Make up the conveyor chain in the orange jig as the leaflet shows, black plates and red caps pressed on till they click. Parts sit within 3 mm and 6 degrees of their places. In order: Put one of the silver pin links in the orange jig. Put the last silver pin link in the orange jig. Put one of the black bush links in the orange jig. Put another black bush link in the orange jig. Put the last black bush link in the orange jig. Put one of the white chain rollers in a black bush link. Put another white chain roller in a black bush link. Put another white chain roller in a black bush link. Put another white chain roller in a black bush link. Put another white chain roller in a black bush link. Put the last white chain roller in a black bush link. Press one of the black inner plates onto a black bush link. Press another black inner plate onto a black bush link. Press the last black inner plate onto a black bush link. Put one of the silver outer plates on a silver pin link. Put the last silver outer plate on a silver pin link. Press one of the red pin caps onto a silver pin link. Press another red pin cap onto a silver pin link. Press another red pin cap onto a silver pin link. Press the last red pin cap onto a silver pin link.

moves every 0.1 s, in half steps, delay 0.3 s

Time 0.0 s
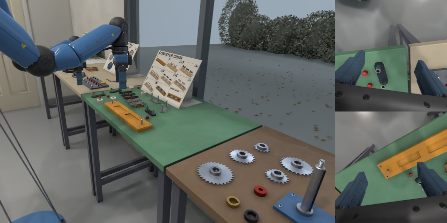C523 R454571482500600500467500595094e402537427 L372599581500600500467500594094e339555510

hold
R499504496 L501500496
R497510490 L503498491
R496520480 L507498483500498500500
R495532470 L509498476500496500500
R493546458 L514498464500494500500
R491558446 L517496455500494500500
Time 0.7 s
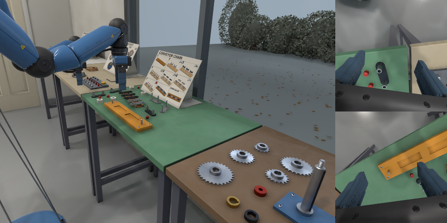C523 R454573481500600500467500595094e402538426 L373599580500600500467500594094e338555509

R490560438 L519496450500494500500
R488556432 L521494449500494500500
R486544425 L521496447500494500500
R484532419 L519496450500494500500
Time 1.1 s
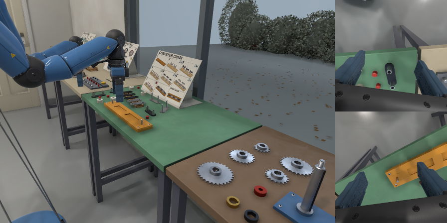C523 R452584471500600500467500595094e398544418 L376598572499600500463499593094e337556504

R481520416 L517496450499492498500
R478512414 L519496450499492498500
R480508414 L519496450498494501500
R480508412 L519498450498494501500
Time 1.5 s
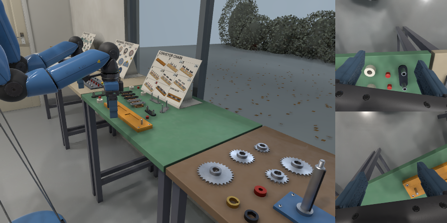C523 R449592454500600500467500595094e390552406 L380597560499600501459499591094e336558498

R480508412 L519498450500494500500
R480508414 L519498450500494500500
R480506414 L521496449499494498500
R478504414 L521498447499494498500
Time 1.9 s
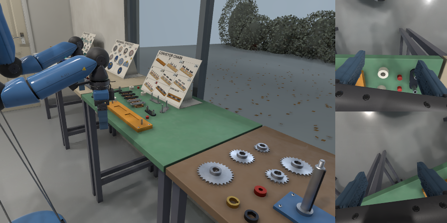C523 R444594434500600501467499595094e380556395 L385597549499600500454499589094e333558492

R478504413 L521498449500494500500
R479506410 L521500449498492501500
R481508409 L521498449498492501500
R482508411 L522498451500494500500
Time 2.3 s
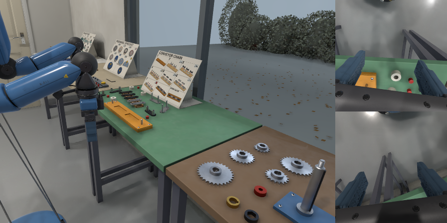C523 R440596415500600501467499595094e370559387 L389596538500600501450499586094e330559488

R480508412 L520496451499494498500
R478510413 L519496450499494498500
R480508420 L518496452498494501500
R485506435 L517496461498496501500
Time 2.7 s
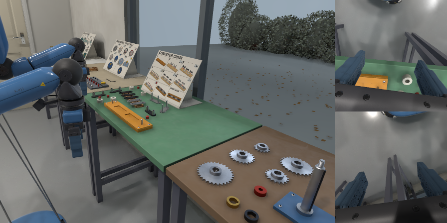C523 R435597396500600501467499595094e360559383 L394596526499600501445499583094e329559486

R491506453 L513498475500496500500
R495504470 L510500484
R497502484 L504500492
L501498497
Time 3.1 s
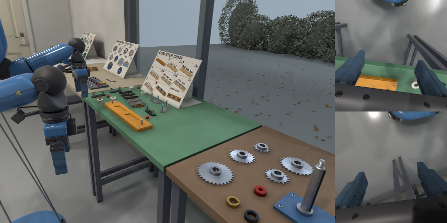C523 R431599380500600501467499595094e354559384 L398595517499600501442499581094e328559486

hold
hold
hold
B502500500
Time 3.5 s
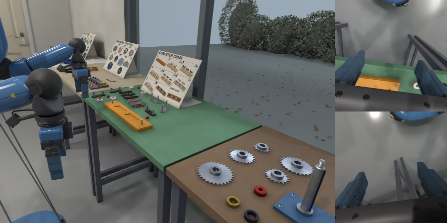C523 R431599377500600500467500595094e353558385 L399595515499600501441499581094e328559486

B506502500
B513504500
B519506500
B525507500
B529508500
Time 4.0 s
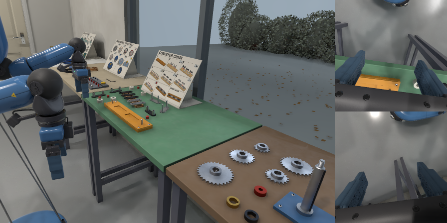C523 R431599377500600500467500595094e354558385 L399595516499600501441499581094e329559486

L503502501 B533509500
B536510500
B538510500
B538511500
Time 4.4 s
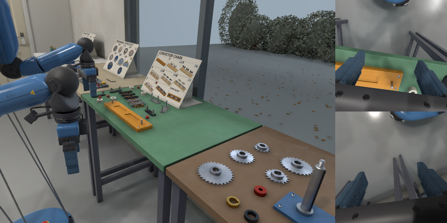C523 R440599384500600500467500595094e363558391 L408595522499600501441499581094e338559493

B537511500
B536510500
B533509500
B529508500
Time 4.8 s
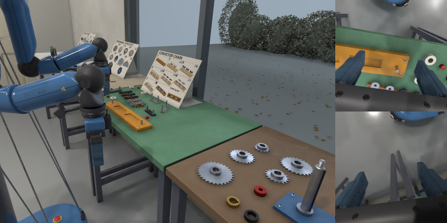C523 R454599393500600500467500595094e377558401 L422595532499600501441499581094e351559502

B525507500
B520505500
B513504500
B507502500
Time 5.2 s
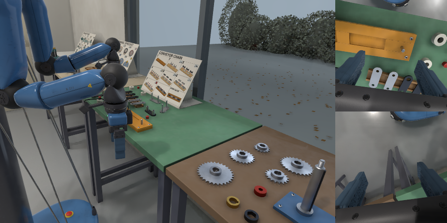C523 R467600402500600500467500595094e389558410 L435595541499600500441499581094e364559511

L495498497499500498500
hold
L497498499
hold
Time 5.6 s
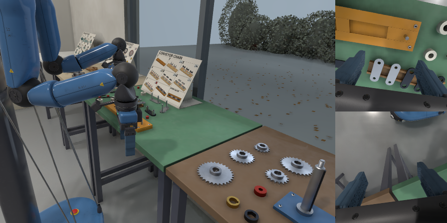C523 R473600406500600500467500595094e395558413 L441595545499600500441499581094e369559515

hold
hold
L508500506
L516500510
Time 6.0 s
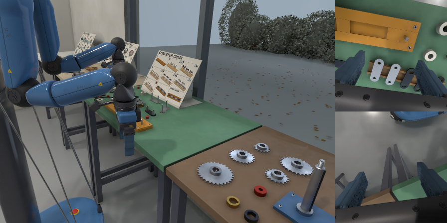C523 R472599405500600500467500595094e395558413 L440595544500600500441500581094e369559515

L528502516
L546502525
L565502538
L576504545
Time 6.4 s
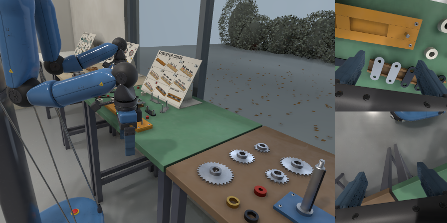C523 R472599406500600500467500595094e395558413 L442595546500600500441500581094e371559515

L568506541
L550506532
L532502521
L519500513
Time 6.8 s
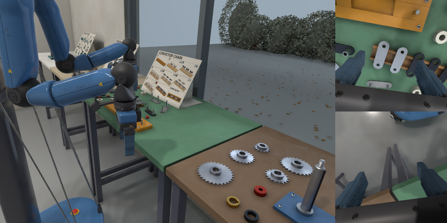C523 R472599406500600500467500595094e395558413 L455596553499600500441500581094e384557521

L508500506
L503500501
hold
hold
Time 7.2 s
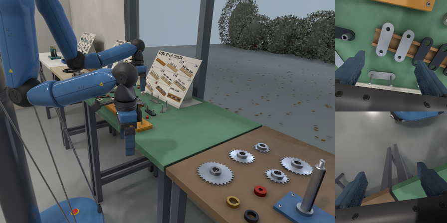C523 R472599406500600500467500595094e395558413 L463597558499600500441500581094e392555525

L508500504
L515500508
L526502515500498500500
L539502523500496500500
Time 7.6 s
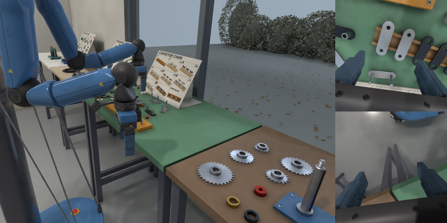C523 R472599406500600500467500595094e395558413 L464597558500600500441500581094e393555525

L552502531500496500500
L562504536500496500500
L565508538500496500500
L562512536
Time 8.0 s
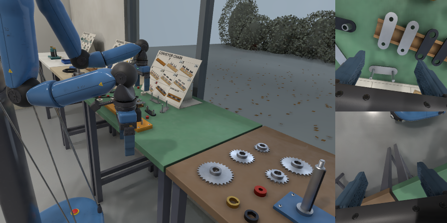C523 R472599406500600500467500595094e395558413 L469598562499600500440500580094e398553528

L547520529501496497500
L529528518
L514528510
L506520506
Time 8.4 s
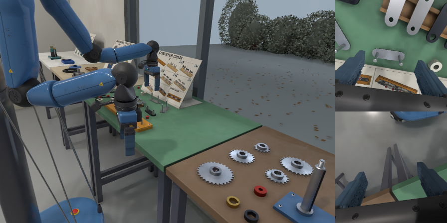C523 R472599406500600500467500595094e395558413 L483600570499600500438500578094e412545535

L501510502500498500500
L500502500
hold
hold
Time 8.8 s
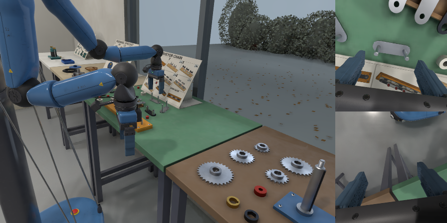C523 R472599406500600500467500595094e395558413 L488606573500600500437500577094e416542537

L500504500500500500492
L500510500
L498518501
L496524499
L496530499
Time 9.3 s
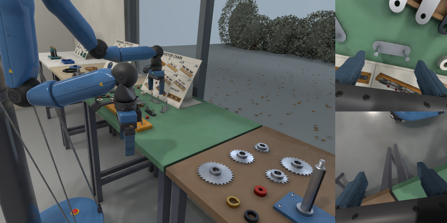C523 R472599406500600500467500595094e395558413 L488606573500600500436500577094e416542538

L497534499
L498532501
L497526499
L500518500
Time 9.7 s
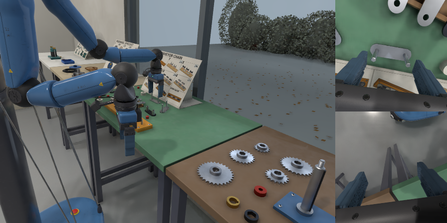C523 R472599406500600500467500595094e395558413 L487612573499600500436500577086e416542538

L500512500
L500506500
hold
hold
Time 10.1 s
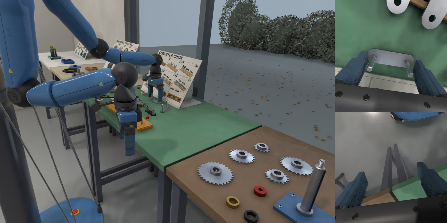C523 R472599406500600500467500595094e395558413 L487618573500600500436500577086e417541538

hold
L499500498500500500460
L500500500500500500460
L500498500500500500460
hold
L498500501500500500460
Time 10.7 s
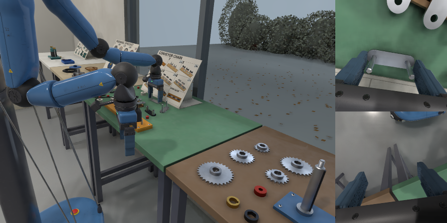C523 R472599406500600500467500595094e395558413 L487618572500600500436500577086e417541538

L498500501500500500460
L498500501500500500490
L500500500500500500490
L500500500500500500490
hold
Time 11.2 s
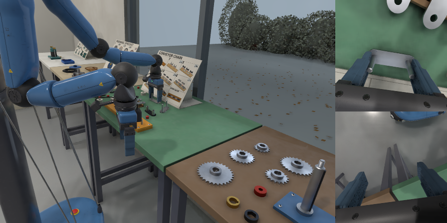C523 R472599406500600500467500595094e395558413 L487618573500600500436500577072e417541538

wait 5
L500492500
L500482500
L502466499
L499450498500502500500
L487440485
L471442469500502500500
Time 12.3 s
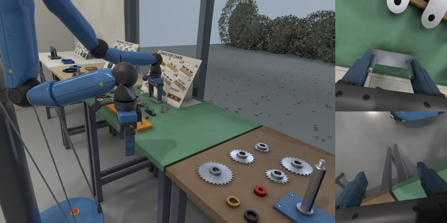C523 R472599406500600500467500595094e395558413 L487616573499600500436500577072e417542538

L457460453
L447480441
L443494434498502501500
L442500433
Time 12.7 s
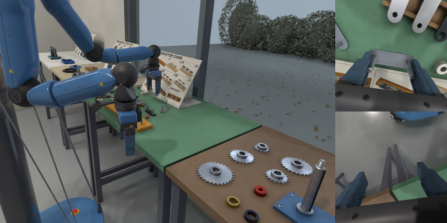C523 R472599406500600500467500595094e395558413 L483604568500600501437500578072e412546535

L440502433501502502500
L439502436501502502500
L441502435498502501500
L442502437498502501500
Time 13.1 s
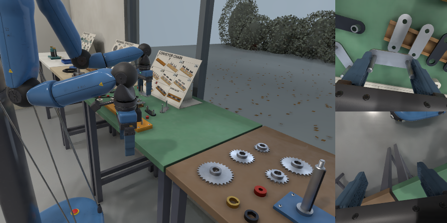C523 R472599406500600500467500595094e395558413 L471602554500600500438500578072e398553526

L442502437500502500500
L445504440500502500500
L450508451
L461510464498502501500
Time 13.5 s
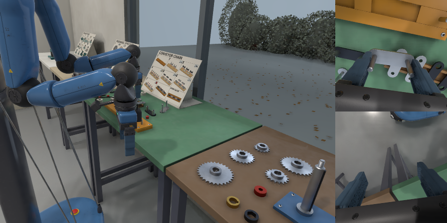C523 R472599406500600500467500595094e395558413 L458603540500600500439500579072e384558519

L474510477
L483508487
L492504494
hold
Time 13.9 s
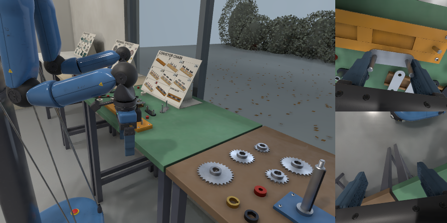C523 R472599406500600500467500595094e395558413 L448605530500600500440500580072e371559515

hold
L497502497
L494504494
L489510491500502500500
L486514490
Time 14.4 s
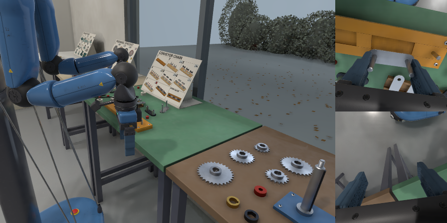C523 R472599406500600500467500595094e395558413 L446606529500600500440500580072e368559514

L487518492500502500500
L489520493
L494516496500502500500
L497512499
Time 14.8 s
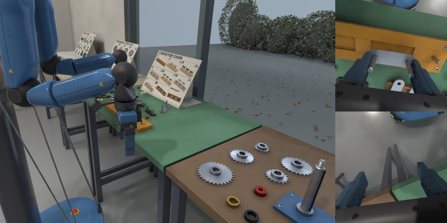C523 R472599406500600500467500595094e395558413 L444608527500600500441500581072e366559514

hold
hold
hold
hold
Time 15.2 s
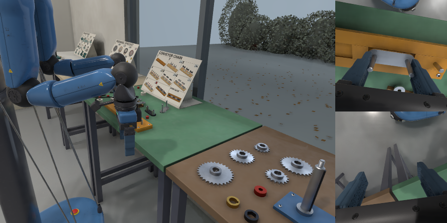C523 R472599406500600500467500595094e395558413 L443612526500600500442500582072e364559514

hold
L500500500
L503502501503500501500
L503502501
L500502500500500500500
hold
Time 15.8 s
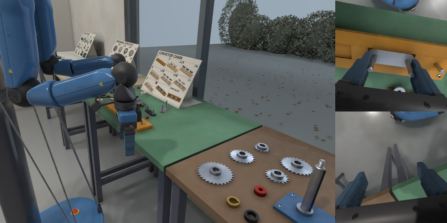C523 R472599406500600500467500595094e395558413 L443612527499600500442500582072e364559514

L500502500
hold
L500500500
L500502500
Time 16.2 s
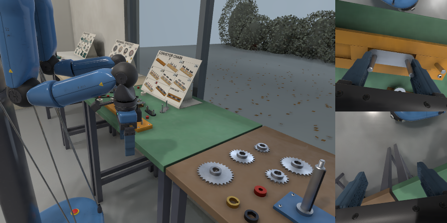C523 R472599406500600500467500595094e395558413 L443613527499600501442499581072e364559514

L500504500
hold
L500500500
hold
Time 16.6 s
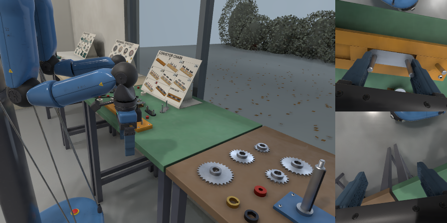C523 R472599406500600500467500595094e395558413 L443614527499600501442499582072e364559514

hold
L500502500500500500516
hold
hold
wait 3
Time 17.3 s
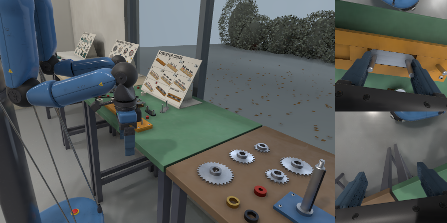C523 R472599406500600500467500595094e395558413 L443614527499600500442499582080e364559514

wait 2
L499492498
L499482498
L502470499
L503458501
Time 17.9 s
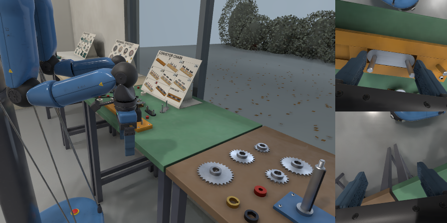C523 R472599406500600500467500595094e395558413 L443614527499600500442499582088e364559514

L509446501500506500500
L518442505500512500500
L540460508500520500500
L559482512501528502500
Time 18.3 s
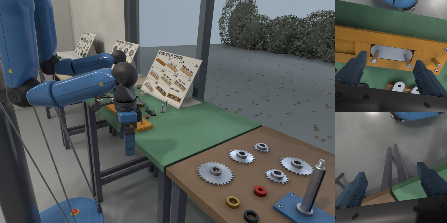C523 R472599406500600500467500595094e395558413 L443607527499600501443499582088e365559514

L568492516501532502500
L573496516500532500500
L573500516500532500500
L570500515500532500500
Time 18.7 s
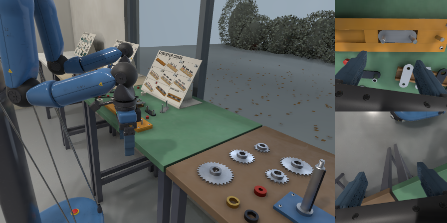C523 R472599406500600500467500595094e395558413 L453599529499600501458499591088e375559515

L570500515499532498500
L570500515499532498500
L571500517500532500500
L571500517500532500500
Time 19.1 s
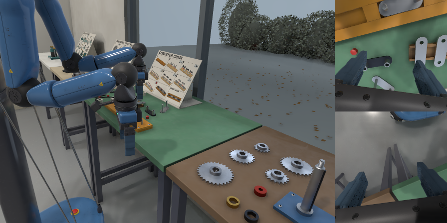C523 R472599406500600500467500595094e395558413 L469599532499600501481499598088e391556518

L569498518499532498500
L569498518499532498500
L569500518499532498500
L566506516500530500500
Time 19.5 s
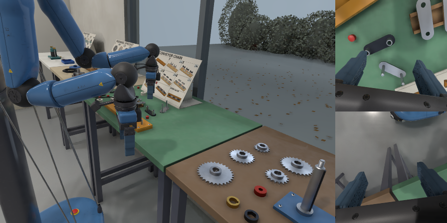C523 R472599406500600500467500595094e395558413 L485600536499600500506500600088e406551521

L548518512500524500500
L529526505501518497500
L513524502501510497500
L506516500
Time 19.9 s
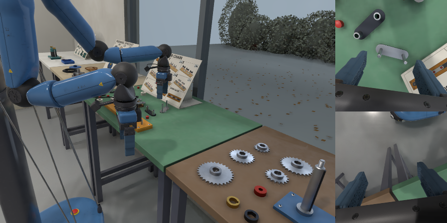C523 R472599406500600500467500595094e395558413 L500601539499600500529500596088e420542524

L500508500
hold
hold
hold
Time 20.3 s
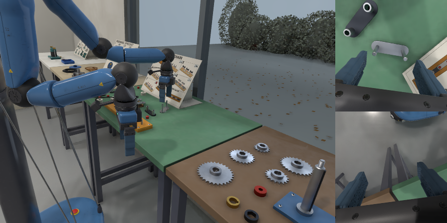C523 R472599406500600500467500595094e395558413 L503605540500600501535500594088e424539525

L500506500
L500512500
L499518498
L497526499
L497532499
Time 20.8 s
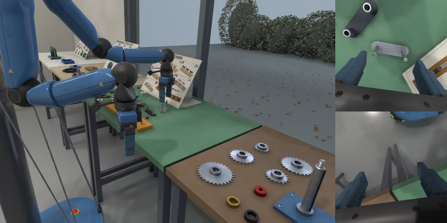C523 R472599406500600500467500595094e395558413 L502606540500600501535499594088e424539525

L499536498
L501534497500502500500
L501530497
L499522498
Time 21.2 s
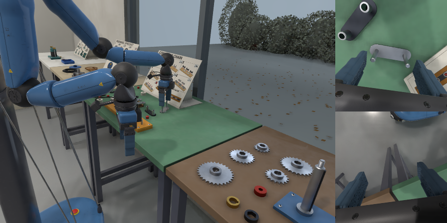C523 R472599406500600500467500595094e395558413 L502612540500600501535500594088e425539525

L497512499
L497504499
hold
L500500500
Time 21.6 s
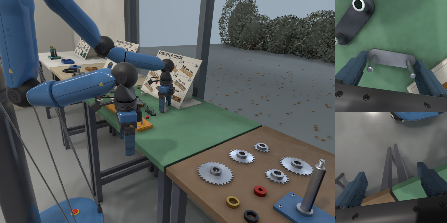C523 R472599406500600500467500595094e395558413 L502619539499600501536500593088e427537525

hold
L500500500500500500460
L500500500500500500460
L500498500500500500460
hold
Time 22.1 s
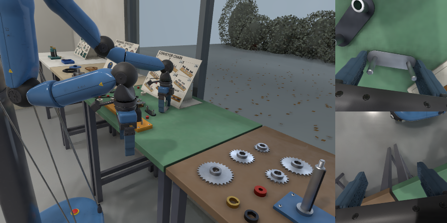C523 R472599406500600500467500595094e395558413 L502619539500600501536500593088e427537525

hold
hold
L500500500500500500460
L500500500500500500490
L500500500500500500490
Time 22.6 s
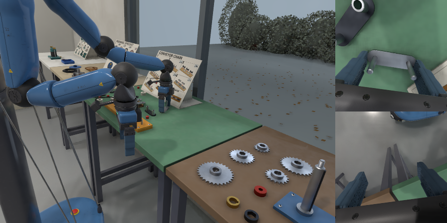C523 R472599406500600500467500595094e395558413 L502619539500600501536500593078e427537525

L498500501500500500490
hold
L500500500
hold
hold
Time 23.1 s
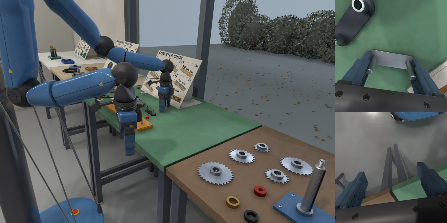C523 R472599406500600500467500595094e395558413 L502619539500600501536500593072e427537525

hold
L500494500
L500486500
L501470502
L501456502500498500500
L497442499500488500500
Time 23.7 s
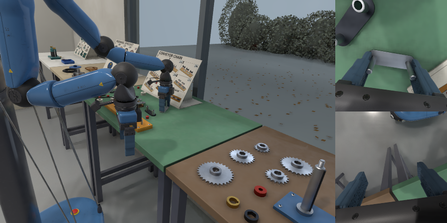C523 R472599406500600500467500595094e395558413 L502618539500600501536500593072e427537525

L494436494500476500500
L479446480498470501500
L463462464498468501500
L451482453500466500500
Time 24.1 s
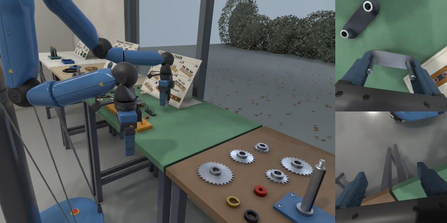C523 R472599406500600500467500595094e395558413 L502608539500600501530499595072e424539525

L446496450501466502500
L445500448501468502500
L448500450500468500500
L448502450498466501500
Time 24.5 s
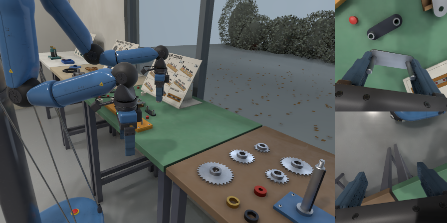C523 R472599406500600500467500595094e395558413 L493601531500600500505500600072e416546521

L448502450498466501500
L448502450500468500500
L445502448500468500500
L447502448498468501500
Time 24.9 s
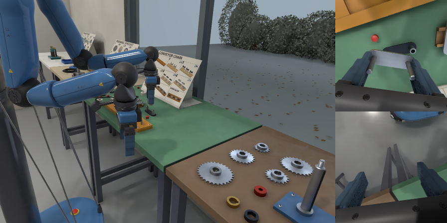C523 R472599406500600500467500595094e395558413 L482601520500600500480500598072e404552516

L450504451498468501500
L451512453500468500500
L455520458500470500500
L470530474498480501500
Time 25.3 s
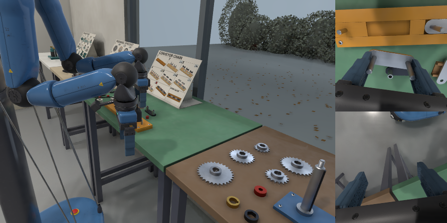C523 R472599406500600500467500595094e395558413 L470602509500600500456500590072e392556513

L488536489498492501500
L497530497
L499520498
hold
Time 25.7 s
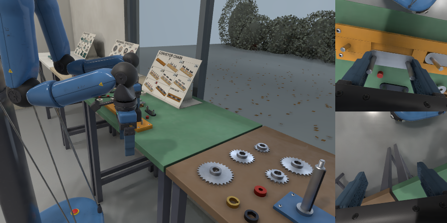C523 R472599406500600500467500595094e395558413 L462608501500600500440500580072e384558512

L500502500
hold
hold
hold
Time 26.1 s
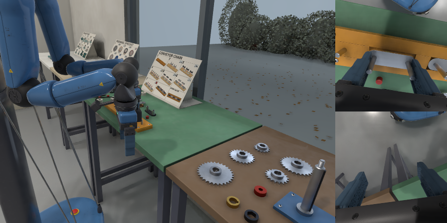C523 R472599406500600500467500595094e395558413 L462612501500600500440500580072e383558512

L501502502
L499506503
L499506503503500501500
L501504502
L503502501
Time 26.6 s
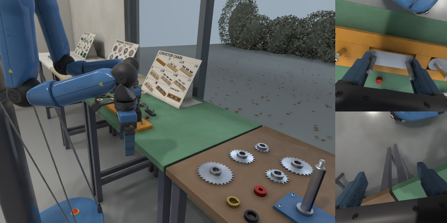C523 R472599406500600500467500595094e395558413 L462612501500600500440500580072e383558512

L501502502
hold
hold
hold
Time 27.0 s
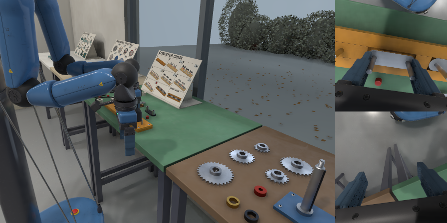C523 R472599406500600500467500595094e395558413 L462613501499600501440499580072e383558512

hold
L497500499
L497502497497500499500
L499502498
L500502500500500500500
L500502500
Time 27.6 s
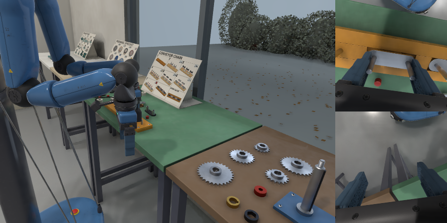C523 R472599406500600500467500595094e395558413 L462614501499600500440499580072e383558512

L499502498
L499504498
L500498500
hold
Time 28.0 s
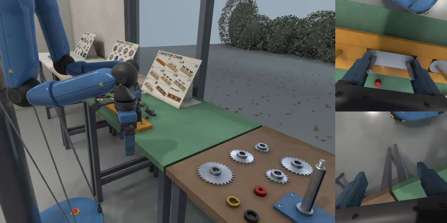C523 R472599406500600500467500595094e395558413 L462614501499600500440500580072e383558512

hold
hold
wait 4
L500500500
hold
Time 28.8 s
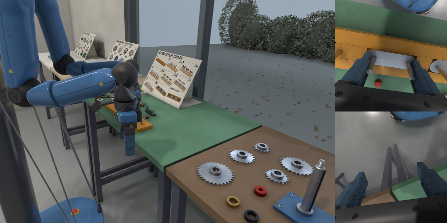C523 R472599406500600500467500595094e395558413 L462614501499600500440500580072e383558512

L500502500
hold
L500498500
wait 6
L500500500
hold
L500502500
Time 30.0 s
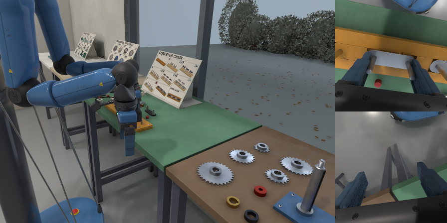C523 R472599406500600500467500595094e395558413 L462614501499600500440500580072e383558512

hold
hold
L500500500
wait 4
L500502500
hold
L501500502
hold
hold
L499500498
hold
hold
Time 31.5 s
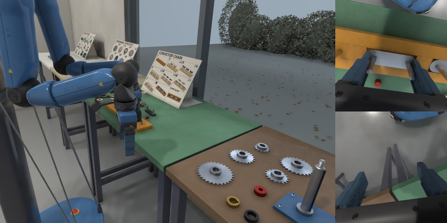C523 R472599406500600500467500595094e395559413 L462614502499600500440500580072e383558512

hold
hold
L500500500
hold
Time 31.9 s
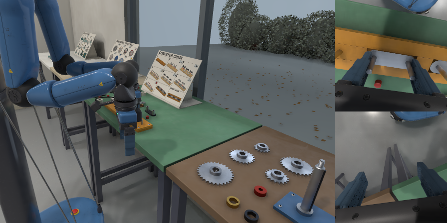C523 R472599406500600500467500595094e395558413 L462615501500600500440500580072e383558512

L502502499
hold
L500500500
L500502500
hold
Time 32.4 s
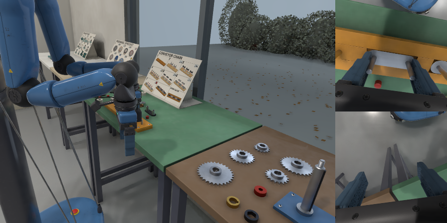C523 R472599406500600500467500595094e395558413 L462615501499600500440500580072e383558512

hold
L500502500500500500522
hold
hold
hold
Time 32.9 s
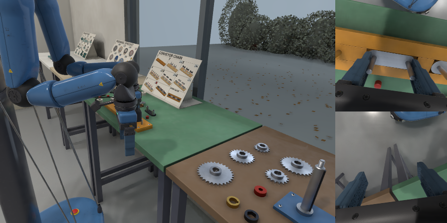C523 R472599406500600500467500595094e395558413 L462616501499600500440500580072e383558512

hold
hold
hold
hold
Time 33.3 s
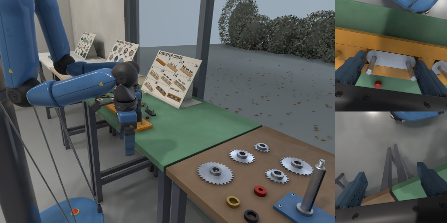C523 R472599406500600500467500595094e395558413 L462616501499600500440500580094e383558512

L498490501
L498478501
L500462500
L501450502
L511444513
L523448526500502500500
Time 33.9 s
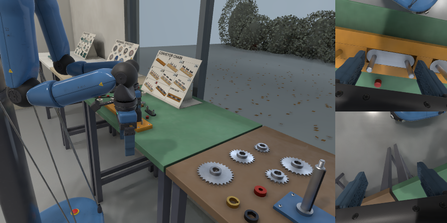C523 R472599406500600500467500595094e395558413 L462614501500600500440500580094e383558512

L535470543500504500500
L543492555
L547502560500502500500
L547502560500504500500
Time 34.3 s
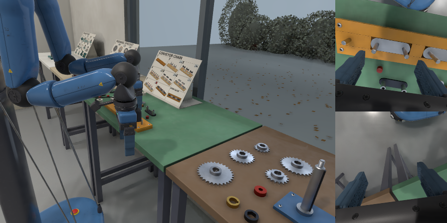C523 R472599406500600500467500595094e395558413 L465602504500600500441500581094e386557513

L546506558
L545512553502502499500
L535526541502504499500
L521536527
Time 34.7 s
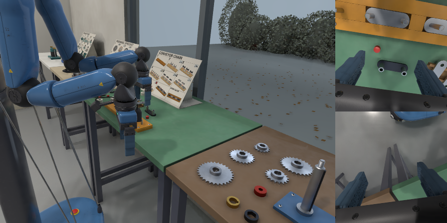C523 R472599406500600500467500595094e395558413 L475602517500600499443500582094e396555515

L511534515
L504524507
L503512501
hold
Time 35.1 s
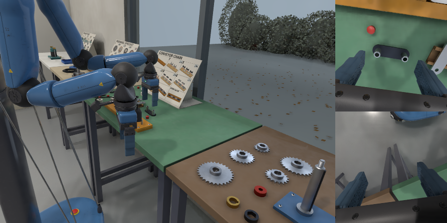C523 R472599406500600500467500595094e395558413 L482607526499600500445500583094e403552518

L500498500
hold
hold
L500506500
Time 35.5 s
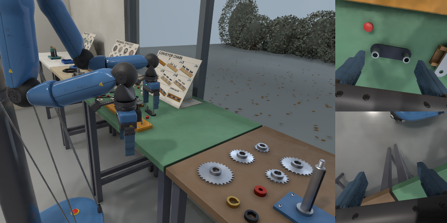C523 R472599406500600500467500595094e395558413 L483610527500600500445500583094e404552518

L499512498
L500520500
L501528502
L501530502
L500528500
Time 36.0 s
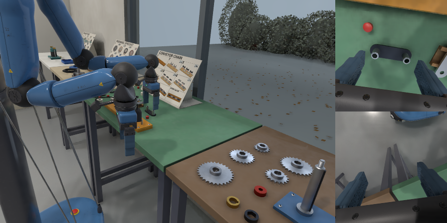C523 R472599406500600500467500595094e395558413 L483612527500600500445500583094e404552518

L500522500
L498514501
hold
hold
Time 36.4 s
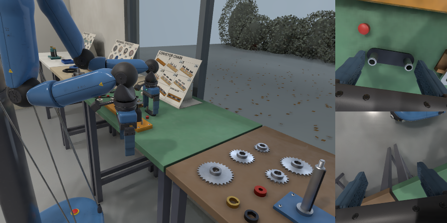C523 R472599406500600500467500595094e395558413 L483618527499600500445500583094e404552518

L500500500
hold
L500500500500500500460
L500500500500500500460
L500500500500500500460
hold
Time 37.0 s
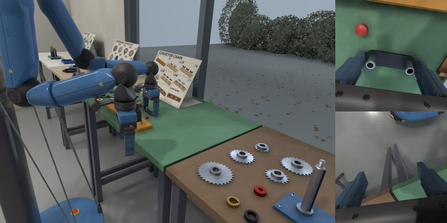C523 R472599406500600500467500595094e395558413 L483620527500600500445500583094e404552518

L500500500500500500460
L500500500500500500490
L500500500500500500490
L500500500500500500490
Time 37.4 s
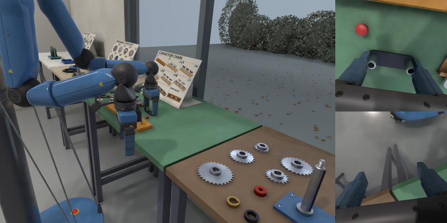C523 R472599406500600500467500595094e395558413 L483620527500600500445500583077e404552518

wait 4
L500494500
L500486500
L499474498
L499462498
L499448498
L499440498500498500500
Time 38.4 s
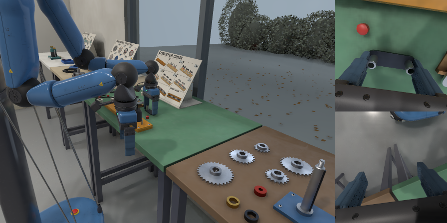C523 R472599406500600500467500595094e395558413 L483618527500600500445500583077e404552518

L497436497
L496438493501498502500
L491452471
L486470450500498500500
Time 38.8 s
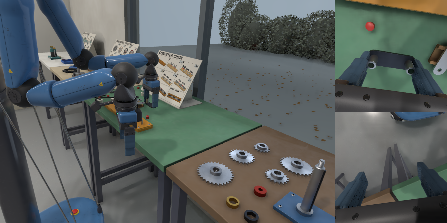C523 R472599406500600500467500595094e395558413 L483607527500600500444500583077e404552518

L482488439500498500500
L481498437498498501500
L483500436498498501500
L481500435
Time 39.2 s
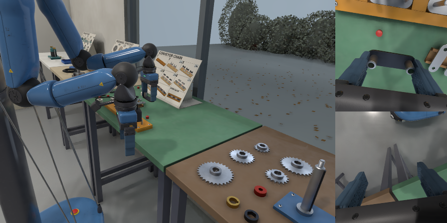C523 R472599406500600500467500595094e395558413 L481598519500600501443499582077e402552516

L481498435500498500500
L481498435
L481500437
L481504441498498501500
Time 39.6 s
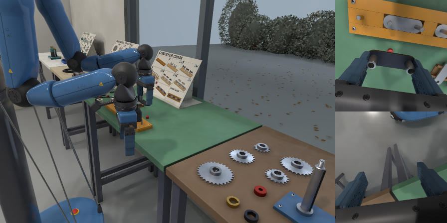C523 R472599406500600500467500595094e395558413 L477598505499600500442499581077e399554512

L485508454
L491512467
L496514482500500500500
L498512494
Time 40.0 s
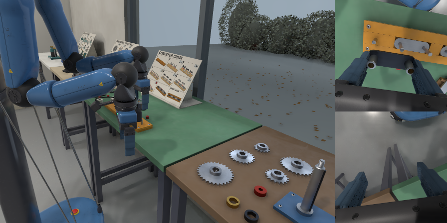C523 R472599406500600500467500595094e395558413 L473598492499600500441500580077e396555509

hold
hold
hold
L501502502
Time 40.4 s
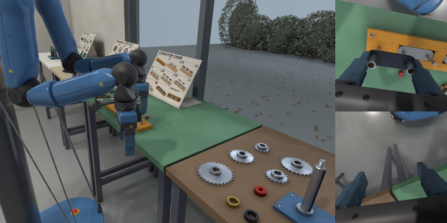C523 R472599406500600500467500595094e395558413 L472601488499600500440500580077e395555508

L501504504
L501504504
L501506502
L500508500
L500506500
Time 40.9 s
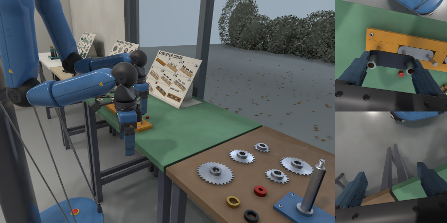C523 R472599406500600500467500595094e395558413 L472602489499600500440500580077e395555508

L499504498
L499506498
L498506501
L498506501
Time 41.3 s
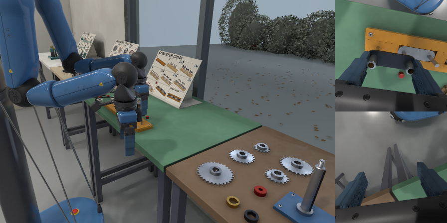C523 R472599406500600500467500595094e395558413 L472604489499600500440500580077e395555508

L500506500
L500508500
L500506500
L500506500
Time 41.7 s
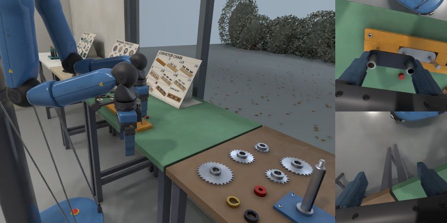C523 R472599406500600500467500595094e395558413 L472605489499600500440500580077e395555508

L500506500
L500506500
L500506500
L500506500
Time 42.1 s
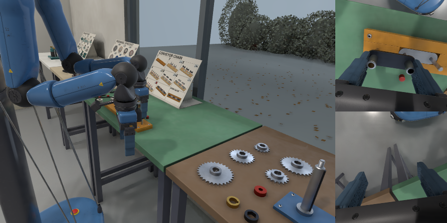C523 R472599406500600500467500595094e395558413 L472607489499600500440500580077e395555508

L500506500
L500506500
L500506500
L500510500
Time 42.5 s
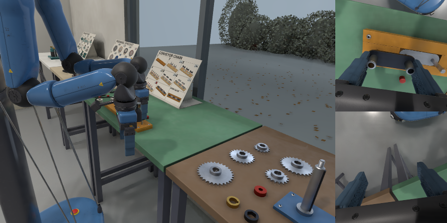C523 R472599406500600500467500595094e395558413 L472609489499600500440500580077e395555508

L500510500
L500506500
L500506500
L500506500
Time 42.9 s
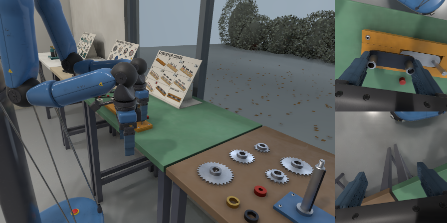C523 R472599406500600500467500595094e395558413 L472610489499600500440500580077e395555508

L500506500
L500506500
L500508500
L500508500
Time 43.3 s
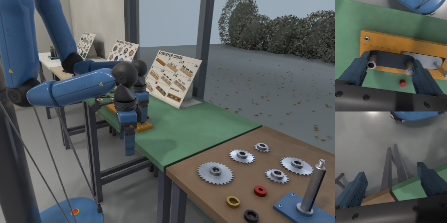C523 R472599406500600500467500595094e395558413 L472612489499600500440500580077e395555508

L501506502
L501506502
L501506502
L500506500
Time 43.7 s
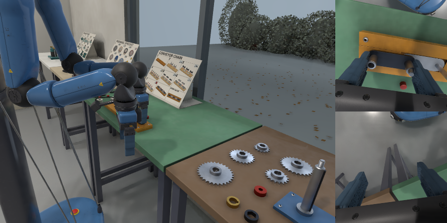C523 R472599406500600500467500595094e395558413 L472614489499600500440500580077e395555508

L502504499
hold
hold
hold
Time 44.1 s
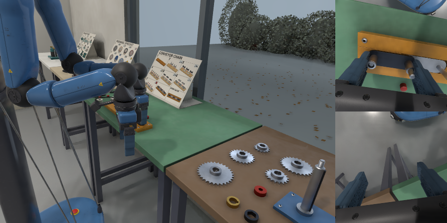C523 R472599406500600500467500595094e395558413 L472615489499600500441500580077e395555508

L500500500
hold
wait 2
L500498500
hold
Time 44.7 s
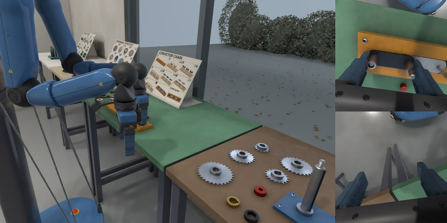C523 R472599406500600500467500595094e395558413 L472615489499600500441500580077e395555508

hold
hold
L500500500500500500516
hold
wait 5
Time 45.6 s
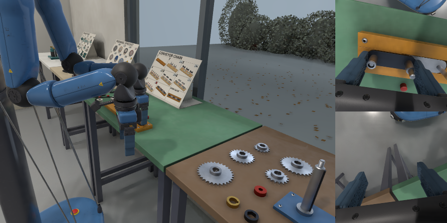C523 R472599406500600500467500595094e395558413 L472615489499600500441500580090e395555508

hold
L500492500
L500484500
L500468500
L499452503
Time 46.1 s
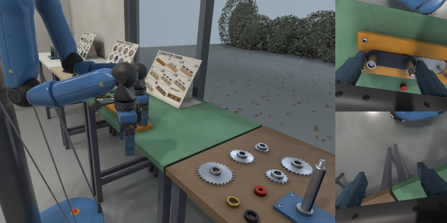C523 R472599406500600500467500595094e395558413 L472615489499600500440500580093e395555508

L494438515500506500500
L487436530500514500500
L474460557500522500500
L465484579500526500500
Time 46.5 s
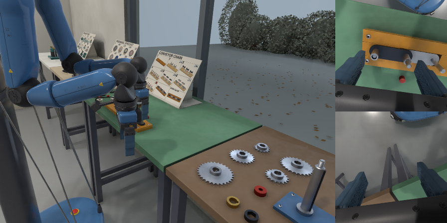C523 R472599406500600500467500595094e395558413 L472607490499600500441500581093e395555508

L460498589501528502500
L458500590501530502500
L460502589500530500500
L462502590502530499500
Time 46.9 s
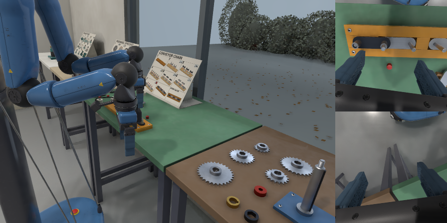C523 R472599406500600500467500595094e395558413 L466599503500600500455500590093e389557512

L462500590503530501500
L460498591503528501500
L461500593502528499500
L461502593500530500500
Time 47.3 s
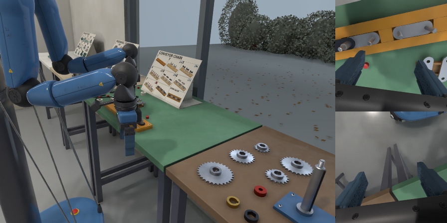C523 R472599406500600500467500595094e395558413 L457599523500600500477500597093e380558515

L462502590501530502500
L462502590503530501500
L460500589502530499500
L458498590502528499500
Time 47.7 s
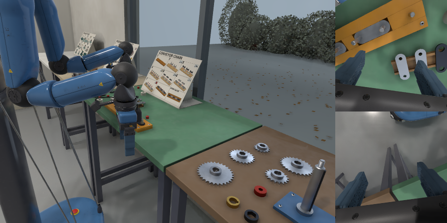C523 R472599406500600500467500595094e395558413 L449599543500600499499501600093e376559517

L458500591503528501500
L462502590503530501500
L463502592502530499500
L460500591500530500500
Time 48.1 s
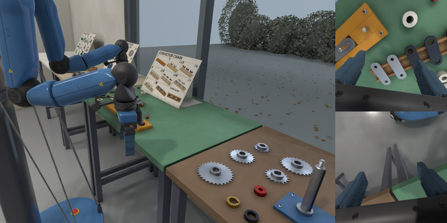C523 R472599406500600500467500595094e395558413 L440599562500600500521500598093e375559519

L463500592501530502500
L463500592503528501500
L463500592503528501500
L463502592502530499500
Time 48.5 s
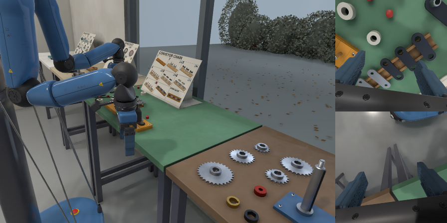C523 R472599406500600500467500595094e395558413 L431599582500600499543501590093e378558524

L466512589502530499500
L468524578503526501500
L478536554503520501500
L489542531500514500500
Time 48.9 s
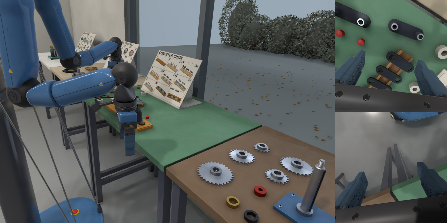C523 R472599406500600500467500595094e395558413 L423600602500600500562500579093e381556534

L495536516
L499522509502502499500
L501510502
L500504500
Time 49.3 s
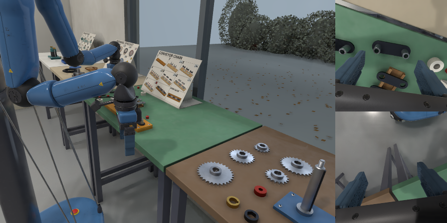C523 R472599406500600500467500595094e395558413 L419608612500600499572501570093e383554541

hold
hold
L500504500
L499512498
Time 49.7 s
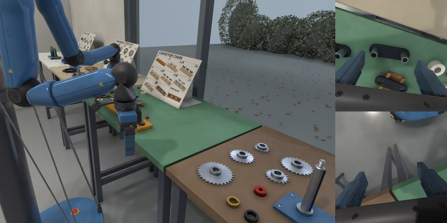C523 R472599406500600500467500595094e395558413 L419610613500600500572500569093e383554542

L499522498
L499528498
L499530498
L499530498
L500522500
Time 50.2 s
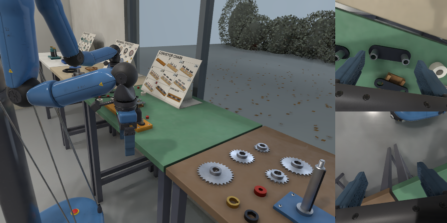C523 R472599406500600500467500595094e395558413 L419613613500600500572500569093e383554542

L500514500
L500506500
hold
hold
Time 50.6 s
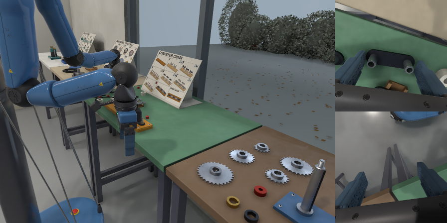C523 R472599406500600500467500595094e395558413 L419619613500600500572500569093e383554542

L499500498500500500460
L500500500500500500460
L500500500500500500460
L500500500500500500460
L500500500500500500490
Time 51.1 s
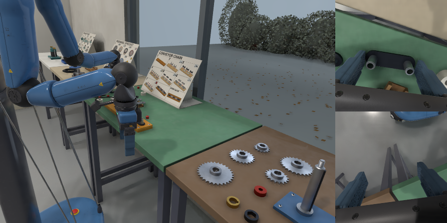C523 R472599406500600500467500595094e395558413 L419620612500600500572500569093e383554542

L500500500500500500490
L500500500500500500490
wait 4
L500494500
L499486498
L500474500
L501462502500498500500
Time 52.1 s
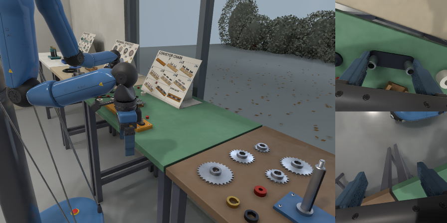C523 R472599406500600500467500595094e395558413 L419620613500600500572500569077e383554542

L501448502500492500500
L499436498500484500500
L503430489500476500500
L510430474500470500500
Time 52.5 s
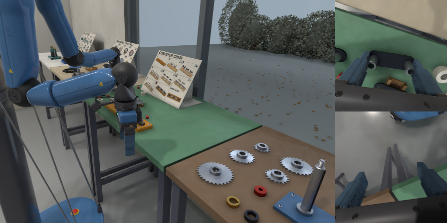C523 R472599406500600500467500595094e395558413 L419615613500600500572500570077e383554541

L520454445498468501500
L527482422498468501500
L530496412500468500500
L530498412500468500500
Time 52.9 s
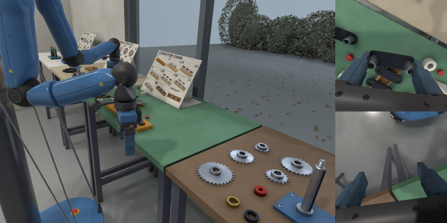C523 R472599406500600500467500595094e395558413 L420600610500600501559499581077e383554540

L530500412498468501500
L530500412497466499500
L528498413499466498500
L527498414500468500500
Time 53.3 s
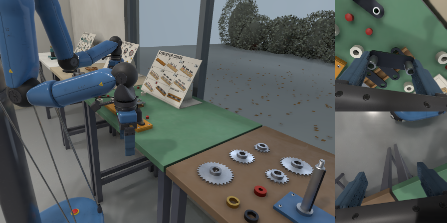C523 R472599406500600500467500595094e395558413 L426598592500600501537499593077e380557529

L527500414498468501500
L528502413497468499500
L531502414499468498500
L531502414500468500500
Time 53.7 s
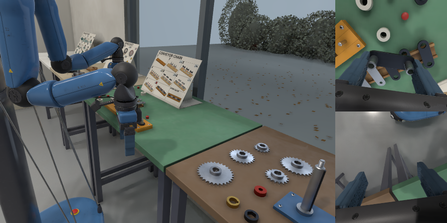C523 R472599406500600500467500595094e395558413 L433597573499600501512499599077e375559520

L531502414498468501500
L531502414497466499500
L531500414497466499500
L531500414498468501500
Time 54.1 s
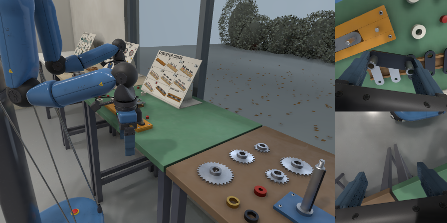C523 R472599406500600500467500595094e395558413 L439598554499600501488499599077e372559516

L529500415500468500500
L530500417499468498500
L526500426497472499500
L522502438498478501500
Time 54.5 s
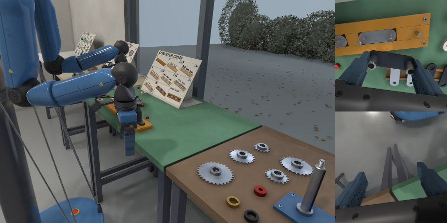C523 R472599406500600500467500595094e395558413 L446598535499600500463499593077e371559515

L516510453498484501500
L512516467499490498500
L506516481499496498500
L500514494
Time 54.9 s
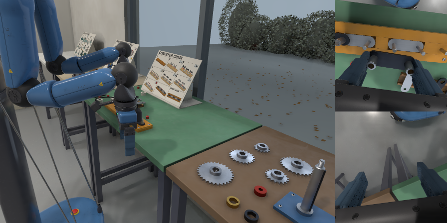C523 R472599406500600500467500595094e395558413 L451598519499600500444499583077e374559515

L499508498
hold
hold
hold
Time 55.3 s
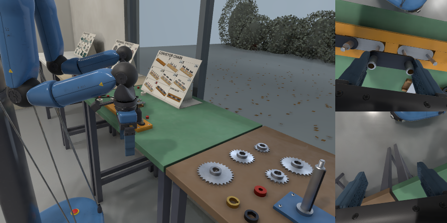C523 R472599406500600500467500595094e395558413 L453602514500600500441500580077e374559514

L500502500
L500504500500498500500
L500506500
L500508500
L500508500
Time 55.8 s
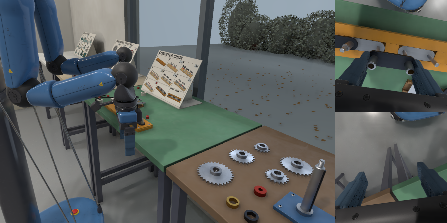C523 R472599406500600500467500595094e395558413 L453603514500600500441500580077e374559514

L500506500
L498506501
L498508501
L500508500
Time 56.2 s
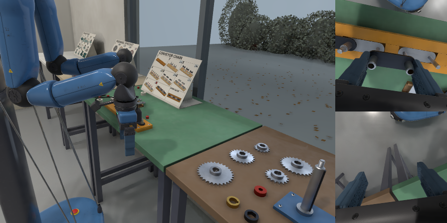C523 R472599406500600500467500595094e395558413 L453605514500600500440500580077e374559514

L500508500
L500508500
L498506501
L498506501
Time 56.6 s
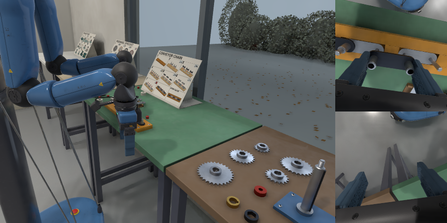C523 R472599406500600500467500595094e395558413 L453607514500600500440500580077e373559514

L500508500
L500508500
L500506500
L500506500
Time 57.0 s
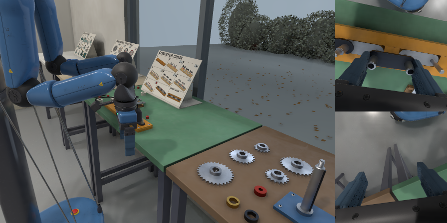C523 R472599406500600500467500595094e395558413 L453608514500600500440500580077e373559514

L499508498
L500508500
L500508500
L500508500
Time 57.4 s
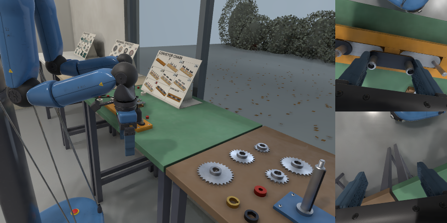C523 R472599406500600500467500595094e395558413 L453610514500600500440500580077e373559514

L499508498
L500508500
L498506501
L498506501
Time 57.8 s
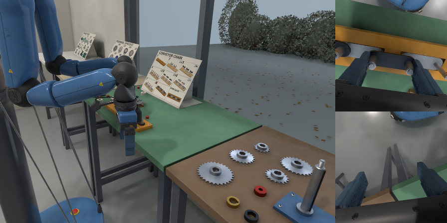C523 R472599406500600500467500595094e395558413 L453612514500600500440500580077e373559514

L500508500
L500508500
L499506498
hold
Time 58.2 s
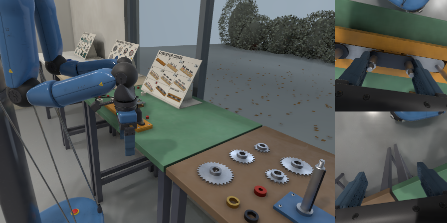C523 R472599406500600500467500595094e395558413 L453614514500600500440500580077e373559514

hold
hold
L498502501500500500516
hold
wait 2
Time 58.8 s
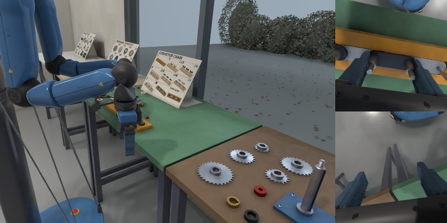C523 R472599406500600500467500595094e395558413 L453615514500600500440500580077e373559514

L500502500
L500502500
hold
hold
L500494500
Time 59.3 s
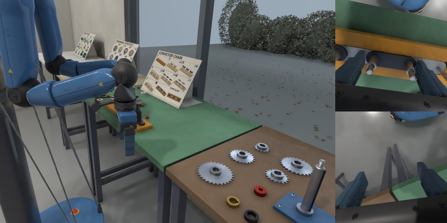C523 R472599406500600500467500595094e395558413 L452615514500600500440499580093e373559514

L500486500
L500472500
L500460500
L499446504500504500500
L495440510500508500500
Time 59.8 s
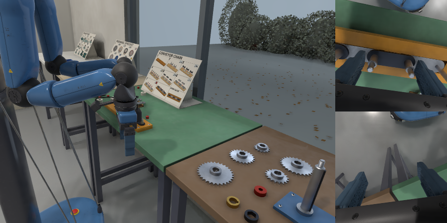C523 R472599406500600500467500595094e395559413 L452613514500600500440500580093e373559514

L484450528500518500500
L474468549501530502500
L465486560501534502500
L462498565500534500500
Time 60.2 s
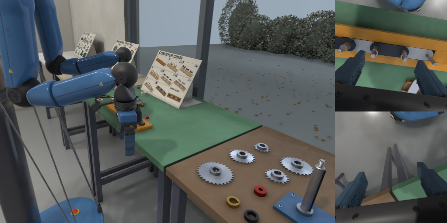C523 R472599406500600500467500595094e395558413 L452602516500600500444500583093e373559514

L462500565500534500500
L462500565500534500500
L462502565503534501500
L460502564503532501500
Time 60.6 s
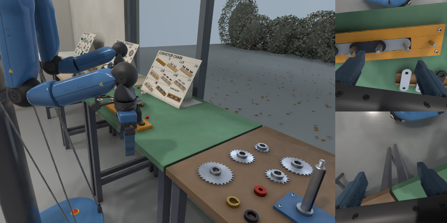C523 R472599406500600500467500595094e395558413 L444599529500600500467500594093e368559514

L460500564502532499500
L460502564500534500500
L462504565501534502500
L465504566503534501500
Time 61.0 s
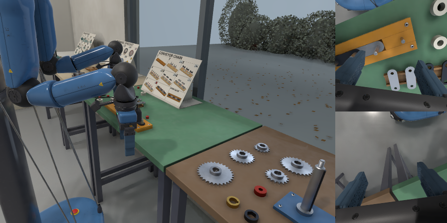C523 R472599406500600500467500595094e395558413 L435599543500600500491500600093e364559513

L464502564502534499500
L459502562502534499500
L454504559503532501500
L447504555501532502500
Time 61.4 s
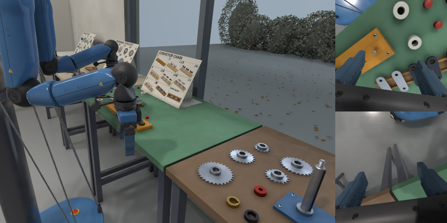C523 R472599406500600500467500595094e395558413 L427600557500600500518500598093e364559511

L443502552500534500500
L445502550502534499500
L442504548503534501500
L442508548501534502500
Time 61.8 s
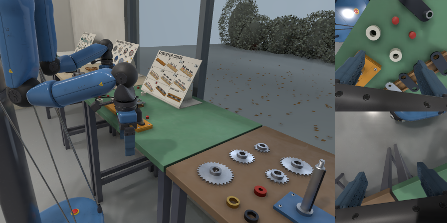C523 R472599406500600500467500595094e395558413 L416600570500600499542501591093e366559511

L446518547501532502500
L453530543503530501500
L468536531503524501500
L483534518500514500500
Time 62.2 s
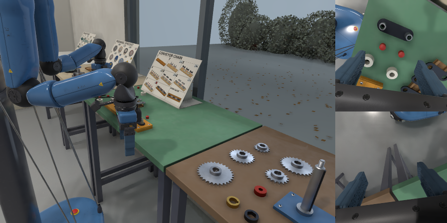C523 R472599406500600500467500595094e395558413 L404602580500600499564500577093e367559511

L490526509500506500500
L493518504
hold
hold
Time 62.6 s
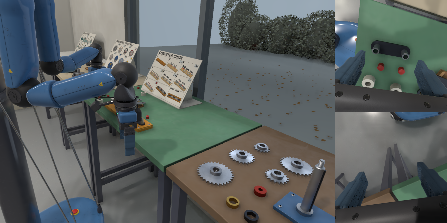C523 R472599406500600500467500595094e395558413 L398609586500600499575500567093e368559513

hold
L500506500
L500512500
L500520500500502500500
L500526500
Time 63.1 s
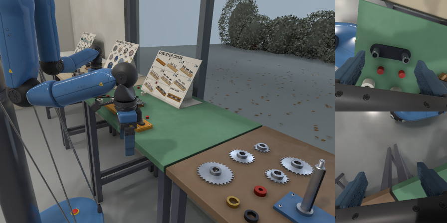C523 R472599406500600500467500595094e395558413 L397610587500600500575500566093e368559513

L499530498
L499528498
L501520497
L501514497
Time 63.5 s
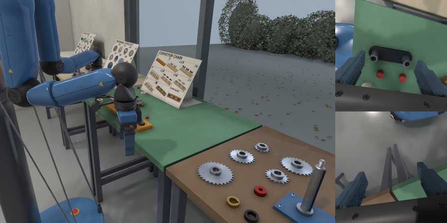C523 R472599406500600500467500595094e395558413 L397615587500600500575500566093e368559512

L500506500
hold
hold
hold
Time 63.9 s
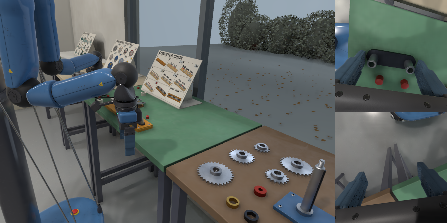C523 R472599406500600500467500595094e395558413 L397620586500600500575500566093e368559512

L500500500500502500460
L500500500500502500460
L500500500500500500460
hold
L500500500500500500460
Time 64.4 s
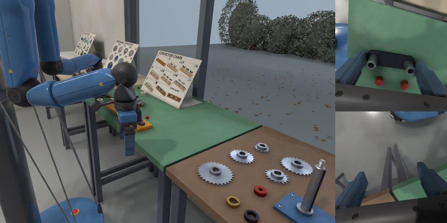C523 R472599406500600500467500595094e395558413 L397620586500600500576500565093e368559512

L500500500500500500460
L500500500500500500490
L500500500500500500490
L500500500500500500490
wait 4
L500494500
L499490498
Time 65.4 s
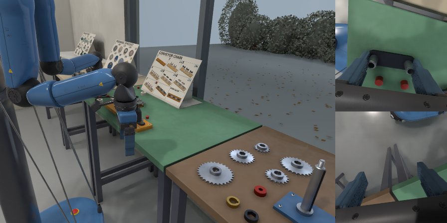C523 R472599406500600500467500595094e395558413 L397620586500600500576500565077e368559512

L499482498
L500476500
L500466500500496500500
L500458500500490500500
L504454494500480500500
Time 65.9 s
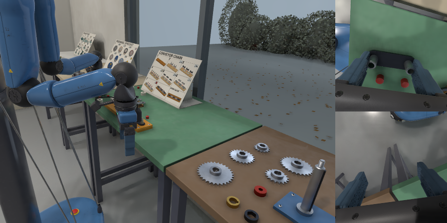C523 R472599406500600500467500595094e395558413 L397618586500600500576500565077e368559512

L513454489500470500500
L523462480500466500500
L531472471500466500500
L536482467498466501500
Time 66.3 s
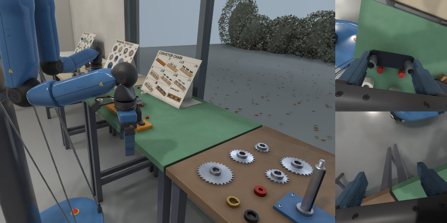C523 R472599406500600500467500595094e395558413 L398609586500600500570500571077e368559512

L538486467498466501500
L537490465500464500500
L535490465499464498500
L535488465499466498500
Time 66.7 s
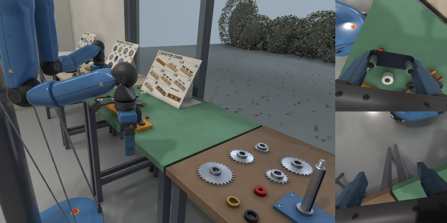C523 R472599406500600500467500595094e395558413 L404603580500600500549500587077e367559511

L538488467500466500500
L538490462500466500500
L538490460499466498500
L533494458499464498500
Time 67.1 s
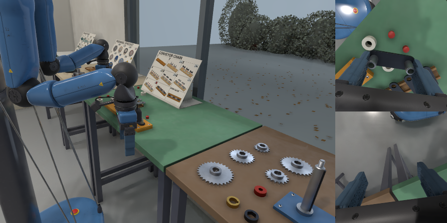C523 R472599406500600500467500595094e395558413 L412601572500600500524500597077e365559510

L527496455498464501500
L525498454498466501500
L525498454499466498500
L525498454499464498500
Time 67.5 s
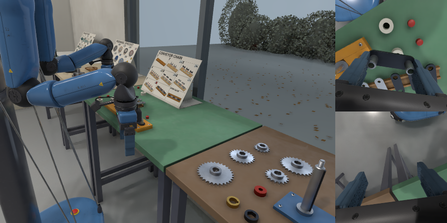C523 R472599406500600500467500595094e395558413 L420599564500600501497499600077e364559510

L523498455500464500500
L523498455500466500500
L523500455499466498500
L522500459497468499500
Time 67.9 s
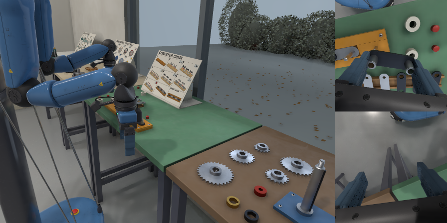C523 R472599406500600500467500595094e395558413 L426599553499600500471500596077e361559509

L520502464498474501500
L515506474500482500500
L510512484
L504512492500496500500
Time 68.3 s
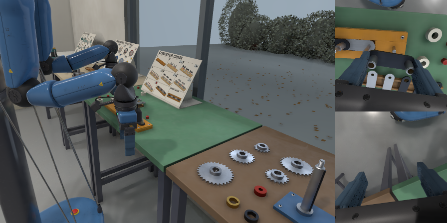C523 R472599406500600500467500595094e395558413 L431599544499600500447500585077e360558510

L501510497
hold
hold
hold
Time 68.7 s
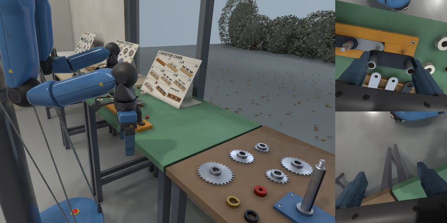C523 R472599406500600500467500595094e395558413 L433601540499600500440499580077e360559511

L500500500
L502502499
L502504499
L501506497
L499508498
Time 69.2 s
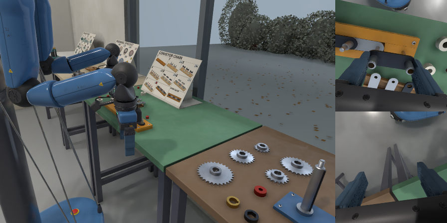C523 R472599406500600500467500595094e395558413 L433602540499600500440499580077e360559511

L500508500
L501508502
L501508502
L501506502
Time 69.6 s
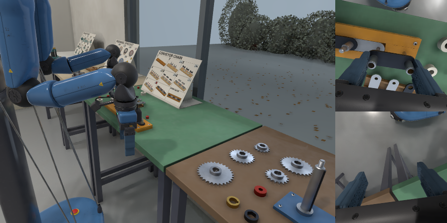C523 R472599406500600500467500595094e395558413 L433604539499600500440499580077e360558511

L500506500
L500508500
L500508500
L500508500
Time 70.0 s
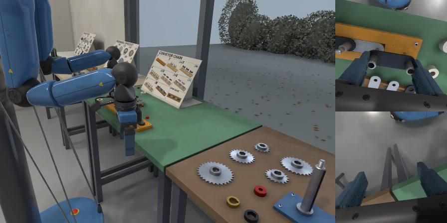C523 R472599406500600500467500595094e395558413 L434606540499600500440499580077e360558511

L499508498
L499508498
L500508500
L500508500
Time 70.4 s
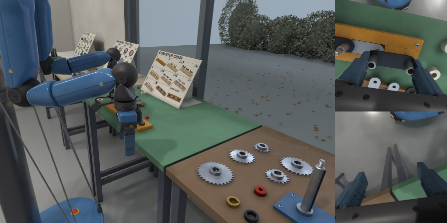C523 R472599406500600500467500595094e395558413 L434608540499600500440499580077e360558511

L500508500
L500508500
L500508500
L499506498
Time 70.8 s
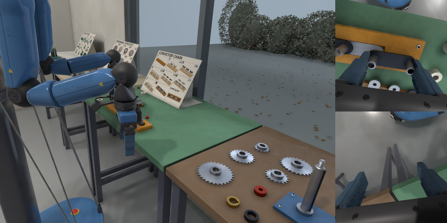C523 R472599406500600500467500595094e395558413 L434610540499600500440499580077e360558511

L499506498
L499508498
L499508498
L499508498
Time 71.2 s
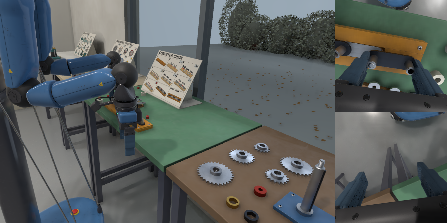C523 R472599406500600500467500595094e395558413 L434612539499600500440499580077e359558511

L497508499
L497508499
L499508498
L499506498
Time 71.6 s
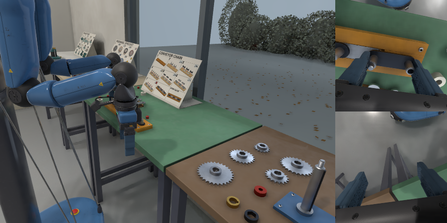C523 R472599406500600500467500595094e395558413 L434614539499600501440499580077e359558511

L500498500
L499498498500500500500
hold
hold
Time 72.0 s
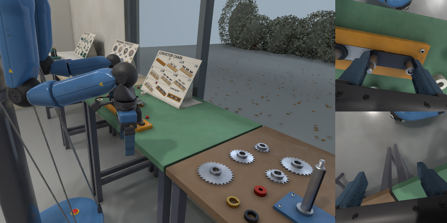C523 R472599406500600500467500595094e395558413 L434615539500600500440499580077e359558511

hold
hold
L499500498500500500514
L499500498500500500512
hold
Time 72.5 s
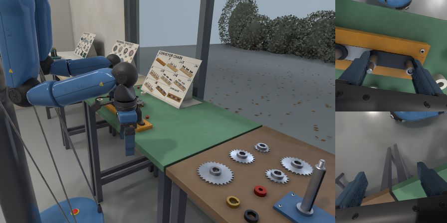C523 R472599406500600500467500595094e395558413 L434615539500600500440499580077e359558511

hold
hold
hold
hold
hold
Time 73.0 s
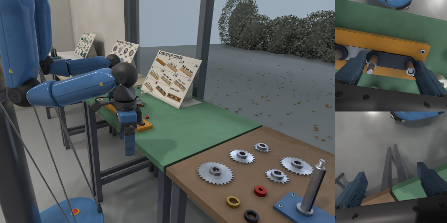C523 R472599406500600500467500595094e395558413 L434615539500600500440499580089e359558511

L500494500
L500486500
L500476500
L499468503500500500462
L496458508
L492454515
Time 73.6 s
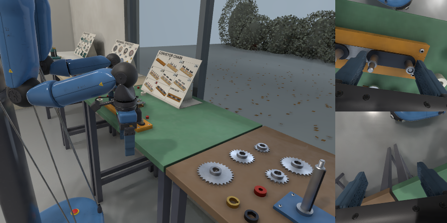C523 R472599406500600500467500595094e395558413 L434614539500600500440499580089e359558511

L485464538
L481480563
L480492574
L479498578
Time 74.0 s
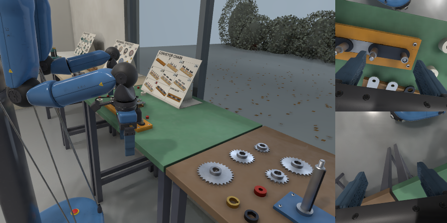C523 R472599406500600500467500595094e395558413 L433605541500600500440500580089e359558511

L478500581
L479506578
L484528560
L488550542
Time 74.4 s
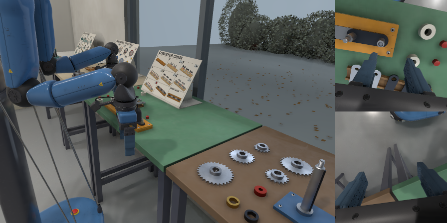C523 R472599406500600500467500595094e395558413 L428602556500600500440500580051e364559511

L492558521
L496556506
L497548499500500500500
L500538500
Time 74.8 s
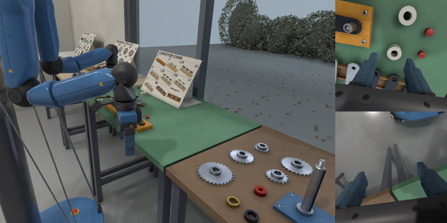C523 R472599406500600500467500595094e395558413 L425608569500600500440500580051e368559514

L501526502
L500516500
hold
hold
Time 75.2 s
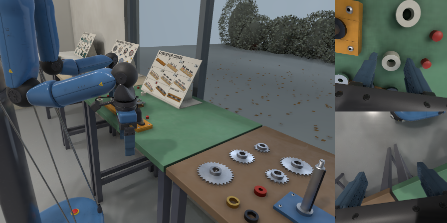C523 R472599406500600500467500595094e395558413 L424619570499600500440500580051e368559514

L500500500
hold
L500500500500500500460
L500498500500500500460
L500498500500500500460
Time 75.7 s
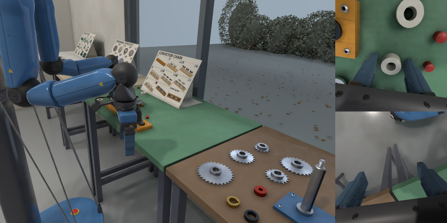C523 R472599406500600500467500595094e395558413 L424621570500600500440500580051e368559514

L500500500
L500500500500500500463
hold
hold
hold
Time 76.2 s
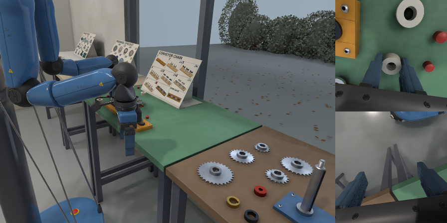C523 R472599406500600500467500595094e395558413 L424621570500600500440500580033e368559514

L500494500
L500488500
L500478500
L499468498
L499456498
L499448496
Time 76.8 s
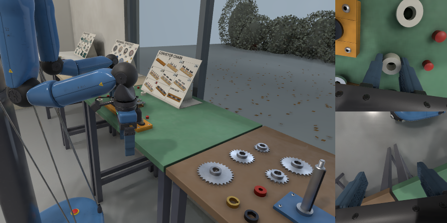C523 R472599406500600500467500595094e395558413 L424620570500600500440500580033e368559514

L503448476
L508454453
L512470435
L514486428
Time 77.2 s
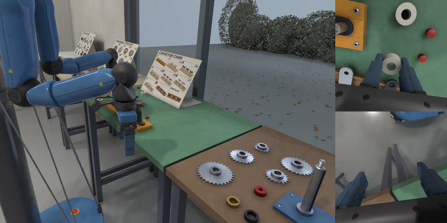C523 R472599406500600500467500595094e395558413 L424611570500600500440500580033e368559514

L513496431
L511498442
L509506455
L507514470
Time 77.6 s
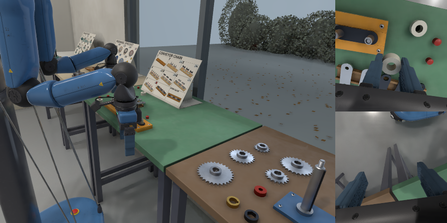C523 R472599406500600500467500595094e395558413 L426604557499600500440499580033e363559510

L503516484
L500512494
L500508500
hold
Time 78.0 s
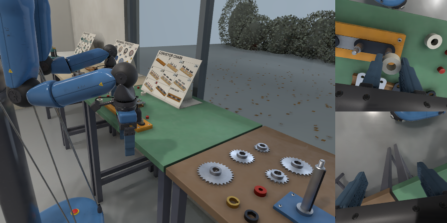C523 R472599406500600500467500595094e395558413 L428605547499600500440499580033e359558509

hold
L500498500
hold
hold
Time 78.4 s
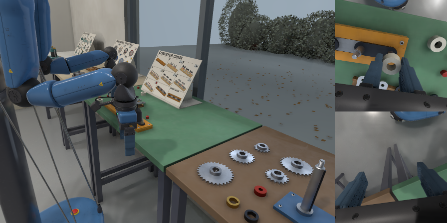C523 R472599406500600500467500595094e395558413 L428607546500600500440500580033e359558509

L502502499
L502504499
L502506499
L502508499
L500508500
L500508500
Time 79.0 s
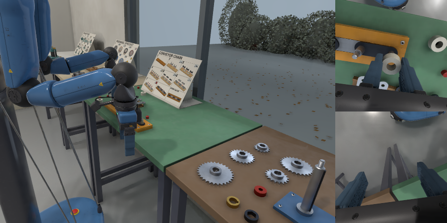C523 R472599406500600500467500595094e395558413 L429608546499600500440500580033e359558509

L500508500
L500508500
L500510500
L500500500
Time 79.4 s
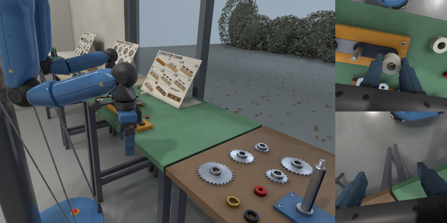C523 R472599406500600500467500595094e395558413 L429609546500600500440500580033e359558509

hold
hold
hold
hold
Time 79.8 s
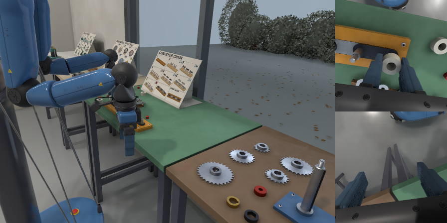C523 R472599406500600500467500595094e395558413 L429610546500600500440500580033e359558509

hold
hold
hold
L500504500
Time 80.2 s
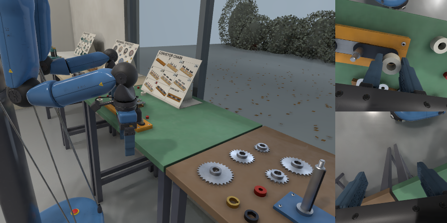C523 R472599406500600500467500595094e395558413 L429610546500600500440500580033e359558509

L500506500
L500506500
hold
L500502500
L500504500
L500504500
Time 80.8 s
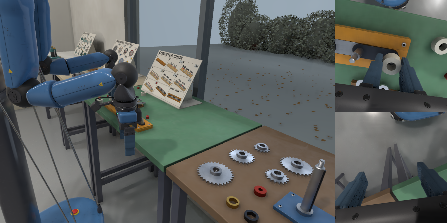C523 R472599406500600500467500595094e395558413 L429611546499600500440500580033e359558509

L500504500
L500504500
L498504501
L498506501
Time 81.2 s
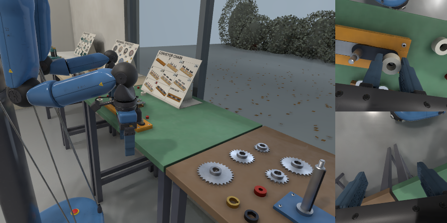C523 R472599406500600500467500595094e395558413 L429611546499600500440500580033e358558509

L500506500
L500504500
L500504500
L500504500
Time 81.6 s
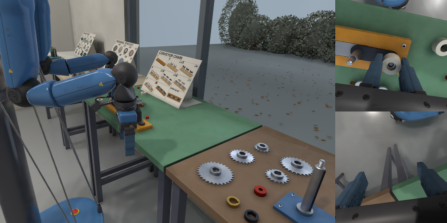C523 R472599406500600500467500595094e395558413 L429613546500600500440500580033e358558509

L500504500
L500504500
L500506500
L500506500
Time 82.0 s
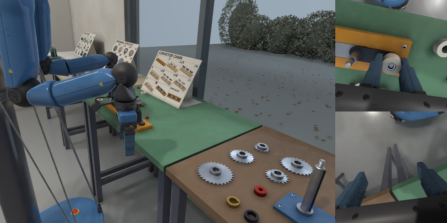C523 R472599406500600500467500595094e395558413 L429614546499600500440500580033e358558509

L500504500
L500504500
L500506500
hold
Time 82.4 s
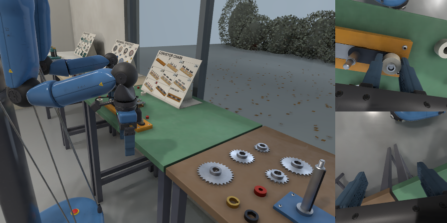C523 R472599406500600500467500595094e395558413 L429615546499600500440500580033e358558509

L500504500
hold
hold
L500500500
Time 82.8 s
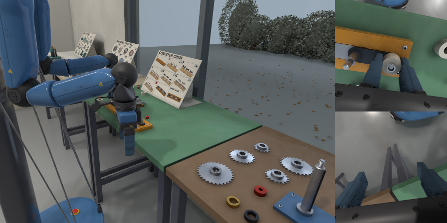C523 R472599406500600500467500595094e395558413 L429615546500600500440500580033e358558509

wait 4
L500500500500500500515
hold
hold
hold
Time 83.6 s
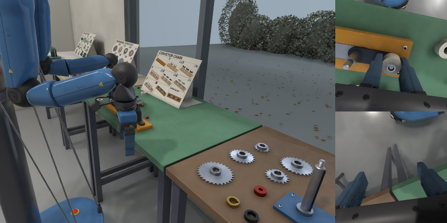C523 R472599406500600500467500595094e395558413 L429615546500600500440500580033e358558509

hold
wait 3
L500496500
L500492500
L499480498
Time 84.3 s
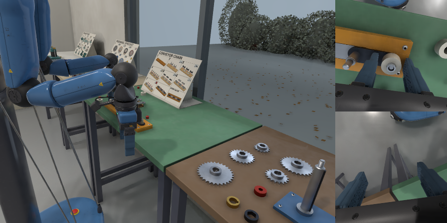C523 R472599406500600500467500595094e395558413 L429615546499600500440500580048e358558509

L497470499500500500504
L490462508
L478462518
L458476526499500503500
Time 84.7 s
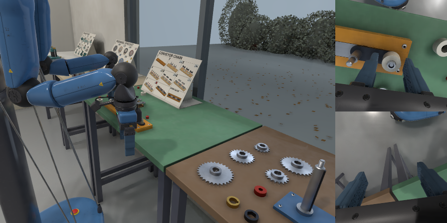C523 R472599406500600500467500595094e395558413 L429612546500600500440500580048e358558509

L440492534497500505500
L431500541496500506500
L432504543496500508500
L441520538496500508500
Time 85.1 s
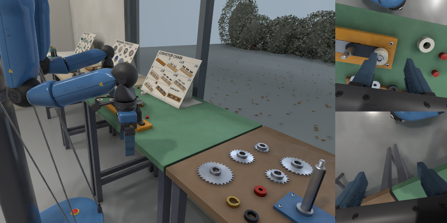C523 R472599406500600500467500595094e395558413 L422606550499600499440500580052e357558507

L455536529498500507500
L474546517
L489550506501500502500
L496544501
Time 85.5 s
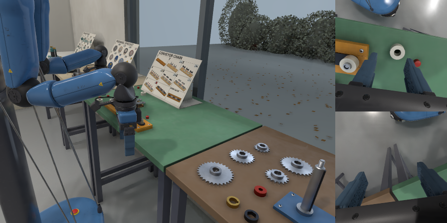C523 R472599406500600500467500595094e395558413 L409609559495600495440500580052e358558503

L499534498
L499524498
L499516498
hold
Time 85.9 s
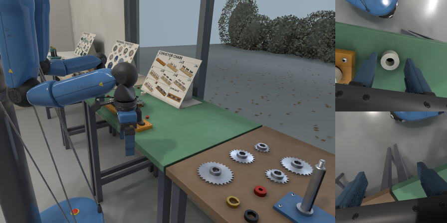C523 R472599406500600500467500595094e395558413 L406619560493600495440500580052e358558502

hold
L500504500500500500460
L500504500500500500460
L500504500500500500460
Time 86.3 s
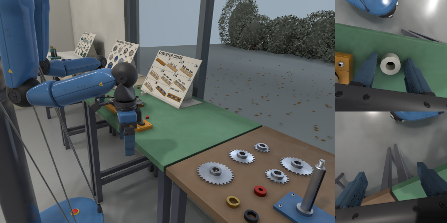C523 R472599406500600500467500595094e395558413 L406621560493600496440500580051e358557502

hold
L500504500499500503460
hold
hold
hold
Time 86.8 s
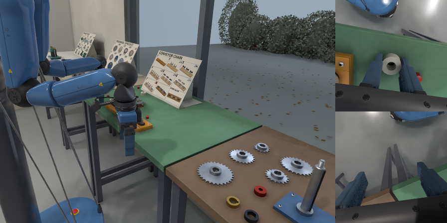C523 R472599406500600500467500595094e395558413 L406621560494600496440500580032e358557502

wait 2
L500498500
L500490500
L501476502
L500464500
L500450500
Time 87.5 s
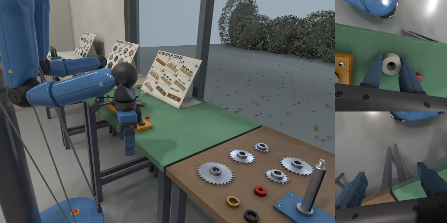C523 R472599406500600500467500595094e395559413 L406621560493600495440499580032e358558502

L503440497
L516438484
L534446468
L553470449
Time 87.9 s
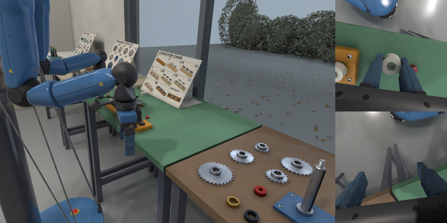C523 R472599406500600500467500595094e395558413 L406612560493600495440499580032e358558502

L569492435
L574500430
L574500425
L573500421
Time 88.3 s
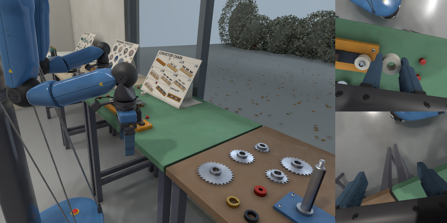C523 R472599406500600500467500595094e395558413 L415602551492600496440499580032e357558505

L571500420
L569500421
L568502423
L568502423
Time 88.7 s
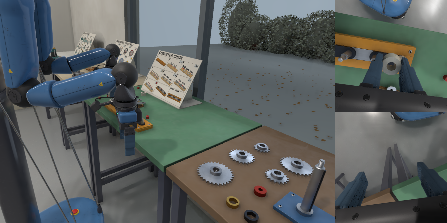C523 R472599406500600500467500595094e395558413 L431602535492600496440498580032e360559511

L569502423
L569500423
L569500421
L568500419
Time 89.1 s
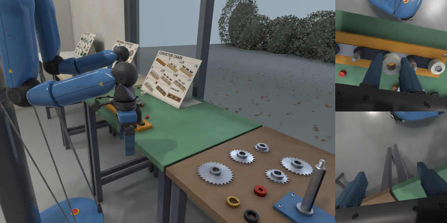C523 R472599406500600500467500595094e395558413 L446603518492600496440499580032e370559515

L566500419
L566500424
L561502430
L554502438499500498500
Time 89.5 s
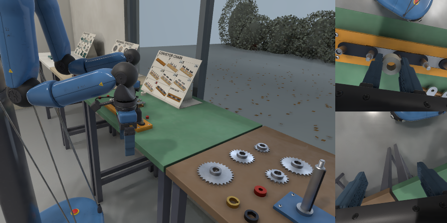C523 R472599406500600500467500595094e395558413 L460603501492600496440499580032e384558513

L542504448
L529514465
L517524480
L508522491
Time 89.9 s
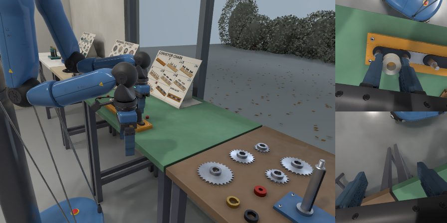C523 R472599406500600500467500595094e395558413 L473603486493600496440499580032e398554508

L502514499
L501506502
L501502502
hold
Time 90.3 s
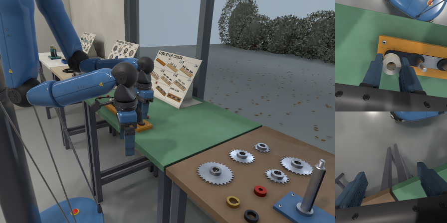C523 R472599406500600500467500595094e395558413 L476608482493600496440499580032e403552505

hold
L500500500
L500502500
L503504501
L503506501
L500508500
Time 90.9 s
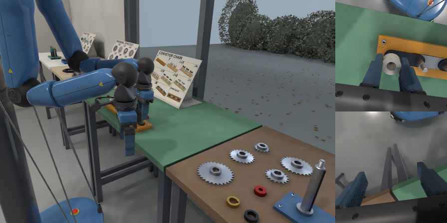C523 R472599406500600500467500595094e395558413 L476608482493600496440499580032e403552505

L500508500
L500506500
L500506500
L500508500
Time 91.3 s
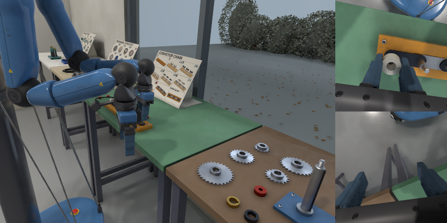C523 R472599406500600500467500595094e395558413 L476610482493600496440499580032e403552505

L500508500
L500508500
L500508500
L500508500
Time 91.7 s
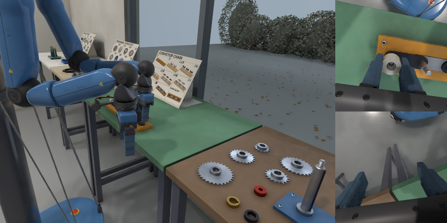C523 R472599406500600500467500595094e395558413 L476612482493600496440499580032e403552505

L501508502
L501508502
L500508500
L500508500
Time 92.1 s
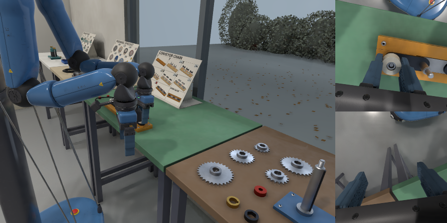C523 R472599406500600500467500595094e395558413 L477613482493600496440499580032e403552505

hold
hold
L500500500
hold
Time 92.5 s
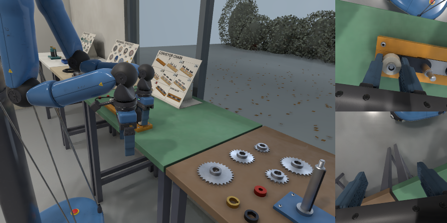C523 R472599406500600500467500595094e395558413 L477615482493600495440500580032e403552505

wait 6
L500500500500500500515
hold
hold
hold
hold
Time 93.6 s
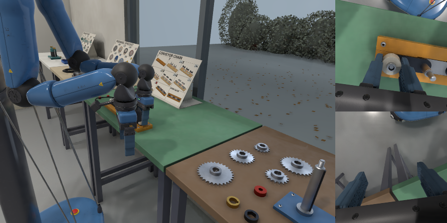C523 R472599406500600500467500595094e395558413 L477615482493600496440499580032e403552505

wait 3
L500496500
L502490499
L502476499
L500462500500500500504
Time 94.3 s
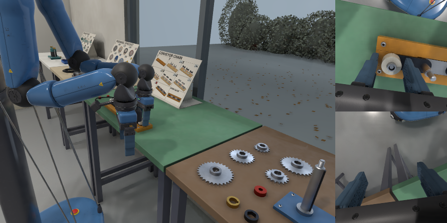C523 R472599406500600500467500595094e395558413 L477615482493600496440499580047e403552505

L497452505
L499448515
L497460541
L495478569
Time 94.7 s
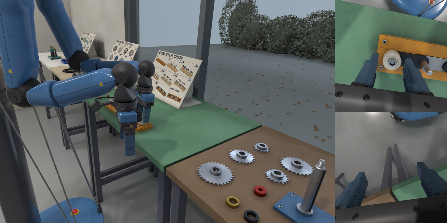C523 R472599406500600500467500595094e395558413 L477610482493600496440500580047e403552505

L492490587502500499500
L491496594
L489498594501500497500
L489500594
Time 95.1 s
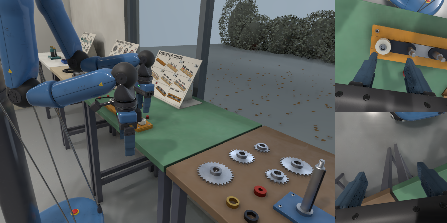C523 R472599406500600500467500595094e395558413 L476602491493600495440500580051e402553508

L492500593
L492500593504500499500
L492500593
L494500592
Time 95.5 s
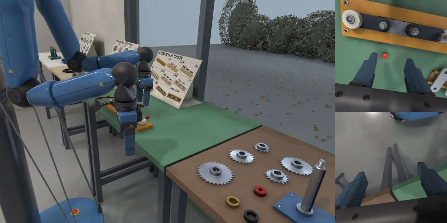C523 R472599406500600500467500595094e395558413 L474601512495600496440500580051e398554514

L496502592502500499500
L494504592
L492504593501500497500
L491502594
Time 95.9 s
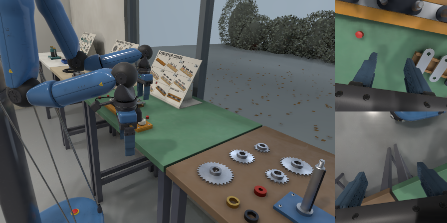C523 R472599406500600500467500595094e395558413 L473601532496600497440500580051e397554520

L490500592504500499500
L490500592
L492500591
L492500591501498497500
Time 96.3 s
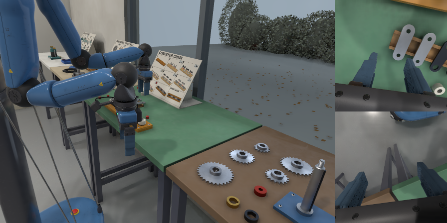C523 R472599406500600500467500595094e395558413 L471602553497600497440501580051e399553526

L492498593
L493498595504500499500
L493498595
L494502590501500497500
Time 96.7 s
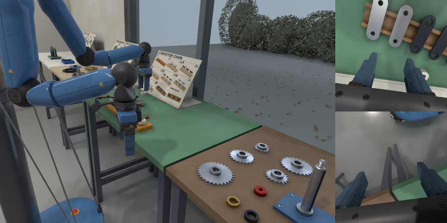C523 R472599406500600500467500595094e395558413 L469602573498600498440500580051e402551534

L493520576501500497500
L493542557
L495556529
L498558507
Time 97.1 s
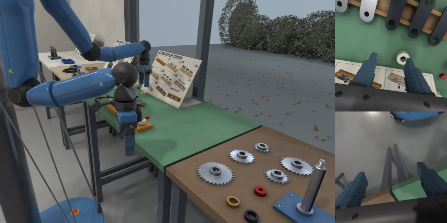C523 R472599406500600500467500595094e395558413 L468602594499600499440500580051e406545544

L501552496502500499500
L501540497
L499526498
L500516500
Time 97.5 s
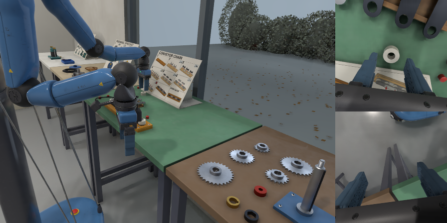C523 R472599406500600500467500595094e395558413 L467613602499600499440500580051e408542549

L500508500
hold
hold
hold
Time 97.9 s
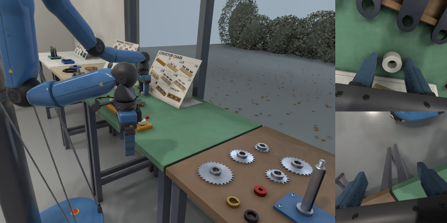C523 R472599406500600500467500595094e395558413 L467620601499600500440499580051e409541550

L500500500500500500460
L500500500500500500460
L500500500500500500460
hold
L500500500500500500460
L500498500500500500490
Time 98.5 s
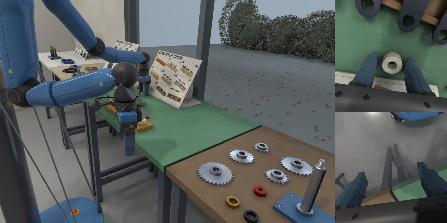C523 R472599406500600500467500595094e395558413 L467620601499600500440499580051e409541550

L500498500500500500490
L500500500500500500490
hold
hold
hold
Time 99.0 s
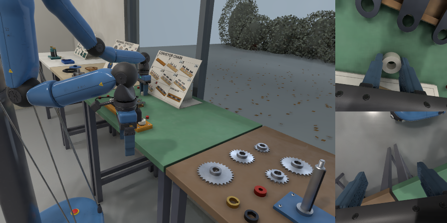C523 R472599406500600500467500595094e395558413 L467620601499600500440499580032e409541550

hold
L500492500
L500484500
L499474498
L499464498
L500450500
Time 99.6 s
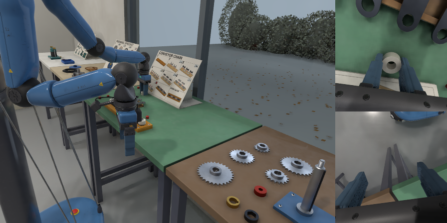C523 R472599406500600500467500595094e395558413 L467619601499600500440499580032e409541550

L501440497
L500438481
L498444456
L499464427
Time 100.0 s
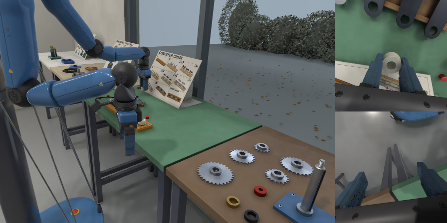C523 R472599406500600500467500595094e395558413 L467610601500600500440499580032e408543549

L500484403
L501496392
L501498394
L502500396
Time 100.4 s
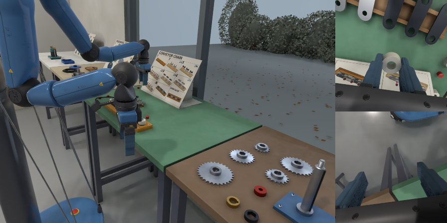C523 R472599406500600500467500595094e395558413 L467600590500600501440499580032e404547542

L502502396
L502504396
L502504396
L501502394
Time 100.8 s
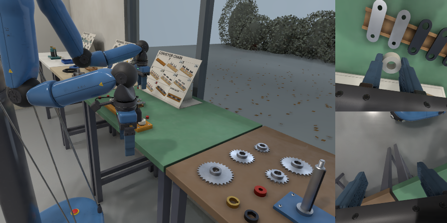C523 R472599406500600500467500595094e395558413 L467600566499600501440499580032e398553531

L501500394
L500500397
L501500399
L500500397
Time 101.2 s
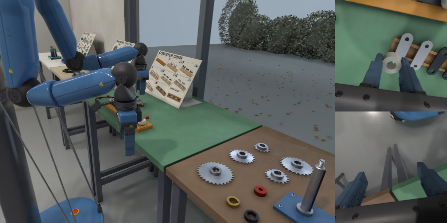C523 R472599406500600500467500595094e395558413 L468600543499600501440499580032e393555522

L499498395
L499500401
L501502411
L500500422
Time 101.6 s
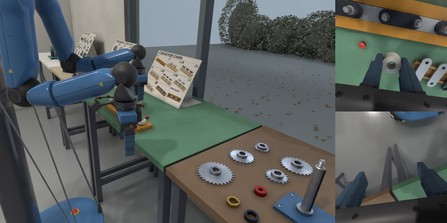C523 R472599406500600500467500595094e395558413 L468600520499600501440499580032e390557516

L500500435
L498506450
L499512465
L498514482
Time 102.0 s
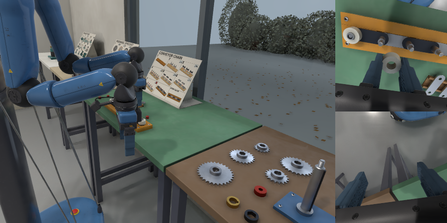C523 R472599406500600500467500595094e395558413 L467600502499600501440499580032e390556512

L500512494
L500508500
hold
hold
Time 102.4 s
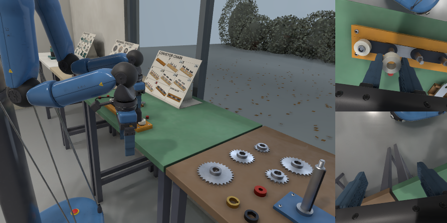C523 R472599406500600500467500595094e395558413 L467603495499600500440499580032e390556510

hold
L500500500
L498504501
L498506501
L500508500
L500508500
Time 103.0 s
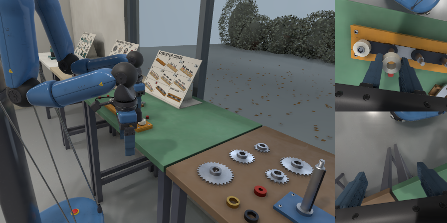C523 R472599406500600500467500595094e395558413 L467604495499600500440499580032e390556510

L500508500
L500508500
L501508502
L501508502
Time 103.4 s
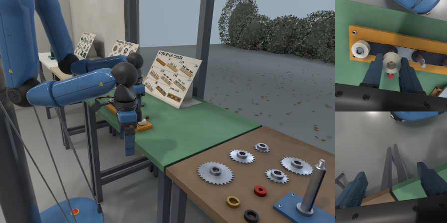C523 R472599406500600500467500595094e395558413 L467606495499600500440499580032e389556510

L498508501
L498508501
L500508500
L500508500
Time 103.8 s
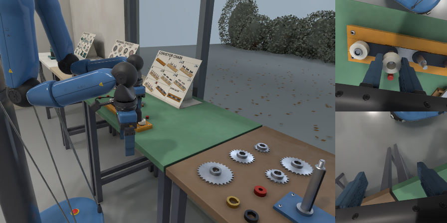C523 R472599406500600500467500595094e395558413 L467608496499600500440499580032e389556510

L500508500
L500510500
L500512500
L499508498
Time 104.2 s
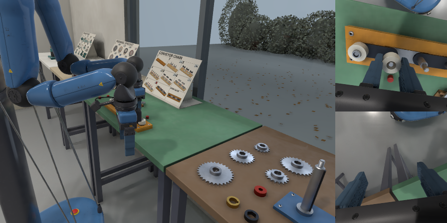C523 R472599406500600500467500595094e395558413 L467609495499600500440500580032e389557511

L500508500
L500508500
L500508500
L500508500
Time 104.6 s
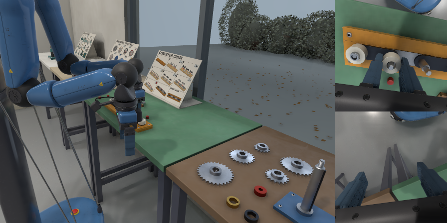C523 R472599406500600500467500595094e395558413 L467612495499600500440499580032e389557510

L498506501
L498506501
L499508498
L499508498
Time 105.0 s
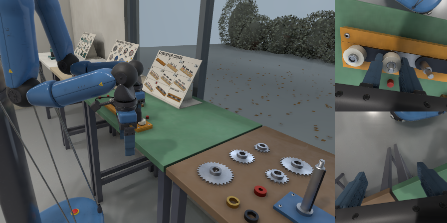C523 R472599406500600500467500595094e395558413 L467614495499600500440499580032e389557510

hold
hold
L500500500
hold
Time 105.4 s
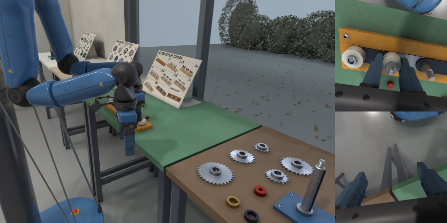C523 R472599406500600500467500595094e395558413 L467615495500600500440500580032e389557511

hold
hold
L500500500500500500515
hold
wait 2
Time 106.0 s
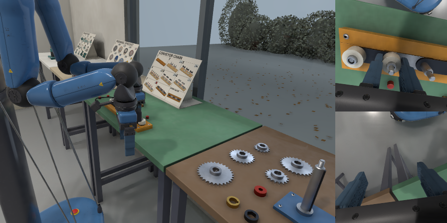C523 R472599406500600500467500595094e395558413 L467615495499600500440499580032e389557510

hold
hold
hold
hold
L498494501
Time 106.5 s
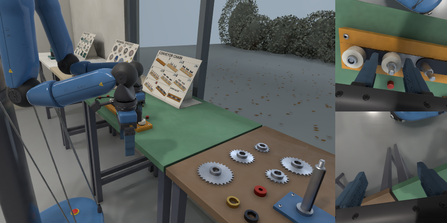C523 R472599406500600500467500595094e395558413 L467615495499600500440499580047e389557510

L498488501
L498478501
L498466501500500500504
L498454507
L497448518
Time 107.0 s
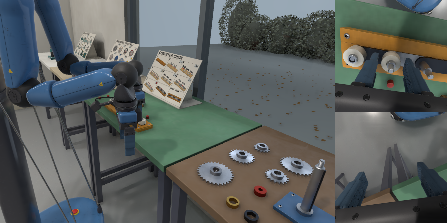C523 R472599406500600500467500595094e395558413 L467613495499600500440500580047e389557511

L493460542
L489480569
L485494583
L482500586
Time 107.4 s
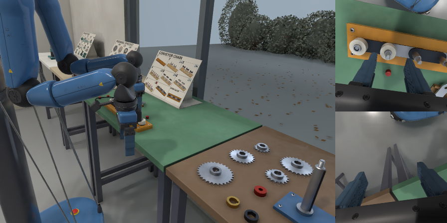C523 R472599406500600500467500595094e395558413 L467603498500600500440500580051e389557511

L482500586
L483500590
L483500590
L483500590
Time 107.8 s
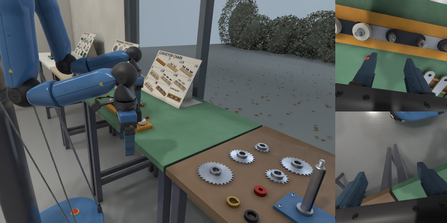C523 R472599406500600500467500595094e395558413 L463602516499600500440500580051e385557514

L484498592
L484500594
L484500592
L483500590
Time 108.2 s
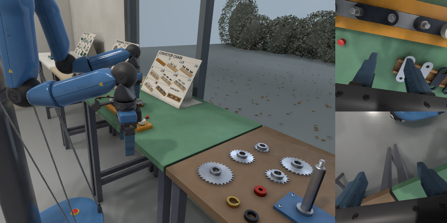C523 R472599406500600500467500595094e395558413 L459601536500600500440500580051e383558518

L485500589
L485500589
L485498589
L487496588
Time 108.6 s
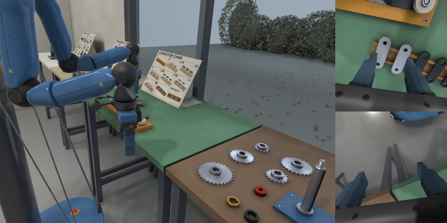C523 R472599406500600500467500595094e395558413 L456602556499600499440500580051e385557522

L487496588
L484498587
L482500586
L480502587
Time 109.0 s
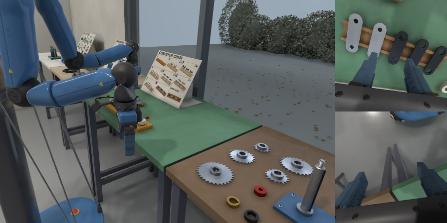C523 R472599406500600500467500595094e395558413 L453601576499600500440500580051e389556528

L481500590
L481498590
L483500590
L484500587
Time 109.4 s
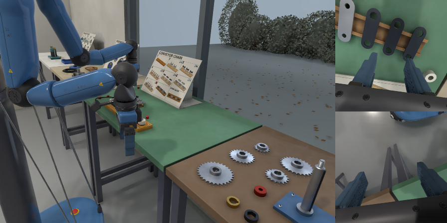C523 R472599406500600500467500595094e395558413 L449602595499600500440500580051e393553538

L486498587
L486502585
L488524571
L490546554
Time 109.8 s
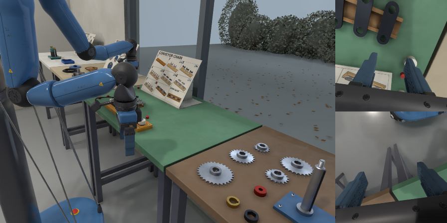C523 R472599406500600500467500595094e395558413 L445602615499600500440500580051e397547550

L495558529
L499558509
L499550498
L501538497
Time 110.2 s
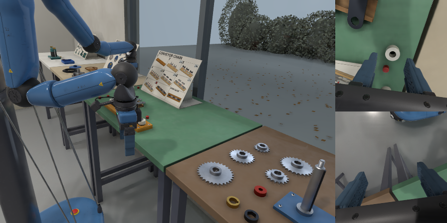C523 R472599406500600500467500595094e395558413 L443609629499600500440500580051e400539562

L501526497
L499516498
hold
hold
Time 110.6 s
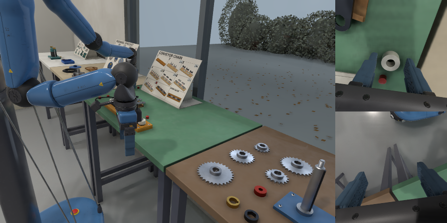C523 R472599406500600500467500595094e395558413 L443619630499600500440500580051e402535566

L500500500
hold
hold
L500498500500500500460
L500500500500500500460
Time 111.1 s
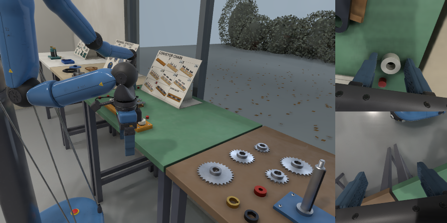C523 R472599406500600500467500595094e395558413 L442620630499600500440500580051e402535566

L500500500500500500460
L500498500500500500460
L500498500500500500466
hold
hold
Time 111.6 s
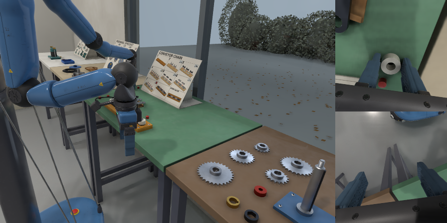C523 R472599406500600500467500595094e395558413 L443620630499600500440499580033e402535566

hold
L500494500
L500486500
L499476498
L497466499
L498452501
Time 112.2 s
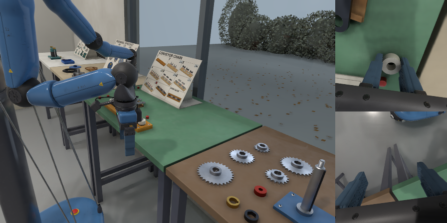C523 R472599406500600500467500595094e395558413 L443619630499600500440499580033e402535566

L499440498
L502438480
L506442460
L509464432
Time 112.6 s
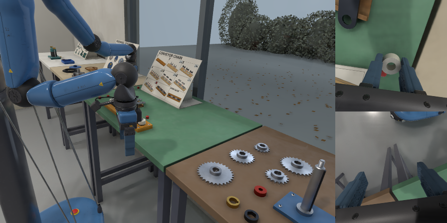C523 R472599406500600500467500595094e395558413 L442610630500600500440499580033e400538564

L511488412
L512500401
L511502400
L512502401
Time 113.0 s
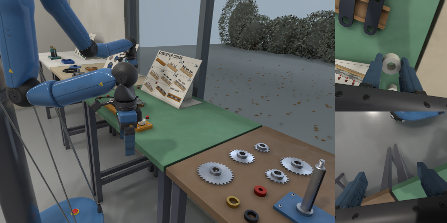C523 R472599406500600500467500595094e395558413 L444601619500600501440499580033e398544556

L512502401
L511502400
L511500400
L512498401
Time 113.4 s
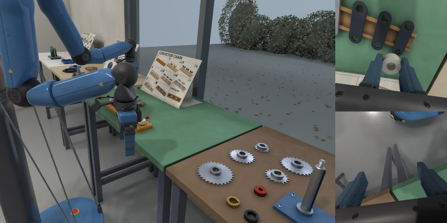C523 R472599406500600500467500595094e395558413 L447601597499600501440499580033e393552541

L511498404
L509500405
L509500405
L510500402
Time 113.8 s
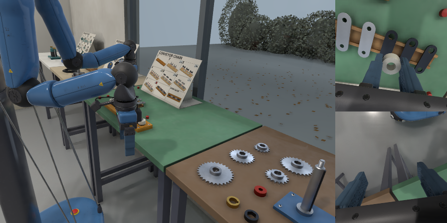C523 R472599406500600500467500595094e395558413 L449600575499600501440499580033e387556529

L511500400
L511500400
L512500401
L516500402
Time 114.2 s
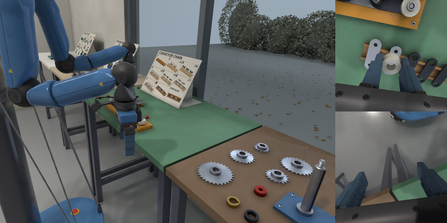C523 R472599406500600500467500595094e395558413 L451600554499600501440499580033e381558521

L516500402
L514500407
L512500414
L509500425
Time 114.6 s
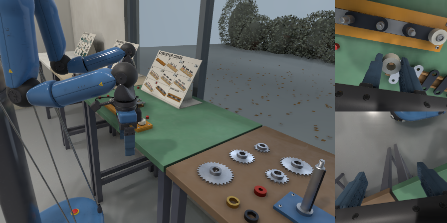C523 R472599406500600500467500595094e395558413 L454600532499600501440499580033e378558516

L507502439
L508508453
L508512466
L504514480
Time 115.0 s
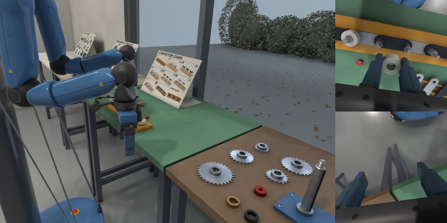C523 R472599406500600500467500595094e395558413 L456600514499600501440499580033e378558515

L500512494
L499508498
L500502500
hold
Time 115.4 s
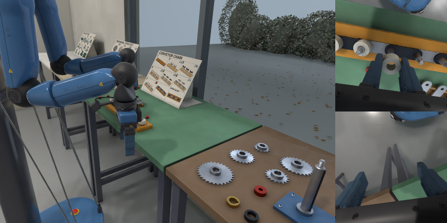C523 R472599406500600500467500595094e395558413 L457603508499600500440499580033e379558514

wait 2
L500502500
L499504498
L497506499
L497506499
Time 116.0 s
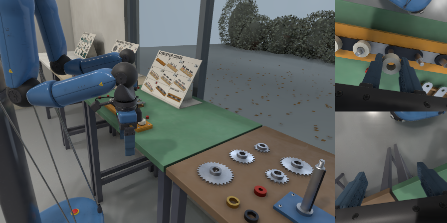C523 R472599406500600500467500595094e395558413 L457604508499600500440499580033e379558514

L498508501
L500508500
L500508500
L500506500
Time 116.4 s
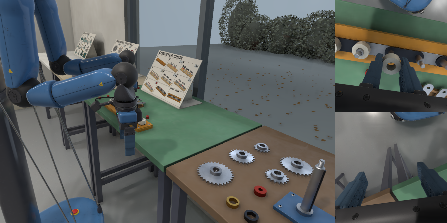C523 R472599406500600500467500595094e395558413 L457605508499600500440499580033e378558514

L500508500
L499508498
L499508498
L500508500
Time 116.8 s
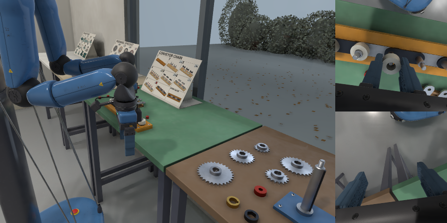C523 R472599406500600500467500595094e395558413 L457607508499600500440499580033e378558514

L500508500
L500508500
L498508501
L498508501
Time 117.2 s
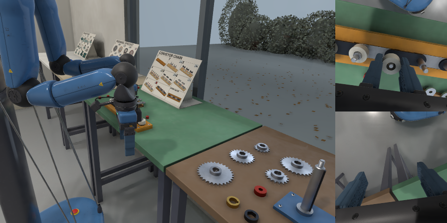C523 R472599406500600500467500595094e395558413 L457609507499600500440499580033e378558514

L500508500
L502508499
L502506499
L500508500
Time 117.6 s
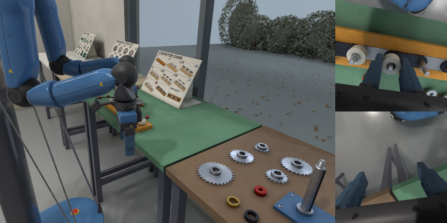C523 R472599406500600500467500595094e395558413 L457611508499600500440499580033e378559514

L500508500
L500508500
L500508500
L500508500
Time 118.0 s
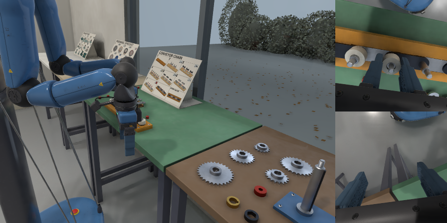C523 R472599406500600500467500595094e395558413 L457613507499600500440499580033e378559514

hold
hold
L500500500500500500515
hold
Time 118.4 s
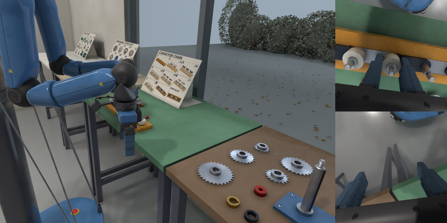C523 R472599406500600500467500595094e395558413 L457614507499600500440499580033e378559514

hold
hold
hold
hold
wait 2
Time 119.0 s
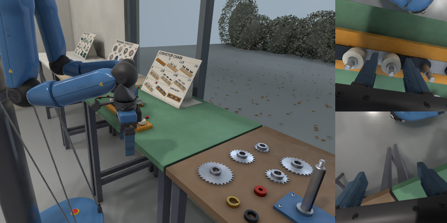C523 R472599406500600500467500595094e395558413 L457615507499600500440499580048e378559514

R499498496 L498494501
R498498492 L498486501
R496500489 L500478500
R493500485 L500468500
R491500478 L498458501
R489502474 L496454508500502500500
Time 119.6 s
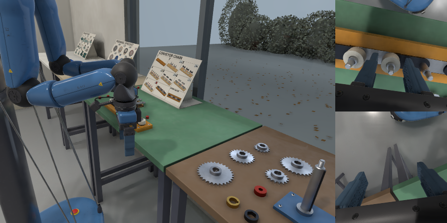C523 R472599405500600500467500595094e395558414 L457613508499600500440499580048e378559514

R489502472 L491460530499512498500
R487500473 L484472554501522496504
R487498473 L480486568500530494500
R487498473 L477496573499534492500
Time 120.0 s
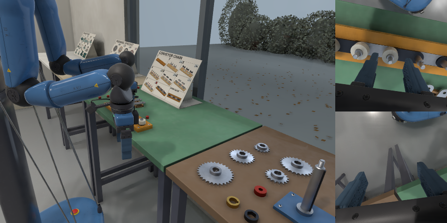C523 R470599400500600500467500595094e394558414 L457605508500600500440500580048e378558514

R489498472 L477502573499534492500
R489500472 L479502570500534494500
R488500470 L479500570500534494500
R488500470 L477500573499534492500
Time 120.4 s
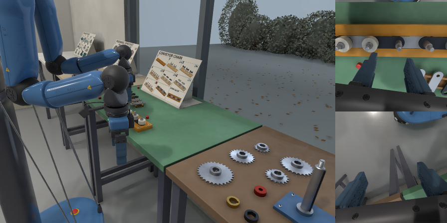C523 R468599394500600500467500595094e393558416 L453601522504600499459503591052e372559515

R489498472 L475500573499532492500
R489498472 L475498573502532493500
R489500472 L475498571502534493500
R489502472 L477500571500534494500
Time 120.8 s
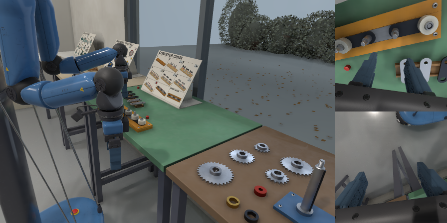C523 R465600388500600500467500595094e393558417 L448601538510599496484506598052e368559514

R488502470 L479500570500534494500
R488500470 L479500570500534494500
R489500472 L476500569500534494500
R489500472 L476500569500534494500
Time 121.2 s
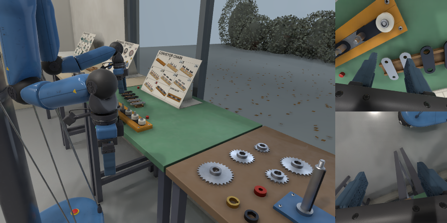C523 R463600382500600500467500595094e393558418 L442601554514599492509507599052e369559515

R489498472 L471502566500534494500
R489498472 L469504565499534492500
R488500470 L464506564501534491500
R488498470 L460506564502534493500
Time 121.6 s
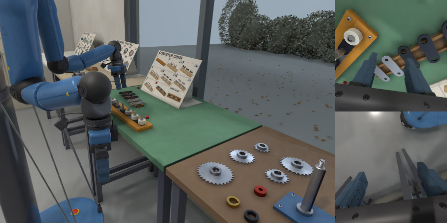C523 R460600375500600500467500595094e395558419 L437601569517598487535506593052e374559519

R489498472 L459506562500534494500
R489500472 L461504561500532494500
R489500472 L464506556500528494500
R489500474 L469506548501526496500
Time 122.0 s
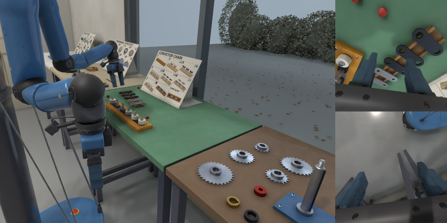C523 R457599369500600500467500595094e397559418 L429602583519597482558503581052e376558527

R491500478 L476504537501522497500
R494500481 L484502528499516498500
R495500485 L490500520
R497498490 L492500513
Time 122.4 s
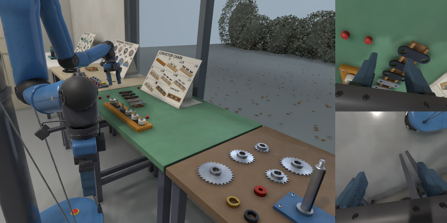C523 R455600363500600500467500595094e399559417 L422604596519596477575500566052e378556536

L496500508502500499500
L499500503
hold
hold
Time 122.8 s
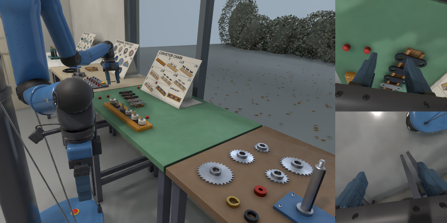C523 R454599360500600500467500595094e400559416 L419604600518595476580500560052e379554541

hold
B504503500
B512509500
R501500502 B520515500
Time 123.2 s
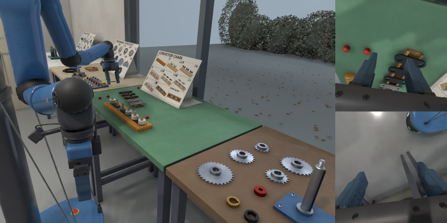C523 R454599360500600500467500595094e400559416 L419604601519595476580499560052e379555540

B527519500
B532523500
B534525500
B534526500
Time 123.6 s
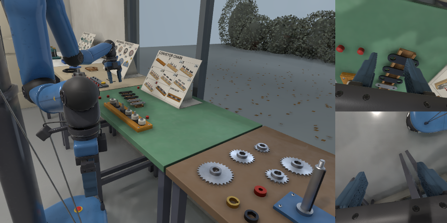C523 R457600365500600501467500595094e404559421 L422603606519595477580499560052e382555545

B533524500
B530521500
B524517500
B516513500
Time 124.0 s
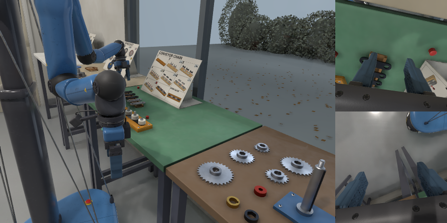C523 R469599382500600500467500595094e414559436 L434605623519595476580500560052e392555560

B508507500
hold
hold
hold
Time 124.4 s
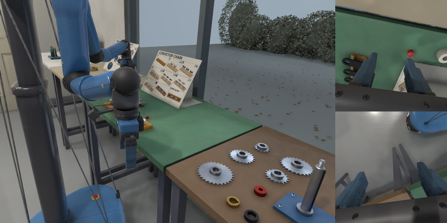C523 R476599391500600500467500595094e421559447 L441605633518595476580500560052e400555571

hold
hold
hold
hold
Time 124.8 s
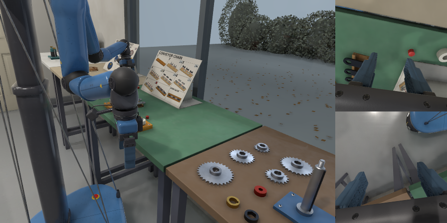C523 R475600390500600500467500595094e422559448 L440604631519595476580499560052e400555572

hold
hold
L499498498
L505500503
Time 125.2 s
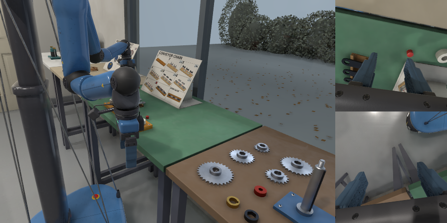C523 R475599391500600500467500595094e422559448 L440605632519595476580500560052e400555572

L511502507
L517502513
L523502518
L531500524
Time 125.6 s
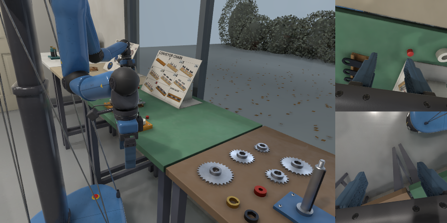C523 R475600391500600500467500595094e422559448 L441604632519595476580499560052e400554572

L537500530
L540500533
L545500534
L545500534
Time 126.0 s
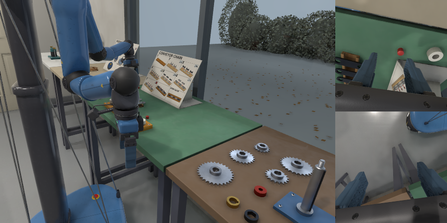C523 R475599391500600500467500595094e422559448 L447605637519595476580499560052e403553577

L543500534
L543500534
L543504534
L541516529
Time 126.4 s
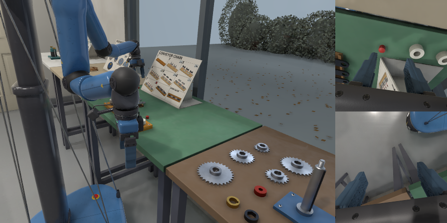C523 R475599391500600500467500595094e422559448 L456605644519595476580500560052e409547586

L538528519
L525540506
L515544495
L508540491
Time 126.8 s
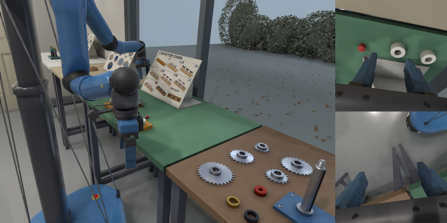C523 R475599391500600500467500595094e422559448 L465608651519595476580500560052e416540595

L507530496
L503520497
L501512497
hold
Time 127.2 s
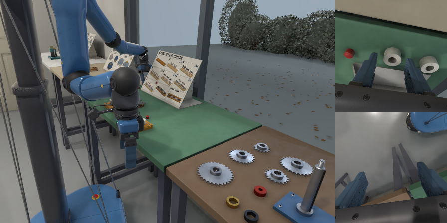C523 R475599391500600500467500595094e422559448 L469617650519595476580500560052e420536599

hold
hold
hold
L500500500500500500460
L500500500500500500460
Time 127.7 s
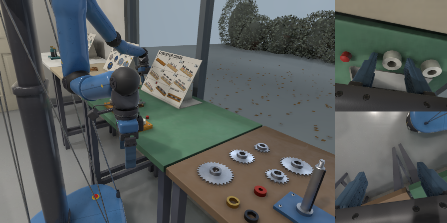C523 R475599391500600500467500595094e422559448 L469619650519595476580499560052e421535599

L500498500500500500460
L500498500500500500460
L500500500500500500467
hold
hold
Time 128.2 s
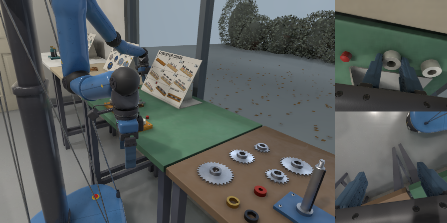C523 R475599391500600500467500595094e422559448 L469619650519595476580499560033e421535599

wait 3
L498494501
L497486503
L495476504
L493466504
L486454502
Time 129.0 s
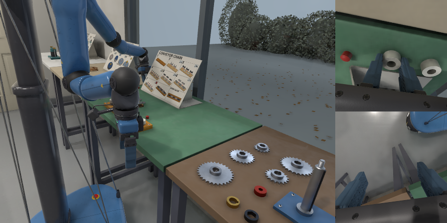C523 R475599391500600500467500595094e422559448 L469618650519595476580499560032e421535599

L479448499
L460456479
L443468460
L430486447
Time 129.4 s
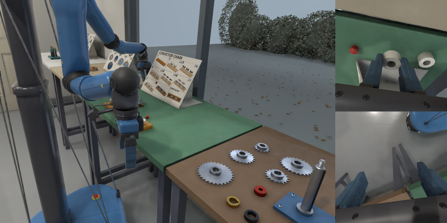C523 R475599391500600500467500595094e422559448 L467610651519595477580499560032e419538597

L426496442
L433500436498494501500
L447500429498486501500
L475498418498476501500
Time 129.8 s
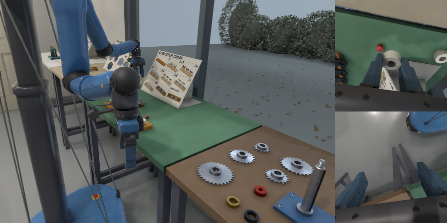C523 R475599391500600500467500595094e422559448 L454604643519595477580499561032e410547586

L504496410498468501500
L523494410500466500500
L535494413500466500500
L538494416499466498500
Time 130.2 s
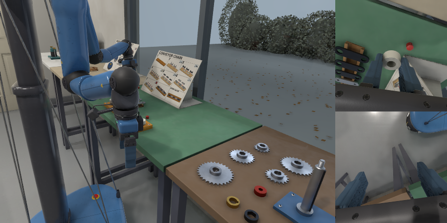C523 R475599391500600500467500595094e422559448 L445603626522595479570499571032e400555568

L538494416497466499500
L538494416497466499500
L537496414499466498500
L532498412499466498500
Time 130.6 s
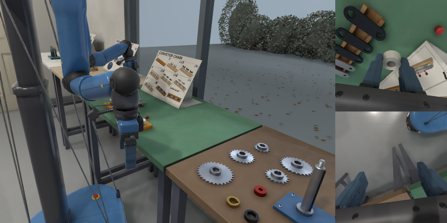C523 R475600391500600500467500595094e422559448 L453602607526595486549499587032e394559552

L530498410499466498500
L525498410499466498500
L520500412497466499500
L516498413498466501500
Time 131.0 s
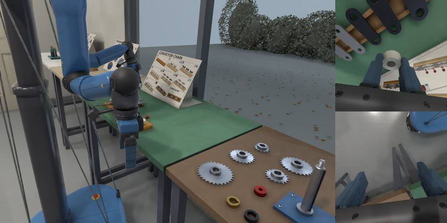C523 R475599391500600500467500595094e422559448 L460601588529595493525499597032e385559541

L515496411500466500500
L517496410499466498500
L515496411497466499500
L504496410498466501500
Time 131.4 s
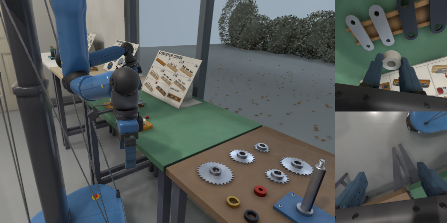C523 R475599391500600500467500595094e422559448 L464601568530595501499499600032e374557539

L489496409498466501500
L472496414498466501500
L456496422498466501500
L449496428500466500500
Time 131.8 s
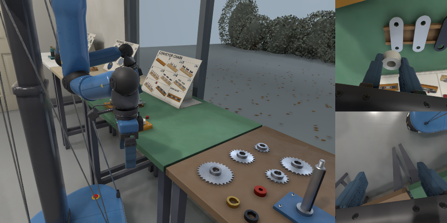C523 R475599391500600500467500595094e422559448 L466600548529595509473499596032e370557546

L449498433500470500500
L455498441498476501500
L462500449498482501500
L471506461499490503500
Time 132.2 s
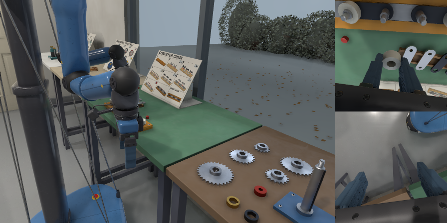C523 R475599391500600500467500595094e422559448 L456599531527595517449499586032e369556554

L478512471
L489514485
L497514497500500500500
L500508500
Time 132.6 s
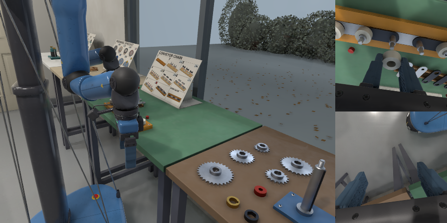C523 R475600391500600500467500595094e422559448 L449599521524595519440500580032e372556560

hold
hold
L503500501
L504504505
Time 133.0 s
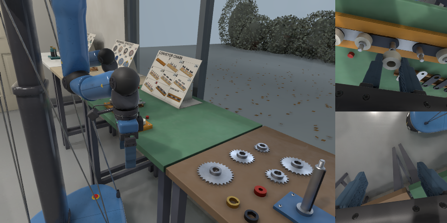C523 R475599391500600500467500595094e422559448 L448601520524595519440500580032e373556560

L504506505
L501508502
L501508502
L501508502
L500506500
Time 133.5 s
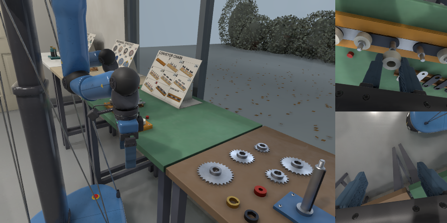C523 R475600391500600500467500595094e422559448 L448602521524595519440500580032e372556560

L500506500
L500508500
L500508500
L500508500
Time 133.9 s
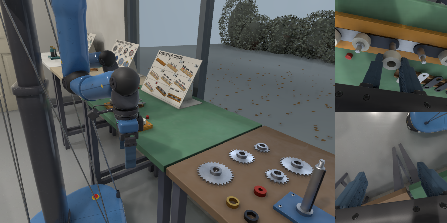C523 R475599391500600500467500595094e422559448 L448604521524595519440500580032e372556560

L500508500
L500508500
L500508500
L502508499
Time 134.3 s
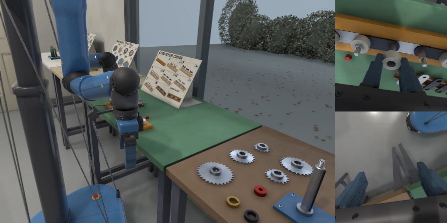C523 R475599391500600500467500595094e422559448 L448606521524595519440500580032e372556560

L502508499
L501510502
L501512502
L501508502
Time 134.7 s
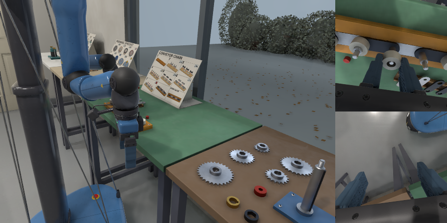C523 R475599391500600500467500595094e422559448 L449608521524595519440500580032e372556560

L500506500
L500508500
L500508500
L500508500
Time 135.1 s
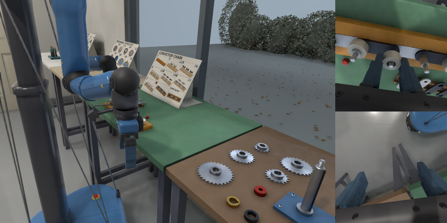C523 R475600391500600500467500595094e422559448 L449610521524595519440500580032e372556560

L500508500
L500508500
L500508500
L500506500
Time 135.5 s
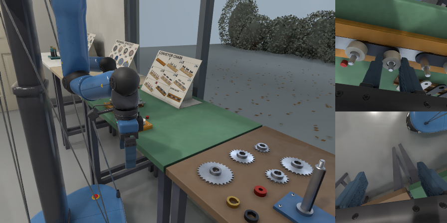C523 R475599391500600500467500595094e422559448 L449612521524595519440500580032e372556560

hold
hold
L500500500
hold
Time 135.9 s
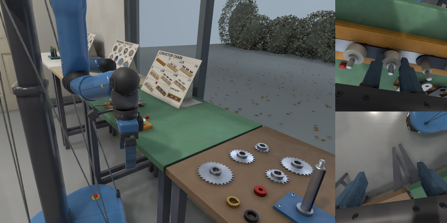C523 R475599391500600500467500595094e422559448 L449613521524595519440500580032e372556560

hold
hold
L500500500500500500515
hold
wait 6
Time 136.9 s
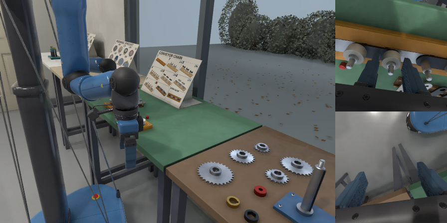C523 R475599391500600500467500595094e422559448 L449613521524595519440500580047e372556560

L500494500
L500488500
L498478501
L499468503
L504458505
L511452513500500500504
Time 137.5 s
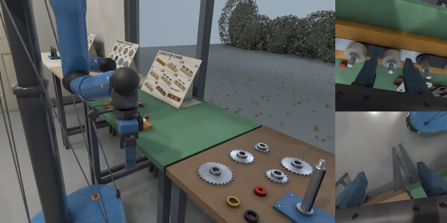C523 R475599391500600500467500595094e422559448 L449612521524595519440500580047e372556560

L525460532500504500500
L538474551500510500500
L547488560500520500500
L550496564502528499500
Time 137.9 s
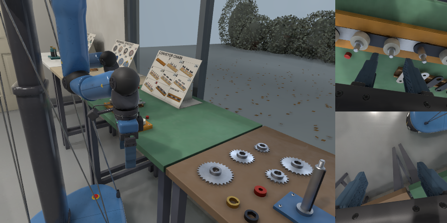C523 R475599391500600500467500595094e422559448 L449603523524595518440500580047e372556560

L551500565502534499500
L547500567502536499500
L537500570502534499500
L526500574502534499500
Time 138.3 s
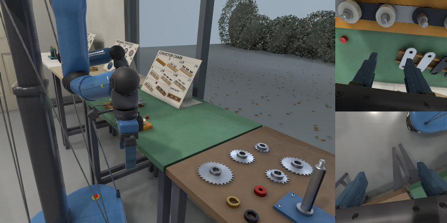C523 R475599391500600500467500595094e422559448 L459600535526595515452500588051e369556553

L508500577499534498500
L492502578500534500500
L486502578502534499500
L484502579502534499500
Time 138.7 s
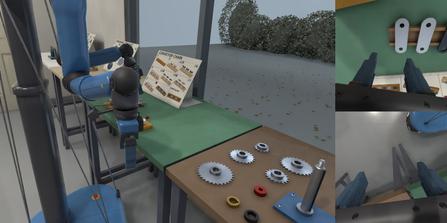C523 R475600391500600500467500595094e422559448 L467600550529595507476500597051e371557546

L486502578502534499500
L486504578502534499500
L484506579503534501500
L482506581501534502500
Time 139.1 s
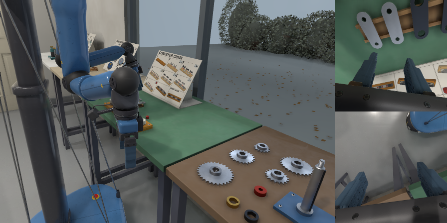C523 R475599391500600500467500595094e422559448 L465600568531595499502500600051e374557539

L479504578501534502500
L474500576502534499500
L470500575502534499500
L468502576501534502500
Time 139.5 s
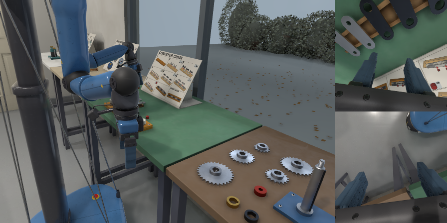C523 R475600391500600500467500595094e422559448 L462601585530595491528500596051e383559540

L467502574501534502500
L467502574503536501500
L466502576503534501500
L466500576501532502500
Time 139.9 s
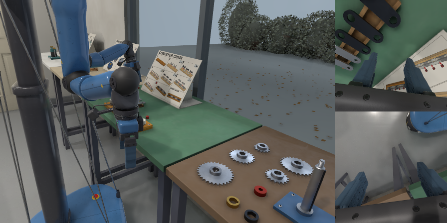C523 R475599391500600500467500595094e422559448 L455601602527595484552500585051e392559549

L466500576500530500500
L470498577502524499500
L489492577503512501500
L512488576501504502500
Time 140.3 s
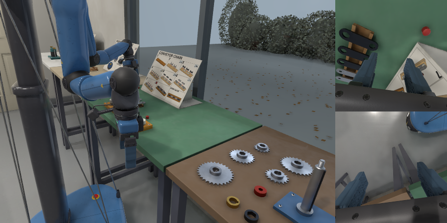C523 R475599391500600500467500595094e422559448 L448602619521595478572500569051e398557562

L536482566
L552478555
L562476549
L564478547
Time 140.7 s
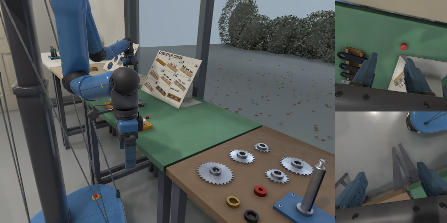C523 R475599391500600500467500595094e422559448 L446600636519595476580499560051e403552577

L567480543
L567482539
L571482536
L568482535
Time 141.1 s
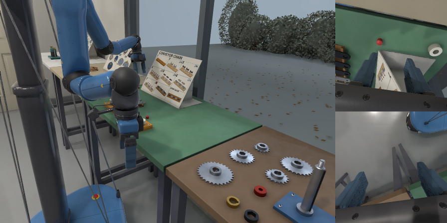C523 R475599391500600500467500595094e422559448 L458596647519595476580500560051e412544590

L562484530
L555488526
L543490522
L533490519
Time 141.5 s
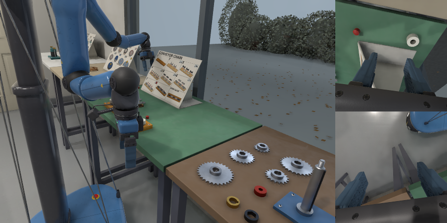C523 R475599391500600500467500595094e422559448 L474592655518595476580500560051e422533601

L521494512
L513496506
L505498503
hold
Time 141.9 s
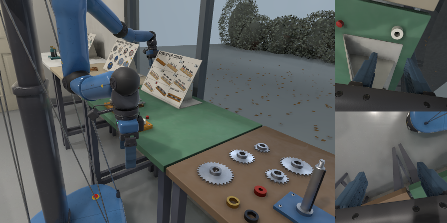C523 R475600391500600500467500595094e422559448 L484590660518595476580500560051e430520608

hold
R500504500 L500502500
R500514500e500514500 L500514500e499516498
R500528500e500530500 L500528500e499534498
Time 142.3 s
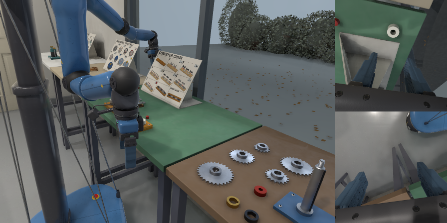C523 R475599391500600500467500595094e422559448 L485590661519595476580500560051e432517610

R500540500e500540500 L500542500e500542500
R500550500e498542501 L501550502e501536504
R500552500e499542503 L500552500e501536504
R500544500e498540501 L500544500e500540500
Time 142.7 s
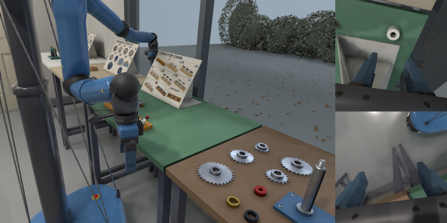C523 R475604391500600500467500595094e422562448 L485594661519595476580499560051e432521610

R500538500e500540500 L500538500e499542498
R500538500e500540500 L500536500e499544498
R499540498e500542500 L500538500e499544498
R499540498e500542500 L500542500e500544500
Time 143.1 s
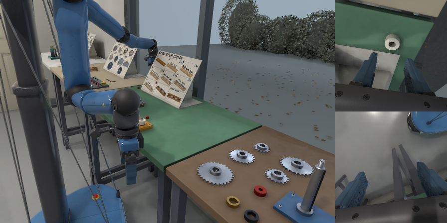C523 R475615391500600500467500595094e422571448 L485605661519595476580499560051e432529610

R500542500e500542500 L500544500e500542500
R500538500e500542500 L500538500e499544498
R500526500e501540497 L498526501e496548495
R500512500
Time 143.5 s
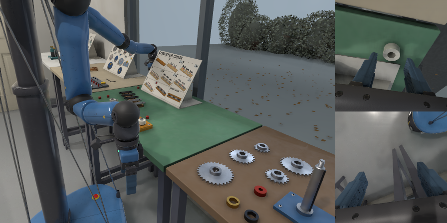C523 R475624391500600500467500595094e422581448 L485614661519595476580499560051e432539610

hold
hold
L499502498
hold
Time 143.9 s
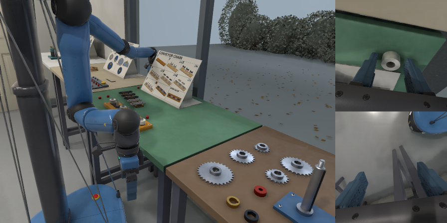C523 R475629391500600500467500595094e422588448 L485619661519595476580499560051e432547610

L500500500500500500460
L500500500500500500460
L500500500500500500460
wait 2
L500500500500500500464
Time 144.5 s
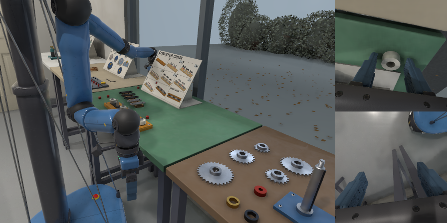C523 R475629391500600500467500595094e422588448 L485619661519595476580500560051e432547610

hold
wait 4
R500496500 L500496500
R500486500e500488500 L500486500e499492498
R500472500e500472500 L500474500e499474498
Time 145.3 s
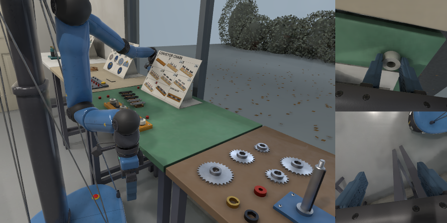C523 R475629391500600500467500595094e422588448 L485619661519595476580500560032e432546610

R499460498e500462500 L499460498e499464498
R499450498e502460499 L499448498e499466496
R500452500e502460499 L497452499e499466496
R498460501e500460500 L498460501e500462500
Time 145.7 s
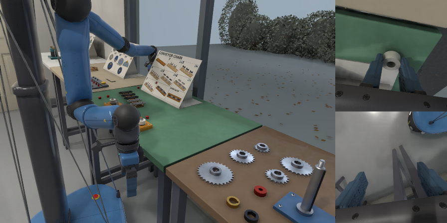C523 R475624391500600500467500595094e422585448 L486615661519595476580499560032e432544610

R498464501e500460500 L500464500e500460500
R500462500e500460500 L500462500e500460500
R500460500e500460500 L500460500e499462498
R500462500e500460500 L500460500e500462500
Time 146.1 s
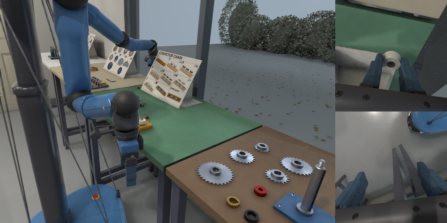C523 R475614391500600500467500595094e422577447 L485604661519595476580499560032e431536609

R500462500e500460500 L499460498e500462500
R500462500e500460500 L499462498e500460500
R500466500e498460501 L500466500e500458500
R500476500e497462503 L500476500e501458504
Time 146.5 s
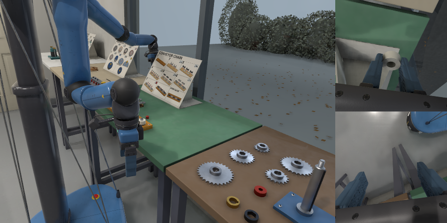C523 R475606391500600500467500595094e422568447 L485596661519595476580499560032e432527609

L500490500
hold
hold
hold
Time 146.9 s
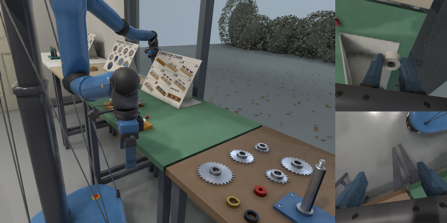C523 R475599391500600500467500595094e422559448 L485590661519595476580500560032e432518610

hold
L496498499
L492500496
L487502492
L480504490
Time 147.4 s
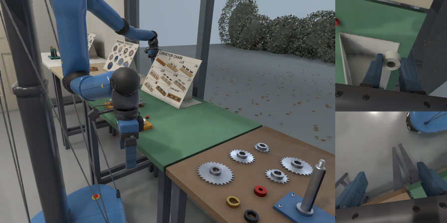C523 R475600391500600500467500595094e422559448 L485590661519595476580500560032e432517610

L472504486
L469506483
L462510479
L455512477
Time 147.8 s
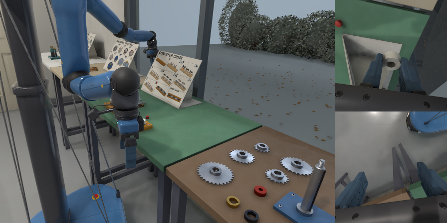C523 R475600391500600500467500595094e422559448 L483590660519595476580499560032e429523607

L450512476
L450510476
L452512476
L453512473
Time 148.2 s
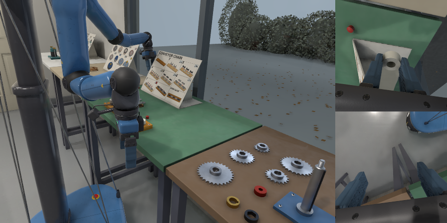C523 R475600391500600500467500595094e422559448 L474592655519595476580499560032e423533601

L455512473
L457510472
L457510470
L456510468
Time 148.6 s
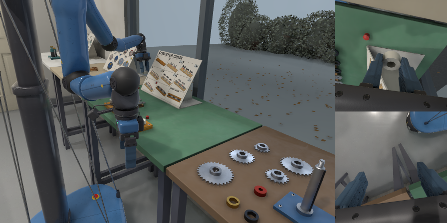C523 R475600391500600500467500595094e422559448 L464595650519595476580499560032e415541593

L455510466
L457510466
L460510462
L468508460500496500500
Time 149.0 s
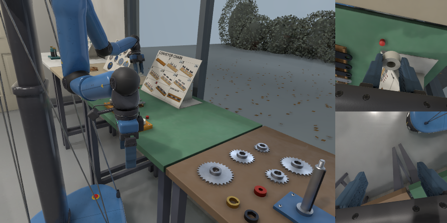C523 R475600391500600500467500595094e422559448 L454597644519595476580499560032e409548585

L477506455500486500500
L486504452500474500500
L496502449498466501500
L504502446498466501500
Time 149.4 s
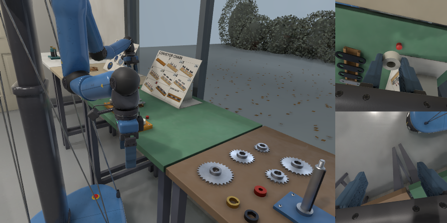C523 R475599391500600500467500595094e422559448 L445599635519595477579499561032e403553576

L510502448500466500500
L515502449500466500500
L516500451499468498500
L516498451499468498500
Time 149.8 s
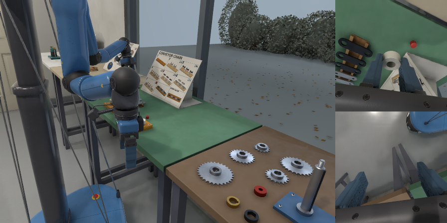C523 R475600391500600500467500595094e422559448 L444600624524595481563499578032e398557563

L517498450500466500500
L517498450500466500500
L516500451499466498500
L514500451497466499500
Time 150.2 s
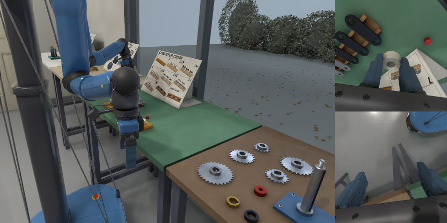C523 R475600391500600500467500595094e422559448 L447600613528595488541499591032e393559551

L515498449498466501500
L515498449500468500500
L515498449499468498500
L513498449499466498500
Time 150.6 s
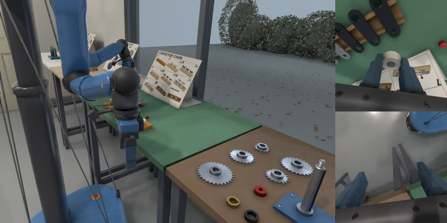C523 R475600391500600500467500595094e422559448 L451600602530595496516499599032e387559541

L512498448500466500500
L512498448500466500500
L514498451499466498500
L512498454499466498500
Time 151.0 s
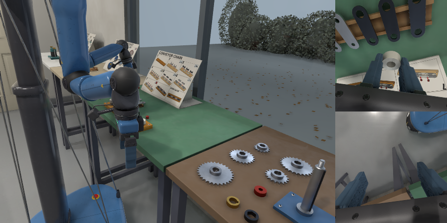C523 R475600391500600500467500595094e422559448 L454600591530595504490499600032e379558535

L512498454499468498500
L512500452498468501500
L513500456498470501500
L510500461497474499500
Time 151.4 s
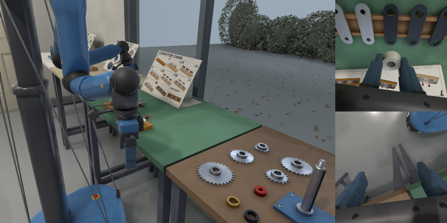C523 R475600391500600500467500595094e422559448 L457599580529595512465499594032e371556535

L509500470499480498500
L507500477500486500500
L505500484
L503500489
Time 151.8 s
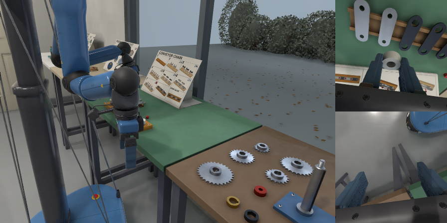C523 R475600391500600500467500595094e422559448 L459599570525595517445500583032e368556540

hold
hold
hold
B498499500
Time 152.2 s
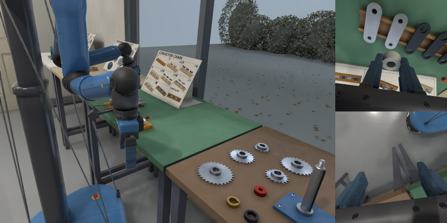C523 R475600391500600500467500595094e422559448 L460599566524595519440499580032e368556542

B492494500
B484488500
B476482501
B470478501
B466475501
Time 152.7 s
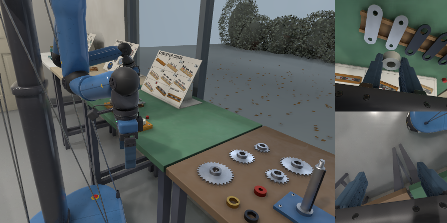C523 R475599390500600500467500595094e421559446 L460600565524595519440500580032e367556541

B464474501
B465474501
B468476500
B473480500
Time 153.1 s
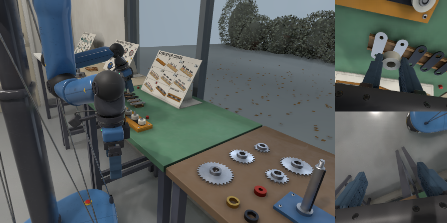C523 R466600377500600500467500594094e412559434 L451599552524595519440500580032e358556528

B479485501
B487490501
R501498504
hold
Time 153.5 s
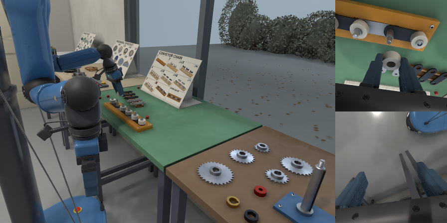C523 R456600362500600500467500594094e402559419 L440599537524595519440499580032e348556513

hold
hold
hold
hold
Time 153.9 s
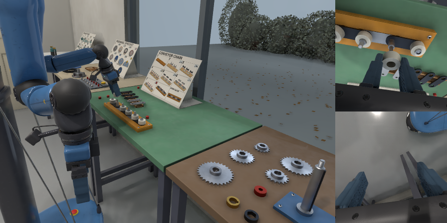C523 R454600359500600500467500594094e400559416 L438599533524595519439499580032e346556510

hold
L499504496
L501508496
L500510494
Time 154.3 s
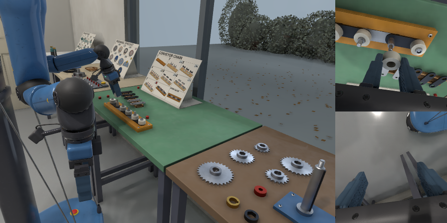C523 R454599359500600500467500594094e400559416 L438599534524595519439500580032e346556510

L501508496
L499506498
L499506498
L499508498
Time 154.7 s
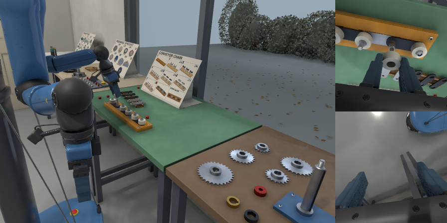C523 R454599359500600500467500594094e400559416 L438601533524595519439499580032e345556510

L500510500
L499510503
L501508502
L500508500
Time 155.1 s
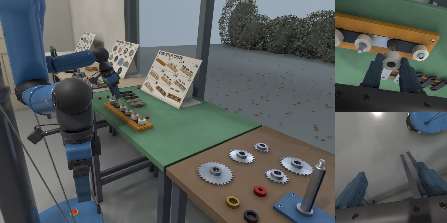C523 R454599359500600500467500594094e400559416 L438602532524595519439500580032e345556510

L500508500
L500508500
L500508500
L500508500
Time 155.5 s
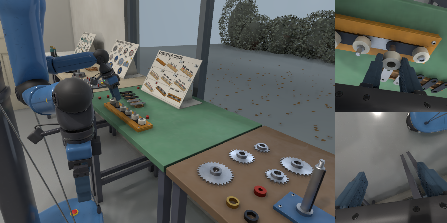C523 R454599359500600500467500594094e400559416 L438605533524595519439500580032e345556510

L500508500
L500508500
L499508498
L499508498
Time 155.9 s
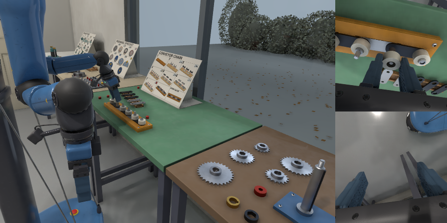C523 R454599359500600500467500594094e400559416 L438607533524595519439500580032e345556510

L499512498
L499516498
L501510497
L499508498
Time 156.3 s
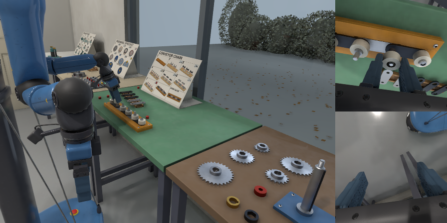C523 R454599359500600500467500594094e400559416 L438607533525595520439499579032e345556510

L499508498
L499510498
L500510500
L500510500
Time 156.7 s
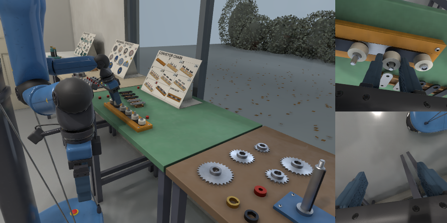C523 R454599359500600500467500594094e400559416 L438610533524595519439499580032e345556510

hold
hold
L500500500500500500515
hold
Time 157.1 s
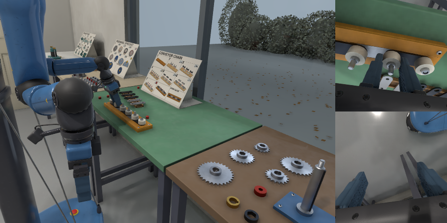C523 R454599359500600500467500594094e400559416 L438613533524595519439500580032e345556510

hold
hold
hold
hold
hold
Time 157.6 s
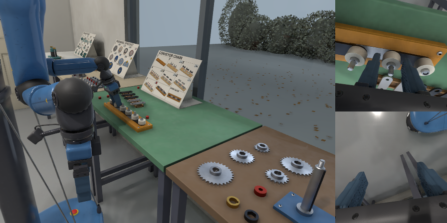C523 R454599359500600500467500594094e400559416 L438613533524595519439499580047e345556510

hold
L500492500
L500484500
L497474499
L499462503
L502454514499502503500
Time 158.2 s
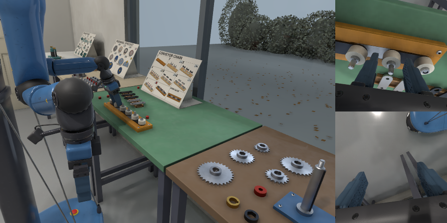C523 R454599359500600500467500594094e400559416 L438612533524595519439499580047e345556510

L507454529497502503496
L514472550496504508500
L517492566493506511500
L520500573492506513500
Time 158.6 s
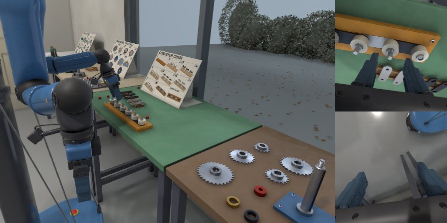C523 R454599359500600500467500594094e400559416 L438603535524595518440500580047e346556510

L520502575494506513500
L520502575494508513500
L518502574494508513500
L520502573494506513500
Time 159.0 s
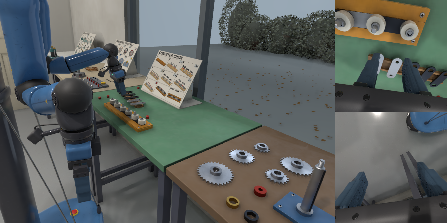C523 R454599359500600500467500594094e400559416 L442601549517598512444499583043e359558510

L521504571494506513500
L519512563493506511500
L515522554495506510500
L510530537496504508500
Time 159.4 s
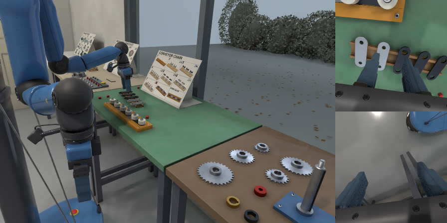C523 R454599359500600500467500594094e400559416 L447602566508600506449499586043e375559518

L504532520497504505500
L501526510499502503500
L502516506
L501508502
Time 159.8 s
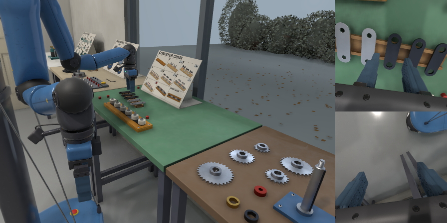C523 R454599359500600500467500594094e400559416 L450607576501600501452500588043e385556527

hold
hold
L499504498
L501510497
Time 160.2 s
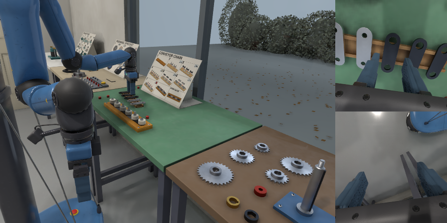C523 R454599359500600500467500594094e400559416 L450611577500600501453500588043e387556528

L501518497
L501522497501500502500
L502526499
L502526499498502501500
L502518499
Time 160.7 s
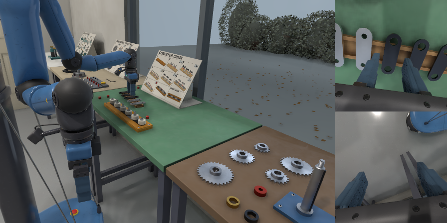C523 R454599359500600500467500594094e400559416 L450613577500600501453500588043e387556528

L502510499500500500500
hold
hold
hold
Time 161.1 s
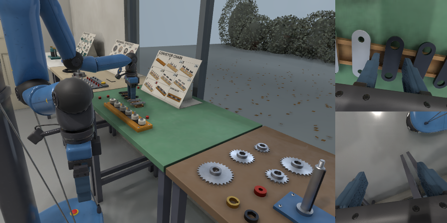C523 R454599359500600500467500594094e400559416 L451618576499600500453500588043e387556528

L500504500500500500460
L500504500500500500460
L500504500500500500460
hold
L498504501501500502468
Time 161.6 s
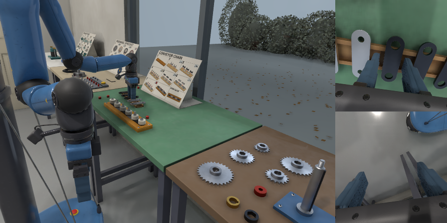C523 R454599359500600500467500594094e400559416 L451618576500600500453500588043e387556528

hold
hold
hold
hold
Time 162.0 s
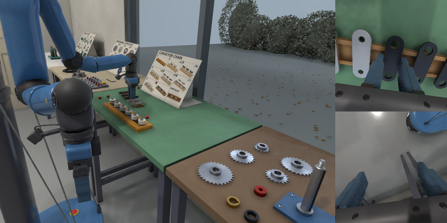C523 R454600359500600500467500594094e400559416 L451618576500600501453499588029e387556528

hold
L498498501
L498492501
L500480500
L499468498
L499456498500508500500
L501448497500516500500
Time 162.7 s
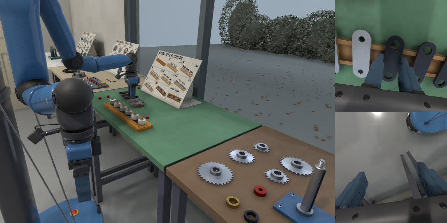C523 R454599359500600500467500594094e400559416 L451617576499600501453499588029e387556528

L505448482498522501500
L510454461498528501500
L515472443500532500500
L518488431500532500500
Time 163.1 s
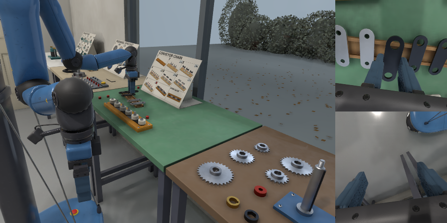C523 R454599359500600500467500594094e400559416 L451607576499600501460499592029e387556528

L520496426500532500500
L520498426498532501500
L520498426498532501500
L523498427499532498500
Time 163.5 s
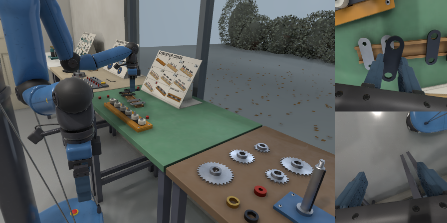C523 R454599359500600500467500594094e400559416 L455602563499600501483499599029e386557524

L523498427499532498500
L520498426498534501500
L520498426498534501500
L522498426500532500500
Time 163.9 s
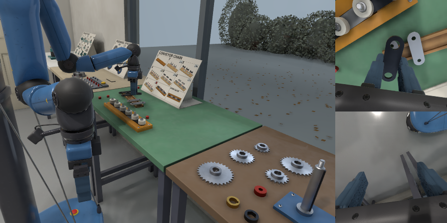C523 R454599359500600500467500594094e400559416 L459602546500600501508499600029e385557520

L522498426500532500500
L522496426498532501500
L522494426498532501500
L520494426499532498500
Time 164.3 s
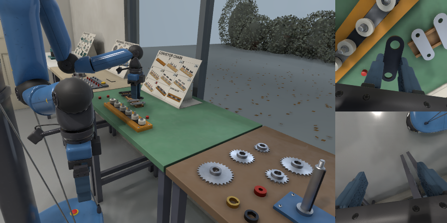C523 R454599359500600500467500594094e400559416 L464602530499600501533499594029e386557517

L518498425499532498500
L516500425498532501500
L514500426498532501500
L510500427500530500500
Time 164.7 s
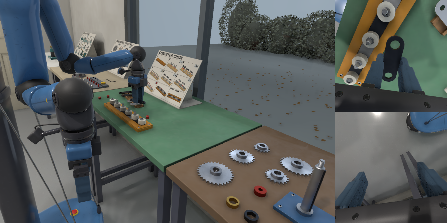C523 R454599359500600500467500594094e400559416 L468601513500600501555499583029e389556514

L507502432500528500500
L507502443498522501500
L503508459498514501500
L500514475499508498500
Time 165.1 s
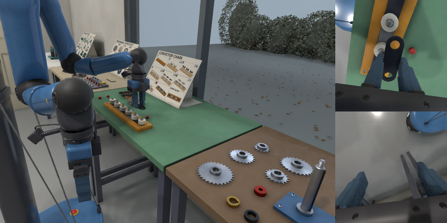C523 R454599359500600500467500594094e400559416 L471601497500600501573499568029e393555510

L500514487
L501512496
hold
hold
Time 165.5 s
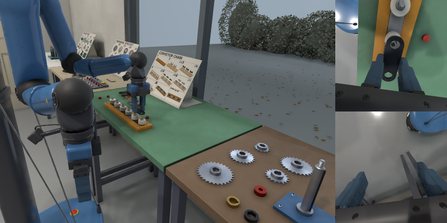C523 R454600359500600500467500594094e400559416 L472604489500600501580499560029e395555507

hold
hold
hold
L500502500
L499504498
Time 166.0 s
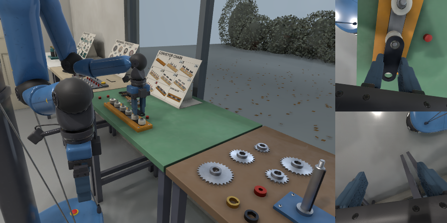C523 R454599359500600500467500594094e400559416 L472605489500600501580499561029e395555507

L499506498
L498506501
L499506503
L501506502
L500508500
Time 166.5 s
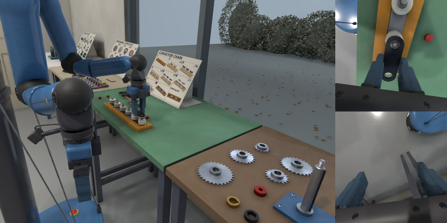C523 R454599359500600500467500594094e400559416 L472606488500600501579499561029e395555507

L500508500
L500506500
L500506500
hold
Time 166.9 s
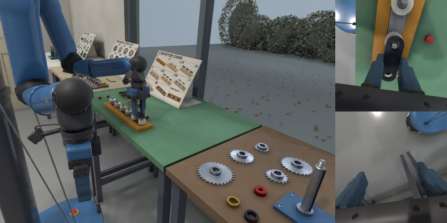C523 R454599359500600500467500594094e400559416 L472608489500600501579499561029e394555507

hold
hold
hold
L499500498
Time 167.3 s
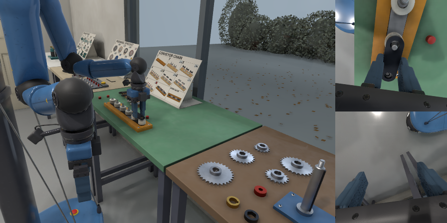C523 R454599359500600500467500594094e400559416 L472609489500600501579499561029e394555507

L497500497
hold
L498502501
hold
L500502500
L500502500
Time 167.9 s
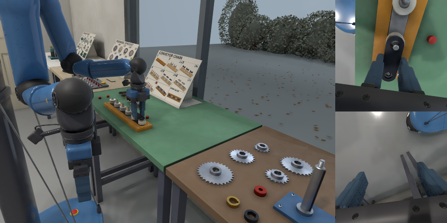C523 R454599359500600500467500594094e400559416 L472609488500600501579499561029e394555507

L500504500
hold
L500504500
hold
L498502501
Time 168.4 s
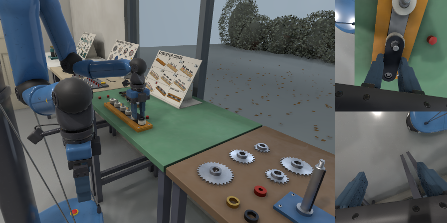C523 R454599359500600500467500594094e400559416 L472610488500600501580499561029e394555507

hold
hold
hold
L500508500
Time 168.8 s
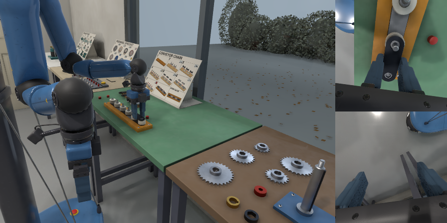C523 R454599359500600500467500594094e400559416 L472610488500600500580499561029e394555507

L500512500
L498512501
L498514501
hold
L498516501
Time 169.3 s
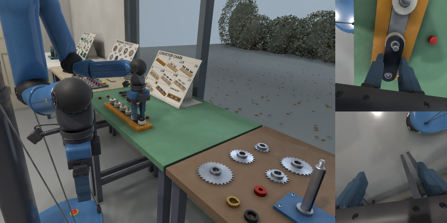C523 R454599359500600500467500594094e400559416 L472611488500600500580499561029e394555507

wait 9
L501504502
L499508503
L499506503
L499504503
hold
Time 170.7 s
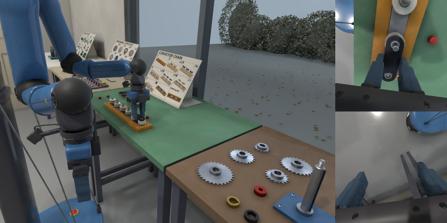C523 R454600359500600500467500594094e400559416 L472611488500600501580499561029e394555507

L499502503
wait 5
L501500502
L501496502
hold
L499494503
hold
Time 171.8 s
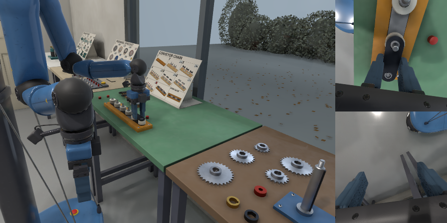C523 R454599359500600500467500594094e400559416 L472611488500600500580499561029e394555507

L499494503
hold
hold
hold
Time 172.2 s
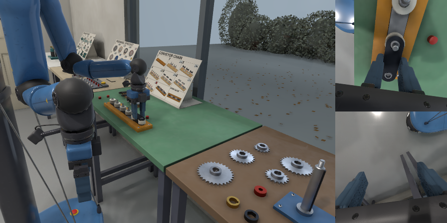C523 R454600359500600500467500594094e400559416 L472610488500600500580500561029e394555507

L499498503
L499500503
L499502503
L499502503
L499502503501500502500
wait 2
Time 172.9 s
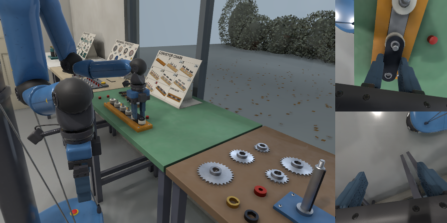C523 R454599359500600500467500594094e400559416 L472610488500600500580499561029e394555507

hold
hold
L499502503500500500515
hold
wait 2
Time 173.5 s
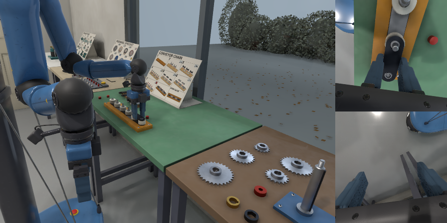C523 R454600359500600500467500594094e400559416 L472611488500600500580500560029e394555507

hold
hold
hold
hold
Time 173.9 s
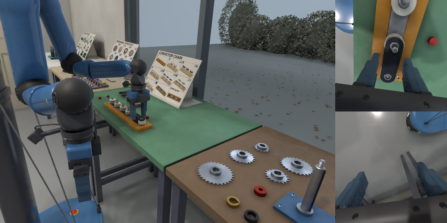C523 R454599359500600500467500594094e400559416 L472611489500600500580500561044e394555507

L500492500
L500486500
L500476500
L499466504500498500500
L494462521500492500500
L488466542501484502500
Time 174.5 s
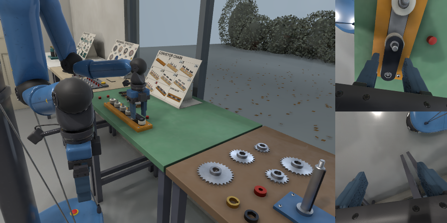C523 R454599359500600500467500594094e400559416 L472609489500600500580500560044e394555507

L483482562501476502500
L477496577500470500500
L475500586500468500500
L476498588502466499500
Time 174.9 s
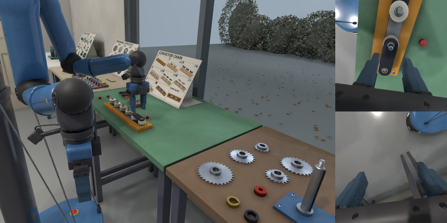C523 R454600359500600500467500594094e400559416 L471602493500600500576500565044e393555509

L476500588502464499500
L473504586500464500500
L473502586501466502500
L475498586503466501500
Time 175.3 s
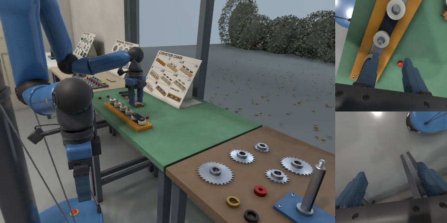C523 R454599359500600500467500594094e400559416 L466601511500600500558500582044e387557513

L476498588502466499500
L474498588500466500500
L474498588501466502500
L474500588503466501500
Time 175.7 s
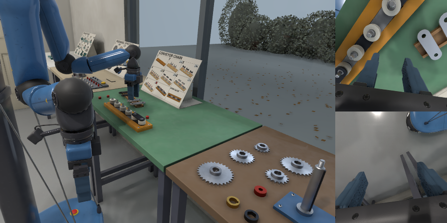C523 R454599359500600500467500594094e400559416 L460601530500600500534500594044e383558516

L474500588502466499500
L474498588502464499500
L474498588503464501500
L476500588501466502500
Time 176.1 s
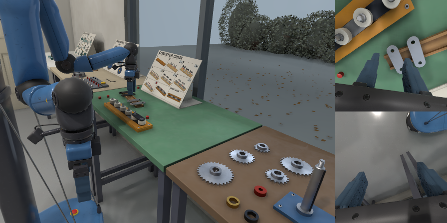C523 R454599359500600500467500594094e400559416 L454601550499600500508500600044e382558520

L476502588500466500500
L478502587502466499500
L479516576502466499500
L483534564502468499500
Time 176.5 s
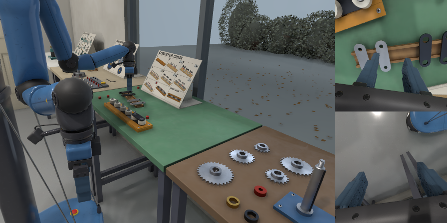C523 R454599359500600500467500594094e400559416 L449601569499600500482500598044e384557525

L491550537501480502500
L498556513501490502500
L499552503
L500540500
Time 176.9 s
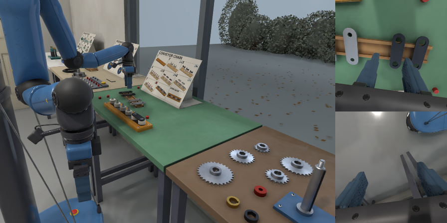C523 R454599359500600500467500594094e400559416 L444605587500600500457500590044e387555532

L500526500
L500516500
L500508500
hold
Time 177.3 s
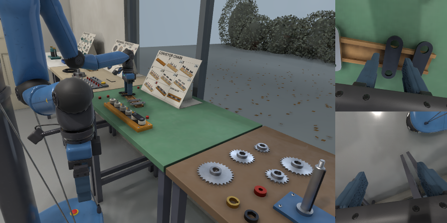C523 R454599359500600500467500594094e400559416 L444616588499600500453500588044e387555533

hold
L500500500500500500460
L500500500500500500460
L498498501500500500460
hold
L500500500500500500461
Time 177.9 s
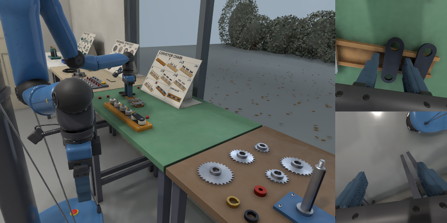C523 R454599359500600500467500594094e400559416 L444619588499600500453500588044e387555533

hold
hold
hold
L499496498
L499490498
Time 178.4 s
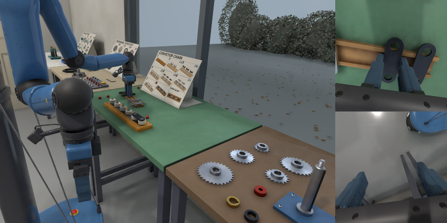C523 R454599359500600500467500594094e400559416 L444619589499600500453499588029e387555533

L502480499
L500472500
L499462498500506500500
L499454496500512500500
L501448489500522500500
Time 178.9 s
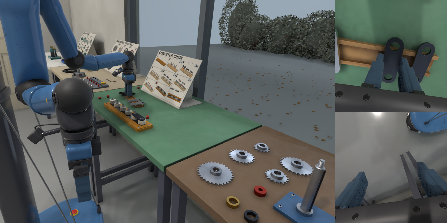C523 R454599359500600500467500594094e400559416 L444616588499600500453499588029e387555532

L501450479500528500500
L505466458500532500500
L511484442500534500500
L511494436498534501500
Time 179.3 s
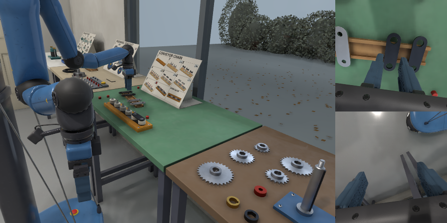C523 R454599359500600500467500594094e400559416 L444607587499600500462499592030e387555532

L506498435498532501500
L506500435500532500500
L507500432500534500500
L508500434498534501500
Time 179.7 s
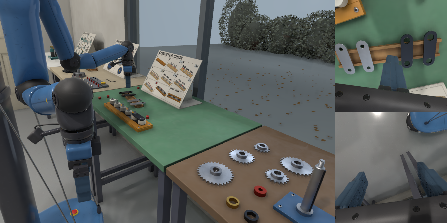C523 R454599359500600500467500594094e400559416 L446602576499600501486499599000e384557527

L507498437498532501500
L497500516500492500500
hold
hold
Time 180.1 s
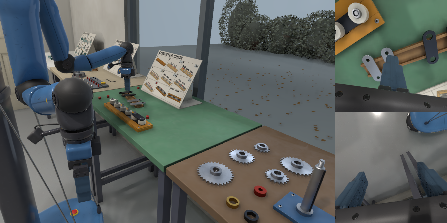C523 R454599359500600500467500594094e400559416 L447602561499600501511499599000e380558521

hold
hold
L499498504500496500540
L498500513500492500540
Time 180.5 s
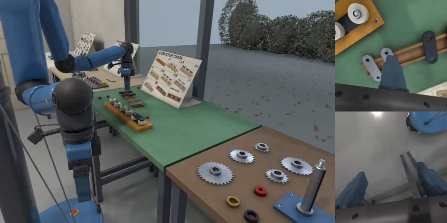C523 R454599359500600500467500594094e400559416 L447602563499600501508499600000e380558521

L497502524500488500540
L496502533500484500536
L494504546500478500500
L493504555502472499500
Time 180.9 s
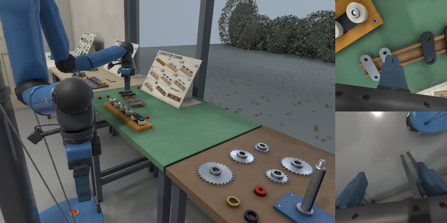C523 R454600359500600500467500594094e400559416 L447602565499600501505499600007e381558522

L491506557502470499500
L491508557500468500500
L492516553500470500500
L494526546502472499500
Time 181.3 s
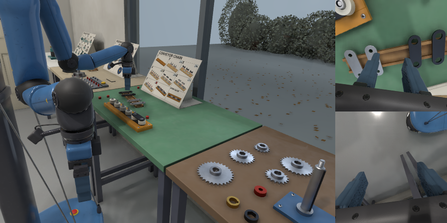C523 R454599359500600500467500594094e400559416 L446603574499600501489499599043e383557525

L495532531500476500500
L497530518499480498500
L499524509502486499500
L499516504502492499500
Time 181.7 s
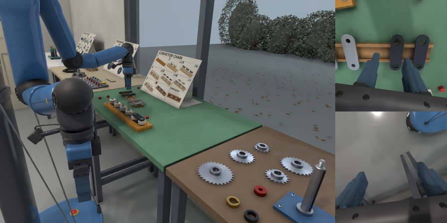C523 R454599359500600500467500594094e400559416 L444607586499600501466499594043e386555531

L500508500500496500500
hold
hold
hold
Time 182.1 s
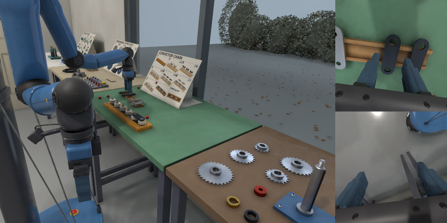C523 R454599359500600500467500594094e400559416 L444612588500600501456499590043e387555532

L500502500
L500506500500496500500
L502510499500494500500
L502510499
L500508500
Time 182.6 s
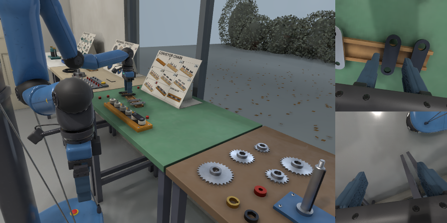C523 R454599359500600500467500594094e400559416 L444613588500600500455499589043e387555532

L500508500
L499510498
L499510498
L500510500
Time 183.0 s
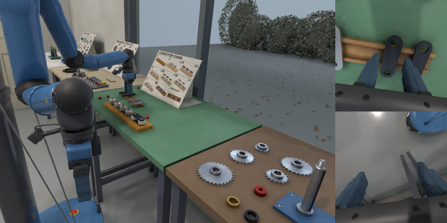C523 R454599359500600500467500594094e400559416 L444615588499600500453499588043e387555532

L500510500
L502508499
L502508499
L502506499
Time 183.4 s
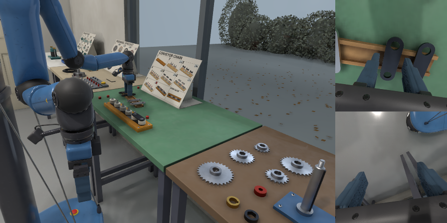C523 R454599359500600500467500594094e400559416 L444617588499600500453500588043e387555532

L500504500
hold
hold
L500498500500500500460
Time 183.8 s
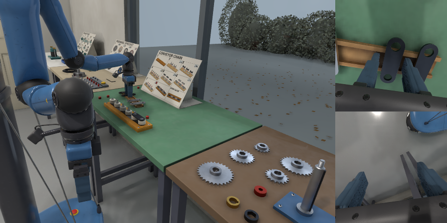C523 R454599359500600500467500594094e400559416 L444619588499600500453499588043e387555532

L500498500500500500460
L500500500500500500460
hold
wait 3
L500498500500500500460
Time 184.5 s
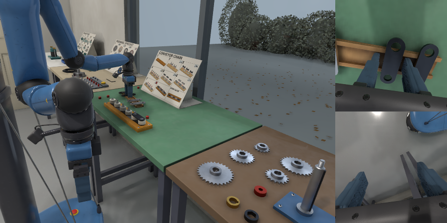C523 R454599359500600500467500594094e400559416 L444619588499600500453499588043e387555532

hold
hold
hold
hold
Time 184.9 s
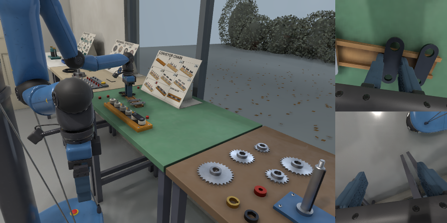C523 R454599359500600500467500594094e400559416 L444619588499600500453500588029e387555532

hold
L500500500
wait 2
L500498500
L500496500
hold
L498494501
L498492501
L500490500
L500490500
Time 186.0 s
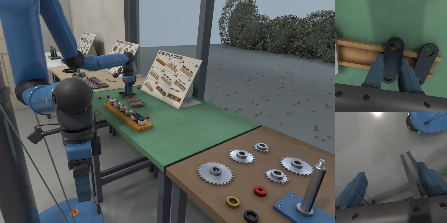C523 R454599359500600500467500594094e400559416 L444619588499600500453499588029e387555532

L500488500
L499480498
L499472498
L500464500500506500500
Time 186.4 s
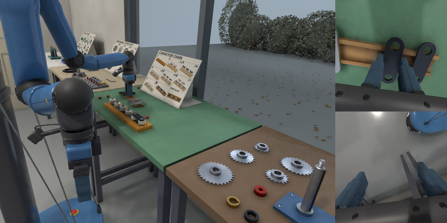C523 R454599359500600500467500594094e400559416 L444617588499600500453499588029e387555532

L499458498500512500500
L501454489500520500500
L504456473500528500500
L505470456500532500500
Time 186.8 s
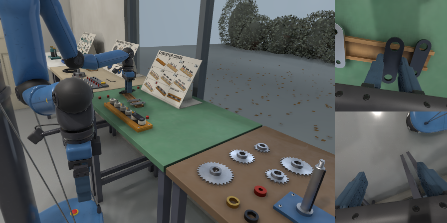C523 R454599359500600500467500594094e400559416 L444611588500600500455499589029e387555532

L507488443500534500500
L509498436500534500500
L509500432498532501500
L507500432498532501500
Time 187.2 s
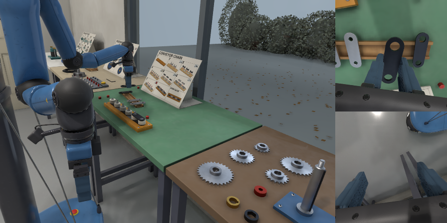C523 R454599359500600500467500594094e400559416 L445603583500600501473499596029e386556529

L506500435500534500500
L506500435500534500500
L509498436500532500500
L509498438500532500500
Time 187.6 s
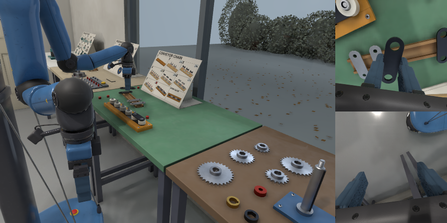C523 R454599359500600500467500594094e400559416 L447603568500600501498499600029e382557523

L509498436498534501500
L509498438498534501500
L507498439498532501500
L507498437500532500500
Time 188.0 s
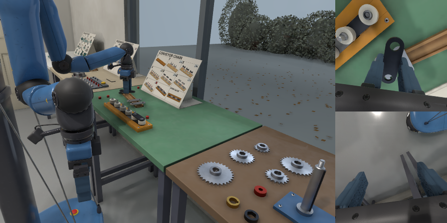C523 R454599359500600500467500594094e400559416 L448603554500600502523499597029e378558518

L506498435499534498500
L508498434497534499500
L509498436498532501500
L509500438500532500500
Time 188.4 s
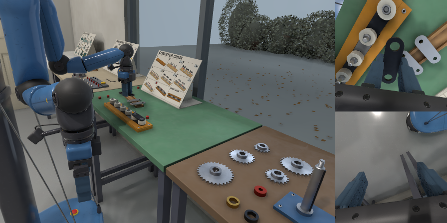C523 R454599359500600500467500594094e400559416 L450602540500600501547499588029e375559516

L508500441500532500500
L506502448498528501500
L506504454498522501500
L503508465500514500500
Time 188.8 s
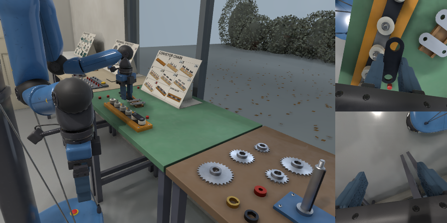C523 R454599359500600500467500594094e400559416 L452602526500600501568499573029e374559514

L503512478
L501514489
L499510498
L500506500
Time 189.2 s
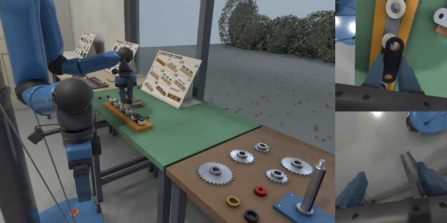C523 R454599359500600500467500594094e400559416 L453603516500600501579499561029e375559514

hold
L500498500
hold
hold
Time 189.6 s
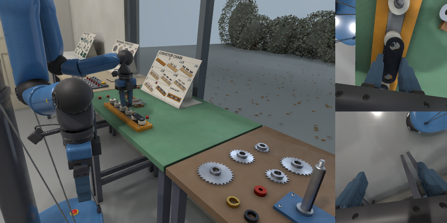C523 R454599359500600500467500594094e400559416 L454606514500600501580499561029e374559514

hold
L498500501
L493502498498502501500
L493502498
L497504499
L500506500
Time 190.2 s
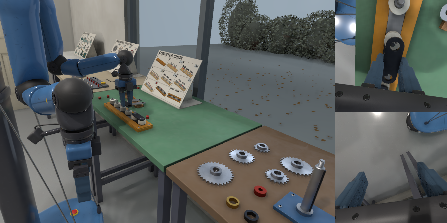C523 R454599359500600500467500594094e400559416 L453606514500600501580500560029e374559514

L500508500
L499508503
L499508503
L500508500
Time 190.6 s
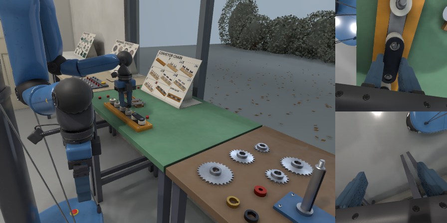C523 R454599359500600500467500594094e400559416 L453607514500600500580500560029e374559514

L500506500
L500504500
hold
hold
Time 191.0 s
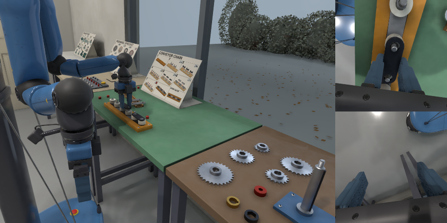C523 R454599359500600500467500594094e400559416 L453609514500600500580500560029e373559514

hold
L499500498
L501500496
L501500496
L499502498
L500504500500502500500
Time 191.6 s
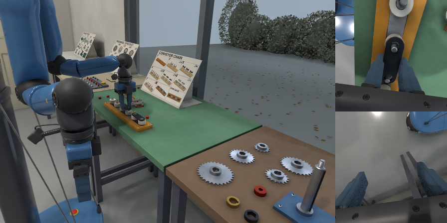C523 R454599359500600500467500594094e400559416 L453610514500600500580500560029e373559514

hold
L500502500
L498504501
L497504499
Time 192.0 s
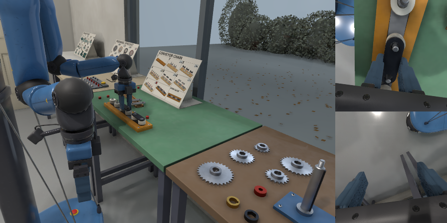C523 R454599359500600500467500594094e400559416 L453611514500600500580500559029e373559514

hold
L500502500
L500504500
L500504500
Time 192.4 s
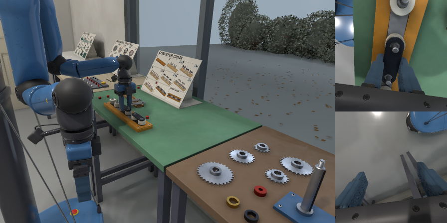C523 R454599359500600500467500594094e400559416 L452611514500600500581500559029e373559514

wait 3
L500500500
L500496500
L500494500
L499494498
L497494499
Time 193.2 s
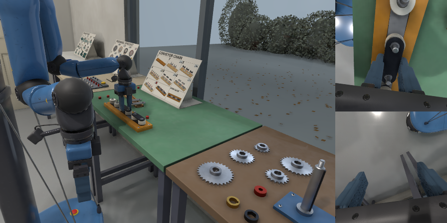C523 R454600359500600500467500594094e400559416 L453612514500600500581500559029e373559514

hold
L500496500
hold
hold
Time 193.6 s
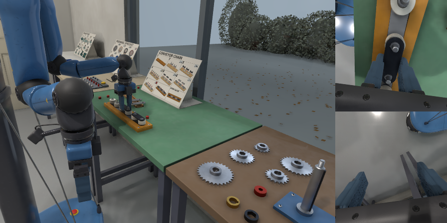C523 R454599359500600500467500594094e400559416 L452611514500600500581500559029e373559514

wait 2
L498500501
L498502501
hold
L500502500
L500502500
hold
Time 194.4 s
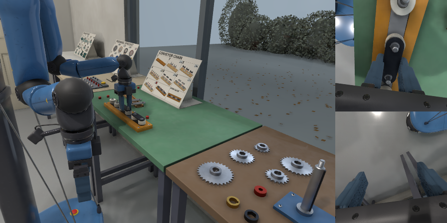C523 R454599359500600500467500594094e400559416 L452611514500600500581500559029e373559514

hold
hold
L500500500500500500514
hold
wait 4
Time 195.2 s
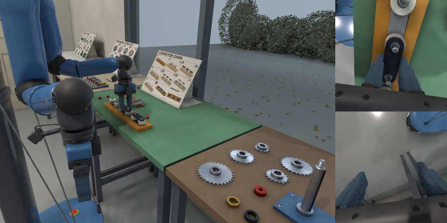C523 R454599359500600500467500594094e400559416 L452612514500600500581500559029e373559514

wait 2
L500494500
L500488500
L502478499
L501470502500498500500
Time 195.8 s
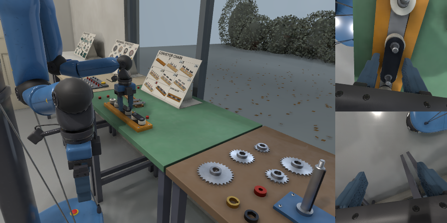C523 R454599359500600500467500594094e400559416 L452612514500600500581500559043e373559514

L499462511500494500500
L495460523500488500500
L491472543500480500500
L489490563500472500500
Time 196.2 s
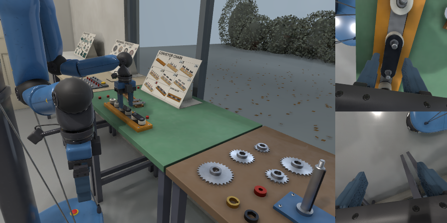C523 R454599359500600500467500594094e400559416 L453607514500600500580500560043e373559514

L488500571500468500500
L486502574500466500500
L488502573502466499500
L488502571503468501500
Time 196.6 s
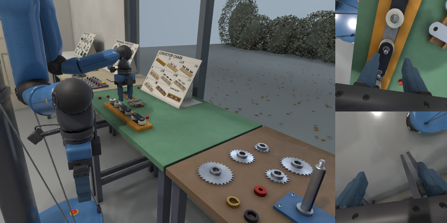C523 R454600359500600500467500594094e400559416 L451601523500600500571500571043e373559514

L486500572501468502500
L485498570500466500500
L485500570502466499500
L484502573502468499500
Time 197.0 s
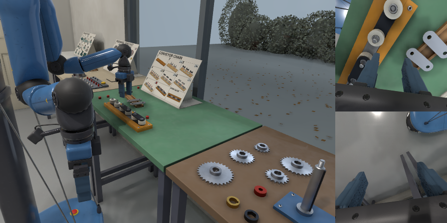C523 R454599359500600500467500594094e400559416 L448602539500600500551500586043e373559515

L484502575500468500500
L486502574501466502500
L488502573503466501500
L490500573502468499500
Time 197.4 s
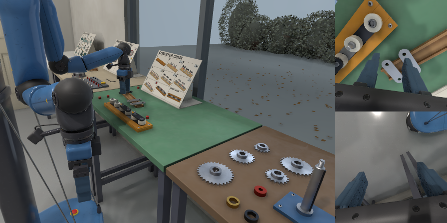C523 R454599359500600500467500594094e400559416 L445602555500600500527500596043e376559518

L489500571500468500500
L489500571500468500500
L489500571502468499500
L489502571503466501500
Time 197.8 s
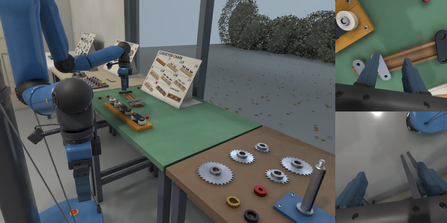C523 R454599359500600500467500594094e400559416 L442602571500600500502500600043e380558523

L489506571501466502500
L489510569500468500500
L491520556502472499500
L492532539502476499500
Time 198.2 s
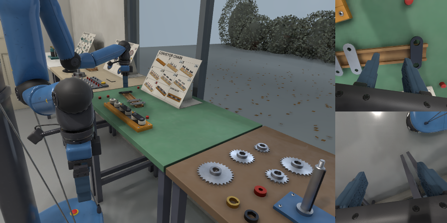C523 R454599359500600500467500594094e400559416 L440603587500600500477500597043e384556530

L494536521500486500500
L497530511500494500500
L497520505
L497512503
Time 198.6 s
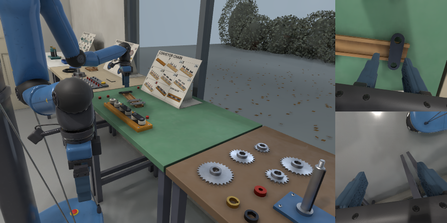C523 R454599359500600500467500594094e400559416 L438608599500600500456500590043e387554537

L498506501
hold
hold
L498502501
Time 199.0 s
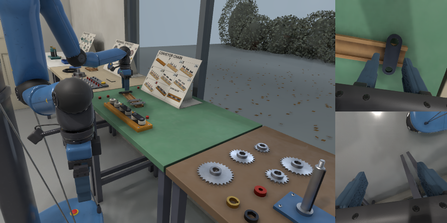C523 R454599359500600500467500594094e400559416 L437613601500600500454500589043e388553538

L497508499
L497510499
L499510498
L499510498
L499510498
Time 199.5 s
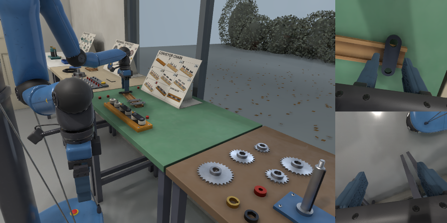C523 R454599359500600500467500594094e400559416 L437614601500600500454500589043e387553538

L500508500
L500508500
L500508500
L500508500
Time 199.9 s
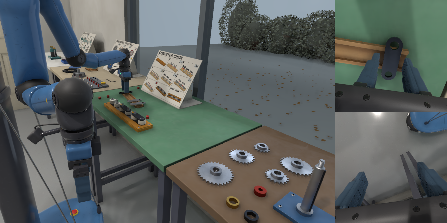C523 R454599359500600500467500594094e400559416 L437616600500600500454500589043e387553538

L500508500
L500508500
L500506500
hold
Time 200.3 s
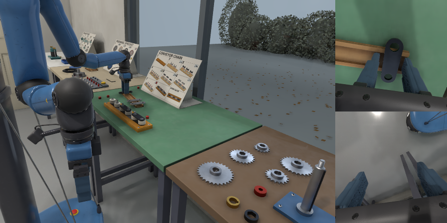C523 R454599359500600500467500594094e400559416 L437618600500600500454500589043e387553538

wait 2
L500500500500500500460
L500500500500500500460
L500500500500500500460
hold
L500498500500500500460
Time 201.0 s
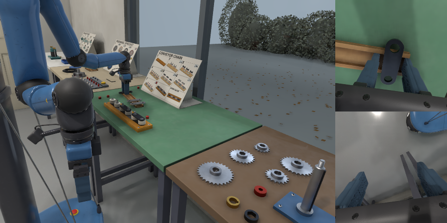C523 R454599359500600500467500594094e400559416 L437620600500600500454500589043e387553538

hold
hold
hold
hold
hold
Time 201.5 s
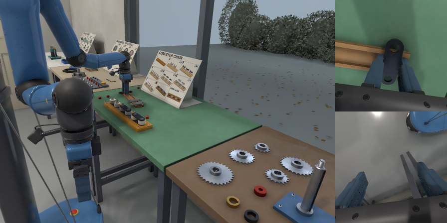C523 R454599359500600500467500594094e400559416 L437619600500600500454500589029e388553538

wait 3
L500498500
L500496500
L500494500
L499492498
L499490498
L500490500
L500488500
L500482500
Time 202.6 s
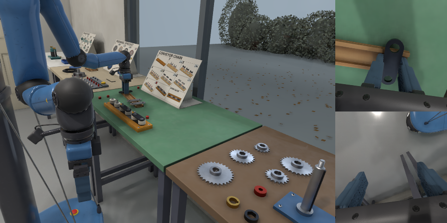C523 R454599359500600500467500594094e400559416 L437618600500600500454500589029e387553538

L500478500
L498470501500502500500
L497462499500508500500
L500456494500518500500
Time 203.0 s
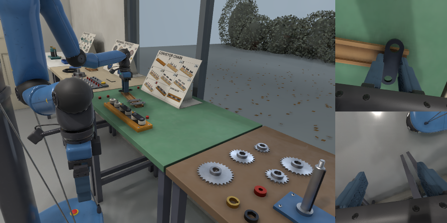C523 R454599359500600500467500594094e400559416 L437616600500600500454500589029e387553538

L502456487500528500500
L499466471500532500500
L498478456500534500500
L496490449500534500500
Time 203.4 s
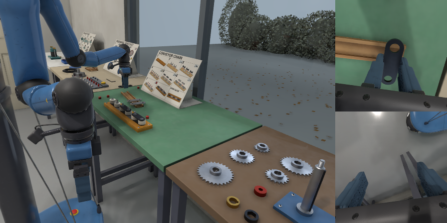C523 R454599359500600500467500594094e400559416 L437608600500600500460500592029e387554537

L495496447500534500500
L495500445500534500500
L495500445498534501500
L496502442498534501500
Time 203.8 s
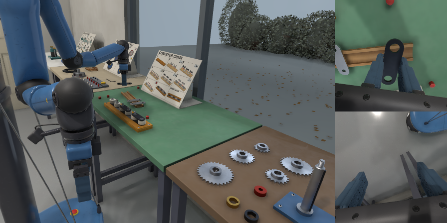C523 R454599359500600500467500594094e400559416 L437603592500600501484499599029e384556532

L496502442500534500500
L497500444500534500500
L497498444500534500500
L497498444500534500500
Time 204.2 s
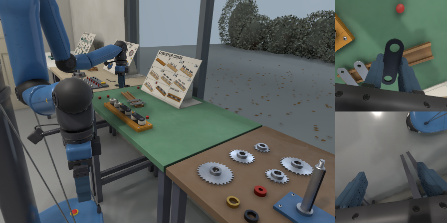C523 R454599359500600500467500594094e400559416 L436603579500600500511500599029e379558524

L495498445500534500500
L495498447498534501500
L497500446498534501500
L497500444500534500500
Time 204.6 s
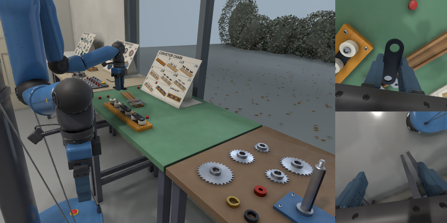C523 R454599359500600500467500594094e400559416 L435603567500600501536499593029e373559518

L497498444499534498500
L497498446499532498500
L498500448498530501500
L498502454498528501500
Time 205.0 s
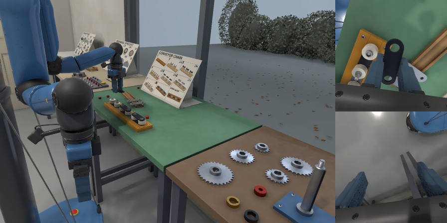C523 R454599359500600500467500594094e400559416 L434603555500600501559499581029e367559513

L496506463500522500500
L498512475500512500500
L499514485
L498512494
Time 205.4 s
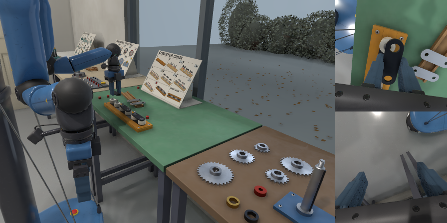C523 R454599359500600500467500594094e400559416 L433603543500600500576500564029e362559511

L499508498
hold
L500500500
hold
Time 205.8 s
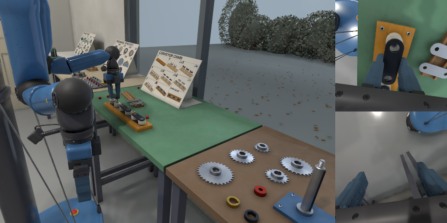C523 R454599359500600500467500594094e400559416 L433606540500600500580500560029e359559510

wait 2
L500502500
L502504499
L500504500
L500504500
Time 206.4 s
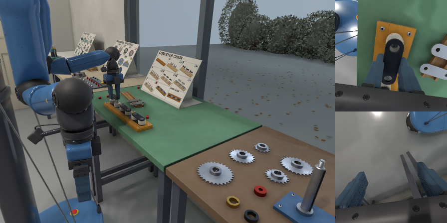C523 R454599359500600500467500594094e400559416 L433606540500600500580500560029e359559510

L498506501
L500506500
L500506500
L500506500
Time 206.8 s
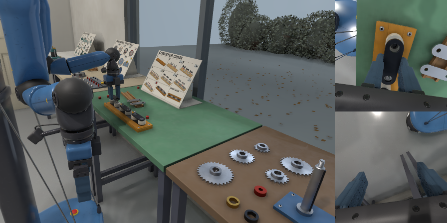C523 R454599359500600500467500594094e400559416 L433608540500600500580500560029e359559510

L500506500
L500504500
L500504500
L500506500
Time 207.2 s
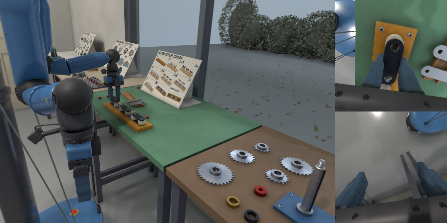C523 R454599359500600500467500594094e400559416 L433609540500600500580500560029e359558510

L500506500
L500506500
L500506500
L500506500
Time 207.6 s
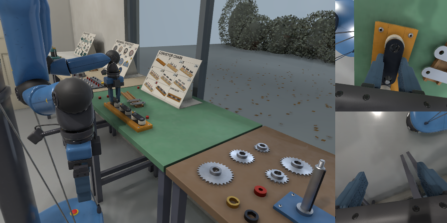C523 R454599359500600500467500594094e400559416 L433611540500600500580500560029e359558510

L499508498
L499510498
L500510500
L500500500
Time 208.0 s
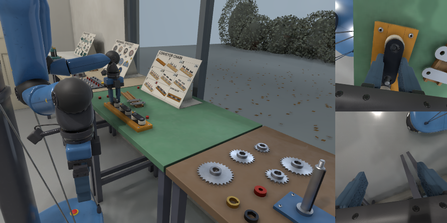C523 R454599359500600500467500594094e400559416 L433611540501600500580499560029e359558510

hold
hold
hold
hold
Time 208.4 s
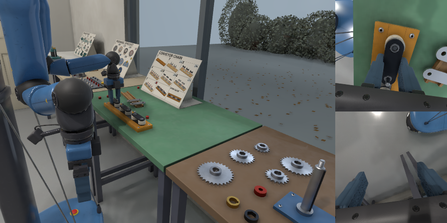C523 R454600359500600500467500594094e400559416 L433612540500600501580500560029e359558510

hold
L500498500
hold
L500496500
L500494500
L500492500
hold
L503496501
hold
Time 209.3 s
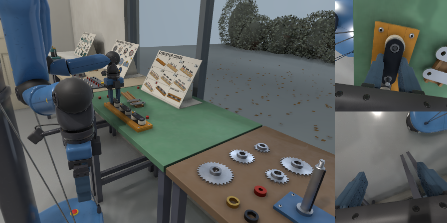C523 R454599359500600500467500594094e400559416 L433611540500600500580500560029e359558510

L500498500
hold
hold
L500500500
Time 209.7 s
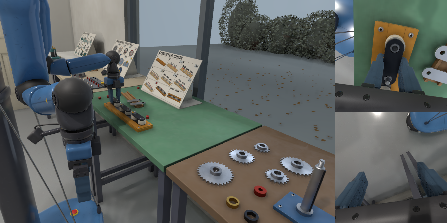C523 R454599359500600500467500594094e400559416 L433611540500600500580500560029e359559510

hold
L500502500
L500504500
hold
L500502500
hold
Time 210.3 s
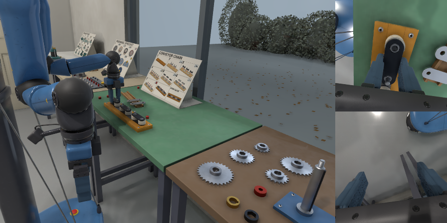C523 R454599359500600500467500594094e400559416 L433611540500600500580500560029e359558510

hold
hold
L500502500500500500515
hold
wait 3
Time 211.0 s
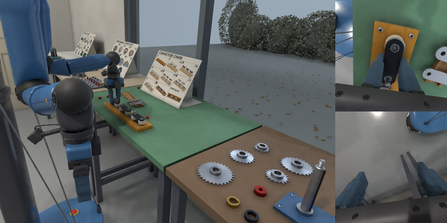C523 R454599359500600500467500594094e400559416 L433612540500600501580500560029e359558510

hold
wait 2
L498496501
R500500500 L500494500
L500492500
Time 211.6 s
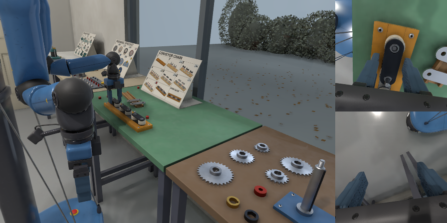C523 R454599359500600500467500594094e400559416 L433612540500600501580500560044e359558510

L500488500
L500484500
L500480500
L502474499
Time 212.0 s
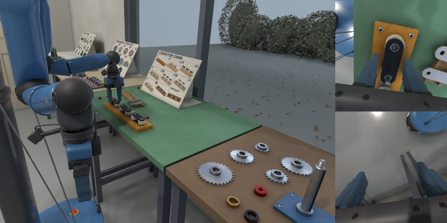C523 R454600359500600500467500594094e400559416 L433611540500600501580500560044e359558510

L506470500500498500500
L511474503500486500500
L516478505500474500500
L521486508500468500500
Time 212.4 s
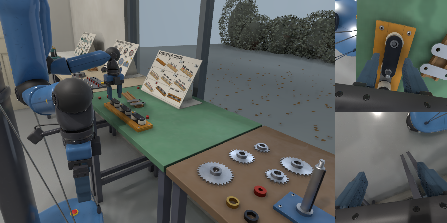C523 R454600359500600500467500594094e400559416 L433606540500600501580500561044e360559510

L526494508500466500500
L528498508498466501500
L528500508500468500500
L526502508500468500500
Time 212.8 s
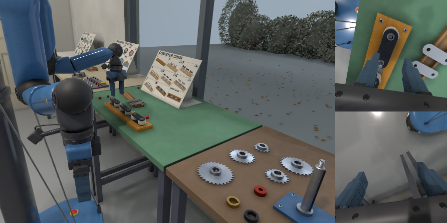C523 R454600359500600500467500594094e400559416 L438602541500600501566499575044e364559512

L526500508499468498500
L528500510499468498500
L528502510500468500500
L528502510500466500500
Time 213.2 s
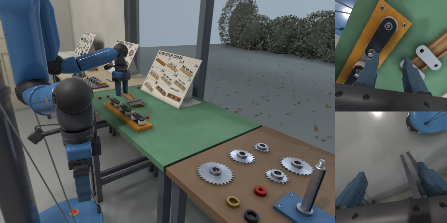C523 R454600359500600500467500594094e400559416 L444602543500600500545500589044e370559514

L528502510500466500500
L530502509500468500500
L530502509500468500500
L530500509500468500500
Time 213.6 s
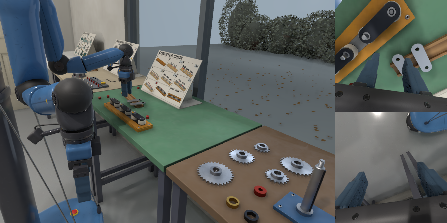C523 R454600359500600500467500594094e400559416 L450602545500600500521500598044e376559516

L528500510500468500500
L526502510499468498500
L526506510499468498500
L522512510500468500500
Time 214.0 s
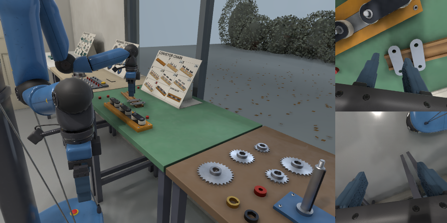C523 R454600359500600500467500594094e400559416 L457603547500600500496500600044e382558519

L518518511500468500500
L512522511500468500500
L506524511500470500500
L502522508500480500500
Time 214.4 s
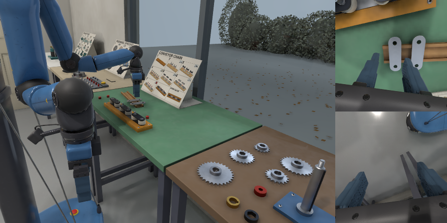C523 R454600359500600500467500594094e400559416 L462605549500600500472500596044e387557521

L500520506500490500500
L499516504
L499512503
L501508502
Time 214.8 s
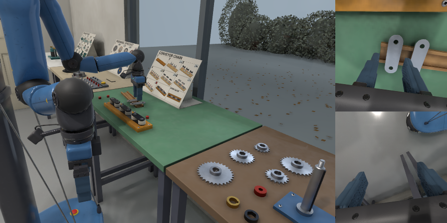C523 R454600359500600500467500594094e400559416 L463610551500600500454500589044e389556522

hold
L500502500
hold
hold
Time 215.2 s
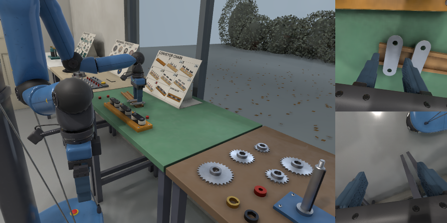C523 R454600359500600500467500594094e400559416 L463613552500600500454500589044e389556522

hold
L498500501
L499506503
L499510503
L499508503
L498508501
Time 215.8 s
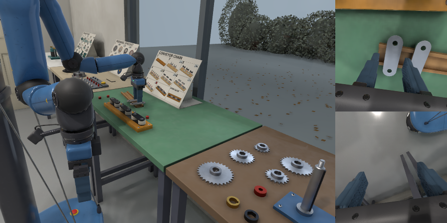C523 R454600359500600500467500594094e400559416 L463613552500600500454500589044e389556522

L500508500
L500510500
L500508500
L500508500
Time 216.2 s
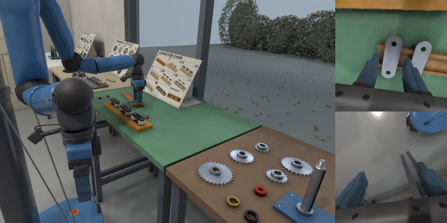C523 R454600359500600500467500594094e400559416 L463615552500600500454500589044e389556522

L500508500
L500508500
L500508500
L500508500
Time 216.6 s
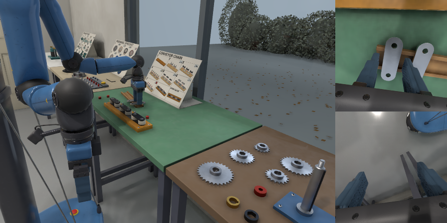C523 R454600359500600500467500594094e400559416 L463617552500600500454500589044e389556522

hold
hold
hold
L497500499500498500460
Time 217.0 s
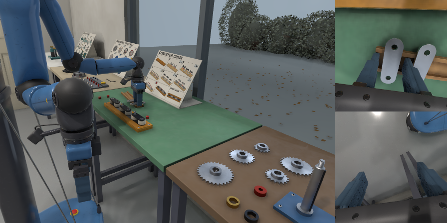C523 R454600359500600500467500594094e400559416 L463619552500600500454500589044e389556522

L497500499500498500460
L500498500500500500460
L500498500500502500460
L500500500500500500470
hold
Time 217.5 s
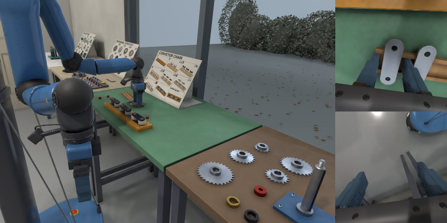C523 R454600359500600500467500594094e400559416 L463619552500600500453500588042e389556522

hold
hold
hold
hold
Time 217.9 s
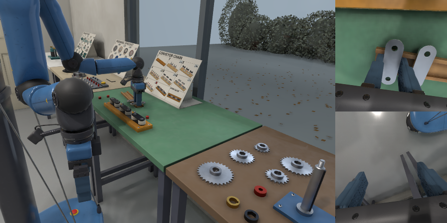C523 R454600359500600500467500594094e400559416 L463619552500600500453500588029e389556522

L500498500
hold
L500496500
L500494500
L500492500
L500490500
L500490500
L500490500
L500486500
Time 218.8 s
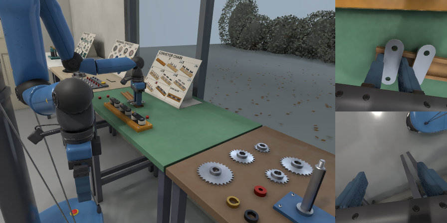C523 R454600359500600500467500594094e400559416 L463618552500600500453500588029e389556522

L500480500
L500474500500502500500
L498470501500504500500
L497464499500516500500
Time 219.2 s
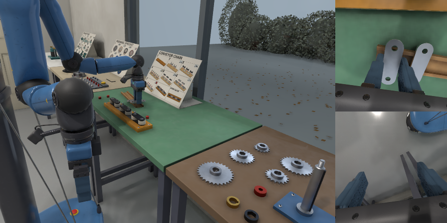C523 R454600359500600500467500594094e400559416 L463616552500600500453500588029e389556522

L498458494500528500500
L498460482500532500500
L498470469500534500500
L499484458500536500500
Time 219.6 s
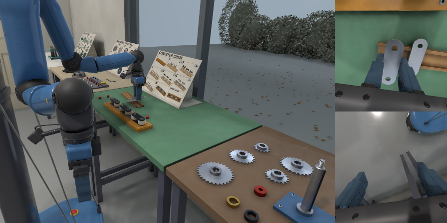C523 R454600359500600500467500594094e400559416 L463609552500600500458500591029e389556522

L500494454500534500500
L499498452500534500500
L499498452500536500500
L500498454498536501500
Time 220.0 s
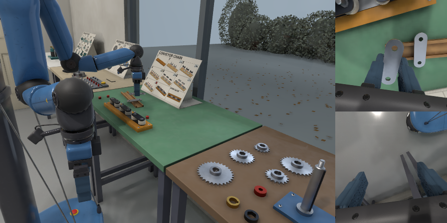C523 R454600359500600500467500594094e400559416 L463603546500600500483500599029e388557520

L498498454498534501500
L498500454500534500500
L498498454500534500500
L500498454499534498500
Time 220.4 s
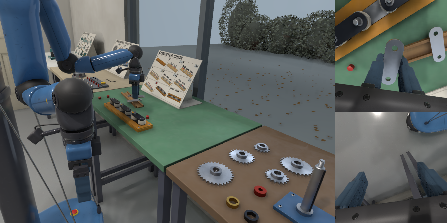C523 R454600359500600500467500594094e400559416 L462603535500600500510500599029e386557518

L502498453499536498500
L501498451500536500500
L498498450500534500500
L499498452500534500500
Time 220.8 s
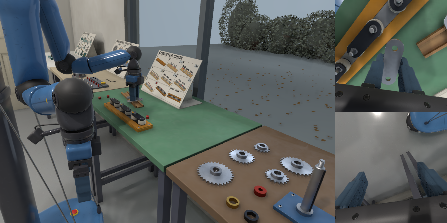C523 R454600359500600500467500594094e400559416 L462603525500600500536500593029e384558516

L500498454498534501500
L498500454498534501500
L496500455500532500500
L496502461500526500500
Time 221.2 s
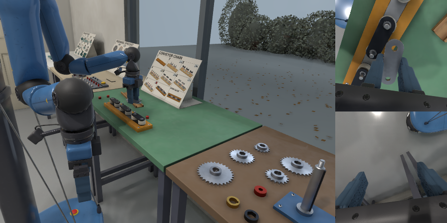C523 R454600359500600500467500594094e400559416 L462602515501600501560499580029e383558514

L498504469500520500500
L500510479500512500500
L500512487
L501510496
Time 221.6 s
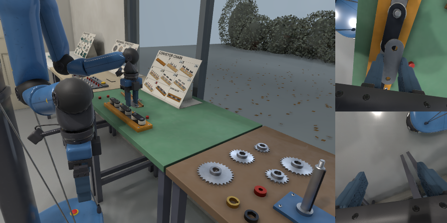C523 R454600359500600500467500594094e400559416 L462603505500600500577499564029e383558512

L500506500
L500504500
hold
hold
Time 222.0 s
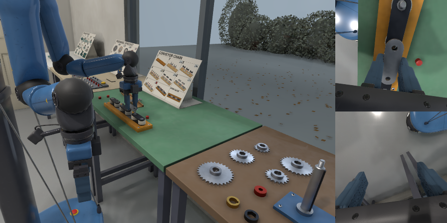C523 R454600359500600500467500594094e400559416 L462605502500600500580500560029e383558512

hold
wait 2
L499502498
L499504498
L499504498
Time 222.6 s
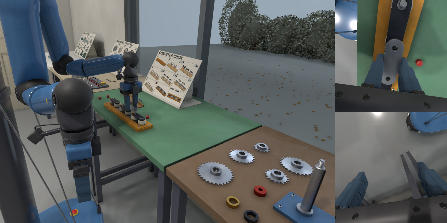C523 R454600359500600500467500594094e400559416 L462606502500600500580499560029e383558512

L500504500
L498504501
L500504500
L500504500
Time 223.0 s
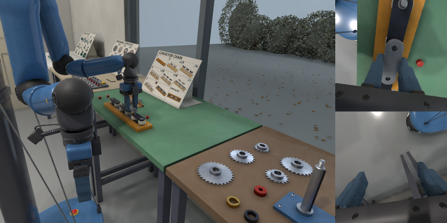C523 R454600359500600500467500594094e400559416 L462607502500600500580500560029e383558512

L500506500
L500504500
L500502500
L500504500
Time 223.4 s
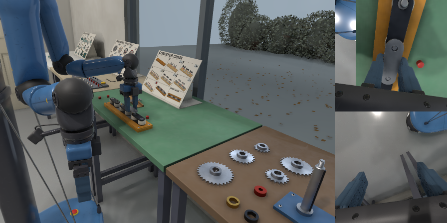C523 R454600359500600500467500594094e400559416 L462608502500600500580500560029e383558512

L498506501
L498506501
L500504500
L500504500
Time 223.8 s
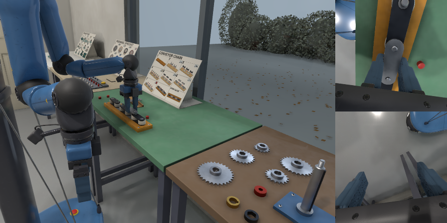C523 R454600359500600500467500594094e400559416 L462609502500600500580499560029e383558512

L500504500
hold
hold
L500502500500500500515
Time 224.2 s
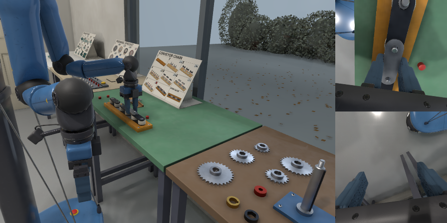C523 R454600359500600500467500594094e400559416 L462610502500600500580500560029e382558512

hold
hold
hold
hold
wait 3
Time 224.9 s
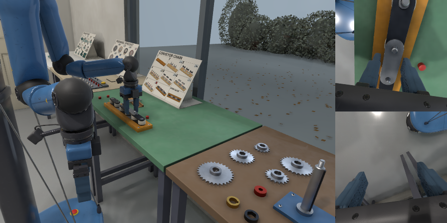C523 R454600359500600500467500594094e400559416 L462611502500600501580500560044e383558512

L498496501
L498490501
L500484500
L500478500
L499470504
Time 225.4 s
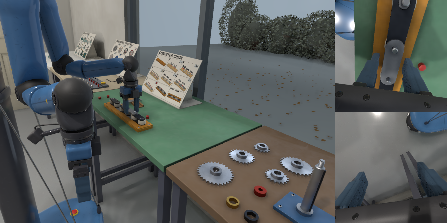C523 R454600359500600500467500594094e400559416 L461610502500600501580500560044e382558512

L500468513500496500500
L499474530498484501500
L497482543498472501500
L495492550500466500500
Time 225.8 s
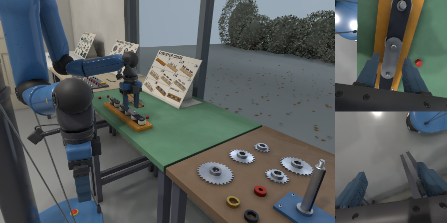C523 R454600359500600500467500594094e400559416 L461605502500600501580499560044e383558512

L494498552502466499500
L496500554500466500500
L498500553500466500500
L496500552500466500500
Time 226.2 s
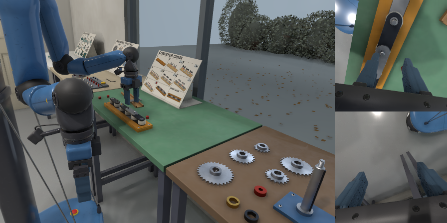C523 R454600359500600500467500594094e400559416 L461602512500600500565500576044e382558513

L494500552500466500500
L495500554501466502500
L495500556503466501500
L495502556502466499500
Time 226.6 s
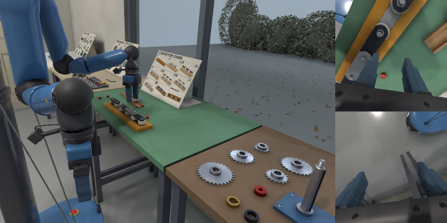C523 R454600359500600500467500594094e400559416 L460602524500600499543500590044e382558515

L495504554500466500500
L496502554500466500500
L498502553500466500500
L496502554500466500500
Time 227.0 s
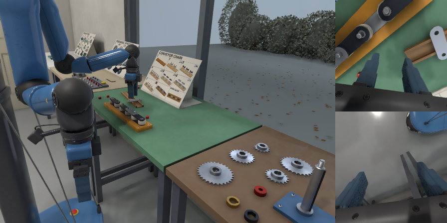C523 R454600359500600500467500594094e400559416 L459602536500600500518500598044e382558517

L497502556502466499500
L497502556502466499500
L496504554501466502500
L495512550501466502500
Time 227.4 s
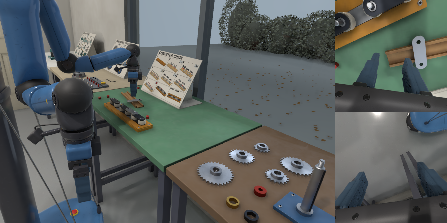C523 R454600359500600500467500594094e400559416 L458603548500600499492501600044e384557520

L496522546500466500500
L496528533500470500500
L498530520500476500500
L497528511
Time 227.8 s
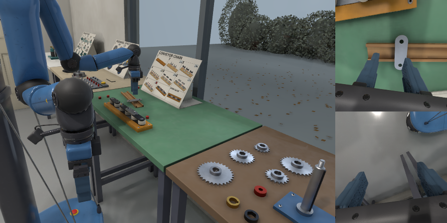C523 R454600359500600500467500594094e400559416 L457605559500600499466500594044e387556523

L498524507502496499500
L497518505
L499510503
hold
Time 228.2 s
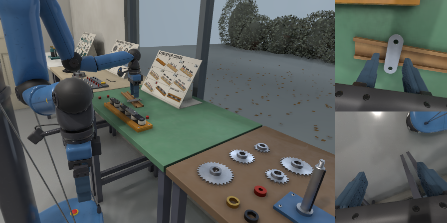C523 R454599359500600500467500594094e400559416 L457611564500600499453501588044e388556525

hold
L500500500
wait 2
L501504502
L501508502
L501510502
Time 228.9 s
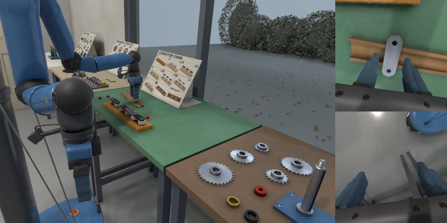C523 R454600359500600500467500594094e400559416 L457613564500600500453500588044e387556525

L501510502
L500510500
L500510500
L500510500
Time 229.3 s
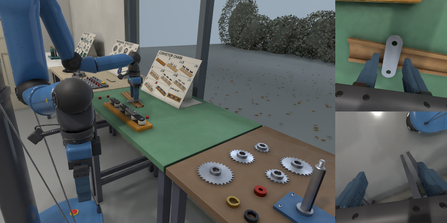C523 R454600359500600500467500594094e400559416 L457615564500600500453500588044e387556525

L500510500
L500510500
L500510500
L498508501
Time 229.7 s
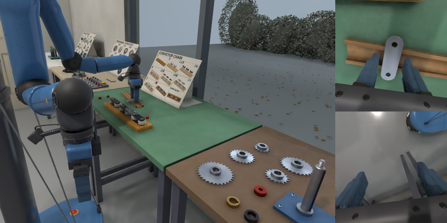C523 R454600359500600500467500594094e400559416 L457617565500600500453500588044e388556525

hold
hold
hold
L500498500500500500460
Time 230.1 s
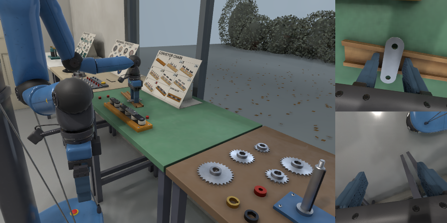C523 R454600359500600500467500594094e400559416 L457620565500600500453500588044e388556525

L500498500500500500460
L500500500500500500460
hold
L500500500500500500464
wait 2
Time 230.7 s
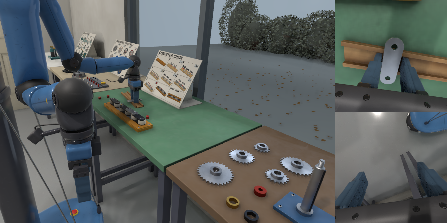C523 R454600359500600500467500594094e400559416 L457620565500600500453500588030e388556525

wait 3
L500498500
hold
L499496498
L499494498
L500490500
L500488500
L501490502
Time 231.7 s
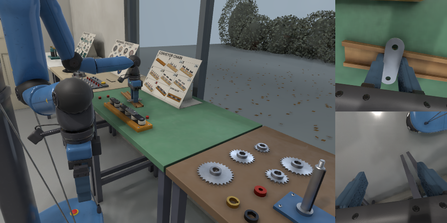C523 R454600359500600500467500594094e400559416 L457619564500600500453500588029e388556525

L500492500
L500488500
L499484498
L500480500
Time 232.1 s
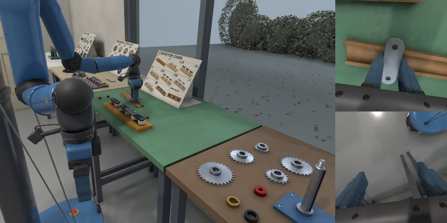C523 R454600359500600500467500594094e400559416 L457617565500600500453500588029e387556525

L500476500500502500500
L498470501500510500500
L500464500500520500500
L499464496500528500500
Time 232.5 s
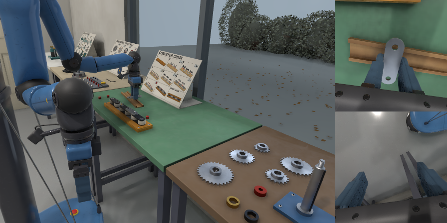C523 R454600359500600500467500594094e400559416 L457614564500600500453500588029e387556525

L497466490500532500500
L492472482500532500500
L491480471500532500500
L487488466500534500500
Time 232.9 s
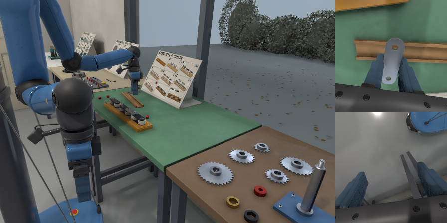C523 R454600359500600500467500594094e400559416 L457606564500600500469500595029e387556525

L486496464500534500500
L486498464498534501500
L486500464498532501500
L487500466500532500500
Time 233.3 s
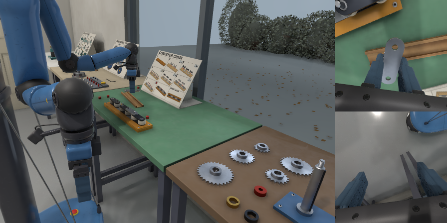C523 R454600359500600500467500594094e400559416 L454603558500600500494500600029e384557522

L486500464500534500500
L487498466500534500500
L487500466500532500500
L486500464500532500500
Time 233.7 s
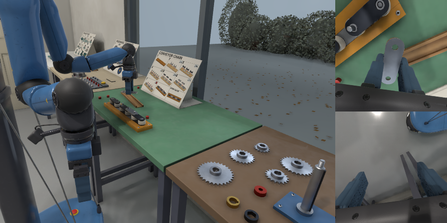C523 R454600359500600500467500594094e400559416 L451603550500600500519500598029e380558519

L486500463500534500500
L486498464500534500500
L489498466500532500500
L489500466500532500500
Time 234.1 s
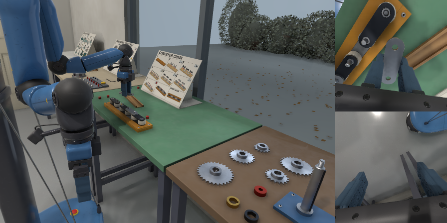C523 R454600359500600500467500594094e400559416 L448603542500600500543500590029e375559516

L486500464498534501500
L486500464498532501500
L488500468500530500500
L489502472500524500500
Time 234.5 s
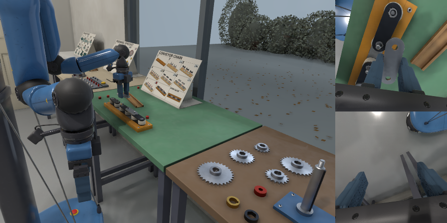C523 R454600359500600500467500594094e400559416 L446603535500600500565500576029e370559514

L493506477499514498500
L496510487500506500500
L498512494500502500500
L500510500
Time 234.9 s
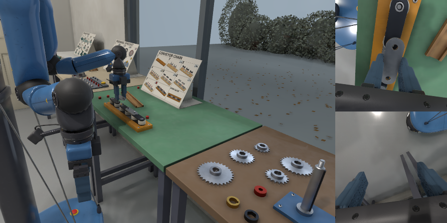C523 R454600359500600500467500594094e400559416 L443603528500600500579500562029e366559513

L498508501
hold
L500500500
hold
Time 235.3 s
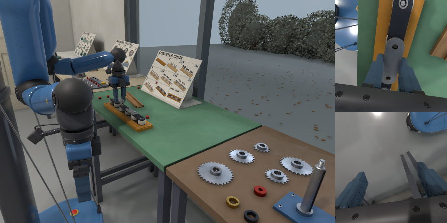C523 R454600359500600500467500594094e400559416 L443606527500600500580500560029e365559513

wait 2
L502500499
L502502499
L501504497
L499504498
L498502501
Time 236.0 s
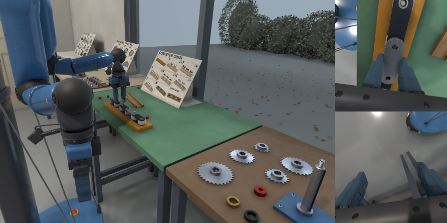C523 R454600359500600500467500594094e400559416 L443606527500600500580500560029e365559513

L498502501
L500504500
L500506500
L501504502
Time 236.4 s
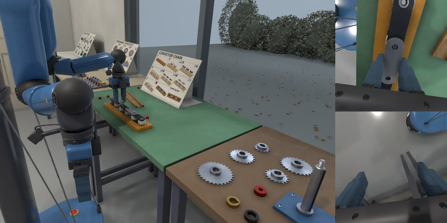C523 R454600359500600500467500594094e400559416 L443607527501600500580500560029e365559513

L500504500
hold
L500504500
hold
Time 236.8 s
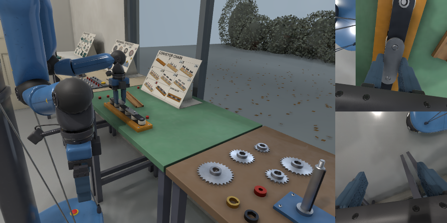C523 R454600359500600500467500594094e400559416 L443608527500600500580500560029e365559513

L500502500
L500502500
L500504500
L500504500
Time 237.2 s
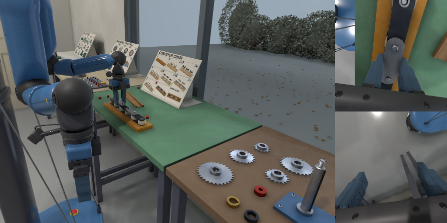C523 R454600359500600500467500594094e400559416 L443609527500600500580500560029e365559513

hold
hold
L500500500
hold
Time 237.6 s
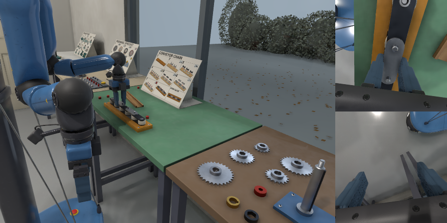C523 R454600359500600500467500594094e400559416 L443610527500600500580500560029e364559513

hold
L500500500
L500502500
hold
L500502500
hold
L500500500
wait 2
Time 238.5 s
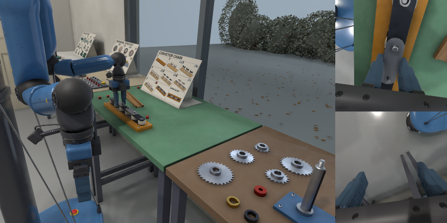C523 R454600359500600500467500594094e400559416 L443611527500600500580500560029e365559513

hold
hold
hold
L500500500500500500515
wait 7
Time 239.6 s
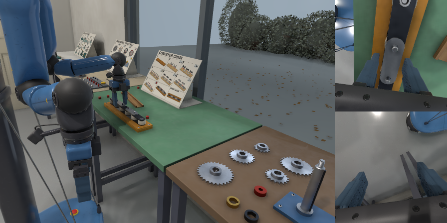C523 R454600359500600500467500594094e400559416 L443611527500600500580500560044e365559513

L498498501500500500493
L498494501
L498490501
L500484500
L500478500
L502474499
L504472499500496500500
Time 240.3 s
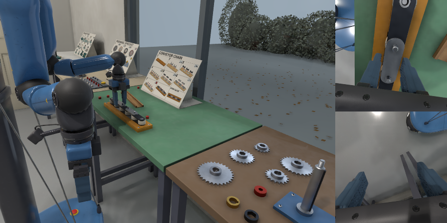C523 R454600359500600500467500594094e400559416 L443610527500600500580500560037e364559513

L510470497500490500500
L516474493498480501500
L525480488498470501500
L531490486500466500500
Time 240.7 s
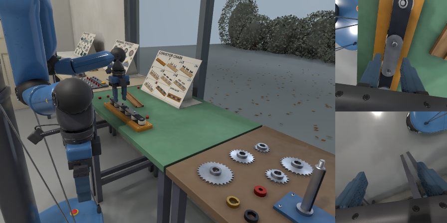C523 R454600359500600500467500594094e400559416 L443604527501600500579499561037e365559513

L533498485500466500500
L535500484500464500500
L533500485500464500500
L533498485500466500500
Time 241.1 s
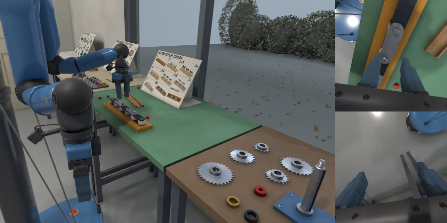C523 R454600359500600500467500594094e400559416 L448600524500600500565500576037e371559514

L535498484500466500500
L535500484500464500500
L533500485500466500500
L533500485500466500500
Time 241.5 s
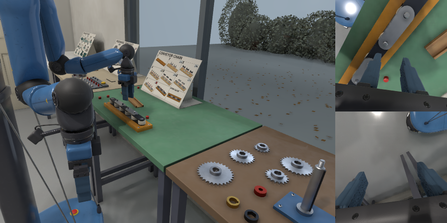C523 R454600359500600500467500594094e400559416 L456600521500600500542500591037e378558514

L536500486499464498500
L536498486497466499500
L533500485498466501500
L533500485500464500500
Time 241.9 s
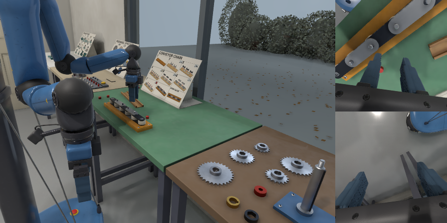C523 R454600359500600500467500594094e400559416 L463600517500600500517500599037e385557514

L533500485500466500500
L533500485500466500500
L533500485500466500500
L532506488500466500500
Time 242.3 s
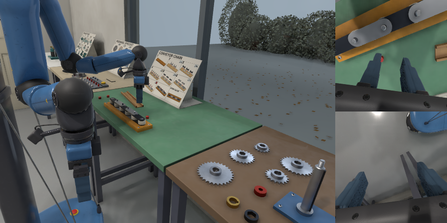C523 R454600359500600500467500594094e400559416 L471600514500600500489500599037e392556514

L526516489500464500500
L518526492499464498500
L509532495499466498500
L505534496500476500500
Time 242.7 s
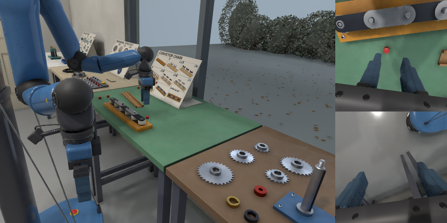C523 R454600359500600500467500594094e400559416 L478601511499600500464500593037e399553513

L501532497500484500500
L499528498
L500526500
L500522500
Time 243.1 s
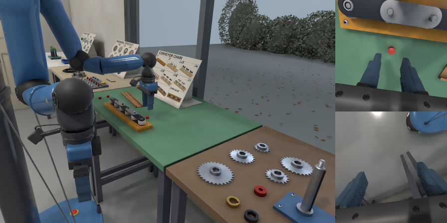C523 R454600359500600500467500594094e400559416 L481608510499600500443500582037e401553512

L500516500
L498510501
L500506500
hold
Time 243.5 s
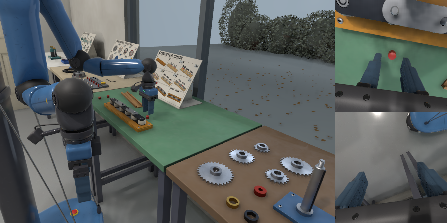C523 R454600359500600500467500594094e400559416 L481614509500600500440500580037e401553512

L500500500
hold
hold
L500502500500500500492
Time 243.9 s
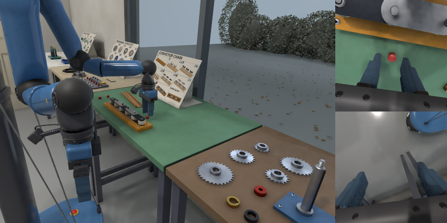C523 R454600359500600500467500594094e400559416 L481615509500600500440500580037e401553512

hold
L498506501
L496510501
L498514501
L500516500
L500514500
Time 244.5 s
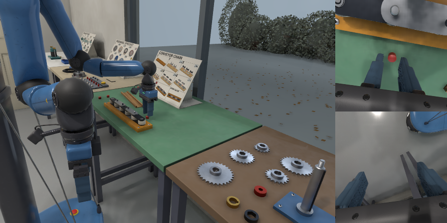C523 R454600359500600500467500594094e400559416 L481616509500600500440500580029e401553512

L500512500
L500508500
hold
hold
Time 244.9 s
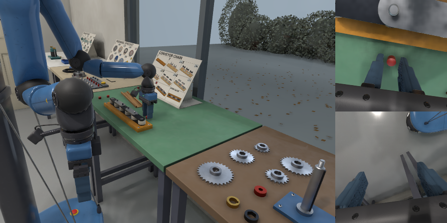C523 R454600359500600500467500594094e400559416 L481620510500600500440500580029e401553512

L500500500500500500494
L500502500
hold
L498500501
L498500501500500500476
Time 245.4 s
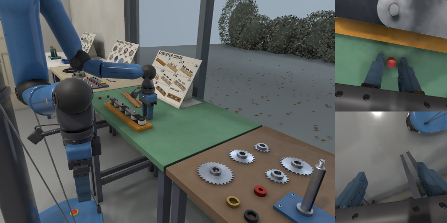C523 R454600359500600500467500594094e400559416 L481621510500600500440500580029e402552512

hold
hold
hold
hold
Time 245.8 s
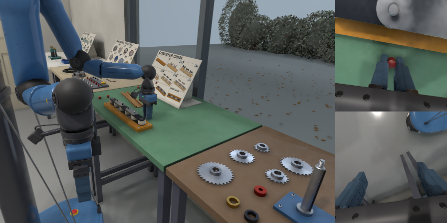C523 R454600359500600500467500594094e400559416 L481621510500600500440500580016e402553512

hold
L500494500
L500488500
L500480500
L501472502
L501462502
L500454500
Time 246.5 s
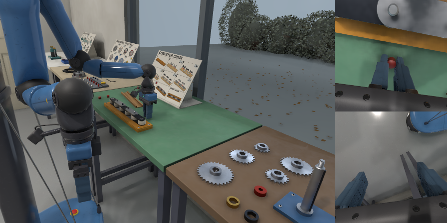C523 R454600359500600500467500594094e400559416 L481619510500600500440500580016e401553512

L499446498
L496444495
L484454484
L472468471
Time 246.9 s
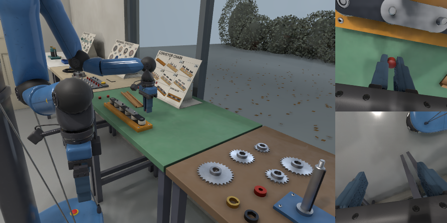C523 R454600359500600500467500594094e400559416 L481610510500600500440500580016e401553513

L462482462
L460494456
L464500459
L469502464
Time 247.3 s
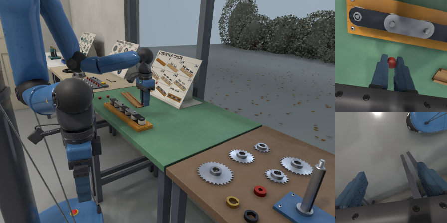C523 R454600359500600500467500594094e400559416 L477601505500600500440500580016e398554512

L476506470
L482508478
L488512489
L494512496
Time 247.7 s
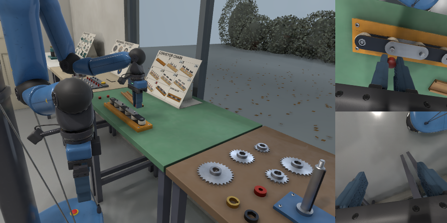C523 R454600359500600500467500594094e400559416 L469601497500600500440500580016e392556510

hold
hold
hold
L501502502
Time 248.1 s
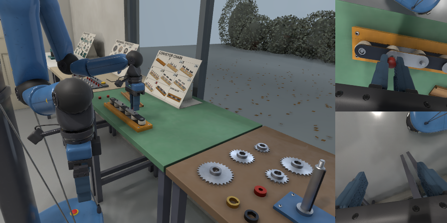C523 R454600359500600500467500594094e400559416 L467604494499600500440500580016e389556509

hold
L501502502
L501504502
L501504502
L499502503
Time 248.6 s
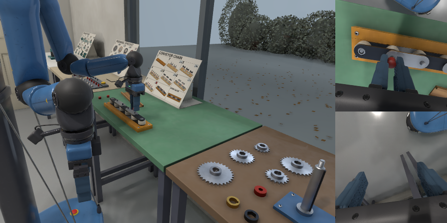C523 R454600359500600500467500594094e400559416 L467604495500600500440500580016e389556510

hold
L500500500
hold
hold
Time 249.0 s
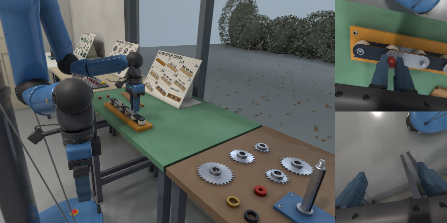C523 R454600359500600500467500594094e400559416 L467605495500600500440500580016e389556510

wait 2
L500500500
L498502501
L498504501
L500504500
L500504500
hold
L500504500
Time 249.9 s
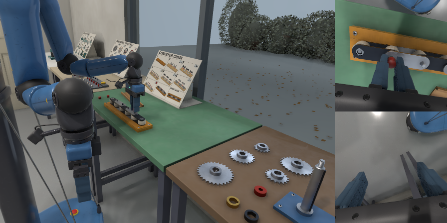C523 R454600359500600500467500594094e400559416 L467605495500600500440500580016e389556510

L500504500
L500504500
L500504500
L500504500
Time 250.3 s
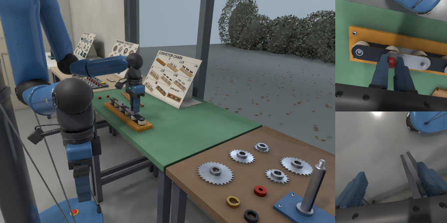C523 R454600359500600500467500594094e400559416 L467606495500600500440500580016e389556510

L500504500
hold
L500504500
L500506500
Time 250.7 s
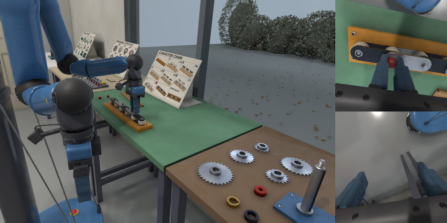C523 R454600359500600500467500594094e400559416 L467607495500600500440500580016e389556510

L500508500
L498510501
hold
L500508500
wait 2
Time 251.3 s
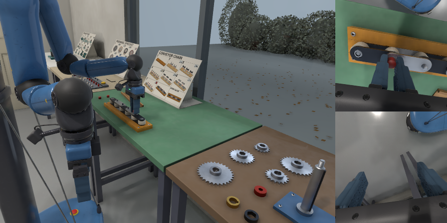C523 R454600359500600500467500594094e400559416 L467608495500600500440500580016e389556510

hold
L500506500
L501504502
hold
L500500500
L500498500
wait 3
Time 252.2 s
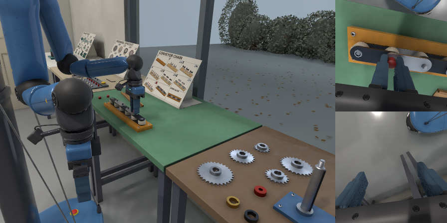C523 R454600359500600500467500594094e400559416 L467608495500600500440500580016e389557510

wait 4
L500496500
hold
L500494500
hold
L500494500
hold
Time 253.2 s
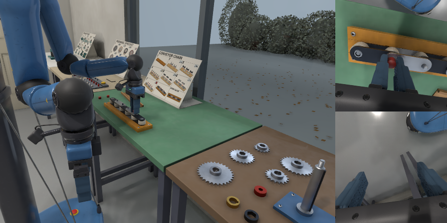C523 R454600359500600500467500594094e400559416 L467607495499600500440500580016e389557510

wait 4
L500498500
L500500500
L498502501
L498502501
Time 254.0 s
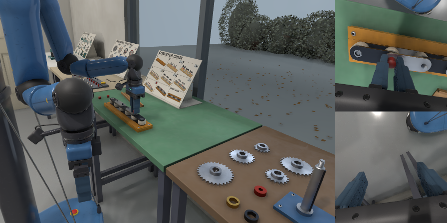C523 R454599359500600500467500594094e400559416 L467607495500600500440500580016e389556510

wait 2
L498504501500500500515
L498504501500500500514
hold
L500500500
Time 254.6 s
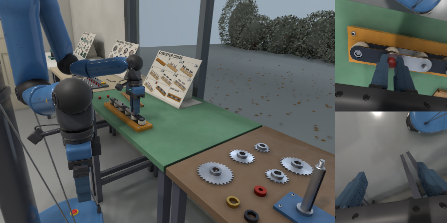C523 R454600359500600500467500594094e400559416 L467608495500600500440500580016e389556510

hold
hold
L500500500
hold
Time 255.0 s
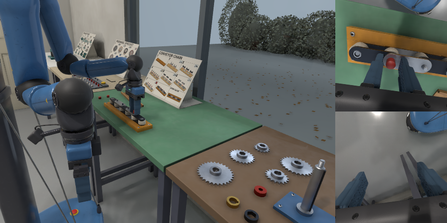C523 R454600359500600500467500594094e400559416 L467608495500600500440500580030e389557510

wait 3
L500494500500500500504
L500486500
L498474501
L493468504
L485472520
L475478540
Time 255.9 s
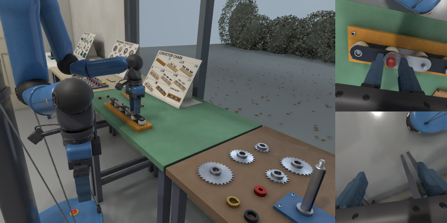C523 R454600359500600500467500594094e400559416 L467607495500600500440500580032e389556510

L464486558
L457494569
L455500576
L456502578
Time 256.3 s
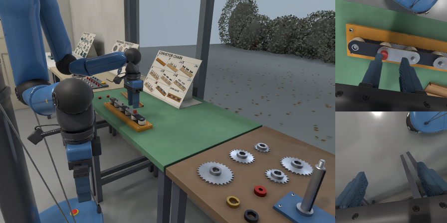C523 R454600359500600500467500594094e400559416 L464601500500600500440500580034e386557511

L453502576
L451502577
L451500577
L453498576
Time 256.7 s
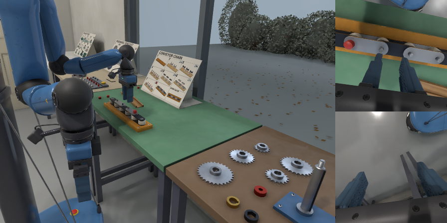C523 R454599359500600500467500594094e400559416 L454600516500600499440501580034e376559514

L453500576
L451500577
L451502577
L451504577
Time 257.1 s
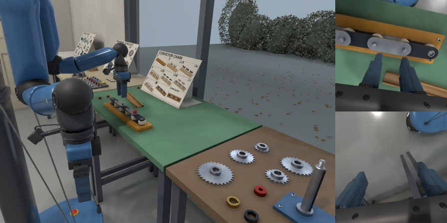C523 R454600359500600500467500594094e400559416 L444600533500600499440501580034e368559514

L453502576
L456500578
L455500580
L454502578
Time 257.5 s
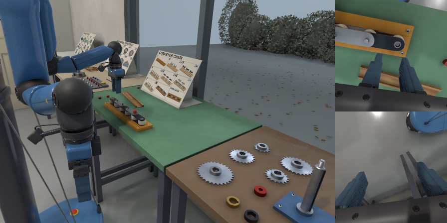C523 R454600359500600500467500594094e400559416 L433600549500600499440501580034e365559512

L454502578
L456502578
L460510570
L465524560
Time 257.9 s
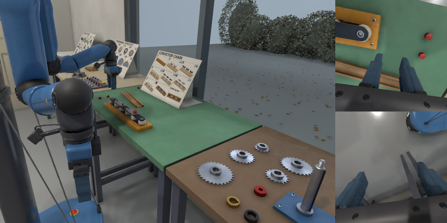C523 R454600359500600500467500594094e400559416 L423601566500600499440501580034e367559512

L481540538
L494552515
L499550503
L499540498
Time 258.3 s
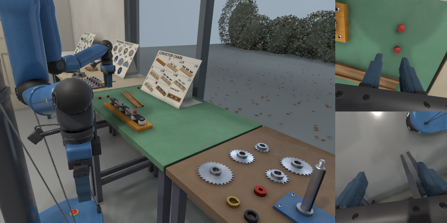C523 R454600359500600500467500594094e400559416 L414603581500600499440501580034e370559517

L499526498
L500516500
L500508500
L500502500
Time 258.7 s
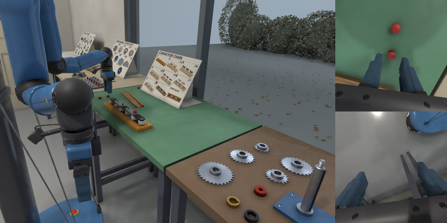C523 R454600359500600500467500594094e400559416 L413614583500600499440500580034e370559517

hold
hold
L500500500500500500494
L498502501
L499506503
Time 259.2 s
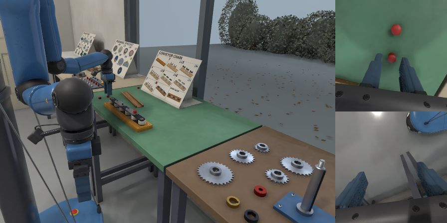C523 R454600359500600500467500594094e400559416 L413616583500600500440500580034e370559516

L498508501500500500504
L500510500
L498510501
L498510501
L500510500
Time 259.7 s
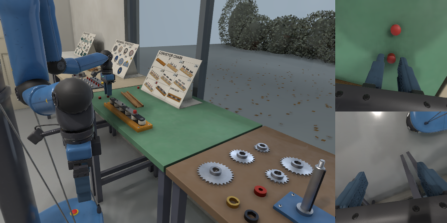C523 R454600359500600500467500594094e400559416 L413617583500600500440500580028e370559516

L500508500
L500506500
L500504500
hold
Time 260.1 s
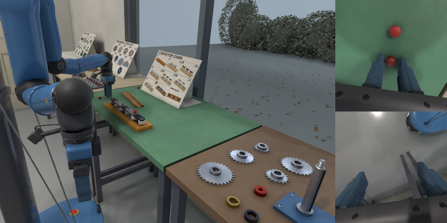C523 R454600359500600500467500594094e400559416 L413620583500600500440500580028e370559516

hold
L500500500500500500472
hold
hold
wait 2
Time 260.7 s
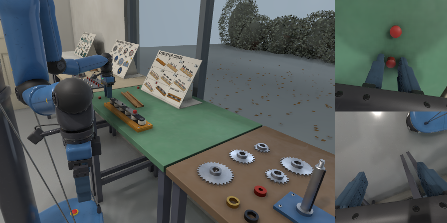C523 R454600359500600500467500594094e400559416 L413621583500600500440500580028e370559516

hold
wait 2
L500494500
L500486500
L500478500
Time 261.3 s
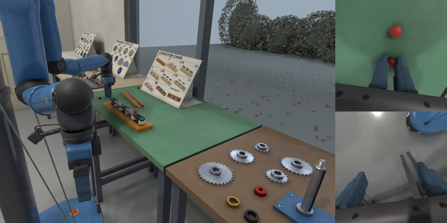C523 R454600359500600500467500594094e400559416 L413621583500600500440500580016e370559516

L500470500
L500458500
L499448498
L504440492
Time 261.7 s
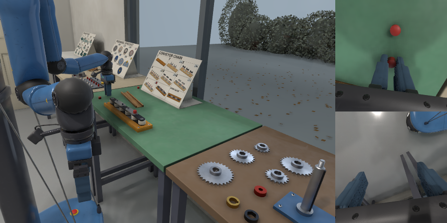C523 R454600359500600500467500594094e400559416 L413617583500600500440500580016e370559516

L511440482
L527458460
L540480436500500500500
L545492424
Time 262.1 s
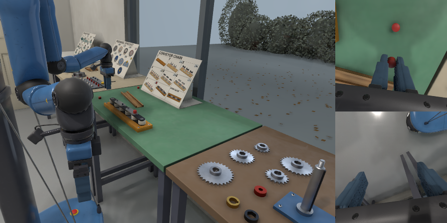C523 R454599359500600500467500594094e400559416 L414605582500600500440500580016e370559516

L544498422
L544500422
L543500425
L543500425
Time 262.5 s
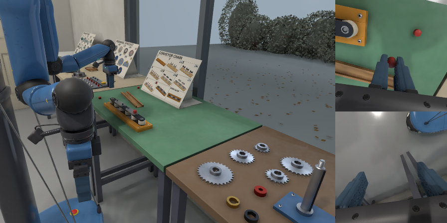C523 R454600359500600500467500594094e400559416 L422601568499600501440499580016e368559513

L543500425
L545500424
L549500423
L549500423
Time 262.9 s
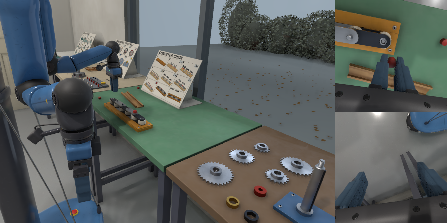C523 R454599359500600500467500594094e400559416 L431601552499600501440499580016e365559511

L549500425
L547500424
L547500424
L542502428
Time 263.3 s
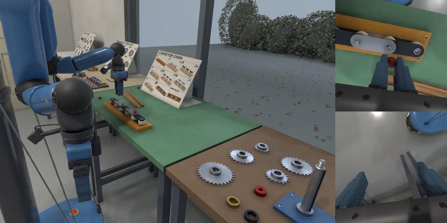C523 R454600359500600500467500594094e400559416 L442600535499600501440499580016e366559513

L537502433
L533502441
L530502450
L524506463
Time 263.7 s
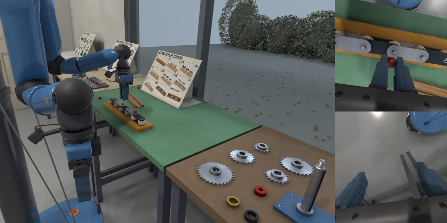C523 R454600359500600500467500594094e400559416 L451601519499600501440499580016e372559514

L519510475
L510514486
L503512495
hold
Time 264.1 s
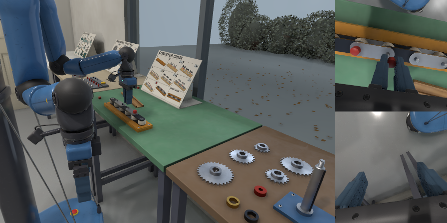C523 R454600359500600500467500594094e400559416 L457602509500600500440499580016e378558513

L500502500
L500500500
hold
hold
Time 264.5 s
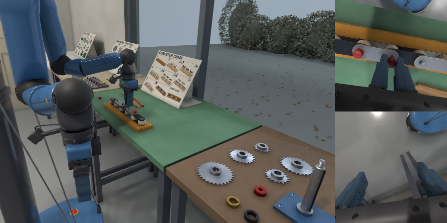C523 R454599359500600500467500594094e400559416 L458604508500600500440500580016e379558513

hold
L498500501
L498502501
L500504500
L500504500
L500504500
L500504500
L500504500
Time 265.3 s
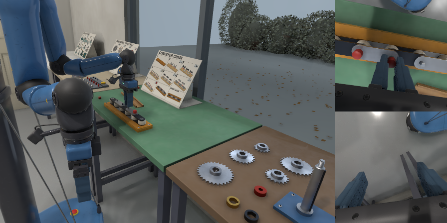C523 R454600359500600500467500594094e400559416 L457605508500600500440500580016e379558513

L500504500
L501504502
L501504502
L500504500
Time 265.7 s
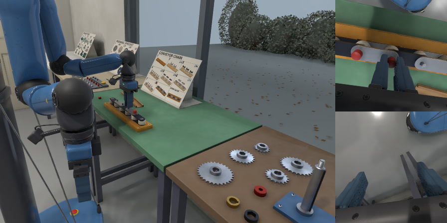C523 R454600359500600500467500594094e400559416 L458605508500600500440500580016e379558513

L500504500
L500506500
L500506500
L500504500
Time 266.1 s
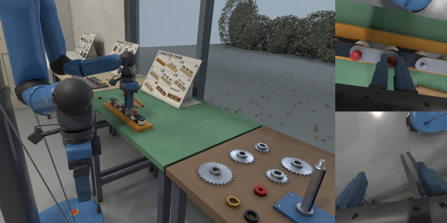C523 R454600359500600500467500594094e400559416 L458606508500600500440500580016e378558513

L500506500
L498508501
L498510501
hold
hold
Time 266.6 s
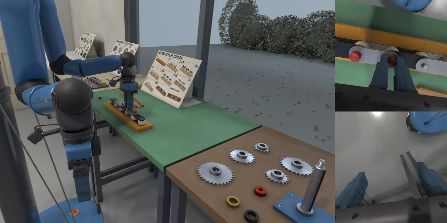C523 R454599359500600500467500594094e400559416 L458607508500600500440500580016e378558513

hold
L500506500
L500504500
L500502500
L500498500
L500496500
L500494500
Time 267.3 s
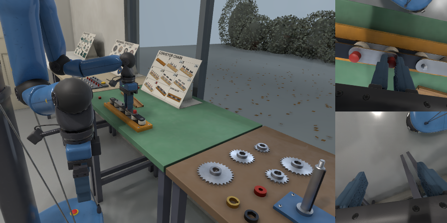C523 R454600359500600500467500594094e400559416 L458607508500600500440500580016e378558513

hold
hold
hold
hold
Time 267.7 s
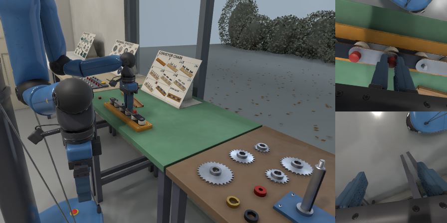C523 R454599359500600500467500594094e400559416 L458607508500600500440500580016e378558513

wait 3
L500496500
L500498500
L500500500
hold
L500502500
hold
hold
L500502500500500500515
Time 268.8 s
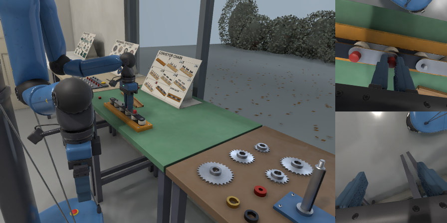C523 R454599359500600500467500594094e400559416 L458607508500600500440500580016e378558513

L500502500500500500514
hold
hold
hold
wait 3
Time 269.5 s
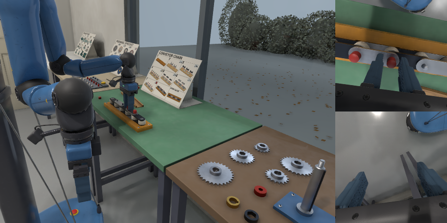C523 R454600359500600500467500594094e400559416 L458608508500600500440500580031e378558513

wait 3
L500492500500500500505
L498484501
L499474503
L496468508
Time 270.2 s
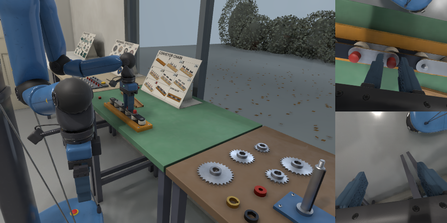C523 R454600359500600500467500594094e400559416 L458608508500600500440500580030e378558513

L484470522500500500497
L468478538
L454492553
L447500564
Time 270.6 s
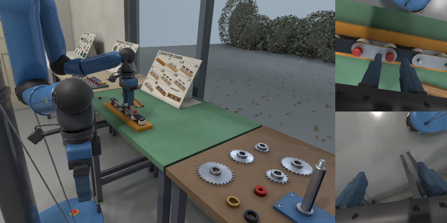C523 R454600359500600500467500594094e400559416 L457602509500600500440500580035e379558513

L441502572
L440502574
L441500572
L443498569
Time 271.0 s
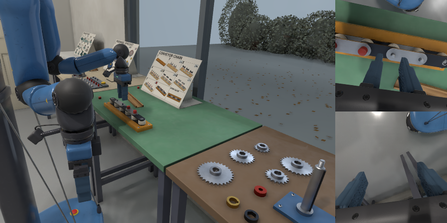C523 R454600359500600500467500594094e400559416 L447600522500600500440500580032e370559514

L443500569
L441502572
L441502572
L441500572
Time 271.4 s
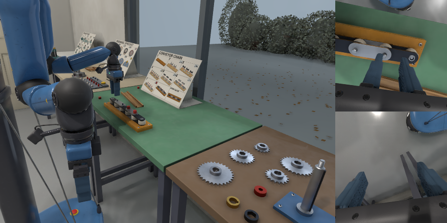C523 R454600359500600500467500594094e400559416 L434600537500600499440501580032e361559511

L441498572
L441498572
L441500570
L443504569
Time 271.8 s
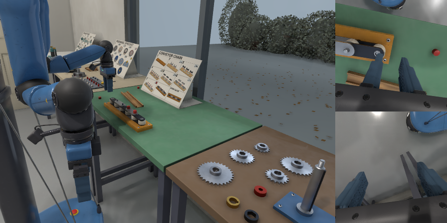C523 R454599359500600500467500594094e400559416 L421600553500600499440501580032e358558507

L448512565
L453524557
L470542537
L487552517
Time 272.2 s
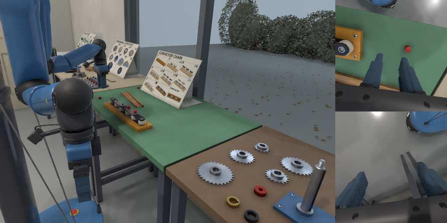C523 R454600359500600500467500594094e400559416 L408601568500600499440501580032e361558505

L495550504
L497540499
L499528498
L500518500
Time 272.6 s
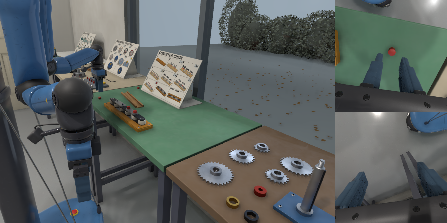C523 R454599359500600500467500594094e400559416 L403610574500600499440500580032e363559506

L500508500
L500502500
hold
hold
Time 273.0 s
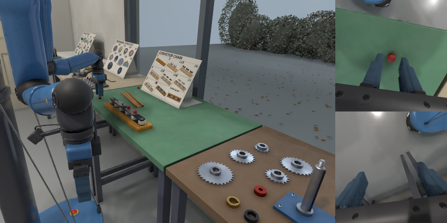C523 R454600359500600500467500594094e400559416 L402616574500600500440500580032e363558505

L500500500500500500496
L500502500
L501506502
L499510504500500500506
L499510504
L501510502
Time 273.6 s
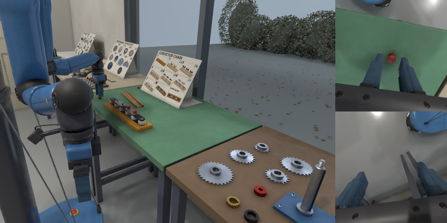C523 R454600359500600500467500594094e400559416 L403616574500600500440500580028e363558505

L500510500
L500510500
L500510500
L500508500
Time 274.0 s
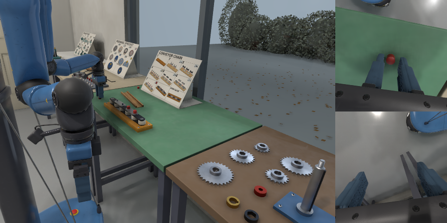C523 R454600359500600500467500594094e400559416 L403619575500600500440500580028e363558505

L500504500
hold
hold
L500500500500500500495
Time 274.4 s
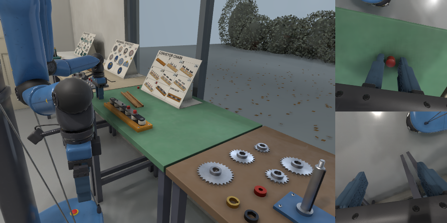C523 R454600359500600500467500594094e400559416 L403621575500600500440500580028e363558505

hold
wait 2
L500500500500500500477
hold
hold
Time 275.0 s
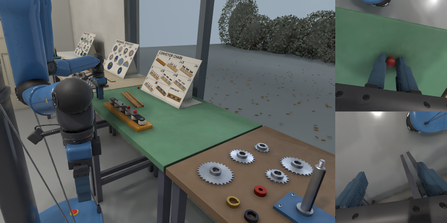C523 R454600359500600500467500594094e400559416 L403621575500600500440500580023e363558505

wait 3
L500494500
L498488501
L497478499
L499468498
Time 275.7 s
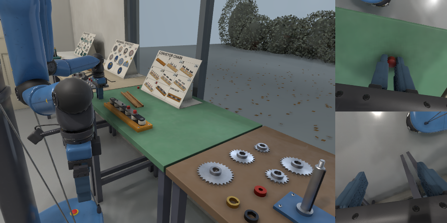C523 R454600359500600500467500594094e400559416 L403621575500600500440500580016e363558505

L501456497
L501446497
L506438494
L516436484
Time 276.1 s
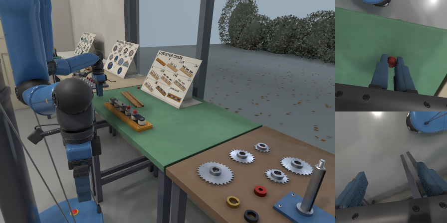C523 R454600359500600500467500594094e400559416 L402615575500600500440500580016e363558505

L534458462
L551484443
L558498433
L559500430
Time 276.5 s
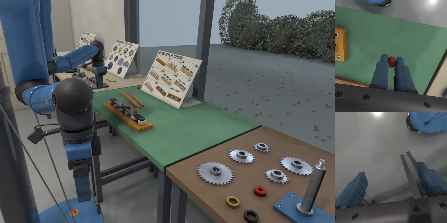C523 R454599359500600500467500594094e400559416 L405602572500600501440499580016e363558505

L561500430
L561502430
L560504432
L560502432
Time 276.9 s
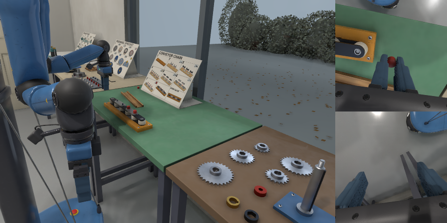C523 R454600359500600500467500594094e400559416 L418601557499600501440499580016e359558505

L560500432
L558500433
L556500433
L551502437
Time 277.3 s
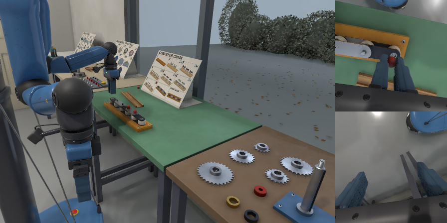C523 R454599359500600500467500594094e400559416 L431601542499600501440499580016e359558509

L546502447
L540504455
L531508465
L521510474
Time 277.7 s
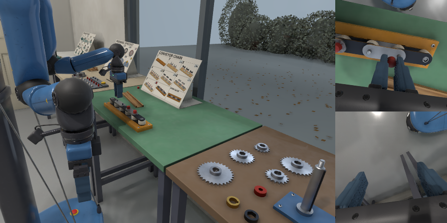C523 R454600359500600500467500594094e400559416 L442601528499600501440499580016e365559513

L512512486
L504510494
L499506498
hold
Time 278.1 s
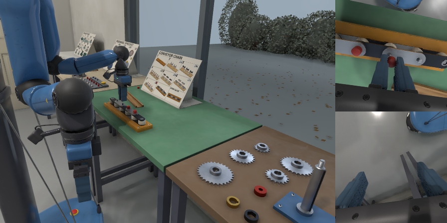C523 R454600359500600500467500594094e400559416 L448603521500600500440500580016e370559514

L500500500
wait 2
L500500500
L499502498
hold
L498504501
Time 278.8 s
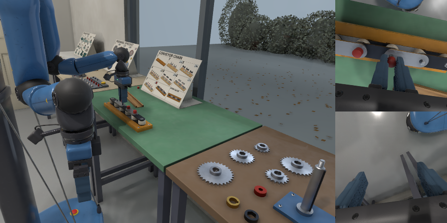C523 R454600359500600500467500594094e400559416 L448604521500600500440500580016e370559514

L498504501
L500504500
L500504500
L498504501
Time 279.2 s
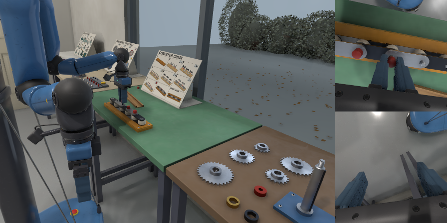C523 R454600359500600500467500594094e400559416 L448605521500600500440500580016e370559514

L498504501
L498506501
L500506500
L500504500
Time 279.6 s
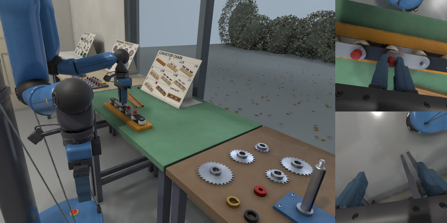C523 R454600359500600500467500594094e400559416 L448606521500600500440500580016e369559514

L500504500
L500504500
L497506499
hold
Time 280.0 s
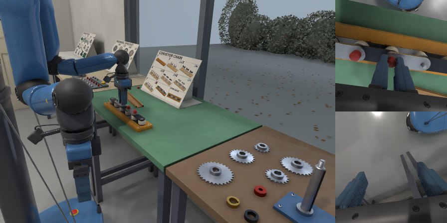C523 R454600359500600500467500594094e400559416 L448607521500600500440500580016e369559514

L498508501
L500510500
L500510500
hold
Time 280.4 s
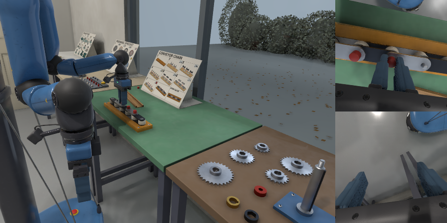C523 R454600359500600500467500594094e400559416 L448607521500600500440500580016e369559514

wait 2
L500508500
L500504500
L500502500
L500498500
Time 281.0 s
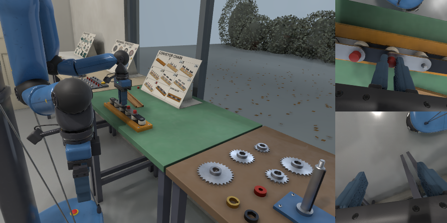C523 R454600359500600500467500594094e400559416 L448607521500600500440500580016e369559514

L500496500
L500494500
hold
hold
hold
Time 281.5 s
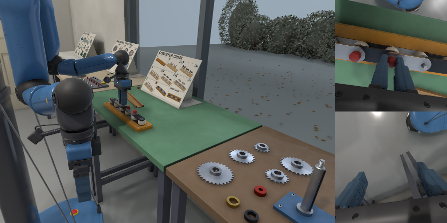C523 R454600359500600500467500594094e400559416 L448607521500600500440500580016e369559514

hold
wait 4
L500498500
L500500500
L498500501
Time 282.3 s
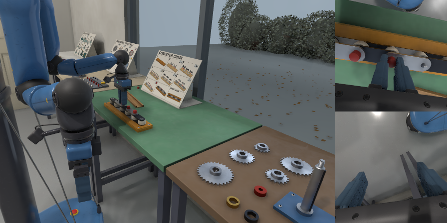C523 R454599359500600500467500594094e400559416 L448607521500600500440500580016e369559514

L498502501
hold
hold
L498502501500500500515
L498502501500500500514
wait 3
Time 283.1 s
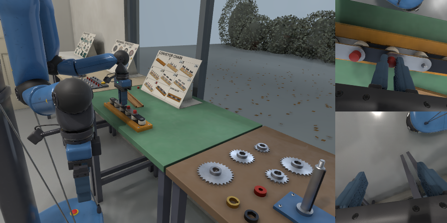C523 R454600359500600500467500594094e400559416 L448607521500600500440500580016e369559514

hold
hold
hold
L499494498
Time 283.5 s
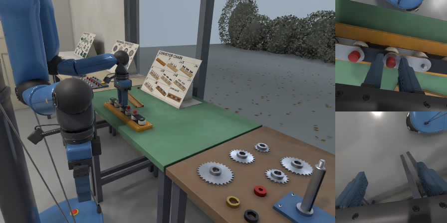C523 R454600359500600500467500594094e400559416 L448608521500600500440500580030e369559514

L500486500
L501474502
L502466506
L500466521
L503472541501502502500
L504484564501510502500
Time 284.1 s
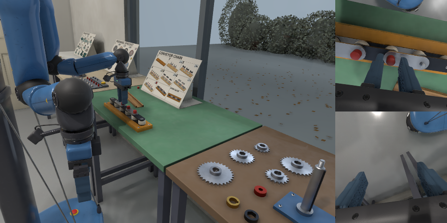C523 R454600359500600500467500594094e400559416 L448604521500600500440500580030e369559514

L505496580500516500500
L503502587500520500500
L503502587502522499500
L503500587502520499500
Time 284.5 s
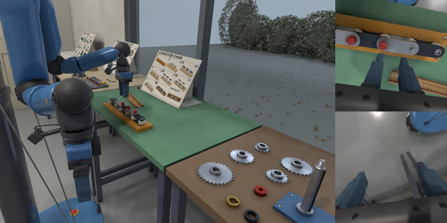C523 R454600359500600500467500594094e400559416 L449599529499600500443500582030e372559514

L505498587502520499500
L505498587500522500500
L504498589501522502500
L504498591503520501500
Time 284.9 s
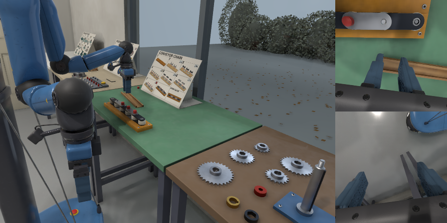C523 R454599359500600500467500594094e400559416 L449599549500600500456500590030e378558518

L506498590502520499500
L508498588502522499500
L506498589502522499500
L503498587502520499500
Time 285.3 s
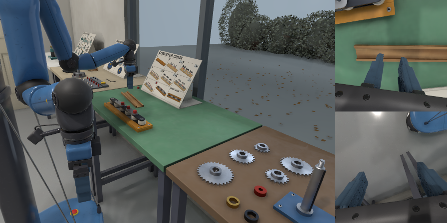C523 R454600359500600500467500594094e400559416 L450599568499600500471500596030e385557525

L503498587500520500500
L506500589500520500500
L506500589502520499500
L506498589502520499500
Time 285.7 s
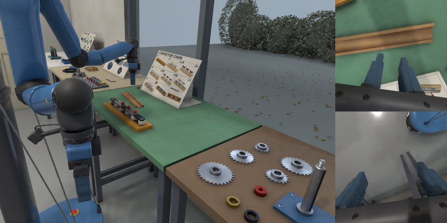C523 R454600359500600500467500594094e400559416 L452598588500600500487500599030e393553535

L506496589502520499500
L503496587502516499500
L502498583502510499500
L503498573
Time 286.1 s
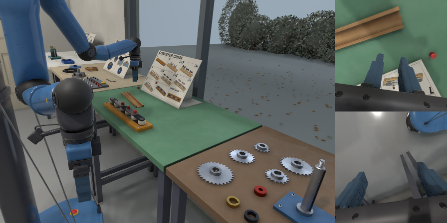C523 R454600359500600500467500594094e400559416 L453599607500600500502500600030e399546548

L503496562
L502496550
L500498538
L502498525
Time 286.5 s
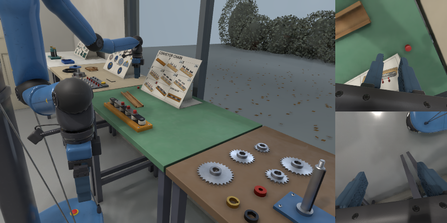C523 R454599359500600500467500594094e400559416 L454598625500600500511500599030e405535562

L503496516
hold
hold
L500500500
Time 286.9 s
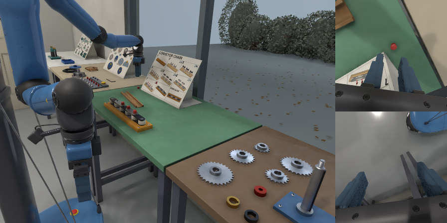C523 R454600359500600500467500594094e400559416 L454598634500600500511500599030e408527570

hold
L500500500
R500510500e500510500 L500510500e503506501
R500526500e500526500 L500526500e503522501
R500540500e500538500 L500540500e503534501
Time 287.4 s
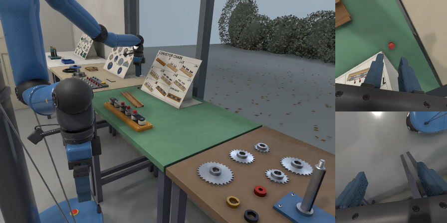C523 R454600359500600500467500594094e400559416 L454598635500600501511499599030e409526571

R500548500e499540503 L500548500e503536503
R500546500e499540503 L500546500e503536503
R500540500e500540500 L500540500e501538502
R500536500e500540500 L500536500e500540500
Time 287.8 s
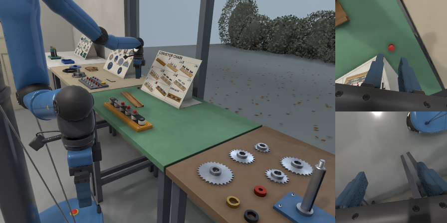C523 R454605359500600500467500594094e400563416 L454603635500600501511499599030e409530571

R500536500e500540500 L499536498e500540500
R500528500e502540499 L499528498e499542498
R500512500e501526497 L500512500e499528498
Re502510499 Le500510500
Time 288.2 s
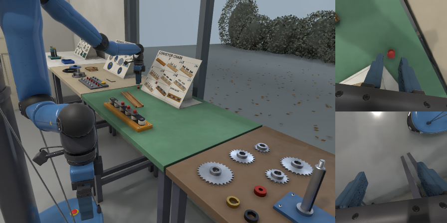C523 R454615359500600500467500594094e400572416 L454613635500600500511500599030e409538571

hold
hold
hold
L500502500
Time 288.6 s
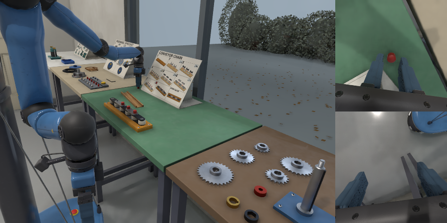C523 R454618359500600500467500594094e400578416 L454616635500600501511499599030e409545571

L500506500
L498508501
L498510501
L498510501
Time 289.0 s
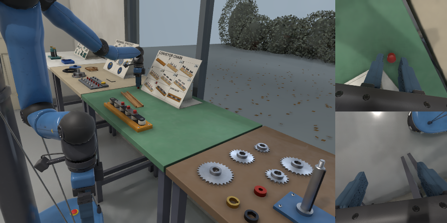C523 R454618359500600500467500594094e400577416 L454617635500600501511499599030e409544571

L501510502
L501510502
L500508500
L500504500
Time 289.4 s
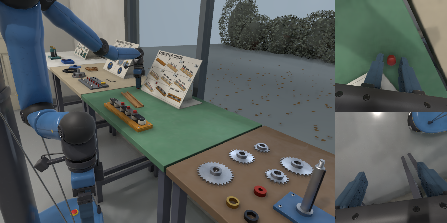C523 R454618359500600500467500594094e400577416 L454619635500600501511499599030e409544571

L500502500
hold
hold
L500498500500502500470
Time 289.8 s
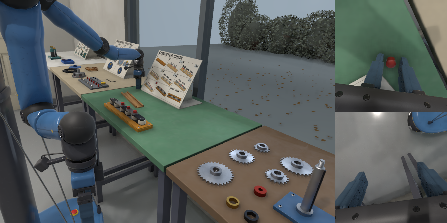C523 R454618359500600500467500594094e400577416 L454621636500600501511499599030e409543572

hold
hold
hold
hold
hold
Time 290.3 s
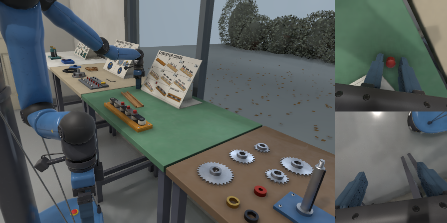C523 R454618359500600500467500594094e400577416 L454621636500600501512499599030e409542572

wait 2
R499498498
R499488498e500488500 L500488500e501486502
R500472500e500472500 L499470498e501468502
R500458500e500458500 L500456500e500458500
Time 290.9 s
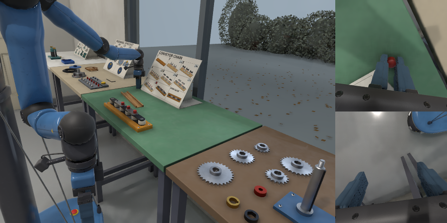C523 R454618359500600500467500594094e400577416 L454621636500600501511499599016e409542572

R498448501e500458500 L497448499e499460498
R498446501e502458499 L497446499e499462498
R500454500e502458499 L500454500e500458500
R500460500e500458500 L500458500e503456501
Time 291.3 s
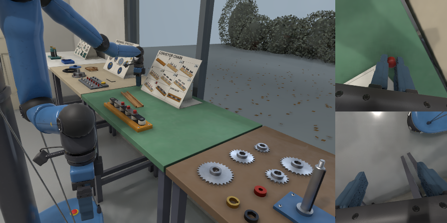C523 R454612359500600500467500594094e400572416 L454615636500600501511499599016e409537572

R500466500e498458501 L500466500e503452503
R500480500e499468503 L500480500e504460505
Le503482503
hold
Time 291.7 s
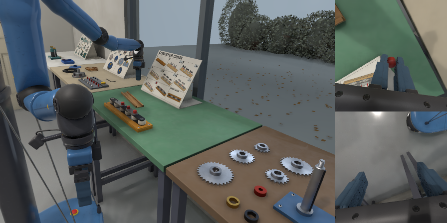C523 R454602359500600500467500594094e400563416 L454604636500600501511499599016e409528572

hold
hold
L499500498
L498500494500498500500
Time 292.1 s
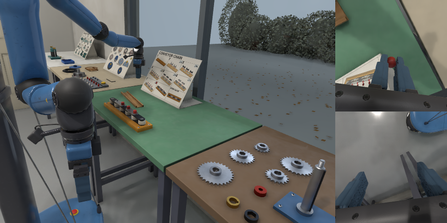C523 R454599359500600500467500594094e400558416 L454602636500600501511499599016e410523572

L498498486500496500500
L497498478500494500500
L494500468500492500500
L495500458500490500500
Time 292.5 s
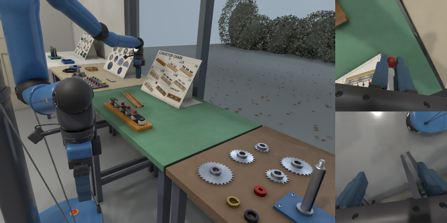C523 R454599359500600500467500594094e400558416 L454602635500600501511499599016e409524572

L493500447498488501500
L488498437498486501500
L485500429500482500500
L485500423500480500500
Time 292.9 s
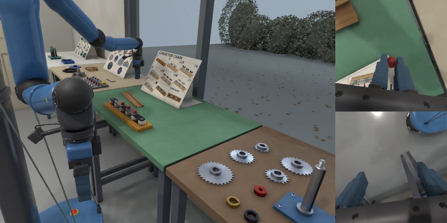C523 R454599359500600500467500594094e400558416 L453602628500600501505499600016e406533564

L484498419498480501500
L486498412498480501500
L488498411498480501500
L490498411498478501500
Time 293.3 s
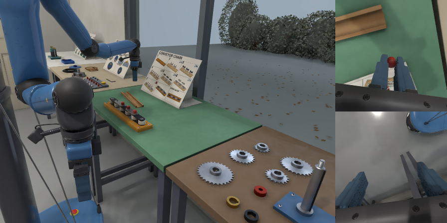C523 R454599359500600500467500594094e400558416 L450602613500600501492499600016e399544551

L490498413498478501500
L490498413500480500500
L489498413500480500500
L487498414498478501500
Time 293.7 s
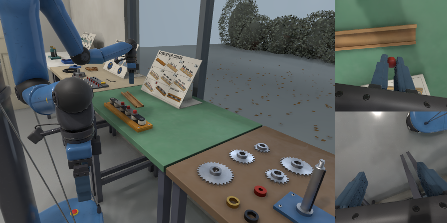C523 R454599359500600500467500594094e400558416 L448601594500600500476500597016e392552538

L486498412498478501500
L486498412498480501500
L487498414498480501500
L487498416498478501500
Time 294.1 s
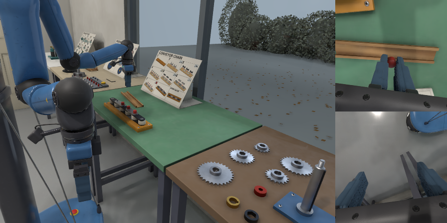C523 R454599359500600500467500594094e400558416 L445600575500600501461499592016e383556526

L486498418500480500500
L487500422500486500500
L489502428498490501500
L492502435
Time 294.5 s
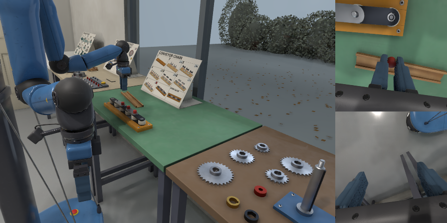C523 R454599359500600500467500594094e400558416 L442600556499600500446499584016e374558517

L493504446
L495508459
L495514472
L497514484
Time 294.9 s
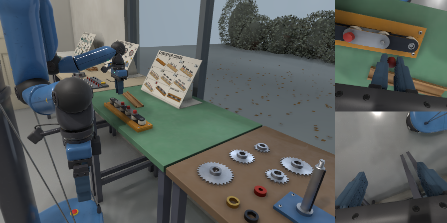C523 R454599359500600500467500594094e400558416 L439600540499600500439499580016e367558513

L499512496
hold
hold
L500500500
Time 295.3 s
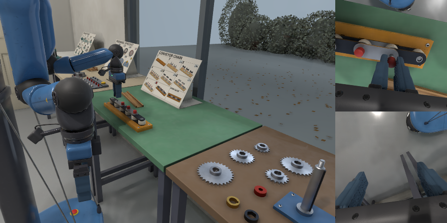C523 R454599359500600500467500594094e400558416 L439602533499600500440499580016e363558512

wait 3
L500500500
L500502500
L500504500
L500504500
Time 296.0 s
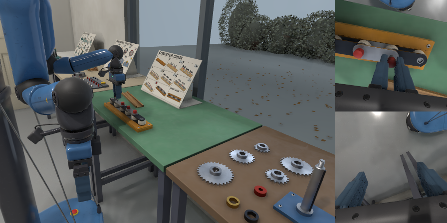C523 R454599359500600500467500594094e400558416 L438603533499600500440499580016e363558512

L500504500
L500504500
L499504498
L499504498
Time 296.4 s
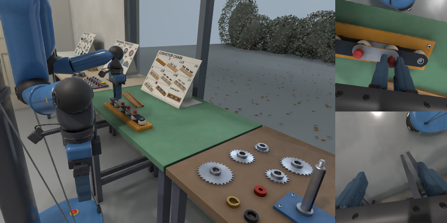C523 R454599359500600500467500594094e400558416 L439604533499600500440499580016e363558512

L498504501
L498504501
L500506500
L500508500
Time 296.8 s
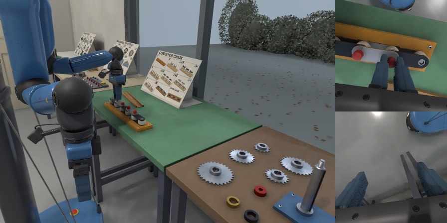C523 R454599359500600500467500594094e400558416 L439605533499600500440499580016e363558512

L500510500
hold
L500506500
L499504498
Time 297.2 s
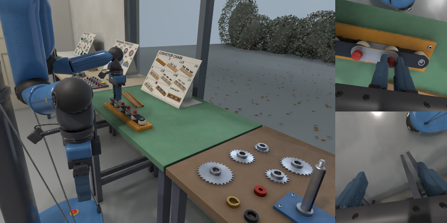C523 R454599359500600500467500594094e400558416 L438606533499600500440499580016e363558512

L499504498
L499506498
L499508498
L499510498
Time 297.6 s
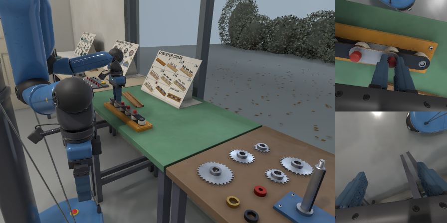C523 R454599359500600500467500594094e400558416 L438607533499600500440499580016e362558512

hold
hold
L499508498
L499506498
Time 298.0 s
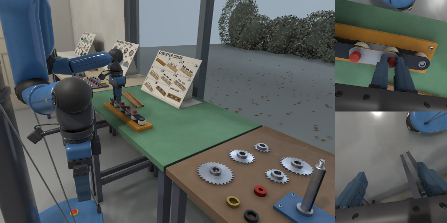C523 R454599359500600500467500594094e400558416 L438607533499600500440499580016e362558512

L499504498
L500500500
L500498500
L500496500
hold
L499494498
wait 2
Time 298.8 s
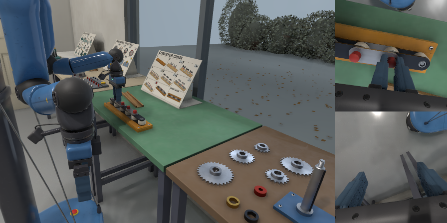C523 R454599359500600500467500594094e400558416 L438607533499600500440499580016e362558512

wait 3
L500496500
hold
L500498500
L500502500
hold
L500502500
hold
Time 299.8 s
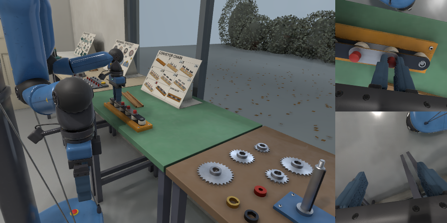C523 R454599359500600500467500594094e400558416 L438607533499600500440499580016e362558512

hold
L499502498500500500515
L499502498500500500514
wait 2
L500502500
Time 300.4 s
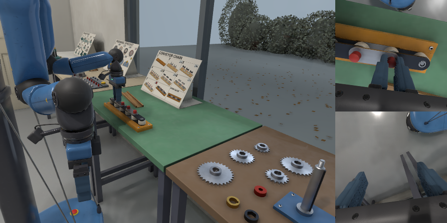C523 R454599359500600500467500594094e400558416 L438607533499600500440499580016e362558512

hold
hold
L500498500
hold
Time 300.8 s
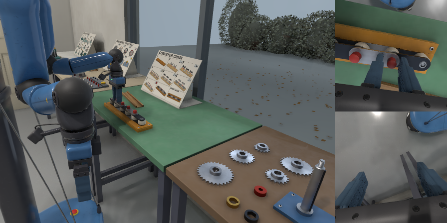C523 R454599359500600500467500594094e400558416 L438608533499600500440499580030e362558512

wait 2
L500494500
L500486500
L498476501
L500464500501500497540
L502454493503500495540
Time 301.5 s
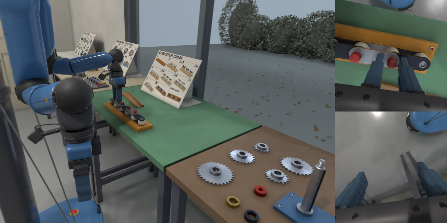C523 R454599359500600500467500594094e400558416 L438607533499600500440499580030e362558512

L502448480508500491540
L502446460512500486540
L500448443513500483540
L501454432515500480527
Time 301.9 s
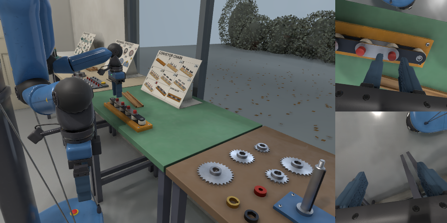C523 R454599359500600500467500594094e400558416 L439600532501600501440500580038e362558512

L503456432515500480500
L503460438513500481500
L502468447510500484500
L502474460507500489500
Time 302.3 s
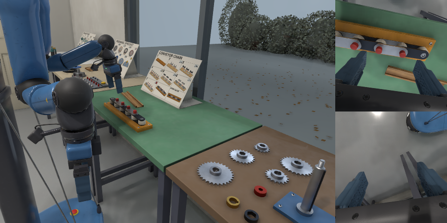C523 R454599359500600500467500594094e400558416 L439588521514598511440499580094e355558513

L501478470504500492500
L501486479
L499492485
L498496492
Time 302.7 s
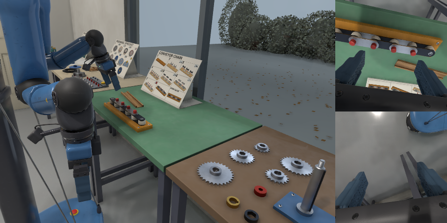C523 R454599359500600500467500594094e400558416 L439581509525595520439499580094e354557518

hold
L500500500
hold
hold
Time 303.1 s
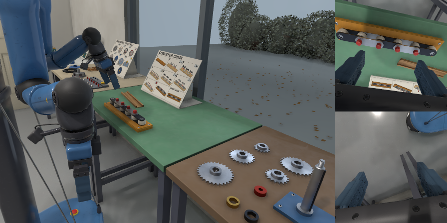C523 R454599359500600500467500594094e400558416 L439578506527594520439500579094e355557518

hold
hold
hold
hold
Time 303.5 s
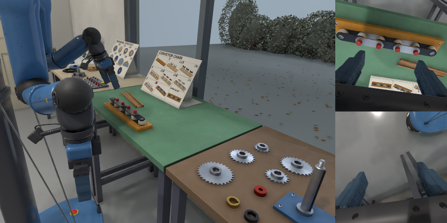C523 R454599359500600500467500594094e400558416 L439579506527594520439500580094e355557518

hold
hold
hold
hold
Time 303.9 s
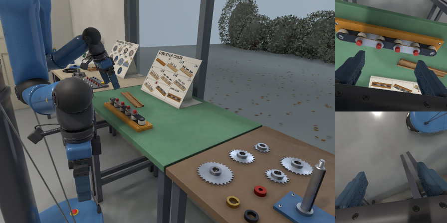C523 R454599359500600500467500594094e400558416 L439579506527594520439500580094e355557518

done
